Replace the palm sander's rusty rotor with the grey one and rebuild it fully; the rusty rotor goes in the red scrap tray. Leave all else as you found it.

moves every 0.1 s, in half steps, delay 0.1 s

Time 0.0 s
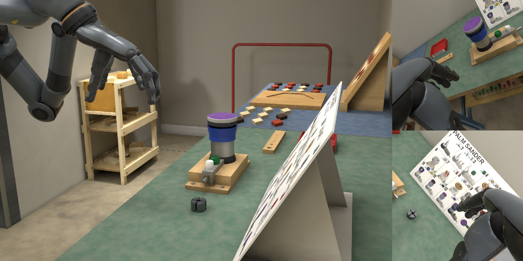C516 R465538446500600500600500495096t517487622i529606624m506607625r482607621e370492387 L446553557500600501400500505096t517513622i529394623m506393625r482393621e376573594

hold
R500494500 L500494500
R500482500e500482500 L500482500e500482500
R500466500e500464500 L500466500e498464500
R500452500e500454500 L498454500e502454500
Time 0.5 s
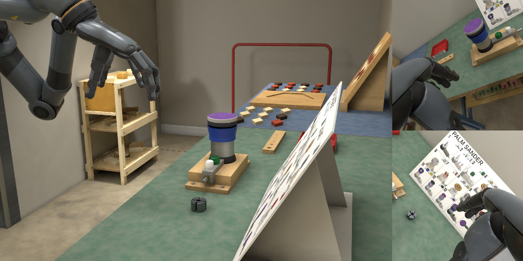C516 R465534446500600500600500495096t517487622i529606624m506607625r482607621e370488387 L447548557500600501400500505096t517513622i529394623m506393625r482393621e377569593

R498448500e500456500 L498450500e508456499
R498452500e500460500 L500452500e506458499
R500460500e500460500 L500458500e500460498
R500460500e500458500 L500460500e498460500
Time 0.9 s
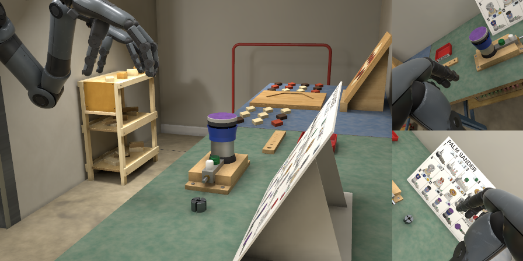C516 R464524446500600500600500495096t517487622i529606624m506607625r482607621e370478387 L446538557500600501400500505096t517513622i529394623m506393625r482393621e378560593

R500466500e500460500 L500466500e494462501
R500480500e500470500 L500480500e487472504
hold
hold
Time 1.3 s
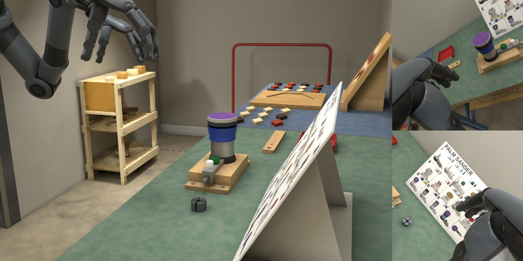C516 R464519446500600500600500495096t517487622i529606623m506607625r482607621e370472387 L446534557500600501400500505096t517513622i529394623m506393625r482393621e376554594

hold
hold
hold
B500500504
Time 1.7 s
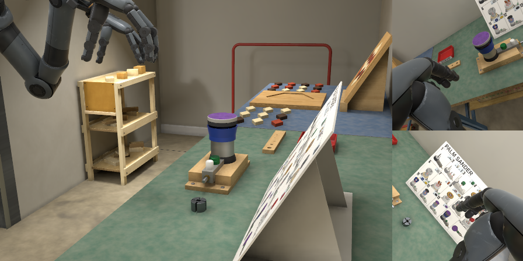C516 R465519446500600500600500495096t517487622i529606623m506607625r482607621e370472387 L446534557500600501400500505096t517513622i529394623m506393625r482393621e376554594

B502500514
B503500529
R503500505 L501500504 B504500543
B506500555
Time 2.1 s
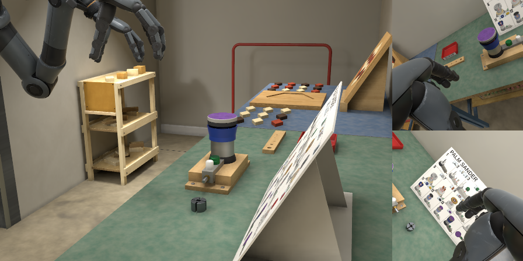C516 R470519456500600501600500502096t517487622i529606623m506607625r482607621e380472390 L443533565500600501400500497096t517513622i529394623m506393625r482393621e371554597

Le500504492 B507500563
R501500504 B507500570
L499500502 B508501573
B508501575
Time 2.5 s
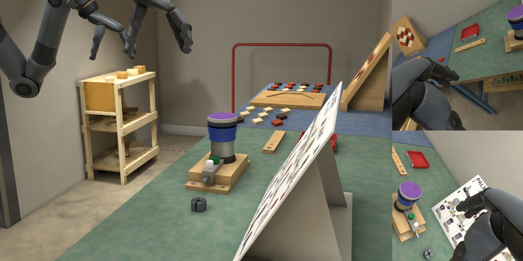C516 R481519487500600501597500522096t517487622i529606623m506607625r482607621e407472404 L433533588500600501403500477096t517513622i529394623m506393625r482393621e356554603

R499498502 B508501572
B507501568
B506500560
B505500551
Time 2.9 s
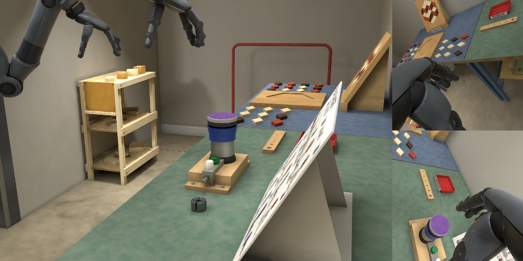C516 R486519519500600500591500542096t517487622i529606623m506607625r482607621e430472422 L418534609499600501409500458096t517513622i529394623m506393625r482393621e339554607

R498500496 B505500539
R500500494 B503500526
L503500497 B501500511
R500500494 Le497496506 B505500501
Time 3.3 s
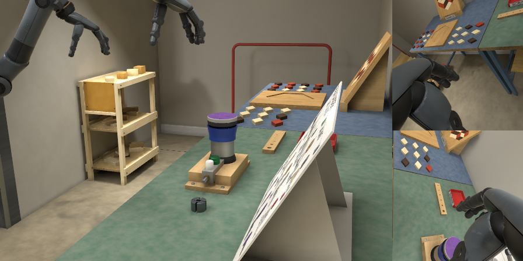C516 R486519533500600500587500550096t517487622i529606623m506607625r482607621e439472431 L410534616499600501413500450096t517513622i529394623m506393625r482393621e332554607

L500498494 B514500498
B525500499
B536500500
B546500500
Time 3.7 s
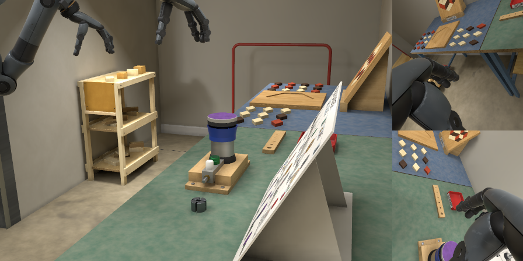C516 R493518535501600501587499549096t517487622i529606623m506607625r482607621e447472436 L418533619500600501413500450096t517513622i529394623m506393625r482393621e340554613

B554500500
B559500500
B562500500
B564500500
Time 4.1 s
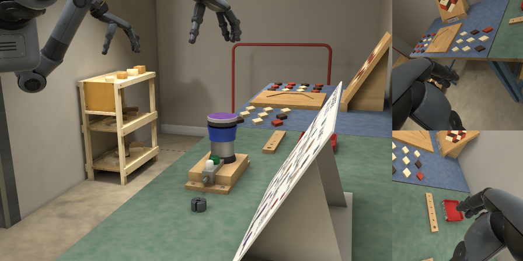C516 R516519549500600501587500549096t517487622i529606623m506607625r482607621e468472448 L441534633499600501413500450096t517513622i529394623m506393625r482393621e362554625

B563500500
B559500500
B554500500
B547500501
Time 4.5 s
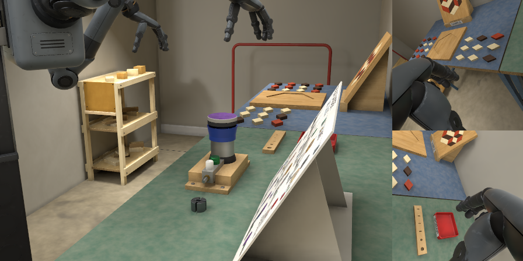C516 R539519562500600500587500549096t517487622i529606623m506607625r482607621e491472461 L464534646499600501413499450096t517513622i529394623m506393625r482393621e385554638

B537500501
B527500500
B516500500
B505500498
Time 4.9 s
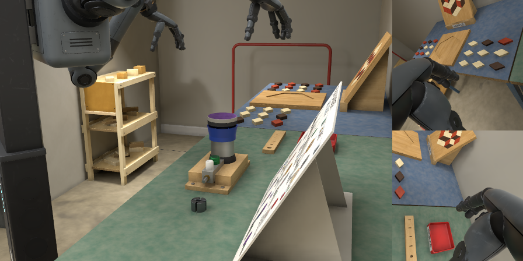C516 R550519569500600500587500549096t517487622i529606623m506607625r482607621e502472468 L475534652499600501413499450096t517513622i529394623m506393625r482393621e396554645

B500500491
B499500480
R498498496 L500498497 B500500467
B500500455
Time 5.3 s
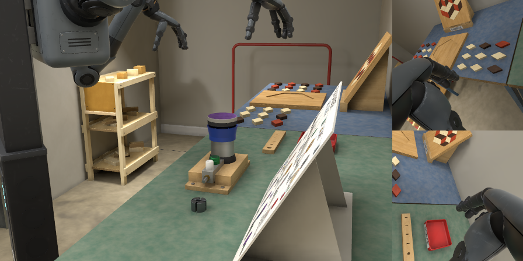C516 R550518560500600500589499545096t517487622i529606623m506607625r482607621e498472462 L479533648500600501411500455096t517513622i529394623m506393625r482393621e401554645

B500500446
R502502497 L502500497 B500500438
R498498496 B500500432
L497498498 B500500427
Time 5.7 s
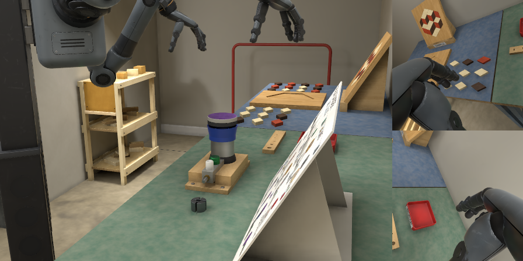C516 R551519533500600500596500528096t517487622i529606623m506607625r482607621e480472446 L497534632499600501404500472096t517513622i529394623m506393625r482393621e418554643

R497498498 B500500424
B500500422
B500500422
B500500424
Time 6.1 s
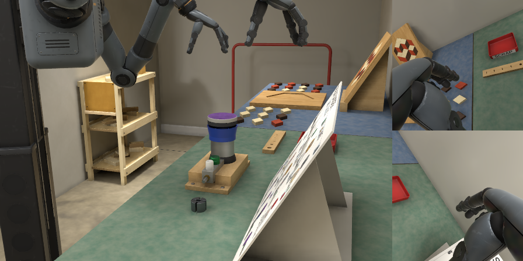C516 R543519499500600500600500505096t517487622i529606623m506607625r482607621e454472430 L513534607500600501400500495096t517513622i529394623m506393625r482393621e440554636

B500500428
B500500434
B500500442
R502500502 B500500452
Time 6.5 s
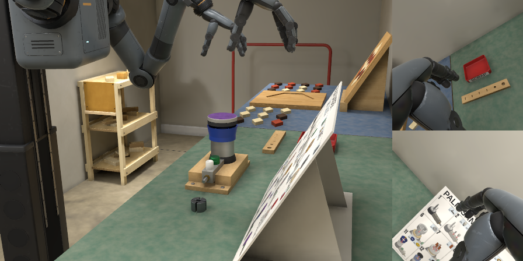C516 R529519471500600501599500485096t517487622i529606623m506607625r482607621e430472422 L523533583500600501401500515096t517513622i529394623m506393625r482393621e457554627

B500500462
B500500473
L500500504 B500500485
R502498504
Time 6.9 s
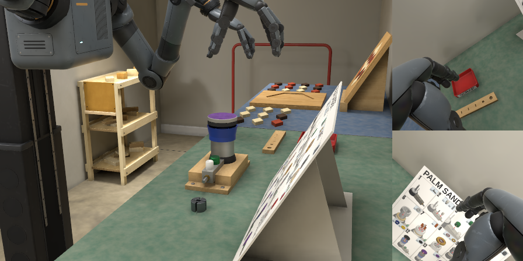C516 R522519460501600500597500476096t517487622i529606623m506607625r482607621e418472420 L525533572500600501403500523096t517513622i529394623m506393625r482393621e463554621

L500500504
hold
hold
hold
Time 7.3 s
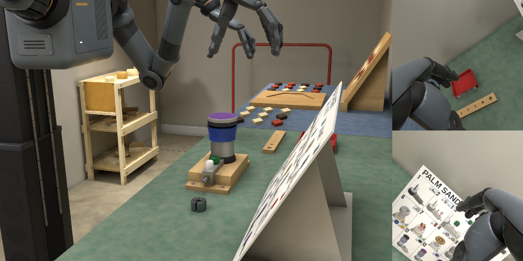C516 R523519460500600500597500476096t517487622i529606623m506607625r482607621e419472420 L526534573500600501403500523096t517513622i529394623m506393625r482393621e463554622

hold
hold
R500504506498496502500
R498512516496490504500
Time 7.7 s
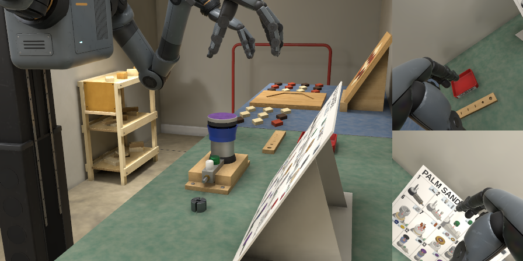C516 R523519461500600500597500477096t517487622i529606623m506607625r482607621e419472420 L525533573500600501403500523096t517513622i529394623m506393625r482393621e463554622

R498520528496484506500e518520498
R496528540494476508500e528536498
R492534548492468510500e530542498
R489538556492462510500e532552500
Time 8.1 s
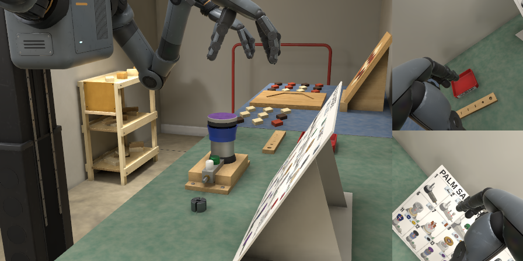C516 R522525469495600495600505495096t517487622i529606623m506607625r482607621e425479420 L525533573500600501403500523096t517513622i529394623m506393625r482393621e463554622

R485542560494458510500e532566502
R481542562496454508500e526578504 Le500502500
R479538558500454506500e518588506
R476534550502456504500e512598512
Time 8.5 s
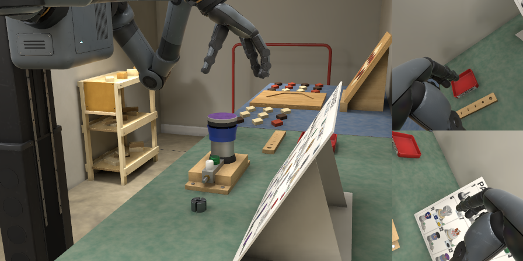C516 R518534481491599489595511528096t517487622i529606623m506607625r482607621e430495420 L526534573500600501403500523096t517513622i529394623m506393625r482393621e463554622

R474530538504458502500e502604518
R474526526508462500500e488608522
R474526512510468498500e476606528
R476524496508474496500e466600532
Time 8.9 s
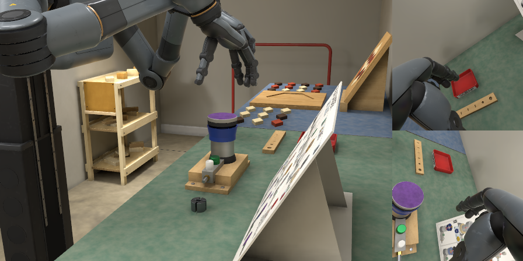C516 R512540487494600492584509554096t517487622i529606623m506607625r482607621e428518425 L526533573500600501403500523096t517513622i529394623m506393625r482393621e463554622

R476524482508480496500e460590534
R476526474508484496500e456580536
R476526468506488496500e454568536
R476524466504494498500e458556534
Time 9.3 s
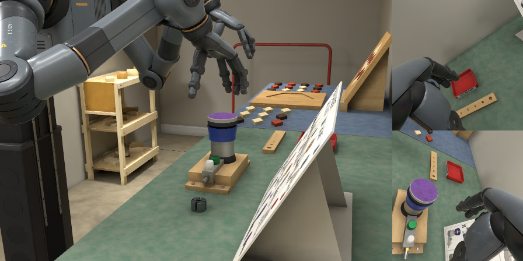C516 R507545482499600498576502565096t517487622i529606623m506607625r482607621e418536433 L525533573500600501403500523096t517513622i529394623m506393625r482393621e463554622

R478522468504496500500e464542530
R482518474e470530522
R488512482502498500500e480518514
R494506492e490510506
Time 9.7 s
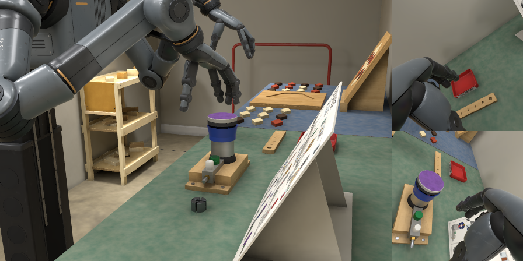C516 R503549477500600500575500567096t517487622i529606623m506607625r482607621e411543438 L525533573500600501403500523096t517513622i529394623m506393625r482393621e463554622

hold
hold
hold
E495501
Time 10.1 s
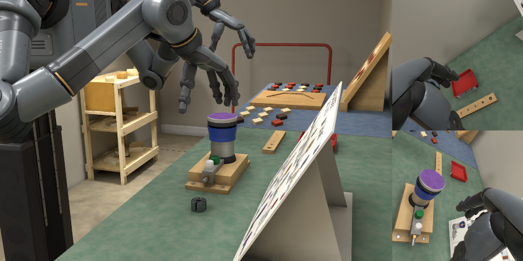C516 R503550476500600500575500567096t517487622i529606623m506607625r482607621e411544438 L526533573500600501403500523096t517513622i529394623m506393625r482393621e463554622

E479503
E464505
E462505
hold
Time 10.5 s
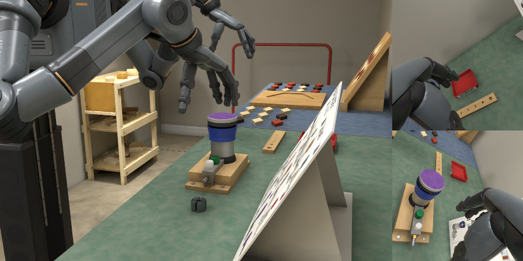C516 R503550476500600500575500567096t517487622i529606623m506607625r482607621e411544438 L525533573500600501403500523096t517513622i529394623m506393625r482393621e463554622

hold
hold
hold
hold
hold
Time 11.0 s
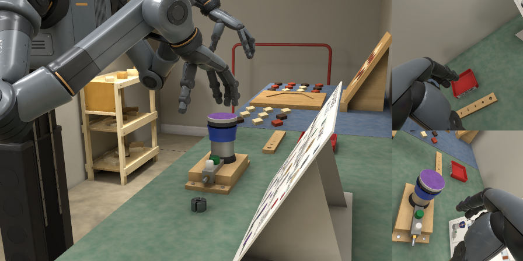C516 R503550476500600500575500567096t517487622i529606623m506607625r482607621e411544438 L525533573500600501403500523096t517513622i529394623m506393625r482393621e463554622

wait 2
Lr501507501
Lr503532498
Lr505560475
Lr504555450
Lr502530454
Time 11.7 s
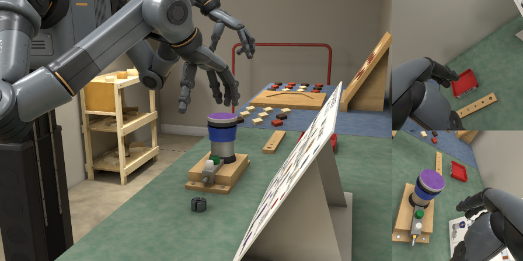C516 R503550476500600500575500567096t517487622i529606623m506607625r482607621e411544438 L525533573500600501403500523096t517513622i529394623m506393625r487454595e463554622

hold
hold
Lr500499495
Rm500499500
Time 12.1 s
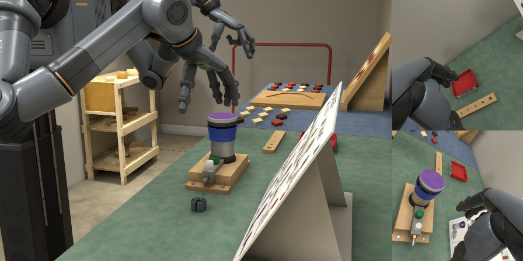C516 R503550476500600500575500567096t517487622i529606623m506607625r482607621e411544438 L525533573500600501403500523096t517513622i529394623m506393625r487460569e463554622

Rm500488501r501494501
Rm500457489r503467498
Ri500499500m500443465r505439475
Rm500458456r504446454
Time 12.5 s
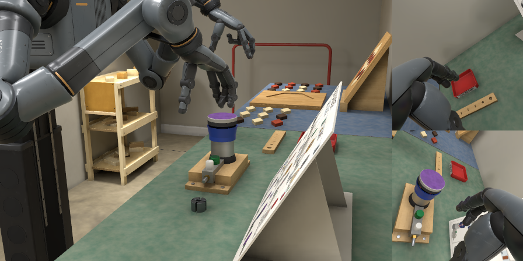C516 R503550476500600500575500567080t517487622i529605624m506562611r485568616e411544438 L525533573500600501403500523096t517513622i529394623m506393625r487460567e463554622

Rm500481467r502472452
Rr500493474
Rm500498493
Rr500500495
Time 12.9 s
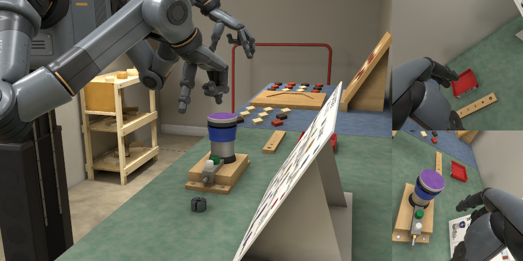C516 R503550476500600500575500567071t517487622i529605624m506544578r487540571e411544438 L525533573500600501403500523096t517513622i529394623m506393625r487460567e463554622

R498506502t500505501i499490501m500500497 L499502492500514500500t500495501i500504501m500505500
R493518507500496498500 L494508477500542500500
R489534510500490498500t500504501i499492501 L492514463500566500500t500493502i500505501m500505500
R488550510498486500500t500507501i500493500 L491516457500580500500t500497501m500501500
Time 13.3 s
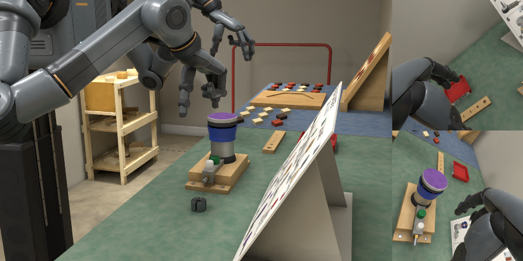C516 R502554478500600500572500569061t517492623i528595625m506544575r487540566e409545439 L524535568500600501413499550093t517508623i529399625m506398625r487460567e462554622

R487556508498486500500t500507501i500494499 L490518453500586500500t500492502i500505501m500504500r500500499e509490515
R493550505500488500500t500506500i500494497 L492518451498590500500t500501500i500501500m500502500r500501500e520478525
R497536505500492500500t500504500i500495493 L492518451498590500500t500499500i500501500m500502500r500501500e534466533
R498518502t500504500i500496493 L490518453498588500500t500488502i500506501m500507500r500500498e542466519
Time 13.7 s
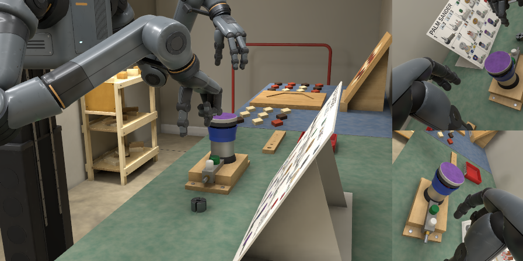C516 R500564479500600499566500575049t517500624i527586621m506544575r487540566e405546440 L523539558501600501462499592087t517505624i528402625m506401625r487460567e467550627

Rt500505497i500496493 L490518453498588500500t500500499i500500499m500501500r500499500e551458514
Ri500495493 L490518451498590500500i500498499e560452504
Rt500505493i500495493 L490518451498588500500t500507498e565448491
Rt500505493i500495495 L490518451498588502500e568444482
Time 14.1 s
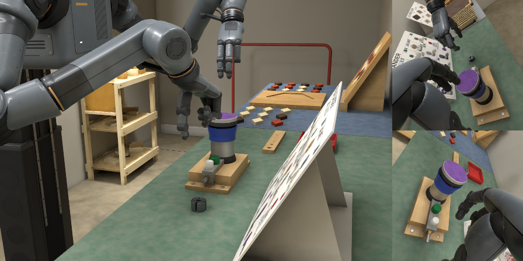C516 R500565479500600499566501575039t517506620i527579611m506544575r487540566e404546440 L520543547501600500527499596085t517504624i528402624m506402625r487459566e479540627

Rt500504493i500496498 L492518451500588502500e572434472
Rt500504493i500496499 L492518451500588500500e573424465
R500500500t500505494i500495500 L490518453498588500500e572416457
R500500500t500505495i500495500 L490518453498588502500e567412442
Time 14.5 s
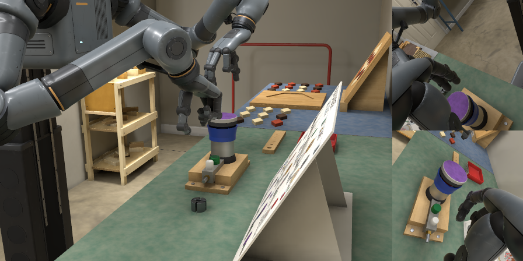C516 R500565479500600499566501575030t518512611i526574609m506544575r487540566e405546440 L518547537500600500581500559087t517505623i528402624m506402625r487459567e495524619

Rt500505497i500495500 L490518453500588502500e558414425
Rt500504498i500495500 L490520453500588500500e547418415
Rt500505499i500495500 L490522453498586500500e535422407
Rt500505500i500495500 L490526455498586500500e522422405
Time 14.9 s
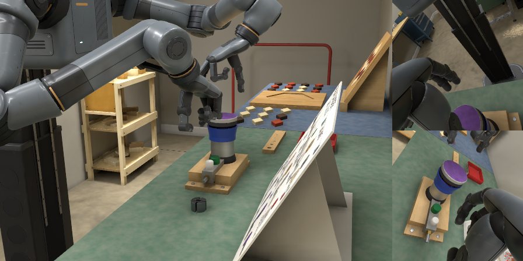C516 R500565479500600499566501575021t518518607i526567609m506544575r487540566e405546440 L516552526499600500600501496087t517505623i528402624m506402625r487459567e506506601

Rt500505500i500495500 L492532463500586500500e510428405
Rt500504500i500495500 L493536473500582500500e500438415
Rt500504500i500495500 L495532485500564500500e495454436
Rt500504500i500495500 L499516494500532500500e497478468
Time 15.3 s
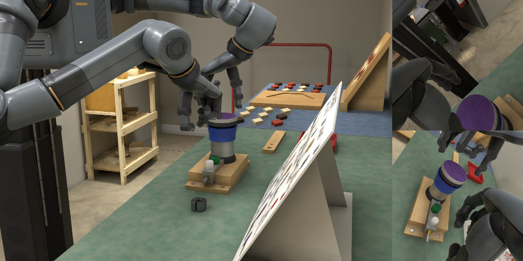C516 R500565479500600499566501575012t518524608i525561609m506544575r487540566e405546440 L515559520499600501581501442087t517505623i528402624m506402625r487459567e506493583

Rt500504500i500495500 L500504502e499494496
Rt499504500i499495500 L501500504
Rt499504500i499495500
Rt500504500i500495500
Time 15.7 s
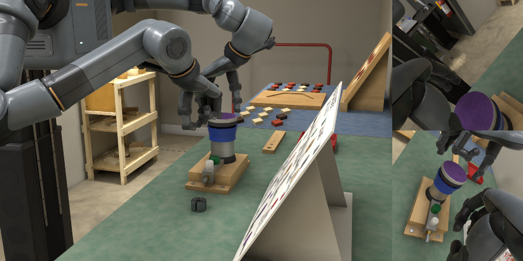C516 R500565479500600499566501575004t517529608i525555609m506544575r487540566e405546440 L515560520500600500579501439087t517505623i528402624m506402625r487459567e506492582

Rt500504500i499496500
R498500498t500505500
Rt500505500 L500500498
Rt500505500
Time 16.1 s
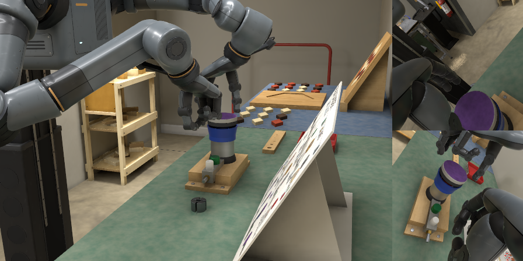C516 R500565479500600499566501575000t517535608i524551609m506544575r487540566e404546440 L515560520500600500579501439087t517505623i528402624m506402625r487459567e506492582

Rt500505500
Rt500505500
Rt500505500 Lt500499500i500501500
Rt501505497i500495497m500500499 L504508501i500502500m500501500
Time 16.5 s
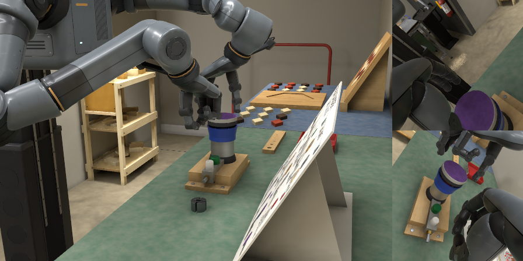C516 R500565479500600499566501575000t517540608i524551610m506544575r487540566e404546440 L515560520500600500579501439086t517505623i528402624m506402625r487459567e506492582

R500500500t501502498i500496498m500500497r500500497 L511518504e499496494
Ri500497498 L511530502e497492492
Rm500500497r500500497 L506536499t500497500i500503500m500502500e496500490
Rm500500497r500500497 L500534500t500494500i499506500m500505500
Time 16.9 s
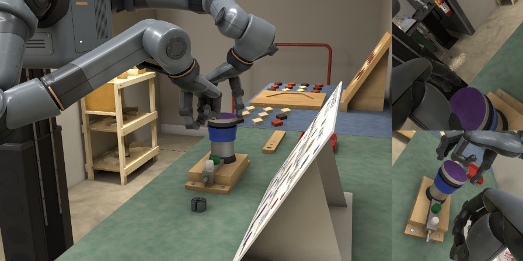C516 R500565479500600499566501575000t517539607i524550609m506544572r487540563e404546440 L517565520500600500579500439083t517503623i528404624m506403625r487459567e506492579

Rm500500497r500501498 L500526500i499506500m500505500
Rt500502499 L500514500t500495500i499506500m500505500
Ri500499499 Lt500495500i500501500m500505500
Rt500501499 Lt500499500m500505500
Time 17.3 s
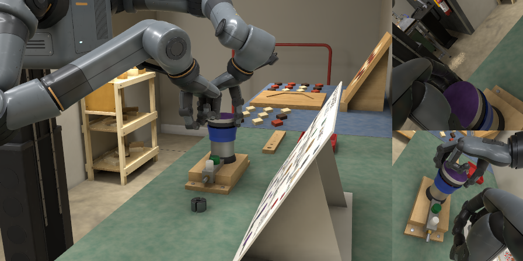C516 R500565479500600499566501575000t517539607i524550609m506544569r487541561e404546440 L517569520500600500579500439072t517497623i528409624m506409625r487459567e506494579

Lt500495501i500504501m500501500
Lt500487501i499509501m500505500r500500498
Lt501478499i499512500m500509499r500500497
Lt501477499i499513500m500510499
L500502500498486500500m500510499r500500497
Rt501502499i500498499 L500500500500468500500r500500497
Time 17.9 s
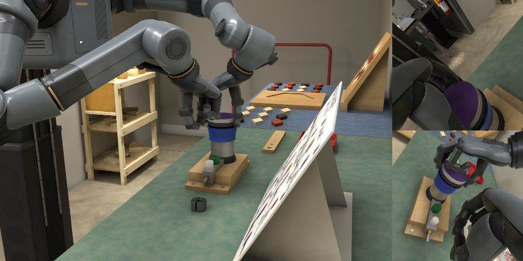C516 R500565479500600499566501575000t517539607i524550608m506544569r487541561e404546440 L517569520500600500580500440069t517496624i528410625m506410624r487459564e506494580

L500500500500436500500r500500497
L498502498500406498500t506479499r500500497e510498561
L498502498500392500500
L498502498500388500500t506478499r500499497e505490590
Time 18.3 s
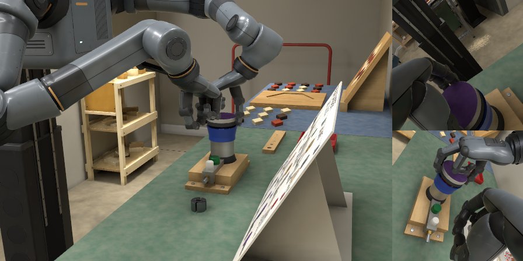C516 R500565479500600499566501575000t517539607i524550608m506544569r487541561e404546440 L517569520501600500599499489069t515496624i528410625m506409624r487459560e507494591

L498502500500388500500
L496502501500388500500e493472601
L494502501500388500500r500499499
L494504501502392500500e482446574
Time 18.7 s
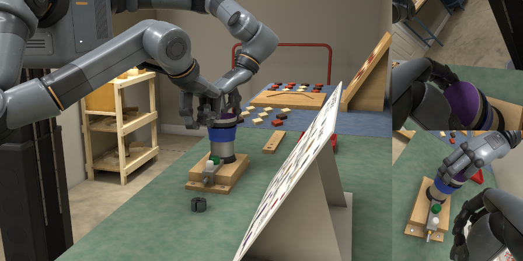C516 R500565479500600499566501575000t517539607i524550608m506544569r487541561e404546440 L518569520501600500574499567069t518496624i527410625m506410624r487458557e506488612

L494504501500418500500
L494504499500448500500
L496504499500462500500e494460503
L496506501500466500500
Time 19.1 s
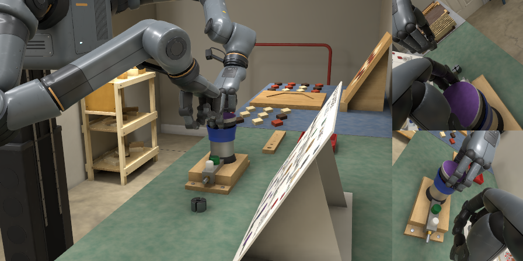C516 R500565479500600499566501575000t517539607i524550608m506544569r487541561e404546440 L518569520500600500528500596069t517496624i527411625m506410624r486457557e504478617

L496506501502466500500e494440479
Ri500499499 L498506502502464500500e494440475
L498506500502466500500e496478499
L494506499500466500500
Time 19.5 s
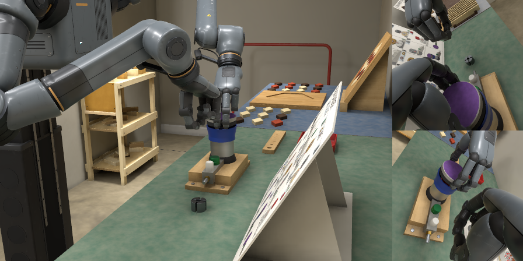C516 R500565479500600499566501575000t517539607i524550608m506544569r487541561e404546440 L518568520500600500502500600069t517496624i527411625m506410624r486457557e503469615

L496506501500464500500
L498504502500464500500
L498504500500464498500
L500504498500464498500
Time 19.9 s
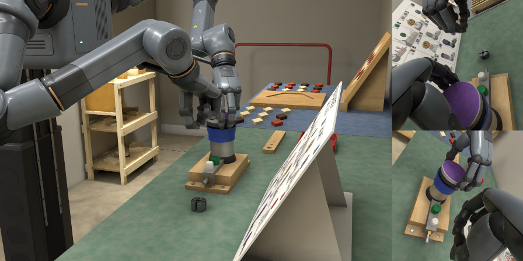C516 R500565479500600499566501575000t517539607i524550608m506544569r487541561e404546440 L517568520499600500476500597069t517496624i527411625m506410624r486457557e502481624

L500504498502448500500
L500504498502418500500
L500504500502396498500e508568476
L500502500502390498500
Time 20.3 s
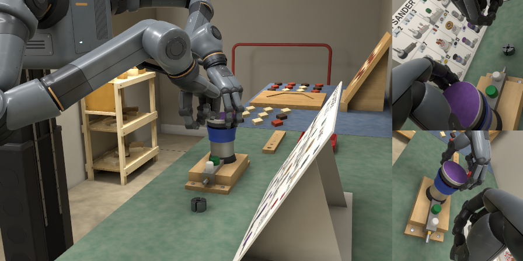C516 R500565479500600499566501575000t517539607i524550608m506544569r487541561e404546440 L517569520499600500432500574069t517496624i527411625m506410624r486457557e502494624

L500502498504388499500t502489500i499506500m500505500e520554424
L500502498504388499500t499500500i500501500m500501500
L498502498504414499500t500501500i500499500m500499500e510540425
L498500500504460499500t500501500i500498500m500498500
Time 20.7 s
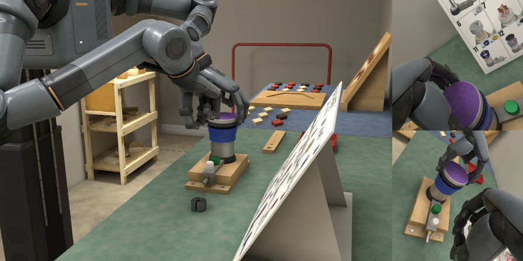C516 R500565479500600499566501575000t517539607i524550608m506544569r487541561e404546440 L517569520500600499400500501072t516498624i528410625m506409624r486457557e505505609

Lt501501500i500497500m500498500
L500498502502498500500t501502500i500497500m500498500
Lt501505500i500495500m500495500r500501504
Lr500502506
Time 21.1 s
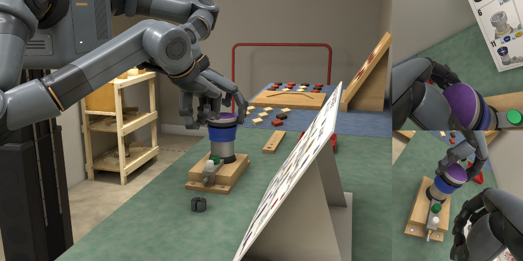C516 R500565479500600499566501575000t517539607i524550608m506544569r487541561e404546440 L517569520500600500400500491077t517500624i528407625m506406624r486458557e505505607

Lm500498500r500502507
L498502502r500501505
L497500507r500500504
L497500507500526500500
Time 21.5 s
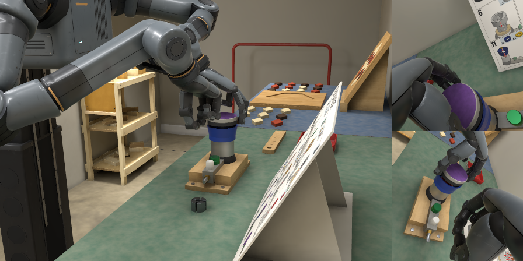C516 R500565479500600499566501575000t517539607i524550608m506544569r487541561e404546440 L517569520500600500400500491084t517504623i528403625m506403624r487460565e505505607

L499500504498570500500e494462562
L500500502498600500500
L500500502498610500500
L500500502498612500500e480448564
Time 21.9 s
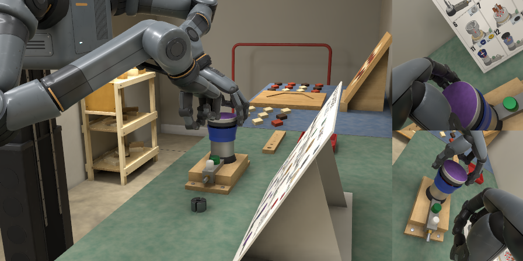C516 R500565479500600499566500575000t517539607i524550608m506544569r487541561e404546440 L517569521500600501410500544084t517504623i528403625m506403624r487460566e503497622

L500500502498612502500
L502498500496594503500
L504498497496564501500e501440496
L502498500498544500500
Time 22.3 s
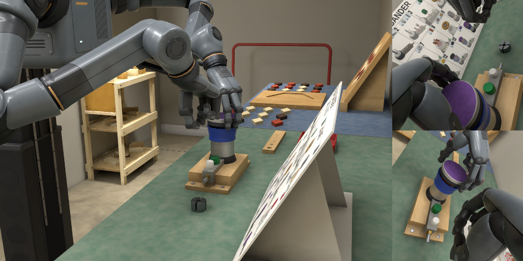C516 R500565479500600499566501575000t517539607i524550608m506544569r487541561e404546440 L517569521500600501463499593084t517504623i528403625m506403624r487460566e501484626

L500500500500538500500
L498500500500538502500
L500500502500536502500e504430451
L504500501500534500500e503450455
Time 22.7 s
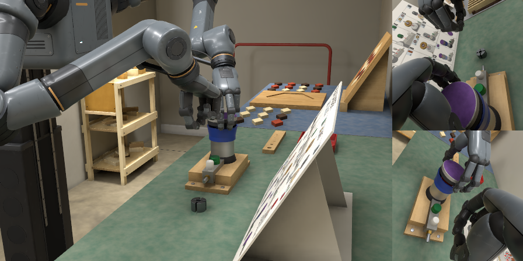C516 R500565479500600499566501575000t517539607i524550608m506544569r487541561e404546440 L517569521500600500492500600084t517504623i528403625m506403624r487460566e502471617

L504500499500534500500
L498498498500536500500
L496498501500538502500e506560523
L498498502500536502500e506570521
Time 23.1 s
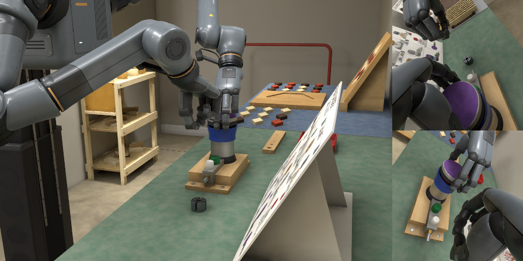C516 R500565478500600499566500575000t517539607i524550608m506544569r487541561e404546440 L518569520501600500518500598084t517504623i528403625m506403624r487460566e504476617

L500500500498536500500
Re498500500 L502500498500544500500e506562499
L502498498500572500500
L502500498498598500500
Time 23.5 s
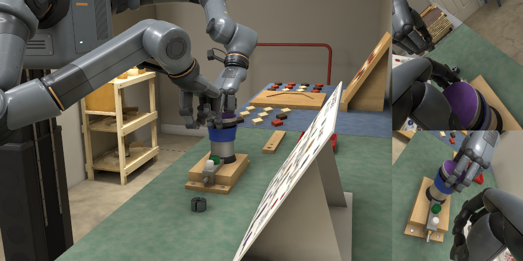C516 R500565479500600499566501575000t517539607i524550608m506544569r487541561e404546440 L518569521500600501549499587084t517504623i528403625m506403624r487460566e505490616

L503500495498610500500
L502500498500612500500e513522396
L500500498500610500500
L500498498500610500500t500496500i500504500m500504500
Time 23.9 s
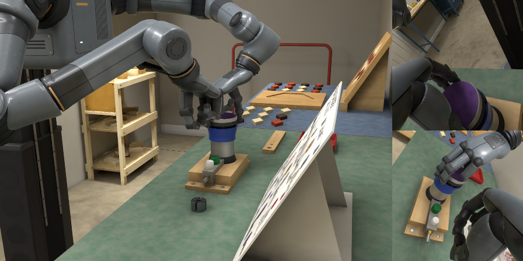C516 R500565479500600499566501575000t517539607i524550608m506544569r487541561e404546440 L518569520500600499597500524084t517504623i528403625m506403624r487460566e507497597

L500498498502612498500t500494500i499505500m500506500e493498408
L500500498502598498500i499505500m500506500
L502500500502554498500t500495500i499505500m500505500
L502500502502516498500t500498500i500501500m500505500
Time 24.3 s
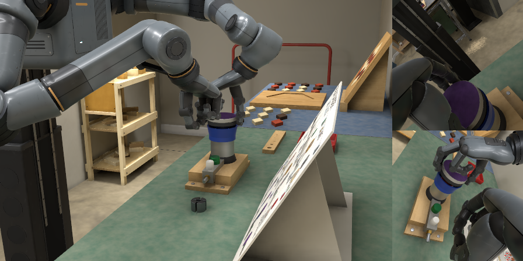C516 R500565479500600499566501575000t517539607i524550608m506544569r487541561e404546440 L517569520499600499588501452073t517499623i528408625m506409624r487460566e506497582

Li500501500m500501500
Lt500490501i500505501m500504500r500500499
Lt501481500i499510501m500508500r500500497
L502500500500486498500t502478499i499511500m500510499
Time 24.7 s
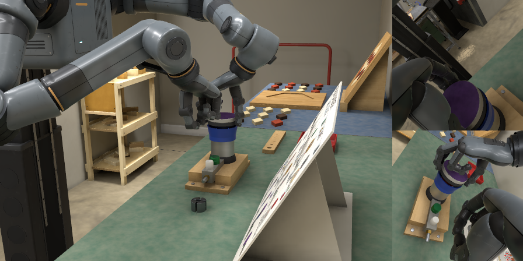C516 R500565479500600499566501575000t517539607i524550608m506544569r487541561e404546440 L517569520499600500587500450071t516497624i528409625m506410624r487459566e506497582

L500500500500446498500t502481499r500500497e506498535
L500500502500408500500t502483499r500500497
L501500504500392500500t502483500r500500497e508496584
L501500504502388500500i499509501m500508500r500500497
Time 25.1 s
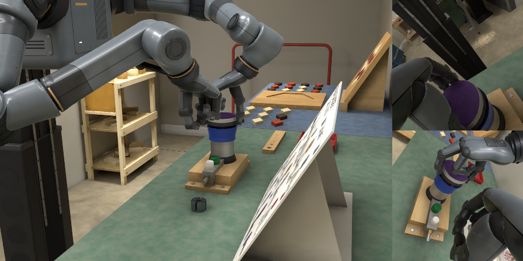C516 R500565479500600499566500575000t517539607i524550608m506544569r487541561e404546440 L517569520500600500600500496069t517496624i528410625m506411624r487459562e507497594

L498500502502388500500t502483500r500500497e495484602
L498500502500388500500
L496502503500390500500r500499498e483464594
L497504505500398500500e481446570
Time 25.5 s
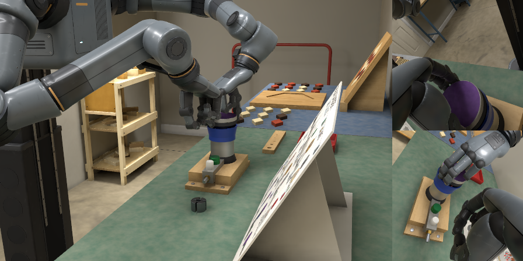C516 R500565479500600499566501575000t517539607i524550608m506544569r487541561e404546440 L518569520500600501570499571070t516496624i528410625m506411624r487459558e505491614

L496504503500420500500e487438541
L496504503500438500500t503484500r500499499
L496504503502446500500
L496504503502448500500e493464507
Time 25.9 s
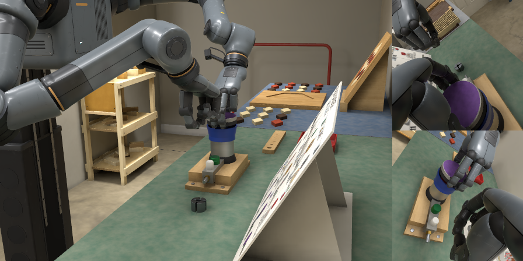C516 R500565479500600499566501575000t517539607i524550608m506544569r487541561e404546440 L518569521500600500520500598070t517496624i528410625m506411624r487458557e503480620

L494504503502448500500e493500517
L492504501500448500500e490550536
L494504501500448500500e488574538
L496502503500446500500
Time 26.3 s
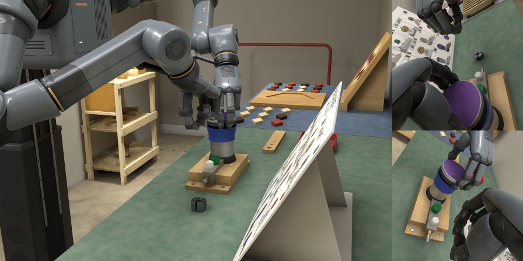C516 R500565479500600499566500575000t517539607i524550608m506544569r487541561e404546440 L518569521500600500482500598070t517496624i528410625m506411624r486458557e501486627

L496504501502432500500
L496502499502408500500
L496502499502392500500e507568468
L496502499502388500500i499508500
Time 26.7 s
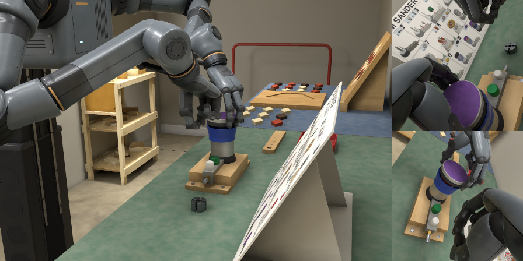C516 R500565479500600499566501575000t517539607i524550608m506544569r487541561e404546440 L518569521500600500431500572070t517496624i528410625m506411624r486458557e500501626

L496502499502390500500t501493500i500504500m500504500e519552420
L496502499502390500500t499500500i500499500m500500501
L495500497504418499500t500501500m500499500
L495498497502462502500t500501500i500498500m500498500
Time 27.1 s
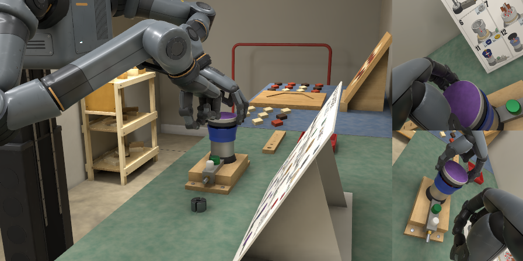C516 R500565479500600499566501575000t517539607i524550608m506544569r487541561e404546440 L517569521500600499400500500072t516498623i528409625m506410625r486458557e503512610

L500498500502520502500t501501500i500498500m500498499
Ri500498500 L500500502500572500500t501503500i500497500m500497500e498458559
L499500504498602500500t500505500i500496500m500495500r500501504
L498500502498612500500t500504500r500502506
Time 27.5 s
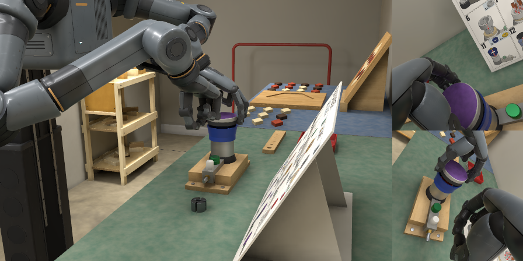C516 R500565479500600499566500575000t517539607i524550609m506544569r487541561e404546440 L517569521500600500403500526078t517501623i528406625m506406625r486458557e502506620

Ri500498499 L500500500498612500500r500502507e484440563
L498500500498612500500r500501505
L500500500498598500500r500500504
L502500498496574503500
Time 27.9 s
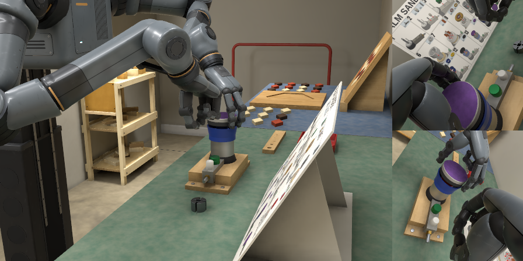C516 R500565479500600499566501575000t517539607i524550609m506544569r487541561e404546440 L517569521500600501454499589084t517504623i528403625m506403625r487460565e500492629

L500500500498560502500e511430472
L500500502500554502500
Ri500499499 L502498502500552500500
L502498500498552500500e508492476
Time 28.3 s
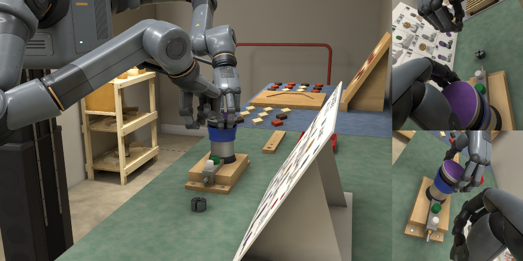C516 R500565479500600499566501575000t517539607i524550609m506544569r487541561e404546440 L518569521500600501497499600084t517504623i528403625m506403625r487460566e502478621

L500498498498554500500e507538493
L496500499500554502500e507564495
L500498500500562502500e508568487
L502498500500584500500
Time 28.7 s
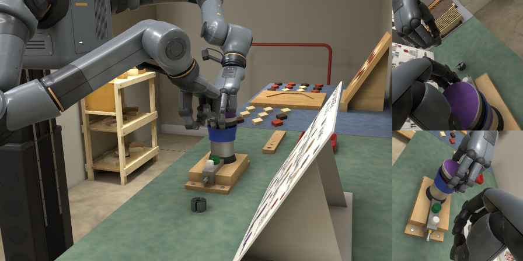C516 R500565479500600499566501575000t517539607i524550609m506544569r487541561e404546440 L518569521500600500536500593084t517504623i528403625m506403625r487460566e504489620

L502498498498604500500
L499500496498612502500e517536406
L499500496500612500500
L502500498502610498500e506508393
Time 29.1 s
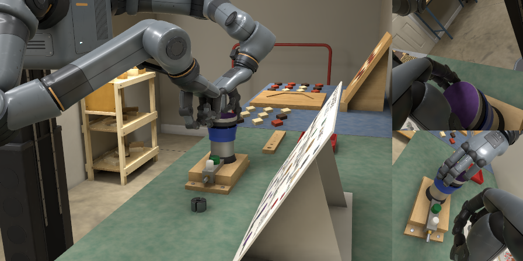C516 R500565479500600499566501575000t517539607i524550609m506544569r487541561e404546440 L518569520500600499591501542084t517504623i528403625m506403625r487460566e507498602

L500502500502610500500t500495500i500504500m500505500
L500500500502612500500e493498408
L500500500502594498500t500495500i500504500m500505500
L502500500502550498500t500495500i500504500m500505500
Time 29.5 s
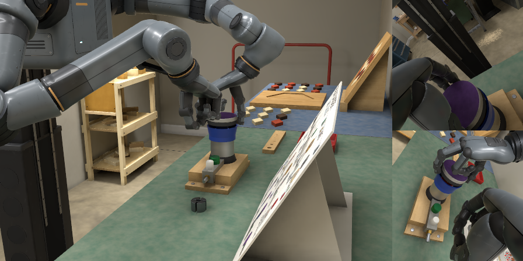C516 R500565479500600499566501575000t517539607i524550609m506544569r487541561e404546440 L517569520499600499593501462076t517499624i528407625m506407625r487460566e506498584

Lt500495500i500504500m500505500
L503500504502502498500t500495500i500499500m500505500
Li500502500m500502500
L502500502502482498500t501489501i500505501m500504500r500500498
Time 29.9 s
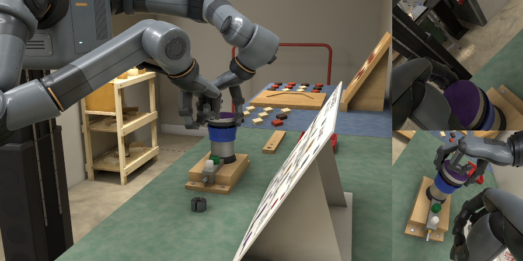C516 R500565479500600499566501575000t517539607i524550609m506544569r487541561e404546440 L517569520499600500587500450071t516496623i528407625m506410625r487460566e506498582

L502500502502440498500t501484500i499509500m500507499r500500497e506498537
L502500502500404498500t502484500m500508499r500500497
L501500504500390500500t502484499i499509500m500509499r500500497e507496588
L501500504500388500500r500500497
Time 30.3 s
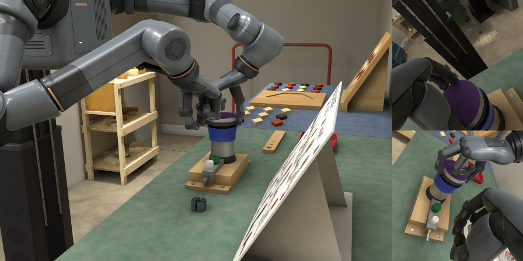C516 R500565479500600499566500575000t517539607i524550609m506544569r487541561e404546440 L517569520501600500600499498069t516495624i528409625m506411624r487460563e507498595

L499500504500388500500m500508500r500500497
L496500503500388500500r500500497e487478604
L496502503502388500500
L497502505500396500500t503483500r500499497e484448572
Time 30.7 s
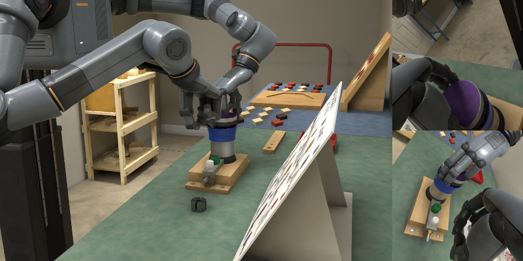C516 R500565479500600499566500575000t517539607i524550609m506544569r487541561e404546440 L518569520501600501569499573069t516495623i528409625m506411624r487460560e505493615

L495502505500416500500
L496504503500432500500e489450528
L496504503500438500500r500499499
Rt500501499 L492502501500440502500e489508528
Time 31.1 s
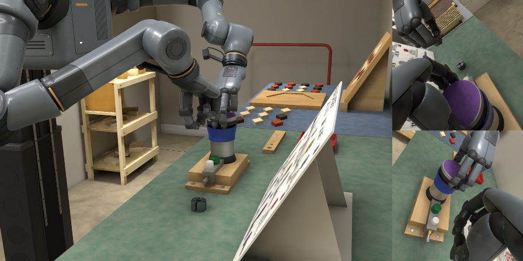C516 R500565479500600499566501575000t517539607i524550609m506544569r487541561e404546440 L518568521501600500515500599069t516495623i528409625m506411625r487459557e502483623

Re502500500 L492502499500438502500e483562543
L494502501500436500500e479592542
L496502501500432498500e476604528
L496502501500414498500
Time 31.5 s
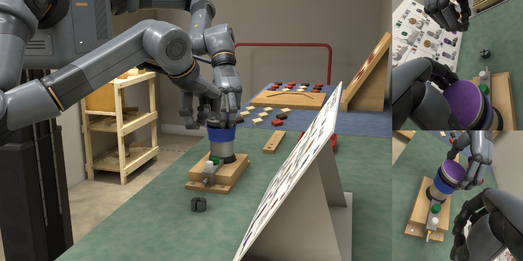C516 R500565479500600499566501575000t516539607i524550608m506544569r487541561e404546440 L518569521500600500469499595069t516495623i528409625m506411625r487458557e498499631

L496500499500396500500t504483500r500499500
Rt501502500 L498500498502388500500
L497500496502388500500t503488500i499506500m500505499e512562427
L497500496502388500500t500497500i500502500m500502500r500501500
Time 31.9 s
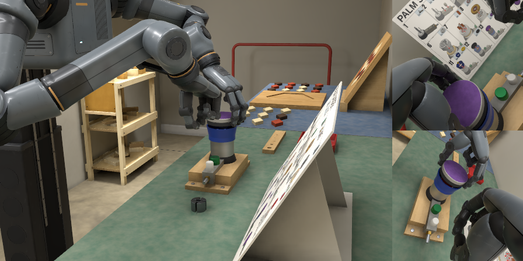C516 R500565479500600499566501575000t517539607i524550608m506544569r487541561e404546440 L517569521499600500412499547069t517495624i528409624m506411625r486457556e498515622

L497498496502400500500t499500500i500499500m500499500
L497498496502440500500t499501500i500499500m500498500
L498498498502490498500t500501500i500498500m500498500
L500498502500546500500t501502500i500497500m500498500e503470540
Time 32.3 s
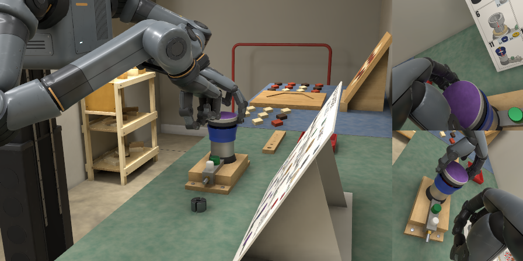C516 R500565478500600499566501575000t517539607i524550609m506544569r487541561e404546440 L517569521500600500400500493073t516498623i528408624m506409624r487458556e498523611

L500500502500590500500t501506500i501494500m500494500r500501502
L498500502498608500500t501507500i500496500m500494500r500501505e495436588
L498500502498612500500i500499500m500496500r500502506
L500500500498612500500t500501500m500499500r500501506
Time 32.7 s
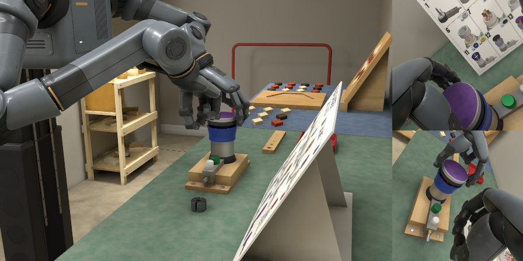C516 R500565479500600499566501575000t517539607i524550609m506544569r487541561e404546440 L517569521500600501416499555085t517504623i528402624m506403624r487459560e498510627

L500500498498608502500t500499500r500500505
L500500500498592502500e512418508
L500498500496578503500r500500502
L502500502498570502500
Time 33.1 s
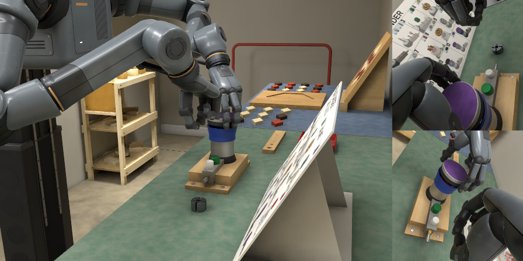C516 R500565479500600499566501575000t517539607i524550609m506544569r487541561e404546440 L517569521500600501475499597085t517504623i528403624m506402624r487460566e499495629

L502500500498568500500
L502498498498568500500
L500496498498568502500e511532470
L500498498500580502500
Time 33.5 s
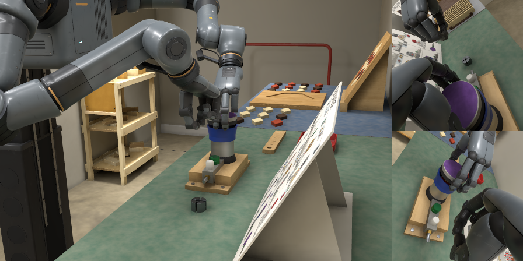C516 R500565479500600499566501575000t517539607i524550609m506544569r487541561e404546440 L518569521501600500526499597085t517504623i528403624m506402624r487460566e502492623

L500500498500596502500
L499498496498608502500
L499498496498612502500
L499498496500612500500
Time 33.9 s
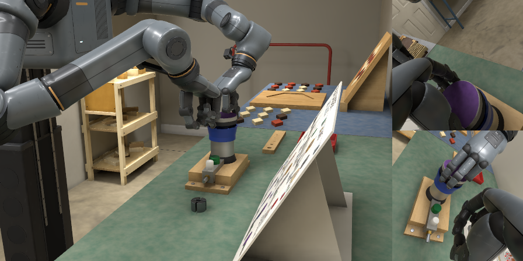C516 R500565479500600499566501575000t517539607i524550609m506544569r487541561e404546440 L518569521500600499583500555085t517504623i528403624m506402624r487460566e506501607

L498500498500612500500t500499500i500502500m500501500e508494391
L498500500502612500500t500494500i499506500m500505500
L498498500502610500500m500505500e495486410
L498498498502582500500t500495500i499506500m500505500
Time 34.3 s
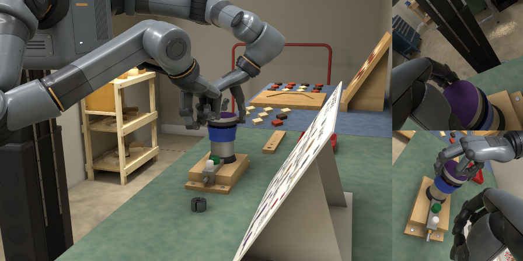C516 R500565479500600499566501575000t517539607i524550609m506544569r487541561e404546440 L517569520500600499597500475077t517500624i528407624m506405624r487460566e506499586

L500500500502538500500t500495500i500501500m500505500
L502500502t500495500m500505500
Lt499500500m500505500
Lt500496501i500505501m500502500
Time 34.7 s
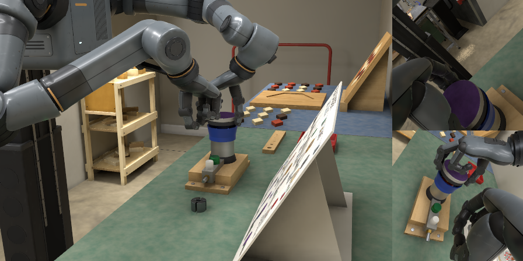C516 R500565479500600499566501575000t517539607i524550609m506544569r487541561e404546440 L517569520500600500587500450072t517496623i528407624m506410624r487460566e506499583

L502500502502472500500t501489501i499508501m500505500r500500498
L500500502502426498500t501482500i499510501m500507500r500500497
L500502502500398498500t502483499m500508499r500500497e507500580
L501500504500390500500i499510500r500500497
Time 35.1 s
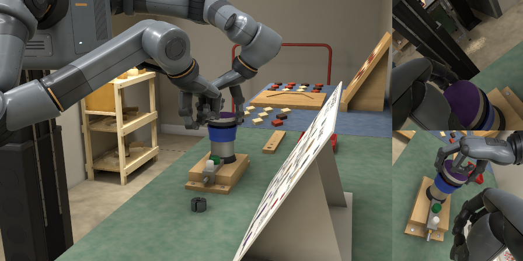C516 R500565478500600499566500575000t517539607i524550609m506544569r487541561e404546440 L517569520501600500599499483069t516495624i528409625m506411625r487460564e507499592

L501500504500388502500r500500497
L498500502500386500500t503484500r500500497e491490605
L496500503500386500500r500500497
L497502505500388500500e481466590
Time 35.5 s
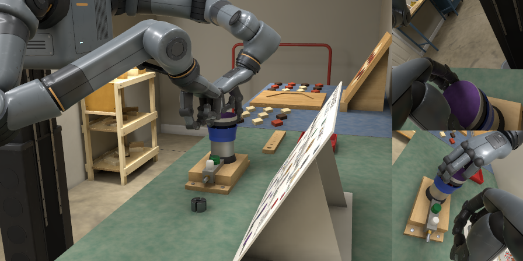C516 R500565479500600499566500575000t517539607i524550609m506544569r487541561e404546440 L518569520501600501579499562069t516496624i528409624m506411624r487460560e505497613

L497502505500400500500t503483500r500499498e483446568
L496504503500416500500
L496504503500428500500
Re500498500 L494502501500432502500r500499499e486500535
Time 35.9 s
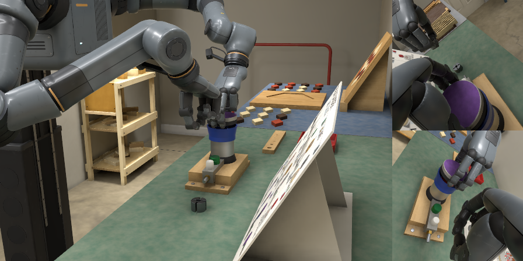C516 R500565479500600499566500575000t517539607i524550609m506544569r487541561e405547440 L518568521501600501521499598069t516496624i528409624m506411624r487459558e502487624

Re500496500 L492502499500432502500e481552542
L494502499500430500500e474590541
L496502501500426498500t504483500r500499499e472604527
L496500501500410498500
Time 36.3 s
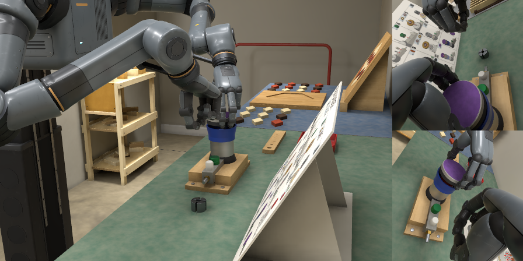C516 R500565479500600499566501575000t517539607i524550609m506544569r487541561e404546440 L518568521500600501470499595069t516496624i528409624m506411624r487458557e497503631

L496500499500394500500
L497500496500388500500
L497500496502388500500t502488500i499506500m500504500
L498500498502388500500t500497500i500502500m500501500
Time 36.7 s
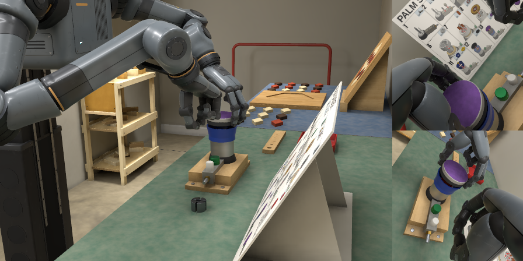C516 R500565479500600499566501575000t517539607i524550609m506544569r487541561e404546440 L517569521499600500412499548069t517496624i528409624m506411624r486457556e496520622

L497498496502398498500t500501500i500499500m500499500e502552406
L497498496502438498500t500501500i500499500m500499500
L498498498502490500500t501501500i500498500m500498500
L500500502500548500500t501502500i500497500m500498500
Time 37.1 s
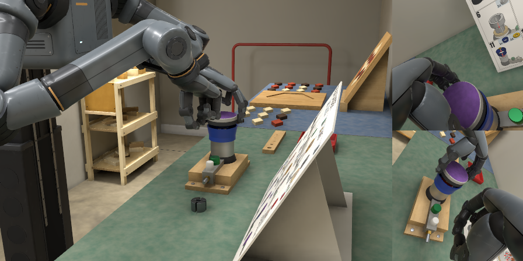C516 R500565478500600499566501575000t517539607i524550609m506544569r487541561e404546440 L517569521500600500400500492073t516498623i528408624m506409624r486457556e496526611

L501500504498590500500t500506500i501494500m500494500r500501502
L499500504498608500500i500496500m500494500r500501505e497438590
L498500500498612500500t500503500m500496500r500501505
L498500498498612500500r500501506
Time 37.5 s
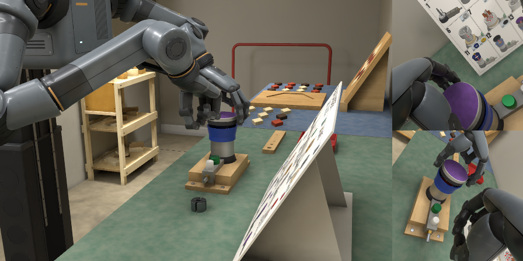C516 R500565479500600499566501575000t517539607i524550609m506544569r487541561e404546440 L517569521500600501416500555085t517504623i528402624m506403624r487458560e496515627

L500500498498608502500i500501500r500501505
L500498500498596502500r500501504e517416505
Rt501501499 L502498500496584503500e522414488
L502500502498576502500
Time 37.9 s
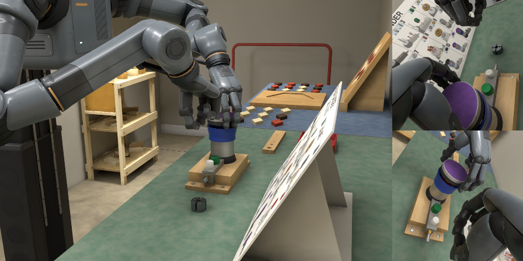C516 R500565479500600499566501575000t517539607i524550609m506544569r487541561e404546440 L517569521500600501477499597085t517504623i528403624m506403624r487460566e499498630

Rt500501499 L502498500498574500500
L500498498498574502500
L500498498498578502500e519504454
L499498496498594502500
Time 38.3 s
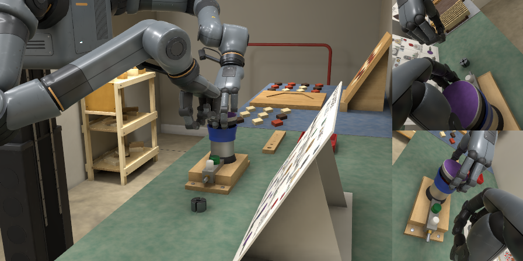C516 R500565479500600499566501575000t516539607i524550608m506544569r487541561e404546440 L518569521501600500532499595085t517504623i528403624m506403624r487460566e503494622

L499496496498606502500
L499498496500612502500e520524401
L499498496500612502500
L497498496500612502500
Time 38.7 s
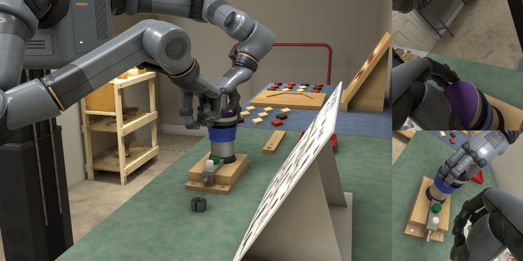C516 R500565479500600499566501575000t516539607i524550608m506544569r487541561e404546440 L518569520501600499590500544085t517504623i528403624m506403624r487460566e507499603

L498500498500612500500t500495500i499506500m500505500e501504396
L498498500500610500500t500494500i499507500m500506500
L498498500502596500500t500495500i499507500m500506500
L500500500502556500500t500495500i500501500m500505500
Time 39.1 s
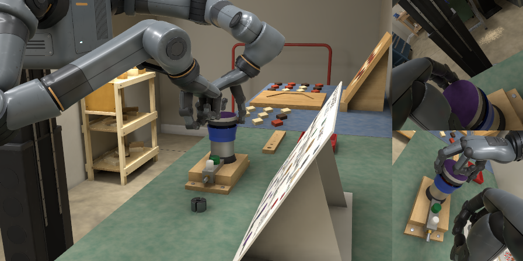C516 R500565479500600499566501575000t516539607i524550608m506544569r487541561e404546440 L517568520499600499593500465075t517499624i528408624m506408624r487460566e506500585

Rt501502500i500498499 Lt500495500m500505500e499492482
Lt500498500i500504500m500501500
Lt500493501i499508501m500504500r500500499
L500500500502488498500t500487501i499511501m500507500r500500497
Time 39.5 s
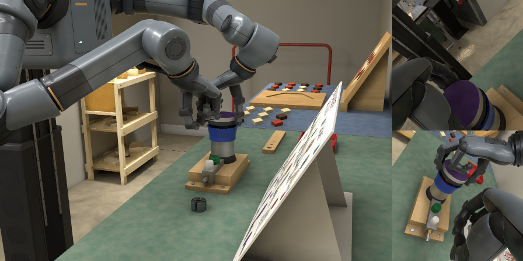C516 R500565479500600499566501575000t517539607i524550608m506544569r487541561e404546440 L517568520499600500587500450072t517497623i528408624m506409624r487460566e506499583

L500500500502446498500t501483500i499511501m500509500
L502500502500406500500r500500497
L503502504500390500500r500500497e506502586
L501502504500388500500
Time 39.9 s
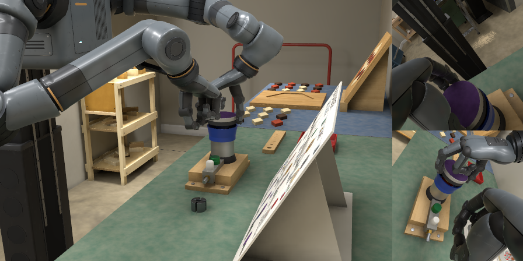C516 R500565479500600499566500575000t517539607i524550609m506544569r487541561e404546440 L517568520500600500600500496070t516496624i528409625m506410625r487460563e507500595

L498500502500388500500r500500497e493492605
L498502502500388500500
L498502502500388500500r500499497e482472596
L496502503500394500500e482454576
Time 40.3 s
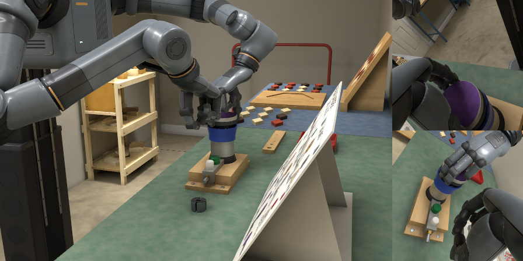C516 R500565479500600499566500575000t517539607i524550609m506544569r487541561e404546440 L518568520501600501570499571070t516496624i528410625m506411625r487460559e505496616

L496504503500410500500
Ri500499499 L496504503500424500500t503484500r500499499e486456539
L496504503500430502500e487482533
Re498500500 L494504501500432502500e482532538
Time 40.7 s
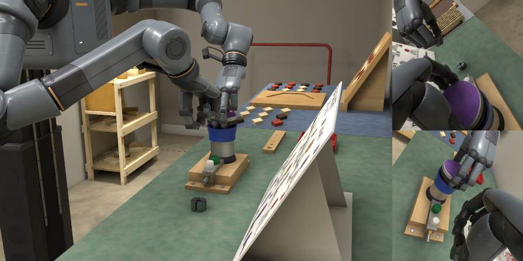C516 R500565479500600499566500575000t517539607i524550609m506544569r487541561e404546440 L518568521501600500513500599070t516496624i528410625m506411625r487458557e501488626

L494502499500430500500e476580539
L494502501502426498500e472602529
L496502501502414500500e473604511
L498500498500398500500
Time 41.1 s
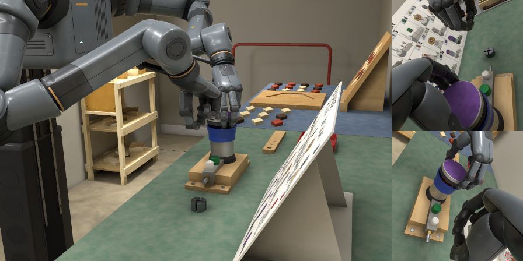C516 R500565479500600499566501575000t517539607i524551608m506544569r487541561e404546440 L518568521500600501461499592070t516496624i528410625m506411625r487458557e496507631

L498500498500388500500
L498500498502388500500t503486500i499508500m500506499r500499499
L498500498502388500500t501494500i500503500m500502500r500499500e507562412
L498500498502390500500t499500500i500499500m500499500r500501500
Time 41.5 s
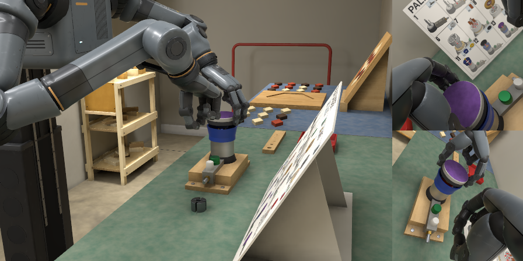C516 R500565479500600499566501575000t517539607i524551608m506544569r487541561e404546440 L517568521499600500406500535070t517497624i528410625m506411624r486457556e496523619

L498498498502426500500t500501500i500499500r500501501
Lt500501500i500498500m500498500
L498500500502530500500t501502500i500498500m500498500
L500500502500580500500t500504500i500495500m500495500e506452572
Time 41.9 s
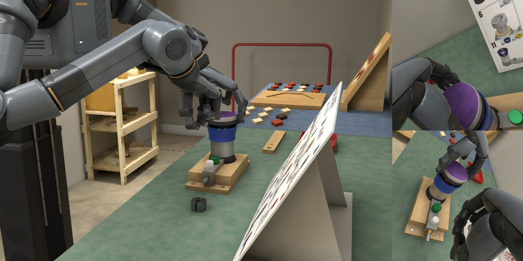C516 R500565478500600499566500575000t517539607i524551608m506544569r487541561e404546440 L517568521500600500400500495074t516499624i528408625m506408624r487458557e496527613

L500500502500606500500t500504500m500495500r500501504
L498500502498612500500r500502506
L498500500498612500500t501501500r500502506e496430570
L498500500498612500500r500500505
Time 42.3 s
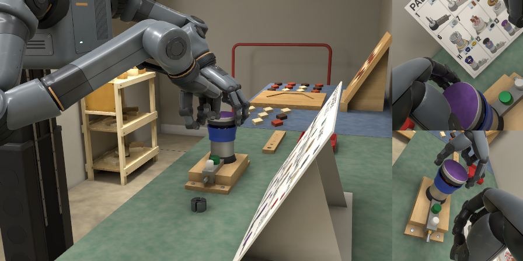C516 R500565479500600499566501575000t517539607i524551608m506544569r487541561e404546440 L517569521500600501425499566083t516503623i528404625m506403624r487460562e495513629

L500498500498600502500
L502498500496586503500r500500502e521418492
L502500500498578502500r500500501
L504498499498576500500
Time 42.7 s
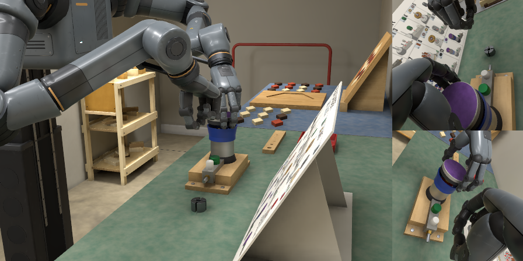C516 R500565479500600499566501575000t517539607i524551608m506544569r487541561e404546440 L517569521500600501487499599083t517503623i528404625m506403624r487460566e499497629

L500498498498576502500
L500498498498580502500e519500456
L500496498498592502500
L499496496498606502500
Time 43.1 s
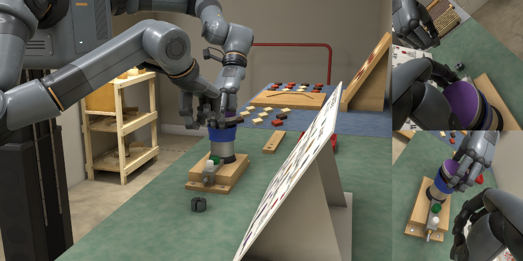C516 R500565479500600499566501575000t517539607i524551608m506544569r487541561e404546440 L518569521501600500544499590083t517503623i528404625m506403624r487460566e504496620

L499498496498612502500e521524405
L499498496500612502500
L499498496500612500500
L498500498500612500500t500497500i500503500m500503500e503502396
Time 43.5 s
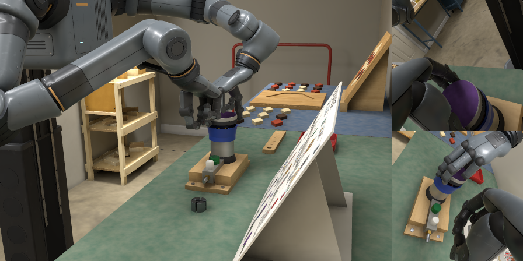C516 R500565479500600499566501575000t517539607i524551608m506544569r487541561e404546440 L518568520500600499596500529083t517503623i528403625m506403624r487460566e507501599

L498500498500612500500t500495500i499505500m500505500
L498498498502604500500t500495500i500505500m500505500
L498498500502566500500t500495500i500501500m500505500
Lt500495500m500501500
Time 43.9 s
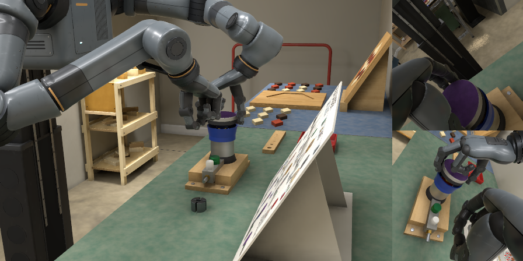C516 R500565479500600499566501575000t517539607i524551608m506544569r487541561e404546440 L517568520500600499589500454074t517498624i528407624m506407624r487460566e506500584

Lt500495500
Lt500497500i500503500m500502500
Lt500492501i500506501m500506500r500500498
Lt501485500i499509501m500509500r500500497
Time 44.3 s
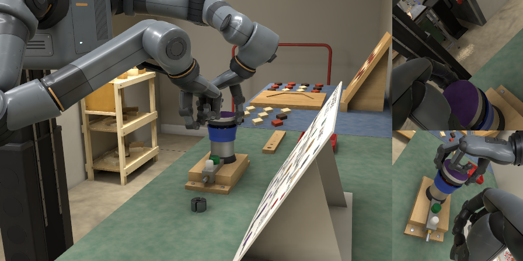C516 R500565479500600499566501575000t517539607i524551608m506544569r487541561e404546440 L517568520500600500587500450072t516496623i528407624m506408624r487460566e506500583

L500500500500476500500t502484500i499509501r500500497e502494514
L500500500500432500500m500509499r500500497
L500500502500400500500r500500497
L501502504500390500500r500500497e503502593
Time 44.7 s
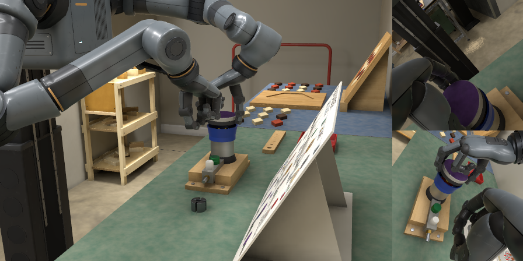C516 R500565479500600499566500575000t517539607i524551608m506544569r487541561e404546440 L517568520501600500598499481070t517495624i528408625m506409624r487460562e507501592

L500502502500388500500t501484499r500500497
L498500502500388502500e491490603
L496500503500390500500m500507500r500499498
L496502503500390500500
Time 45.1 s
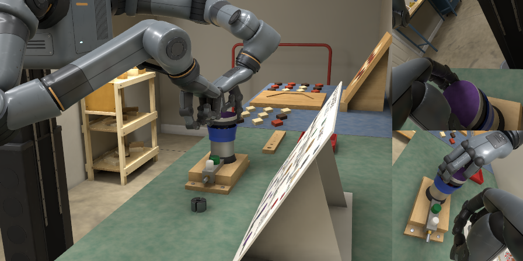C516 R500565479500600499566501575000t517539607i524551608m506544569r487541561e404546440 L518568521500600501580499561070t516495623i528409625m506410624r487460559e505498613

L496504503500398500500e482456572
L496504503500414500500r500499499
L496504501500426500500
Re500502500 L496504499500430500500e484502535
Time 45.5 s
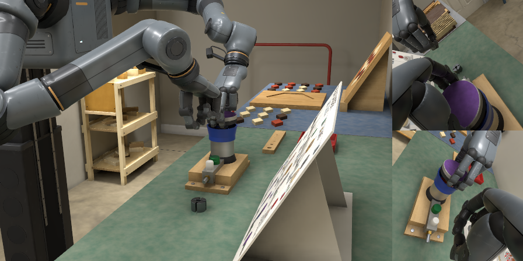C516 R500565479500600499566501575000t517539607i524551608m506544569r487541561e404546440 L518568521500600500521499598070t516495623i528409625m506409624r487458558e502490625

L496502499500430500500t503484500r500499499e478556538
L496502499500428500500e471596535
L498502500500420498500e469608521
L498500500502404498500
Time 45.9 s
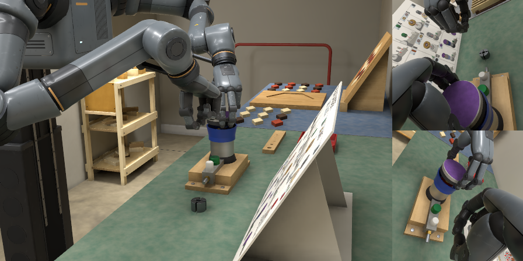C516 R500565479500600499566501575000t517539607i524551608m506544569r487541561e404546440 L518568521499600500468499595070t516495623i528409625m506409624r486457556e496506632

L498500498502392498500
L499500496502388498500
L499500496502388500500t502490500i500505500m500505500
L500500498502388500500t500498500i500501500m500501500e504560404
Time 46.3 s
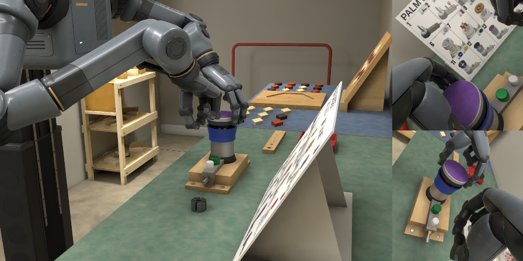C516 R500565479500600499566501575000t517539607i524551608m506544569r487541561e404546440 L517568521499600500410500544070t517495624i528409625m506409624r486457556e495523621

L500498498502406500500t500501500i500499500m500499500
L498498498502448498500t500501500i500498500m500498500
L498498500502500500500t501501500i500498500m500498500
L500500502502558500500t501502500i500497500m500497500
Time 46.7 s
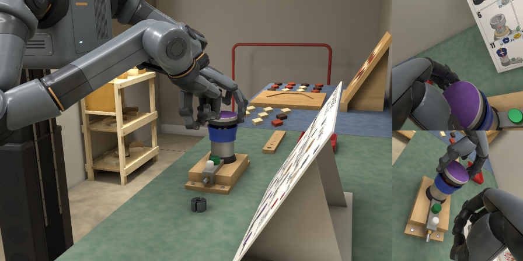C516 R500565478500600499566501575000t517539607i524551608m506544569r487541561e404546440 L517568521500600499400500493074t516498623i528407625m506407624r486457556e495529611

L502500502500596500500t500507500i500495500m500495500r500501503e504444586
L501498504498610500500t500507500i500497500m500496500r500502506
L498500502498612500500t500504500m500498500r500503507
L500500500498612500500t501500500i500501500r500501506e501426555
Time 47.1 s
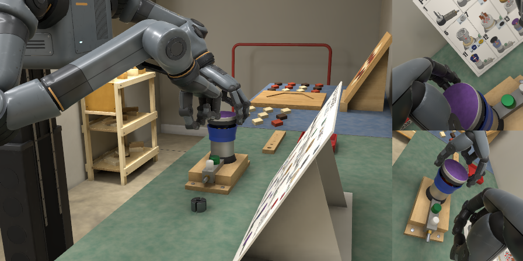C516 R500565479500600499566501575000t517539607i524551608m506544569r487541561e404546440 L517568521500600501419499558086t517505623i528402625m506403624r487459561e495517628

L500500498498608500500t500499500r500500504
L500500498498594500500e519414507
L502500500498584502500
L504498501498580502500r500500501
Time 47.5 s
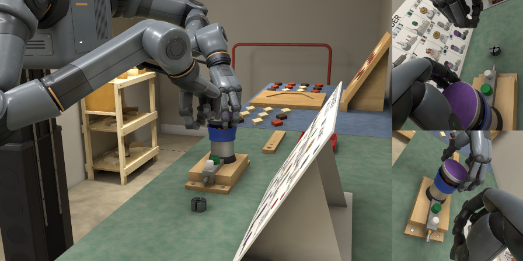C516 R500565479500600499566501575000t517539607i524551608m506544569r487541561e404546440 L517569521501600501480499598084t517504623i528403625m506403624r487459566e499499630

L502498500498578502500
L500498500498576502500
L500498498498586500500e521514444
L499498496498600500500
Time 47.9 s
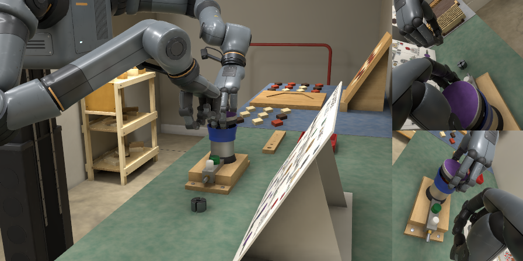C516 R500565479500600499566501575000t517539607i524551608m506544569r487541561e404546440 L518568521501600500537499593084t517504623i528403625m506403624r487459567e503497622

L499496496498610502500
L499498496500612502500e519520397
L499498496500612502500
L497498496500614502500t500498500m500501500e506500391
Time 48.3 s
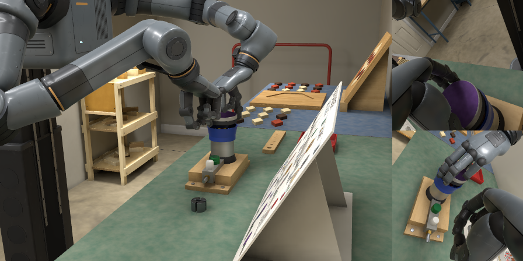C516 R500565479500600499566501575000t517539607i524551608m506544569r487541561e404546440 L518568520501600499593500537084t517504623i528403625m506403624r487459567e507501601

L498498498500614500500t500494500i500504500m500505500
L498500498502612500500t500494500
L498500498502582500500t500494500i500504500m500505500e493494436
L498498500502538500500t500494500i500499500m500505500
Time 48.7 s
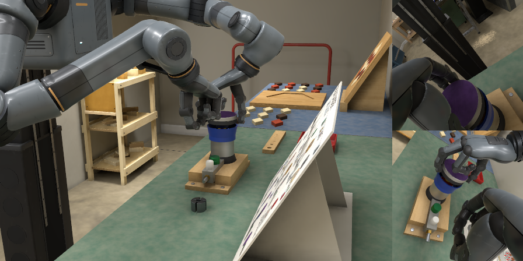C516 R500565479500600499566501575000t517539607i524551608m506544569r487541561e404546440 L517568520500600499591500458075t517498623i528406625m506407624r487459567e506501584

Lt500494500m500501500
L500500502t500499500i500501500
Lt500493500i500504500m500503500r500500499
L500500500500472500500t501487500i499507500m500508499r500500497
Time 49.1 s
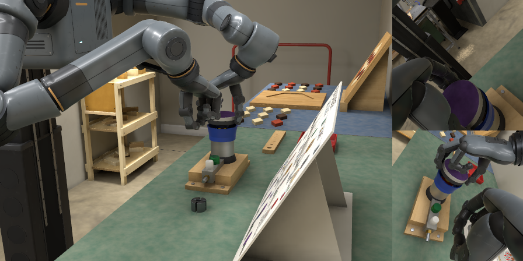C516 R500565479500600499566501575000t517539607i524551608m506544569r487541561e404546440 L517568520500600500587500450072t517495623i528406625m506408625r487459567e506500583

L500500500500426500500t501483500i499508501m500509500
L500500502500398500500r500500497e507504576
L501500504500390500500t501483499i499509500m500510499r500500497
L499500504500388500500t502483499i499509500m500510499r500500497e497494604
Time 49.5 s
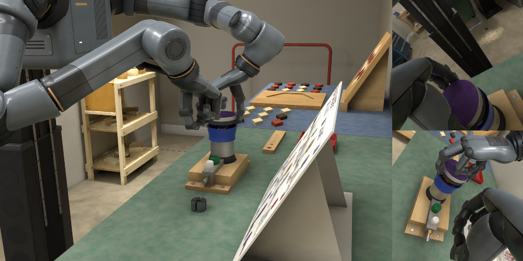C516 R500565479500600499566500575000t517539607i524551608m506544569r487541561e404546440 L518568520501600500600499504069t516494624i528407625m506409625r487459563e507501597

L496500503500388500500r500500497
L496500501500390500500
L496502501500390500500r500499497e479472593
L496502503500398500500
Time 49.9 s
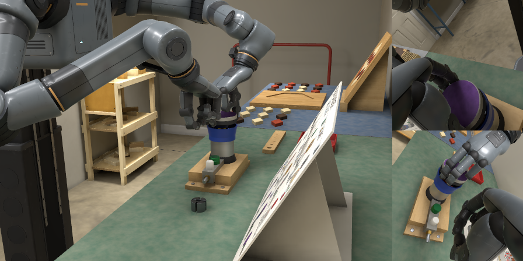C516 R500565479500600499566500575000t517539607i524551608m506544569r487541561e404546440 L518568520501600501564499577069t516495623i528408624m506410624r487459560e504497618

L496502503500412500500
L496502501500422500500r500499499
L496502499500426500500e484506535
L494502499500428500500
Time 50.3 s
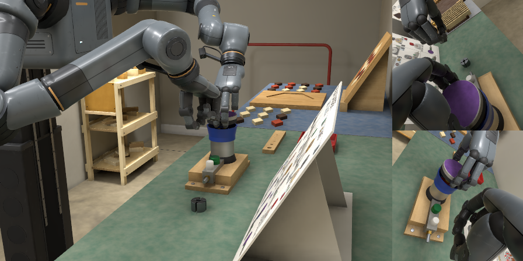C516 R500565479500600499566501575000t517539607i524551608m506544569r487541561e404546440 L518568521500600501504499600069t516495623i528408624m506410624r487458557e500493628

L496502501500428500500
L496502499500416498500
L496500499500400498500t504482500
L498500498500392498500
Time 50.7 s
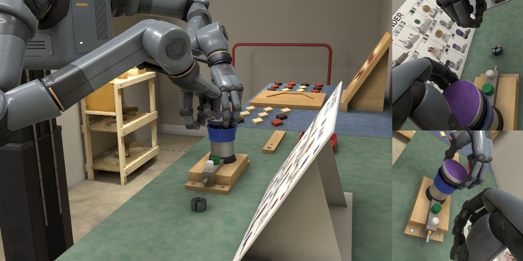C516 R500565479500600499566501575000t517539607i524551608m506544569r487541561e404546440 L517568521499600501447499585069t516495623i528408624m506410624r486458557e497506630

L497500496502390498500
L499500496502388500500e510564415
L499500496502388500500
L499498496502418498500
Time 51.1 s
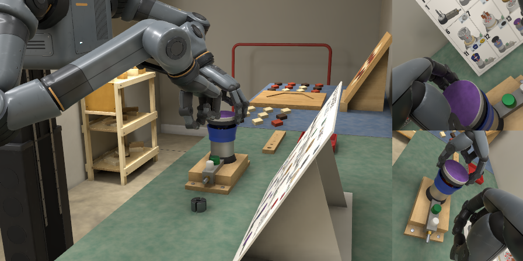C516 R500565479500600499566501575000t517539607i524551608m506544569r487541561e404546440 L517568521499600499402499518069t518495624i528408624m506410624r486458557e498521615

L498496498502462498500
L500494500
L500492502502500500500
hold
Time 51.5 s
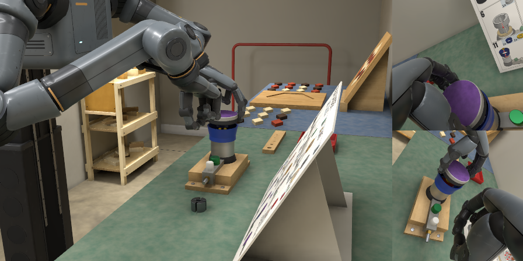C516 R500565479500600499566501575000t517539607i524551608m506544569r487541561e404546440 L517567521500600500400500491069t518495624i528408624m506410624r486458557e498524610

L500496498t501482499m500508500
hold
hold
hold
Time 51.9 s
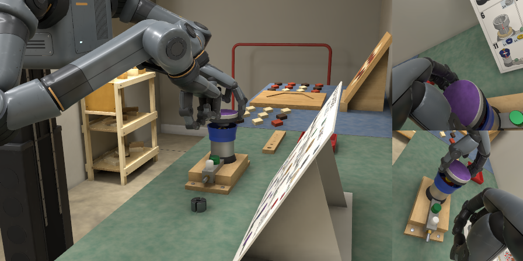C516 R500565479500600499566501575000t517539607i524551608m506544569r487541561e404546440 L517567521500600500400500491069t518494624i528408624m506410625r486458557e498523610

hold
hold
L500500502
Lt500482499
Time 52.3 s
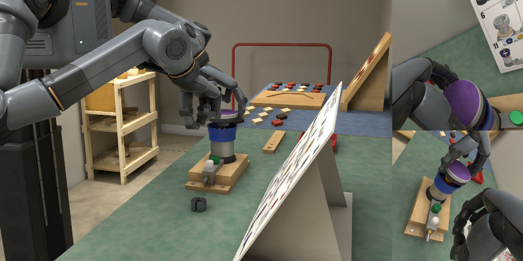C516 R500565479500600499566501575000t517539607i524551608m506544569r487541561e404546440 L517567521500600500400500491069t518494624i528408624m506410625r486458557e498523610

hold
hold
L500494502
L500488502
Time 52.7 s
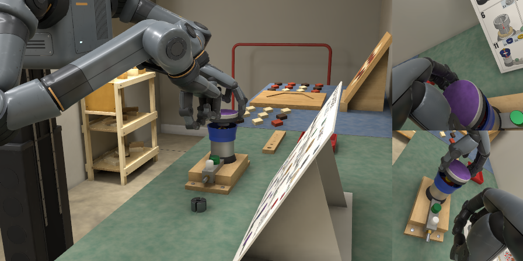C516 R500565479500600499566501575000t517539607i524551608m506544569r487541561e404546440 L517567521500600500400500491069t517494624i528408624m506410625r486458557e498523610

L500484500
L498484500e506490499
L498488500
hold
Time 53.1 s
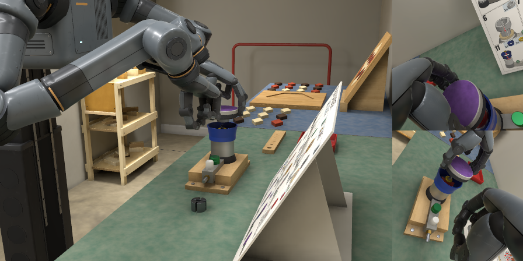C516 R500565479500600499566501575000t517539607i524551608m506544569r487541561e404546440 L517564521500600500400500491069t517494624i528408624m506410625r486458557e499522610

hold
hold
L504490512500504500500
L511480529500510500500
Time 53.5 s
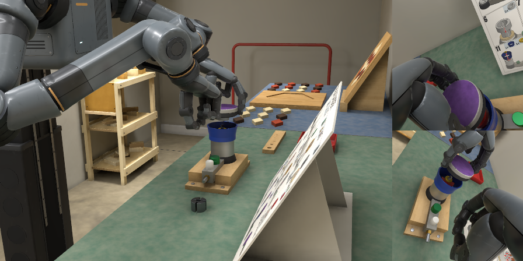C516 R500565479500600499566501575000t517539607i524551608m506544569r487541561e404546440 L517563522500600500400500492069t517494624i528408624m506410625r486458557e499521611

L519484554500522500500
L527494577500534500500
L534502594498544500500e454446636
L535508602498548500500e438430636
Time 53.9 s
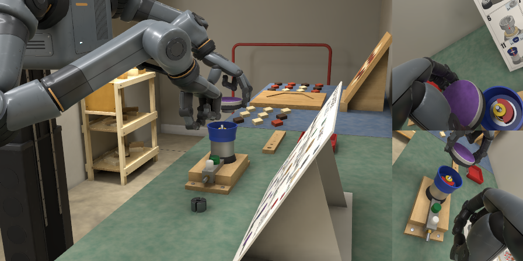C516 R500565479500600499566500575000t517539607i524551608m506544569r487541561e404546440 L523561537500600500401500516069t517494624i528408624m506410625r486458557e493513633

L533516602500550500500
L533522600500550500500
L535526598498550502500
R500500500502502500500 L535528600498550502500
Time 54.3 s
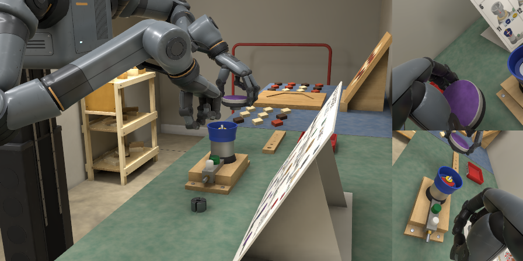C516 R500565479500600499566500575000t517539607i524551608m506544569r487541561e404546440 L530565560500600501414499552069t517494624i528408624m506410625r486458557e477498655

R505506507509512503500 L535530602498550500500
R509510515513522504500 L535530600498550500500
R509510515513524506500 L531526590498544500500e485448505
R506510513513522504500 L529522578500536500500e499462496
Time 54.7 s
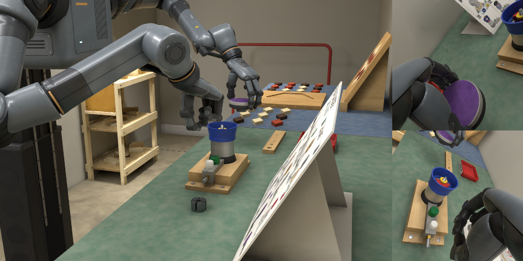C516 R501566482498600507575497566000t517539607i524551608m506544569r487541561e403549443 L537571581500600500439500579069t517494624i528408624m506410625r486458557e469485660

R506510511513520504500 L526520571500534500500
R506510513513520504500 L524522569500536500500
R506510513513522504500 L524524571500538500500e506520499
R507510515513524504500 L522534567500536502500e510540498
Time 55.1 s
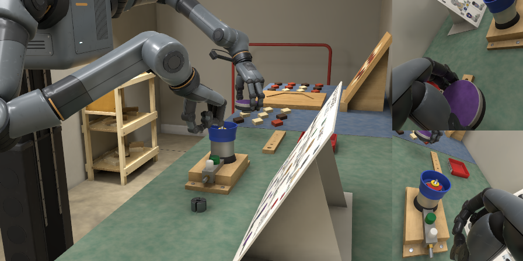C516 R502569484497598518585493553000t517539607i524551608m506544569r487541561e402552448 L544576597501600500461500592069t517494624i528408624m506410625r486458557e470484660

R507510517515526506500 L518554558498530502500
R509512519517528505500 L515572542498520500500
R509514519517528507500 L508580521
R509514519517530505500 L501572506
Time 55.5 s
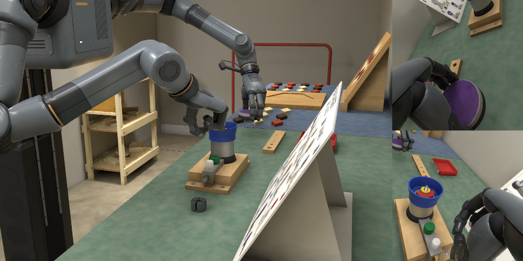C516 R504571489497595530594492533000t517539607i524551608m506544569r487541561e399556454 L547591606500600499475501597069t517494624i528408624m506410625r486458557e474495658

R507514517517530505500 L498556500
R505514517517530505500 L500536500
R505514519517530505500 L500518500
R507516519517528505500 L500508500
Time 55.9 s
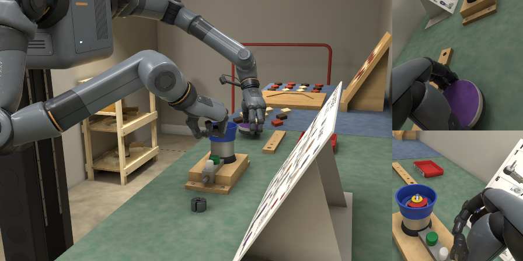C516 R506574493501590543599494510000t517539607i524551608m506544569r487541561e396559462 L547599606500600500475500597069t517494624i528408624m506410625r486458557e476501656

R507516517517528505500 L500508500
R507516517517530507500
R507518517517530507500 L500506500
R509524519513524504500
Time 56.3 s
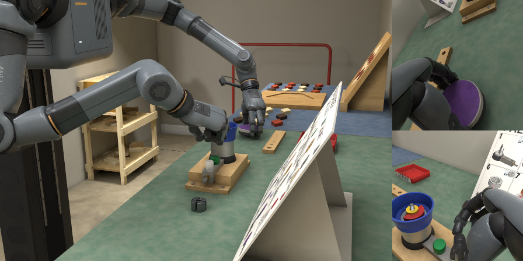C516 R508578497508584554599499487000t517539607i524551608m506544569r487541561e393562472 L547600606500600500475500597069t517494624i528408624m506410625r486458557e476502656

R510530525507514503500
R511534527
R510536523
R509528515
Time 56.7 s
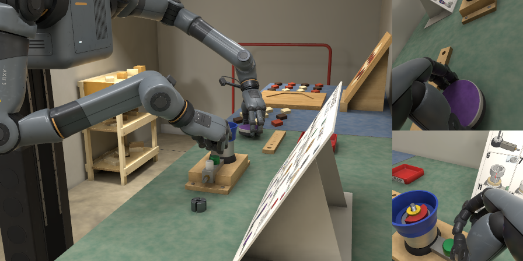C516 R510585503510582556598501481000t517539607i524551608m506544569r487541561e393564478 L547600606500600500475500597069t517494624i528408624m506410625r486458557e476501656

R505514507
hold
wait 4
R504500501
hold
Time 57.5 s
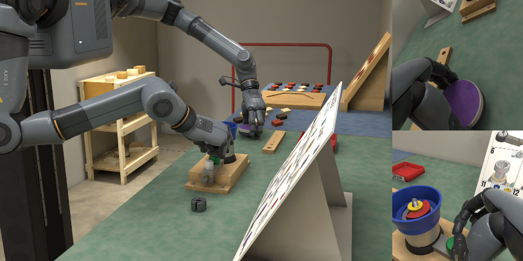C516 R510586503510583556598500481000t517539607i524551608m506544569r487541561e393564478 L547600606500600500475500597069t517494624i528408624m506410625r486458557e476501656

R502500500502500500500
hold
hold
L500504502t501490500i500505501m500505500
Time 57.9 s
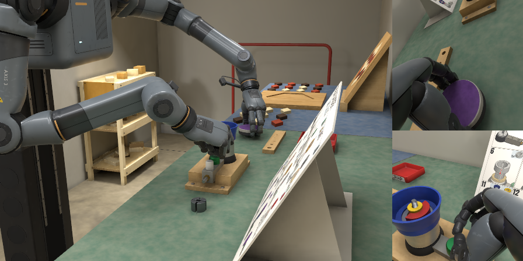C516 R510586503510582556598500481000t517539607i524551608m506544569r487541561e393564478 L547600606500600500475500597069t517494624i528408624m506410625r486458557e476501656

L500500502t500499500i500501500m500501500
Lt500501500i500499500m500499500
Lt500502500i500499500m500499500
Lt500502500i500498500m500498500
L498496500t500502500i500498500m500497500
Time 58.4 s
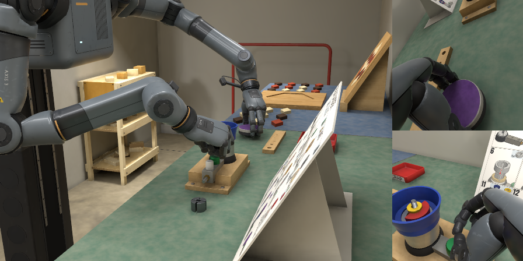C516 R511586503510582556598501481000t517539607i524551608m506544569r487541561e393564478 L547600607500600500475500597073t517497624i528406624m506408625r486458557e476501656

L498480500t500507500i500495500m500494500r500501503
L500460498t500506500i500497500m500496500r500502506e497468507
L499434494i500499500r500502506
R500500500 L496416487t500503500i500499500m500498500r500501505
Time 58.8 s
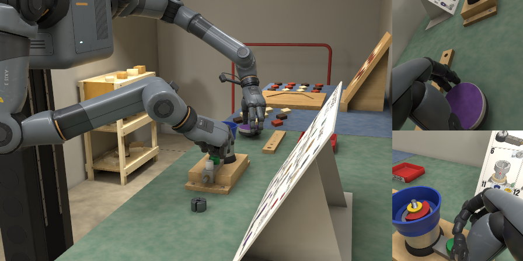C516 R511586504510582556598501481000t517539607i524551608m506544569r487541561e393564478 L547594606500600500475500597084t517503624i528402624m506403625r487459561e475495657

Rt501501499 L486420466500496500500t500504500i500498500m500496500r500500504
L479436445500492500500m500497500
L473454423500488502500
Rt500501499 L469468410502486502500
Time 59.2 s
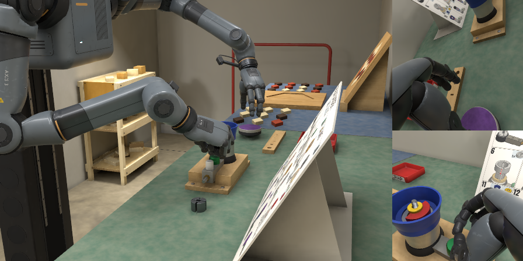C516 R511586504510582556598500481000t517539607i524551608m506544569r487541561e393564478 L543578597501600500471500596091t517507623i528400624m506400625r487460566e471487659

L467474402502486500500
L467474400500484500500
L465474402498484500500
L465472402498484498500
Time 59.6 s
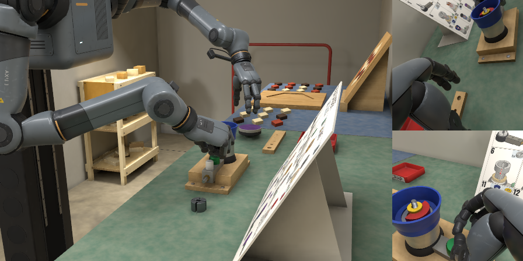C516 R511586504510582556598501481000t517539607i524551608m506544569r487541561e393564478 L536572576500600501461499592091t517507623i528400624m506400625r487460566e474487658

L465474402500484498500e529520481
Re500500500 L467474402500484500500e534532474
L467476402500486500500e537546469
L467480402500486498500e542550460
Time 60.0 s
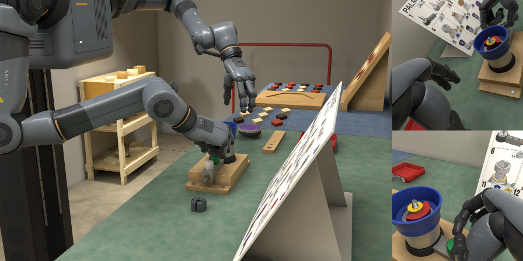C516 R511586504510582556598501481000t517539607i524551608m506544569r487541561e393564478 L529567554500600501450499587091t517507623i528400624m506400625r487460566e481494652

L467484402498484498500
Rt501502500 L467490402498484500500
L468496406500486500500
L469502414500488498500
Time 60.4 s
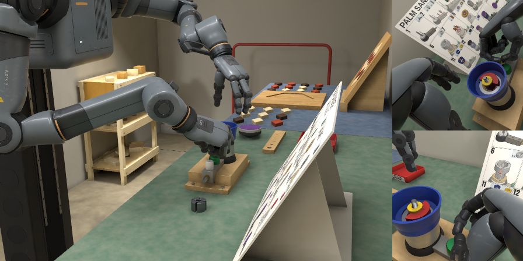C516 R511586504510582556598500481000t517539607i524551608m506544569r487541561e393564479 L521564533500600500441500581091t517507623i528400624m506400625r487460566e492506639

Ri500498499 L477514437500492498500
L485524462500496500500
L493518485
hold
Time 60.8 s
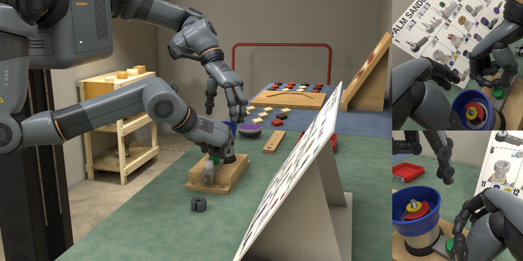C516 R511586503510582556598501481000t517540607i524550608m506544569r487541561e393564479 L517567520500600501437499578091t517507624i528400624m506400625r487460566e495514630

hold
hold
R497508505 L501510504
R495516507 L501520508e497502505
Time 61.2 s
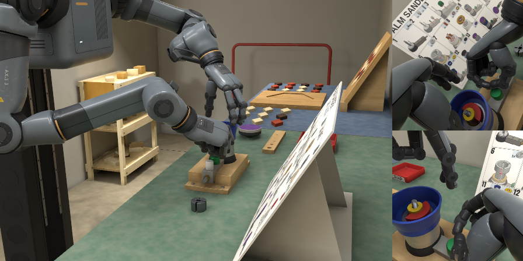C516 R511586504510582556598500481000t517540607i524550608m506544569r487541561e393564479 L517568521500600500437500578091t517507624i528400624m506400625r487460566e495514630

R497516507 L499524506e497504505
R501510504 L501520504t500497500i500504500m500502500
R500506500 L500516500t500495500i499506500m500505500
L500512498t500495500i499506500
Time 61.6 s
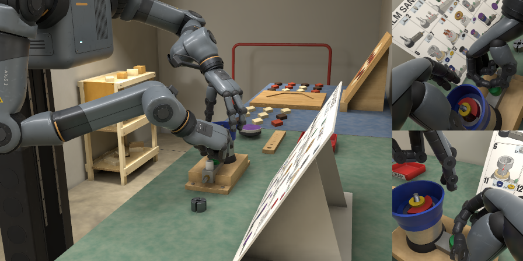C516 R510589505510582556598500481000t517540607i524550608m506544569r487541561e392564479 L518572522500600500437500578087t517505624i528403625m506401625r487460566e494515631

Lt500496500i499506500m500505500
Rt501501499 Lt500495500i499506500m500505500
Li499506500m500505500
Ri500499499 Lt500496500i500500501m500505500
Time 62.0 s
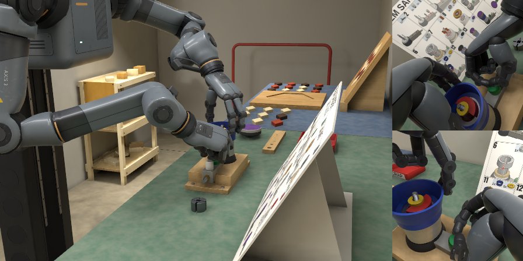C516 R510590505510582556598501481000t517539607i524550608m506544569r487541561e392564479 L517574521500600500437500578075t517499624i528409624m506408625r487460566e494516631

Lt500501500m500505500
Lt500495501i500504501m500502500
Lt500482500i499512500m500508499r500500498
Lt501468498i499518499m500514498r500500497
R498500502 Lt502465497i499519499m500516498
Lt502466496m500516498r500500497
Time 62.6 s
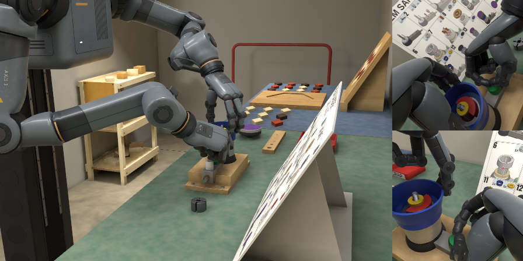C516 R510590505510582556598501481000t517539607i524551608m506544569r487541561e392564479 L517574522500600500437500578070t516496624i527410625m506411624r487460564e494516631

Lr500500497
hold
Lr500500497
hold
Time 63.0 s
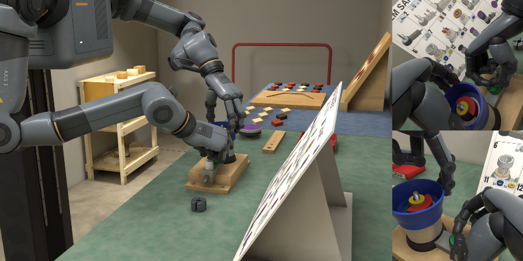C516 R510590505510582556598501481000t517539607i524551608m506544569r487541561e392564479 L517574522500600500437500578069t516496624i527410625m506411624r487460561e494516631

L500496500
R498502500 L500492500t503467496r500499498
R498504500 L500488500
R500504500 L498486500
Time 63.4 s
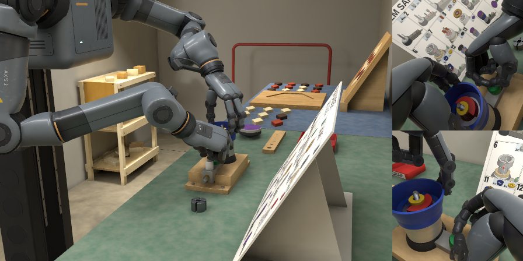C516 R510590505510582556598501481000t517539607i524551608m506544569r487541561e392564479 L518573521500600500437500578069t516496624i527410625m506411625r487459558e494515631

R500504500 L498490502r500499499
R500504500t500501500 L500492500
R500506500t501504499i500496498 L500492500
Rt501511495i499490494 L500492500
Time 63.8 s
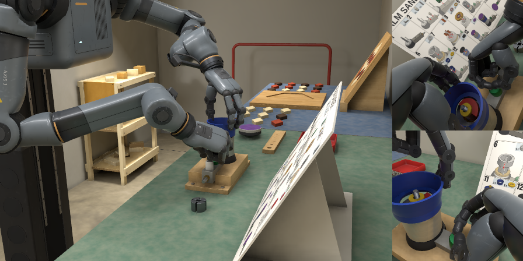C516 R510590505510582556598500481000t517540606i524551608m506544569r487541561e392564479 L517571522500600500437500578069t516496624i527410625m506411625r486458557e494514631

Rt503517490i499485488m500500498r500500498 L502490502
Rm500500497r500500497 L502490502
Rt503511493i500490492m500500497 L500494500
Rt502505497i499495496m500500497r500501497
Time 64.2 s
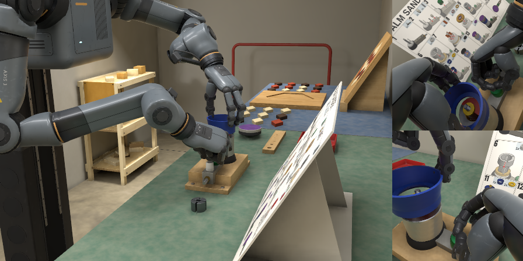C516 R510591505510582556598500481000t516542605i524549607m506544566r487541559e392564479 L517569522500600500437500578069t516496624i527410625m506411625r486458557e494513631

Rt501500499i500499499m500500497
Rt500497501i500503501m500500497r500501498 L502500500
Rm500501500r500501500
Rt500498501m500500503r500500502
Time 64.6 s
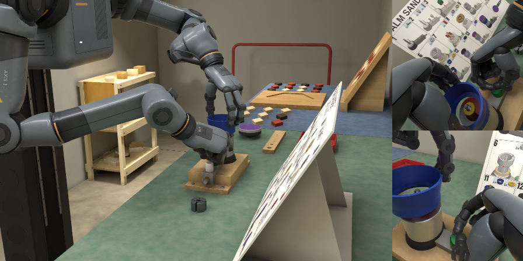C516 R510591505510582556598500481000t516540605i524551607m506544563r486543557e392564479 L517569522500600500437500578069t516496624i527410625m506411625r486458557e494513631

R498498500t502504498i500495497m500500504r500499503 L500496500t503470497i499516499m500514498
R497484494t502510495i499490493m500500502r500499502 L500480500t503476499i499514500m500511499
R494466487498500500500t502508496i500492495m500501499r500500499 L500464502t503480500i499512500m500509499
R493462481496492499500t501504498i500496497m500500497r500501497 L502456514500502500500t502483500i499510500m500508499
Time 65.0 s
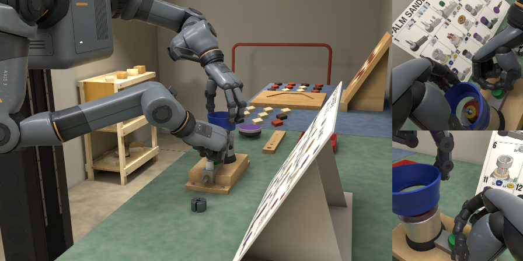C516 R509587504510582556598501481000t516540605i524551607m506545566r487542559e392564479 L518565522500600500437500578070t517497624i528410625m506411625r486458557e495511632

R492466479491484495500t500499500i500499500m500500497 L509458529500506500500t502485500i499509500m500507499
R492470479485476494500t500499501i500500501m500500499r500501499e511492458 L517474554500512500500t501486500m500506500
R492474479483470495500m500500502r500499502 L525490577500518500500t501487500i499508500m500505500
R492476479483468495500t501501500i500499499m500500504r500499503 L530504594500522502500e453438571
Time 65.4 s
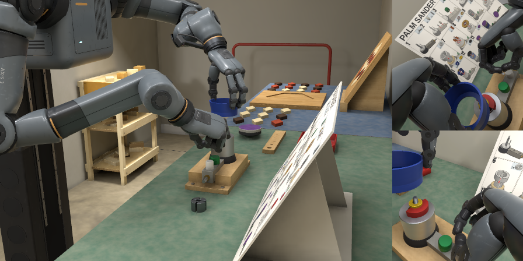C516 R507581498504587549600496498000t516539606i524551608m506545564r486543557e394562469 L521559533501600500444500583071t518497624i528410625m506411625r486458557e490502642

R492478479481468493500t502504498i500496497m500500503 L533512600500524502500t500488501e448436566
R490478477481470493500t502505498i500495497m500500499r500501500 L533524600500524500500i499507501m500505500e450444553
R490478475483468493500t501502499i500498499m500500497r500501498 L533534598500524500500t500489501
R490480475483468495500t500499501i500501501m500500498 L532540596500526502500m500504500
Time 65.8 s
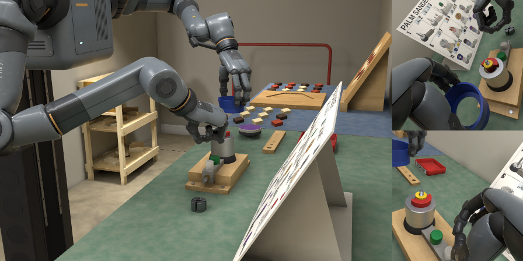C516 R505576493499593536597492523000t516540606i524550607m506544565r486543558e397558458 L528563555501600500460500592071t517498624i528410625m506410625r486458557e479490654

R492478475483468495500m500500501r500499501 L532544594500526502500
R492480477481468493500m500500503r500499502 L532548594500526500500
R490480477481470493500t501501499i500499499m500500503r500499503 L529552590500524500500
R488480478483470495500t501504498i500497498r500500501 L523564575500520500500
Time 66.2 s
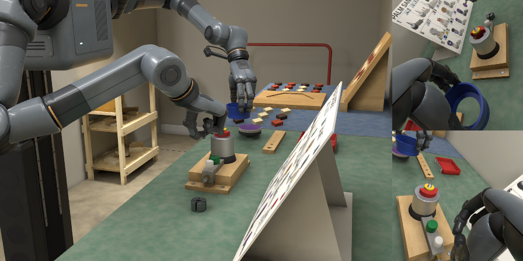C516 R503572488497598522588492546000t516539606i524551608m506544567r487542559e400553449 L535574576501600500477500597071t517498624i528410625m506410625r486458557e475488657

R488480478483468495500t501505498i500496498m500500499r500500499 L515580554500514502500
R490480475481468493500t501502499i500498499m500500497r500501497 L509584529500508502500
R490480475481470495500t501500500i500499500r500501498 L504580510
R490482477483470495500m500500501r500500501 L500562502
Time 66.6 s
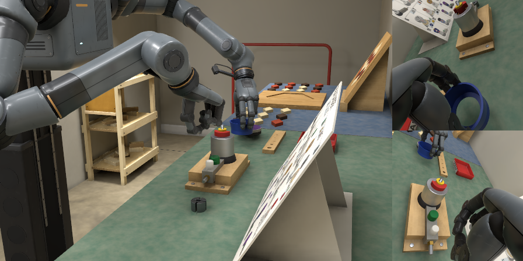C516 R501567482498600507575497566000t516539606i524550608m506544565r487542558e403548441 L538591583499600500484500599071t517498624i528410625m506410625r486458557e478497655

R490484479485472494500 L498544500e509520490
R494490487491484497500m500500503r500499502 L500524500e507508493
R497496496r500499502 L500512500500500498500
Rt500501500 L500508500
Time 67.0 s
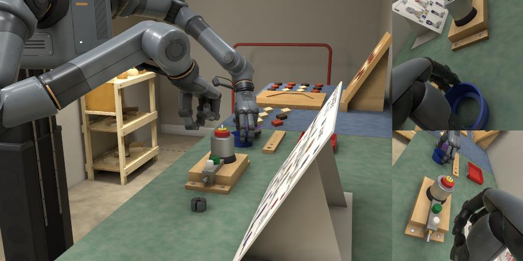C516 R499565479500600500565500576000t517539606i524550608m506544568r487541560e404544438 L538598583500600500484500599071t517498624i528410625m506410625r486458557e479500653

R500500502500500500500 L500510502
L500510502
R502500500
hold
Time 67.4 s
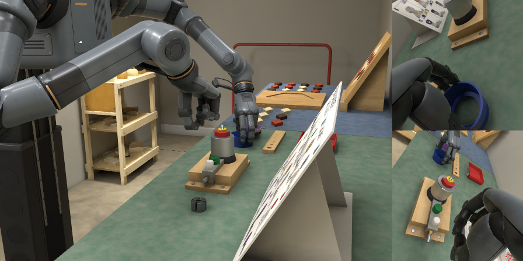C516 R499565479500600500565500576000t516539607i524550608m506544568r487541561e404544438 L538598583500600500484500599070t517497624i528410625m506411625r486458557e479501653

hold
L498502500t501492500i500505500m500503500
L498500500t500497500i500502500m500501500
Lt500501500i500499500m500499500
Rt501502500 Lt500501500i500499500
Lt500502500i500498500m500498500
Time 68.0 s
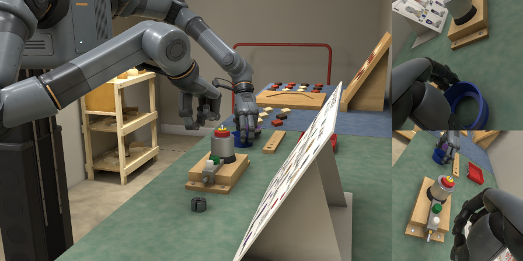C516 R499565479500600500565500576000t516539607i524551608m506544568r487541561e404544438 L537598583500600500484500599074t517499624i528408625m506409625r486458557e479501653

Ri500498500 L500496500t500502500i500498500m500497500
Ri500498499 L500478500t500506500i501494500m500493500r500501502
Ri500498499 L500456500m500492500r500501505
L497430496t500504500i500496500r500502506
L495412485t500497500i500503500m500503500r500501508
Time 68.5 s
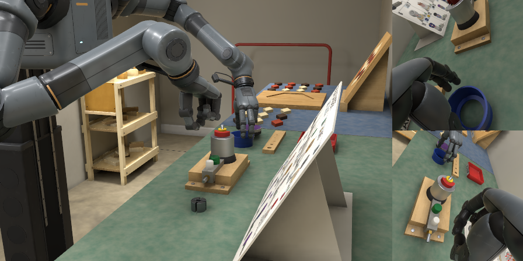C516 R500565479500600500565500576000t516539607i524550609m506544568r487541561e404544438 L537590583500600500484500599087t517505624i528402625m506401625r487459561e477496655

L487414462500508500500t500490500i499509500m500511500
L477430437500516500500t500488500i499511500m500512500e514476489
L474446417500522500500t500489500i499511500m500512500
L470458406500524502500t500489500i499511500m500512500
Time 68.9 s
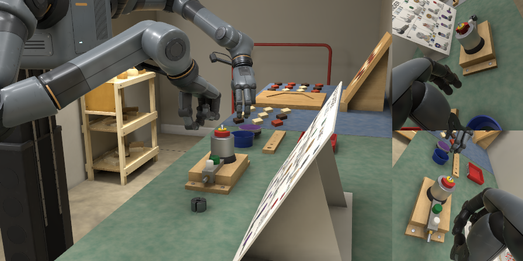C516 R499565479500600500565500576000t516539607i524550609m506544568r487541561e404544438 L533573571501600500494500600063t517493624i527414625m506414625r487460567e479490654

L467464402500526502500t500489500i499510500m500505500
Ri500499499 L467464402500526500500t500497500i500504500m500505500
L467470402500526498500t500498500i500503500m500503500
L465478398500524500500t500501500m500501500e551516441
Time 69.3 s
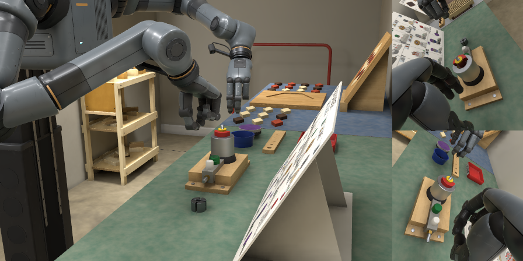C516 R499565479500600500565500576000t516539607i524550608m506544568r487541561e404544438 L526566549500600500514500599047t517485624i526422625m506422625r487460567e488494645

Re501504504 L466486396500524500500t500496499i500504499m500502499r500500499e551516432
L469494398498524500500t500499500i500501500m500501500r500501500e549520427
L469504412498522500500t500498500i500501500m500502500r500500499
L476510429500518500500i500499500m500501500r500500501
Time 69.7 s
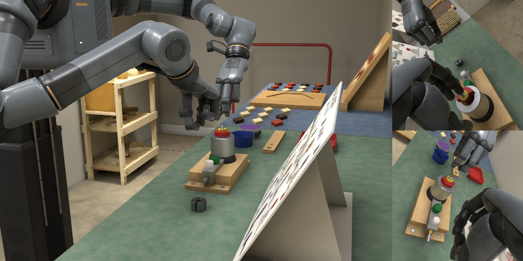C516 R500565479500600500565500576000t516540607i524550608m506544568r487541561e404545439 L519565527500600500531500595043t517483624i526425625m506424625r487460566e499498630

L484526456500510500500
L490536479
L495528495498500498500
Lm500499500r500500499
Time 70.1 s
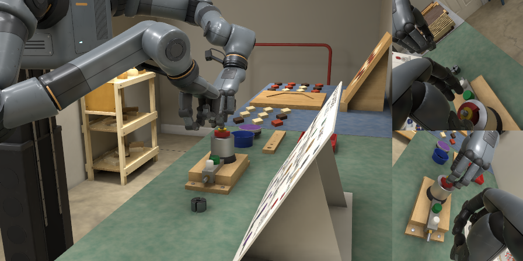C516 R499565479500600500565500576000t516540607i524550608m506544568r487541561e404545439 L517571520500600500535500594042t517483624i526424624m506425624r487460567e501502624

hold
hold
L504506497
L506514497
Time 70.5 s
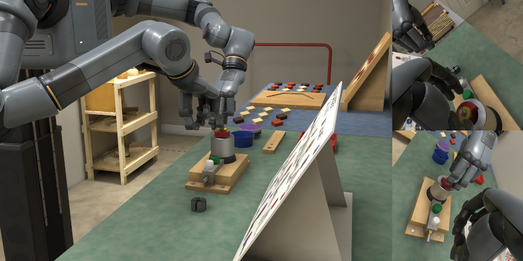C516 R499565479500600500565500576000t516540607i524550608m506544568r487541561e404545439 L517571520500600500535500594042t517483624i526424624m506424624r487460566e501503624

L504520497
L502522500t500497500i500502500m500503500
L500518500t500495500i500504500m500505500
L498512500t500495500i500504500m500505500
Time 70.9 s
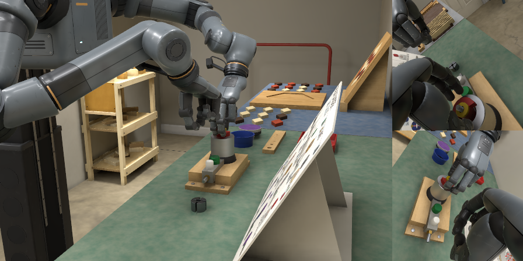C516 R500565479500600500565500576000t516540607i524550608m506544568r487541561e404545439 L518576520500600500535500594038t517480624i526426624m506426624r487460566e501505623

L500506500t500495500i500504500m500505500
Lt500496500i500504500m500505500
L500500500t500496500i500504500m500505500
Lt500495500i500504500m500505500
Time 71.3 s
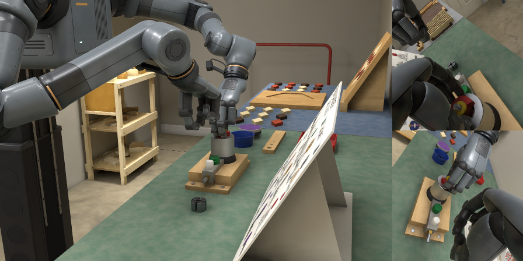C516 R499565479500600500565500576000t516540607i524550608m506544568r487541561e404545439 L518577520500600500535500594028t517476624i526431625m506433625r487460566e501505623

Lt500500499i500499500m500505500
Lt500497499i500501500m500501500
Lt500493498i500503499m500502498r500500498
Lt500494499i500502500m500501499r500500497
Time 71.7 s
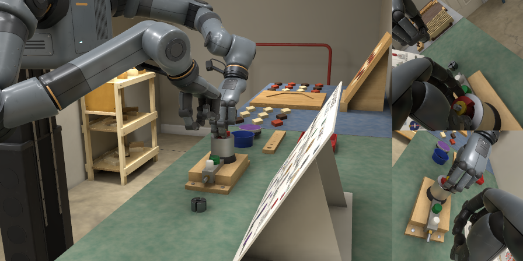C516 R499565479500600500565500576000t516540607i524550608m506544568r487541561e404545439 L517577520500600500535500594026t517475623i526431625m506434625r487460566e501505623

Lr500500497
Lr500500497
L500496500i500502499
L500492500r500499498
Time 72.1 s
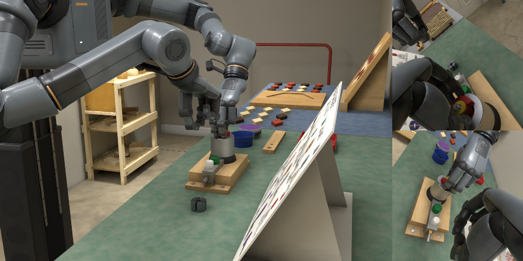C516 R499565479500600500565500576000t516540607i524550608m506544568r487541561e404545439 L518576520500600500535500594026t517475623i526431625m506433625r487460562e501505623

L500488500
L500486500
L500486500
L500486500t501495499i500503500m500503499r500500499
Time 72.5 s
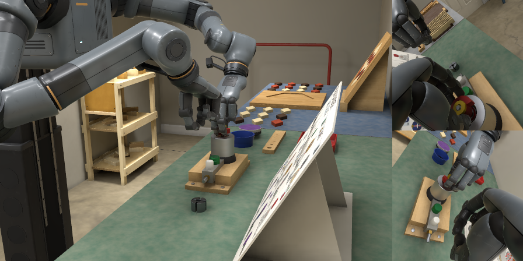C516 R499565479500600500565500576000t516540607i524550608m506544568r487541561e404545439 L518574520500600500535500594026t517475623i526431624m506433625r487459561e501504623

L500490500t501494499e502486502
Lr500499498e502492500
Li500504499m500504498
Lt501494499
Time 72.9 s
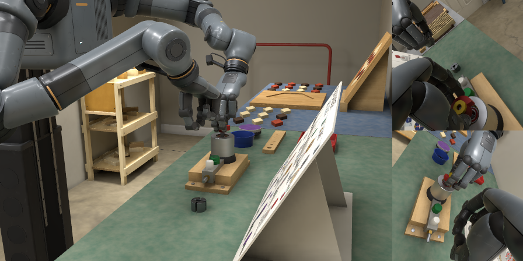C516 R499565479500600500565500576000t516540607i524550608m506544568r487541561e404545439 L518573520500600500535500594026t517475623i526431625m506434624r487458559e501503623

L498498500m500503499r500500499
L498488500
L500478500
L500474500
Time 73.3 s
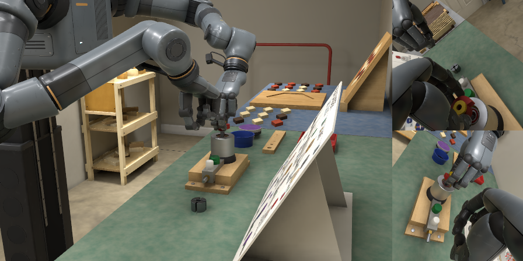C516 R499565479500600500565500576000t516540607i524550608m506544568r487541561e404545439 L518570520500600500535500594026t517475623i525432624m506434624r487458558e501502624

L500472502
L501468508
L499466520
L499476543
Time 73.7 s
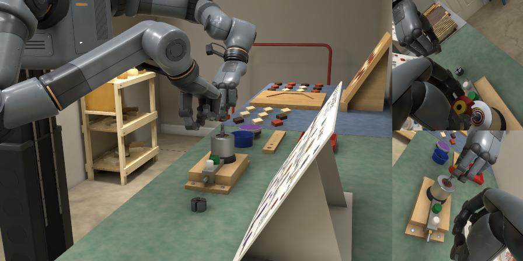C516 R500565479500600500565500576000t516540607i524550608m506544568r487541561e404545439 L518564522500600500535500594026t517475623i525432624m506434624r487458558e501499626

L500488563
L500498583e466478563
L502502595e460474564
L501512599
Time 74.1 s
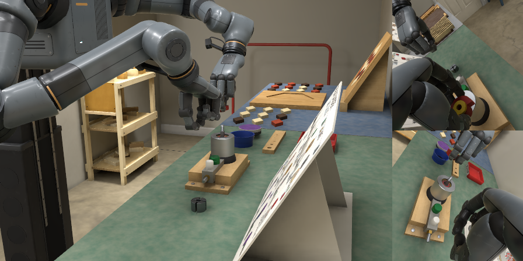C516 R499565479500600500565500576000t516540607i524550608m506544568r487541561e404545439 L518562539501600500535500594026t517475623i525432624m506434624r487458558e493494639

L500520597
L500528595
L501536591
L501540591500500502500
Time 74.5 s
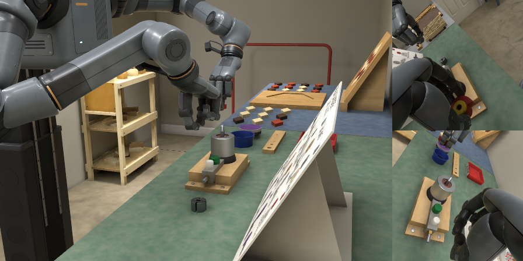C516 R499565479500600500565500576000t516540607i524550608m506544568r487541561e404545439 L518569560501600500535500594026t517475623i525432624m506434624r487458558e483492651

L501542591
L499546587e469488523
L500552581
L500566563
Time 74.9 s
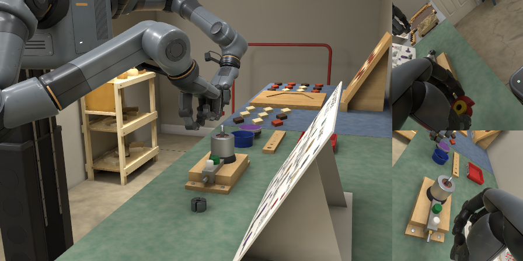C516 R499565479500600500565500576000t516540607i524550608m506544568r487541561e404545439 L518579579500600500535500594026t517475623i525432624m506434624r487458558e475490657

L499578543
L499578520
L501570506
L500554500500500500500
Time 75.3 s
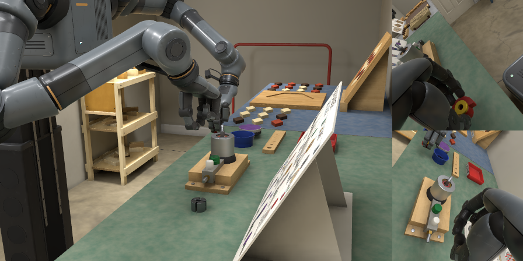C516 R500565479500600500565500576000t516540607i524550608m506544568r487541561e404545439 L518596585500600500535500594025t517475623i525431624m506434624r487458558e476498656

L500536500
L500520498
L498510498
L500506500
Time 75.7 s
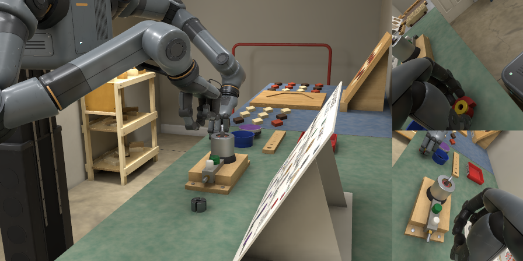C516 R499565479500600500565500576000t516540607i524550608m506544568r487541561e404545439 L518601585500600500535500593025t517475623i525432624m506434624r487458558e477501655

L498506500
L498506500
hold
hold
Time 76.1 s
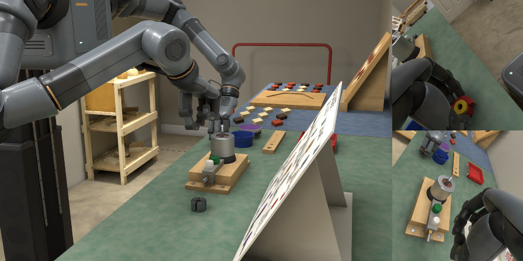C516 R499565479500600500565500576000t516540607i524550608m506544568r487541561e404545439 L518602585500600500535500594026t517476624i525432624m506435624r487458558e477502655

hold
L498502500t500497500i500501500m500501500
L498500500t500499500i500501500m500501500
Lt500501500i500499500m500499500
Lt500501500i500498500m500498500
Lt500502500i500497500m500497500
L500496500t500503500i500497500m500497500
L500480500t500506500i501494500m500492500r500501503
L502460500t500505500i500496500r500501505e497468507
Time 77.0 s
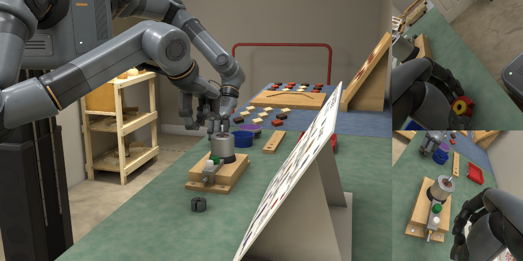C516 R499565479500600500565500576000t516540607i524550608m506544568r487541561e404545439 L518601585500600500535500594033t517479624i526428624m506431624r487458558e477501655

L499436496i500497500r500501506
L500418490500504500500m500498500r500501505
L499414470500522500500t500506500i501494500m500493500
L501422447500540500500t500511500i501489500m500488500r500500502
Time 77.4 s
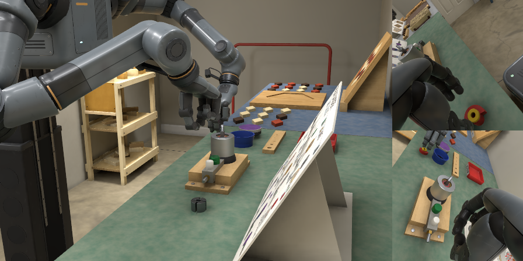C516 R499565479500600500565500576000t516540607i524550608m506544568r487541561e404545439 L518586584501600500538500592042t516483624i526424625m506424624r487460565e476493656

L502440427500560500500t500514500i501486500m500486500
L503452412500572502500
L504456406500576502500e582530411
L502458406500576500500e578520400
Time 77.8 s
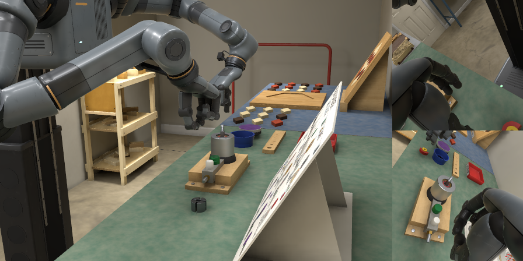C516 R499565479500600500565500576000t516540607i524550608m506544568r487541561e404545439 L518573567500600500576500565071t516497624i528410625m506410624r487460566e490498643

L500462405500576498500e572518386
L500466403500576498500e564510376
L499476401500576500500
L501486398500574500500
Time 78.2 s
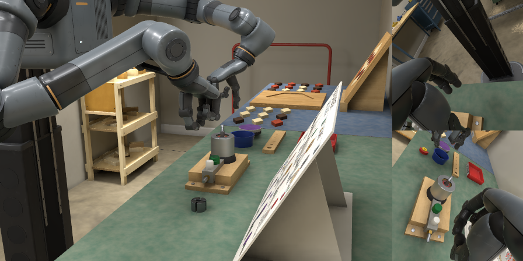C516 R499565479500600500565500576000t516540607i524550608m506544568r487541561e404545439 L518565545500600500599500513072t516498624i528409625m506409624r487460566e504501616

L502494402500570500500
L499502411500564500500e510490366
L497520434500546498500e501484396
L499534458500526498500e493500434
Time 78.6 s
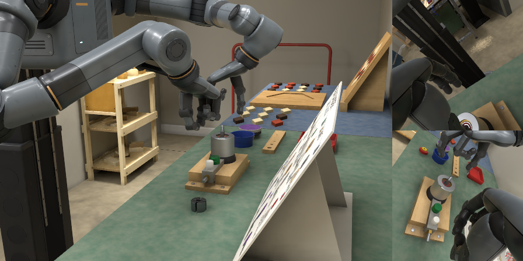C516 R500565479500600500565500576000t516540607i524550608m506544568r487541561e404545439 L518565525499600500593501463072t516498624i528409625m506409624r487460566e507500589

L501546482498512498500e494516463
L501548496
L500530502
hold
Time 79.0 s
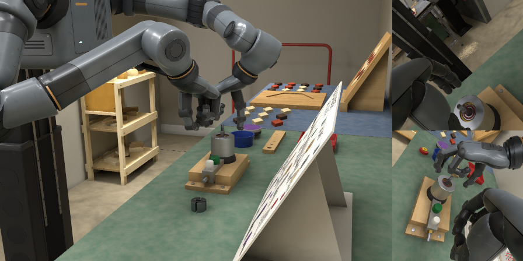C516 R499565479500600500565500576000t516540607i524550608m506544568r487541561e404545439 L518574521500600500589500455072t516498624i528409625m506409624r487460566e505503583

hold
hold
hold
L498518498t500498500i500502500m500501500
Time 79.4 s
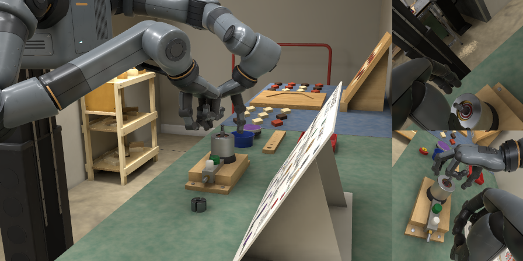C516 R499565479500600500565500576000t516540607i524550608m506544568r487541561e404545439 L518574521500600500589500455072t516498624i528409625m506409624r487460566e505503584

L493534495t501496500i500503500m500502500
L493540495t500499500
L498536498t500496500i499506500m500505500
L500522500t500496500m500505500
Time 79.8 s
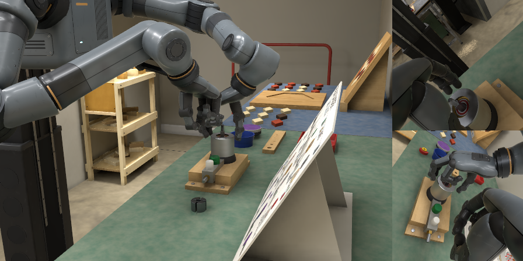C516 R499565479500600500565500576000t516540607i524550608m506544568r487541561e404545439 L517581520500600500589500455068t517496624i527412625m506411624r487460566e504508582

Lt500496500i499505500m500505500
Lt500496500i500501500m500505500
Lt500496500m500505500
Lt500496500m500505500
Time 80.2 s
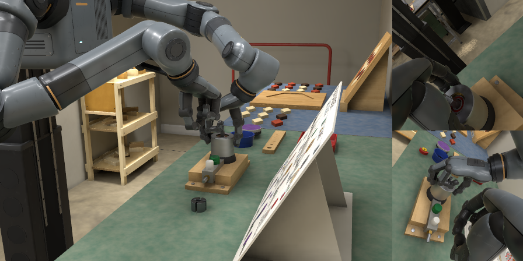C516 R499565479500600500565500576000t516540607i524550608m506544568r487541561e404545439 L517583520500600500589500455057t517490624i527416625m506418625r487460566e504508581

Li500503500m500502500
Lt501487499i499508500m500506499r500500498
Lt501478497i499512499m500511498r500500497
L500500500500492500500t502475496i499513499m500512497
L500500500500476500500t502474496i499515499m500514497r500500497
L500500500500450500500r500500497e506500534
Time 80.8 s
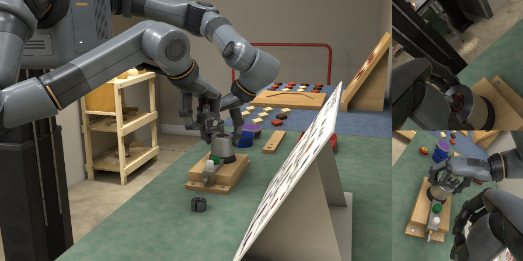C516 R499565479500600500565500576000t516540607i524550608m506544568r487541561e404545439 L517583521500600500593500462054t514488623i527417625m506418624r487460563e504508583

L500500500500416500500t505475496r500500497
L502500498500394500500t507474496r500500497e506504586
L502500500500388500500
L500500502500386500500r500499497e494494610
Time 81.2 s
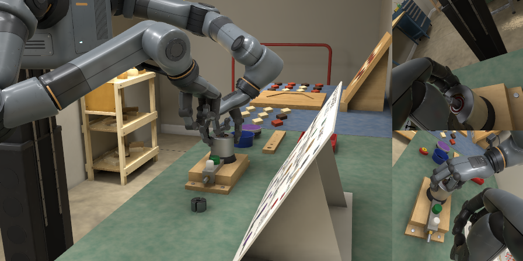C516 R499565479500600500565500576000t516540607i524550608m506544568r487541561e404545439 L517583520501600500595499532054t516488624i527418625m506419624r487459559e505509600

L498500502500386500500
L498500502500394500500
L498502502500406500500i499514498r500499499e486476571
L498502502500416500500
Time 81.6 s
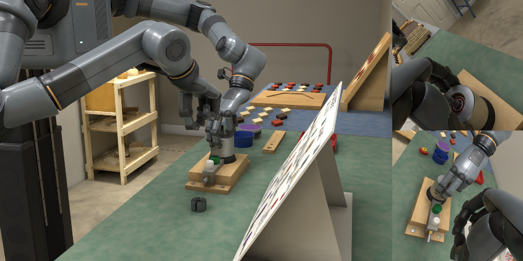C516 R499565479500600500565500576000t516540607i524550608m506544568r487541561e404545439 L518583521500600501544499590053t517489624i527418625m506419624r487458557e502505619

L496502503500420500500e484486549
L496502503500424500500e473526547
L496500501500426500500
L496500501502418500500
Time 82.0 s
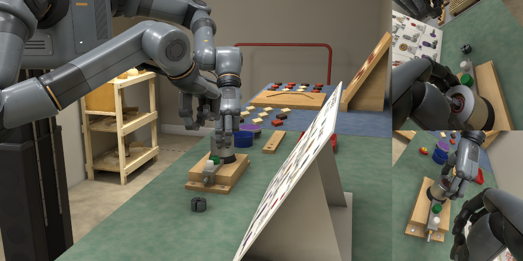C516 R500565479500600500565500576000t516540607i524550608m506544568r487541561e404545439 L518583521499600500488500599053t516489624i527418625m506419624r486458557e497508629

L496500501502410498500
L496498499500400498500
L498498498500392498500
L498498500502388498500t502486499i499507500m500506499
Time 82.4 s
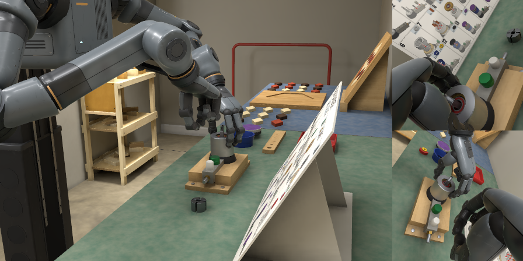C516 R500565479500600500565500576000t516540607i524550608m506544568r487541561e404545439 L517583521499600500425500566053t516489624i527418625m506419624r486458557e489528628

L498498498502388500500t500499500i500500501m500501500
L498496498502414500500t500501500i500499500m500499500e488552427
L498496498504458499500t500501500i500499500m500499500
L500498500504514497500t501501500i500498500m500498500
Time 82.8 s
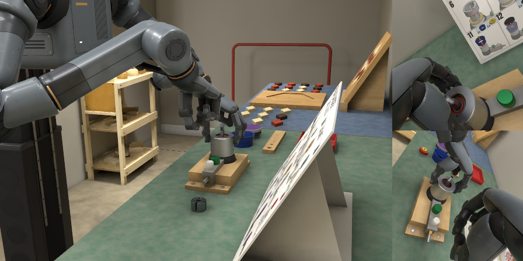C516 R499565479500600500565500576000t516540607i524550608m506544568r487541561e404545439 L517583521500600500401500512058t515491624i527416625m506417625r486458557e485539616

L500500500500568498500t501502500i500497500m500498500
L500500502500600500500t501506500i501494500m500493500r500501504e519434576
L499500504500612500500i500496500r500501505
L500502502500610500500t500503500m500496500r500501505
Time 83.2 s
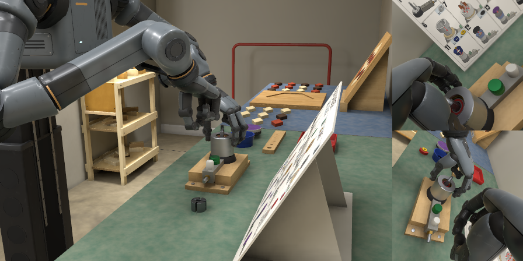C516 R499565479500600500565500576000t516540607i524550608m506544568r487541561e404545439 L517583521500600501428500569069t517496624i527411625m506411625r487459560e489527628

L500502500498604502500r500501505e538406520
L500500500498596502500t500499500r500501505
L502500500498586500500
L502500502498578500500
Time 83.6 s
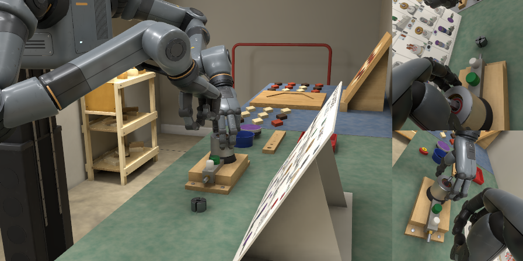C516 R499565479500600500565500576000t516540607i524550608m506544568r487541561e404545439 L517583521501600501491499600069t517496624i527411625m506410625r487460566e498508628

L504500501500576502500
L502498500500580502500e519500454
L499496496498582500500e509534456
L498498498498590502500
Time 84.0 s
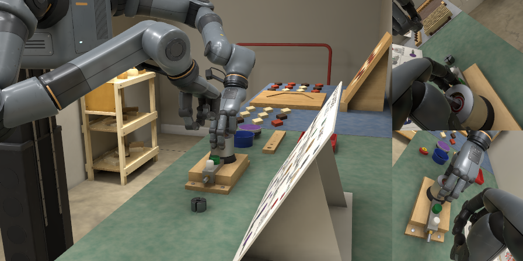C516 R499565479500600500565500576000t516540607i524550608m506544568r487541561e404545439 L518583521501600500547500588069t517496624i527411625m506410625r487460566e502506619

L500500498500602502500
L499498496500612502500
L497500496500614502500
L497500496500612500500t500496500i500503500m500505500e504496392
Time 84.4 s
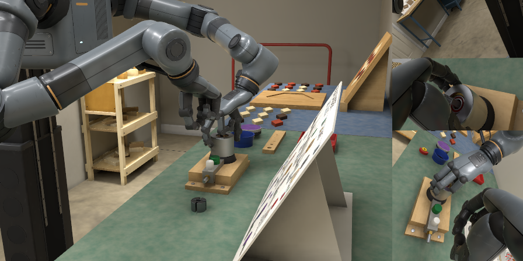C516 R500565479500600500565500576000t516540607i524550608m506544568r487541561e404545439 L518583521500600499596500528069t517496624i527411625m506410625r487460566e505510599

L498500500500612500500
L500498500502588500500t500496500m500505500
L498498500502544500500t500496500i500503500m500505500
Li500499500m500505500
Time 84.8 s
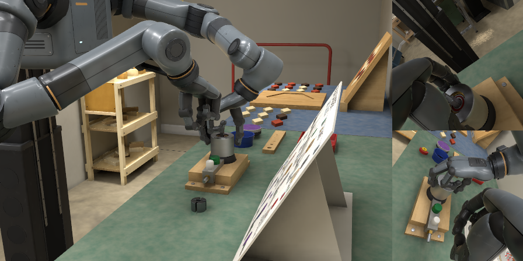C516 R499565479500600500565500576000t516540607i524550608m506544568r487541561e404545439 L517583520500600499595500469060t517492624i527414625m506416625r487460566e504509584

Lt500496500m500501500
Lt500496500m500499500
Lt500497500i500501500m500503500
Lt501489499i500506500m500509499r500500498
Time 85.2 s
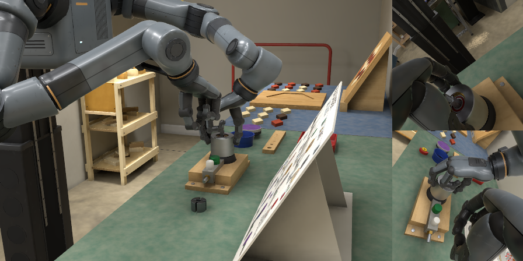C516 R499565479500600500565500576000t516540607i524550608m506544568r487541561e404545439 L517583520500600500595500469058t516489624i527413625m506416625r487460566e504509584

Lt502480497i499510499m500513497r500500497
L500500502500494500500t502479497i499509499r500500497
L500500502500454500500t502478497i499510499m500514497r500500497e506498534
L500500502500412500500t502479497r500500497
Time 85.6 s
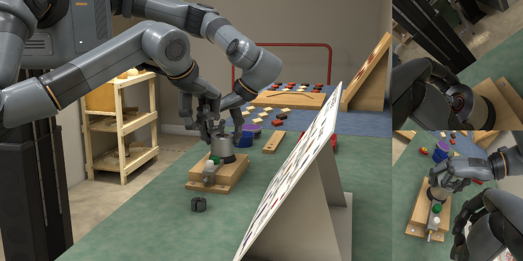C516 R499565479500600500565500576000t516540607i524550608m506544568r487541561e404545439 L517583520500600500598500483054t516488624i527416625m506418624r487460563e504509587

L500500502500392500500r500500497
L498500502500388500500i499509500r500500497e498500606
L498500502500388502500t502479497m500513498
L496500503500390502500r500499498
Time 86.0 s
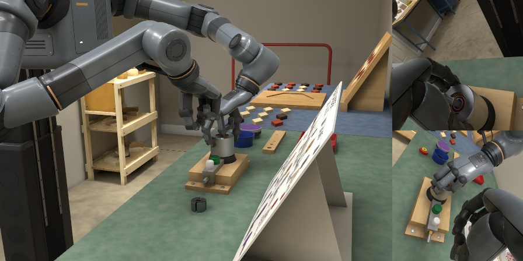C516 R500565479500600500565500576000t516540607i524550608m506544568r487541561e404545439 L518583521501600501580499560054t516488624i527416625m506419625r487460559e504509609

L496502503500398500500e482480588
L496502503500408500500
L496502503500414500500t503479497i499508499r500499499
L496502501500418500500e474520549
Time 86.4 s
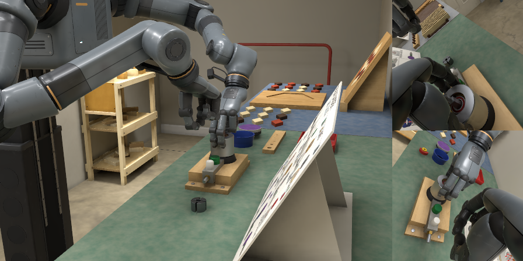C516 R499565479500600500565500576000t516540607i524550608m506544568r487541561e404545439 L518583521501600501521499598054t516488624i527417625m506419625r487459558e500505624

L494500499500420500500
L494500499500416500500
L496500499500410500500
L496498499500402498500
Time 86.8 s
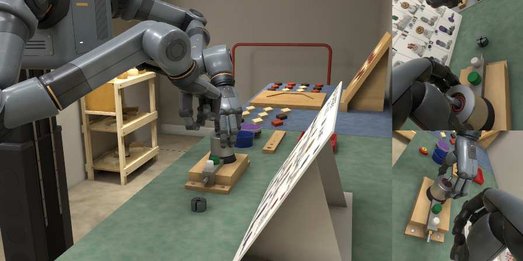C516 R500565479500600500565500576000t516540607i524550608m506544568r487541561e404545439 L518583522499600501460499591054t516488624i527417625m506419625r487458557e493518631

L498498498500394498500
L497498496500388498500t502487499i500505500m500507499
L499498496502386500500t500498500i500501500m500501500
L499498496502404500500t500501500i500499500m500499500
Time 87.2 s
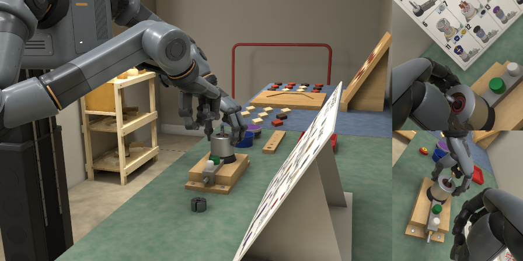C516 R499565479500600500565500576000t516540607i524550608m506544568r487541561e404545439 L517583522499600500406499533055t516489624i527416625m506419625r487458557e485537621

L500496498502448498500t500501500i500498500m500498500
L500496498500502498500t501501500i500497500m500498500
L500498500500558500500t501502500i500497500m500498500e514462548
L500500502500596500500t501506500i501494500m500493500r500501503
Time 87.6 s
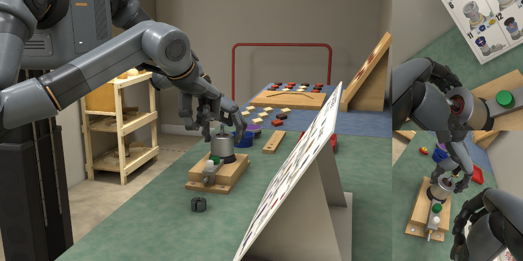C516 R499565479500600500565500576000t516540607i524550608m506544568r487541561e404545439 L517583521500600500405500530061t516492624i527413625m506416625r487458557e485538620

L501500504500610500500i500497500r500501505e524422573
L500500502498612500500m500496500r500501505
L500500498498608500500t500501500r500501506
L500502498498602500500t500499500
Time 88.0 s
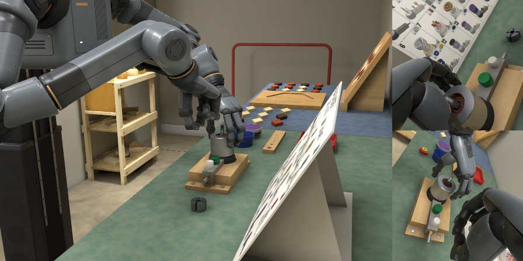C516 R499565479500600500565500576000t516540607i524550608m506544568r487541561e404545439 L517583521500600501457499590070t517497624i527410625m506410625r487460563e491521631

L500500500498590502500t500499500r500500503
L502498502498580502500
L502498500498578502500r500500501
L502498498498582500500
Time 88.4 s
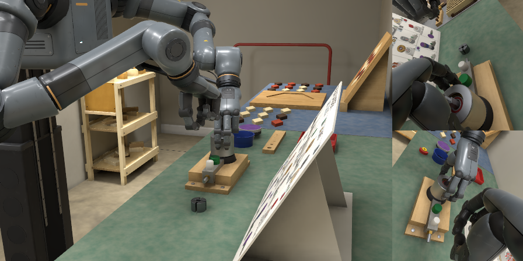C516 R499565479500600500565500576000t516540607i524550608m506544568r487541561e404545439 L518583522501600501518499598070t517496624i527410625m506410625r487460566e500506625

L499496496498586500500
L497496496498594502500
L499498496500606502500
R500500500 L499498496500612502500e517510394
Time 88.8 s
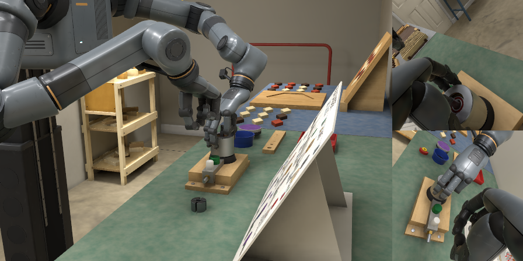C516 R499565479500600500565500576000t516540607i524550608m506544568r487541561e404545439 L518583521501600500577499563070t517496624i527410625m506410625r487460567e504509610

L499498496500612502500i500501500
L499498496500612500500t500495500i499505500m500505500e504496390
L498498498500612500500
L498498500502584500500i500505500m500505500
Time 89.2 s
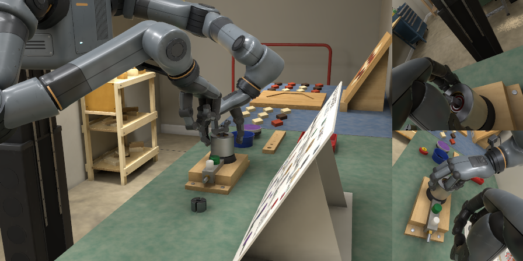C516 R500565479500600500565500576000t516540607i524550608m506544568r487541561e404545439 L517583520500600499599500485063t517493624i527414625m506414625r487460567e505509588

L498498500502540500500t500496500i500501500m500505500
Lt500496500i500499500m500505500
Lt500496500i500499500m500502500
Li500503500m500502499
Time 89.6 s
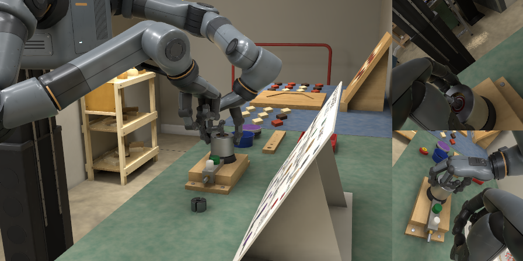C516 R499565479500600500565500576000t516540607i524550608m506544568r487541561e404545439 L517582520500600500595500468058t516490624i527414625m506417625r487460567e504509584

L500500500502470500500t501489500i499507500m500506499r500500498
L500500500502426500500t502482498i499510500m500510498r500500497e507500554
L501500504500398500500t502481498i499510500m500510498r500500497
L501500504498390500500t502480497i499511499m500511498r500500497
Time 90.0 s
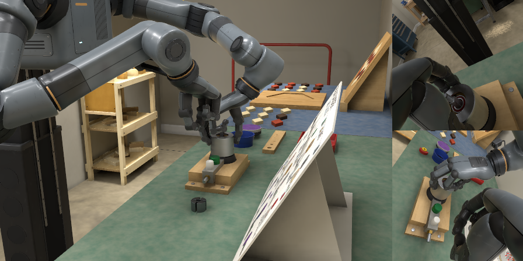C516 R499565479500600500565500576000t516540607i524550608m506544568r487541561e404545439 L518583520501600501599499514055t516488624i527416625m506418624r487460564e505509595

L499500504500388500500r500500497e492494611
L496500503500388500500r500500497
L496502503500396500500r500500497
L496502503500406500500e484478574
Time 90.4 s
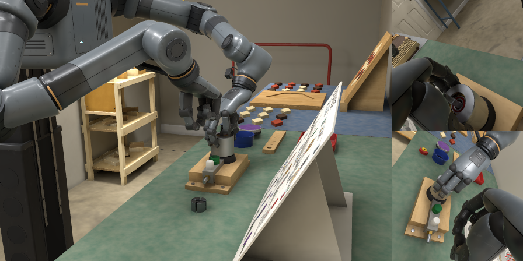C516 R500565479500600500565500576000t516540607i524550608m506544568r487541561e404545439 L518583521501600501558499582054t515489623i527417625m506419624r487460560e503507616

L496502503500414500500t504479497r500499497
L494502503500420500500e482496548
L494502501500422500500e471532547
L494500501500422500500r500499499
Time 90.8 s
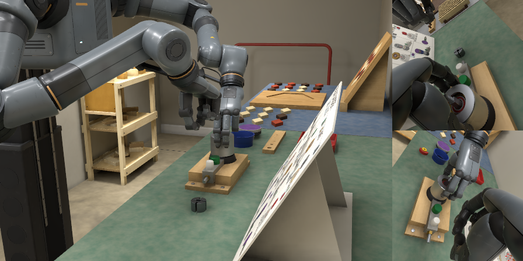C516 R500565479500600500565500576000t516540607i524550608m506544568r487541561e404545439 L518583521500600501500499600054t516489623i527417625m506419624r487459557e498507627

L494500499500414500500
L496500499500406500500
L496498499500398498500
L496498499500392498500t503482498i499509500m500509499r500499500
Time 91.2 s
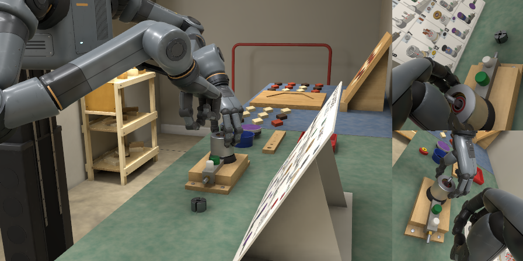C516 R500565479500600500565500576000t516540607i524550608m506544568r487541561e404545439 L518583522499600501436499577054t517488623i527417625m506419624r487458557e490524630

L497498496500388498500t501492500i500504500m500504500
L499498496502390500500t499500500i500500499m500499500r500501500
L497498496502422500500t500501500i500499500r500501500
L498498498t500501500i500498500m500498500
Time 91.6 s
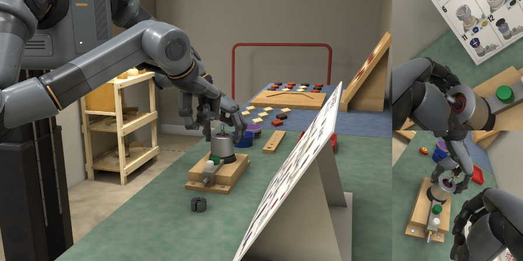C516 R499565479500600500565500576000t516540607i524550608m506544568r487541561e404545439 L517583521500600499401500515058t515491624i527416624m506417625r487458557e485540616

L500498500502524500500t501501500i500497500m500498500e510480521
L500498500500576500500t501503500i500496500m500497500
L500500502500604500500t501506500i500495500m500494500r500501504
L500500502498612500500i500497500m500495500r500502506e524418567
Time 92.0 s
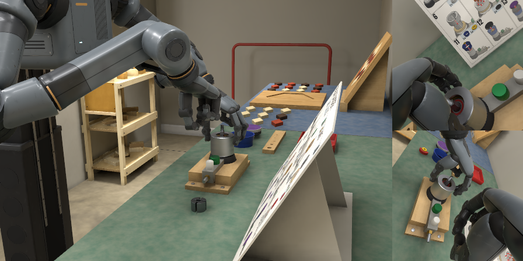C516 R499565479500600500565500576000t516540607i524550608m506544568r487541561e404545439 L517583521500600501417499556065t517494624i527412624m506413625r487459558e487532625

L498500500498610500500t500502500i500499500r500502506
L498500500498606500500r500500506
L500500500498598502500
L502500500498588502500
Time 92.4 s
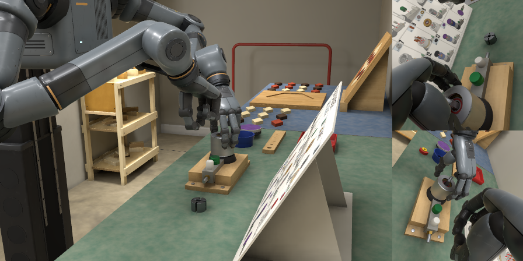C516 R499565479500600500565500576000t516540607i524550608m506544568r487541561e404545439 L517583521500600501480499598069t517496624i527410624m506410625r487460566e495512630

L504500499498580500500r500500501
L502498500498578500500
L500496498498582502500e516512453
L499496496498586502500
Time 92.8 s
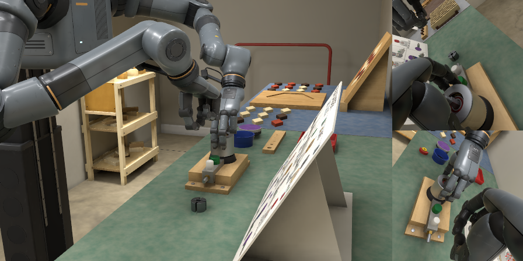C516 R499565479500600500565500576000t516540607i524550608m506544568r487541561e404545439 L518583521501600501539499592069t517496624i527410624m506410625r487460566e501506621

L500498498498594502500
L500498498498606502500
L499498496500612502500
L499498494500612500500t500498500i500503500m500502500
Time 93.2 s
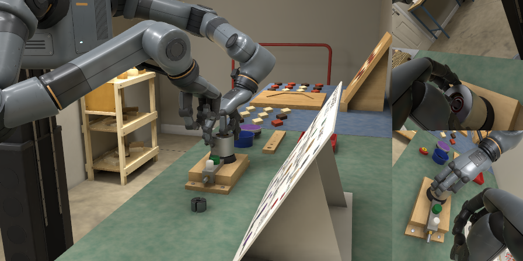C516 R500565479500600500565500576000t516540607i524550608m506544568r487541561e404545439 L518583521500600500591500540069t517496624i527410624m506410625r487460566e504510603

L497498496500612500500t500495500i499506500m500505500e502494392
L498500498500608500500
L498500500500572500500t500496500i499506500m500505500
L498500502502528500500t500496500i500501500m500505500
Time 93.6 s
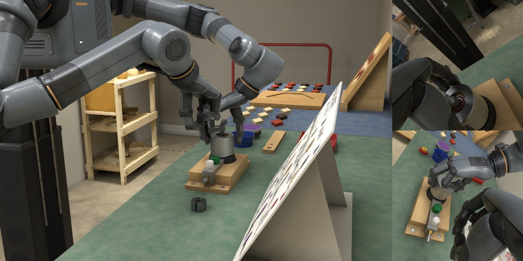C516 R499565479500600500565500576000t516540607i524550608m506544568r487541561e404545439 L517582520500600499596500471060t517492624i527416624m506415625r487460566e504510585

Lt500496500m500505500
Lt500501500i500501500m500501500
L502500500500496500500t501494500i500505500m500503499r500500499
L502500500500458500500t501486499i499508500m500507499r500500497e506500525
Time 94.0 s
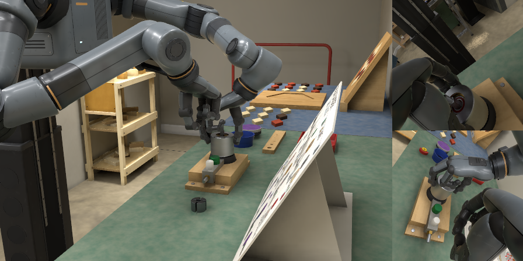C516 R499565479500600500565500576000t516540607i524550608m506544568r487541561e404545439 L517582520500600500595500470057t516490624i527416625m506417625r487460566e504510585

L500500500502414500500t502480498i499511500m500510498
L500500502500394500500m500510498r500500497
L501500504500388500500t502480497i499512499m500511498r500500497e498502606
L498500502500388500500r500500497
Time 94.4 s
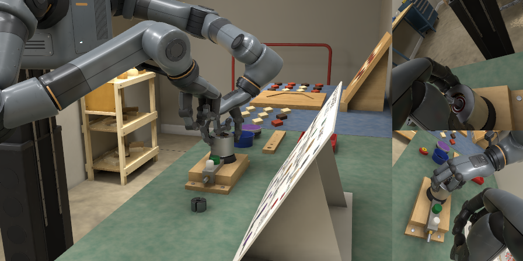C516 R500565479500600500565500576000t516540607i524550608m506544568r487541561e404545439 L518582521501600500592499540054t516488624i527417625m506418624r487460562e504510602

L498500502500388500500r500500497
L498500502500396500500i499511499r500500497e482482588
L497502505500408500500
L496502503500414500500
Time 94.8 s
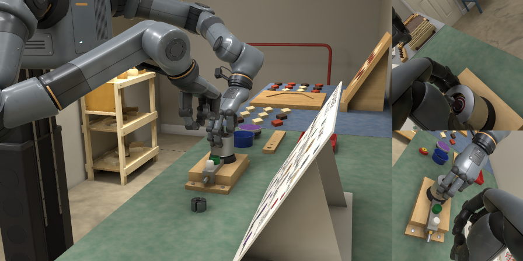C516 R499565479500600500565500576000t516540607i524550608m506544568r487541561e404545439 L518582521501600501538499592054t516489623i527418625m506419624r487460559e501507621

L496500503500416500500r500499499e472518553
L496500501500420500500
L496500501500416500500e459568533
L496500499500408500500r500499499
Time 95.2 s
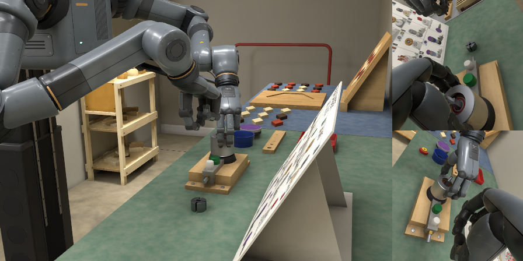C516 R500565479500600500565500576000t516540607i524550608m506544568r487541561e404545439 L518582521500600501478499598054t516489623i527418625m506419624r487459558e494515630

L496498499500402498500
L498498498500394498500
L498498498500390500500t502486499i499507500m500507499
L498498498502388500500t500497500i500502500m500502500e477576425
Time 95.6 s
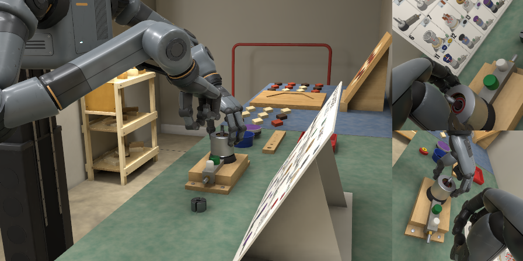C516 R499565479500600500565500576000t516540607i524550608m506544568r487541561e404545439 L517583522499600500416500555054t516489623i527418625m506419624r487458557e485534626

L498496498502400500500t500501500i500499500m500499500
L500496498502442500500t500501500i500498500m500498500
L500496498502496500500t501501500i500498500m500498500
L500498500500554498500t501501500i500497500m500498500e514466544
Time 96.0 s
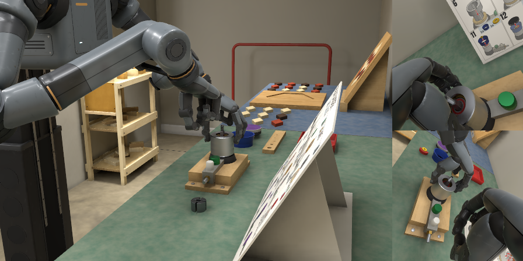C516 R499565479500600500565500576000t516540607i524550608m506544568r487541561e404545439 L517582521500600500401500515060t516492624i527416625m506416625r487458557e483542616

L500500502500594500500t501505500i501494500m500494500r500501503
L499502504500608500500i500496500r500501505e525424575
L498500502498610500500r500502506
L498500500498608502500t500501500r500501506
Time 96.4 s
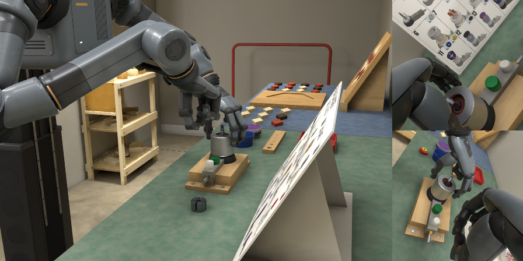C516 R499565479500600500565500576000t516540607i524550608m506544568r487541561e404545439 L517583522500600501438499579069t516497624i527411625m506411625r487459562e489527630

L500500498498604502500
L500500500498594502500t500499500r500500503
L502500502498584502500
L502500500498580502500
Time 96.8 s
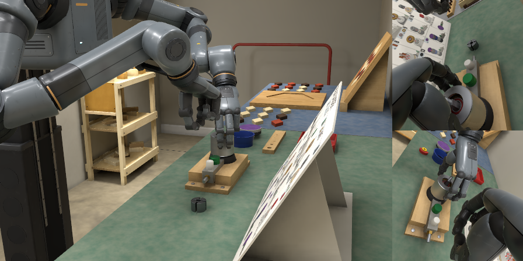C516 R499565479500600500565500576000t516540607i524550608m506544568r487541561e404545439 L518583522501600501504499600069t517496624i527411625m506411625r487460566e498509627

L502498498498582502500
L500496498498586502500
L497496496498594502500
L499498496498604502500
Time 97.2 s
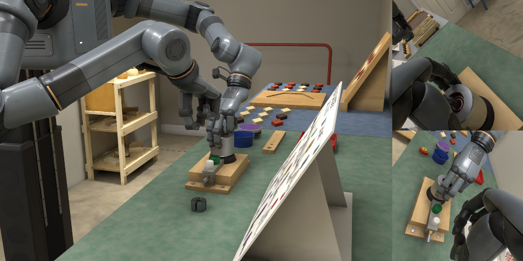C516 R499565479500600500565500576000t516540607i524550608m506544568r487541561e404545439 L518582521501600500563499577069t517496624i527411625m506411625r487460566e503509615

L499498496498610502500e517508396
L497498496500612502500t500499500m500501500
L497498496500612500500t500495500i500504500m500505500
L498500498500612500500e497492397
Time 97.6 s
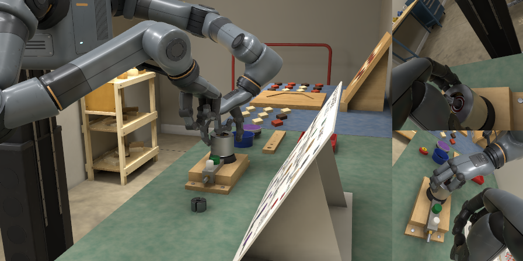C516 R500565479500600500565500576000t516540607i524550608m506544568r487541561e404545439 L518582520500600499600500506066t517495624i527412625m506412625r487460566e505510594

L498500500502584500500t500495500i500504500m500505500
L498498500502538500500t500495500i500504500m500505500
L498500502502510500500t500495500i500499500m500505500
L500500502t500496500i500499500m500501500
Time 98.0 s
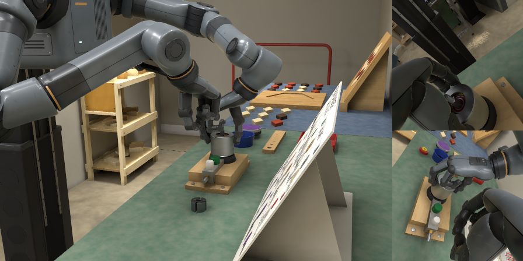C516 R499565479500600500565500576000t516540607i524550608m506544568r487541561e404545439 L517582520500600500595500469057t516490624i527415625m506418625r487460566e504509584

Lt501495500i500502500m500502500
L500500500500470500500t501488499i499507500m500506499r500500498
L500500500500426500500t502481498i499510500m500510498r500500497
L501500504500398500500t502481498m500510498r500500497e506504586
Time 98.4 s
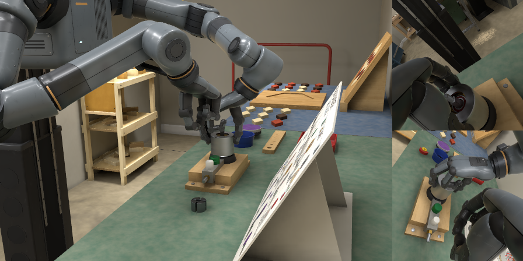C516 R499565479500600500565500576000t516540607i524550608m506544568r487541561e404545439 L517582520500600500600500494054t516488623i527416625m506418625r487460565e504510590

L499500504500390500500t502480497i499511499m500511498r500500497
L499500504500388500500i499510499r500500497
L496500503500388500500r500500497e486490608
L496500503500394500500r500500497
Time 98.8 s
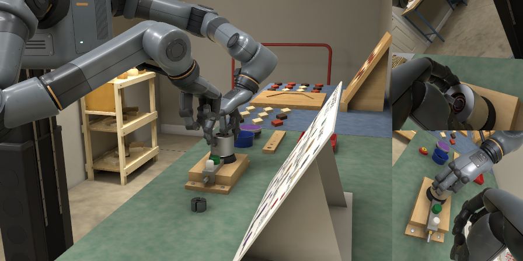C516 R500565479500600500565500576000t516540607i524550608m506544568r487541561e404545439 L518582521501600501572499570054t515488623i527417625m506419625r487460561e503509612

L496500503500406500500
L496502503500412500500t504479497r500499498
L494502503500416500500e476506553
L494500501498420500500e468538548
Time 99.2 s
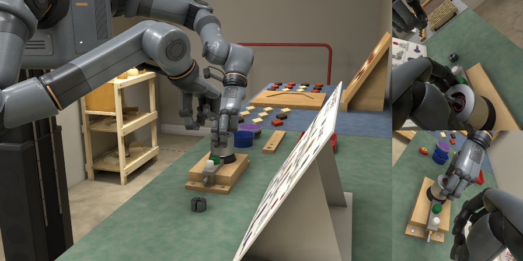C516 R500565479500600500565500576000t516540607i524550608m506544568r487541561e404545439 L518582521500600501512499599054t516488623i527417625m506419624r487459558e499507626

L494500499498420500500r500499499
L494500499500412500500
L496498499500404500500
L495498497500398498500r500499499
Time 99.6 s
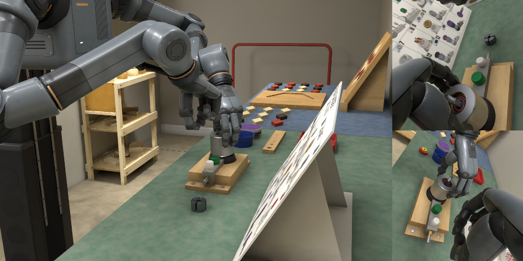C516 R500565479500600500565500576000t516540607i524550608m506544568r487541561e404545439 L518582522499600500449499586054t516488623i527417625m506419624r487458557e491522631

L495498497502392498500t503484498i499508499m500508498
L497498496502388498500t501494500i500503500m500503500
L499498496502392500500t500501500i500499500m500499500r500501501e480568416
L497496496502430500500
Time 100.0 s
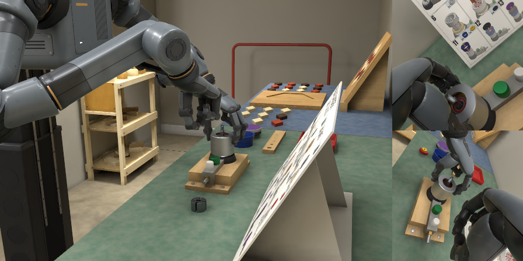C516 R499565479500600500565500576000t516540607i524550608m506544568r487541561e404545439 L517582522499600500403499523056t516490624i527416625m506418625r486458557e484539618

L500496498502478498500t500501500i500498500m500498500
L500498500500536498500t500501500i500497500m500498500
L500500502500586500500t501505500i501495500m500495500r500500501
L500500502500608500500t501506500m500494500r500501504e525426575
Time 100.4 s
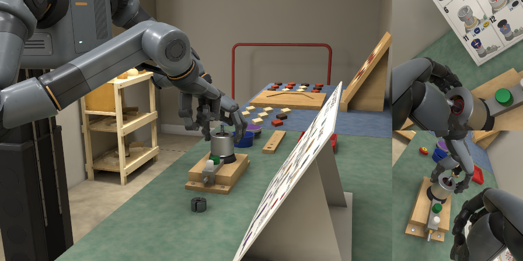C516 R499565479500600500565500576000t516540607i524550608m506544568r487541561e404545439 L517582521500600500409500542062t516492623i527413625m506415625r487458558e485536622

L500500502498612500500i500498500r500501505
L498500500498610500500t501502500m500498500r500501506
L500500498498606500500r500500505
L500500500498594500500t500499500
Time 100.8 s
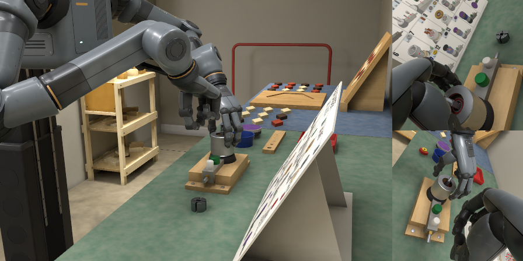C516 R499565479500600500565500576000t516540607i524550608m506544568r487541561e404545439 L517582521500600501468499595070t517497624i527411625m506410625r487460565e493517631

L502500502498584502500r500500502
L502500500498580502500
L502498498498580500500
L500498498500584500500
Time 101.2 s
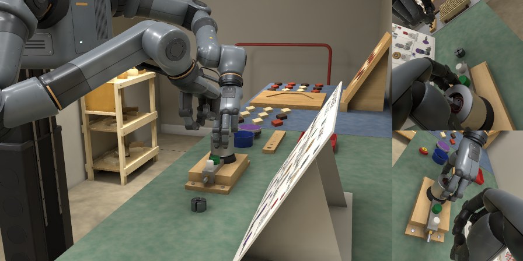C516 R499565479500600500565500576000t516540607i524550608m506544568r487541561e404545439 L518582521501600500527500596069t517496623i527411625m506410625r487460567e500505624

L500498498500590502500
L499496496498600502500
L499498496498610502500
L499498496500614502500e514504388
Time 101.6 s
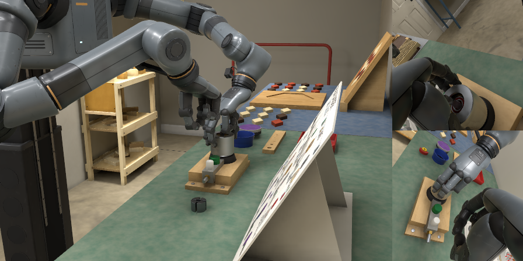C516 R500565479500600500565500576000t516540607i524550608m506544568r487541561e404545439 L518582521501600500585500553069t517496624i527411625m506410625r487460567e504510607

L497498496500612502500t500496500i500504500m500504500
L497498496500612500500t500495500i500505500m500505500
L498500498500600500500t500495500i500505500m500505500e495492412
L498500500502558500500t500495500i500505500m500505500
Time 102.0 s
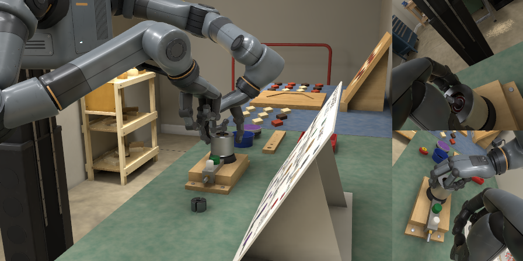C516 R499565479500600500565500576000t516540607i524550608m506544568r487541561e404545439 L517582520500600499597500476061t517492624i527414625m506415625r487460567e504509586

Lt500495500i500499500m500505500
Li500499500m500505500
Lt500498500i500502500m500501500
Lt501491500i500506500m500504499r500500498
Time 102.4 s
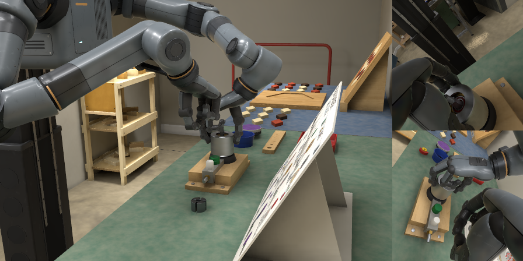C516 R499565479500600500565500576000t516540607i524550608m506544568r487541561e404545439 L517582520500600500595500469057t516490624i527415625m506417625r487460567e504508584

Lt502483498i499509499m500508498r500500497
L500500500500468500500t502480498i499510500m500510498r500500497
L500500502500422500500t502480497i499511499m500511498r500500497
L501498504500396500500r500500497e504504595
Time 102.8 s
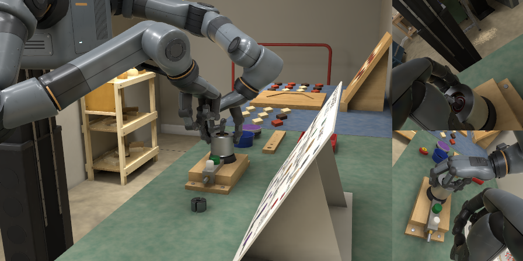C516 R499565479500600500565500576000t516540607i524550608m506544568r487541561e404545439 L517582520500600500600500496054t517488624i527416625m506418624r487460563e505509591

L501498504500390500500t502480497m500511498r500500497
L498500502500388500500r500500497e492492609
L496500503500388500500
L496500503500396500500r500499497
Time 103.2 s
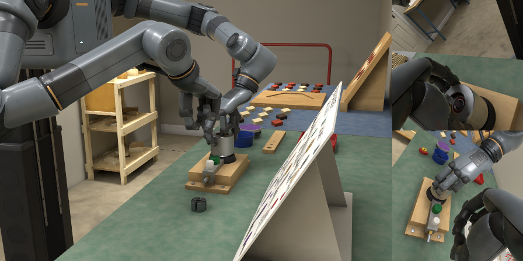C516 R500565479500600500565500576000t516540607i524550608m506544568r487541561e404545439 L518582521501600501570499571054t516488623i527417624m506419624r487460559e503508613

L496500503500406500500
L496502503500414500500
L496500501500420500500r500499499e480502548
L496500501500422500500e471534543
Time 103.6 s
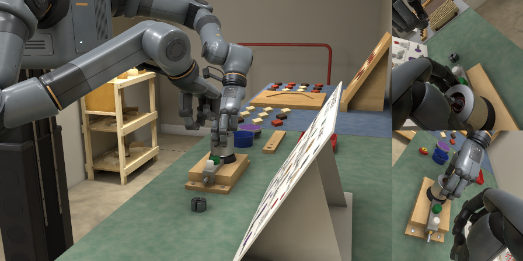C516 R499565479500600500565500576000t516540607i524550608m506544568r487541561e404545439 L518582521500600501511499599054t516488623i527417624m506419624r487458557e499506626

L496500501500420500500
L496498499500414498500
L496498499500406498500
L498498498500396498500
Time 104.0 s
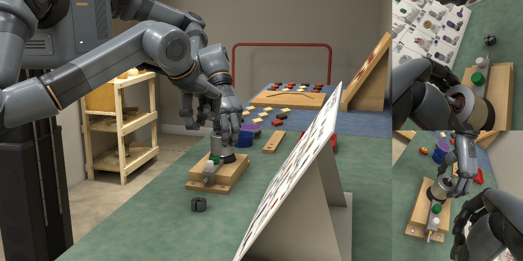C516 R500565479500600500565500576000t516540607i524550608m506544568r487541561e404545439 L517582522499600500450499586054t516488623i527417624m506419624r487458557e491521631

L498498498502390498500
L500496498502388500500
L499498496502394500500e484568418
L497496496502430498500
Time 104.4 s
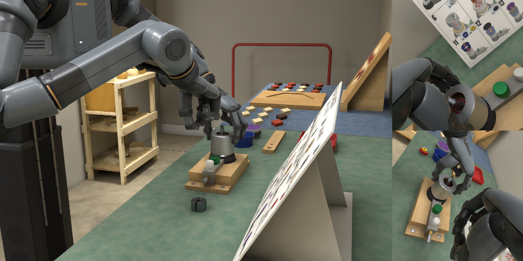C516 R499565479500600500565500576000t516540607i524550608m506544568r487541561e404545439 L517582522499600500403499523054t516488623i527417624m506419624r487458557e485538619

L498494498
L500492500
Rt501501499 L500492500500500500500
hold
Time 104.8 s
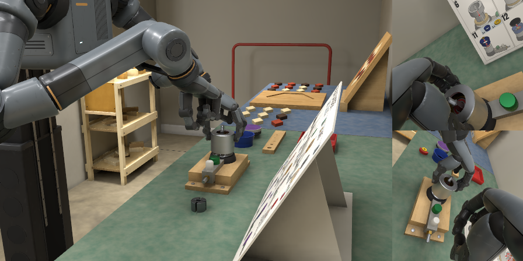C516 R499565479500600500565500576000t517540607i524550608m506544568r487541561e404545439 L517581521500600500401500511054t516488623i527417624m506419624r487458557e485540615

hold
hold
hold
L498492500
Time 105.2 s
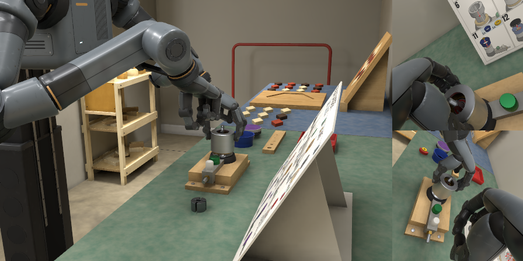C516 R499565479500600500565500576000t517539607i524550608m506544568r487541561e404545439 L517581521500600500401500511054t516488623i527417624m506419624r487458557e485540615

L500486500
L500482500
L500480500
L500486500
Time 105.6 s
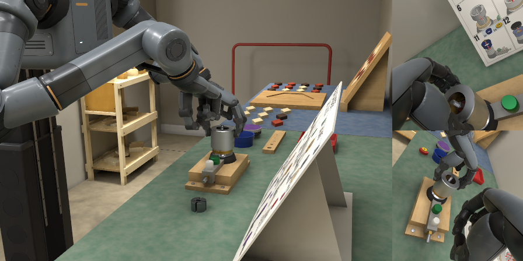C516 R499565479500600500565500576000t517539607i524550608m506544568r487541561e404545439 L517577521500600500401500511054t516488623i527417624m506419624r487458557e486539615

L500494500
hold
hold
L500488500
L498478500
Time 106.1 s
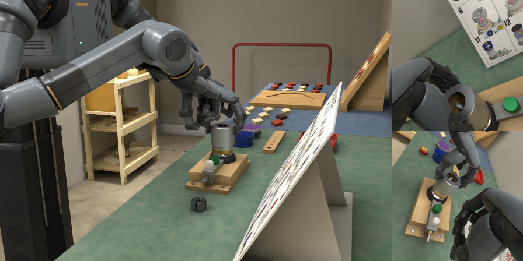C516 R499565479500600500565500576000t517539607i524550608m506544568r487541561e404545439 L517577521500600500401500511054t516488623i527417624m506419624r487458557e486539615

L500470500
L500464500
L500458500
L500452502502500500500e515484495
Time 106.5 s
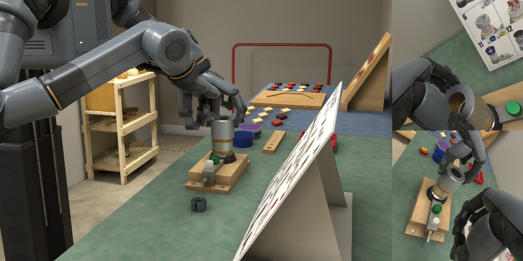C516 R499565479500600500565500576000t517539607i524550608m506544568r487541561e404545439 L517570521500600500401500511054t516488624i527417624m506419624r487458557e487538614

L499446508502502500500e516480499
L499446516500506500500e510482512
L495462533500524500500e498480551
L492480550500544500500e484472588
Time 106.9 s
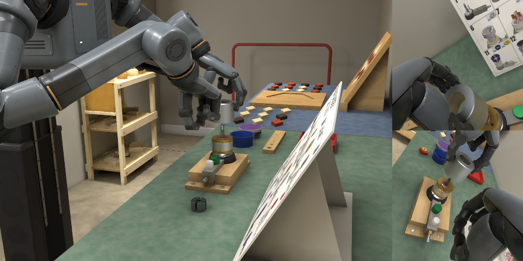C516 R500565479500600500565500576000t517539607i524550608m506544568r487541561e404545439 L517558523500600500401500516054t517488624i527417624m506419624r487458557e489533618

L490494561500554500500e469466607
L490500561500554500500e461458608
L490504559500554500500
L491510556498554500500
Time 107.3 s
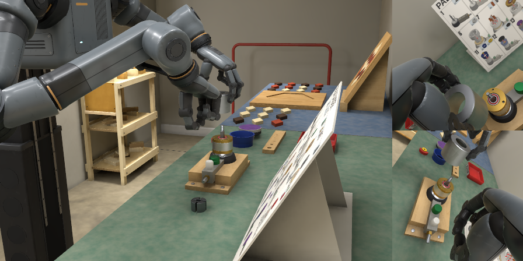C516 R500565479500600500565500576000t517539607i524550608m506544568r487541561e404545439 L515557536500600501415500552054t517488624i527417624m506419624r487458557e482525641

L491516554498554502500
L491522554500554502500
L491528552500554500500
L492536550498554500500
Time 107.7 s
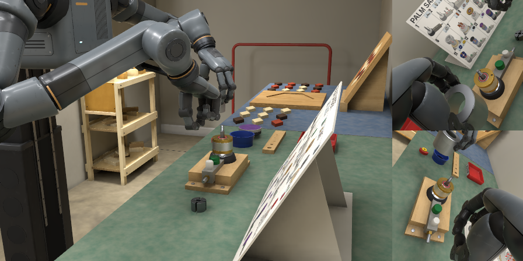C516 R499565479500600500565500576000t517539607i524550608m506544568r487541561e404545439 L513561548500600501443500582054t517488624i527417624m506419624r487458557e472511656

L494540546498554502500
L495542543500554502500
L498546537500552500500
L497552531498546500500
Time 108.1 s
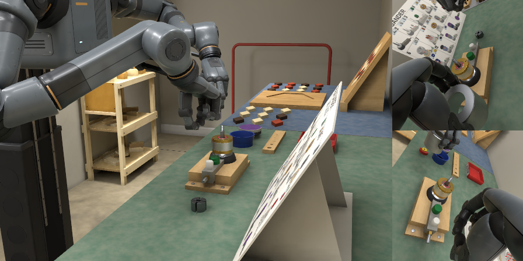C516 R499565479500600500565500576000t517539607i524550608m506544568r487541561e404545439 L512570558500600500480500598054t517488624i527417624m506419624r487458557e469501660

L496562525498530500500
L497572519
L498574511
L498570502
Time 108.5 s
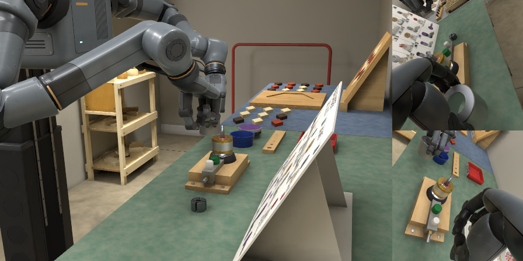C516 R499565479500600500565500576000t517539607i524550608m506544568r487541561e404545439 L511584563500600500498500600054t517488624i527417624m506419624r487458557e469507659

L500556500
L500540500
L500522500
L500510500
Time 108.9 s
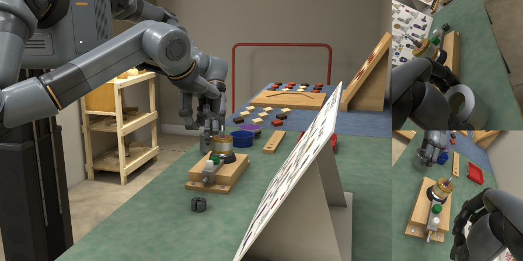C516 R500565479500600500565500576000t517539607i524550608m506544568r487541561e404545439 L511596563500600500498500600054t517488624i527417624m506419624r487458557e470513657

L500506500
L500504500
L500502500
hold
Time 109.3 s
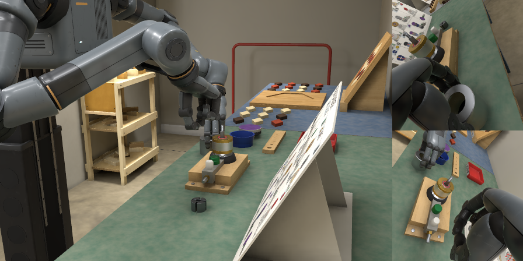C516 R499565479500600500565500576000t517539607i524550608m506544568r487541561e404545439 L511597563500600500498500600054t517488624i527417624m506419624r487458557e470513657

hold
Lt502484499i500508500m500508499r500499500
Lt501495500i500503500m500503500r500499500
Lt500501500i500499500m500499500r500501500
Lt500501500i500499500m500499500r500501500
Lt500501500i500498500m500498500
Lt500502500i500498500m500498500
Lt500506500i501495500m500494500r500500502
Lm500494500r500501505
Li500498500r500502506
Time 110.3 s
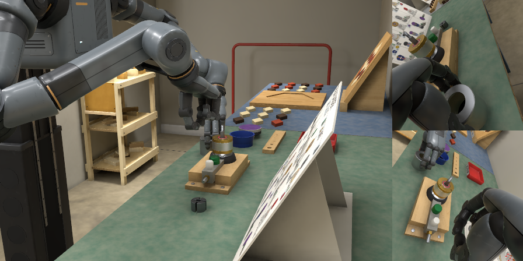C516 R499565479500600500565500576000t517539607i524550608m506544568r487541561e404545439 L511597563500600500498500600065t516494624i527412625m506413625r487458558e470513657

Lt500501500r500501506
Lr500500505
hold
Lr500500502
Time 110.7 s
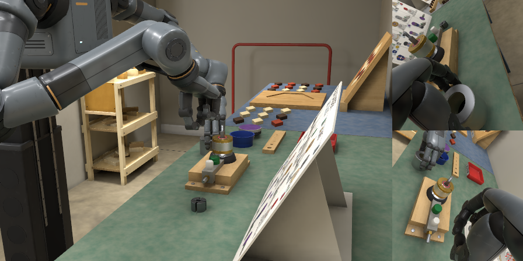C516 R499565479500600500565500576000t517539607i524550608m506544568r487541561e404545439 L511597563500600500498500600069t516496624i527411625m506410625r487460565e470513657

hold
L500496498e504492501
L498478500
L500456500
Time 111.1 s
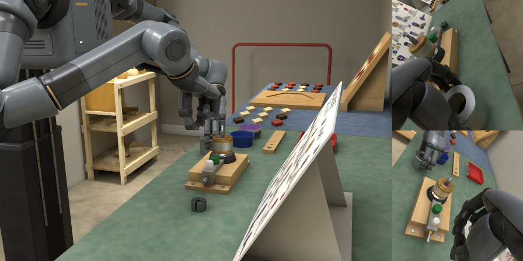C516 R500565479500600500565500576000t517539607i524550608m506544568r487541561e404545439 L511595563500600500498500600069t516496624i527411625m506410625r487460567e470512657

L499430496
L502410488500498500500t500498500i500503500m500503500
L504406465500492502500i500502500m500501500
L508414442502486502500t501491500i500505500m500504499r500500498
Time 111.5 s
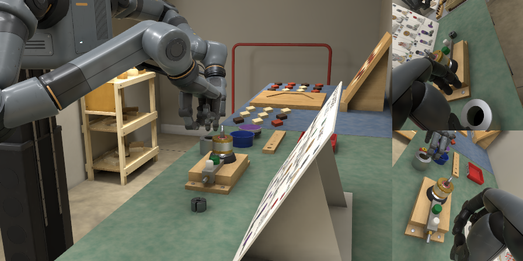C516 R499565479500600500565500576000t517539607i524550608m506544568r487541561e404545439 L511577560500600500495500600066t516495624i527413625m506412625r487460567e471504658

L513430421502482500500t501500500i500501500m500501500r500500501
L515446406500478500500t500493500i500505500m500505500r500500499
L515464398500476500500t500502500i500499500m500500501r500500501
L515480394500478500500i500499500
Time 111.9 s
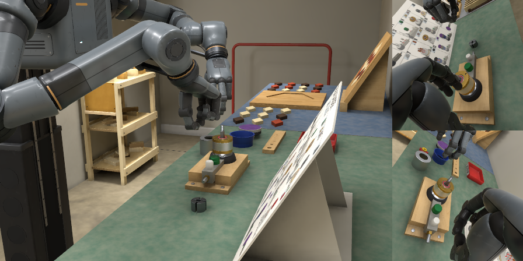C516 R499565479500600500565500576000t517539607i524550608m506544568r487541561e404545439 L514565540500600501479499598057t517490624i527416625m506415625r487460566e481512648

L514494400500480498500t500503500
L512508415498482498500
L508530442498488498500
L503552469
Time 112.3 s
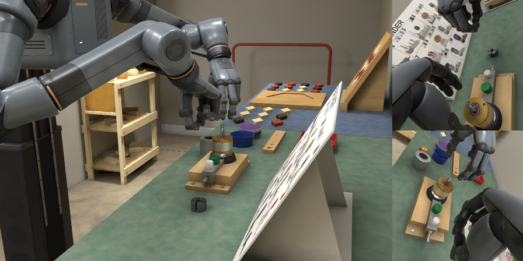C516 R499565479500600500565500576000t517539607i524550608m506544568r487541561e404545439 L517567522500600500467500595062t517492624i527414625m506414625r487460567e489523632

L500562490
L500558500
L500536502
hold
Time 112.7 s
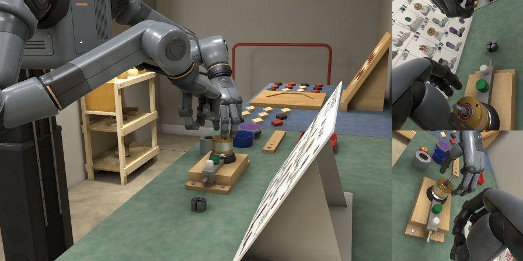C516 R499565479500600500565500576000t517539607i524550608m506544568r487541561e404545439 L517578520500600500467500594062t517492624i527414625m506414625r487460567e487528630

hold
hold
L499510504
L499520508
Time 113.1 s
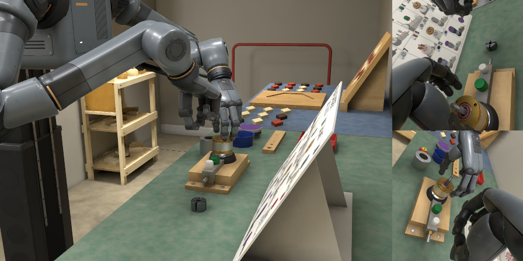C516 R499565479500600500565500576000t517539607i524550608m506544568r487541561e404545439 L517579521500600500467500595062t517492624i527414625m506414625r487460567e487528631

L499524506
L500522502t500498500i500503500m500503500
L500518500t500496500i500505500m500505500
L500514500t500496500i500505500m500505500
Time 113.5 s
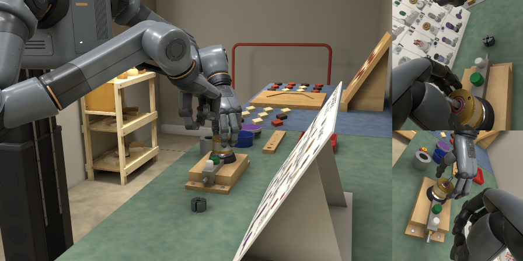C516 R499565479500600500565500576000t517539607i524550608m506544568r487541561e404545439 L517584521500600500467500595058t517491624i527417625m506416625r487460567e485530631

Lt500496500i500505500m500506499
Lt500496500i500505500m500506499
Lt500496500i500505500m500501500
Lt500501500i500501500
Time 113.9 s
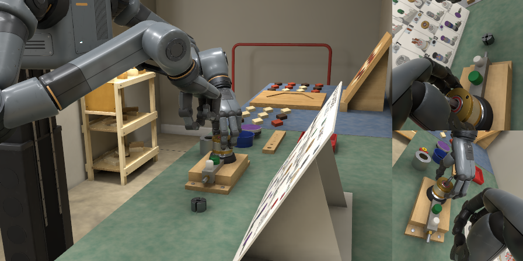C516 R499565479500600500565500576000t517539607i524550608m506544568r487541561e404545439 L517585521500600500467500595048t517486623i526422624m506421624r487460565e485531631

Lt500495499i500502499m500503499r500500499
Lt500488498i500505499m500506498r500500497
Lt501484498i499508499m500508498
Lr500500497
L500496500t501485498i499509499m500509498r500500497
L500492500r500500497
L500486500r500500497
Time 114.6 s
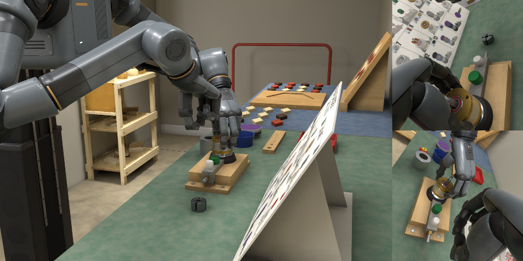C516 R500565479500600500565500576000t517539607i524550608m506544568r487541561e404545439 L517584521500600500467500595047t517485623i526423624m506422624r487460561e485530631

L500482500m500508499r500500497
L500478500
L500478502r500499498e509486503
L500486502e507488503
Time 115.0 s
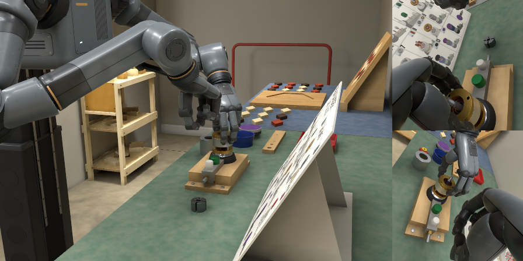C516 R499565479500600500565500576000t517539607i524550608m506544568r487541561e404545439 L517580521500600500467500594046t517485623i526423624m506422625r487459558e486528631

hold
Lr500499499
L498500500t501487498i499509499m500509498
Lr500499499
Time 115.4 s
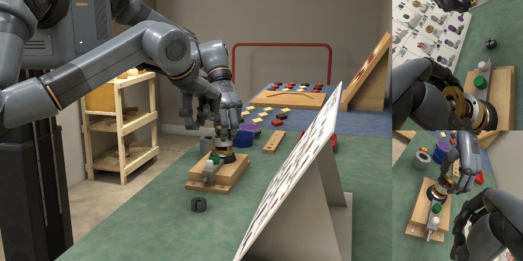C516 R499565479500600500565500576000t517539607i524550608m506544568r487541561e404545439 L517579521500600500467500594038t517480623i526425624m506425624r487458557e487528631

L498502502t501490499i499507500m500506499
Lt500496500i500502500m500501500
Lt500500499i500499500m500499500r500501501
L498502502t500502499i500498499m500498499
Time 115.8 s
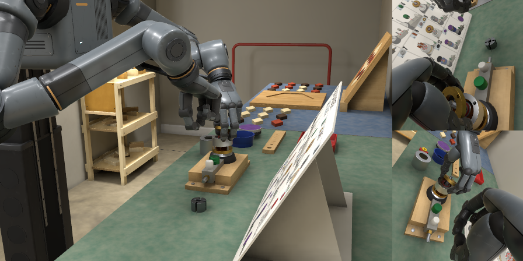C516 R499565479500600500565500576000t517539607i524550608m506544568r487541561e404545439 L517579521500600500467500594039t517480623i526424625m506425625r486458557e487528631

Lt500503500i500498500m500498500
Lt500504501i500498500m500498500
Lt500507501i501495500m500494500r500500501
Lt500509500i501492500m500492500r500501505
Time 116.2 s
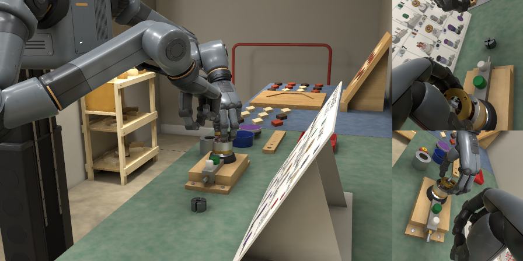C516 R499565479500600500565500576000t517539607i524550608m506544568r487541561e404545439 L517580521500600500467500594047t517485623i526421625m506421625r487458558e487528631

Lm500493500r500501505
Lt500505500r500501506
Lr500500504
Lr500500503
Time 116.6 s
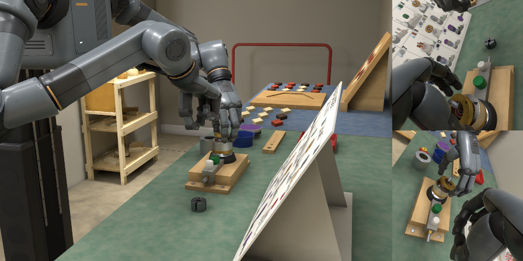C516 R499565479500600500565500576000t517539607i524550608m506544568r487541561e404545439 L517579521500600500467500595061t517492623i527415625m506414625r487460565e487528631

Lr500500502
hold
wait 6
L502500502493498509500
L507502505489498516500
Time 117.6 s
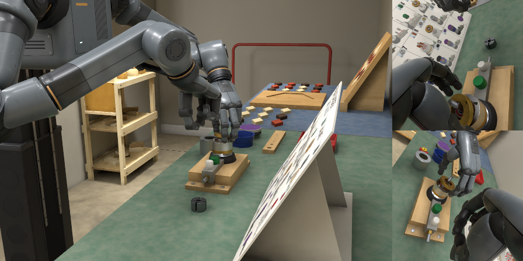C516 R499565479500600500565500576000t517539607i524550608m506544568r487541561e404545439 L517579521498600498467501594062t517493623i527415625m506414625r487460567e487528632

L509504507487498518500
L507504507487498518500t500496500i500503500m500503500
L507502505485500521500t500494500i500505500m500505500
L507502505487500518500i500505500m500505500
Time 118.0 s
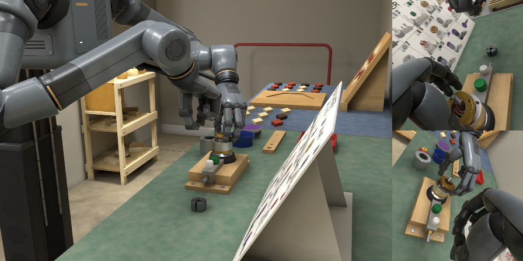C516 R499565479500600500565500576000t517539607i524550608m506544568r487541561e404545439 L518580522483598488466506594056t517490623i527417625m506417625r487460567e486526634

L505502503492498512500t500495500i500505500m500505500
Lt500496500i500505500m500505500
L500500500t500501500i500505500m500505500
Lt500498500i500501500m500501500
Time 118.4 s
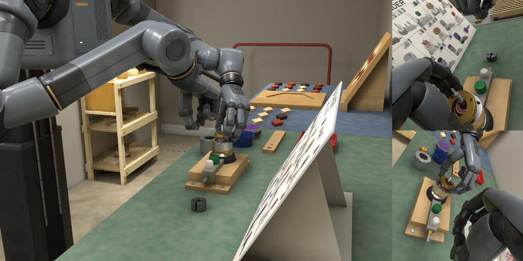C516 R499565479500600500565500576000t517539607i524550608m506544568r487541561e404545439 L519580523479596484464508593049t517488624i526422625m506422625r487460567e486526635

Lt501493500i500501500m500501500r500500498
Lt501488499i500502500m500502499r500500497
Lt501490499r500500497
Lt500490499i500506499m500505499r500500497
L498498500m500506499r500500497
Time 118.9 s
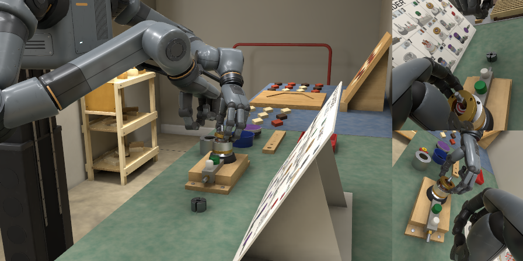C516 R499565479500600500565500576000t517539607i524550608m506544568r487541561e404545439 L519580523479596484464508593047t517485624i526421625m506421625r487460563e486526635

L498496500502500498500r500500497
L498494498505500493500r500500497
L495494497508502488500
L493496497510502486500t501490499r500499497
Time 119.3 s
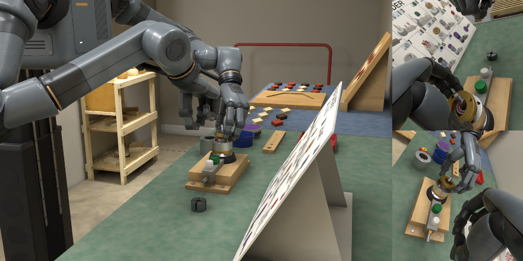C516 R499565479500600500565500576000t517539607i524550608m506544568r487541561e404545439 L519579522483598488465506594047t516485624i526422624m506422625r487460559e486526634

L495496497510500484500
L495496497510500484500
L493498497511502484500r500499499
L495498497511502484500
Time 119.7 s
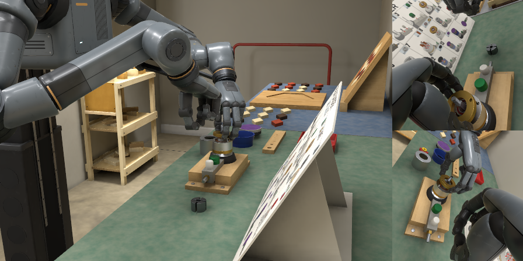C516 R499565479500600500565500576000t517539607i524550608m506544568r487541561e404545439 L518579522495600496466502594047t516485624i526422624m506422625r487458557e486527633

L495496495510500486500
L495498497507500491500
hold
hold
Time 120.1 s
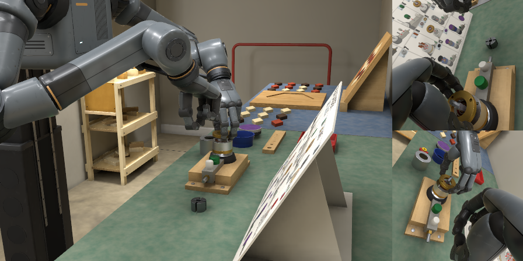C516 R499565479500600500565500576000t517539607i524550608m506544568r487541561e404545439 L517579522502600501467500594047t516485624i526422624m506422625r487458557e487528632

hold
L500500500500498500500
L500502500500496500500
L500506498
L500506498
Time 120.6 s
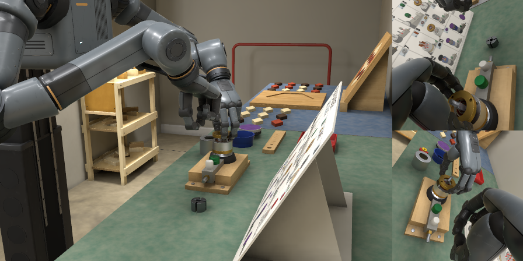C516 R499565479500600500565500576000t517539607i524550608m506544568r487541561e404545439 L517579522502600501465500594047t516485624i526422624m506422625r487458557e486528631

L498506500
L498506500
L500506500
L500506500
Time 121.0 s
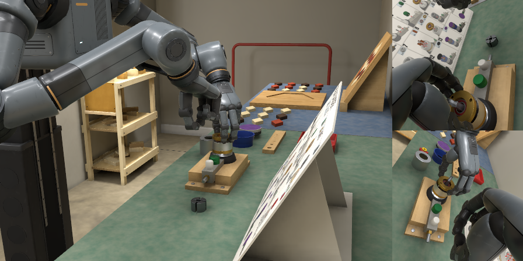C516 R499565479500600500565500576000t517539607i524550608m506544568r487541561e404545439 L517581522502600501465500594047t516485624i526422624m506422625r487458557e486529631

L500506500
L500506500t501493499i500504500m500504499r500499500
Lt500498500i500501500m500501500r500499500
Lt500501500i500499500m500499500r500501500
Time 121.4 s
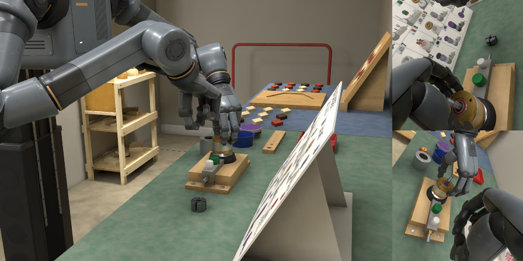C516 R499565479500600500565500576000t517539607i524550608m506544568r487541561e404545439 L517582521502600501465500594048t516486624i526422625m506422625r486457557e486529631

Rt501502500i500498499 Lt500501500i500499500m500498500r500501500
Lt500501500i500498500m500498500
Lt500502500i500497500m500498500
Lt500505500i500495500m500495500r500500502
Lr500501505
Lt501502500r500502506
Lr500501506
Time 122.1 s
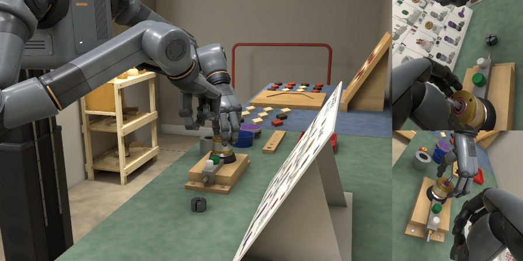C516 R499565479500600500565500576000t517540607i524550608m506544568r487541561e404545439 L517582521502600501465500594059t516492624i527416625m506415625r487459560e486529631

Lr500500505
Rt501501499
Rt500501499i500499499 Lr500500502
L500506500
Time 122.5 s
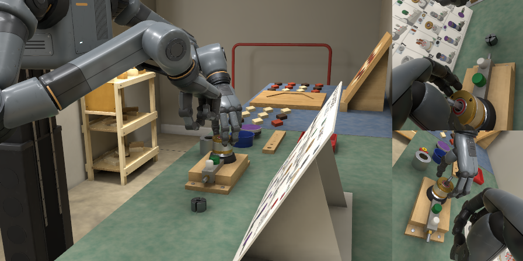C516 R499565479500600500565500576000t517539607i524550608m506544568r487541561e404545439 L517582521502600501465500594060t517491624i527416625m506415625r487459566e486529631

L500512500
L500514500
L500512500
L498508500
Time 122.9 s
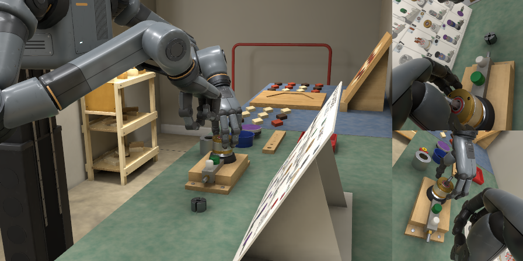C516 R499565479500600500565500576000t516540607i524551608m506544568r487541561e404545439 L517584522502600501465500594060t517491624i527416625m506415625r487460567e485531631

hold
L500500500
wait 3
Lt500495500i500505500m500505500
hold
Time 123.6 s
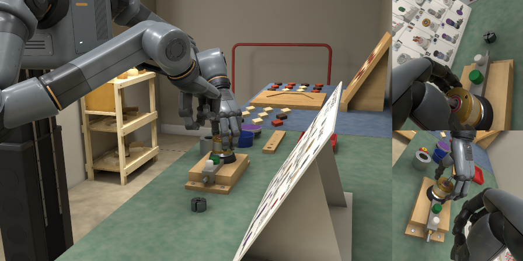C516 R499565479500600500565500576000t516540607i524551608m506544568r487541561e404545439 L517585522502600501465500594059t517491624i527416625m506415625r487460567e485531631

Rt501501500 Lt500495500i500505500m500505500
Lt500496500i500505500m500505500
Lt500501500i500505500m500505500
Ri500498499 Li500499500m500502500
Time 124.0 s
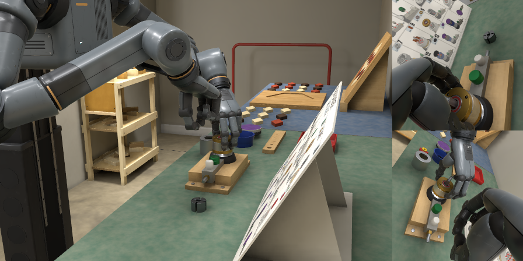C516 R499565479500600500565500576000t517539607i524551608m506544568r487541561e404545439 L517585521502600501465500594049t517487624i526422625m506422625r487460567e485531631

L500500500t500494499i500502499m500502499
Lt501486499i500505500m500504499r500500497
Lt501482498i499508499m500506498
Lt501484498m500507498r500500497
Lt501484498i499510499m500509498r500500497
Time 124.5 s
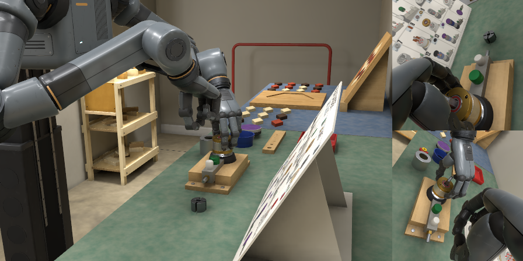C516 R499565479500600500565500576000t517539607i524550608m506544568r487541561e404545439 L517585522502600501465500594047t517485624i526422625m506422624r487460564e485531631

Li499509499r500500497
Lr500500497
Lt501483498r500500497
hold
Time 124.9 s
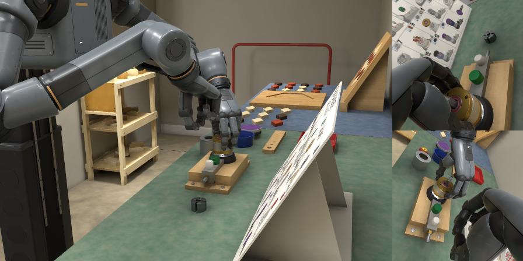C516 R499565479500600500565500576000t517539607i524550608m506544568r487541561e404545439 L517585521502600501465500594046t517486624i526422625m506423624r487460560e485531631

Lr500499498
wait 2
L500498500m500508498r500499499
L500494500
L500492500
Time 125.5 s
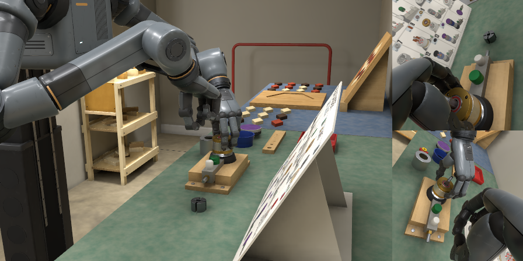C516 R499565479500600500565500576000t517539607i524550608m506544568r487541561e404545439 L517585521502600501465500594046t517485624i526422625m506423624r487458557e485531631

L500490500
L500488500
L500486500
L500484500
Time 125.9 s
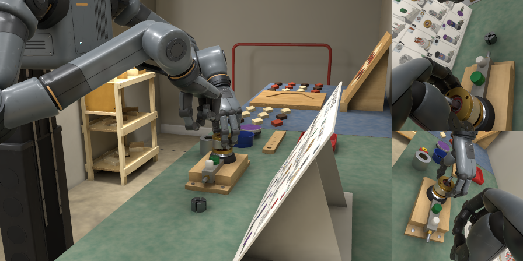C516 R499565479500600500565500576000t517539607i524550608m506544568r487541561e404545439 L517583521502600501465500594046t517485624i526422625m506423624r487458557e486530631

L498482500
L498486500
L500492500
hold
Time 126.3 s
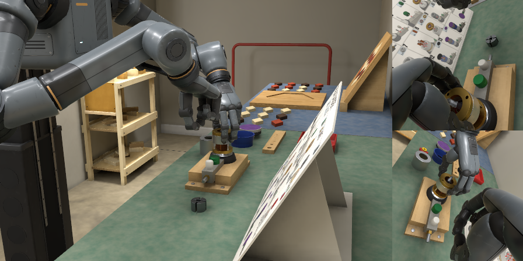C516 R500565479500600500565500576000t517539607i524550608m506544568r487541561e404545439 L517580521502600501465500594046t517485624i526422625m506423624r487458557e486529631

hold
hold
Rt500499500i500501500m500499501r500500501 L498488500
Rt500490502i501512502m500499503r500500503 L498476500
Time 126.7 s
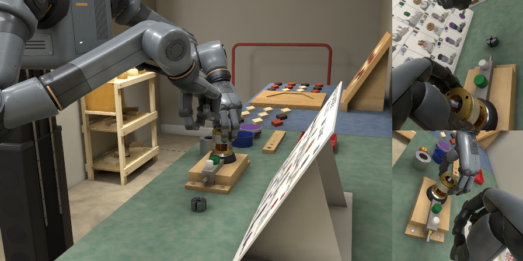C516 R500565479500600500565500576000t516539607i524551608m506544568r487541561e404545439 L517579521502600501465500594046t517485624i526422625m506423624r487458557e486529631

Rt500481502i502523501m500500505r500499505 L500462500
Rt500479500i502524500m500500506r500499505 L500452502
Rt501487500 L501442506
Rt501493500r500500501 L504440513e513464514
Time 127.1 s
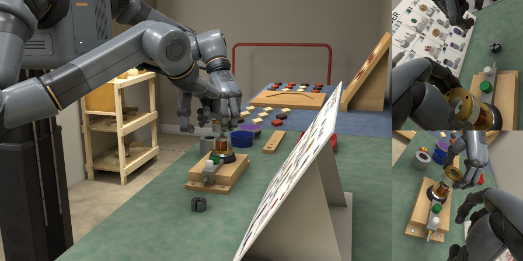C516 R500565479500600500565500576025t517518608i527576609m506543575r487540567e404545439 L518569522502600500465500594046t516485624i526422625m506423624r487458557e488525632

Rt500497500i500501500 L512456533
L521476553500502502500t503483498r500499499
L529494576500504502500
Rt500500499 L535504589500504502500
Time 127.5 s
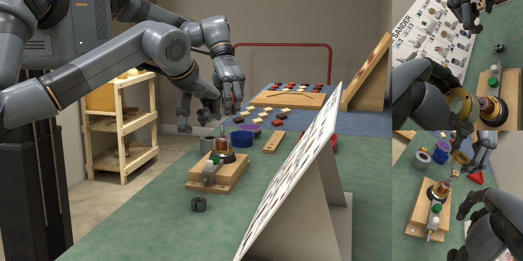C516 R499565479500600500565500576028t517515608i527577609m506543575r487540567e404545439 L522563533501600500466500594046t518485624i526422625m506423624r486457556e486516641

L536520593500504502500
L535536589500504500500
L531558576500504502500
L526576560500504502500
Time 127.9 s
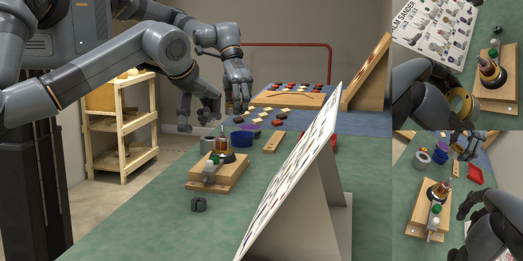C516 R499565479500600500565500576028t517516608i527577609m506543575r487540567e404545439 L529571552500600500469500595046t518485624i526422625m506423624r486457556e478510652

L517592538t500483497m500507499
R500504498 L507598519
R498520486500496500500 L501592508500500500500
R493542473500492500500 L500578502e499534484
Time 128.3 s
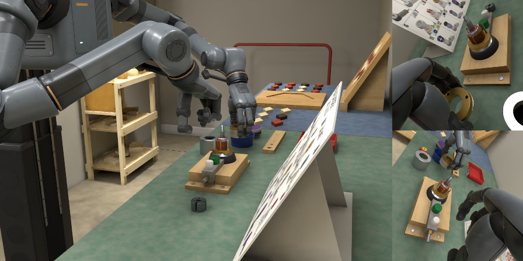C516 R499567478500600500564500576028t517516608i527577609m506543575r487540567e403545439 L532592558500600500470500595046t516485624i526422625m506423625r486457556e476518650

R491562459500488500500 L500558498e502524486
R492580451500486500500 L500540498
R496588454500488500500 L498522498
R500590465500490500500 L500510498
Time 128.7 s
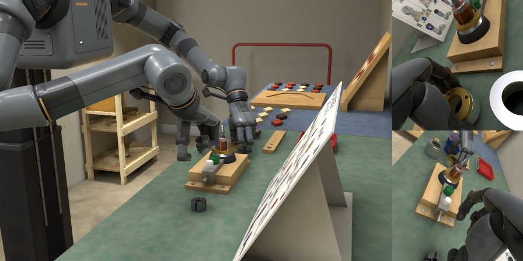C516 R498583468500600500557500582028t517516608i527577609m506543575r487540567e399545439 L532602558500600501470499596046t516485624i526422625m506423625r486457556e476522648

R507578481 L500504500
R509558490 L500504502
R506532497
R502510498 L500504500500500500500
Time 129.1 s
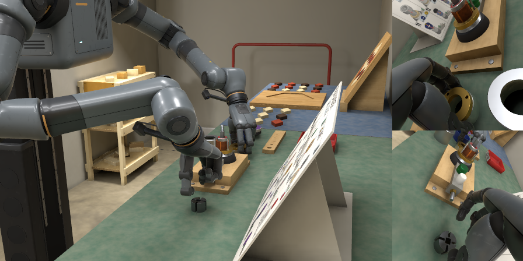C516 R499596465500600500555500583028t517516608i527577609m506543575r487540567e400547441 L532602558500600500470500595046t516485624i526422625m506423625r486457556e476522648

hold
Lt503483498m500508498
R502502500
R504516499
R506532499
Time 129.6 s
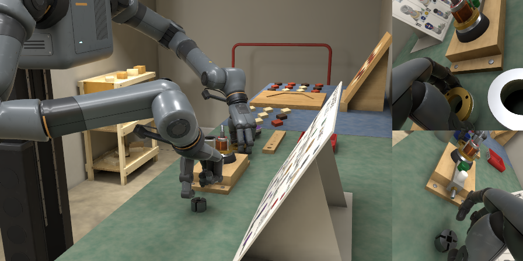C516 R500598465500600500555500583028t517516608i527577609m506543575r487540567e401547441 L532602558500600500470500596046t517486624i526422625m506423625r486457556e476522648

R504538499
R502536500t500503500i500497500
R500524500t500505500i499495500
R500512500
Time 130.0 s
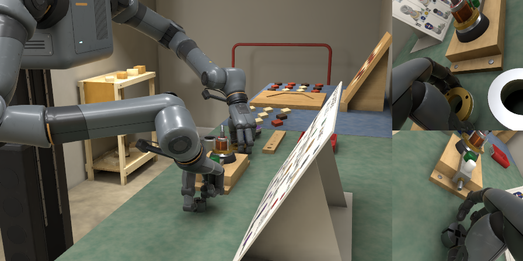C516 R500605465500600500555500583024t517518608i526574609m506543575r487540567e401548443 L532602558500600500471500596046t517486624i526422625m506423625r486457556e476522648

Rt500504500i499495500
Ri499495500
Rt500502500i499495500
Rt500502500i500498500
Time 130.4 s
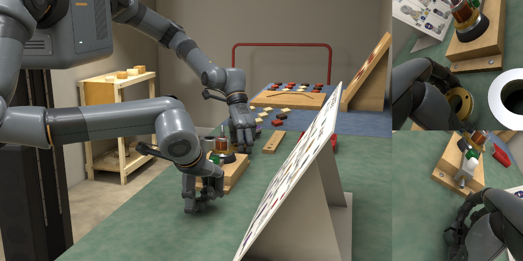C516 R500605465500600500555500583017t517522608i526568609m506543575r487540567e401548443 L532602558500600500471500596046t517486624i526422625m506423625r486457556e476522648

Rt500499500
Rt501501499i500497498m500500498r500500499
Rt501504499i500494498m500500497r500500497
Rt501505499i500494498m500500497
R502496500t500506499i499494498m500500497r500500497
R502490500i499493498m500500497r500500497
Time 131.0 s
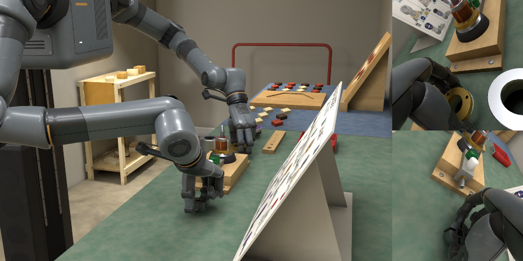C516 R500605465500600500555500583016t517523608i526567609m506544572r487540564e401548443 L532602558500600500471500596046t517486624i526422625m506423625r486457556e476522648

R500480500t500506498m500500497r500500497
R500474500t501504499i500495499m500500497r500500497
R500482500t501502499i500496498m500500497r500500497
Rm500500497r500501498
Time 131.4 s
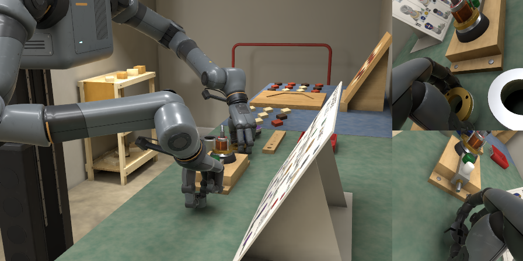C516 R500601465500600500555500583016t517523608i526567610m506544568r487540560e401547442 L532602558500600500471500596046t517486624i526422625m506423625r486457556e476522648

Rt501503499i500495498m500501498
Ri500494498m500501498r500501499
R502494500t501505498i500493497m500501498r500501499
R500474500
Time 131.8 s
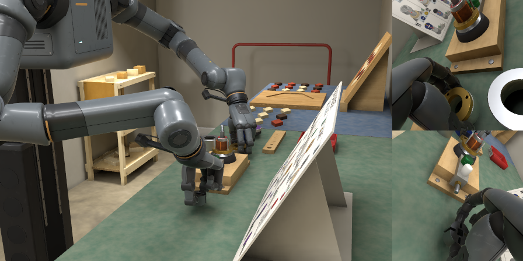C516 R500601465500600500555500583016t517523608i526568609m506545565r487541558e401547442 L532602558500600500471500596046t517486624i526422625m506423625r486457556e476522648

R498452502r500501499e497496494
R494438511500498500500i499492497m500500499r500501499 L498504502
R486432527500496500500
R472446549500492500500
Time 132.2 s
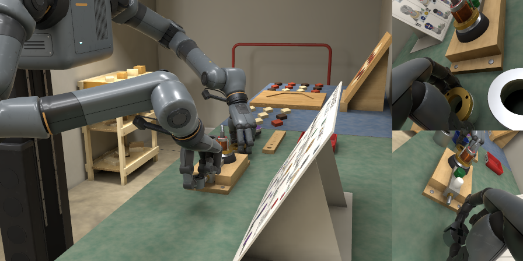C516 R499588468501600500554500584016t517524608i526567609m506545564r486543557e400546440 L532602558500600500471500596046t517486624i526422625m506423625r486457556e476522648

R459466572500486502500
R452482585500484502500
R449490592500482500500
R456496599502482500500
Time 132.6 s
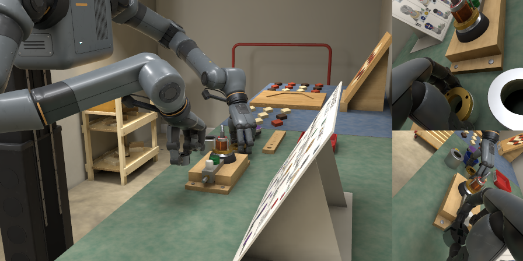C516 R489583485501600499544501590016t517524608i526567609m506545563r486543557e395546441 L532602558500600500471500596046t517486624i526422625m506423625r486457556e476522648

R471500602502482502500
R489506603500482500500e535526527
R506510605500482500500e550530534
R514514607500482500500e563530538
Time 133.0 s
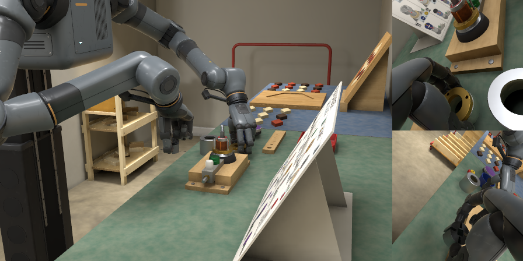C516 R485585508500600499532500595016t517524608i526567609m506545563r486543557e402551446 L532602558500600500471500596046t517485624i526422625m506423625r486457556e476522648

R517518603500482500500e566526540
R515530589502484500500e554524542
R512544573502488500500
R508560547502494500500
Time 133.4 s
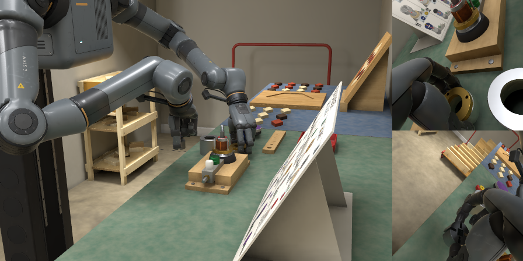C516 R488592528500600499520501598016t517524608i526567609m506545563r486543557e414556455 L532602558500600500471500596046t517485624i526422625m506423625r486457556e476522648

R506568521
R501560506
R498542500
R500524500
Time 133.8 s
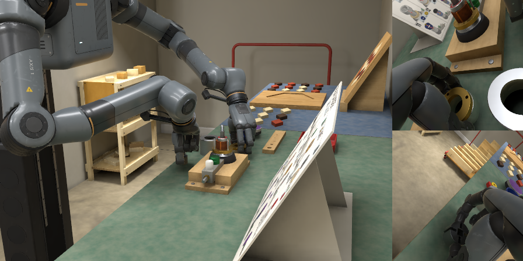C516 R489604531500600500519500598016t517524608i526567609m506545563r486543557e414558458 L532602558500600500471500596046t517485624i526422625m506423625r486457556e476522648

R500514500
hold
hold
hold
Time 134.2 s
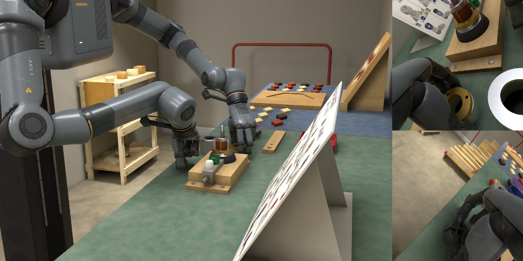C516 R489606531500600500519500598016t517524608i526568609m506545563r486543557e413558458 L532602558500600500471500596046t517485624i526422625m506423625r486457556e476522648

Rt500503499i500496498
Rt500499500i500499500
Ri500501500
Rt500498500i500501500
Rt500498500i500502500
Rt500497500i500503500
Rt501494500i501508500m500499504r500499504
Rt500496500i500506500m500500506r500498506
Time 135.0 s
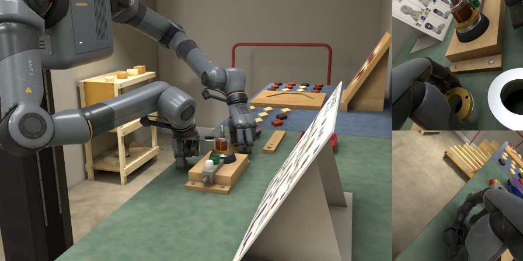C516 R489606531500600500519500598023t517519608i526573610m506544564r487542558e413558458 L532602558500600500471500596046t517485624i526422625m506423625r486457556e476522648

Rm500500506r500498507
Rm500500506r500499505
Rm500500505r500500503
Rm500500504r500500502
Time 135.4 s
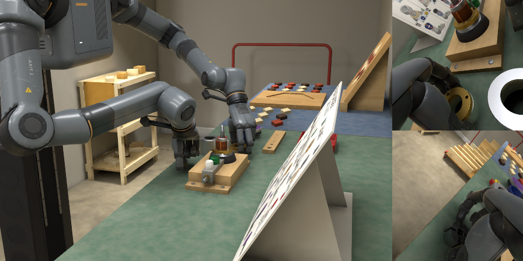C516 R489606531500600500520500598027t517517608i527576610m506544573r487540565e413558458 L532602558500600500471500596046t517485624i526422625m506423625r486457556e476522648

Ri500500499
hold
R500490500
R500472500
R502448500
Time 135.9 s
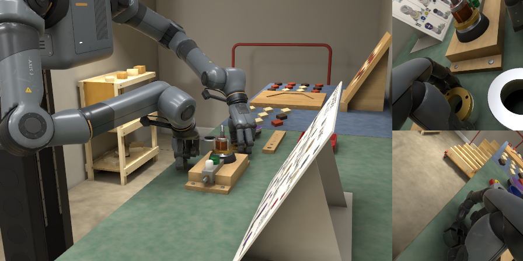C516 R489604531500600500520500598027t517517608i527576609m506544575r487540566e414558458 L532602558500600500471500596046t517485624i526422625m506423625r486457556e476522648

R502424500
R500408500e519494495
R500402498e524494498
R502406500t500501500
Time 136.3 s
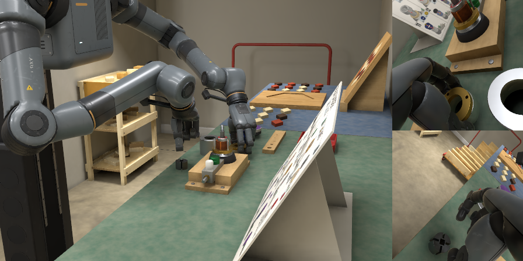C516 R489587531501600500520500598027t517517608i527576609m506544575r487540566e417556456 L532602558500600500471500596046t517485624i526422625m506423625r486457556e476522648

R504418499498502500500t501504499i500497499m500499499r500500499
R508434497498510500500t500503500i500498500m500499500r500500501
R517452493500522502500t500501500r500500501
R527470489500530502500t500503500i500497500m500500499r500500499
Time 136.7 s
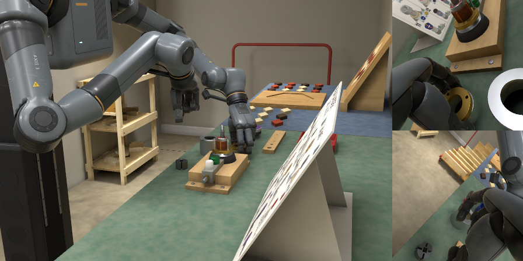C516 R490570530501600499525500597023t517519607i527574608m506543574r487540566e422555456 L532602558500600500471500596046t517485624i526422625m506423625r486457556e476522648

R538484485500532500500t500499500i500499500m500501500r500499500
R546494482500534500500t500502500i500497500m500500499r500500499
R550498481500536500500t500499500i500500501m500500501r500500501
R550500481500536498500
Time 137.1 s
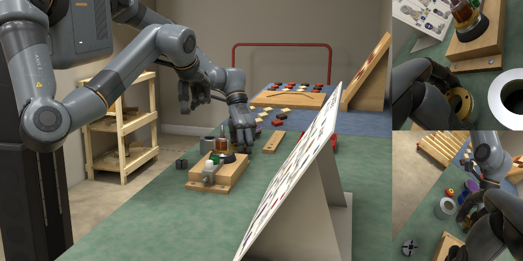C516 R499567527500600500548500588021t517520608i526572609m506544574r487540566e424556458 L532602558500600500471500596046t517485624i526422625m506423625r486457556e476522648

R547500480500534498500i500501500e505506517
R547500480500534500500
R548502482500534500500
R544510482500530498500
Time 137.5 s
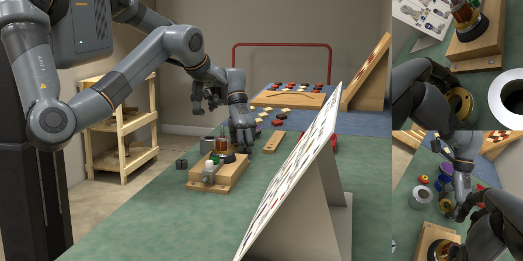C516 R509567522500600500570500572022t517520608i526573609m506544575r487540567e426556462 L532602558500600500471500596046t517485624i526422625m506423625r486457556e476522648

R536526486500524498500
R525540490500516498500
R512548496
R502540500
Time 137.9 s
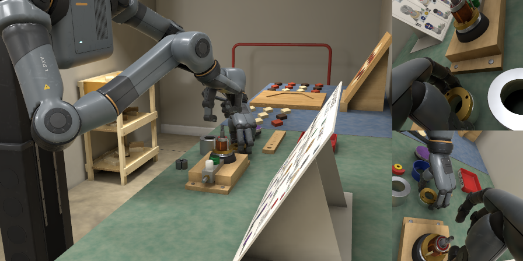C516 R516573520500600500580500560022t517520608i526573609m506544575r487540567e425558463 L532602558500600500471500596046t517485624i526422625m506423625r486457556e476522648

hold
R500504500
hold
hold
R500510498 Lt501491499i500504499m500503499
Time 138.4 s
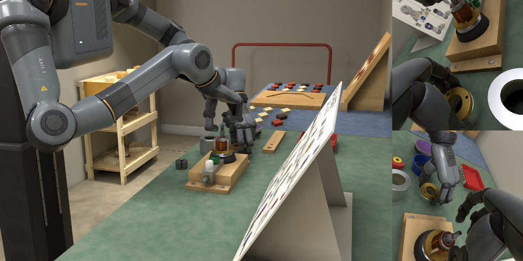C516 R516577520501600500580500560022t517520608i526573609m506544575r487540567e424558463 L532602558500600500471500596046t517485624i526422625m506423625r486457556e476522648

R502518498 L500500502t500499500i500501500m500501500
R502522498 Lt500501500i500499500m500499500
R500520500 L500500500t500502500i500499500m500499500
R500516500 Lt500502500i500498500m500498500
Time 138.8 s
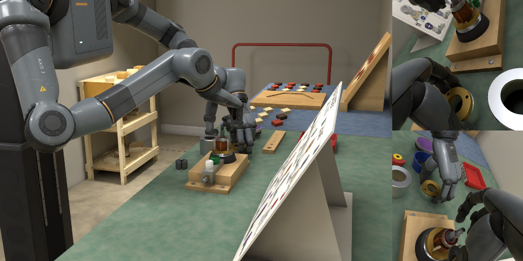C516 R516581519500600500580500560022t517520608i526573609m506544575r487540567e423558463 L532602558500600500470500596049t517487624i527421625m506421625r486457556e476522648

R500512500t500503500i500497500 L498496500t500503500i500498500m500497500
R500508500t500505500i500495500 L498480500t500506500i501494500m500493500r500502504
R500506500 L500460500t500504500r500503506
Rt500503500i500495500 L500440500r500502507
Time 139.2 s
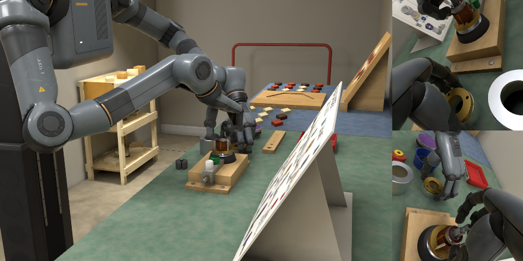C516 R516583519501600500580500560017t517523608i526569609m506544575r487540567e422558463 L532599558500600500470500595059t517491624i527416625m506416625r487458558e476520649

Ri500495500 L500426502r500501506
Rt500502500i500495500 L500430500r500500504
Rt500503500i500495500 L498446500
Rt500503500i500501500 L500470500r500500501
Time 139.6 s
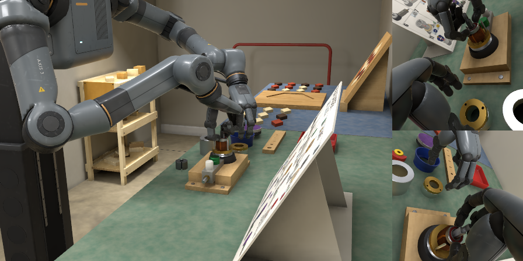C516 R516583519501600500580500560012t517526608i526564609m506544575r487540567e422558463 L532585558500600500470500595062t517493624i527414625m506414625r487460565e476513652

Rt500500499i500498499 L500490500r500500501
Rt501502499i500496498m500500497r500500497
Rt500501499
Rt501504499i500495498m500500497r500500497
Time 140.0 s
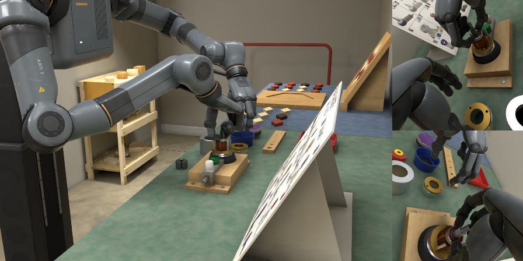C516 R516583519501600500580500560011t517526608i525564609m506544573r487540565e422558463 L532582558500600500470500595062t517493624i527414625m506414625r487460566e476512652

Rt500504499m500500497r500500497 L500500500
R498498500m500500497r500500497
R500494500m500500497r500500497
R500490500
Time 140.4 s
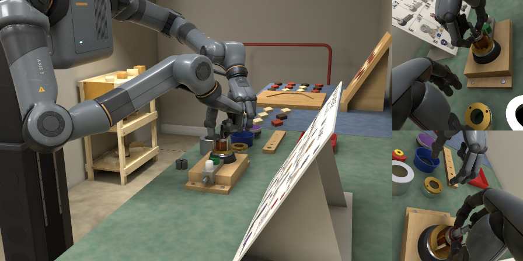C516 R516583519500600500580500560011t517526608i525564609m506544569r487540561e422558463 L532582558500600500470500595062t517493624i527414625m506414625r487460567e476512652

R500486500t501504498m500500497r500500497
R500482500
R500482500m500500497r500501498
R500488498
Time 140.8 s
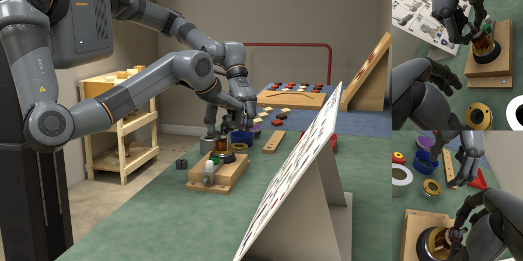C516 R516580519501600500580500560011t517526608i525564609m506544566r487540558e423558463 L532582558500600500470500595062t517493624i527414625m506414625r487460567e476512652

hold
Rm500501498r500501499
hold
hold
Lt500502500i500497501m500505499
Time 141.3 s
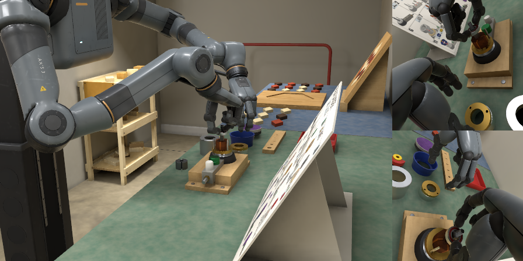C516 R516579519501600500580500560011t517526608i525564609m506545563r487542557e423558463 L532582558500600500470500595062t517493624i527414625m506414625r487460567e476512652

Lt500508500i501491501m500521490
Lt500515500i501485500m500535473
Lt500517498i501485498m500534461
Lt500512498m500519464
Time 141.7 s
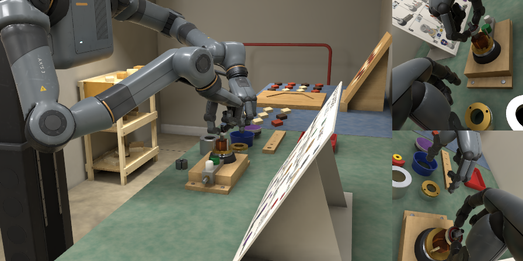C516 R516579519501600500580500560011t517526608i525564609m506545563r487542557e423558463 L532582558500600500470500595067t516508623i529398625m506450597r487460567e476512652

hold
hold
Lm500500497
Lm500500498
hold
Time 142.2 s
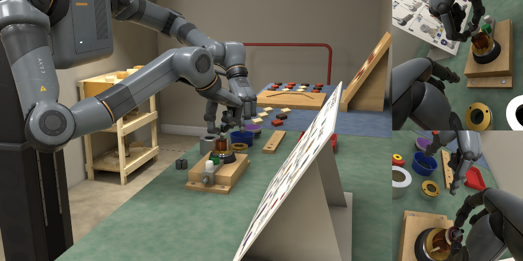C516 R516579519501600500580500560011t517526608i525564609m506545563r487542557e423558463 L532582558500600500470500595070t516513622i529398625m506456575r487460567e476512652

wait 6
R500490500i500494498r500501499 Lt501491502i500502501
R500480500t501505498 Lt500485502i499508501
R500476500 Lt500484497i499511500
R498478500 Lt500488494i499510498
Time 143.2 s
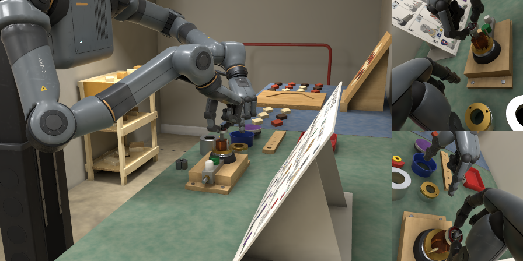C516 R516576519501600500580500560011t517526608i525564609m506545563r486543556e425558463 L532582558500600500470500595055t517501624i528404626m506456575r487460567e476512652

R498478500 Lt500489487i499509493
R500478500 Lt500489487i499511486
R499472492 Lt500496493i499511486
R497468480498498502500 Lt500497496i500503493
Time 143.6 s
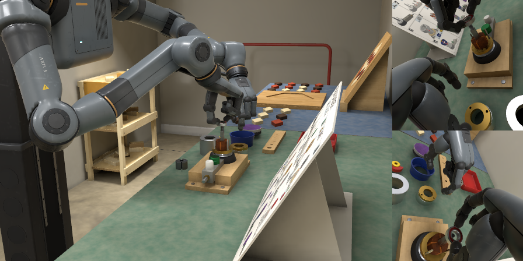C516 R516571519501600500580500560011t517526608i525564609m506545563r486543556e426557462 L532582558500600500470500595031t517486610i527420615m506456575r487460567e476512652

R493476457498496502500 Lt500500499i500501498
R491488435500494500500 Lt500497499i500501501m500500499r500500499
R488500415500494500500e464494466 Lt500499499i500501498m500501500r500500501
R486508405500492500500e458492465 Li500501499m500501500r500500501
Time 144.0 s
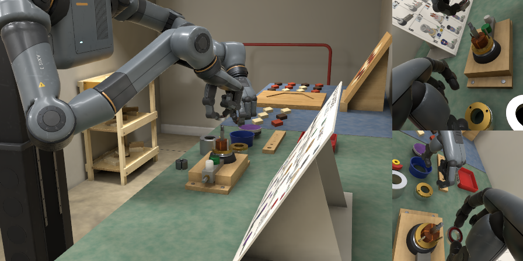C516 R515567508500600499578500563011t517526608i525564609m506545563r486543556e422555456 L532582558500600500470500595028t517484608i527423611m506456574r487460566e476512652

R486518403500490500500e456488465 Lt500497499i500503498m500500498r500500498
R488528403500490500500 Lt500499500i500501500m500499500r500500499
R490540406500492502500 Lt500501500
R491550410500492502500 Lt500501500r500500501
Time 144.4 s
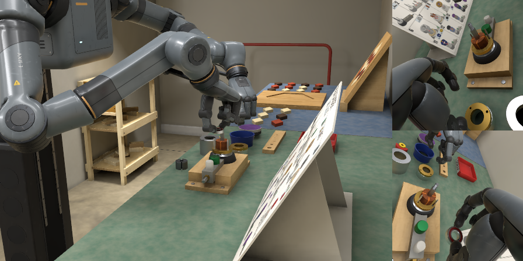C516 R512572487501600499573500568011t517526608i525564609m506545563r486543556e413552449 L532582558500600500470500595025t517482607i527425609m506456574r487460566e476512652

R492556414500492500500 Lt500501500
R490562418500492500500
R493572436498494500500
R495584456t500506497i499493497
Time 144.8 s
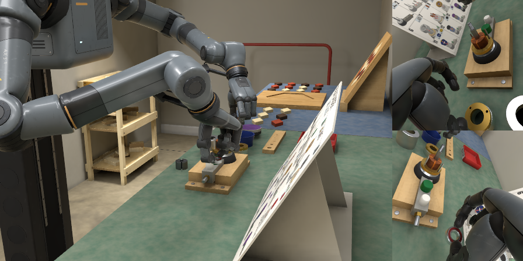C516 R510585469500600500569500572011t517527608i525563609m506545563r486543556e407550445 L532582558500600500470500595027t517483607i527424609m506456575r487460566e476512652

R496584478500498500500e492512515
R499574492
R500556500
R500538502
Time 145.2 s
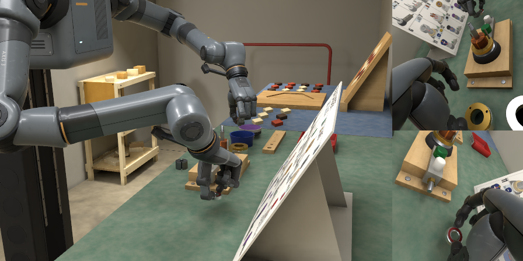C516 R509602464500600500568500573011t517527608i525564610m506545563r486543556e407552448 L532582558500600500470500595027t517483607i527424609m506456575r487460566e476512652

R500522500
R500510500
hold
R498504500
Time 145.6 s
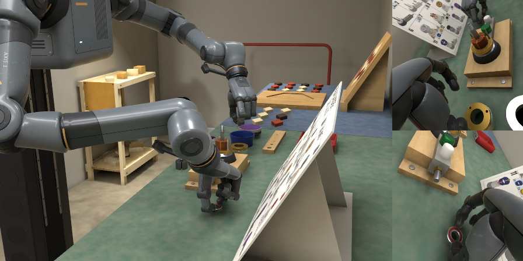C516 R509606464500600500568500573011t517527608i525564610m506545563r486543556e407553449 L532582558500600500470500595027t517483607i527424609m506456575r487460566e476512652

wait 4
Rt502505498 L502500498
hold
hold
hold
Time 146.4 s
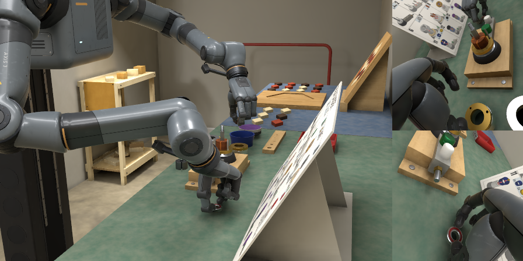C516 R509606464500600500568500573011t517527608i525564610m506545563r486543556e407553449 L532582558500600500470500595027t517483607i527424609m506456575r487460566e477512652

R498502500t501503499i500496498
Rt500500499i500499500
R500500500t500499500i500501500
Rt500498500i500502500
Rt500497500i500503500
R500496500t500495500i501506500m500499502r500499502
R500482500t500494501i501508500m500499507r500498506
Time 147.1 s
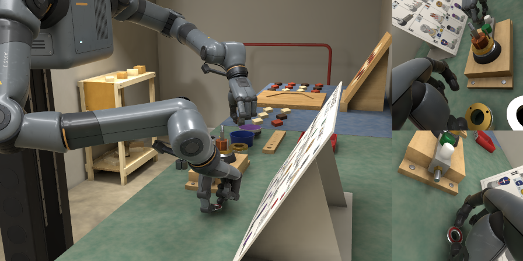C516 R509606464500600500568500573015t517524608i526566610m506545563r486543556e407553449 L532582558500600500470500595027t517483607i527424609m506456575r487460566e477512652

R498462500t500496500m500499509r500498508
R497446505r500498506
R498440511502502500500t500499499i500502499m500500505r500499504
R497452517511512504500t500497500i500503500r500500503
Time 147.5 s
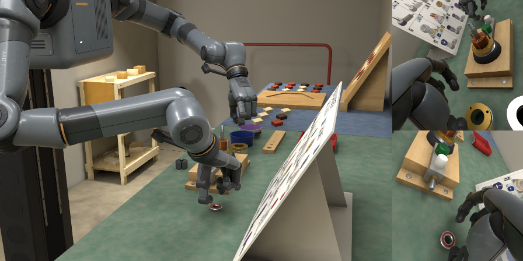C516 R509597465500600500568500573023t517519608i526573610m506543572r487540564e406551447 L532582558500600500470500595027t517483607i527424609m506456575r487460566e477512652

R497470519519524507500
R495482521528532509500t501498500i500502500
R494486523532536511500
R494492523534540510500m500500501
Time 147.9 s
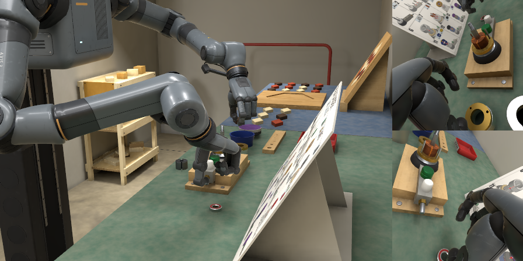C516 R508590470496599516581493558027t517516608i527576609m506543574r487540566e403554451 L532582558500600500470500595027t517483607i527424609m506456575r487460566e477512652

R494496523534540510500
R492496526534540510500e471524547
R492496526532540511500
R492498526532540509500
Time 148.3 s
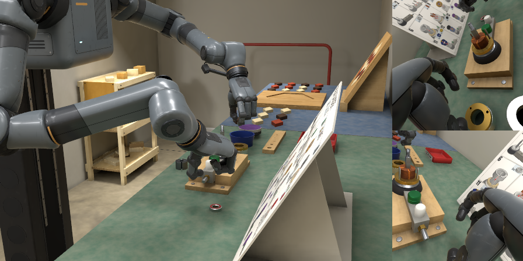C516 R506589476498591542595489529027t518516607i527576609m506543575r487540566e397559460 L532582558500600500470500595027t517483607i527424609m506456575r487460566e477513652

R490498526534538508500 L500498498
R491500528534538510500 L493492481500502500500
R492502528532540511500 L485484460
R492506528530536509500 L478474441500504500500
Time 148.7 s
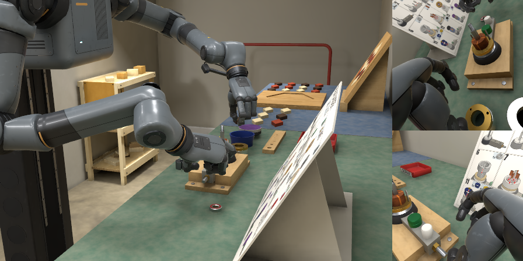C516 R505588483507577563600494497027t518516607i527576609m506543575r487540566e389562473 L531581555500600500471500596027t517483607i527424609m506456575r487460566e478514650

R494510527528530508500e473504547 L472468428500504500500
R499518533517518505500e479498520 L468466420500504500500
R502524534e489498508 L468464416500504500500
R504530524e499502506 L470466420500504498500
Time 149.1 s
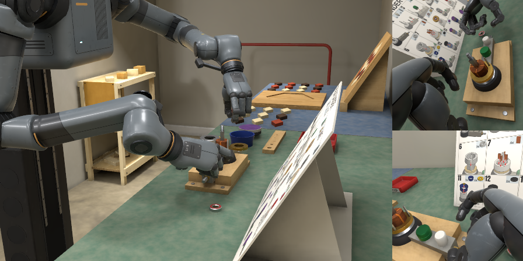C516 R505591490516567573598501478027t518516607i527576609m506543575r487540566e385562479 L525574539500600500474500597027t517483607i527424609m506456575r487460566e484518642

R505530515t500503500i500497500 L473470425500506498500
R504526510t500505500i500495500 L478484441500504500500
R503520506i500495500 L482500456
R501512504t500503500i500495500 L490526475
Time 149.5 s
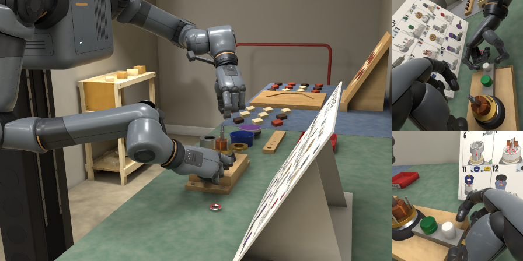C516 R505597493516567572598501478022t518520607i526573609m506543575r487540566e386563480 L519570524500600500477500597027t517483607i527424609m506456575r487460566e489523633

Rt500502500i500495500 L496548489
Rt500502500i500495500 L500554498
Rt500502500i500495500 L498548500
Rt500503500i500495500 L500528500
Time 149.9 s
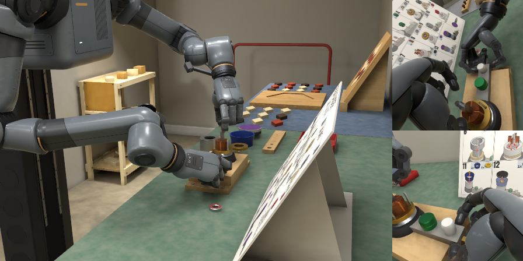C516 R506598493516567572598500478016t518522608i526567609m506543575r487540566e386563480 L518579521500600500477500597027t517483607i527424609m506456575r487460566e487527631

Rt499500500i500499499
R500496500t500502499i500497498m500500498r500500499
Rt501505498i500495497m500500497r500500497
R500496500m500500497
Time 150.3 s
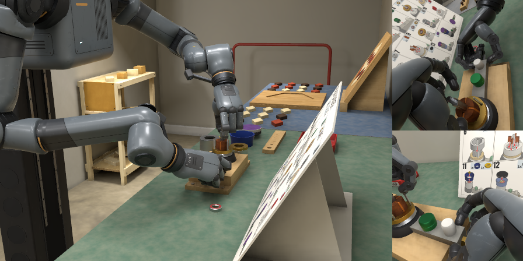C516 R506598493516567572598501478015t517523608i526566609m506543574r487540566e386563480 L518582521500600500477500597027t517483607i527424609m506456575r487460566e487528630

Rt500506498i499493497m500500497r500500497
Rm500500497r500500497
Rm500500497r500500497
Rm500500497r500500497 L500502500
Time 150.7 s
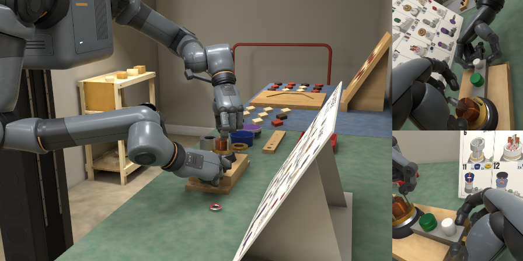C516 R506597493516567572598501478014t517524608i526566609m506544570r487540562e386563480 L518582521500600500477500597027t517483607i527424609m506456575r487460566e487528630

R500498500500500500500 L500510502
Rm500500497r500501497 L500518502
L500522502
Rt501505498m500500497 L500520500
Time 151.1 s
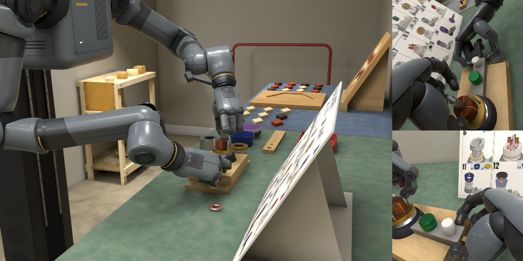C516 R506597493516567572597501478014t517525608i526566609m506544566r487541558e386563480 L518585522500600500477500597027t517483607i527424609m506456575r487460566e486529630

Rm500501498r500501499 L500516500
R500496500 L500512500t500497500i500503500
L498508500t500495500i499505500
L498504500i499505500
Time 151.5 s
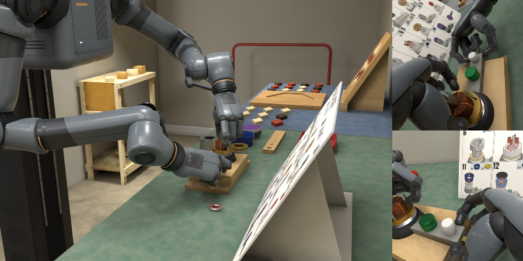C516 R506597493516567572597501478014t517525608i526566609m506544564r487542557e386563480 L519588522500600500477500597025t517482607i526426609m506456575r487460566e486530630

Lt500497500i499505500
L500502500t500498500i499505500
Lt500503500i499505500
Lt500501500i500501499
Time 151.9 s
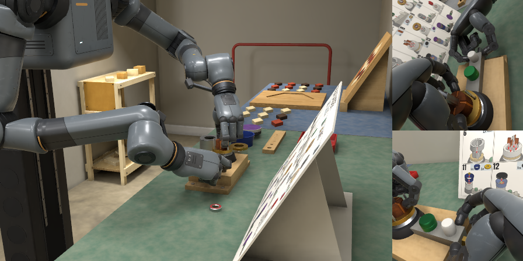C516 R506597493516567572597501478014t517525608i526566609m506545564r487542557e386563480 L519588522500600500477500597018t517479608i526432609m506456575r487460566e486530630

Lt501498499i500502498m500500499r500500499
Lm500500497r500500497
hold
Lt500499500i500503499m500500497r500500497
L498496500t500498500m500500497r500500497
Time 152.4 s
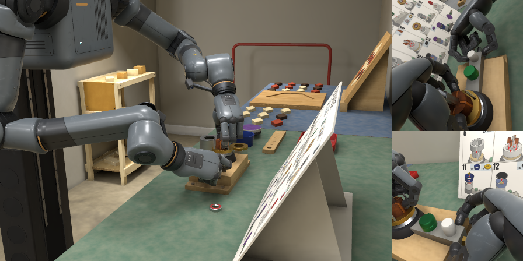C516 R506597493516567572597501478014t517525608i526566609m506545564r487542557e386563480 L519588522500600500477500597018t518478607i526432608m506456572r487460564e486531630

L498494500m500500497r500500497
L500492500t500497499i500505499m500500497r500500497
L500490500t500499499i500504499m500500497r500499498
L500488500
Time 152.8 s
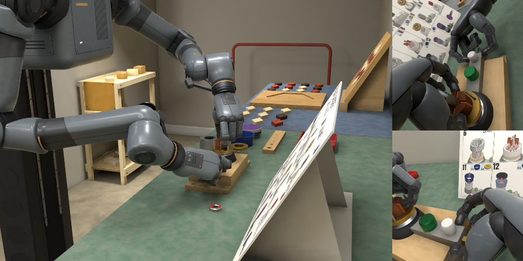C516 R506597493516567572597501478014t517525608i526566609m506545564r487542557e386563480 L519587522500600500477500597017t517477608i526432609m506456568r487460560e486530630

L500486500
L500488500
L500490500
L500492500i500505499
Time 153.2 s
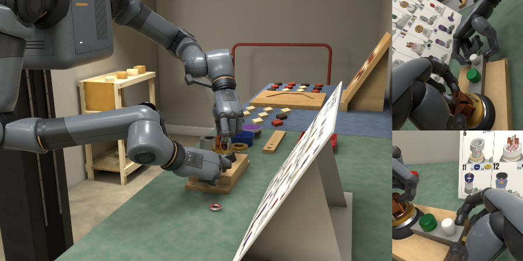C516 R506597493516567572597501478014t517525608i526566609m506545564r487542557e386563480 L518585522500600500477500597017t517477607i526432609m506456567r487459559e486529630

Lt501498499
Lt501497499i500506498m500500499r500499499
Lt501496499m500500498r500499498
Lt500495499i499507497
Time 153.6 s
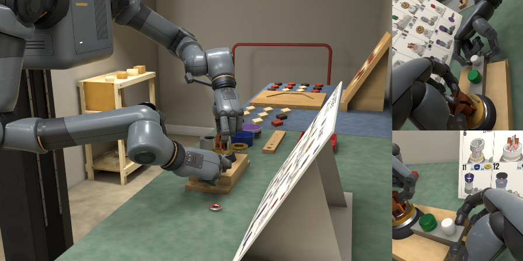C516 R506597493516567572597501478014t517525608i526566609m506545564r487542557e386563480 L519584522500600500477500597016t517477608i526433609m506456566r487458559e487529630

L500496500m500500498
L500492500r500499499
L500488500
L500486500
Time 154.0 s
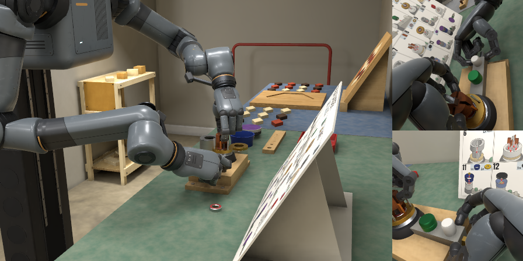C516 R506597493516567572597501478014t517525608i526566609m506545564r487542557e386563480 L519583522500600500477500597016t516477608i526433609m506456564r486457557e487529631

L500484500
L498484500
L498484500
L500482500e507486503
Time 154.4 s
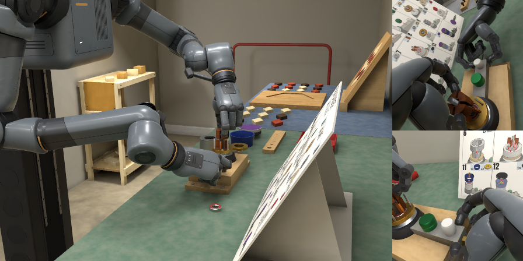C516 R506597493516567572597501478014t518525608i526566609m506545564r487542557e386563480 L518580522500600500477500597016t516477608i526433609m506456564r486457557e487527631

L500482500
L500484500
L500484500
L500482500
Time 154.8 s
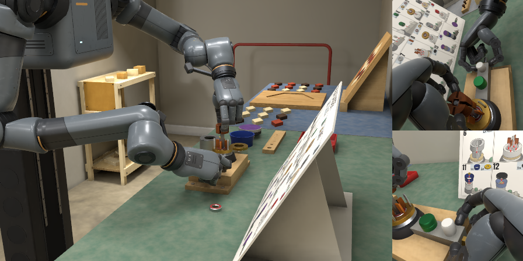C516 R506597493516567572597501478014t518525608i526566609m506545564r487542557e386563480 L519577522500600500477500597016t516477608i526433609m506456564r486457557e489525631

L500482500
L498484500
L500484500
L500482502
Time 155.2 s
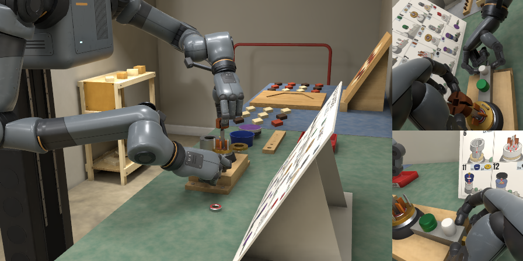C516 R506597493516567572597501478014t518525608i526566609m506545564r487542557e386563480 L518573522500600500477500597016t516477608i526433609m506456564r486457557e489524632

L505474503
L512470508
L528476522502500498500
L542488533503500493500
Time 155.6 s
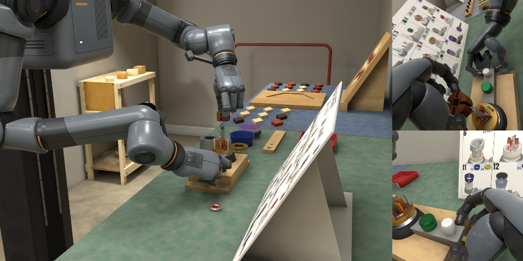C516 R506597493516567572597501478014t518525608i526566609m506545564r487542557e386563480 L520568523501600500477500597016t516477608i526433609m506456564r486457557e490520633

L560498545503498491500t502496498m500499500
L574504552502498489500
L581510557502496489500
L581512557502496489500
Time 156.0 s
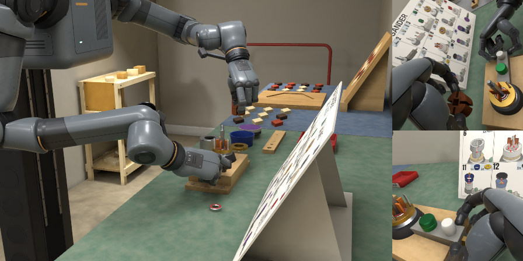C516 R506597493516567572597501478014t518525608i526566609m506545564r487542557e386563480 L535567533507600502475500597016t517477608i526433609m506455564r486457557e489516638

L583514557504496489500
L583518557504496489500
L582518555502498489500
L582518555502498488500
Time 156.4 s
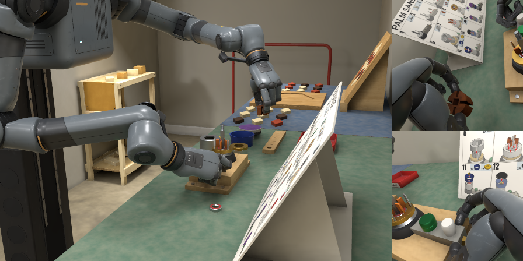C516 R506597493516567572597501478014t518525608i526566609m506545564r487542557e386563480 L553571546515599505473499596016t517477608i526433609m506455564r486457557e488514639

L582516555504496487500
L580516555504496489500
L582518555504498489500e514494486
L582518555502496488500
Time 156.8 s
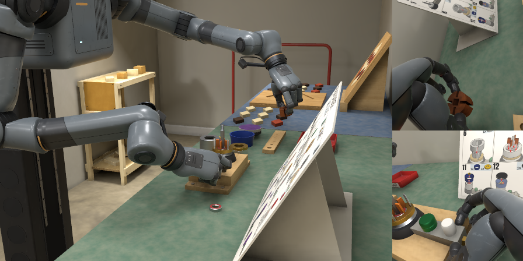C516 R506597493516567572597501478014t518525608i526566609m506545564r487542557e386563480 L571575559523597508471499596016t517477608i526433609m506455564r486457557e490514637

L582518555502496488500
L578524552502498489500
L564538542503498491500
L546552531503498493500
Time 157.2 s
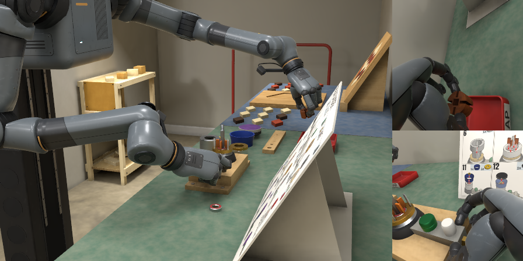C516 R506597493516567572597501478014t518525608i526566609m506545564r487542557e386563480 L589580571530595510469500595016t517477608i526433609m506455564r486457557e493516631

L525554518501498496500
L512546508
L502528502
hold
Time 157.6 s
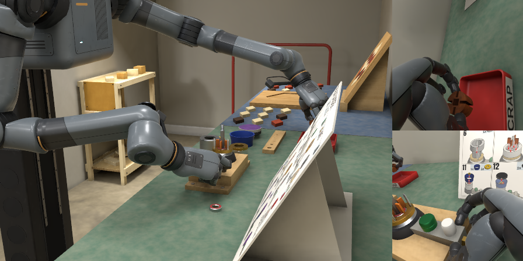C516 R506597493516567572597501478014t518525608i526566609m506545564r487542557e386563480 L594590574532594511468500595016t517477608i526433609m506455564r486457557e494520626

hold
hold
L501510494
L502522488
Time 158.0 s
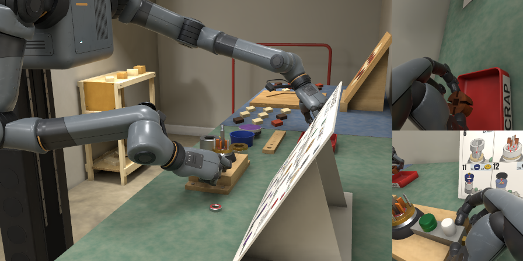C516 R506597493516567572597501478014t518525608i526566609m506545564r487542557e386563480 L594591574532594511468500595016t517477608i526433609m506455564r486457557e495520625

L502536488
L501544494
L500540498
L500530500
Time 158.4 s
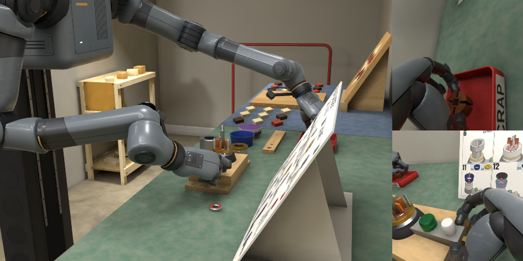C516 R506597493516567572597501478014t518525608i526566609m506545564r487542557e386563480 L594599572532594511468500595016t517477608i526433609m506455564r486457557e495524619

L500520500
L500512498
L498508500
hold
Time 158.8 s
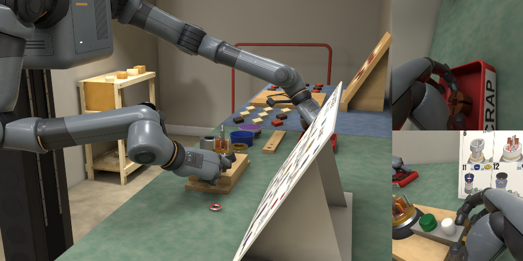C516 R506597493516567572597501478014t518525608i526566609m506545564r487542557e386563480 L595603572532594511468500595016t517477608i526433609m506455564r486457557e495525617

hold
hold
Lt501498499i500503499
L500500500t501500500i500501500
Lt500501500i500499500
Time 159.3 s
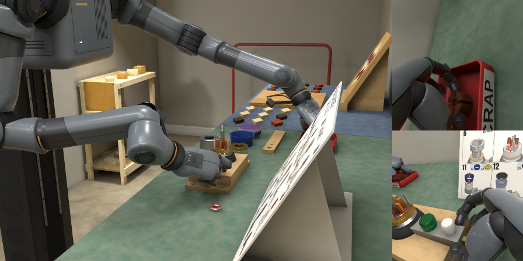C516 R506597493516567572597501478014t518525608i526566609m506545564r487542557e386563480 L594603572532594511468500595017t517477608i526432609m506455564r486457557e495525617

Lt500502500i500499500
Lt500503500i500498500
L500496500t500500499i500501500
L498474500t500505500i501494500m500501502r500501501
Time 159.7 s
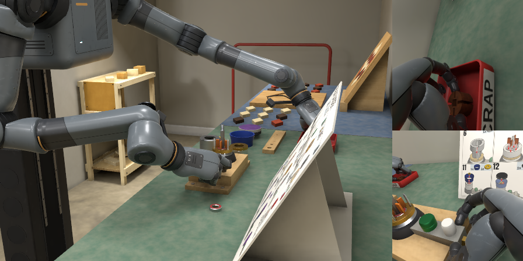C516 R506597493516567572597501478014t518525608i526566609m506545564r487542557e386563480 L594603572532594511468500595020t517479608i526430609m506455564r486457557e495525617

L498446500t500506500i501492500m500501505r500501505e500474536
L496422501m500500506e500462547
L489410498500502500500t500502500m500500506r500501505
L468420489500510502500m500500505r500501505
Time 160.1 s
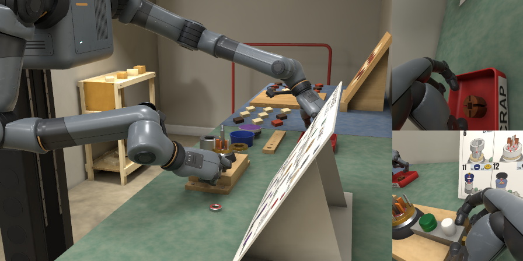C516 R506597493516567572597501478014t518525608i526566609m506545564r487542557e386563480 L594590572533594511468500595029t517485608i527423609m506455569r487458561e495519627

L444438481501520506500m500501504r500501504
L422458473504528510500m500501503r500501503
L407470467504534511500m500500502
L401474464502536512500
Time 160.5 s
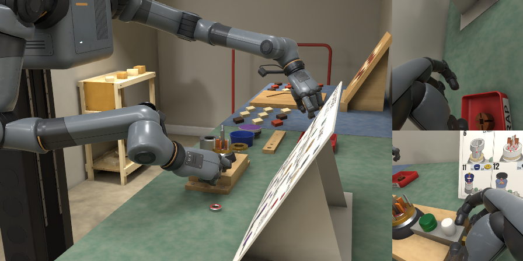C516 R506597493516567572597501478014t518525608i526566609m506545564r487542557e386563480 L580578567530595508483497599029t517485608i527422609m506457574r487460566e491513636

L402474462502536512500e488480526
L400476462502536512500e493480519
L400474462504536512500
L400474462504536512500
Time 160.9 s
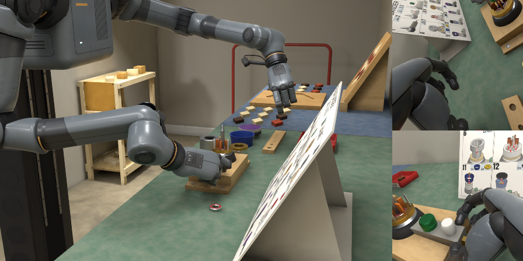C516 R506597493516567572597501478014t518525608i526566609m506545564r487542557e386563480 L559572558525597503510495599029t517485608i527422609m506456575r487460566e489509641

L402474462502536512500
L403476464502536512500
L400478462502538512500
L400484460502538514500
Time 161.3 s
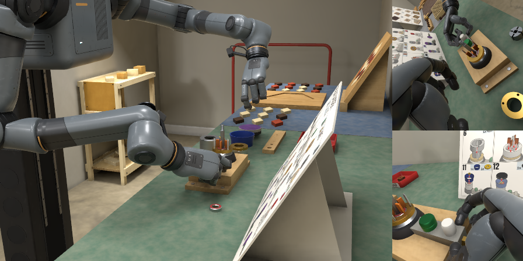C516 R506597493516567572597501478014t518525608i526566609m506545564r487542557e386563480 L537567550518598500536494593029t517485608i527422609m506456575r487460566e489508642

L400490460504536512500e513498484
L400496460504536512500
L400498460502536512500
L400498460502536512500
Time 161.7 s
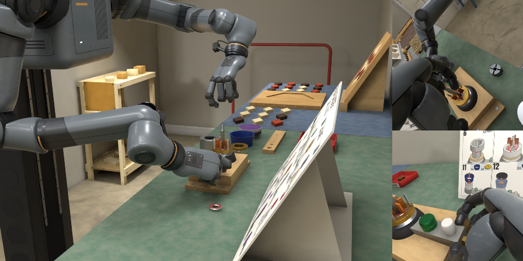C516 R506597493516567572597501478014t518525608i526566609m506545564r487542557e386563480 L515565541509600499561496579029t517485608i527422609m506456575r487460566e491509638

L402502462504534512500
L413510466504530510500
L428524472501524508500
L454552481501514504500
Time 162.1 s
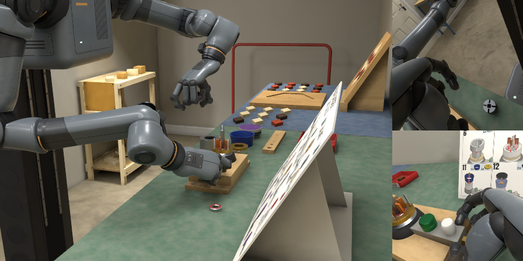C516 R506597493516567572597501478014t518525608i526566609m506545564r487542557e386563480 L495567533502600500578499562029t517485608i527422609m506456575r487460566e495514630

L476578492
L491594497498500502500
L498598498e488536488
L500586500
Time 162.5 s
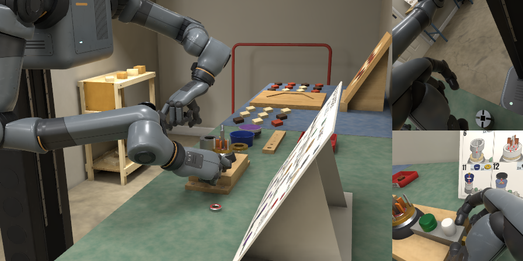C516 R506597493516567572597501478014t518525608i526566609m506545564r487542557e386563480 L490585531499600500581500559029t517485608i527422609m506456575r487460566e492523627

L500566500
L500536500
hold
hold
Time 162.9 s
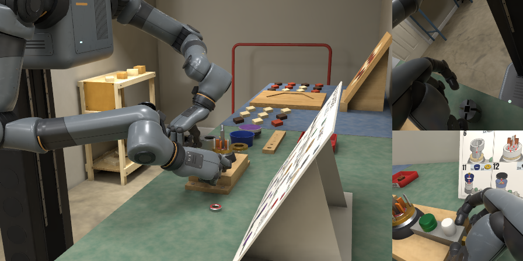C516 R506597493516567572597501478014t518525608i526566609m506545564r487542557e386563480 L490597531500600500581500559029t517485608i527422609m506456575r487460566e491526625

hold
L500516498
L500534498
L498540498500502500500
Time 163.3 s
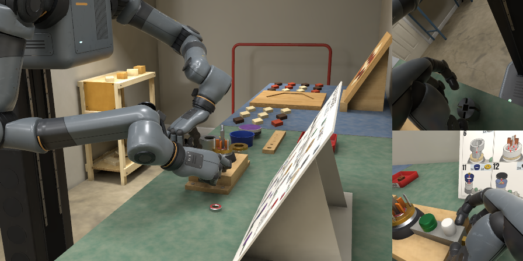C516 R506597493516567572597501478014t518525608i526566609m506545564r487542557e386563480 L490600531500600500580500559029t517485608i527422609m506456575r487460566e491528624

L500534498t500497500i500502500
L500524500t500495500i500504500
L498512500i500504500
Lt500496500i500505500
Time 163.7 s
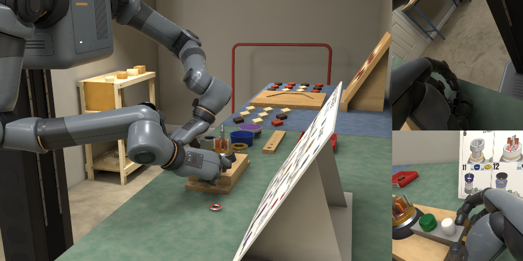C516 R506597493516567572597501478014t518525608i526566609m506545564r487542557e386563480 L490606531500600500581500559024t517481608i526426609m506456575r487460566e490530623

L500500500i500505500
Lt500498500i500505500
Lt500498500i500505500
Lt500497500i500505500
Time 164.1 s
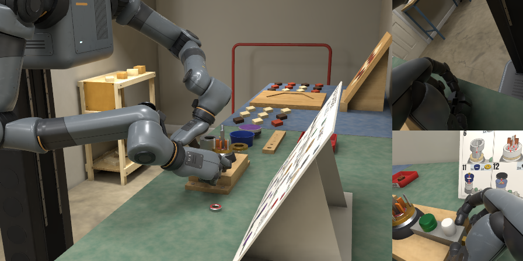C516 R506597493516567572597501478014t518525608i526566609m506545564r487542557e386563480 L490606530500600500581500559017t517478608i526432610m506456575r487460566e490530623

Lt500501499i500501499
Lt500499499i500503498m500500499r500500499
Lt501496498i500505497m500500497r500500497
L500494500t501494499i500505498
L500488500t500494499i499507498m500500497r500500497
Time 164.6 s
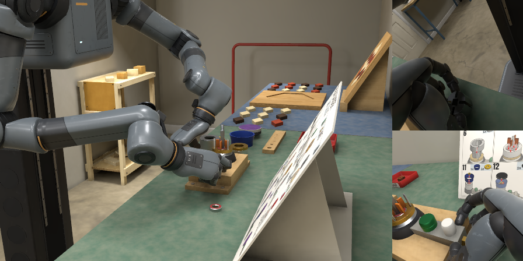C516 R506597493516567572597501478014t518525608i526566609m506545564r487542557e386563480 L490606531500600500581500559016t518477607i526433609m506456572r487460564e490530623

L500480500m500500497r500500497
L500476500m500500497r500500497
L500482500t501494498m500500497r500500497
hold
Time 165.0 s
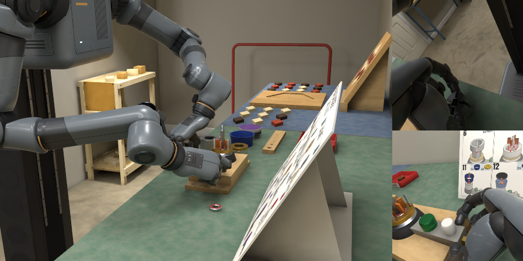C516 R506597493516567572597501478014t518525608i526566609m506545564r487542557e386563480 L490602530500600500581500559016t517477608i526433609m506456569r487460560e490529624

Lm500500497r500499497
hold
L500494500m500500497
L500474500m500500497r500499499
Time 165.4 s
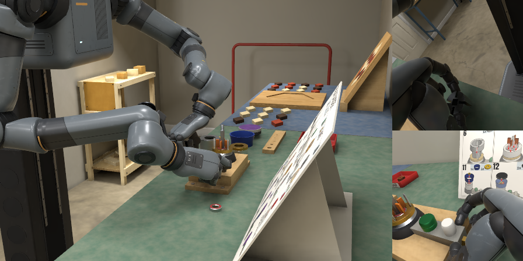C516 R506597493516567572597501478014t518525608i526566609m506545564r487542557e386563480 L490601530500600500581500559016t517476608i526433609m506456566r487459557e490528624

L500452502
L500434502
L500426500500498500500
L500432500500492500500e511468514
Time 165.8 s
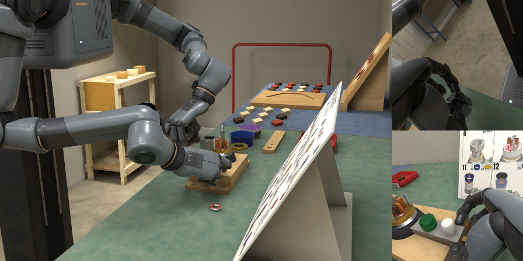C516 R506597493516567572597501478014t518525608i526566609m506545564r487542557e386563480 L490588531500600500581500559016t517476608i526433609m506456563r487458557e492523627

L500444500502484500500
L500452500500476502500
L502454500500468502500
L504456499500464500500
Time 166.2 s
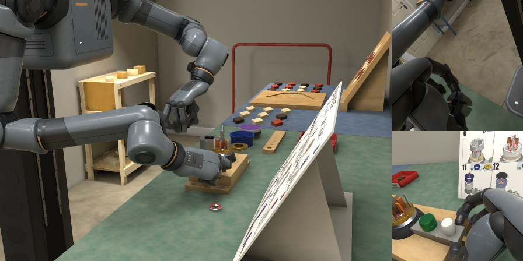C516 R506597493516567572597501478014t518525608i526566609m506545564r487542557e386563480 L491577530500600500569500572016t517476608i526433609m506456563r487458557e492518632

L506456499500462500500
L515462495500464500500
L525468492500464500500
L535476488500464500500
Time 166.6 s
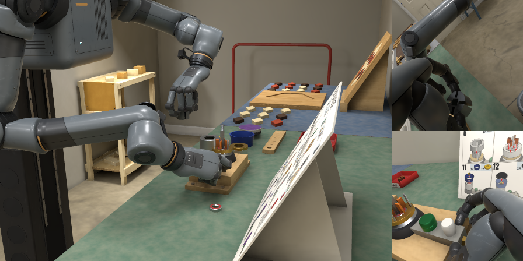C516 R506597493516567572597501478014t518525608i526566609m506545564r487542557e386563480 L494568529500600500546500589016t517476608i526433609m506456563r487458557e490515637

L538484487500464500500
L542490487500464500500
L542496487500462500500
L542500485500462500500
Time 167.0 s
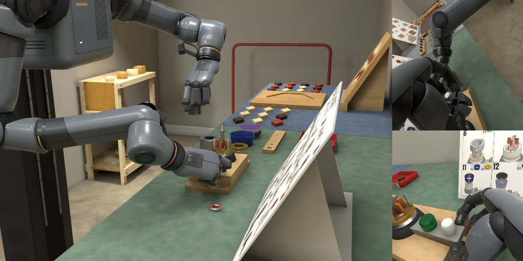C516 R506597493516567572597501478014t518525608i526566609m506545564r487542557e386563480 L503566527500600500520500598016t517476608i526433609m506456563r487458557e490515637

L542500485500464500500
L544498486500464498500
L544500486500464498500
L540506485500464500500
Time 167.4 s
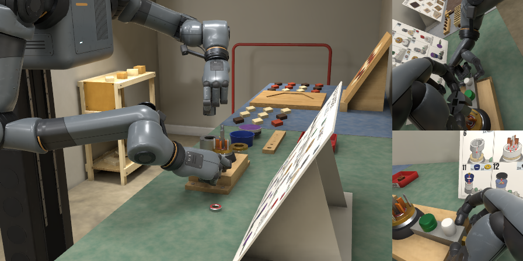C516 R506597493516567572597501478014t518525608i526566609m506545564r487542557e386563480 L513566524500600500492500600016t517476608i526433609m506456563r487458557e490518635

L536512488500468500500
L525520492500482498500
L513526496500494498500
L504518499
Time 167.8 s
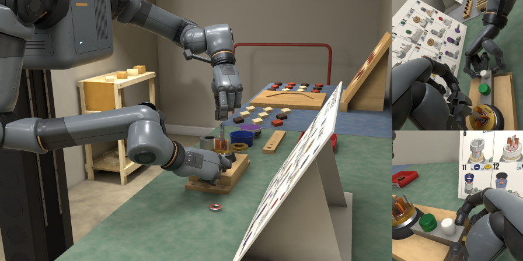C516 R506597493516567572597501478014t518525608i526566609m506545564r487542557e386563480 L518570522500600500477500597016t517476608i526433609m506456563r487458557e490522632

L500506500
hold
Lt502495498m500499500r500499500
hold
L500500500500498500500
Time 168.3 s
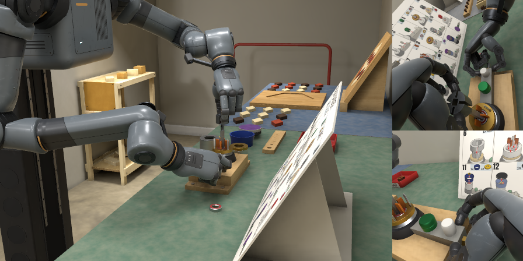C516 R506597493516567572597501478014t518525608i526566609m506545564r487542557e386563480 L518571522500600500477500597016t517476608i526433609m506455563r486457557e490522632

L500502500500494500500
L498504500500494500500
L498504502502494498500
L500508502
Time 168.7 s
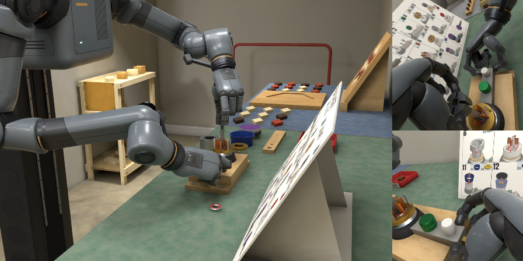C516 R506597493516567572597501478014t518525608i526566609m506545564r487542557e386563480 L518572522500600500474500597016t517476608i526433609m506455563r486457557e489523632

L500512500
L500514500
L500514500
L500512500
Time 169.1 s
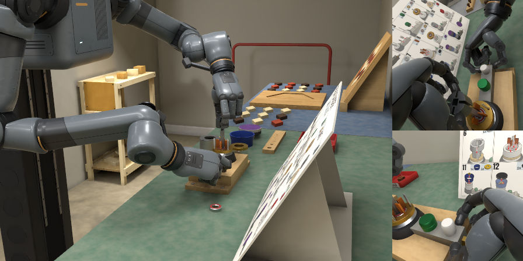C516 R506597493516567572597501478014t518525608i526566609m506545564r487542557e386563480 L518574522501600501473500596016t517476608i526433609m506455563r486457557e489525632

L500508500
L500508500
L500510500
L498510500
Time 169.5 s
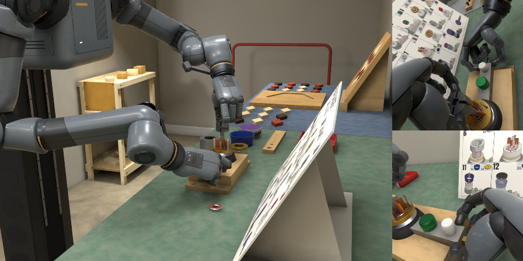C516 R506597493516567572597501478014t518525608i526566609m506545564r487542557e386563480 L519577522501600501473500596016t517476608i526433609m506455563r486457557e488526631

L498512500
L500514500e500500500
L500514500
L500512500
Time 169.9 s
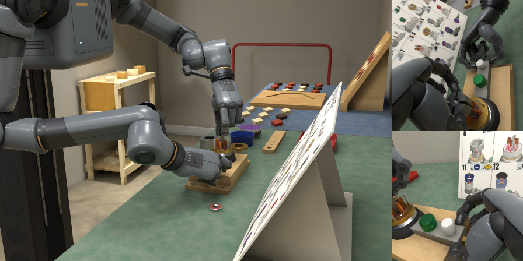C516 R506597493516567572597501478014t518525608i526566609m506545564r487542557e386563480 L518580522501600501473500596016t517476608i526433609m506455563r486457557e488526631

L500512500
L500510500
L500510500
L500508500
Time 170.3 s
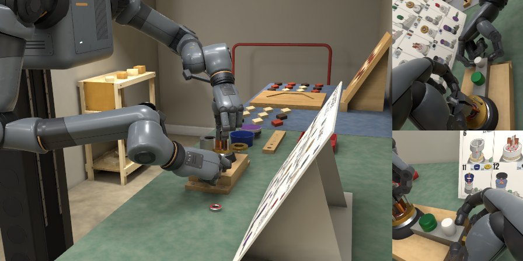C516 R506597493516567572597501478014t518525608i526566609m506545564r487542557e386563480 L519582522501600501473500596016t517476608i526433609m506455563r486457557e487527631

L500508500
L500510500
L500514500
L500514500
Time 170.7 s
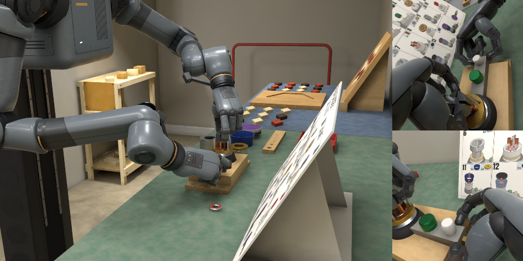C516 R506597493516567572597501478014t518525608i526566609m506545564r487542557e386563480 L519584522501600501473500596016t517476608i526433609m506455563r486457557e487528631

L500514500
L500514500
L500512500
L500508500
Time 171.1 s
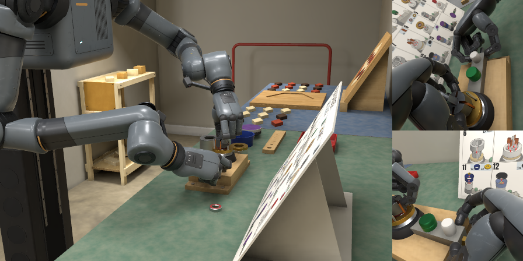C516 R506597493516567572597501478014t518525608i526566609m506545564r487542557e386563480 L518588522501600501473500596016t517476608i526433609m506455563r486457557e486530630

hold
hold
Rt500504498i499494498m500500499 Lt501496499i499506498
R500500498t500501499i500498499m500500499 L500500500t501499499i500502499
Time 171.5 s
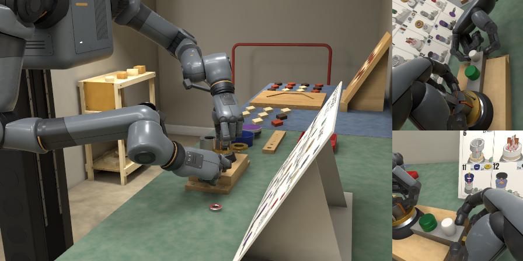C516 R506597493516567572597501478014t518525608i526566609m506545564r487542557e386563480 L518588522501600501473500596016t517476608i526433609m506455563r486457557e486530630

Rt500499500i500501500m500500501 Lt500501500i500499500
Rt500498500i500501500m500500501 Lt500501500i500499500
Rt500498500i500502500 Lt500502500i500499500
R500498498t500497500i500503500 L500494500t500503500i500498500
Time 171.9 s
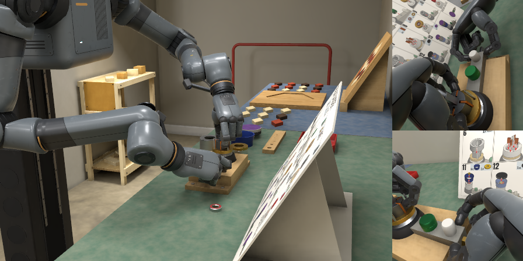C516 R506597493516567572598500478016t517523608i526567609m506545564r487542557e386563480 L518588522501600501473500596018t517478608i526431610m506455563r486457557e486530630

R500494498t500494500i500507500m500500501r500499501 L500476500t500507501i501494500m500500502r500501501
R497486494t500498500i500503500m500499505r500499504 L500458502498496500500t500505500i501493500m500501505r500501505
R493474483t500499500i500502500m500499507r500499505 L500466502498476502500m500502507r500503507
R491468473498498500500m500499507r500499506 L500484502500452502500t500500499i500499499m500501507r500502507
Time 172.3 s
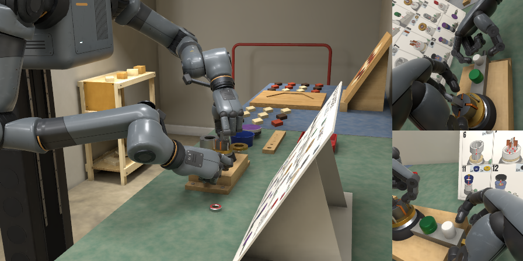C516 R505595492516567572598500478023t517519608i526573610m506544568r487541560e385562479 L519582522501600500469501595027t517484608i527424610m506456567r487458560e486529631

R495470468493492497500m500500505r500499505 L498492500502430500500m500500506
R501476467487486496500r500500504 L500496500502416500500r500500503
R505484469479474493500m500501502 L502496500500410500500
R505488471470464491500 L502498502500410500500m500500501
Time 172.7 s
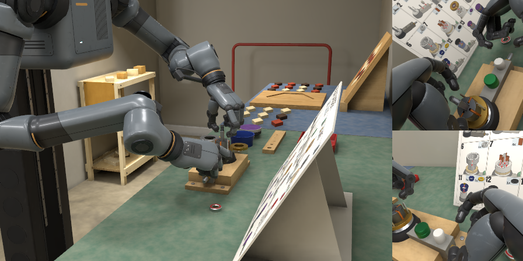C516 R504589485512572568599497486023t517519608i526573610m506543574r487540566e387561470 L518581522500600501425499566027t517484608i527424609m506456574r487460566e479541625

R508492472468460489500r500500501 L500500502500422500500e480542442
R510494474468460489500 L500506502502436498500
R510496474466462490500 L500524502502462498500
R508498474466462490500 L498540500t500497500i500503500
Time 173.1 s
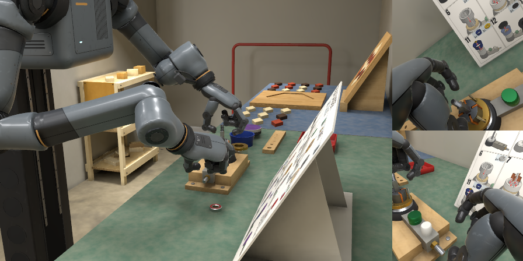C516 R506588479501586550598489517023t517519608i526573610m506544575r487541567e395557457 L518582523500600500402500519027t517484608i527424609m506456575r487460567e475549615

R508498476466460490500 L498534500t500495500i500505500
R509498478466460490500 L500518500t500495500
R508500476468460491500 Lt500501500i500500501
R506502475468462491500 L500502500t500499500i500501500m500500499r500500499
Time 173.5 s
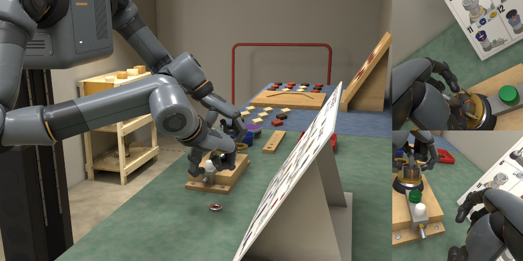C516 R507588473496597526587490548023t517519608i526573610m506544575r487541567e402552447 L518588523500600500401500517021t517480608i526429609m506456575r487460567e473550615

R506508477466462490500e524484476 Lt500498499i500502499m500500497r500500497
R507514479468462489500e521486482
R505526481479474493500 Lt500499500i500500499m500500499r500500499
R505538481491490497500 Lt500502500i500496500m500500502r500500502
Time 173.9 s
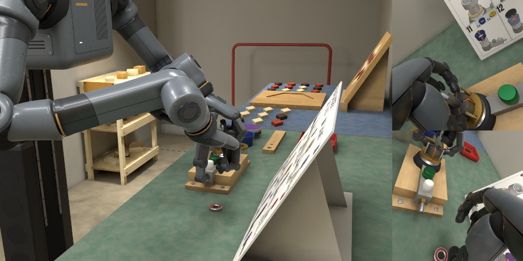C516 R509590466500600502570499572023t517519608i526573610m506544575r487541567e406548443 L518588523500600500401500517020t517479607i526430608m506456572r487460564e473550615

R502548488 Lt500503500i500495501m500500503r500500503
R501546496500500500500 L502496500t500503500i500496501
R500530500 L500478500
L498454500e516490497
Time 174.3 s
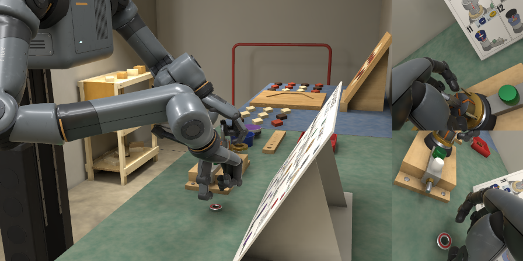C516 R509600464500600500568500573023t517519608i526573610m506544575r487541567e407550444 L518587523500600500401500517025t517483607i527425609m506456575r487460567e474550615

L500432502
L501420504
L502432510500506500500
L503452520502512502500
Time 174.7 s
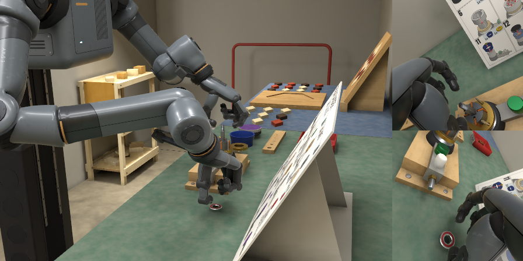C516 R509600464500600500568500573023t517519608i526573610m506544575r487541567e407550444 L518572523501600500402501517026t517483607i527425609m506456575r487460567e477547615

L505472532502522502500
L506486537500530500500
L507496539498534500500
L507498539500536500500e490468571
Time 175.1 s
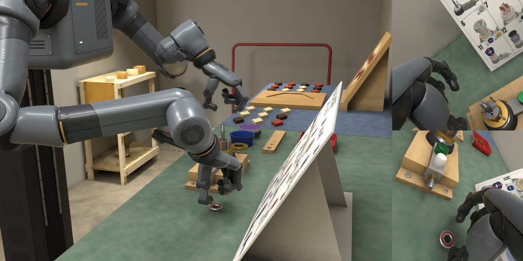C516 R509600464500600500568500573023t517519608i526573610m506544575r487541567e407550444 L520567530500600500406500535026t517483607i527425609m506456575r487460567e477543626

L507498539500536500500e489464569
L507498539500534500500e486464563
L507498539500534500500
L505500542500534500500
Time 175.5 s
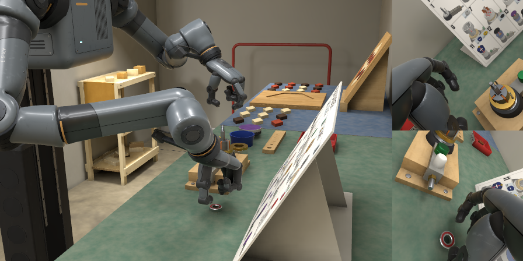C516 R509600464500600500568500573023t517519608i526573610m506544575r487541567e407550444 L521566539500600501419500559026t517483607i527425609m506456575r487460567e474535640

L505500542498534500500
L507498539498536500500
L507498539500536500500
L507500539500534502500
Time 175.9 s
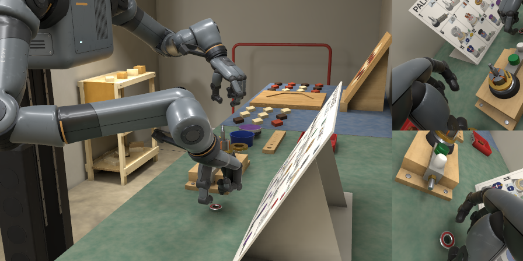C516 R509600464500600500568500573023t517519608i526573610m506544575r487541567e407550444 L523566548501600500437501578026t517483607i527425609m506456575r487460567e471525650

L507500539500534502500
L506498537500532500500
L504498524500520500500
hold
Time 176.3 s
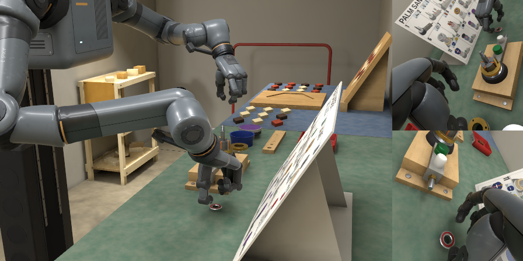C516 R509600464500600500568500573023t517519608i526573610m506544575r487541567e407550444 L524566556501600500458500591026t517483607i527425609m506456575r487460567e469516656

hold
hold
L500500500
L501500504500502500500
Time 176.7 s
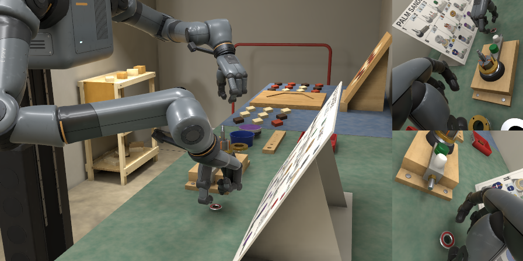C516 R509600464500600500568500573023t517519608i526573610m506544575r487541567e407550444 L524566556500600500459500591026t517483607i527425609m506456575r487460567e469516656

L503500518500516500500
L506500534500528500500
L507498539500534500500
L506498537500532500500
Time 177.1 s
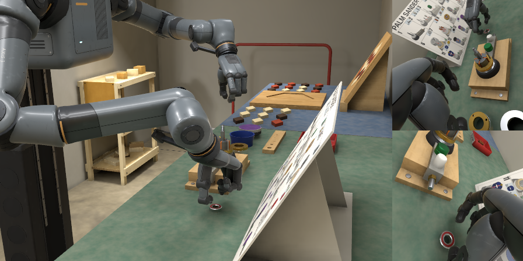C516 R509600464500600500568500573023t517519608i526573610m506544575r487541567e407550444 L525565561501600500472500596026t517483607i527425609m506456575r487460567e469510658

L504498522500520500500
L501498506
L500500500
hold
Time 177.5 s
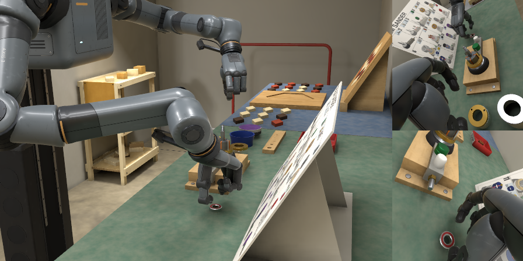C516 R509600464500600500568500573023t517519608i526573610m506544575r487541567e407550444 L526565565501600500484500599026t517483607i527425609m506456575r487460567e469509659

hold
Lt500501503i500496505m500500504
Lt500509511i501487513m500494522
Lt500520515i502476514m500471543
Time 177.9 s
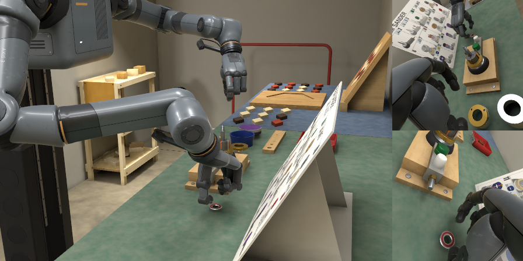C516 R509600464500600500568500573023t517519608i526573610m506544575r487541567e407550444 L526565565501600500484500599032t517486612i527419616m506456583r487460567e469509659

R500500500 Lt500525511i502476508m500448542
Lt500520503m500446524
Li501494499m500467505
Lm500484500
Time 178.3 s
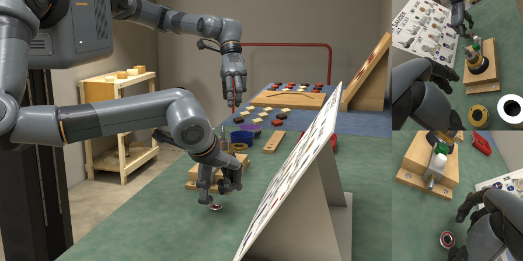C516 R509600464500600500568500573023t517519608i526573610m506544575r487541567e407550444 L526565565501600500484500599096t517511622i529394624m506399625r487460567e469509659

hold
R500502500 Lt500498501i500503501m500504500
R500510500 Lt500492502i499508502m500511500
R500520500 Lt500488501i499511501m500511499
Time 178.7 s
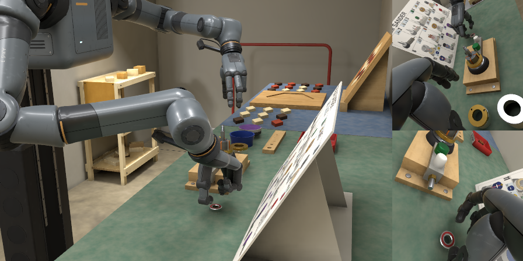C516 R509601464500600500568500573023t517519608i526573610m506544575r487541567e407550445 L526565565501600500484500599095t517510623i529397624m506400625r487460567e469509659

R500526500 Lt500488501i499513500m500512500
R500524500 Li499510499m500505500
R500516500 Lt500496499i500504500m500505500
R500512500 Lt500496498i500503500m500503500
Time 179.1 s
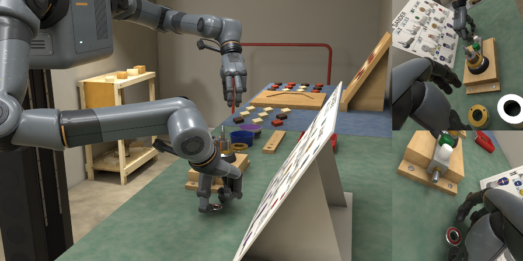C516 R510606464500600500568500573023t517519608i526573610m506544575r487541567e407551446 L526565565501600500484500599070t517497624i527411624m506410625r487460567e469509659

R500508500 Lt500501500i500504500m500504500r500500499
R500506500 Lt500501500i500502500m500502500r500499500
Lt500499500r500500501
Ri500501500 Lt500493500i500502500m500502500r500500499
Lt500500499i500499500m500499500r500501500
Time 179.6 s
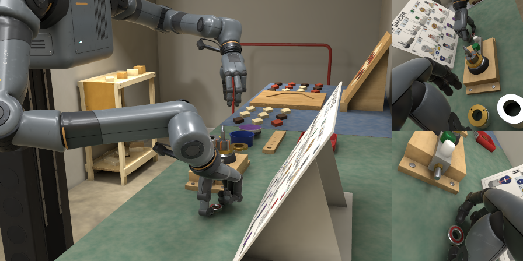C516 R510607464500600500568500573023t517519608i526572609m506544575r487541567e407551446 L526565565501600500484500599066t517496624i527413625m506413625r487460567e469509659

Rt500501500i500501500 Lt500501500i500500501m500501500
Rt500503500i500498500 Lt500501500i500499500m500499500r500500501
R498498500t500505500i500495500 Lt500499500
R498496500
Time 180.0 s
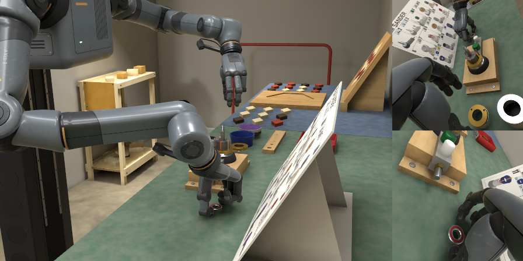C516 R509607464500600500568500573019t517521608i526571609m506544575r487541567e407551446 L526565565501600500484500599065t517495624i527413625m506413625r487460567e469509659

R500496500t500503500i500495500 Lt500499500
Rt500502500i500495500
Rt500502500i500495500
Rt500503500i500495500
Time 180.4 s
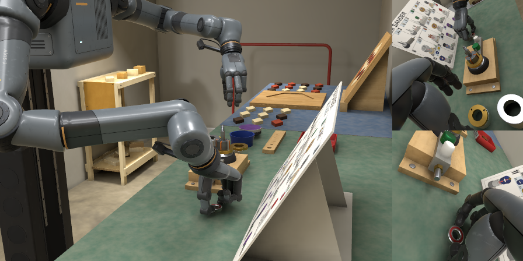C516 R509607464500600500568500573013t517525608i526565609m506544575r487541567e407551446 L526565565501600500484500599064t517494624i527413625m506413625r487460567e469509659

Rt500499500i500499500
Rt500501499i500498499m500500499r500500499
R500496500t500503498i500497498m500500497r500500497
R500490500t501505498i500496498
R500480500m500500497r500500497
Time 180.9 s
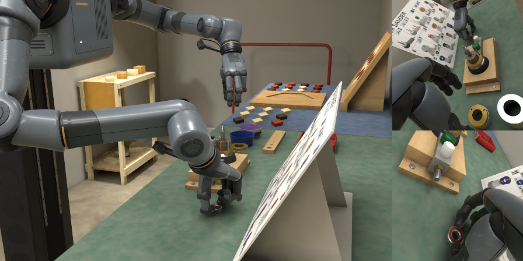C516 R509606464500600500568500573011t517526607i525563609m506544573r487541565e407550446 L526565565501600500484500599064t517494624i527413625m506413625r487460567e469509659

R500476498i499495498m500500497r500500497
R500482500t500504499i499494498m500500497r500500497
Rm500500497r500500497
hold
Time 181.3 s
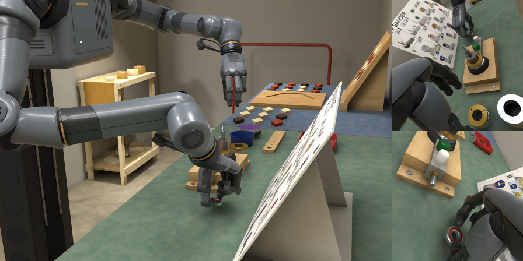C516 R509602464500600500568500573011t517527608i525564609m506544569r487541561e407550445 L526565565501600500484500599064t517494624i527413625m506413625r487460567e469509659

Rm500500497r500501497
R500496498
R500480498m500500497r500501498
R500460500
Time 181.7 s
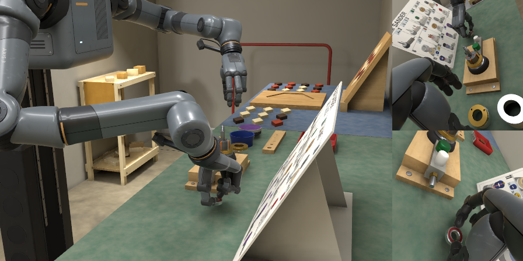C516 R509601464500600500568500573011t517527608i525563609m506544566r487542558e407549444 L526565565501600500484500599064t517494624i527413625m506413625r487460567e469509659

R499438506m500501498r500501499
R500424514
R503420532500502500500
R507424552500506500500
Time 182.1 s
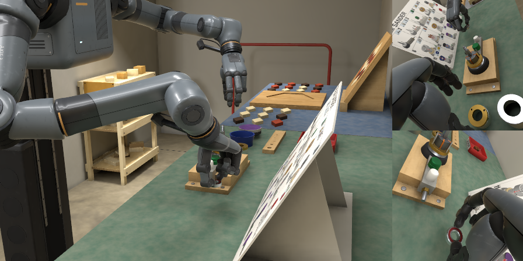C516 R510587466500600500568500573011t517527608i525563609m506545563r486543557e407547442 L526565565501600500484500599064t517494624i527413625m506413625r487460567e469509659

R508436570500508500500e522510512
R508444582500508500500
R509450588500508500500
R509456590500508500500
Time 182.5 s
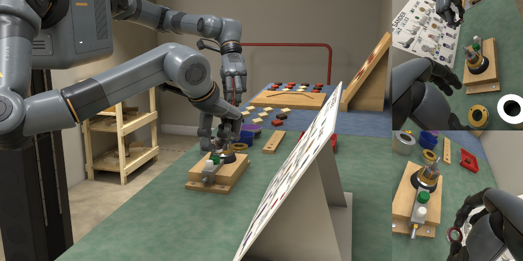C516 R511574482500600499572500569011t517527608i525563609m506545563r486543557e413549445 L526565565501600500484500599064t517494624i527413625m506413625r487460567e469509659

R509464592500508500500
R512472595502508500500
R512484595502508500500
R513494591500508500500
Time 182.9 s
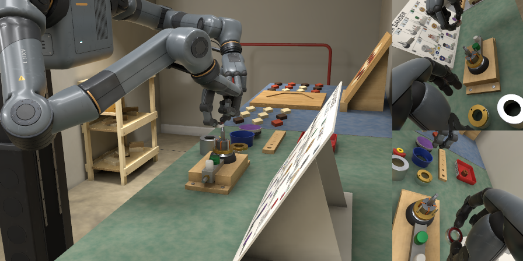C516 R514566503500600500577500564011t517527608i525563609m506545563r486543557e423552451 L526565565501600500484500599064t517494624i527413625m506413625r487460567e469509659

R511504577500506500500
R508510561500504498500
R504518538502504498500
R501522518502502500500
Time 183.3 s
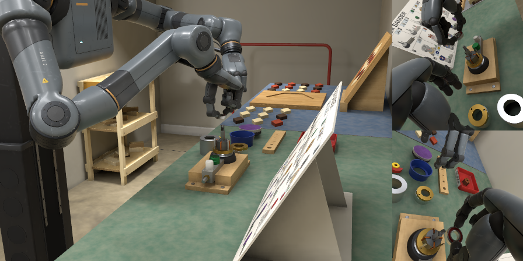C516 R516568518500600499579500561011t517527608i525563609m506545563r486543557e429554458 L526565565501600500484500599064t517494624i527413625m506413625r487460567e469509659

R499518504
hold
hold
hold
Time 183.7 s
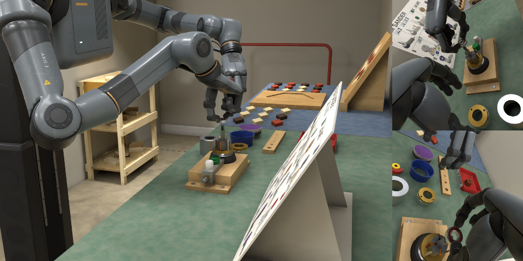C516 R516571519500600500580500560011t517527608i525563609m506545563r486543557e428555458 L526565565501600500484500599064t517494624i527413625m506413625r487460567e469509659

R502502502
R504504501
R504504499
R502506500500500502500
R502510500
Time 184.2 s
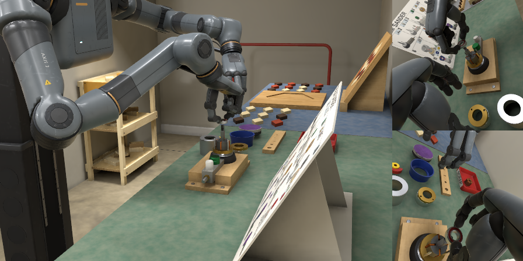C516 R517572519500600500580500560011t517527608i525563609m506545563r486543557e428555459 L526565565501600500484500599064t517494624i527413625m506413625r487460567e469509659

R500514502
R498514502
R500514500
R500512498
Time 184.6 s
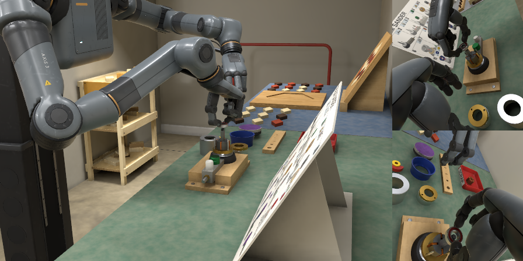C516 R517575520499600500580501560011t517527608i525563609m506545563r486543557e428555459 L526565565501600500484500599064t517494624i527413625m506413625r487460567e469509659

R500510498
R500508500
R500508500 L500502500
R500512500 L503518495
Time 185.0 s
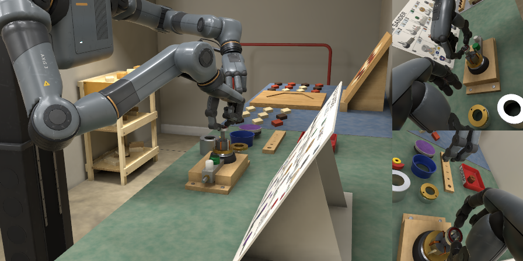C516 R517577520499600500580501560011t517527608i525563609m506545563r486543557e427555459 L526565565501600500484500599064t517494624i527413625m506413625r487460567e469509659

R500518500 L509538490
R500520500e489506508 L513560484
R500520500 L519578481
R500514500 L519586479
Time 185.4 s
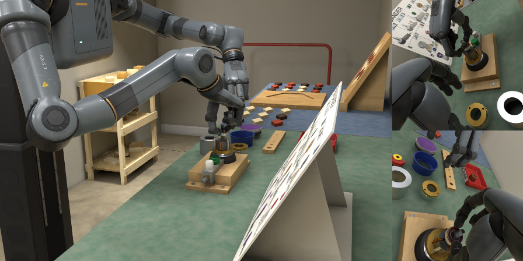C516 R517581520499600500580501560011t517527608i525563609m506545563r486543557e425556460 L528575562500600500484500599064t517494624i527413625m506413625r487460567e471517654

R500510500 L517582479
R500506500 L513564484
R500506500 L508544488
L505522495
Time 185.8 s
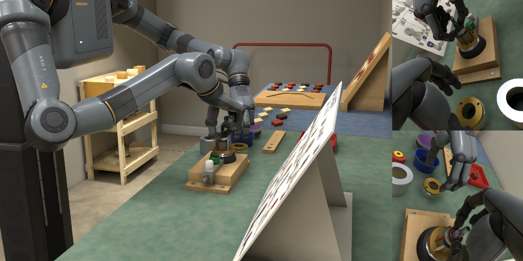C516 R517583520499600500580501560011t517526608i525563609m506545563r486543557e425556460 L531591559500600501484499599064t517494624i527413625m506413625r487460567e473526648

L502506498
hold
L498500500498500500500
hold
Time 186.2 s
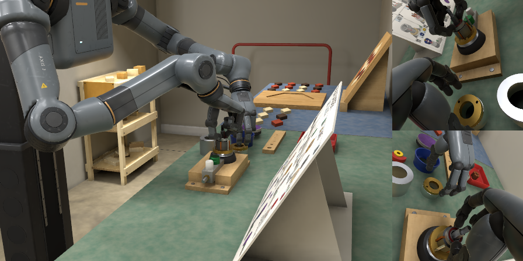C516 R517583520499600500580501560011t517527608i525563609m506545563r486543557e425556460 L532593558500600500484500599064t517494624i527413625m506413625r487460567e473526648

hold
Ri500495498 L502506500500486500500
Rt500501499i500498499 L502512500500474500500
Rt500499500i500501500 L498518500500478500500
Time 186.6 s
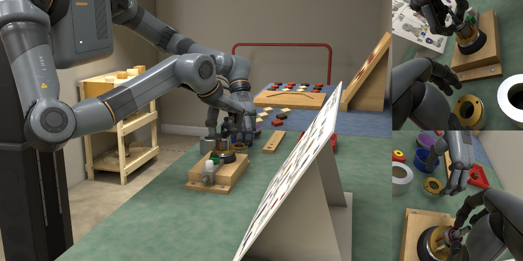C516 R517583520499600500580501560011t517527608i525563609m506545563r486543557e425556460 L532594558500600500477500597064t517494624i527413625m506413625r487460567e471528648

Rt500498500i500502500 L498524500500488500500
Rt500497500i500503500 L500530500
R500496500t500494500i501507500m500499504r500499504 L502530498t500497500i500503500m500503500
R500478500t500494500i501508500m500498507r500498506 L500522498t500495500i499505500m500505500
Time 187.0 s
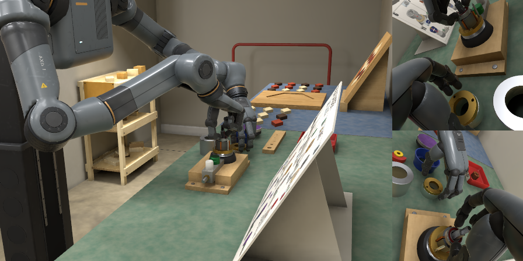C516 R517583520499600500580501560015t517524608i526566609m506545564r486543557e425556460 L532600558500600500470500595064t517494624i527413625m506413625r487460567e470531647

R500458500t500496500m500498507r500498507 L500510500i499505500m500505500
R498440498m500500506r500499505 Lt500496500i500505500m500505500
R495432493m500501505r500500504 Lt500496500i500505500m500505500
R490444477500498500500r500500502 Lt500496500i500501500m500505500
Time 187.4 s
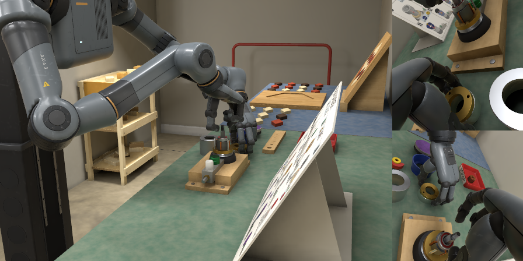C516 R517573519499600500580500560023t517519608i526573609m506543572r487540565e428555459 L532602558500600500470500595053t517488624i527419625m506419625r487460567e470531647

R483464460500494500500 Lt500496500m500505500
R475482435500490500500 Lt499500500i500501500m500501500
R466492417500488500500 Lt500494499i500504499m500502499r500500498
R462496409500486500500 Lt501488498i499507499m500505498r500500497
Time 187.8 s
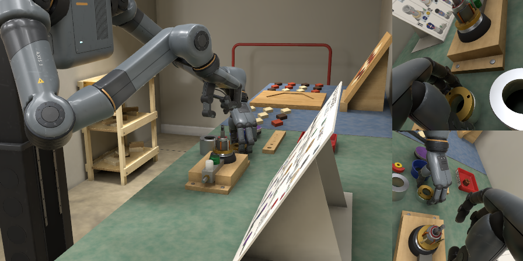C516 R513566509500600500577500564023t517519608i526573609m506544575r487540566e421552451 L532602558500600500470500595049t517487624i527419625m506422625r487460567e470531647

R462496407500486500500e442484459 Lt501484498i499508499m500507498r500500497
R462496409500486500500e443484465 L500494500t501486498r500500497
R463498413498486502500e448480468 L500488500t501484498i499509499m500508498r500500497
R469498426498488502500e460480476 L500478500r500500497
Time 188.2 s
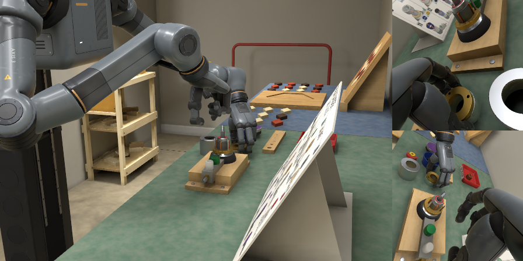C516 R504565489501600500569499572023t517519608i526573609m506544575r487540566e409548443 L532601558500600500470500595047t517485623i527421624m506423624r487460563e470531647

R476498443500492500500e471486485 L500474500r500500497
R487498470500496500500 L500480500m500508499r500500497
hold
Lr500499498
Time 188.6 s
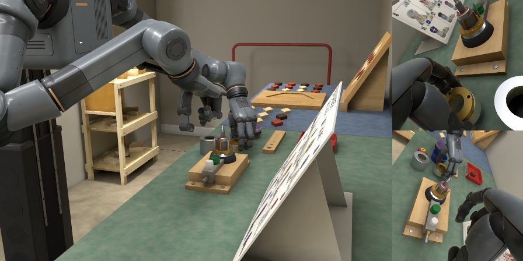C516 R500564479501600500565499576023t517519608i526573609m506544575r487540566e404546441 L532597558500600500470500595046t517485623i526421624m506423624r487460559e470530648

hold
L498496500
L498478498r500499499
L498458500
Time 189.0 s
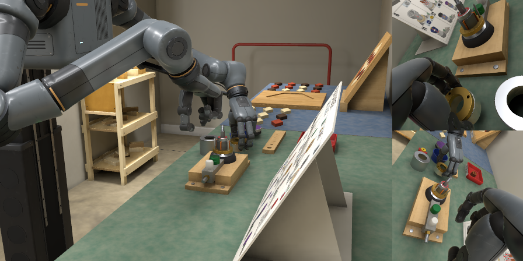C516 R500564479500600500565500576023t517519608i526573609m506544575r487540566e405546441 L532597558500600500470500595046t517485623i526421624m506423625r487459558e470529648

L500436500e511466514
R500500500 L500420498
L496410488
L490408475
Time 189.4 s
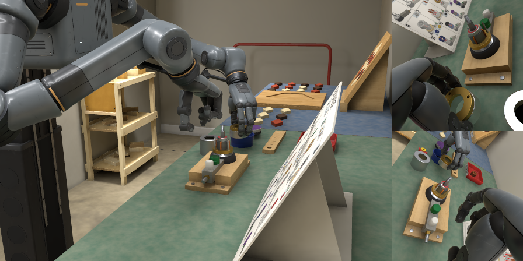C516 R500564479500600500565500576023t517519608i526573609m506544575r487540566e405546441 L532582558500600500470500595046t517485623i526421624m506423625r487458557e472522651

L482414456502498500500
L476428439
L469448424500496500500
L467466414
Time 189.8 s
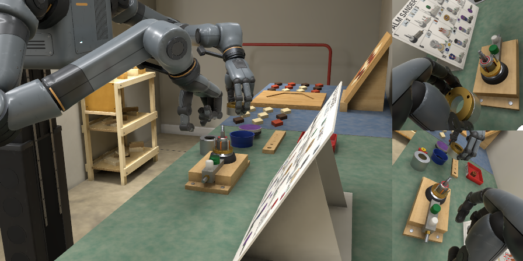C516 R500564479500600500565500576023t517519608i526573609m506544575r487540566e405546441 L528565547501600500468500595046t517485623i526421624m506423625r487458557e478521647

L467482412500496500500
L468492416
L472502428498498500500
L477512445498498500500
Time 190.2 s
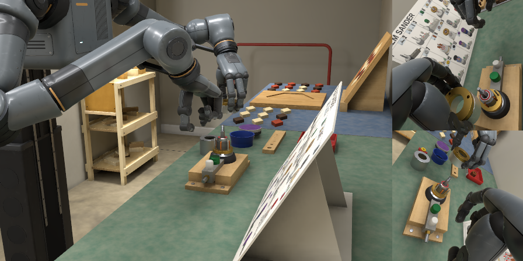C516 R500564479500600500565500576023t517519608i526573609m506544575r487540566e405546441 L521562528500600500466500594046t517485623i526421624m506423625r487458557e485528634

L487532470
L494546487
L497546496
L498534500
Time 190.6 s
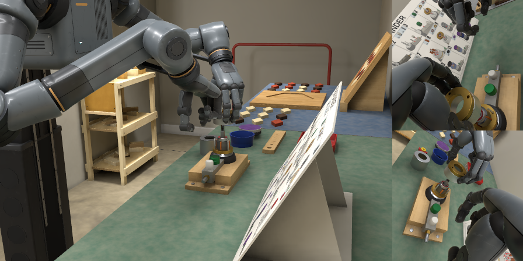C516 R500564479500600500565500576023t517519608i526573609m506544575r487540566e405546441 L518570522500600500465500594046t517485623i526421624m506423625r487458557e484533630

L500518500
L500504500
hold
hold
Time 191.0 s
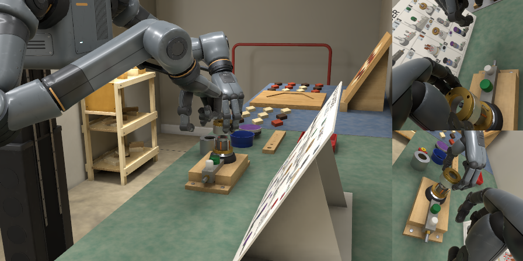C516 R500564479500600500565500576023t517519608i526573609m506544575r487540566e405546441 L518574522500600500465500594046t517485623i526421624m506423625r487458557e483534630

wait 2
L498502500500498500500
L498504498
L498506498500498500500
L498506500500498498500t503484498m500508498r500499499
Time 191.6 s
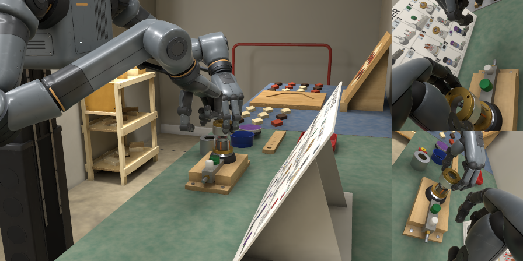C516 R500564479500600500565500576023t517519608i526573609m506544575r487540566e405546441 L518575522500600500464500593046t517485623i526421624m506423625r487458557e483534630

L498506500500498498500
L498506498500498500500
L498508498
L500508500
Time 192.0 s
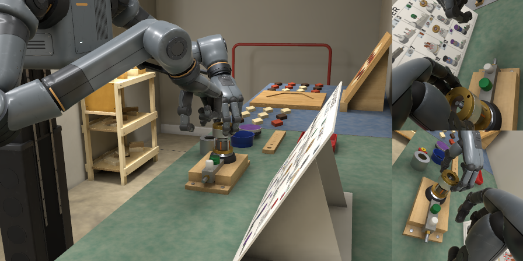C516 R500564479500600500565500576023t517519608i526573609m506544575r487540566e405546441 L518576522501600500463500593046t518485624i526421624m506423625r486457556e482535630

L500508500
L500506500
L500506500t500484498
L500506500
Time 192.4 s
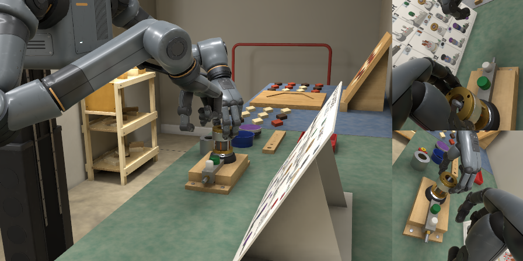C516 R500564479500600500565500576023t517519608i526573609m506544575r487540566e405546441 L518578522500600500463500593046t518485624i526421624m506423625r486457556e482536630

L500508500
L500508500
L500510500
L500514500
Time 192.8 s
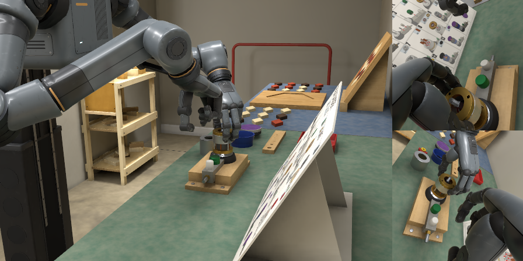C516 R500564479500600500565500576023t517519608i526573609m506544575r487540566e405546441 L518580522501600500463500593046t517485624i526421624m506423625r486457556e481537630

L500512502
L500508500
L498508500
L498508500
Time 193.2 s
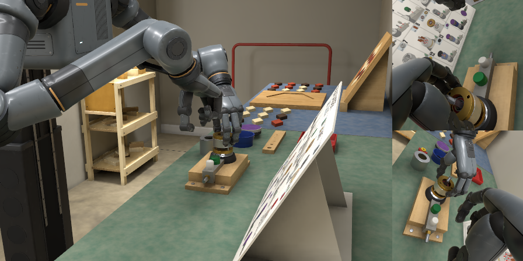C516 R500564479500600500565500576023t517519608i526573609m506544575r487540566e405546441 L518583522501600500463500593046t517485624i526421624m506423625r486457556e480538629

L500506500
L500506500
hold
hold
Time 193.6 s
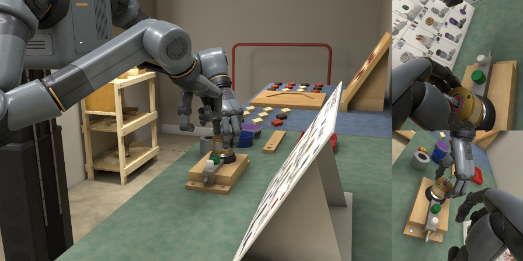C516 R500564479500600500565500576023t517519608i526573609m506544575r487540566e405546441 L518585522501600500463500593046t517485624i526421624m506423625r486457556e480538629

Lt501488499i500506500m500506499
Lt500496500i500502500m500502500
Lt500501500i500499500m500499500
Lt500501500i500499500m500499500
Lt500502500i500498500m500498500
L500496500t500502500i500498500m500498500
L500474500t500505500i501495500m500493500r500501502
L500448500t500505500i500495500m500493500r500501505
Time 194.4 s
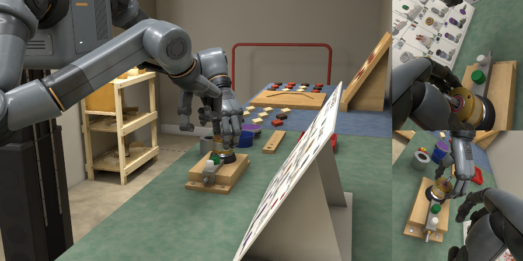C516 R500564479500600500565500576023t517519608i526573609m506544575r487540566e405546441 L518582522500600500463500593055t517489624i527417625m506419625r486457557e480537629

L498426502i500497500r500501505
L499418506i500499500r500501505
L495434519502504500500t500505500i500495500m500495500r500501505
L492458538502508500500r500501505
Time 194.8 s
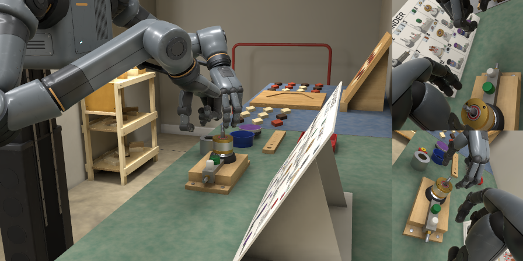C516 R500564479500600500565500576023t517519608i526573609m506544575r487540566e405546441 L517567523501600500464500593064t517494624i527413625m506413625r487459563e484532632

L489480565500516500500
L484496588500522502500
L481512601500524502500
L481524603500526502500
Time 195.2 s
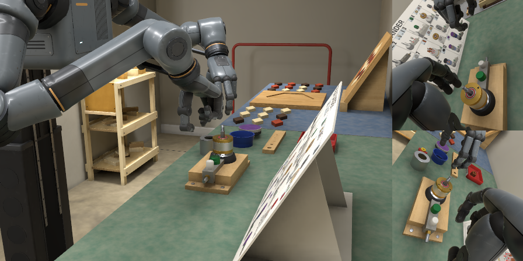C516 R500564479500600500565500576023t517519608i526573609m506544575r487540566e405546441 L514565541501600500477500597071t517497624i528410625m506410625r487460567e476522648

L482538598500528502500
R500500498 L484552588500526502500
L489568569500518502500
L494578548500512502500
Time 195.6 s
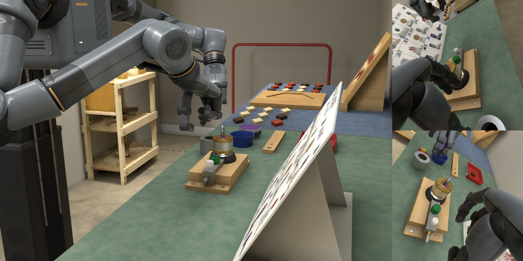C516 R500564479501600500565500576023t517519608i526573609m506544575r487540566e405546441 L511576560500600500495500600071t517497624i528410625m506410625r487460567e466513659

L498574527500506500500
L499560508500502500500
L498532500
L498510500
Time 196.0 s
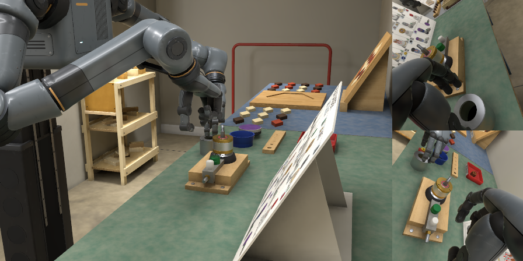C516 R500564479500600500565500576023t517519608i526573609m506544575r487540566e405546441 L510589563500600500498500600071t517497624i528410625m506410625r487460567e464517658

L500500500
hold
L500502500
L502516500
L502530498
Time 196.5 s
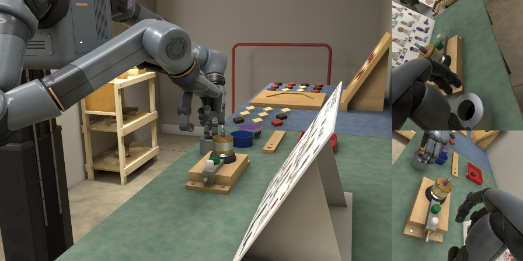C516 R500564479501600500565500576023t517519608i526573609m506544575r487540566e405546441 L511590563500600500498500600071t517497624i528410625m506410625r487460567e464518658

L502534498
L500532500t500498500i500503500m500503500
L500522500t500496500i499506500m500505500
L498510500
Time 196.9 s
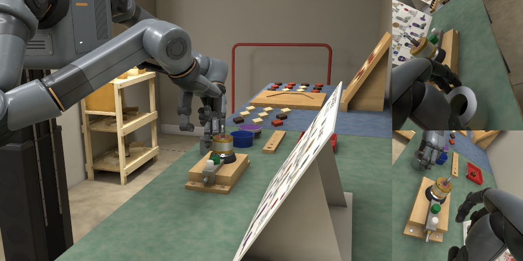C516 R500564479500600500565500576023t517519608i526573609m506544575r487540566e405546441 L511597563500600500498500600067t517495624i527413625m506412625r487460567e464522656

Lt500496500i499505500m500505500
L500500500t500497500i499505500m500505500
Lt500497500i500505500m500505500
Lt500497500i500500501m500505500
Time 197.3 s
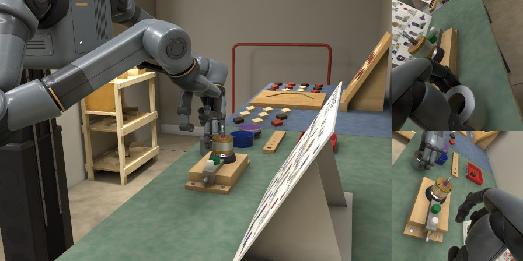C516 R500564479500600500565500576023t517519608i526573609m506544575r487540566e405546441 L511597563500600500498500600057t517492624i527418625m506419625r487460567e464522656

Lt500501500i500499500m500505500
Lt500494500i500504500m500503499r500500499
Lt501486499i499508499m500506498r500500497
Lt501478498i499510499m500508498
Lt501480498r500500497
Lt501479498i499511499m500510498r500500497
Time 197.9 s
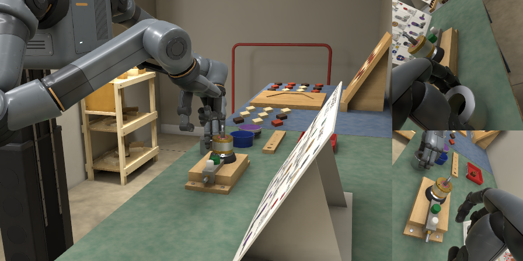C516 R500564479500600500565500576023t517519608i526573609m506544575r487540566e405546441 L511597563500600500498500600054t517490624i527419625m506420625r487459564e464522656

L500494500m500511498r500500497
L500488500r500500497
L500480500
L498476500m500510498r500499497
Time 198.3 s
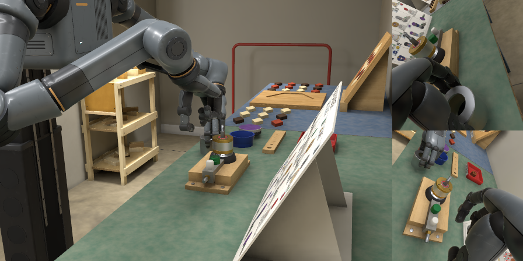C516 R500564479500600500565500576023t517519608i526573609m506544575r487540566e405546441 L511596563500600500498500600054t516490624i527419625m506421625r487459560e464521657

L498482500
L500492500
Lr500499499
hold
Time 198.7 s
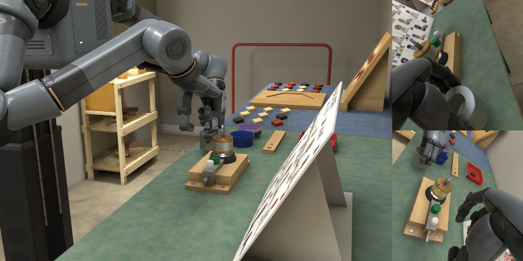C516 R500564479500600500565500576023t517519608i526573609m506544575r487540566e405546441 L511593563500600500498500600054t516490624i527419625m506421625r487458557e464519657

L500496500
L500476500
L500454500
L500432498
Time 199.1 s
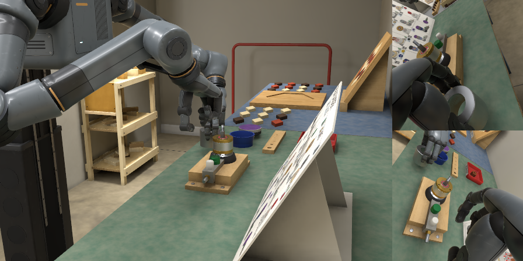C516 R500564479500600500565500576023t517519608i526573609m506544575r487540566e405546441 L511588563500600500498500600054t516490624i527419625m506421625r486458557e464517658

L501418494500498500500
L501422484500486500500e509462507
L502434475500472502500
L505444467500458500500
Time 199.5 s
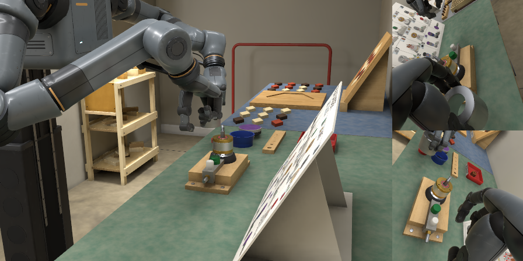C516 R500564479500600500565500576023t517519608i526573609m506544575r487540566e405546441 L511571560500600500487500599054t516490624i527419625m506421625r486458557e466510660

L508450462500448500500t503479498r500499499
L509456456500442500500
L508460450500442500500
L509468446500442500500
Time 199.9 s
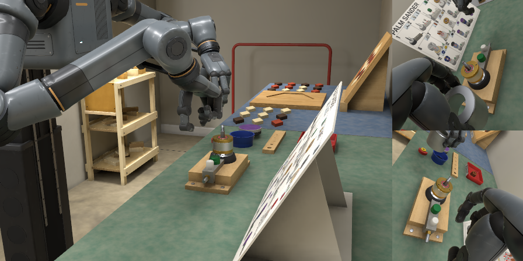C516 R500564479501600500565500576023t517519608i526573609m506544575r487540566e405546441 L513562551500600500449500586054t517491624i527419625m506421625r486457556e468518656

L510474441500442500500
L510482439500442500500
L508488438502442500500
L508494438502442500500
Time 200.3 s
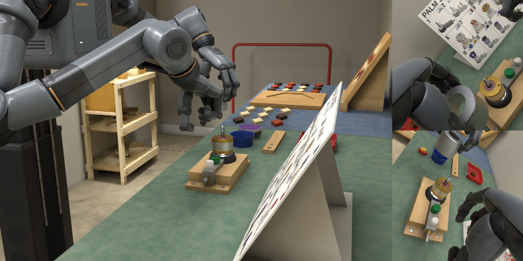C516 R500564479500600500565500576023t517519608i526573609m506544575r487540566e405546441 L515557538499600500417500556054t517491624i527419625m506421625r486457556e478532638

L508498438502442500500
L508506438502442500500
L506514442500448500500
L503532459500468500500t501478497
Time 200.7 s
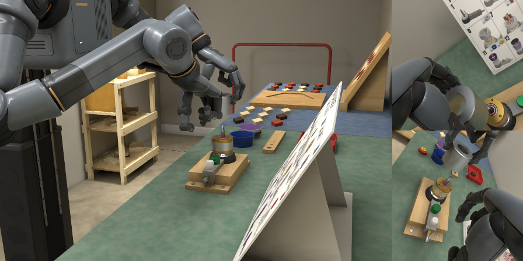C516 R500564479500600500565500576023t517519608i526573609m506544575r487540566e405546441 L517558524500600500401500516054t517491624i527419625m506421625r486457556e485540615

L501550480
L501550494
L500540500500500498500
L498522502
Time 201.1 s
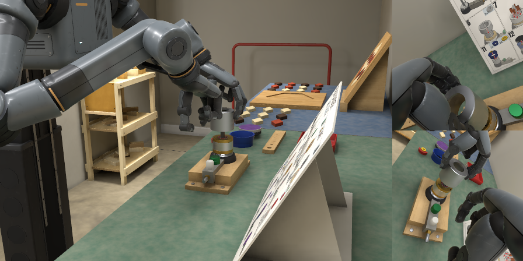C516 R500564479500600500565500576023t517519608i526573609m506544575r487540566e405546441 L517568522500600500401500511054t517490624i527419625m506421625r486457556e483543612

hold
hold
hold
L500502500
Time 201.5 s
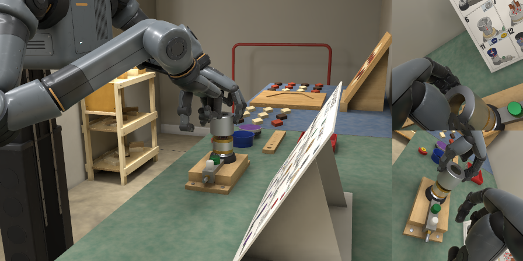C516 R500564479500600500565500576023t517519608i526573609m506544575r487540566e405546441 L517569522500600500401500511054t517490624i527419625m506421625r486457556e483543613

L502504500
L502506498
L500506498
L500504498
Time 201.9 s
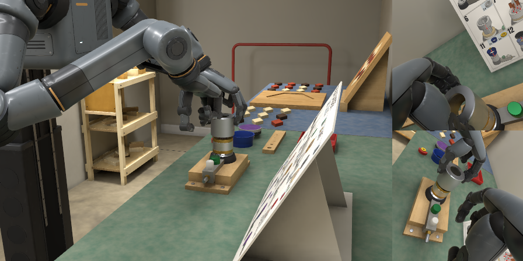C516 R500564479500600500565500576023t517519608i526573609m506544575r487540566e405546441 L517571521500600500401500511054t517490624i527419625m506421625r486457556e483543613

L502504500
L500506500
L500508500
L500508500
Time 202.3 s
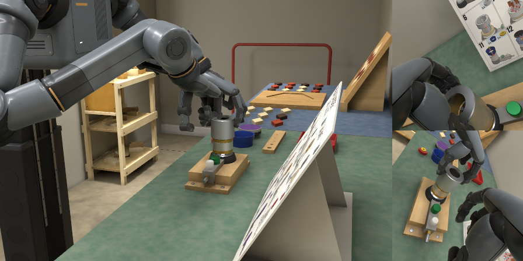C516 R500564479500600500565500576023t517519608i526573609m506544575r487540566e405546441 L517572521500600500401500511054t517490624i527419625m506421625r486457556e482544613

L500510500
L498516500
L498520500
L500522500
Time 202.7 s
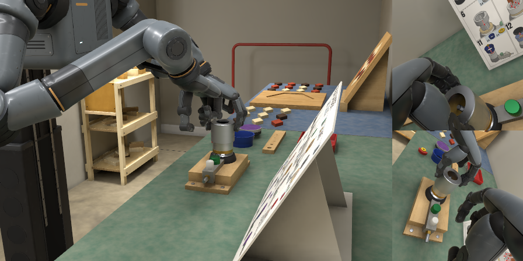C516 R500564479500600500565500576023t517519608i526573609m506544575r487540566e405546441 L517576521500600500401500511054t517490624i527419625m506420625r486457556e481544613

L500522500
L500518500
L500512500
L498510500
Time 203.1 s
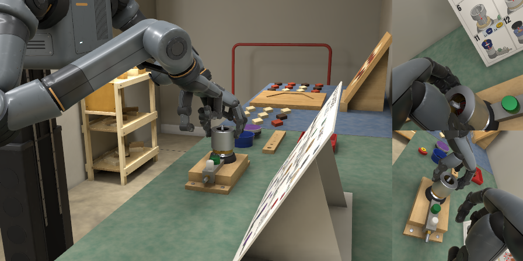C516 R500564479500600500565500576023t517519608i526573609m506544575r487540566e405546441 L517580521500600500401500511054t517490624i527419625m506421625r486457556e480545614

L498510500
L500508500
L500508500
L500508500
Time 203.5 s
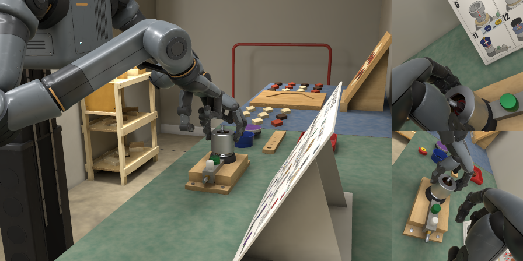C516 R500564479500600500565500576023t517519608i526573609m506544575r487540566e405546441 L517582521500600500401500511054t517490624i527419625m506420625r486457556e480546614

L500508500e502496502
hold
L500502498
L500502498
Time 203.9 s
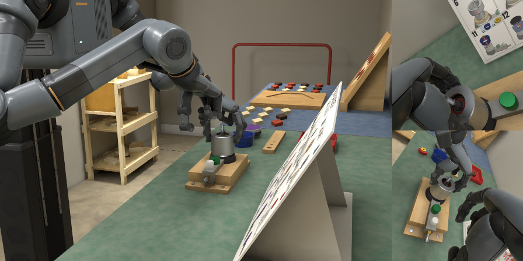C516 R500564479501600500565500576023t517519608i526573609m506544575r487540566e405546441 L517583521501600500401501511054t516490624i527419625m506421625r486457556e480545614

hold
L500502498500508502500t502480498
L500502498500546502500
L500502498498588500500t502481498i499510499m500509498e521448574
L500504498498608500500t502482498i499509499m500508498
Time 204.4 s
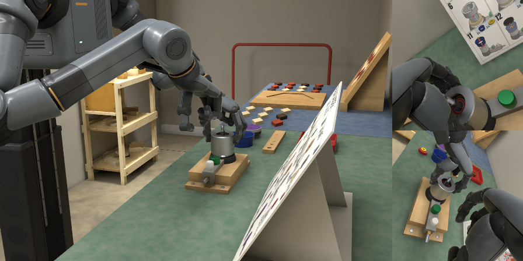C516 R500564479501600500565500576023t517519608i526573609m506544575r487540566e405546441 L517583521500600501406500534054t516490624i527419625m506421625r486457556e482540622

L498504498498612500500
L496504499498610502500
L495506497500606502500
L496506499500598502500
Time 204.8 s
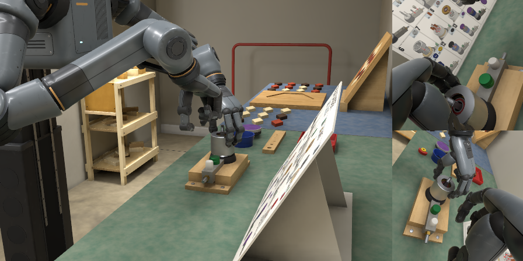C516 R500564479501600500565500576023t517519608i526573609m506544575r487540566e405546441 L518583521501600501460500592054t516490624i527419625m506420624r486457556e491522630

L496506501498590502500
L496506503498586502500
L496506501500588502500
L496504501500590502500
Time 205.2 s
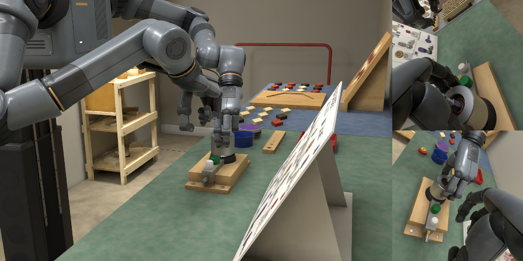C516 R500564479501600500565500576023t517519608i526573609m506544575r487540566e405546441 L518582521501600500526500597054t516491623i527420625m506421624r486457556e500510623

L496504501498598502500
L496504501498606502500
L496504501500612502500
L496504501500614500500t502484499i500507499m500507499e514496388
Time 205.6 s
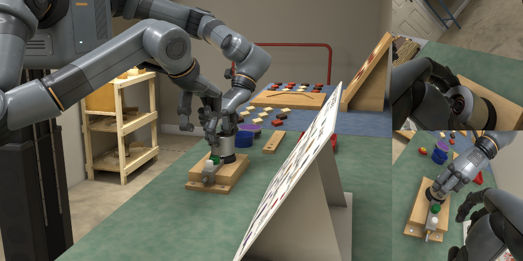C516 R500564479500600500565500576023t517519608i526573609m506544575r487540566e405546441 L517583520501600499585500553054t516491623i527420625m506421624r486457556e503513604

L498504500500612500500t501493500i500503500m500503500
L498504500500610500500t499500500i500499500m500499500
L498504502502580502500t499501500
Lt499502500i500499500m500498500
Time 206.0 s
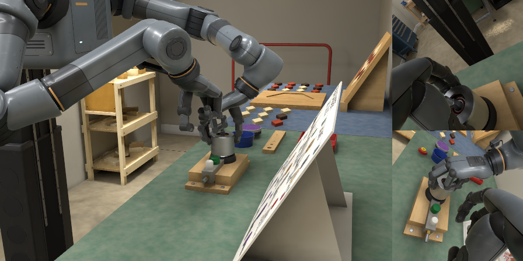C516 R500564479501600500565500576023t517519608i526573609m506544575r487540566e405546441 L517583520500600499597500476057t517492623i527418625m506420624r486457556e503511586

L500502500502474500500t499501500i500498500m500498500e503496516
L500500500502424500500t500503500i500496500m500496500
L500498502500396500500t500505500i501493500m500492500r500502504
L500498502500388500500t500502500r500501505e497506604
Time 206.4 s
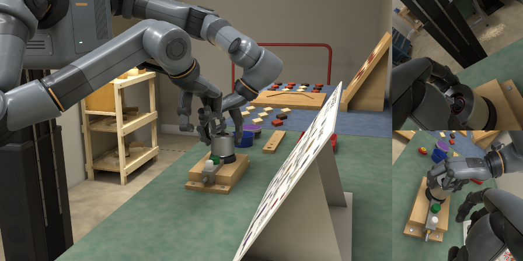C516 R500565478500600500565500576023t517519608i526573609m506544575r487540566e405546441 L517583520500600500600500505063t516495623i527415625m506416624r486457556e504512596

L500498502500388500500i500497500r500501505
L500500500500388500500r500501505
L500500500500394500500r500501505e481486594
L500500500500404500500r500501504
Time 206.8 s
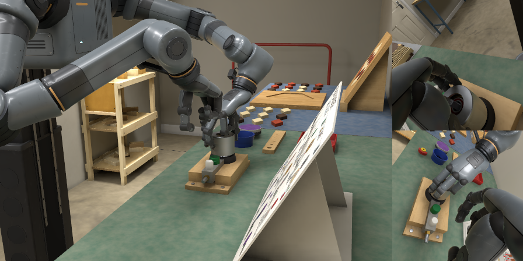C516 R500564479500600500565500576023t517519608i526573609m506544575r487540566e405546441 L517583521501600501563499578069t516496623i527411625m506411624r487459563e501511617

L500498500498408500500e476496565
L498498500498410500500e459542560
L498496500498410498500e447574549
L500498500498406498500
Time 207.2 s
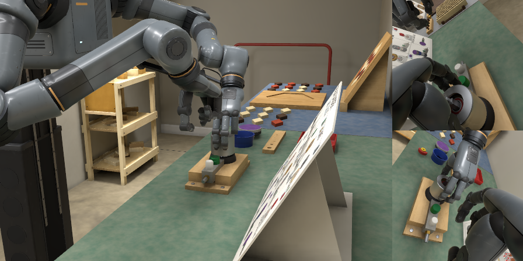C516 R500565479500600500565500576023t517519608i526573609m506544575r487540566e405547441 L517583521499600501500499600069t516496623i527411625m506411624r487460566e494518629

L502496500498402498500
L502496500500396498500
L502498500500390498500
L502498500502388498500t500494500i499506500m500505500
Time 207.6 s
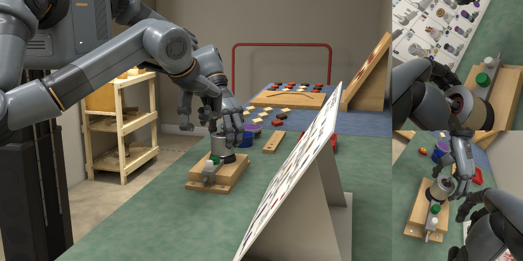C516 R500564479500600500565500576023t517519608i526573609m506544575r487540566e405547441 L517583521499600500432499574069t516496623i527411625m506411624r487460566e483536627

L502498500502388498500
L500498500502412498500i499505500m500505500
L500498500502456498500t501500500i500505500m500505500
Li500505500m500505500
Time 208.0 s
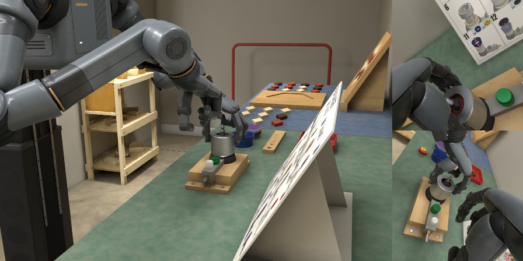C516 R500564478500600500565500576023t517519608i526573609m506544575r487540566e405546441 L517583521499600500401499513059t516492623i527417625m506416624r487460566e478547614

Li500505500m500505500
Li500499500m500501500
Lt500492500i500502500m500501500
Lt500486500i500505500m500504500r500500497
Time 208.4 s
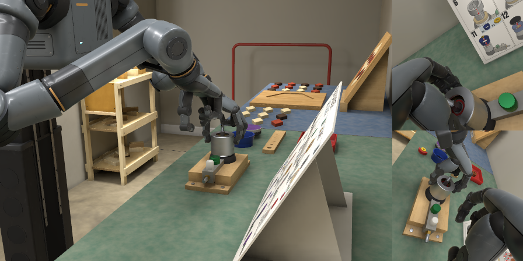C516 R500564479500600500565500576023t517519608i526573609m506544575r487540566e405547441 L517583521500600500401500511058t517494623i527419625m506419625r487460566e478547613

L498500500t500482499i499508499m500507499
Li499508499r500500497
Lt501483498i499510499m500509498r500500497
hold
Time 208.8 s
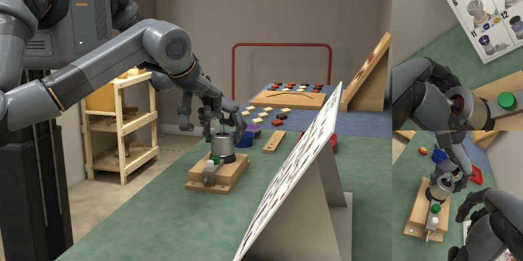C516 R500564479500600500565500576023t517519608i526573609m506544575r487540566e405547441 L517583521500600500401500511055t517490624i527419625m506420625r487459562e478548613

Lr500500497
L500500502500508500500r500500497
L500500500500546500500e514472544
L500500500500588500500r500499498
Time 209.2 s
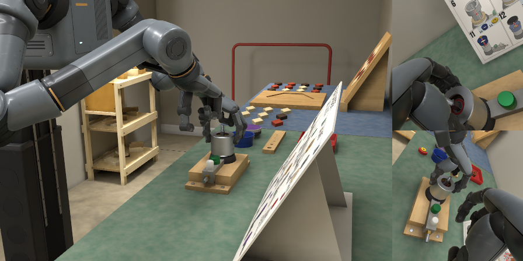C516 R500564478501600500565500576023t517519608i526573609m506544575r487540566e405546441 L517583521500600501403500526055t517491623i527419625m506420625r487459559e479545617

L498502500498608500500
L498502500498612500500e537420565
L496502499498610500500r500499499
L496504499498608502500
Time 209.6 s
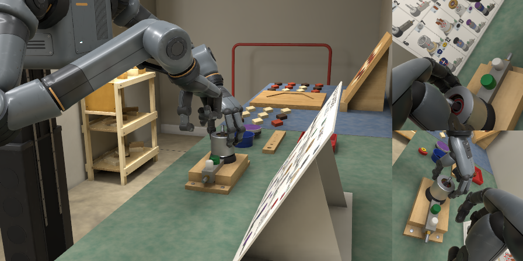C516 R500564479501600500565500576023t517519608i526573609m506544575r487540566e405547441 L517583521501600501452500588054t517490623i527419625m506420625r487458557e487529630

L496504501498600502500
L498504502500592502500
L498504500500590502500
L498504500498592502500
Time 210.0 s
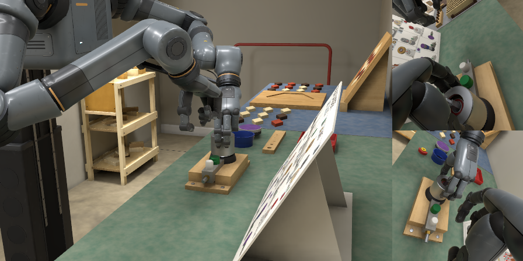C516 R500564479501600500565500576023t517519608i526573609m506544575r487540566e405546441 L517583521501600501521499598054t516491623i527420625m506420624r486458557e498513625

L498504500498596502500
L498502498500602502500
L498502498500608502500
L498502498500612502500
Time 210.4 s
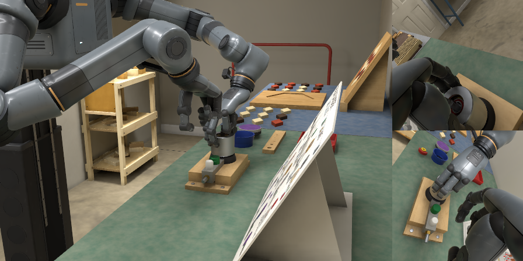C516 R500564479500600500565500576023t517519608i526573609m506544575r487540566e405547441 L517583521501600500582499557054t517491623i527420625m506420624r486458557e502514609

L498502498500612502500t501487499i500507499m500506499
L498504498500612500500t500496500i500502500m500502500e504488394
L498504498500606500500t499500500i500499500m500499500
L498502498500566502500t499501500i500499500m500498500
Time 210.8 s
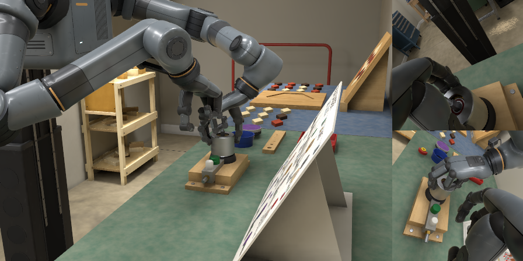C516 R500564479501600500565500576023t517519608i526573609m506544575r487540566e405546441 L517583521500600499598499479056t518492623i527419625m506420624r486458557e504512588

L498502500502516502500t499501500i500498500m500498500
L500502500502458500500t499501500i500498500m500497500
L500500500502414498500t499505500i501494500m500493500r500501501e503508568
L501500504502392500500t500505500i501494500m500493500r500501505
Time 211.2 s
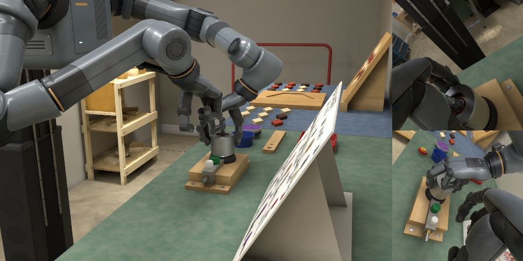C516 R500565478500600500565500576023t517519608i526573609m506544575r487540566e405546441 L516583520500600500600500501063t516495623i527415625m506416624r487458557e504513592

L500498502500388500500t500503500r500502506e494506607
L500500500500388500500t500499500i500498500r500501506
L500500500500388500500m500499500r500501505
L500500500500394500500e479488591
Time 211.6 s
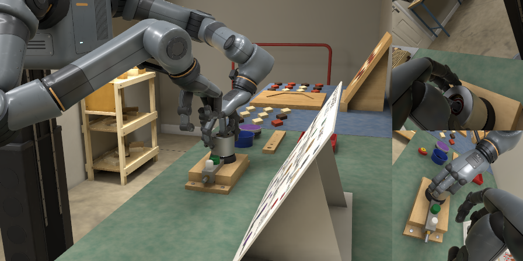C516 R500564479500600500565500576023t517519608i526573609m506544575r487540566e405547441 L517583520501600501566499575070t516497623i527411625m506411624r487460565e501514614

L500500502500402500500r500500502
L498498500498408500500e468514564
L498498500498410500500e458544554
L500498500498408498500
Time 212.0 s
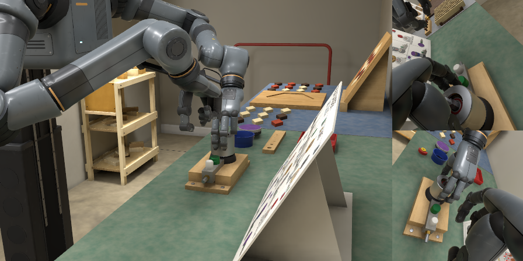C516 R500565479500600500565500576023t517519608i526573609m506544575r487540566e405546441 L517583521500600502502499600069t516497623i527411625m506411624r487460566e495516628

L500498498498404498500
L500496498498400498500
L502496500500394498500
L504498499502388498500t500496500i500502500m500502500
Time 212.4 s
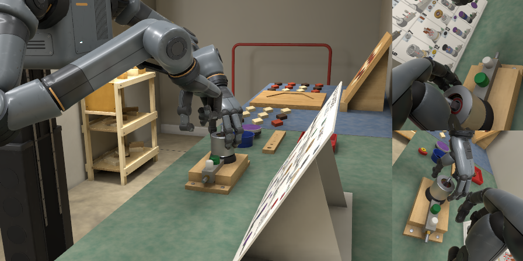C516 R500564479500600500565500576023t517519608i526573609m506544575r487540566e405546441 L517583521499600500434499575069t516497623i527411625m506411624r487460566e484533629

L502498500502386498500t500494500i500505500m500505500
L500498500502392498500t500494500m500505500
L498498500502430498500t500494500i500505500m500505500
L500498500502472498500t500499500i500505500m500505500
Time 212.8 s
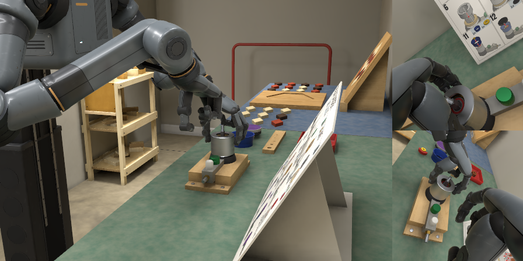C516 R500564478500600500565500576023t517519608i526573609m506544575r487540566e405546441 L517583521499600500401499514058t516491623i527416625m506416624r487460566e478547614

Li500505500m500505500
Lt501498500i500501500m500501500
Lt501490500i500502500m500502500r500500499
Lt501483499i500505500m500504499r500500497
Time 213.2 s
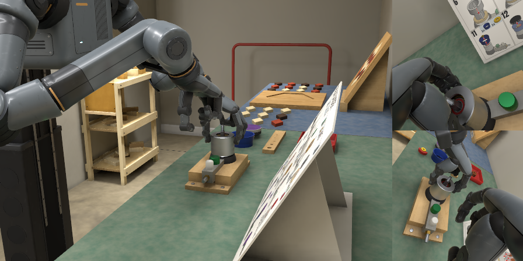C516 R500564479500600500565500576023t517519608i526573609m506544575r487540566e405546441 L517583521500600500401500511057t516491623i527418625m506418625r487460566e478548613

L500500500500522500500t501481499i500507500m500506499e510484523
L502502500498566500500i499509499m500508498r500500497
L502502500498598500500r500500497
L500502498498610500500r500500497e535426573
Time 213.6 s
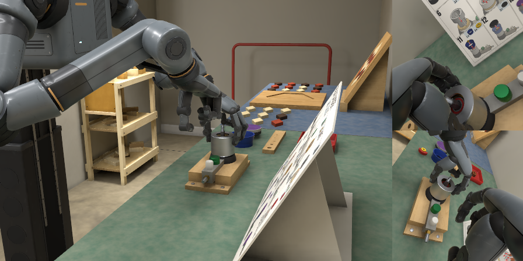C516 R500564479501600500565500576023t517519608i526573609m506544575r487540566e405546441 L517583521500600501414500551055t516490624i527418625m506419624r487460562e481541623

L497502496498612500500m500507499r500500497
L495504497498610500500
L496504499498606500500r500499497
L496504499498598502500
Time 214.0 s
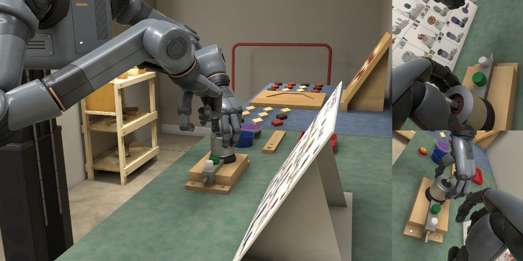C516 R500564479501600500565500576023t517519608i526573609m506544575r487540566e405547441 L517583521501600501478499598055t515490623i527418624m506419624r487460559e491521630

L498506498498592502500
L498506498498590502500r500499499
L496504499498592502500
L496504499498598502500
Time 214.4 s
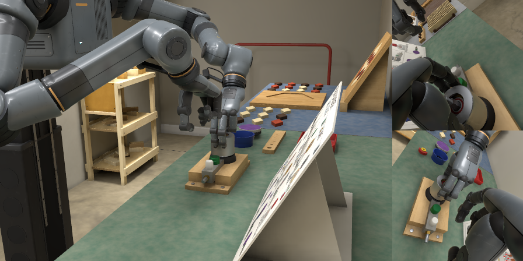C516 R500564479501600500565500576023t517519608i526573609m506544575r487540566e405547441 L518583521501600500544499590055t515490624i527419624m506419624r487458557e500512621

L496504499498604502500
L496504499498610502500
L496504499500612502500
L496504499500612502500t501490500i500504500m500504500e508492389
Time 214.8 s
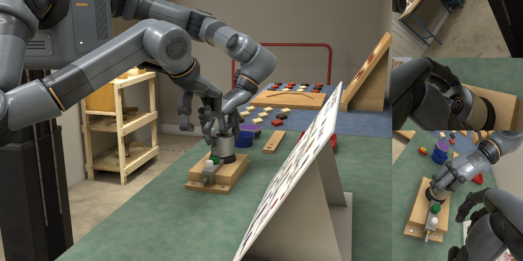C516 R500564479500600500565500576023t517519608i526573609m506544575r487540566e405547441 L517583521501600499595499531055t516490624i527419624m506419624r487458557e503514601

L496504499500612502500t500499500i500501500m500501500
L496504499500592502500t500501500i500499500m500499500
L496504501502548502500t499501500i500498500m500498500
L498502502502494500500t499501500i500498500m500497500
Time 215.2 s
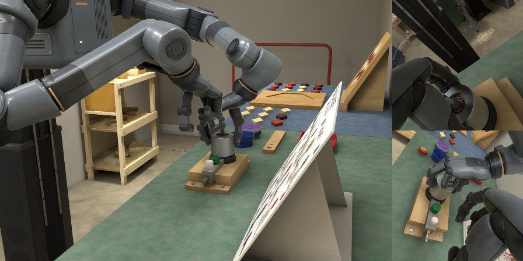C516 R500565478500600500565500576023t517519608i526573609m506544575r487540566e405546441 L516583520499600499595500469059t516493624i527417625m506418624r487458557e503512585

L498500500502438498500t499501500i500497500m500496500e506502546
L500500502502402500500t500504500i501494500m500493500r500501503
L500500502500390500500t502504500r500501505
L500498500500388500500r500502506e490504607
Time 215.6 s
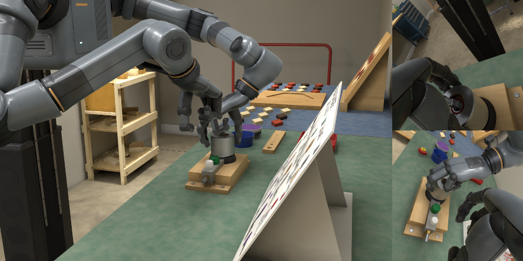C516 R500564479500600500565500576023t517519608i526573609m506544575r487540566e405547441 L517584520501600500595499530068t516496624i527412625m506411625r487459560e503514600

L500498500500386500500t501500500r500501506
L500500500500390500500
L498500502498398500500r500500503e480488585
L500500502498404500500
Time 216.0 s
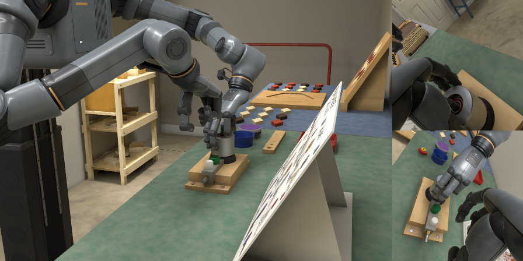C516 R500564479500600500565500576023t517519608i526573609m506544575r487540566e405546441 L517584521501600501544499590070t517497624i527411625m506410624r487460566e500512620

L500500500498408500500e465524559
L500498498498410500500
L498498498500408498500e451570533
L500496498500404498500
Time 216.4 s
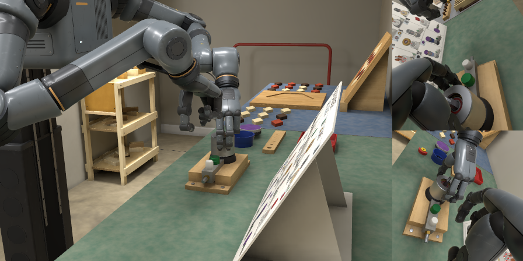C516 R500564479500600500565500576023t517519608i526573609m506544575r487540566e405546441 L517584521499600501478499597069t517497624i527411625m506410624r487460566e492521630

L502496500498398498500
L504498499500392498500
L502498502502388498500t500496500i500505500m500505500
L502498502502386498500t500495500i499506500
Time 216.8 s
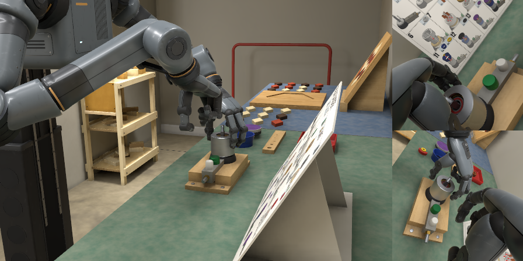C516 R500564479500600500565500576023t517519608i526573609m506544575r487540566e405546441 L517583521499600500415499553068t517496624i527412625m506412625r487460566e482539624

L500498500502404498500t500495500i499506500m500505500
L498500498502448498500t500495500i499505500m500505500e490526453
L500500500502484498500t500496500i499505500m500505500
Lt500501500i500500501m500505500
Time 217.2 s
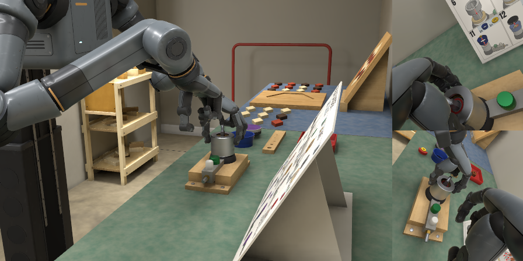C516 R500564478501600500565500576023t517519608i526573609m506544575r487540566e405546441 L517583521500600500401500512057t517491624i527418625m506417625r487460566e478547614

Lt501495500i500502500m500501500
L500500502500516500500t501488499i500505499m500503499r500500498
L500500500500560500500t500482499i499508499m500506499r500500497
L500500498500596498500r500500497e525442577
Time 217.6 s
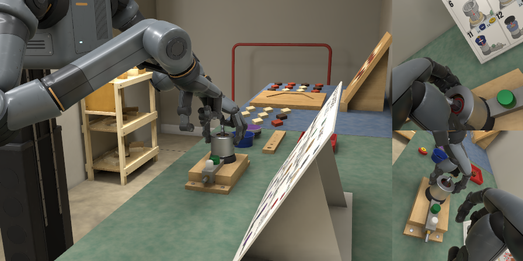C516 R500564478501600500565500576023t517519608i526573609m506544575r487540566e405546441 L517584521500600501405499531055t517490623i527418624m506418624r487460565e479544619

L500500500498610498500t500482499i499509500m500508499r500500497
L500502500498612500500t501483498r500500497
L498504498498610502500m500509498r500500497
L498504498498606502500
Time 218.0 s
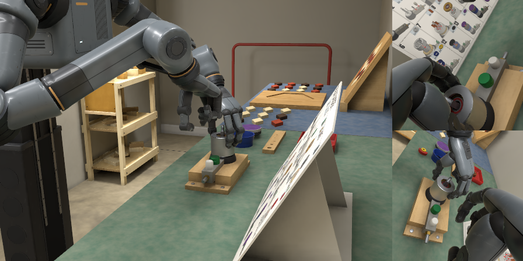C516 R500564479501600500565500576023t517519608i526573609m506544575r487540566e405546441 L517583521500600501458499591055t516490623i527419625m506418625r487460561e488527630

L498504498498596502500i499509499r500500497
L498504500498588500500
L498504500498588500500
L498504498500592502500t502482499m500508499r500499499
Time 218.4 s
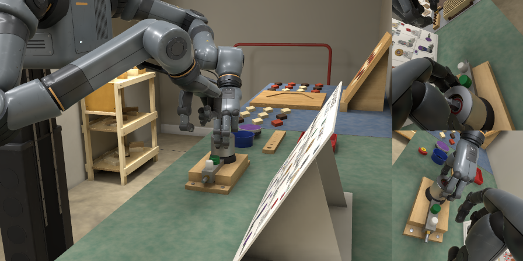C516 R500564479501600500565500576023t517519608i526573609m506544575r487540566e405546441 L517583521501600500525499597055t516490623i527419625m506419624r487460558e498512625

L498502498500596502500
L498502498498604502500
L498502498498610502500r500499499
L498502498498612502500
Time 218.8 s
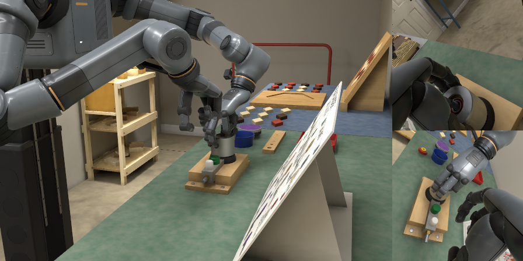C516 R500564479500600500565500576023t517519608i526573609m506544575r487540566e405546441 L517583521501600500585499553055t516490624i527419625m506419624r487459557e503513608

L495502497500614502500t501488499i500505499m500505499e510494389
L496502499500614502500t500497500i500501500m500501500r500500501
L496502499500598502500t500501500i500499500m500499500r500501501
L496502499500556502500t499501500i500498500m500498500
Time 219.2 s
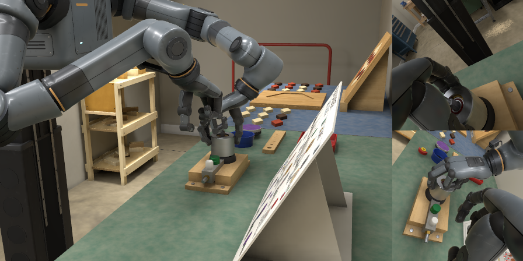C516 R500564479500600500565500576023t517519608i526573609m506544575r487540566e405547441 L517583521500600499597500477057t517492623i527418625m506418625r487459557e504512587

L496502499502506500500t499501500i500498500m500497500
L498502500502448500500t499501500i500497500m500497500e504500534
L500500500500408500500t500505500i501493500m500494500r500500502
L502500502500392500500r500501505
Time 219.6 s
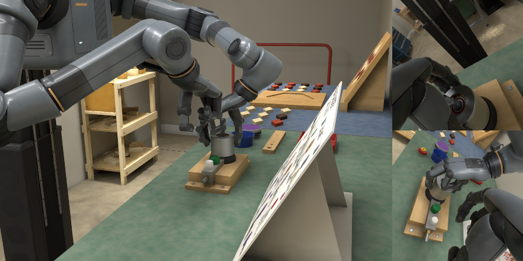C516 R500564478501600500565500576023t517519608i526573609m506544575r487540566e405546441 L517584520500600500600500505065t516495623i527414625m506414625r487459558e504513593

L500500502500388500500t501502500m500496500r500501506e492506607
L498498502500386500500t501499500i500499500r500500506
L498498500500390500500
L500500500500400500500t500499500e480488585
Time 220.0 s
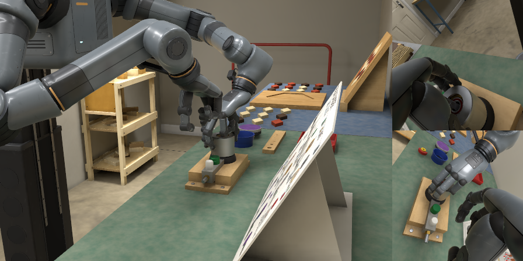C516 R500564479500600500565500576023t517519608i526573609m506544575r487540566e405546441 L517584521501600501563499578070t517497623i527410625m506411625r487460565e501513615

L500500500498406500500r500500501
L500500500498410500500e470516562
L498498498498414500500e460544551
L498498498498414498500
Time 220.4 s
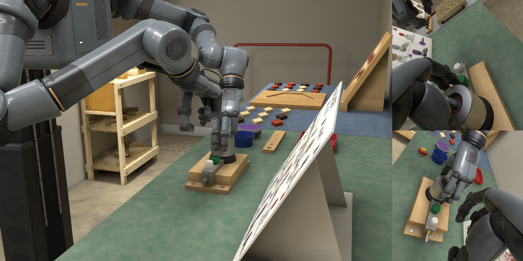C516 R500565479500600500565500576023t517519608i526573609m506544575r487540566e405547441 L517584521500600501501499600069t517496623i527410625m506411625r487460566e495516628

L500496500500406498500
L500498500500400498500
L502498500500394498500
L502498500500390498500t500497500i500502500m500502500
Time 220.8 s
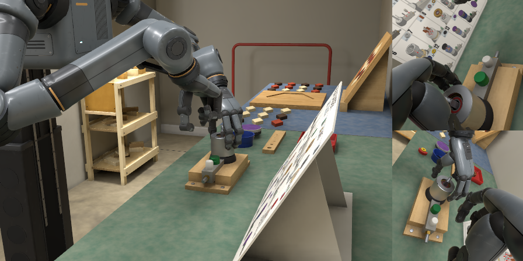C516 R500564479500600500565500576023t517519608i526573609m506544575r487540566e405546441 L517584521499600501434499575069t517496623i527410625m506411625r487460566e485533629

L502498500500388498500t500494500i500505500m500505500
L502498500502392498500m500505500
L500498500502428498500t500495500i500505500m500505500
L500498500502472498500t500499500i500505500m500505500
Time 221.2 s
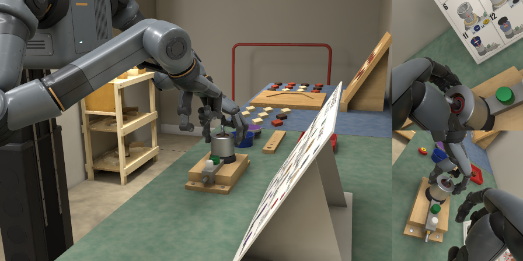C516 R500564478500600500565500576023t517519608i526573609m506544575r487540566e405546441 L517584521499600500401499514059t517491623i527416625m506416625r487460566e478547614

Li500505500m500505500
L500500502i500505500m500500499
Lt501493500i500502500m500501500
Lt501487500i500504500m500504500r500500497
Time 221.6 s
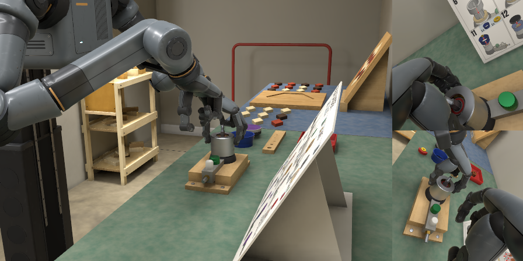C516 R500564479500600500565500576023t517519608i526573609m506544575r487540566e405546441 L517584521500600500401500511057t517492623i527419625m506418624r487460566e478547614

L498500500500520500500t501482499i500507500m500508499e510484521
L500500498500564500500r500500497
L500502498500600500500t500483498i499509499m500509498r500500497
L500502498498612500500r500500497e533426574
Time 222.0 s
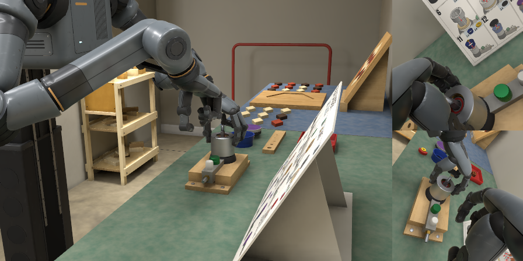C516 R500564479501600500565500576023t517519608i526573609m506544575r487540566e405546441 L517584521500600501414500551054t516489624i527418625m506419625r487460562e481540623

L498502498498612500500r500500497
L496504499498608500500
L496504499498604502500t502484498r500499497
L498504500498596502500
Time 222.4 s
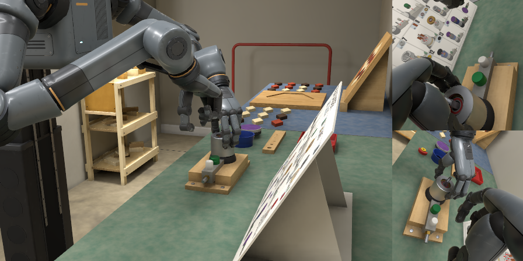C516 R500564479501600500565500576023t517519608i526573609m506544575r487540566e405546441 L517583521501600501478499597054t515490623i527419625m506419624r487459559e492521630

L498504500498588502500
L498504500500588502500t503483499r500499499
L496504499500590502500
L496504499498596502500
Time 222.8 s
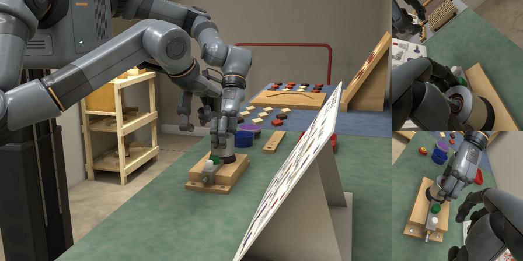C516 R500564479501600500565500576023t517519608i526573609m506544575r487540566e405546441 L518583521501600500543499590054t516490623i527419625m506419624r487458557e500511621

L496502499498604502500
L496502499500610502500
L496504499500612502500
L496502499500612502500t501489500i500505500m500504500e508494391
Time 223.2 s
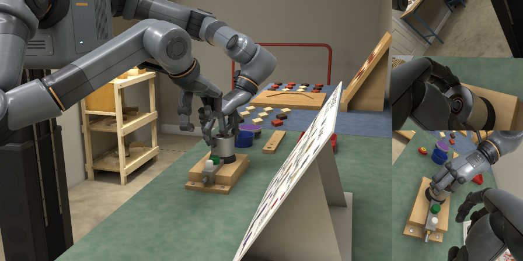C516 R500564479500600500565500576023t517519608i526573609m506544575r487540566e405546441 L517583521501600499595500532054t517490623i527419625m506420624r487458557e504513601

L496502501500612500500t500498500i500501500m500501500
L496504501502596500500t499500500i500499500m500499500
L496504501502552502500t499501500i500498500m500498500
L498502500502498500500t499501500i500498500m500497500
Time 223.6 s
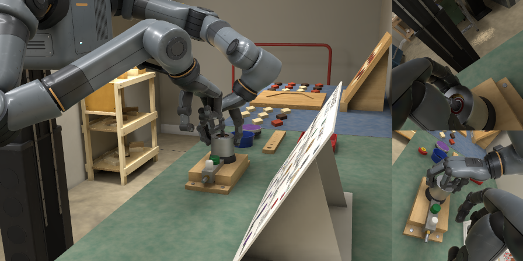C516 R500564478500600500565500576023t517519608i526573609m506544575r487540566e405547441 L516584520499600499595500469058t517493623i527418625m506419624r487458557e503512586

L500502500502442500500t499501500i500497500m500497500e503502540
L500500500502406500500t500505500i501493500m500493500r500501503
L500498502502390500500r500501505
L500500502500388500500t500502500r500501505e492506607
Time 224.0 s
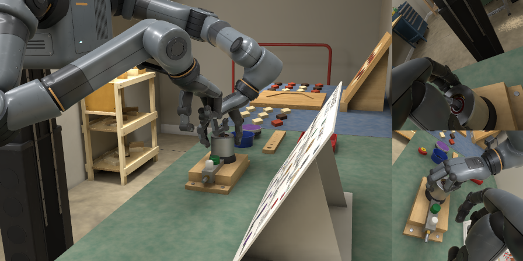C516 R500565479500600500565500576023t517519608i526573609m506544575r487540566e405546441 L517584520500600500596500528069t517497623i527412625m506412625r487459560e504513599

L500500502500388500500t500499500i500499500r500501506
L500498500500390500500
L500500500500398500500r500500503e482484584
L500500502500408500500
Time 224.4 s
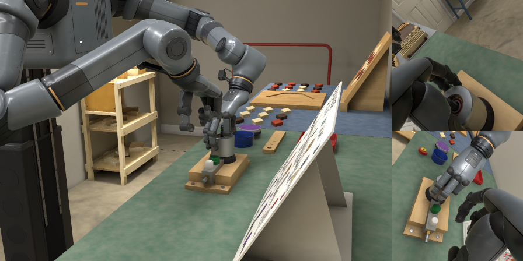C516 R500564479500600500565500576023t517519608i526573609m506544575r487540566e405546441 L517584521501600501546499589070t517497623i527410625m506411624r487460566e500511620

L500498500500412500500r500500501e470518560
L500498498498412500500e458550550
L500498498498412498500
L500496500500406498500
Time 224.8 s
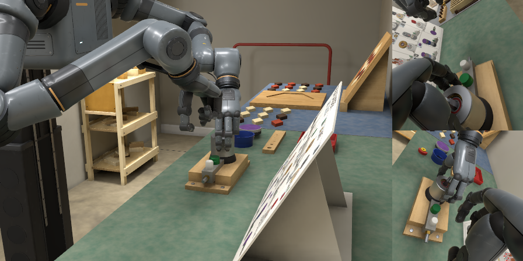C516 R500564479500600500565500576023t517519608i526573609m506544575r487540566e405546441 L517584521499600501483499599069t517497623i527410625m506411624r487460566e493519630

L500496500500400498500
L504496499499392496500
L504498499499388496500t500497500i500503500m500503500
L504498499500386498500t500494500i500505500m500505500
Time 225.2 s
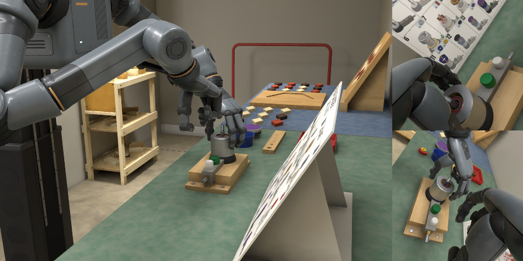C516 R500564479500600500565500576023t517519608i526573609m506544575r487540566e405546441 L517584521499600500419499558068t517496623i527411625m506411625r487460567e483537626

L502498502502394498500m500505500
L500496500502434498500t500495500i500505500m500505500e486536442
L500498500502476498500t500495500i500505500m500505500
L502498502502494498500t501500500i500505500m500505500
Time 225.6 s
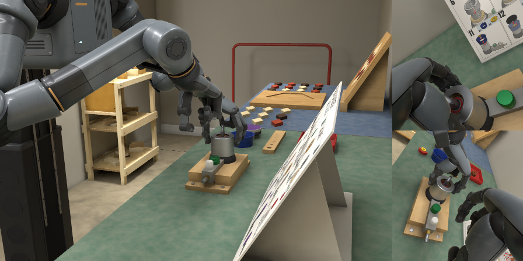C516 R500565478500600500565500576023t517519608i526573609m506544575r487540566e405546441 L517584521500600500401500512057t516491623i527417625m506417625r487460567e479546614

Lt501497500i500501500m500501500
Lt501490500i500503500m500503499r500500498
Lt500483499i500506500m500505499r500500497
Lt500483499i500507500m500506499r500500497
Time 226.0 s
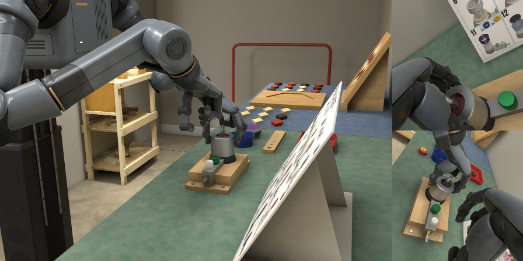C516 R500564479501600500565500576023t517519608i526573609m506544575r487540566e405546441 L517584521500600500401500511055t517490624i527418625m506419624r487460565e479546614

Lt501482498i499509499m500507498r500500497
Lr500500497
L504500499m500508499r500500497
Lt501483498m500507499r500500497
hold
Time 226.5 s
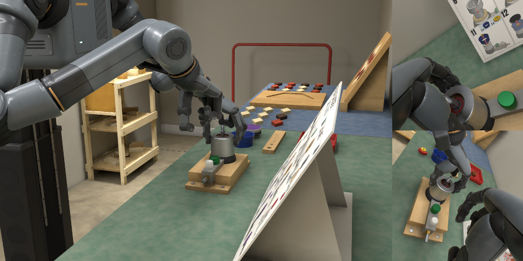C516 R500564479501600500565500576023t517519608i526573609m506544575r487540566e405546441 L517584521500600500401500511054t516490624i527419625m506419624r487460561e479546614

Lr500499497
L502498500500524500500t502478497i499509499m500508498
L502500500500564500500t502477497i499510499m500509498
L500500498498592500500r500499499e525442575
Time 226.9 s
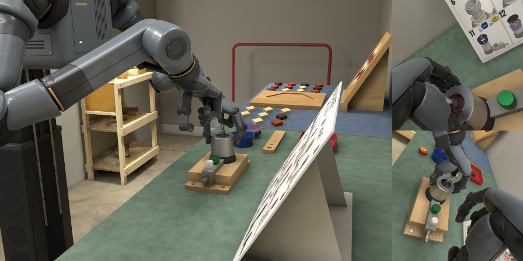C516 R500564479501600500565500576023t517519608i526573609m506544575r487540566e405546441 L517584521500600501403500524054t516490623i527419625m506420624r487459557e480543619

L500500498498602500500
L500500498498604500500
L498502498498604500500
L498502498498598500500
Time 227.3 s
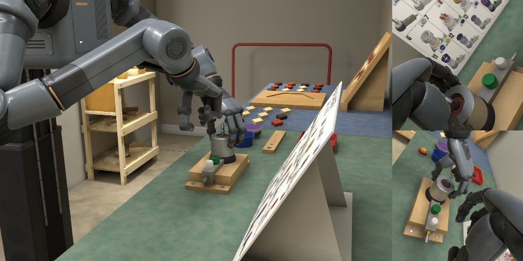C516 R500564479501600500565500576023t517519608i526573609m506544575r487540566e405546441 L518584521500600501446499584054t516490623i527419625m506420624r487458557e488527630

L496502499498592502500
L496504499498588502500
L498504500498584502500
L498502498500584502500
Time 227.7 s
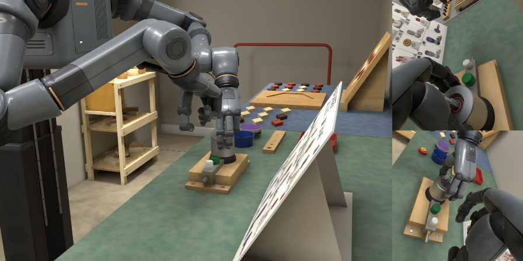C516 R500564479501600500565500576023t517519608i526573609m506544575r487540566e405546441 L518584521501600500511500599054t516489623i527419625m506419624r487458557e498512626

L496502499500590502500
L496502499498598502500
L496502499498602502500
L496502499498602502500
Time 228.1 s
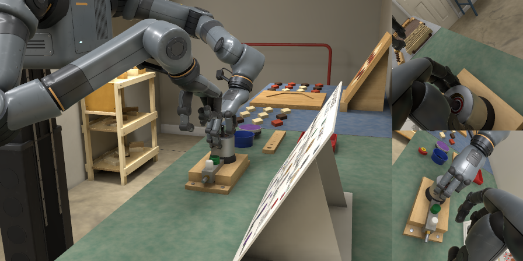C516 R500564479500600500565500576023t517519608i526573609m506544575r487540566e405546441 L518583521501600500571500570054t516489623i527418625m506419624r487458557e502513610

L496502499500602500500
L496502501500602500500e508492401
L496502501500574502500
L496502501502534502500t494477497r500499500
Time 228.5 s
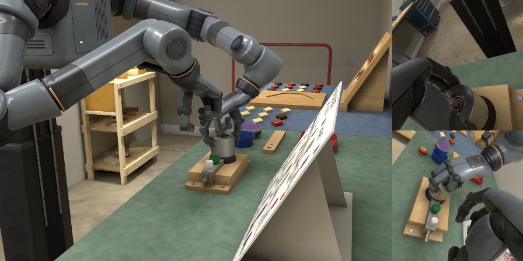C516 R500565479500600500565500576023t517519608i526573609m506544575r487540566e405546441 L517583520500600499600500505054t523490624i527419625m506420624r487458557e504512593

hold
Lt490478496
L498502498
L498502498500518500500t489478496i500510499
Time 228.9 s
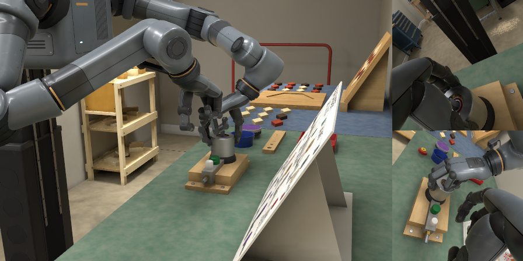C516 R500564479500600500565500576023t517519608i526573609m506544575r487540566e405546441 L517583521500600499600500499053t523489624i527419625m506420624r486457557e504512592

L497502496500538500500
L495502495500536500500
L495502493500520500500t488479496i500508499m500512498
hold
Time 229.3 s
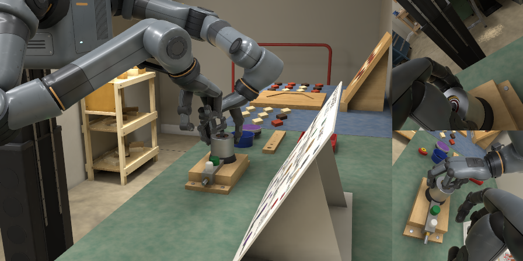C516 R500564479500600499565500576023t517519608i526573609m506544575r487540566e405546441 L517583522500600499598500481052t522488623i527421624m506418624r486457557e504512588

hold
Lt494487499i500505500m500508499
Lt498497500i500501500m500502500
L496502490t500501500i500499500m500499500
L496502490t499501500i500498500
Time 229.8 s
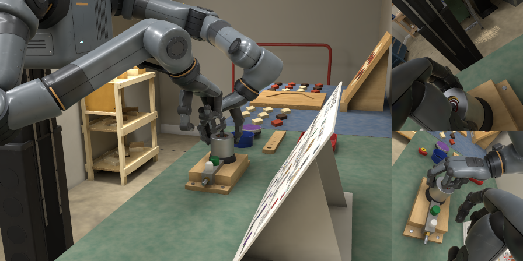C516 R500564479500600500565500576023t517519608i526573609m506544575r487540566e405546441 L517583521500600499598500480053t523489623i527420624m506417625r486457557e504512588

L497502494t499501500i500498500m500498500
Lt499501500i500498500m500497500
Lt498505500i501493500m500493500r500501502
Lt495508500i501491500r500502506
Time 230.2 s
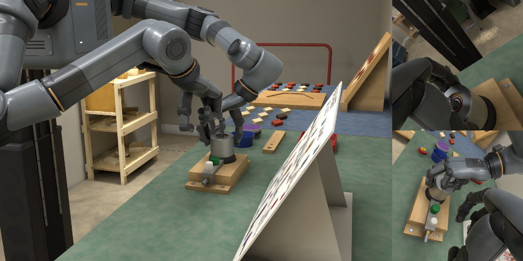C516 R500564478500600500566500575023t517519608i526573609m506544575r487540566e404546441 L517584520500600499598500478060t523492623i527416624m506414625r486457557e504512587

R500500502 Lt494507500i501494500r500503507
Lt496502500r500501506
L500500500502498500500r500500504
L500500500500490500500
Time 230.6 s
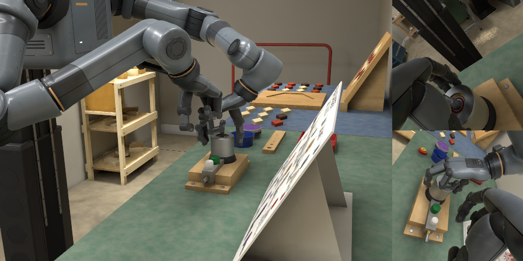C516 R500564479500600500566500576023t517519608i526573609m506544575r487540566e405546441 L517584520500600500598500479073t517499623i528409625m506410625r487460564e504512587

R498500500 L500500500500474500500t500499500r500500502
L500500500500436500500e503502554
L498500502502404500500
L498498502500390500500
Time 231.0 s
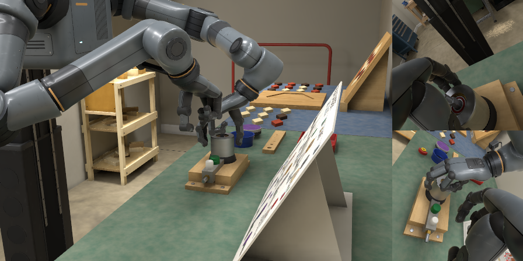C516 R500565478501600500565500576023t517519608i526573609m506544575r487540566e404546441 L517584520500600500599500513072t517498623i528409625m506409625r487460567e504513598

L498500502500388500500e488500608
L496500503500388500500
L498500500500392500500
L498500498500400500500
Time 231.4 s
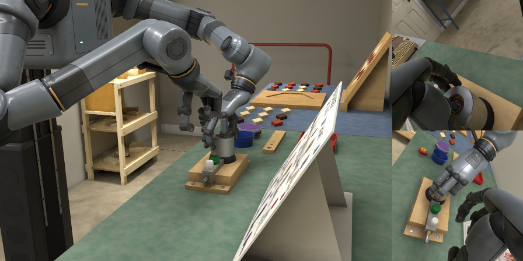C516 R500565479500600500565500576023t517519608i526573609m506544575r487540566e405546441 L517584521501600501557499582072t517497623i528409625m506409625r487460567e500512619

L498500498498410500500e473508559
L496482499496436501500e473518545
L496458499498472498500
L500438500500494498500
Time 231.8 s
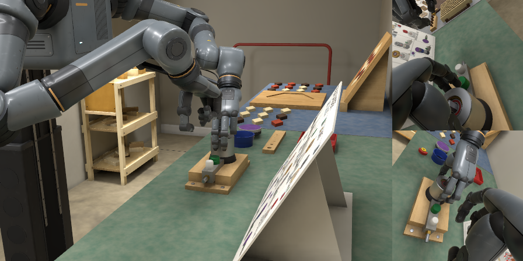C516 R500564479501600500565500576023t517519608i526573609m506544575r487540566e405546441 L517581521500600500505500600072t517497623i528409625m506409625r487460567e496512628

L502424502t500499500i500501500m500501500
L500432514500502500500t500493500i499507500m500506500
L500452535500504500500t500488500i499512500m500512500
L500474561500508502500t500488500i499512500m500512500
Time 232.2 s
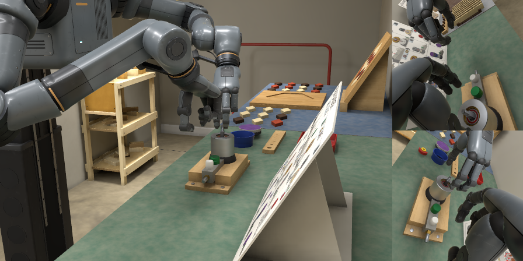C516 R500565478500600500565500576023t517519608i526573609m506544575r487540566e404546441 L517566523501600500505500600064t517494623i527414625m506413625r487460567e496505633

L502492585500512502500t500494500i500503500m500502500r500500499
L503506599500514500500t500501500i500501500m500501500r500501500
L501514603500516500500t500501500i500501500m500501500r500501500
L501524603500516502500t500492499i500505500m500506499r500500499
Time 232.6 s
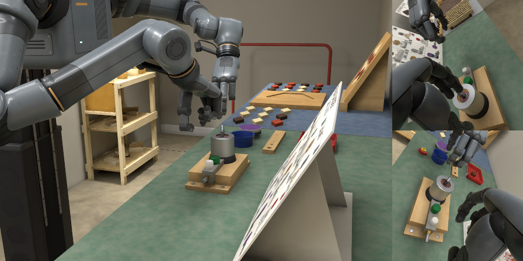C516 R500565479500600500565500576023t517519608i526573609m506544575r487540566e404546441 L517565541501600499514500599050t517486624i527421625m506420625r487460567e487499647

L503532601500516502500t500498500i500502500m500502500r500499500
L502538599500516502500t500495500i500503500m500503500e461480535
L502540599500516502500t500502500i500499500m500499500r500500501e465478530
L504542597500514500500t500501500m500499500
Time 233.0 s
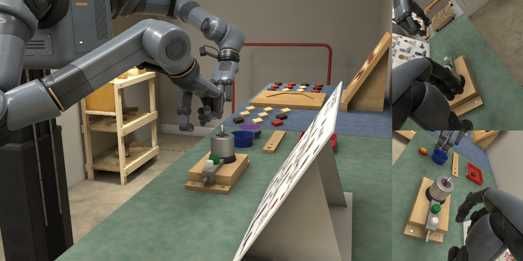C516 R500565479500600500565500576023t517519608i526573609m506544575r487540566e405547441 L517572563500600499525501597041t517482623i526424625m506424624r487459566e477494655

L502544595502514500500
L501554581502512502500
L501568557500508502500
L501572532
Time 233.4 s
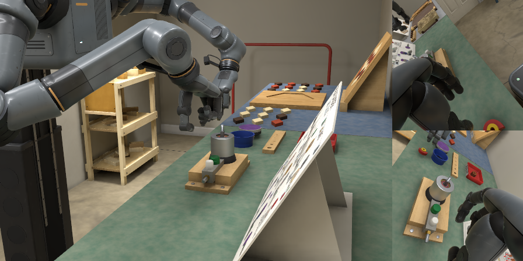C516 R500564479501600500565500576023t517519608i526573609m506544575r487540566e405546441 L518583582500600500534500594044t517483623i526423625m506423624r487460567e473496658

L502564514
L500542502
L498518498
hold
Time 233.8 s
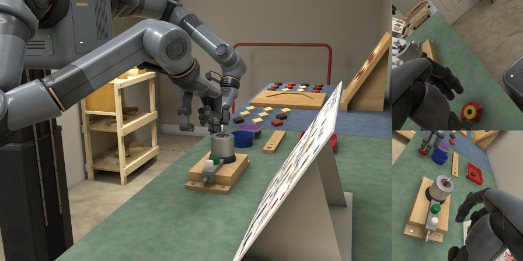C516 R500565479500600500565500576023t517519608i526573609m506544575r487540566e405546441 L518595585500600500535500594044t517483623i526423625m506423624r487460567e474501657

hold
L500500500
L500510500500502498500
L500522500
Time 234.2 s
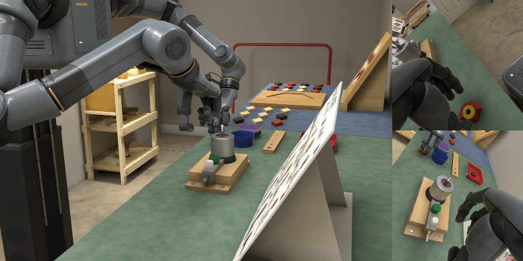C516 R500565479501600500565500576023t517519608i526573609m506544575r487540566e405546441 L518595585500600500535500594044t517483623i526423625m506423624r487460567e474501657

L500526498500502500500
L500524500t500498500i500503500m500503500
L500518500t500495500i500505500m500505500
hold
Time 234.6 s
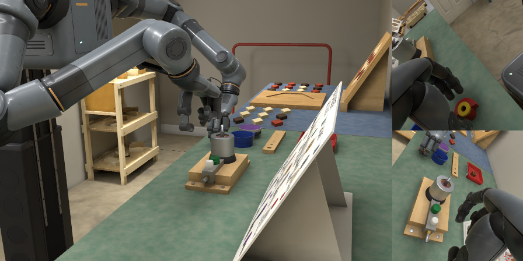C516 R500565479500600500565500576023t517519608i526573609m506544575r487540566e405546441 L518601585500600500537500593041t517482623i526425625m506425624r487460567e475505656

L498502500t500496500i500505500m500505500
Lt500497500i500505500m500505500
L500500500t500497500i500505500m500505500
Lt500497500i500505500m500505500
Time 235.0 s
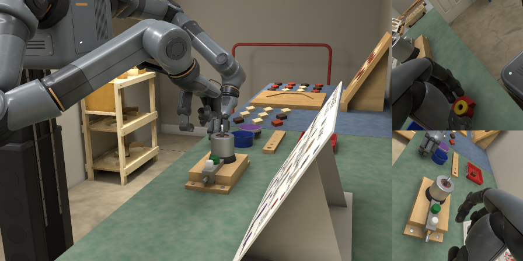C516 R500565479500600500565500576023t517519608i526573609m506544575r487540566e405546441 L518601585500600500537500593030t517477623i526431625m506431624r487460567e475505656

Lt500496500i500499500m500505500
Lt500501500i500499500m500505500
L500500500t500499500i500502500m500501500
Lt500495499i500505499m500501499r500500499
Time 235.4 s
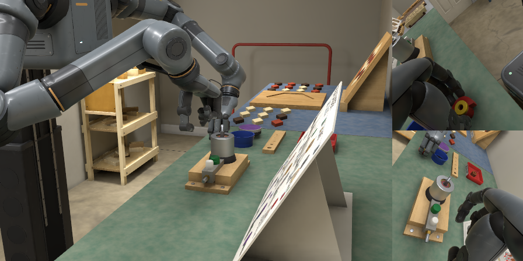C516 R500565479500600500565500576023t517519608i526573609m506544575r487540566e405546441 L518601585500600500537500593027t517477624i526431625m506435625r487460567e475505656

Lt501493499m500501499r500500497
Lm500502499
L500496500r500500497
L500488500r500500497
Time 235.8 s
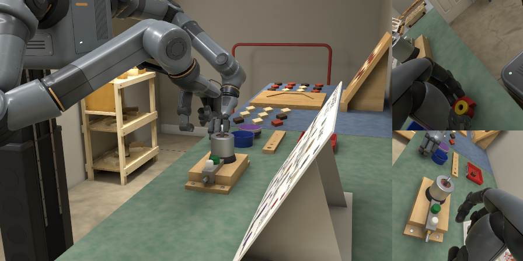C516 R500565479500600500565500576023t517519608i526573609m506544575r487540566e405546441 L518601585500600500537500593026t517476624i525433625m506435624r487460564e475505656

L500478500r500500497
L500474500e499482504
L500482500t500494499r500499498e502482502
Lt500493499i500504499m500503499e502494500
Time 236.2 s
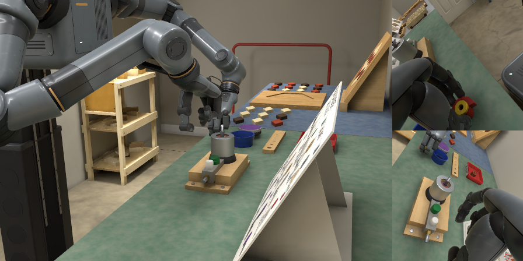C516 R500564479500600500565500576023t517519608i526573609m506544575r487540566e405546441 L518597585500600500537500593026t517476624i525433625m506435624r487460561e475501656

Lr500499498
Lt501493499r500499498
L500496500
L498478500
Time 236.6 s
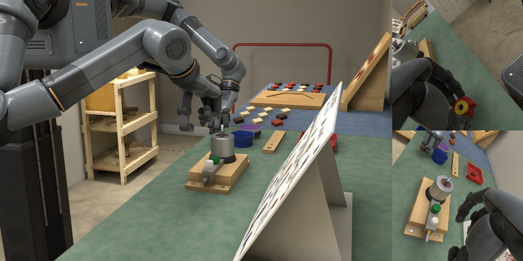C516 R500565479500600500565500576023t517519608i526573609m506544575r487540566e405546441 L518597585500600500537500593025t516476624i525433625m506435624r487458558e475501657

L500454498
L500432490
L498420478
L498424452
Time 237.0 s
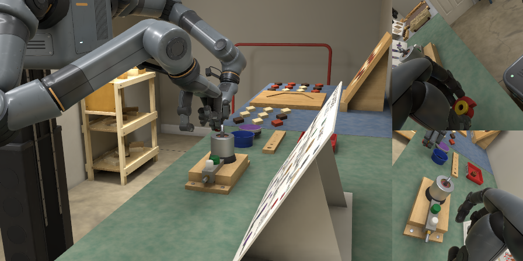C516 R500565479500600500565500576023t517519608i526573609m506544575r487540566e405546441 L518585584501600500537500593025t516476624i525433625m506435624r487458558e473495658

L498434427
L499444411e534504476
L498452405e543508466
L498456403e546510462
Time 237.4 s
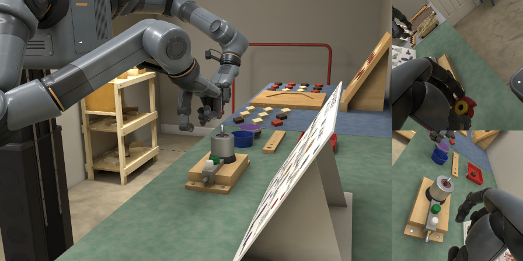C516 R500564479501600500565500576023t517519608i526573609m506544575r487540566e404546441 L518572567500600500537500593025t516476624i525433625m506435624r487458558e480495654

L498460401500500500500
L497466399
L499474397500498500500
L499486397
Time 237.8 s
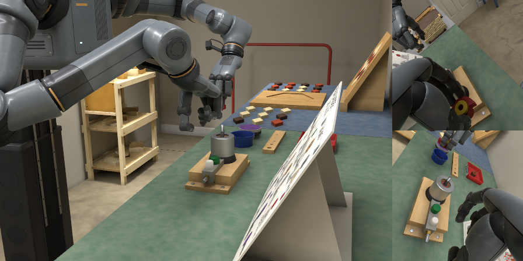C516 R500564479501600500565500576023t517519608i526573609m506544575r487540566e405547441 L517564545500600500536500593025t516476624i525433625m506435624r487458558e491499642

L499494399
L499500411e537516433
L498508429
L499518456
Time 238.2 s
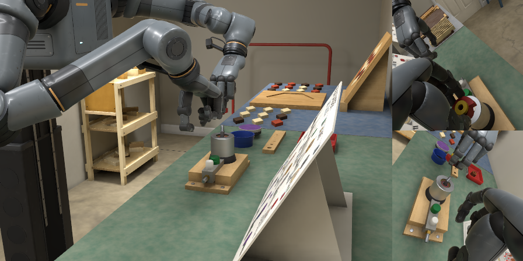C516 R500564479500600500565500576023t517519608i526573609m506544575r487540566e404546441 L517563524499600500536500593025t516476624i525433625m506435624r487458558e499503627

L499526480
L501518494
L500506500
L498500500500500498500
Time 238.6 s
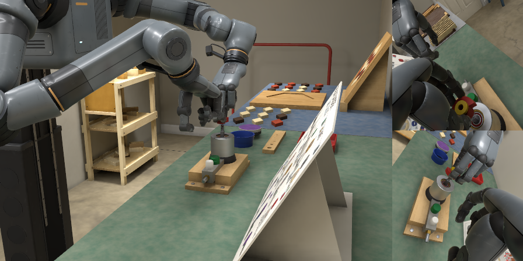C516 R500565479500600500565500576023t517519608i526573609m506544575r487540566e404546441 L517567520499600500536500593025t516476624i525433625m506435624r487458558e500506624

hold
hold
L502498502500494500500
L504500501500490500500
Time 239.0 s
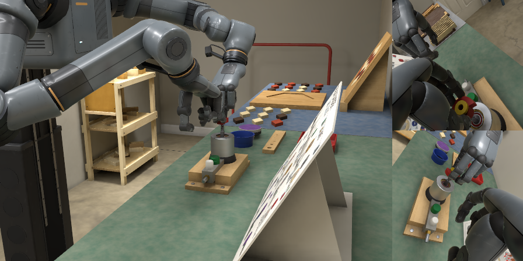C516 R500565479500600500565500576023t517519608i526573609m506544575r487540566e404546441 L517567520500600500535500594025t516476624i525433625m506435624r487458558e500506625

L504500499500488500500
L504500499500488500500
hold
L500502500
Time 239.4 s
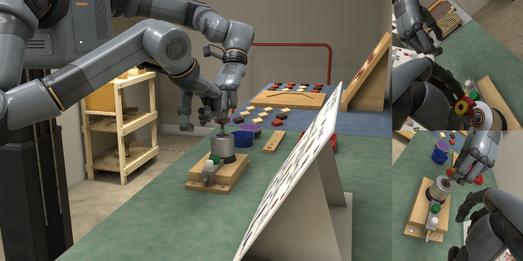C516 R500565479500600500565500576023t517519608i526573609m506544575r487540566e404546441 L518567520500600500527500596025t516476624i525433625m506435624r487458558e499506626

L500504500
L500504500
L500504500
L500504500
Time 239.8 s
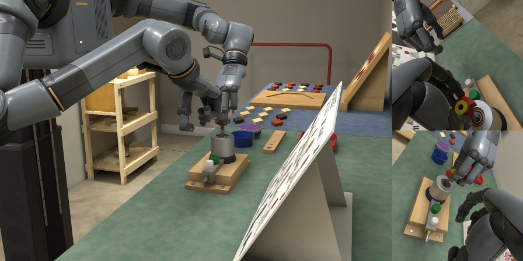C516 R500565479500600500565500576023t517519608i526573609m506544575r487540566e404546441 L518568520500600500527500596025t516476624i525433625m506435624r487458558e499506626

L500504500
L500504500
L500506500
L500506500
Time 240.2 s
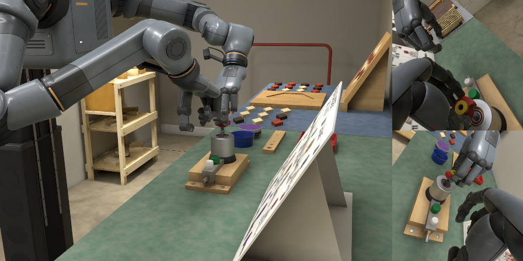C516 R500565479500600500565500576023t517519608i526573609m506544575r487540566e404546441 L518569520500600500527500596025t516476624i525433625m506435624r487458558e499507625

L500506500
L500506502
L500506502
L500506500t502493498
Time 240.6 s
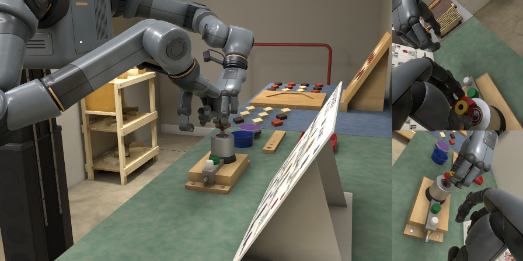C516 R500565479500600500565500576023t517519608i526573609m506544575r487540566e404546441 L518570520500600500527500596025t516475624i525433625m506435624r487458558e499507625

L500508500
L500508500
L498506500
L498506500
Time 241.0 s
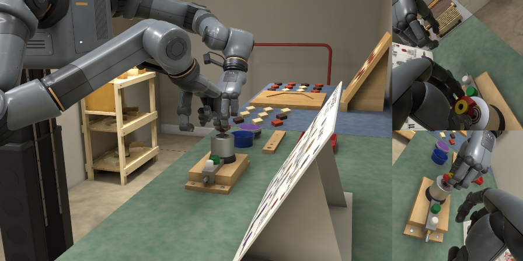C516 R500565479500600500565500576023t517519608i526573609m506544575r487540566e404546441 L518572520500600500527500596025t517475623i525432625m506435624r487458558e499508625

L498508500
L500510500
L500508500
L500508500
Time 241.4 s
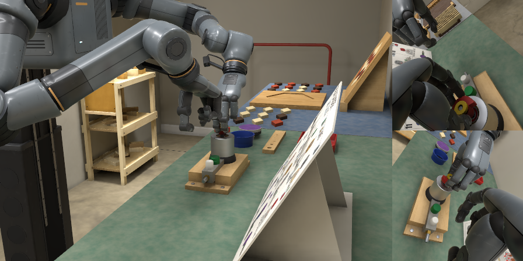C516 R500565479500600500565500576023t517519608i526573609m506544575r487540566e404546441 L518574520500600500527500596025t517475623i525432625m506435624r487458558e499509625

L500506500
L500504500
L500504500
L500504500
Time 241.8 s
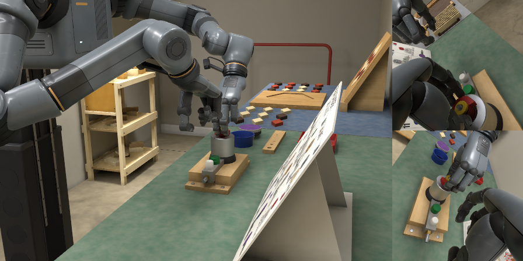C516 R500565479500600500565500576023t517519608i526573609m506544575r487540566e404546441 L518576520500600500527500596025t517475623i525432625m506435624r487458558e499510624

L500502500
hold
hold
Lt500497500i500502500m500501500
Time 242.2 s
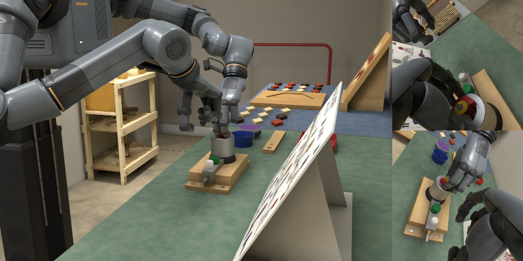C516 R500565479500600500565500576023t517519608i526573609m506544575r487540566e404546441 L518576520500600500527500596025t517475623i525432625m506435624r487458558e499510624

Lt500499500i500501500m500501500
Lt500501500i500499500m500499500
Lt500501500i500498500m500498500
Lt500502500i500497500m500497500
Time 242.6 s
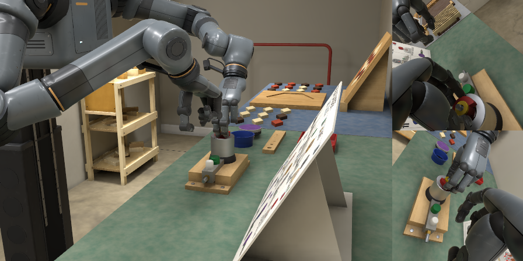C516 R500565479500600500565500576023t517519608i526573609m506544575r487540566e404546441 L518576520500600500527500596028t517477623i526431625m506435625r487458558e499510624

Lt500503500i500497500m500497500
Lt500506500i501494500m500491500r500501503
Lt500504500r500501505
Lr500501506
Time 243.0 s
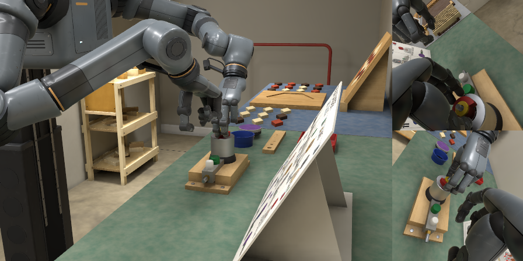C516 R500565479500600500565500576023t517519608i526573609m506544575r487540566e404546441 L518576520500600500527500596038t517481623i526426625m506428625r487459560e499510624

Lr500501505
hold
Lr500500502
hold
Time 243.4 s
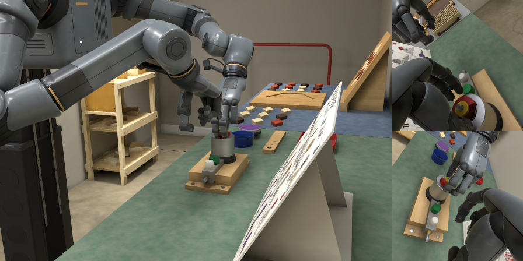C516 R500565479500600500565500576023t517519608i526573609m506544575r487540566e404546441 L518576520500600500527500596042t517482623i526424625m506424625r487460566e499510624

hold
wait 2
L498484500
L500460500e505476505
L503446508500498500500t500505500i500495500m500494500
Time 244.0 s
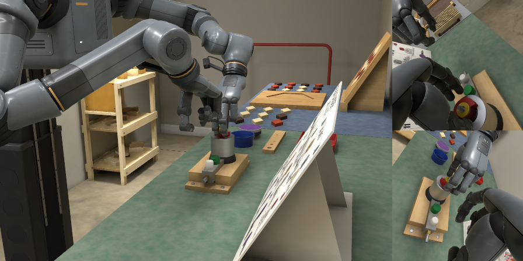C516 R500565479500600500565500576023t517519608i526573609m506544575r487540566e404546441 L518572519501600500527500596042t517482623i526424625m506424625r487459566e499508625

L506448521500496500500t500511500i501489500m500489500
L512462545500492500500t500516500i501485500m500485500
L520482572500488502500t500518500i502483500m500483500
L528500593500484502500t500515500i501487500m500486500
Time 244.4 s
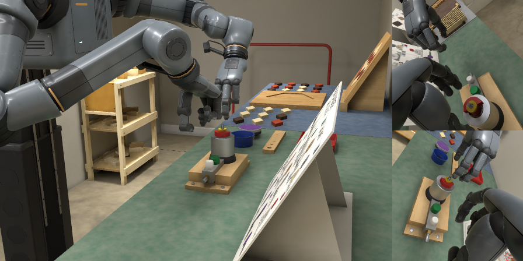C516 R500565479501600500565500576023t517519608i526573609m506544575r487540566e404546441 L521564529500600500521500598074t517498624i528407625m506408625r487459566e496502634

L531508602500480500500
L532516604500478500500e452470565
L531524602500480502500
L531532598500480502500
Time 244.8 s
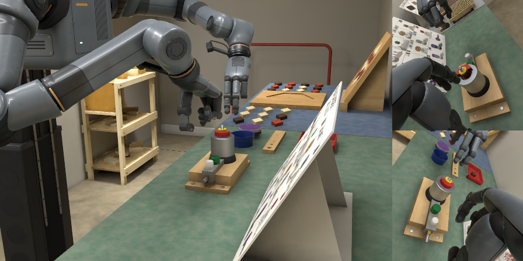C516 R500565479501600500565500576023t517519608i526573609m506544575r487540566e405547441 L528567552500600499506501600091t517507624i528400625m506400625r487459566e485497648

L531536598502478500500
L531538600502478500500
R500500500 L533538598500480500500
L528548584500482500500
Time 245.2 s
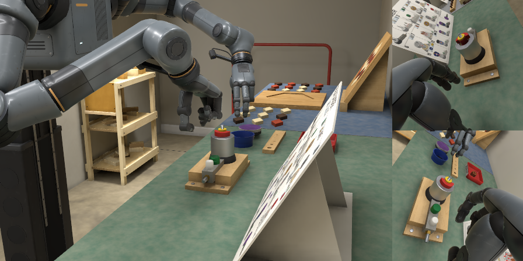C516 R500564479501600500565500576023t517519608i526573609m506544575r487540566e405547441 L534575574501600500490501600091t517507624i528400625m506400625r487459566e476494656

L521564563500488500500
L513570538500494500500e500524498
L505566517e511524490
L501548504e511520490
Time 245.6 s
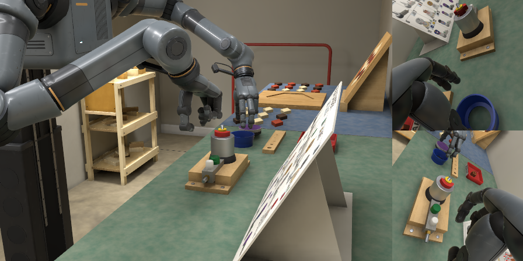C516 R500564479501600500565500576023t517519608i526573609m506544575r487540566e405546441 L538589584500600499484501599091t517507624i528400625m506400625r487459566e476498656

L500520500e505510495
L500502500e500502500
hold
hold
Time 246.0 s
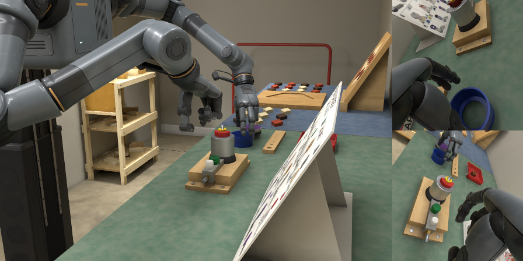C516 R500565479500600500565500576023t517519608i526573609m506544575r487540566e405547441 L537592584501600500484500599091t517507624i528400625m506400625r487459566e476500656

L500510500
L500520500
L498524500
L498520498t500497500i500502500m500502500
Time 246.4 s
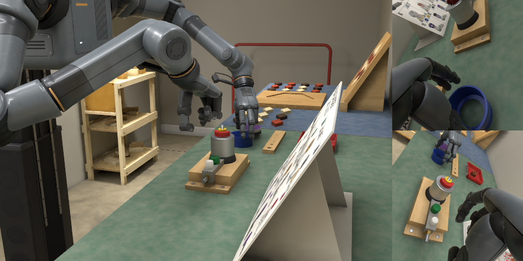C516 R500565479500600500565500576023t517519608i526573609m506544575r487540566e405547441 L538595584501600500485500599091t517507624i528400625m506400625r487459566e476502655

L498514500t500495500i500504500m500504500
L500506500m500504500
L500502500t500496500i500503500m500504500
Lt500496500i500503500m500504500
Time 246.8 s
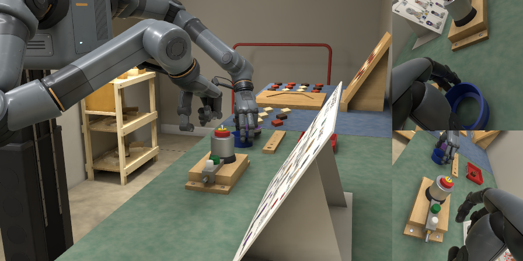C516 R500565479501600500565500576023t517519608i526573609m506544575r487540566e405547441 L537597584501600500484500599081t517502624i528405625m506404625r487459566e477503655

Lt500496500i500503500m500505500
Lt500496500i500503500m500505500
Lt500496500i500503500m500505500
Lt500501500i500498500m500501500
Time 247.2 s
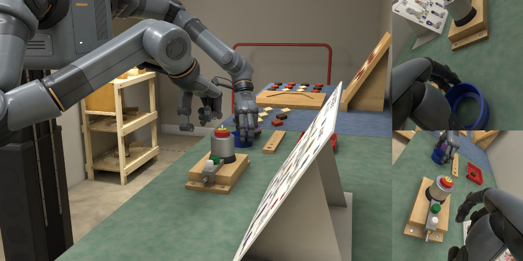C516 R500565479500600500565500576023t517519608i526573609m506544575r487540566e405547441 L537597584501600500484500599073t517498624i528408625m506409625r487459566e477503655

Lt500496501i500499500m500501500
Lt500492500i500502500m500503499r500500498
L500496500t500488500i500505500m500505499r500500497
L500490500t500490500
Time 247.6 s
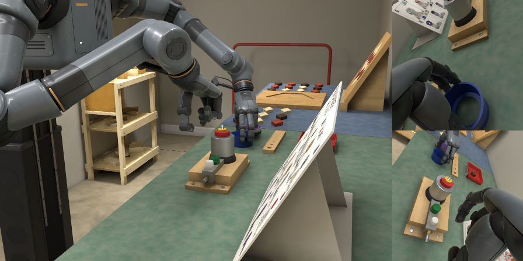C516 R500565479500600500565500576023t517519608i526573609m506544575r487540566e405547441 L537597584501600500484500599072t517496624i528407625m506409624r487459565e477503655

L500480498t500490500i500506500m500507500r500500497
L500474500r500500497
L500482502
Lt501489501i500504501r500500497
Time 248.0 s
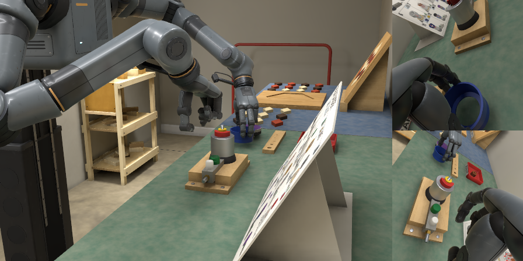C516 R500565479500600500565500576023t517519608i526573609m506544575r487540566e405547441 L537593584501600500484500599071t517497623i528409625m506410625r487459561e476501656

hold
L500500500
L500496498r500499498
L498478500
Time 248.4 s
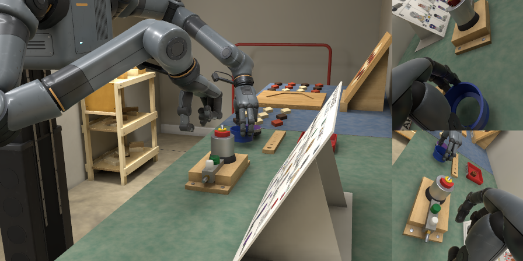C516 R500565479500600500565500576023t517519608i526573609m506544575r487540566e405547441 L537593583500600500484500599071t517497624i528408625m506410625r487459559e476501656

L500454500
L499432492r500499499
L492420479500498502500
L484422456502490502500
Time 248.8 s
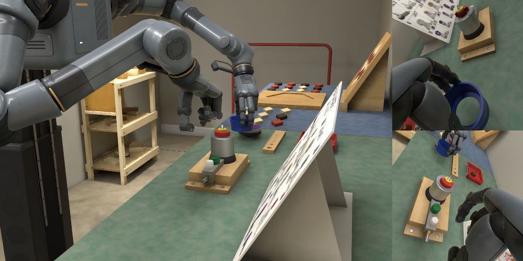C516 R500565479500600500565500576023t517519608i526573609m506544575r487540566e405547441 L537579581500600500484501599071t517497624i528408625m506410625r487458557e474494658

L479434435502482500500
L474446417500476500500
L471452410500476500500
L470456406500476500500
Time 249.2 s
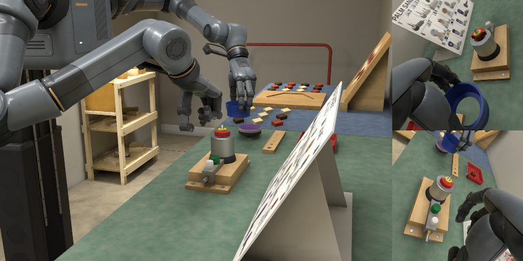C516 R500565479500600500565500576023t517519608i526573609m506544575r487540566e405547441 L531566565500600501469500595071t517497624i528408625m506410625r486458557e476491657

L470458406500474500500e534520474
L472464403498474500500
L470470404498476500500
L467482402500476500500
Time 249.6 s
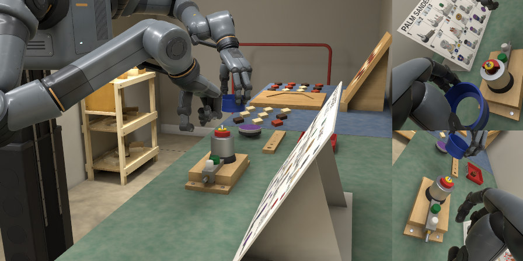C516 R500564479500600500565500576023t517519608i526573609m506544575r487540566e405547441 L525559543500600500452500588071t517497624i528408625m506410625r486458557e484498649

L470490404500476498500
L473498413500478498500
L476508431498482500500
L484526456498490500500
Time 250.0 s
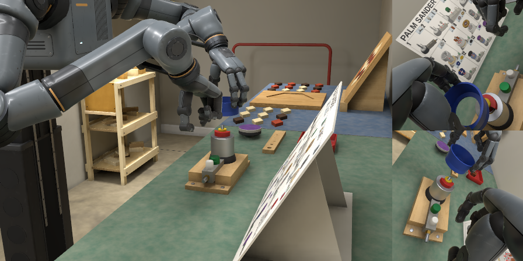C516 R500565479500600500565500576023t517519608i526573609m506544575r487540566e405547441 L519558524500600500438500579071t517496624i528408625m506410625r486458557e494510635

L490544477
L497546492
L498538498
L500520500
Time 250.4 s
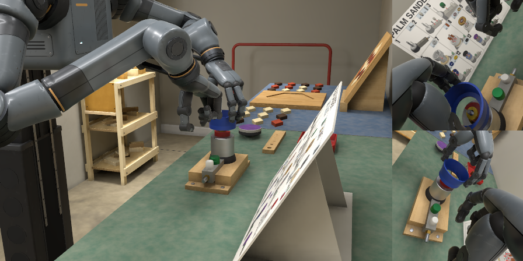C516 R500564479500600500565500576023t517519608i526573609m506544575r487540566e405547441 L518568521500600500437500578071t517496624i528408625m506410625r486458557e493517631

hold
L500500500
hold
Lt501485499i500507500m500508499
L500504502500498500500t502471497i499514500m500515498r500500501
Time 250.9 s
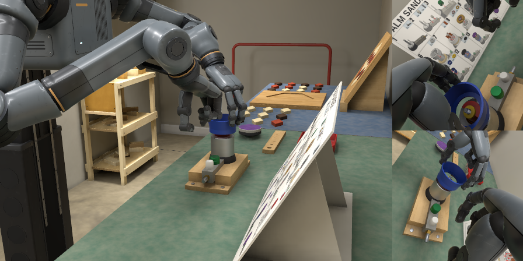C516 R500565479500600500565500576023t517519608i526573609m506544575r487540566e405547441 L518568521500600500437500578071t517496624i528408625m506410625r486458557e493517631

L500506502t503456492i498522499m500523496
L500506500t503456492
L498506500t503456491i498523499m500524496r500500499
L498508502498500500500
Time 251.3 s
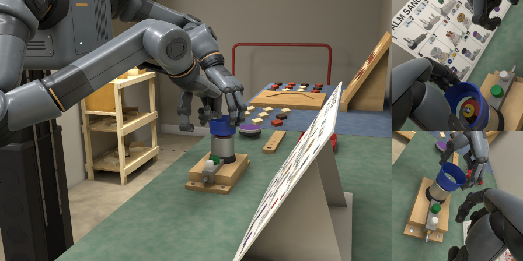C516 R500565479500600500565500576023t517519608i526573609m506544575r487540566e405547441 L518570521500600500437500577068t516495624i528409625m506410624r487458558e493518631

L500508502t504456491
L500506502
L500506500
L500506500
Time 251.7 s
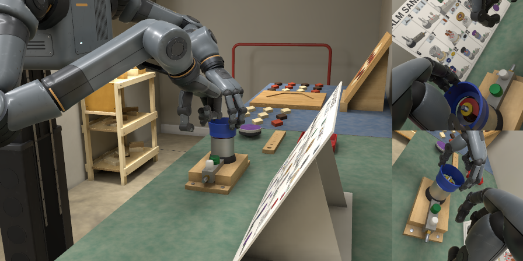C516 R500565479500600500565500576023t517519608i526573609m506544575r487540566e405547441 L518571522500600499437500577068t516494624i528409625m506410625r486458557e492519632

L500504500
L500504500
L500506500
L500508500
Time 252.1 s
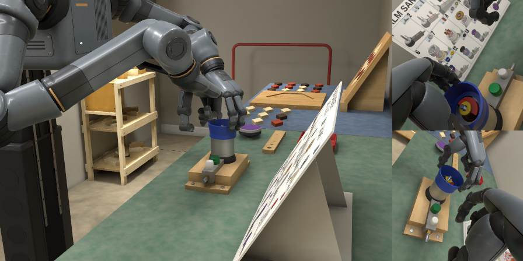C516 R500565479500600500565500576023t517519608i526573609m506544575r487540566e405547441 L518573522500600499437500577068t516494624i528409625m506410625r486458557e492519632

L500508500t505456491
L500508500
L500510500
L500514500500500500500e500500498
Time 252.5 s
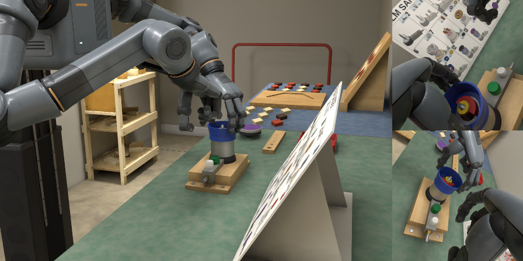C516 R500564479501600500565500576023t517519608i526573609m506544575r487540566e405547441 L517574522500600499437501577068t516494624i528409625m506410625r486458557e491520632

L502516500
L502520500
L502524500
L500528500t504455491
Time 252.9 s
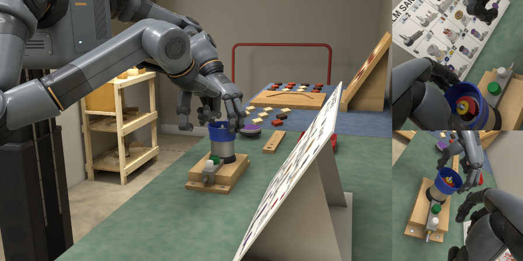C516 R499564479501600500565500576023t517519608i526573609m506544575r487540566e405546441 L518574522501600498437502578068t516495624i528410625m506411624r486458557e491520631

L500532502
L502534502
L502536502
hold
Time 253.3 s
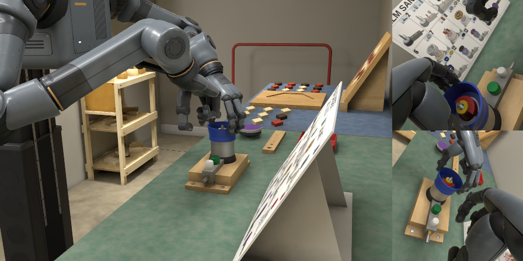C516 R499564479501600500565500576023t517519608i526573609m506544575r487540566e405546441 L518575522501600498437503578068t516495624i527410625m506411624r486458557e491520631

hold
hold
hold
L500520500
L500514500
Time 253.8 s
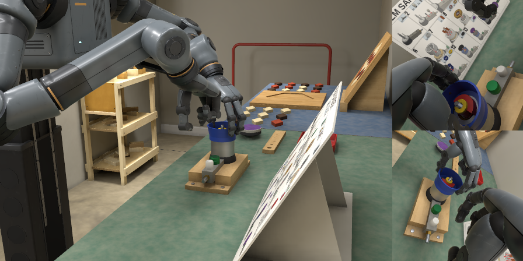C516 R499564479501600500565500576023t517519608i526573609m506544575r487540566e405546441 L518576522501600498437502577066t516494623i527411625m506412624r486458557e491521631

L502508500
L500502500
L500500500
L500498500
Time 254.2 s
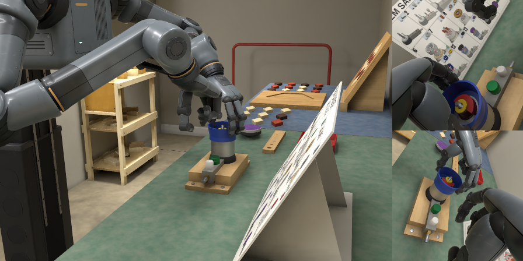C516 R500565479500600500565500576023t517519608i526573609m506544575r487540566e405547441 L518575522501600499437501577066t516494624i527410625m506412624r486458557e491520631

hold
L500496500
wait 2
L498498500t502477498i499511500m500512499
L498500500t500499500i500501500m500501500
Lt500501500i500499500m500499500
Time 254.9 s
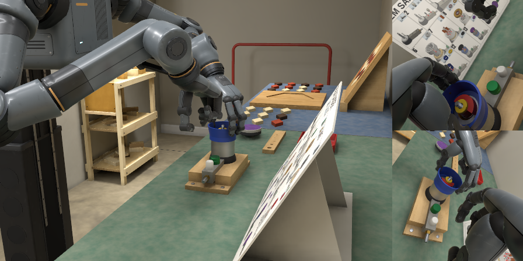C516 R500564479500600500565500576023t517519608i526573609m506544575r487540566e405546441 L518575522500600499437501577068t516495623i528409625m506411624r486458557e491520631

Lt500501500i500499500m500499500
Lt500501500i500498500m500498500
L500500500t500501500i500497500m500497500
Lt501509500i501492500m500492500r500501504
Lt501512500i501491500m500491500r500501505
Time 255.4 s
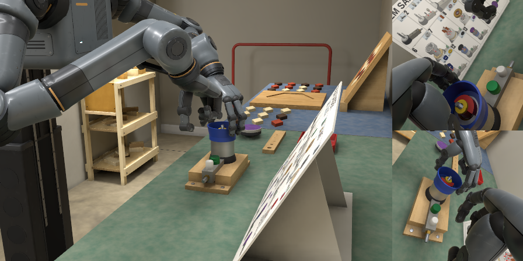C516 R500564479500600500565500576023t517519608i526573609m506544575r487540566e405546441 L518575522500600499437501577075t515499623i528406625m506408624r486458557e491520631

Lt501507500i501495500m500494500r500501505
L500496502t501501500i500501500m500498500r500501505
L500476502r500501505
L501454504t500497500i500502500m500502500
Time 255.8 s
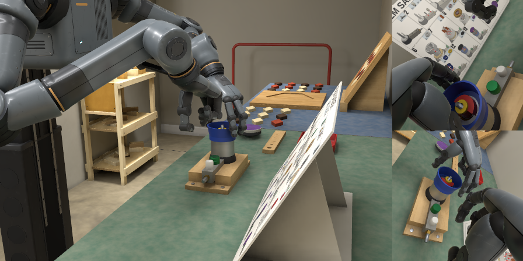C516 R500565479500600500565500576023t517519608i526573609m506544575r487540566e405546441 L518574522500600499437501577090t517507623i528400625m506400625r487459564e492519632

L505448515500502500500t500496501
L509456531500504500500t500491502i500503501m500504501r500500499
L518476558500508500500t500499500i500501500m500501500r500500501e482450552
L528492582502512500500t500502500m500499500r500500501
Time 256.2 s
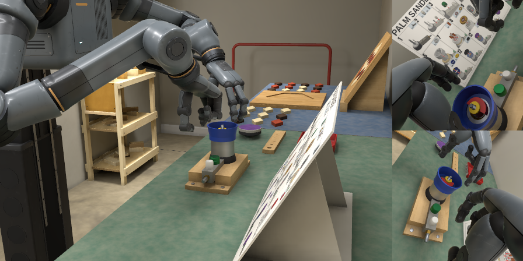C516 R500565478500600500565500576023t517519608i526573609m506544575r487540566e405546441 L519564526500600499439501579081t517501625i528403625m506403625r487460566e490511639

L532504596502514500500t500504499
L533510600500516500500
L533516602500516502500
L535520600500516502500
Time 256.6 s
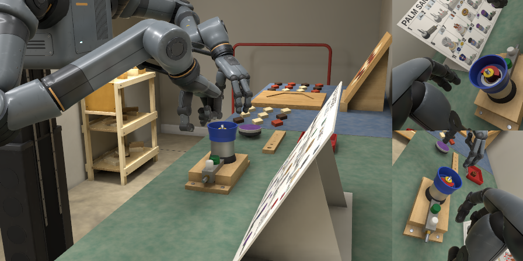C516 R500564479500600500565500576023t517519608i526573609m506544575r487540566e405546441 L526565548501600499448501585085t517504624i528403625m506402625r487460567e480498653

L535524598500516502500
L535524598500516500500
L535524600500514500500
L533524600502514500500
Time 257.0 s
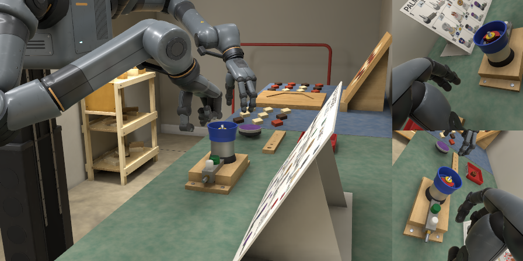C516 R500565479500600500565500576023t517519608i526573609m506544575r487540566e405546441 L534570570500600499458501591086t517504624i528402625m506402625r487460567e473489658

L533524600502516500500
L533524598500518502500
L532526596500516502500
L531530590500516500500
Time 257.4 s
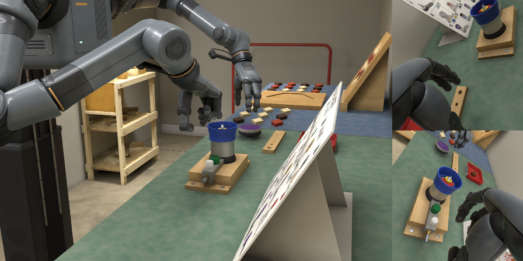C516 R500564479501600500565500576023t517519608i526573609m506544575r487540566e405546441 L541575592500600500469500595086t517504624i528402625m506402625r487460567e470488660

L524546571500512500500e511520492
L516562548500506500500e516530489
L510564523
L501556508
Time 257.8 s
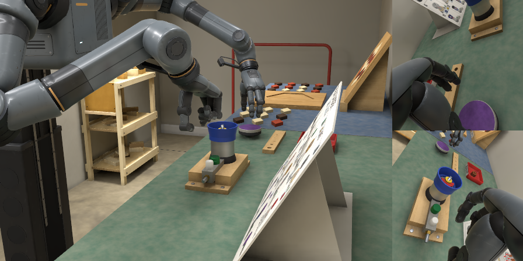C516 R500565479501600500565500576023t517519608i526573609m506544575r487540566e405547440 L546586606500600499475501597086t517504624i528402625m506402625r487460567e473494658

L500530500
L498510500
L500500500
hold
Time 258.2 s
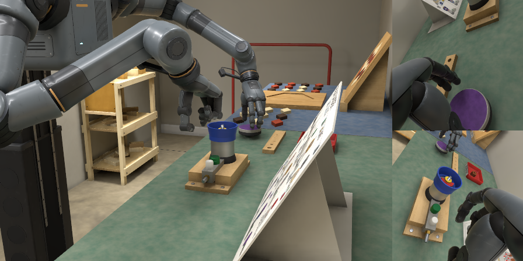C516 R500564479501600500565500576023t517519608i526573609m506544575r487540566e405547440 L546592606500600500475500597086t517504624i528402625m506402625r487460567e474497658

L500502500
L502514500
L502528500
L500532500
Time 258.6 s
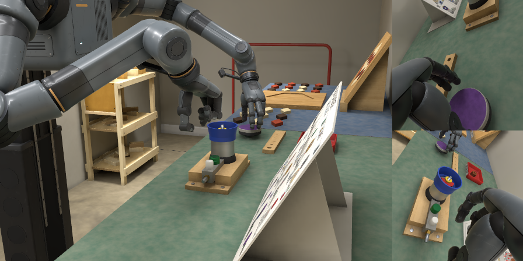C516 R500565479501600500565500576023t517519608i526573609m506544575r487540566e405547440 L546594606500600500475500597086t517504624i528402625m506402625r487460567e475499657

L500530500t500498500i500502500m500502500
L500520500t500496500i500504500m500505500
L498510498t500496500i500504500
Lt500496500i500504500m500505500
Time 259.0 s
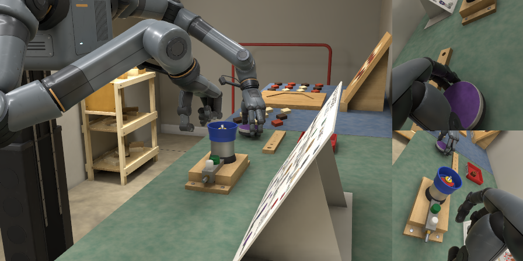C516 R500565479500600500565500576023t517519608i526573609m506544575r487540566e405547440 L546600606500600500475500597080t517501624i528406625m506405625r487460567e475502656

L500500500t500496500i500504500m500505500
Lt500496500i500504500m500505500
Lt500496500i500499500m500505500
Lt500498500i500501500m500501500
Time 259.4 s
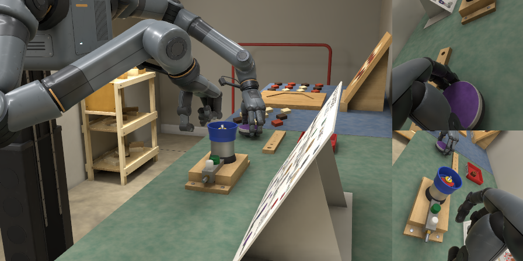C516 R500565479500600500565500576023t517519608i526573609m506544575r487540566e405547440 L546600606500600500475500597072t517498624i528409625m506410625r487460567e475502656

Lt500492500i500504500m500503499r500500498
Lt500485500i499507500m500506499r500500497
Lt500484500i500507500m500508499r500500497
L500494500t501483500i499509500m500510499r500500497
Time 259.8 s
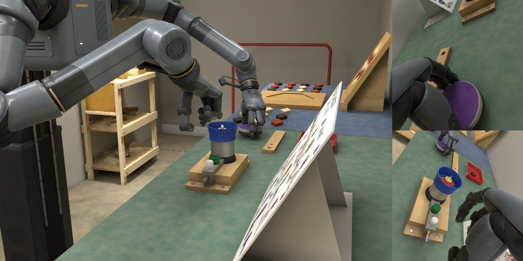C516 R500565479500600500565500576023t517519608i526573609m506544575r487540566e405547440 L546600606500600500475500597070t517496624i528410625m506410624r487460565e475502656

L498488500r500500497
L500480500r500500497
L500476500r500500497
L500482498
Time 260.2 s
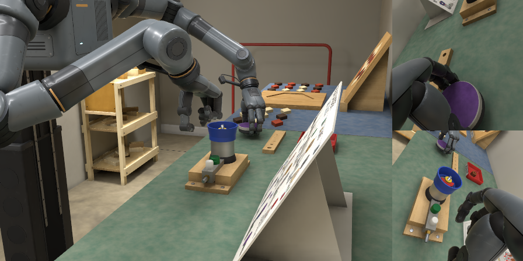C516 R500565479500600500565500576023t517519608i526573609m506544575r487540566e405547440 L546597606500600500475500597069t516497624i527410625m506411624r487460561e475499657

Lr500499497
hold
L500500502
L500496502t502482500r500499499
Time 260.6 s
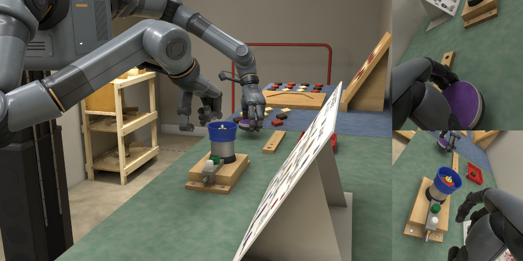C516 R500565479500600500565500576023t517519608i526573609m506544575r487540566e405547440 L546595606500600500475500597069t516497624i527410625m506411624r487459558e474499657

L498478500
L498456498
L496434490
L492424479500498500500e487452508
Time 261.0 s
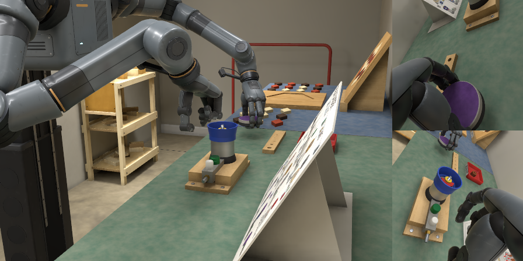C516 R500565479500600500565500576023t517519608i526573609m506544575r487540566e405547440 L546589606500600500475500597069t517497624i527410625m506411624r487458557e472494659

L484430456502482502500
L477446435502466502500
L473462425500460500500
L473472425500462500500
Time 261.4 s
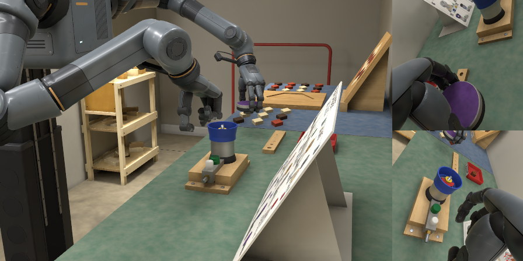C516 R500565479500600500565500576023t517519608i526573609m506544575r487540566e404546441 L543575595500600501459499591069t517497624i527410625m506411624r487458557e469485660

L473478423500462500500
L473478421500462500500e500524502
L472476420498460498500e506538499
L472474416500456498500e519552491
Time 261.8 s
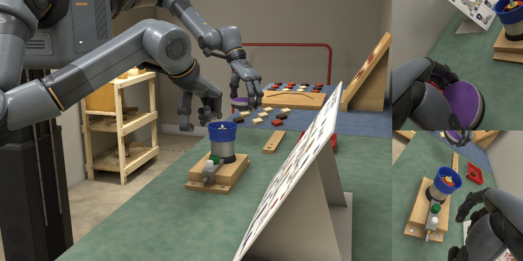C516 R500565479500600500565500576023t517519608i526573609m506544575r487540566e405546441 L536570578499600501436499576069t517497624i527410625m506411624r487458557e469489661

L470470408500454498500
L470470404500452498500
L471470401500450498500
L469474402500450500500
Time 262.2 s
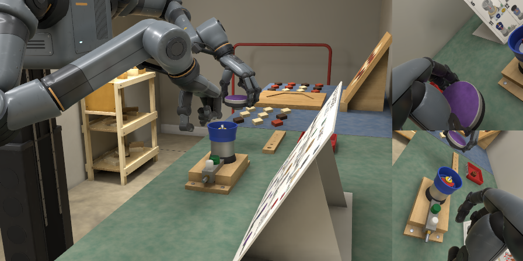C516 R500564479501600500565500576023t517519608i526573609m506544575r487540566e405546441 L530564558500600500413500550069t517497624i527410625m506411624r487458557e479504653

L467480402500450500500e574576398
L465488400502452500500e573566378
L465492400502452500500e566550365
L469498410502458500500e549536370
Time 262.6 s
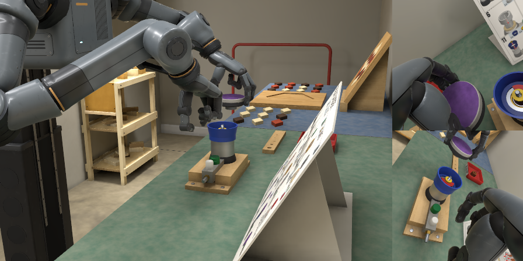C516 R500564479500600500565500576023t517519608i526573609m506544575r487540566e405546441 L522561536500600500401500514069t517497624i527410625m506411624r487458557e494519627

L473506425502464500500e530530387
L481516450502478500500
L490524475500492500500
L495518493
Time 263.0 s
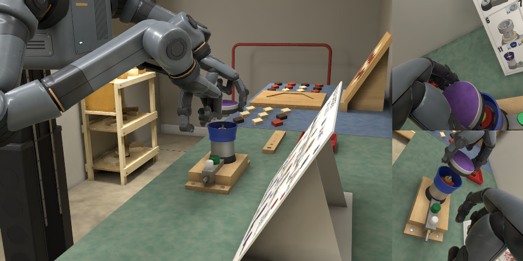C516 R500565478500600500565500576023t517519608i526573609m506544575r487540566e405546441 L517563522500600501400500492069t517497624i527410625m506411624r487458557e498524610

L498508500
L500502500
hold
hold
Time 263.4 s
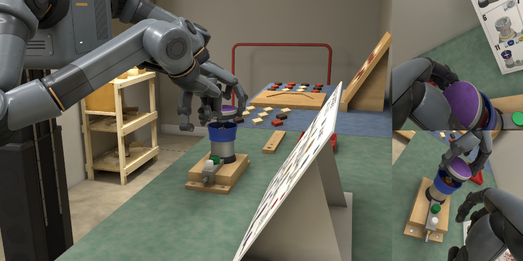C516 R500564479500600500565500576023t517519608i526573609m506544575r487540566e405546441 L517565521500600500400500492069t517497624i527410625m506411624r487458557e497525610

hold
L498502500
L498506500
L500508500498500500500
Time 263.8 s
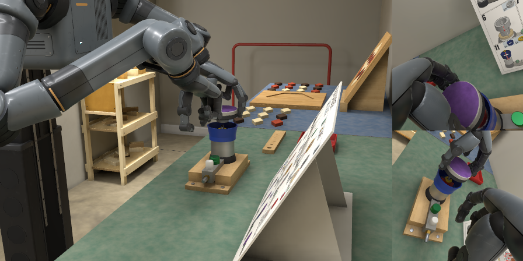C516 R500565479500600500565500576023t517519608i526573609m506544575r487540566e405546441 L517565521500600500400500492069t517497624i527410625m506411624r487458557e497525610

L500506500
L500506500
L500506500
L500508500
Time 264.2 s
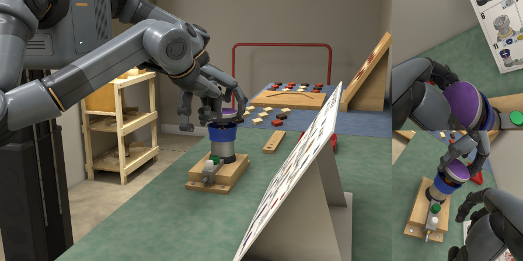C516 R500565479500600500565500576023t517519608i526573609m506544575r487540566e405546441 L517567521500600499400500492069t517497624i527410625m506411624r487458557e497525611

L498508500
L498506500502500500500
L500506500
L500504500
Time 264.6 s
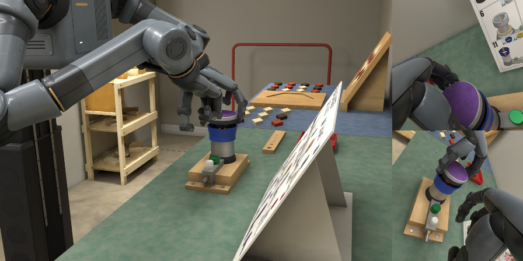C516 R500565479500600500565500576023t517519608i526573609m506544575r487540566e405546441 L517569521500600500400500492069t517496624i528410625m506411624r487458557e497526610

hold
hold
L500502500500546500500
L500502500500592500500e502448583
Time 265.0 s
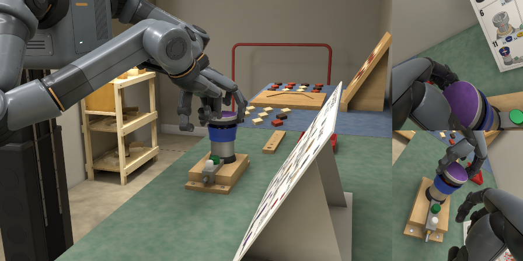C516 R500565478500600500565500576023t517519608i526573609m506544575r487540566e405546441 L517569521500600500400500505069t517497624i527410624m506411624r487458557e497524614

L498504502498610502500
L500504502498612502500e491434581
L500504500498612500500
L498506498498610502500
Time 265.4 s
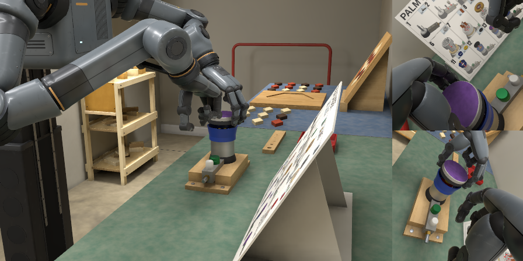C516 R500564479501600500565500576023t517519608i526573609m506544575r487540566e404546441 L518569521501600501436500577069t517496624i528410624m506411624r487458557e496510630

L496506499498596502500e515418508
L498506500498582502500
L500506502500576502500
L500506502500574502500
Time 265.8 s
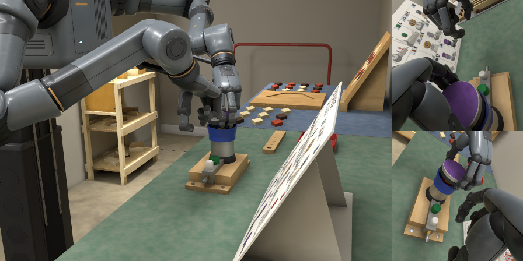C516 R500565479501600500565500576023t517519608i526573609m506544575r487540566e405546441 L518568521501600500496500600069t517496624i528410624m506411624r487458557e500494628

L498506500500572502500e515502467
L498504500500574500500e511540468
L498504500498588502500
L500504500498604502500
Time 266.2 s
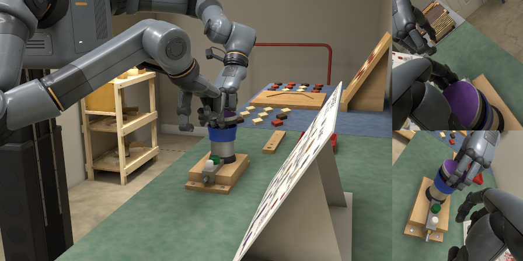C516 R500565479501600500565500576023t517519608i526573609m506544575r487540566e405547441 L518568521501600500551500586069t517496624i528410624m506411624r487458557e503498620

L500504498498610502500
L500504498500612502500
L500504498500612500500e510510393
L500504500500612500500t500486500i500507501m500507500r500499500e506488393
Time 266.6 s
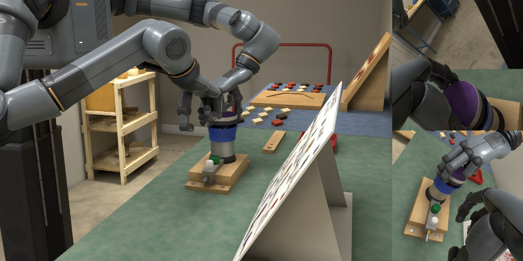C516 R500564479501600500565500576023t517519608i526573609m506544575r487540566e405546441 L517569520501600499598500521069t518496624i528410624m506411624r487458557e506503600

L500504500500612502500t500495500i500503500m500503500
L500504500500608502500t500501500i500499500m500499500r500501500e494492416
L500504500500570500500t500501500r500501500
L500502500502522500500t500502500i500498500m500498500
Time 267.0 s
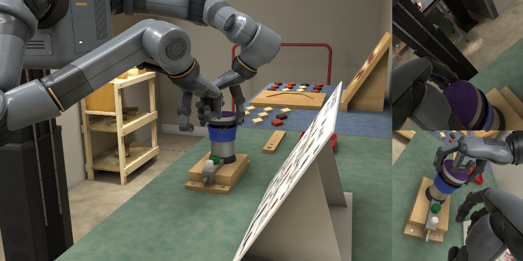C516 R500565478500600500565500576023t517519608i526573609m506544575r487540566e405546441 L517569520500600499588500452073t518498624i528408624m506410624r487458557e506500584

L500500502502464500500t500502500i500498500m500498500
L502500502500416500500t500505500i500495500m500494500r500500501e507504554
L503500504500394500500t499504500m500494500r500501505
L500498502500390500500r500502506e502500595
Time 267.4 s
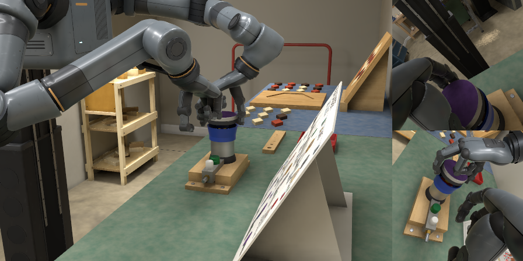C516 R500565479500600500565500576023t517519608i526573609m506544575r487540566e405546441 L517569520500600500600500500082t518503624i528403624m506404624r487459559e507501594

L498498502500388500500r500501506
L498498500500388500500r500500505e489486603
L498500502500388500500
L498500502500390500500r500500502e480466587
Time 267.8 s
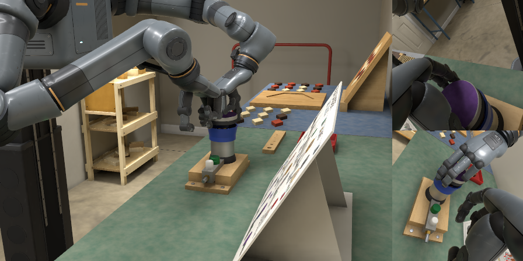C516 R500565479500600500565500576023t517519608i526573609m506544575r487540566e405546441 L518569521501600501567499574084t517503624i528403624m506403624r487460566e505498615

L498500502500404500500e483450566
L498498500498418500500
Re502500500 L498500500498426500500e484480539
L496498499498428500500e479532542
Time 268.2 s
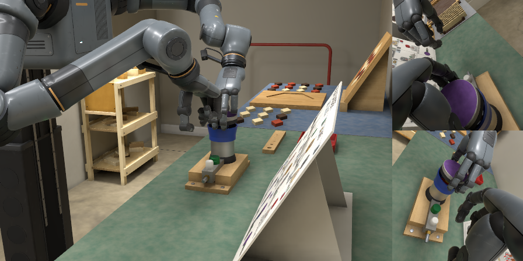C516 R500565479500600500565500576023t517519608i526573609m506544575r487540566e405546441 L518569521500600501509499600084t517503624i528403624m506403624r487460566e501491626

L496498499498428498500e472582539
L498498500500426498500e467604532
L500496500500412498500
L502498500500396498500
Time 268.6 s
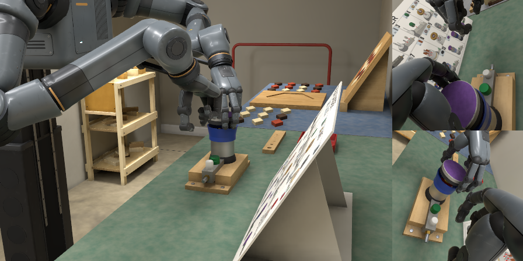C516 R500564479500600500565500576023t517519608i526573609m506544575r487540566e405546441 L517569522499600501453498588084t517503624i528403624m506403624r487460566e496509632

L502496498499390496500
L502498498499388496500t500498500i500503500m500502500
L500498498502388498500t500495500i499506500m500505500
L500498500502392500500t500495500i499506500m500505500
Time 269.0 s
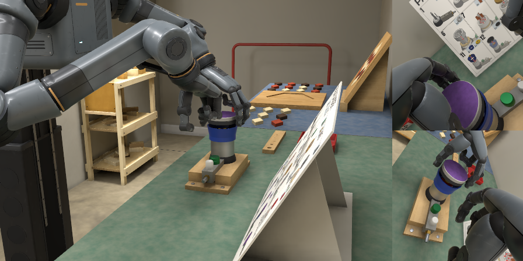C516 R500565479500600500565500576023t517519608i526573609m506544575r487540566e405546441 L517569521499600500403499524079t517501624i528406624m506405624r487460566e494526619

L498498498502426498500t500495500i499506500m500505500
L498498498502470498500t500499500i499506500m500505500
Li500501500m500505500
Lt500496500i500502500m500501500
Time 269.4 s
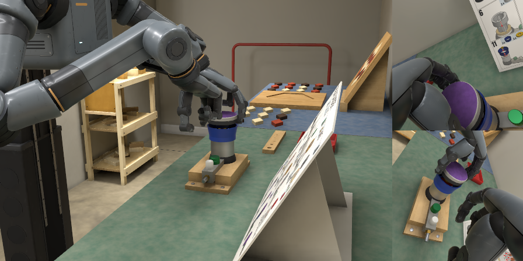C516 R500565478500600500565500576023t517519608i526573609m506544575r487540566e405546441 L517569521500600500400500492073t516499623i527410624m506410625r487460566e493531610

Lt501489501i500505501m500502500r500500498
Lt501483501i499508501m500505500r500500497
L500500500500516500500t501482500i499509500m500507499r500500497e507484517
L500500502500558500500r500500497
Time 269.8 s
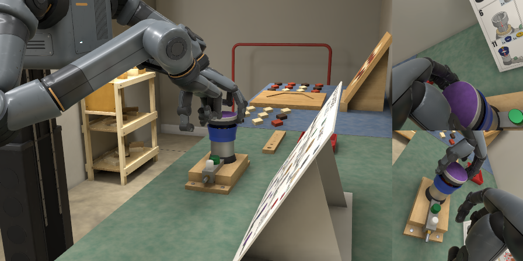C516 R500565478501600500565500576023t517519608i526573609m506544575r487540566e405546441 L517569521500600500400500496070t517497624i527410625m506410625r487460564e494530611

L500502502500596500500r500500497
L500500502498610500500r500500497e497436590
L500500500498612500500r500500497
L500502500498612500500
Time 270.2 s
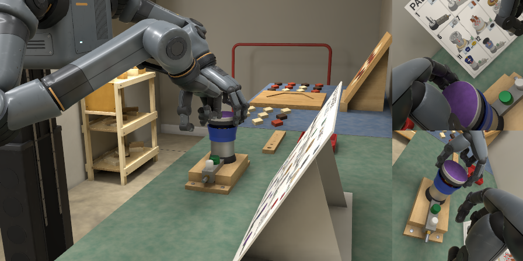C516 R500564479501600500565500576023t517519608i526573609m506544575r487540566e405546441 L517569521500600501425500567070t517497624i527410624m506410624r487460560e494517628

L498502500498606500500t500484500m500507500r500499498
L498504500498594502500e523412504
L500504500498584502500
L502504502498578502500r500499498
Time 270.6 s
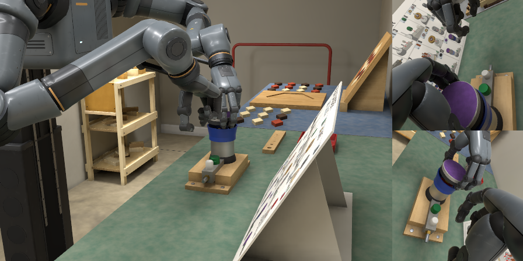C516 R500565479501600500565500576023t517519608i526573609m506544575r487540566e405546441 L518569521501600500488500599070t516497624i527411624m506410624r487459558e498500630

L500504500500578502500
L500504500500578500500
L500502498498586502500e521514444
L500502498498600502500
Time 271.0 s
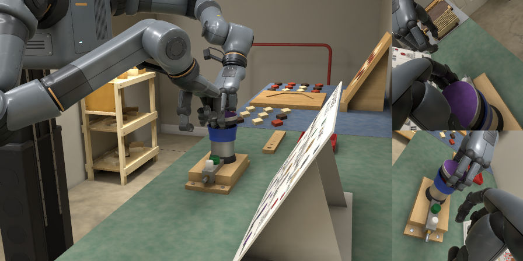C516 R500564479501600500565500576023t517519608i526573609m506544575r487540566e405546441 L518569521501600500546499589070t516497624i527410624m506410624r486458556e503497621

L500502498498610502500
L499502496500612502500e519518397
L499502496500612502500
L500502498500612502500r500499500e506506391
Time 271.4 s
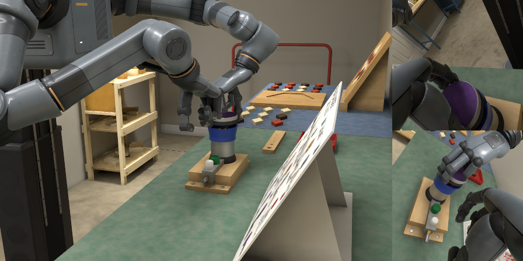C516 R500565479500600500565500576023t517519608i526573609m506544575r487540566e405547441 L518569521501600499596499527070t517497624i527410624m506410625r486458556e507502601

L498502498500612502500t500493501i500504501m500503500
L498502498500612500500t500501500i500499500m500499500r500501500e495494410
L498502498502582502500r500501500
L500502500502538500500t500502500i500499500m500498500
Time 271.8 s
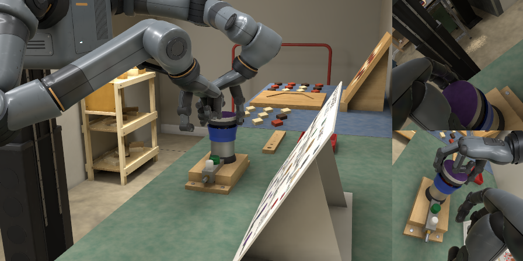C516 R500565479501600500565500576023t517519608i526573609m506544575r487540566e405546441 L517569520500600499589500454073t517498624i528408624m506409625r487458556e506501584

L500502502502482500500t500502500i500499500m500498500
L500500502502428500500t500503500i500498500m500496500
L501500504500398500500t500504500i501495500m500495500r500501504e507502576
L501500504500390500500r500501505
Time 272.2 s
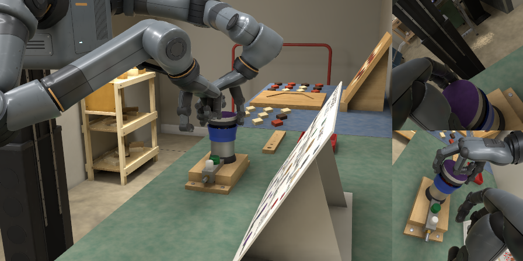C516 R500565479500600500565500576023t517519608i526573609m506544575r487540566e405546441 L517569520500600500600500493080t517501624i528405624m506405625r487458557e507502592

L498500502500388500500t500502500r500501505
L498500500500388500500r500501506e489492605
L498500500500388500500r500501505
L498500502500388500500i500501500r500500504e479470595
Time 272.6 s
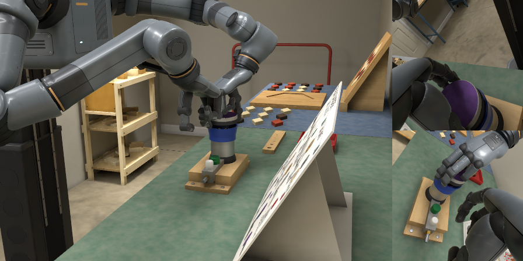C516 R500565479500600500565500576023t517519608i526573609m506544575r487540566e404546441 L518569521501600501571499570084t517503624i528403624m506403625r487460565e505500614

L498500502500398500500
L496500501498414500500
L496500499498424500500
L496500499498426500500e478526540
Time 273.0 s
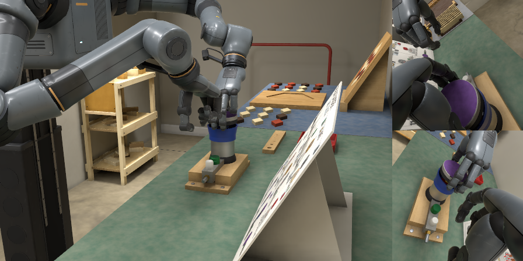C516 R500564479500600500565500576023t517519608i526573609m506544575r487540566e405546441 L518569521500600501512499599084t517503624i528404624m506403625r487460567e501494626

L496498499498424498500e468580540
L498498500500420498500e463606531
L500496502500408498500
L502498500500396498500
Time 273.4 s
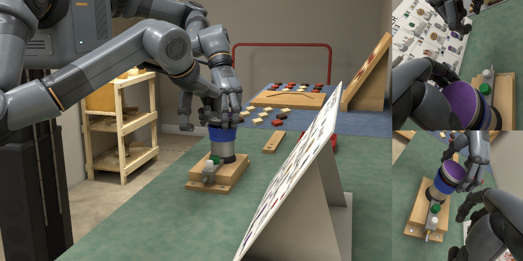C516 R500564479500600500565500576023t517519608i526573609m506544575r487540566e405546441 L517569522499600501452499588084t517503624i528404624m506403625r487460567e494512632

L502498498499390496500
L500498498502388498500t500499500i500503500m500501500
L500498498502388498500t500495500i499506500m500505500e501564413
L500498498502392498500i499506500
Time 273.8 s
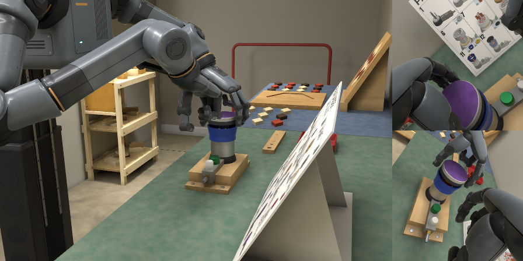C516 R500564479500600500565500576023t517519608i526573609m506544575r487540566e405546441 L517569521499600500403499525079t517502624i528407624m506405625r487460567e493527619

L498498500502426498500t500496500i499506500m500505500
L498500500502470498500t500496500i499506500m500505500
Lt500501500i500501500m500505500
Lt500499500i500502500m500501500
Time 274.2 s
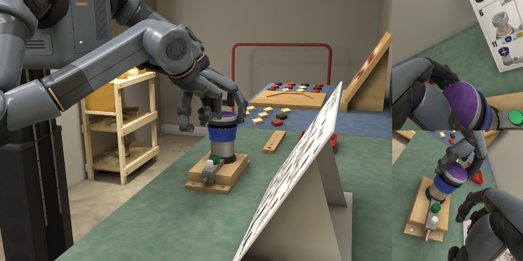C516 R500565478500600500565500576023t517519608i526573609m506544575r487540566e404546441 L517569521500600500400500492072t517499624i527411624m506410625r487460567e492533610

L498500502502502500500t501492501i500505501m500502500r500500499
L500500500500536500500t500484501i499508501m500505500r500500497
L500500500500582500500t500482500i499510500m500507499e507454580
L498500502500606500500r500500497
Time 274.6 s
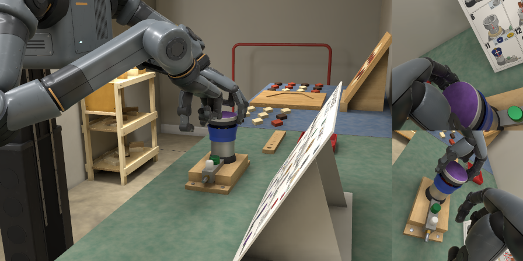C516 R500565478501600500565500576023t517519608i526573609m506544575r487540566e404546441 L517569521500600501402500521070t516497624i527411625m506411625r487460564e493528618

L500502502498610500500r500500497e500432585
L500502500498612502500t501485500r500500497
L498502500498612502500r500500497
L498502500498602502500e519414519
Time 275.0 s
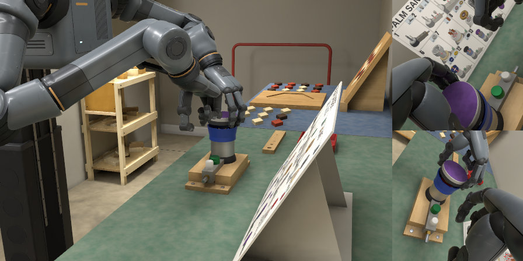C516 R500564479501600500565500576023t517519608i526573609m506544575r487540566e405546441 L517569521500600501450499586070t516497624i527411624m506410624r487460561e494513631

L500504502498590502500r500499497
L500504502498584502500
L500504502498580500500
L500504500500580500500r500499499
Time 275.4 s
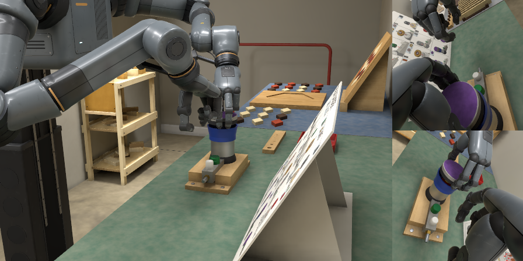C516 R500564479501600500565500576023t517519608i526573609m506544575r487540566e405546441 L518569521501600500511500599070t516497624i527411624m506411624r487459558e500499628

L500502500500584502500e523500445
L502502500498598502500
L502502498498608502500
L500502498498612502500e521516399
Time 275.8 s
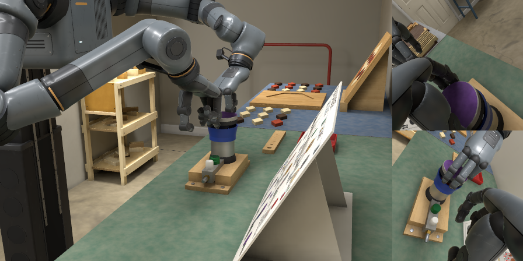C516 R500564479501600500565500576023t517519608i526573609m506544575r487540566e404546441 L518569521501600500573500568070t517497624i527411624m506411624r487458557e504502614

L500502498500612502500
L502502498500612500500
L500502498500612502500t500491500i500506500m500504500e501498398
L500502498500612502500t500498500i500501500m500501500
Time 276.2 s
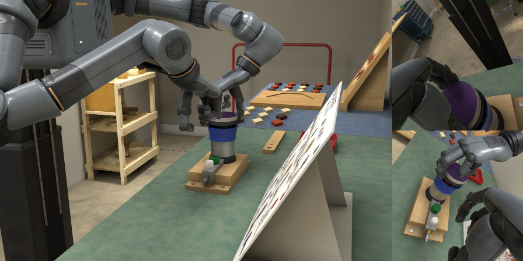C516 R500565479501600500565500576023t517519608i526573609m506544575r487540566e405546441 L517569521500600499600500492070t517498624i527411624m506411624r487458557e506502593

L500502498500594502500t500501500i500499500m500499500e495484424
L498502498502552500500t500501500i500499500m500498500e497476460
L500502500502500500500t499502500i500498500m500498500
L500500502500444500500t500502500i500498500m500497500e506498534
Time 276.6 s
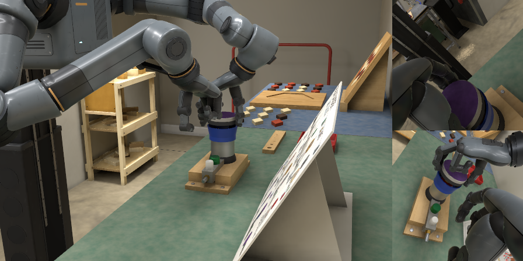C516 R500565478501600500565500576023t517519608i526573609m506544575r487540566e405546441 L517569520500600500589500454074t517499623i528409624m506409624r487458557e506499584

L500500502500404500500t500505500i501493500m500494500r500501503
L500500502500390500500t500503500i501495500m500495500r500501505
L500498502500388500500r500502506
L500498502500388500500r500501505
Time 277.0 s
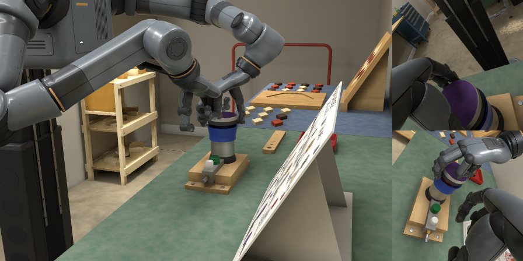C516 R500565479500600500565500576023t517519608i526573609m506544575r487540566e405546441 L518570520501600500596499529084t517503623i528403624m506403624r487459562e507500601

L498498500500390500500r500500504e486486600
L498500500500390500500r500500503
L498502502500394500500e481462578
L496500503498408500500
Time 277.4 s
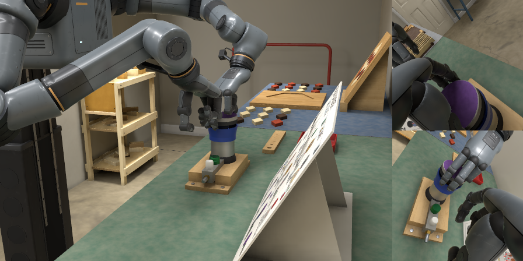C516 R500565479500600500565500576023t517519608i526573609m506544575r487540566e405546441 L518570521501600501545498590084t517503623i528403624m506403624r487460566e503495620

L498498500498422500500
Re498500500 L496498499498428500500e482504539
L495498497500428500500e475558543
L496498499500426498500e468596538
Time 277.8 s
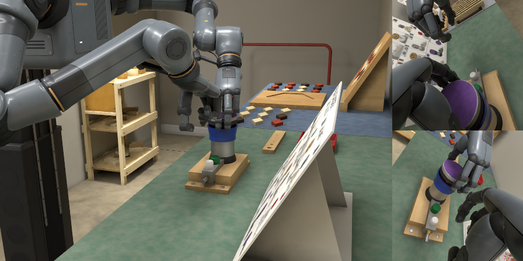C516 R500565479501600500565500576023t517519608i526573609m506544575r487540566e405546441 L517570521499600501490499599084t517503623i528403624m506403624r487460566e499497629

L500498500499418496500e465608522
L502496500499402496500
L502496500500392498500
L502498498500388498500
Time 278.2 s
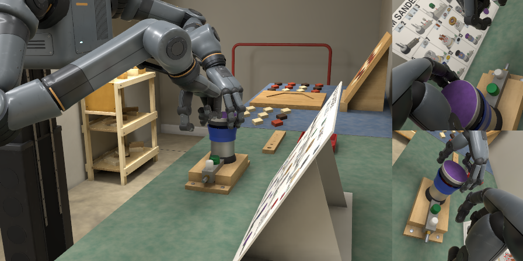C516 R500564479500600500565500576023t517519608i526573609m506544575r487540566e405546441 L517570522499600501428499570084t517503623i528403624m506403624r487460566e494517629

L502498498500388498500t500495500i499506500m500505500
L502498498502388498500t500494500i499507500
L500498500502406498500t500495500i499507500m500505500e499548409
L498498498502448498500i499507500m500505500
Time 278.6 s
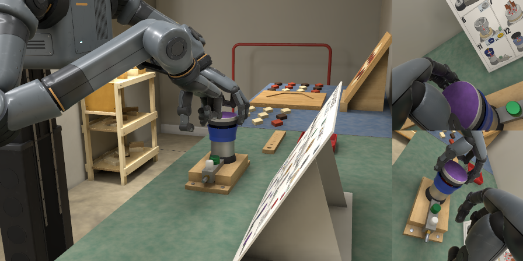C516 R500565479500600500565500576023t517519608i526573609m506544575r487540566e405546441 L517570521499600499400499498074t517499623i528409624m506408624r487460566e493531612

L498498500t500500501i500502500m500505500
Lt500497500i500502500m500501500
Lt501489501i500504501m500502500r500500499
Lt501483500i499508501m500505500r500500497
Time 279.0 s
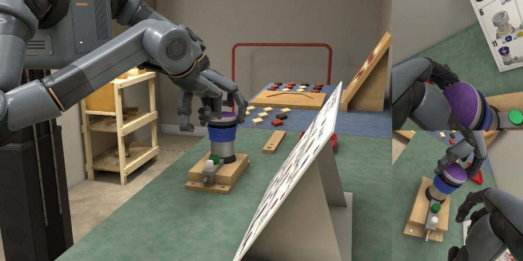C516 R500565479500600500565500576023t517519608i526573609m506544575r487540566e405547441 L517569521500600500400500492071t517498624i527410624m506409624r487460566e493532610

L500500500502516500500t501482500i499510501m500508500
L500500500500560500500t500484500r500500497
L500500502498596500500i499510500m500508499r500500497e503446591
L500500502498610500500r500500497
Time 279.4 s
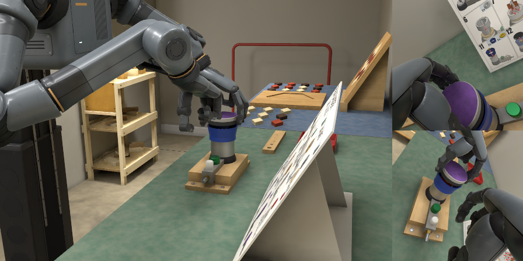C516 R500565478501600500565500576023t517519608i526573609m506544575r487540566e405547441 L517569521500600501405500531070t517496624i527411625m506410625r487460562e494526620

L500502502498612500500r500500497
L500502500498612500500e503424556
L498502500500606500500r500499497
L498504500498594502500e523416504
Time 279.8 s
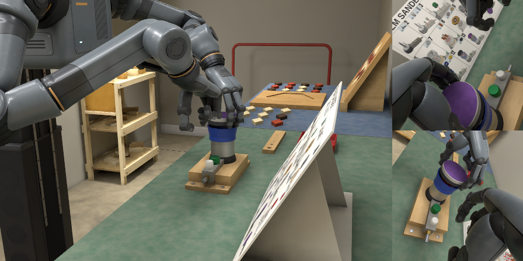C516 R500564479501600500565500576023t517519608i526573609m506544575r487540566e404546441 L517569521501600501458499591069t516496624i527411625m506410624r487459559e495510632

L500504502498584502500
L502504502498578502500t502484500r500499499
L502504500500578502500
L500504500500580502500
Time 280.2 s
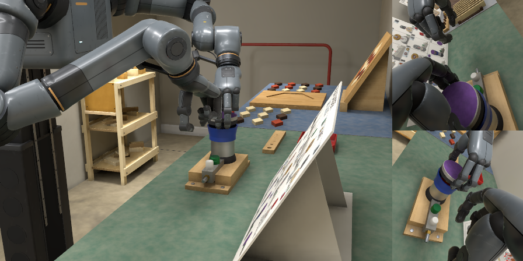C516 R500564479501600500565500576023t517519608i526573609m506544575r487540566e404546441 L518569521501600501517499599070t517497624i527411625m506410624r487458557e500498627

L500502500498590502500e523508441
L500502500498604502500
L500502498498610502500
L500502498498612502500e519520395
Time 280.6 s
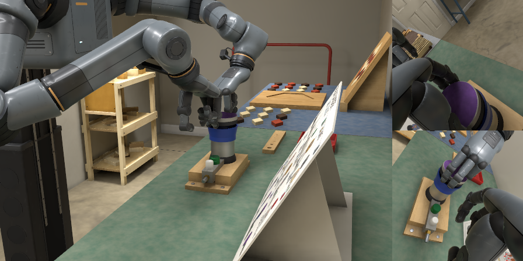C516 R500565479501600500565500576023t517519608i526573609m506544575r487540566e405546441 L518569521501600500579500562070t517497624i527411625m506410624r487458557e505501612

L500502498500612502500
L500502498500612502500t499485500i499509500m500506500r500499499e506502391
L500502498500612502500t500493500i500504500m500503500r500499500
L500502498500610502500t500501500i500499500m500500499r500501500
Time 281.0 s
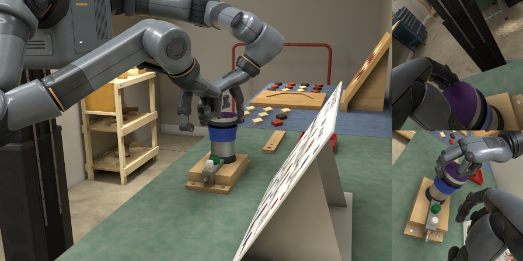C516 R500565479501600500565500576023t517519608i526573609m506544575r487540566e405547441 L517569521500600499599500483070t517497624i527411625m506410625r486457556e506502591

L498502498500578502500i500499500m500499500r500501501e494494442
L498502498502534500500t500502500i500499500m500498500
L500500500502476500500t500502500i500499500m500498500
L500500502500424500500t500504500i500497500m500496500
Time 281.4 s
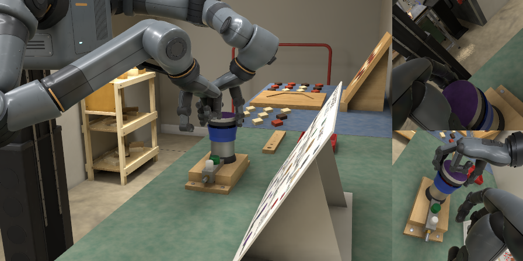C516 R500565478501600500565500576023t517519608i526573609m506544575r487540566e405547441 L517569520500600500591500458075t518499624i528408624m506408624r487458557e506502585

L500500502500396500500t500504500i501494500m500495500r500501504e505504580
L500500502500390500500r500501505
L500500502500388500500i500498500r500501506
L498500502500388500500t499500500r500501505e489492605
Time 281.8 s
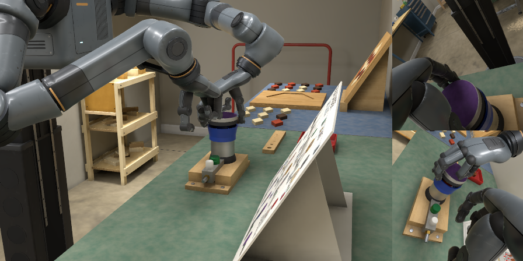C516 R500565479500600500565500576023t517519608i526573609m506544575r487540566e405547441 L518570520501600500593499536084t517503624i528403625m506403624r487459562e506503604

L498498500500388500500r500500504
L498500502500388500500
L496500503500398500500e480468572
L496500503498414500500
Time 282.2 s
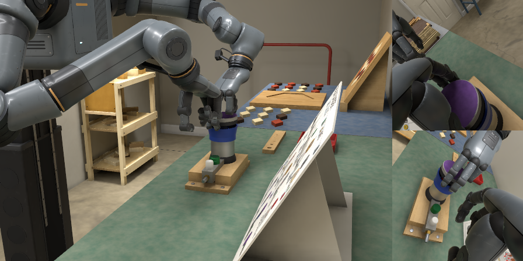C516 R500564479500600500565500576023t517519608i526573609m506544575r487540566e405547441 L518570521501600502538498593084t517503624i528403625m506403624r487459566e502497623

L498498498498422500500
L496500499498424500500e475538543
L495498497498422498500e464590541
L500498500500418498500e462604527
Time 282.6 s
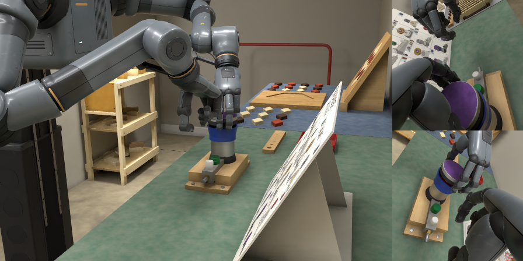C516 R500565478500600500565500576023t517519608i526573609m506544575r487540566e405547441 L517570521500600501481499598084t516503624i528403625m506403624r487459566e497504631

L502496502500406498500
L500498500500394498500
L500498498500390498500
L502498498500388498500t500498500i500504500m500503500
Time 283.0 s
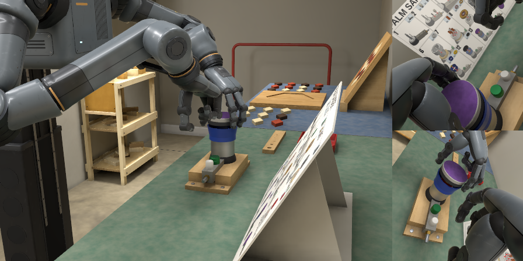C516 R500564479500600500565500576023t517519608i526573609m506544575r487540566e405546441 L517570522499600500419499559084t516503624i528403625m506403624r487459566e492522627

L502498498502388498500t500495500i499506500m500505500e500564407
L500498498504396497500i499506500m500505500
L498498500504434497500t500496500i499506500m500505500
Lt500501500i499506500m500505500
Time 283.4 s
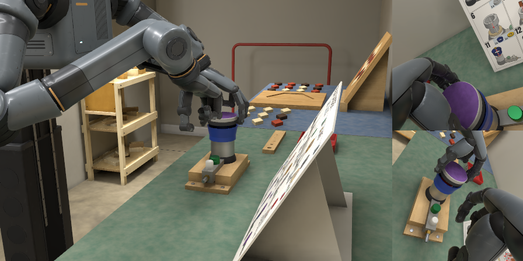C516 R500565478500600500565500576023t517519608i526573609m506544575r487540566e405546441 L517570521500600500400500493073t516499624i528409624m506408624r487459566e491534610

Lt500501500i500501500m500505500
Lt501497500i500502500m500501500
Lt501489501i500504501m500502500r500500499
L498500498500506500500t500483501i499508501m500505500r500500497
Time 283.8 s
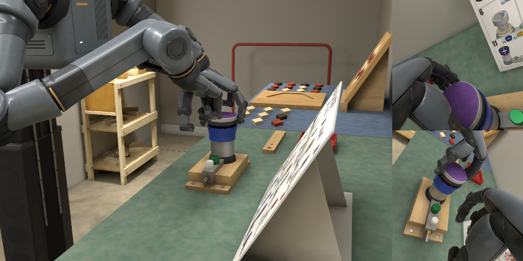C516 R500565479500600500565500576023t517519608i526573609m506544575r487540566e405546441 L517570521500600500400500492071t517498624i528410625m506410624r487459566e492534610

L500500498500544500500t500483500i499510500m500507499
L500500500500588500500r500500497e508450584
L500502502498608500500r500500497
L500502502498612500500
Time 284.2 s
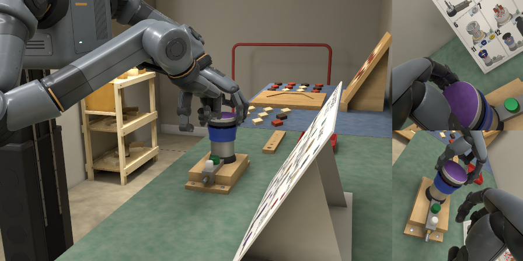C516 R500565479501600500565500576023t517519608i526573609m506544575r487540566e405546441 L517570521500600501410500544070t516497624i527411624m506411624r487459562e493526623

L498502500498612500500r500500497e505424564
L498502500498610502500
L498504500498600502500m500507500r500499497e523414514
L498504500498588502500
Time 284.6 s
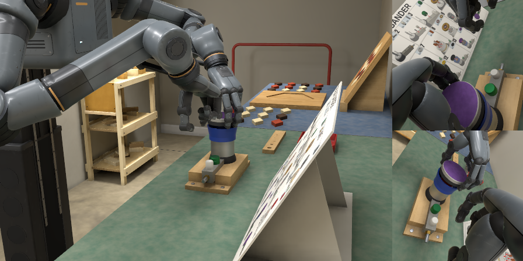C516 R500565479501600500565500576023t517519608i526573609m506544575r487540566e405546441 L517569521501600501469499595070t516497624i527410624m506411624r487459559e496508632

L500504502498582502500
L500504502498582502500t502485500r500499499
L500504500500582502500
L500504500500590502500
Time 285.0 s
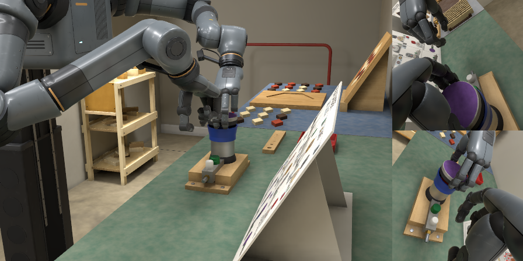C516 R500564479501600500565500576023t517519608i526573609m506544575r487540566e405547441 L518569521501600500530499595070t516497624i527410624m506411624r486458557e501500625

L500502500498602502500
L500502498498610502500
L500502498500612502500e521512395
L500502498500612502500
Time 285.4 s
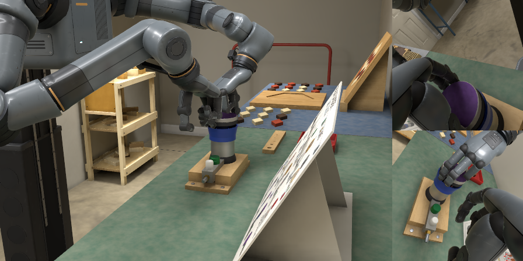C516 R500565479500600500565500576023t517519608i526573609m506544575r487540566e405547441 L517569521501600499589500546070t517497624i527410624m506411624r486458557e505504607

L500502498500612502500e508492391
L500502498500612500500t500493500i500504500m500503500
L500502500500610500500t499500500i500499500m500499500e496488414
L500502500502582500500t500501500m500499500
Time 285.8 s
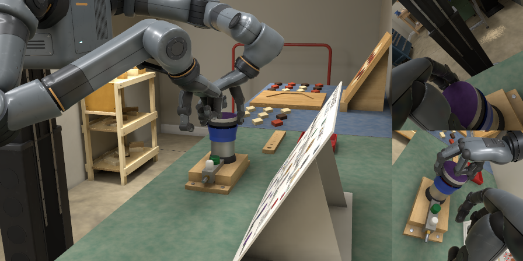C516 R500565479500600500565500576023t517519608i526573609m506544575r487540566e405546441 L517569520500600499594500465071t517498623i528409624m506410625r486458557e506502587

L500502500502538500500t500502500i500499500m500498500
L500502502502480500500t500502500i500499500m500498500
L502502502502428500500t500503500i500497500m500497500e505504542
L502500502502398500500t500504500i501494500m500494500r500501504
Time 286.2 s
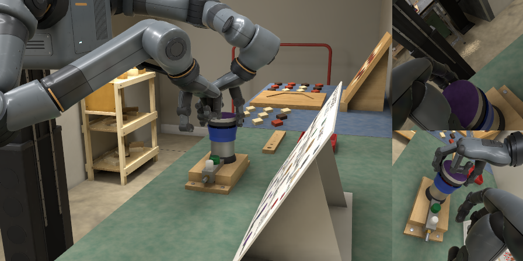C516 R500565478501600500565500576023t517519608i526573609m506544575r487540566e405547441 L517570520500600500596500473077t517500623i528407624m506408625r486458557e506502588

L500498502500390500500i500496500r500502506e503504591
L498498502500388500500m500497500r500502507
L498498502500388500500r500501505e491492603
L498500502500388500500r500500503
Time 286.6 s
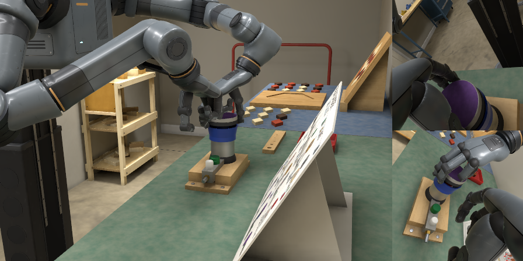C516 R500565479500600500565500576023t517519608i526573609m506544575r487540566e405547441 L518570521501600501585499553084t517503623i528403624m506403625r487460564e505502608

L498500502500388500500r500500502
L498502502500398500500e480468574
L498500500498412500500
L498498500498420500500e481488546
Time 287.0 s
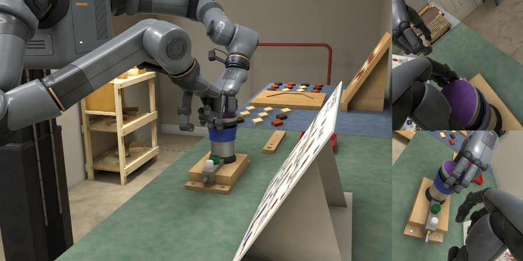C516 R500564479500600500565500576023t517519608i526573609m506544575r487540566e405546441 L518570521500600501525499597084t517503623i528403624m506403625r487460566e502496625

L496498499498422500500e475534543
L495498497500420498500e464586541
L498498500500416498500e461606523
L500496502500404498500
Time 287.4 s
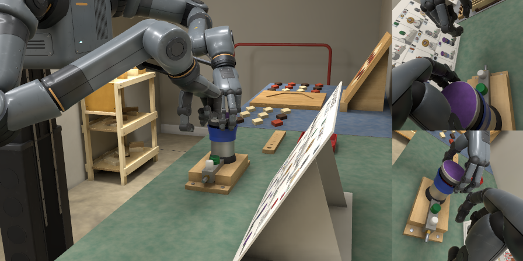C516 R500565479500600500565500576023t517519608i526573609m506544575r487540566e405547441 L517570521499600501466499594084t517503623i528403624m506403625r487460566e495510632

L502496500499394496500
L501498496499390496500
L499498496500388498500t500496500i500505500m500503500
L500498498502388498500t500494500i499507500m500505500
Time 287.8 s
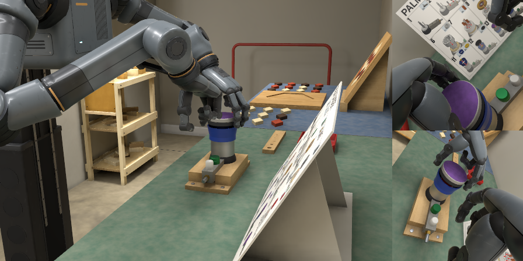C516 R500564479500600500565500576023t517519608i526573609m506544575r487540566e405547441 L517570521499600500409499541082t517502623i528404624m506404625r487460566e492527623

L500498500502396498500i499507500m500505500e498552403
L500498500502434498500t500495500i499507500m500505500
L500498500502476498500t500499500i500502500m500505500
Lm500505500
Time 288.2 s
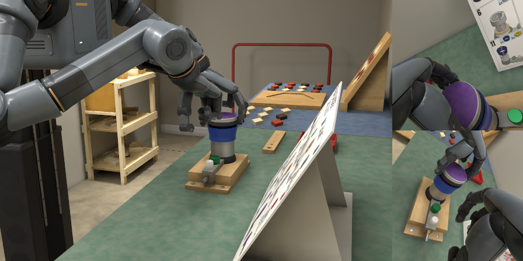C516 R500565478500600500565500576023t517519608i526573609m506544575r487540566e405547441 L517570521500600500400500492072t516499623i528410624m506410625r487460566e491535610

L498498502t501496501i500503501m500501500
L498498500502506500500t501489501i499507501m500503500r500500498
L500500500500546500500t500483500i499510500m500506499r500500497
L500500500500588500500t500482500i499511500m500507499r500500497
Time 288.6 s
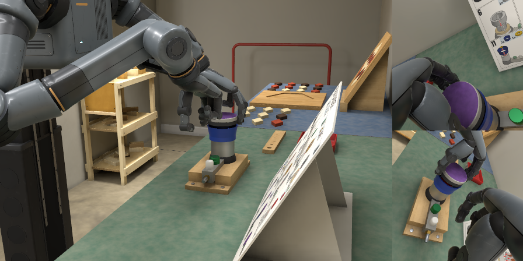C516 R500565478500600500565500576023t517519608i526573609m506544575r487540566e405547441 L517570521500600500400500506070t517497624i527411625m506411625r487460565e492533613

L498500502498608500500r500500497e504438595
L498500502498612500500r500500497
L498500500498612500500r500500497
L498502500498610502500r500500497
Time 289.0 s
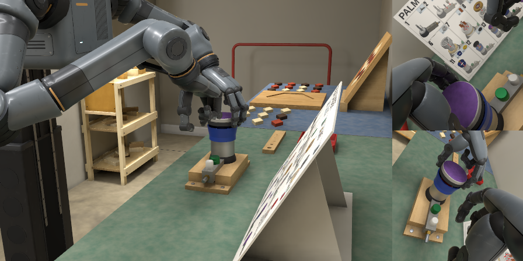C516 R500565479500600500565500576023t517519608i526573609m506544575r487540566e405547441 L517570521500600501436500577070t516497624i527411625m506411624r487460561e493519630

L498502500498600502500e525408516
L498504500498588500500r500499498
L500504502498582500500
L500504502500582502500
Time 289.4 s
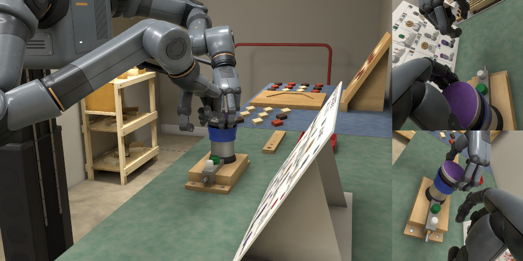C516 R500565479501600500565500576023t517519608i526573609m506544575r487540566e405546441 L518570521501600500500500600069t516497624i527411625m506411624r487459558e498502630

L500504500500582502500t502483500m500507500r500499499
L502502500500590502500
L502502498498602502500
L500502498498610502500
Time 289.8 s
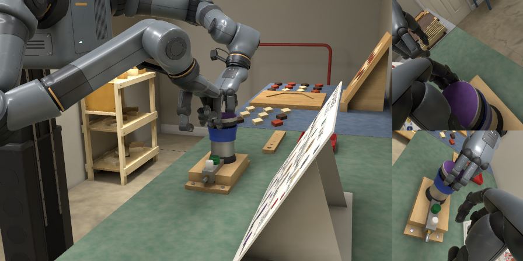C516 R500564479501600500565500576023t517519608i526573609m506544575r487540566e405547441 L518570521501600500562499578069t517497624i527411625m506411625r487458557e503503618

L500502498500612502500
L500502498500612502500e514502392
L500502498500612502500t501484500i499510500r500499499e510484391
L500502498500612500500t500492500i500505500m500503500
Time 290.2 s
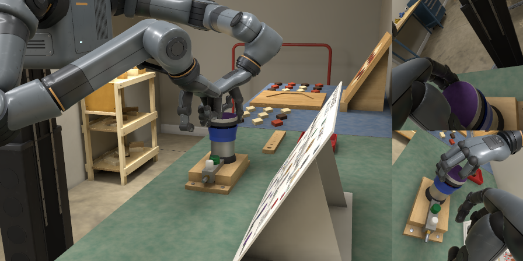C516 R500565479501600500565500576023t517519608i526573609m506544575r487540566e405546441 L517570521500600499600500506069t517497624i527411625m506411625r487458557e506504596

L500502498500612500500t499500500i500499500m500499500r500501500e495486412
L498502500502584502500t500501500r500501501e495476436
L500502500502538500500t500502500i500499500m500498500
L500502502502480500500t500502500i500499500m500498500e503490506
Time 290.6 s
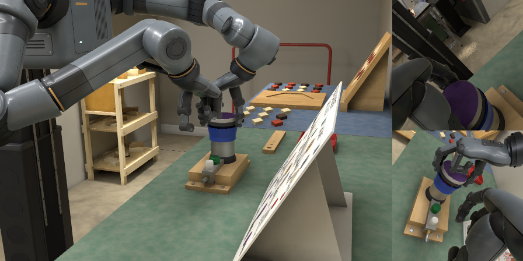C516 R500565478501600500565500576023t517519608i526573609m506544575r487540566e405546441 L517570520500600500587500450074t517499624i528408624m506409625r487458557e506500583

L500502502502428500500t500503500i500498500m500496500
L502500502500398500500t500504500i501495500m500494500r500501504
L501500504500390500500r500501505
L501498504500388500500r500501506
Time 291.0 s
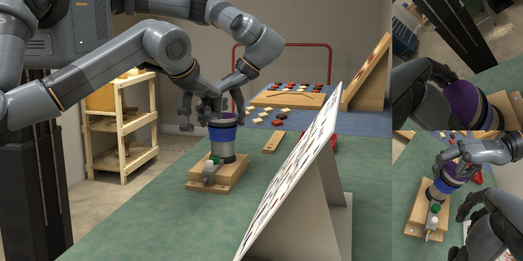C516 R500565479500600500565500576023t517519608i526573609m506544575r487540566e405546441 L517570520500600500599500514083t517503624i528404624m506403625r487459561e507501597

L498498500500388500500r500501505e491492603
L498498500500388500500r500500504
L498500502500388500500e479472595
L498502502500398500500r500500501
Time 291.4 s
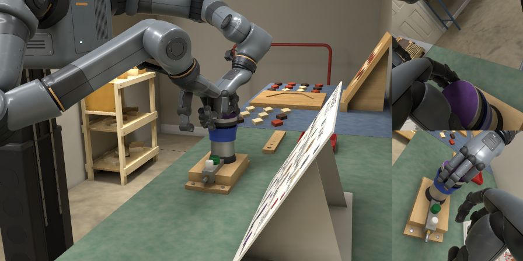C516 R500565479500600500565500576023t517519608i526573609m506544575r487540566e405546441 L518570521501600501556498583084t517503624i528403624m506403625r487460566e504497618

L498500500498414500500
L498498500498424500500
L496498499498426500500e480516540
L495498497498426500500e472568541
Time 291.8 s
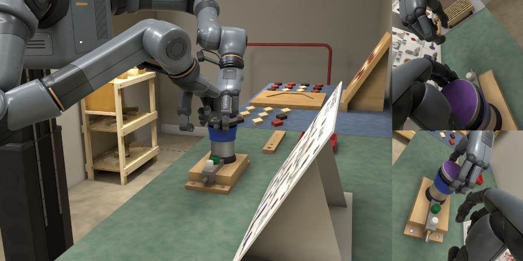C516 R500565479500600500565500576023t517519608i526573609m506544575r487540566e405546441 L518570521500600501499499600084t517503624i528403624m506403625r487460566e500494628

L498496498498424498500e463606535
L502496500500414498500e464610516
L502496502500398498500
L502498500500390498500
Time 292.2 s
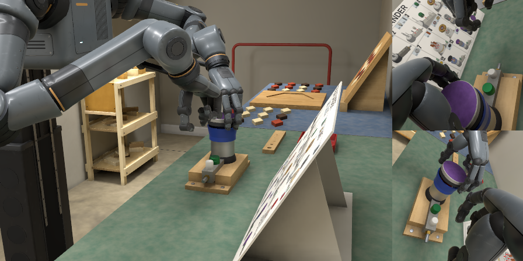C516 R500564479500600500565500576023t517519608i526573609m506544575r487540566e405547441 L517570522499600501439499579084t517503624i528403624m506403625r487460566e494516631

L502498498499388496500t500499500i500502500
L502498498502388498500t500495500i499506500m500505500e500566415
L500498498502388498500t500495500i499506500
L498498498502416498500t500495500i499506500m500505500
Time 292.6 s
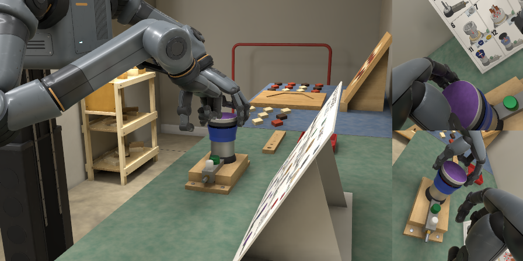C516 R500564479500600500565500576023t517519608i526573609m506544575r487540566e405546441 L517570521499600499400499508075t517499624i528408624m506406625r487460566e492531615

L498498498502462498500t500495500i499506500m500505500
Lt500499500i500501500m500505500
Lt500499500i500502500m500500499
Lt501492501i500504501m500502500r500500499
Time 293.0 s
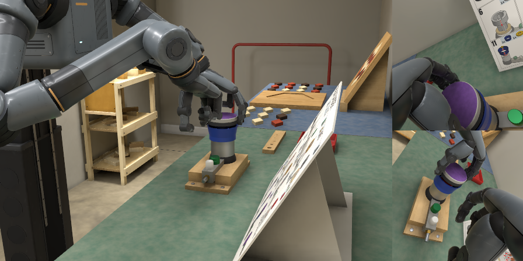C516 R500565479500600500565500576023t517519608i526573609m506544575r487540566e405546441 L517570521500600500400500492073t517499623i528410624m506409625r487460566e492533610

Lt500485501i499508501m500505500r500500497
L500498500500508500500t500481500i499510501m500508500
L500500502500548500500i499510500r500500497e508470547
L500500502500586500500i499510500r500500497
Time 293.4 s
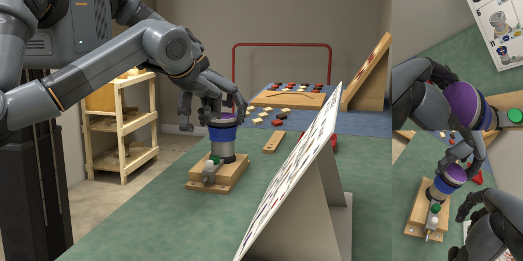C516 R500565478501600500565500576023t517519608i526573609m506544575r487540566e405546441 L517570521500600500400500507070t516496624i527411625m506410625r487460563e493531614

L501500504500602500500r500500497
L500500502498606500500t501482500r500500497e500434583
L500502500498608502500
L500502500498606502500r500499497
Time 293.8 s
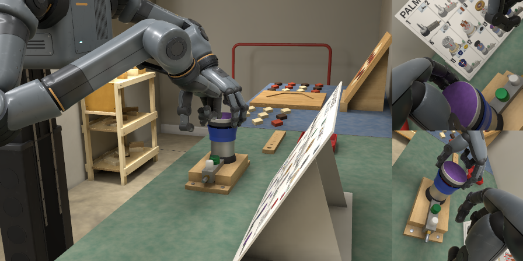C516 R500564479501600500565500576023t517519608i526573609m506544575r487540566e405547441 L517570521500600501434499575070t516496624i527411625m506410625r487460560e494517630

L500502500498596502500e517422519
L500504500498588502500e526416498
L500504502498584502500t502482500r500499499
L502504500500580500500
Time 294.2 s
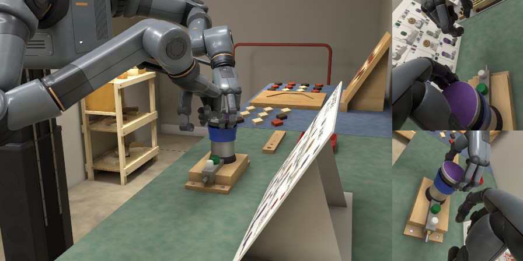C516 R500564479501600500565500576023t517519608i526573609m506544575r487540566e405546441 L518570521501600500496500600070t516496624i527411625m506410625r487459557e498501630

L502504500500580500500
L500504500500588502500
L500502498498596502500
L500502498498604502500
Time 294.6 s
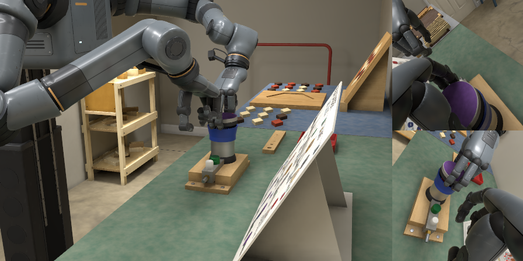C516 R500564479501600500565500576023t517519608i526573609m506544575r487540566e405546441 L518570521501600500557499582070t517497624i527411625m506410625r487458557e503501619

L500502498500606502500
L499502496500606502500e517510396
L499502496500606502500
L500502498500608502500e505488398
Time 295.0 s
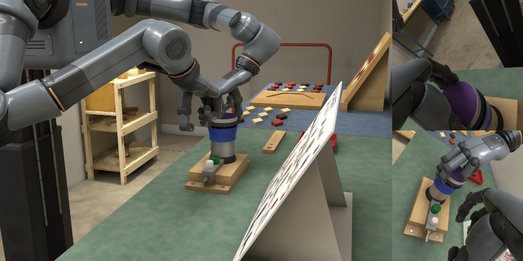C516 R500565479501600500565500576023t517519608i526573609m506544575r487540566e405547441 L517570521501600499599499517070t518497624i527411625m506410625r487458557e506504599

L498502498500604502500t498482499r500499499
L498502498500572502500
L498502500502532502500
L501500504
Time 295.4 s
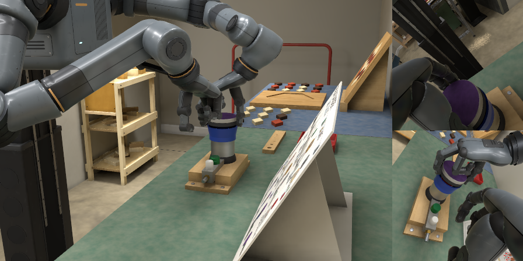C516 R500565478501600500565500576023t517519608i526573609m506544575r487540566e405547441 L517570520500600500594500467069t520496624i528410625m506412625r486457556e506502586

Lt495483499i499511500
L501500504500504500500
L501500504500520500500
L500500502500540500500e498490474
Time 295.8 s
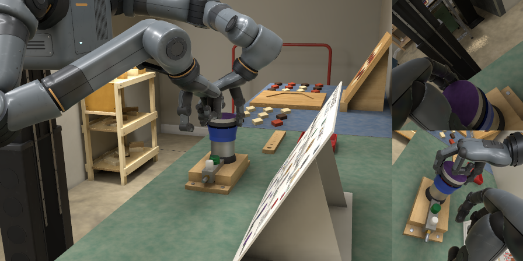C516 R500564479501600500565500576023t517519608i526573609m506544575r487540566e405547441 L517570520500600500593500463069t519496624i528410625m506411625r486457556e506502586

L500500500500536500500
Lt494483499i500511500
hold
hold
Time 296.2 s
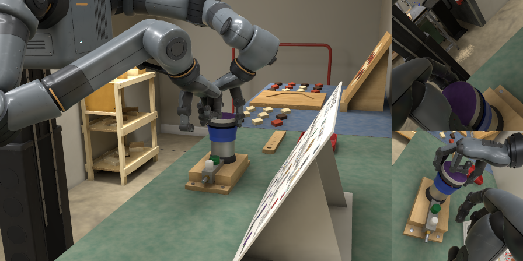C516 R500565479500600500565500576023t517519608i526573609m506544575r487540566e405547441 L517570521500600500587500450069t519496624i527411625m506410625r486457556e506501583

Lt496490500i500506500m500504499
Lt500498500i500501500m500501500
Lt500501500i500499500m500499500
Lt500501500i500498500m500499500
Lt499502500i500498500m500498500
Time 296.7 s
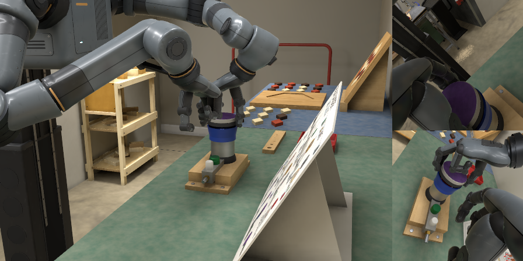C516 R500565479500600500565500576023t517519608i526573609m506544575r487540566e405547441 L517570520500600500586500449072t519498623i528409624m506409625r486457556e506501583

Lt500502500i500498500m500497500
Lt499507500i501493500m500493500r500501503
Lt499506500i501494500m500495500r500502506
Lt498503500r500502507
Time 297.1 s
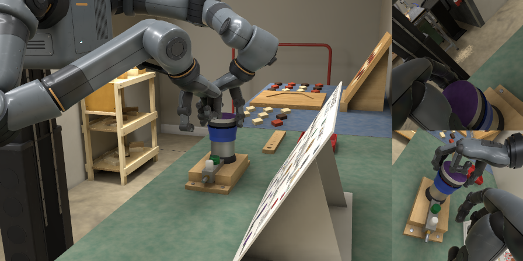C516 R500565479500600500565500576023t517519608i526573609m506544575r487540566e405547441 L517570520500600500586500448083t519503624i528404625m506404625r487458558e506501583

Lr500501506
L500500502500498500500r500501505
L500498502500490500500
L498498500500470500500
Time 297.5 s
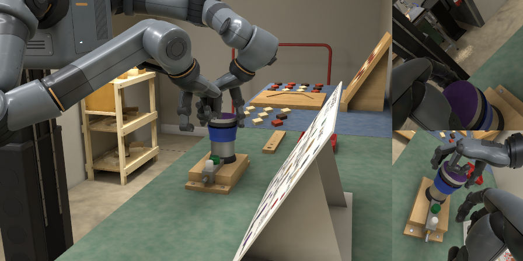C516 R500565479500600500565500576023t517519608i526573609m506544575r487540566e405547441 L517570520500600500586500450086t517505623i528402625m506402625r487460566e506501583

L498500500500432500500
L498502502500402500500e506504574
L500500502500390500500
L498500502500388500500
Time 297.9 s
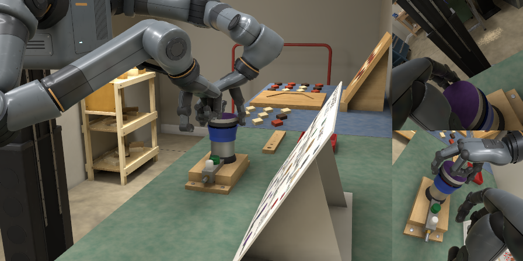C516 R500565478500600500565500576023t517519608i526573609m506544575r487540566e405547441 L517570520501600500600499503086t517505623i528402625m506402625r487460566e507502597

L496500501500388500500e490490607
L496500501500388500500
L498500500500388500500
L498492500498406500500e483458568
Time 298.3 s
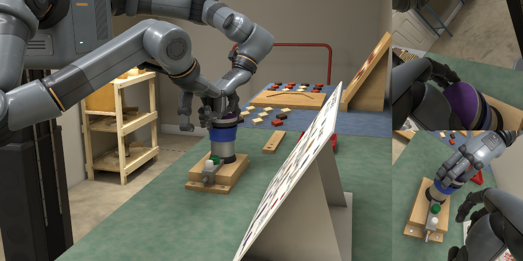C516 R500565479500600500565500576023t517519608i526573609m506544575r487540566e405547441 L517570521501600501564499577086t517505623i528402625m506402625r487460566e504499618

L496472501496450501500e490454538
L498454500498484500500e495466519
L499450504e496472513
L503454518500498500500
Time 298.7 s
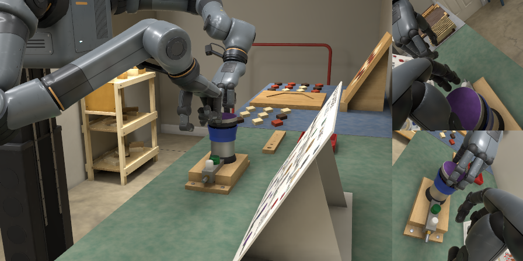C516 R500565479500600500565500576023t517519608i526573609m506544575r487540566e405547441 L517563521500600500535500594086t517505623i528402625m506402625r487460566e502491624

L508472537500490500500
L510496559500480500500
L513510579500472500500
L515516589500468502500
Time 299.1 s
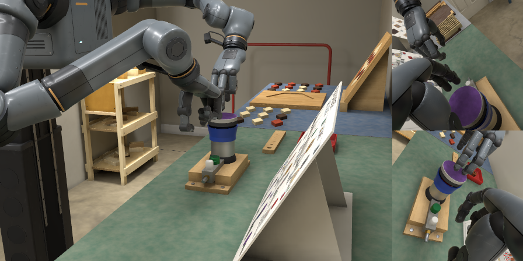C516 R500565479500600500565500576023t517519608i526573609m506544575r487540566e404546441 L519559530501600500525500597086t517505623i528402625m506402625r487460566e496487636

L516518593500468502500e448480566
L518518592500468500500
L517518590500466500500
L514518585502470500500
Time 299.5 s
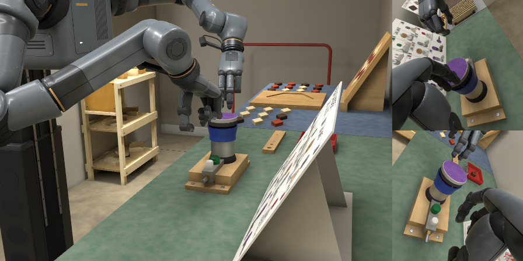C516 R500565479500600500565500576023t517519608i526573609m506544575r487540566e405547441 L523562551500600499500501600086t517505623i528402625m506402625r487460566e483483650

L512514569502476500500
L508508547500482500500
L506504521
hold
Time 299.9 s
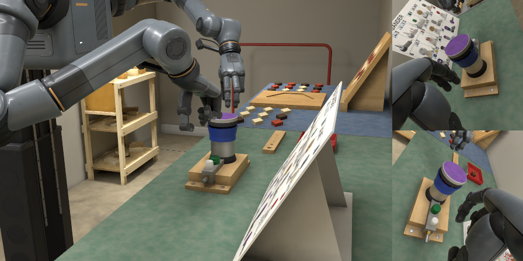C516 R500564479501600500565500576023t517519608i526573609m506544575r487540566e405547441 L525565565500600499484501599086t517505623i528402625m506402625r487460566e476481655

hold
hold
hold
hold
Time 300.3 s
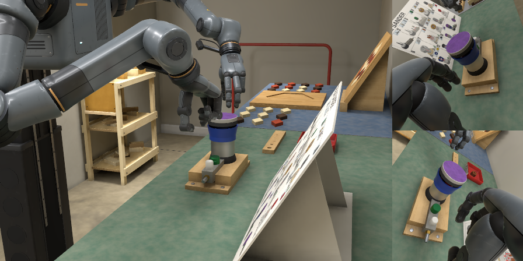C516 R500565479500600500565500576023t517519608i526573609m506544575r487540566e405547441 L525565564500600500484500599086t517505623i528402625m506402625r487460566e476481655

hold
hold
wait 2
L498500500
hold
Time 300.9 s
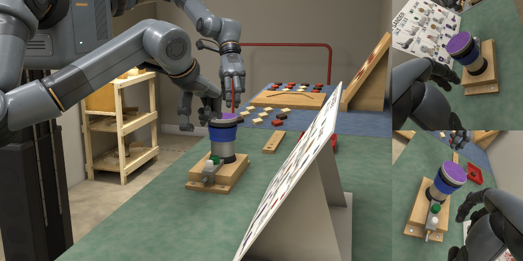C516 R500565479500600500565500576023t517519608i526573609m506544575r487540566e405547441 L525565564500600500484500599086t517505623i528402625m506402625r487460566e476481655

hold
hold
hold
hold
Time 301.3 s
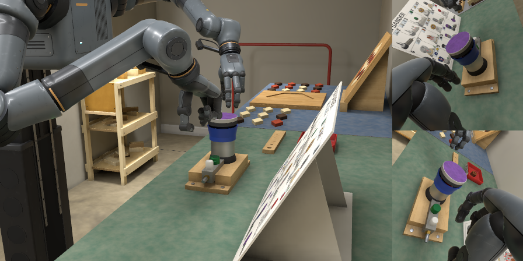C516 R500565479500600500565500576023t517519608i526573609m506544575r487540566e405547441 L525565564500600500484500599086t517505623i528402625m506402625r487460566e476481655

hold
hold
hold
hold
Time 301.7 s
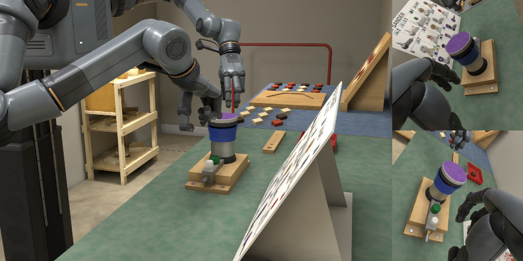C516 R500565479500600500565500576023t517519608i526573609m506544575r487540566e405547441 L525565564500600500484500599086t517505623i528402625m506402625r487460566e476481655

done
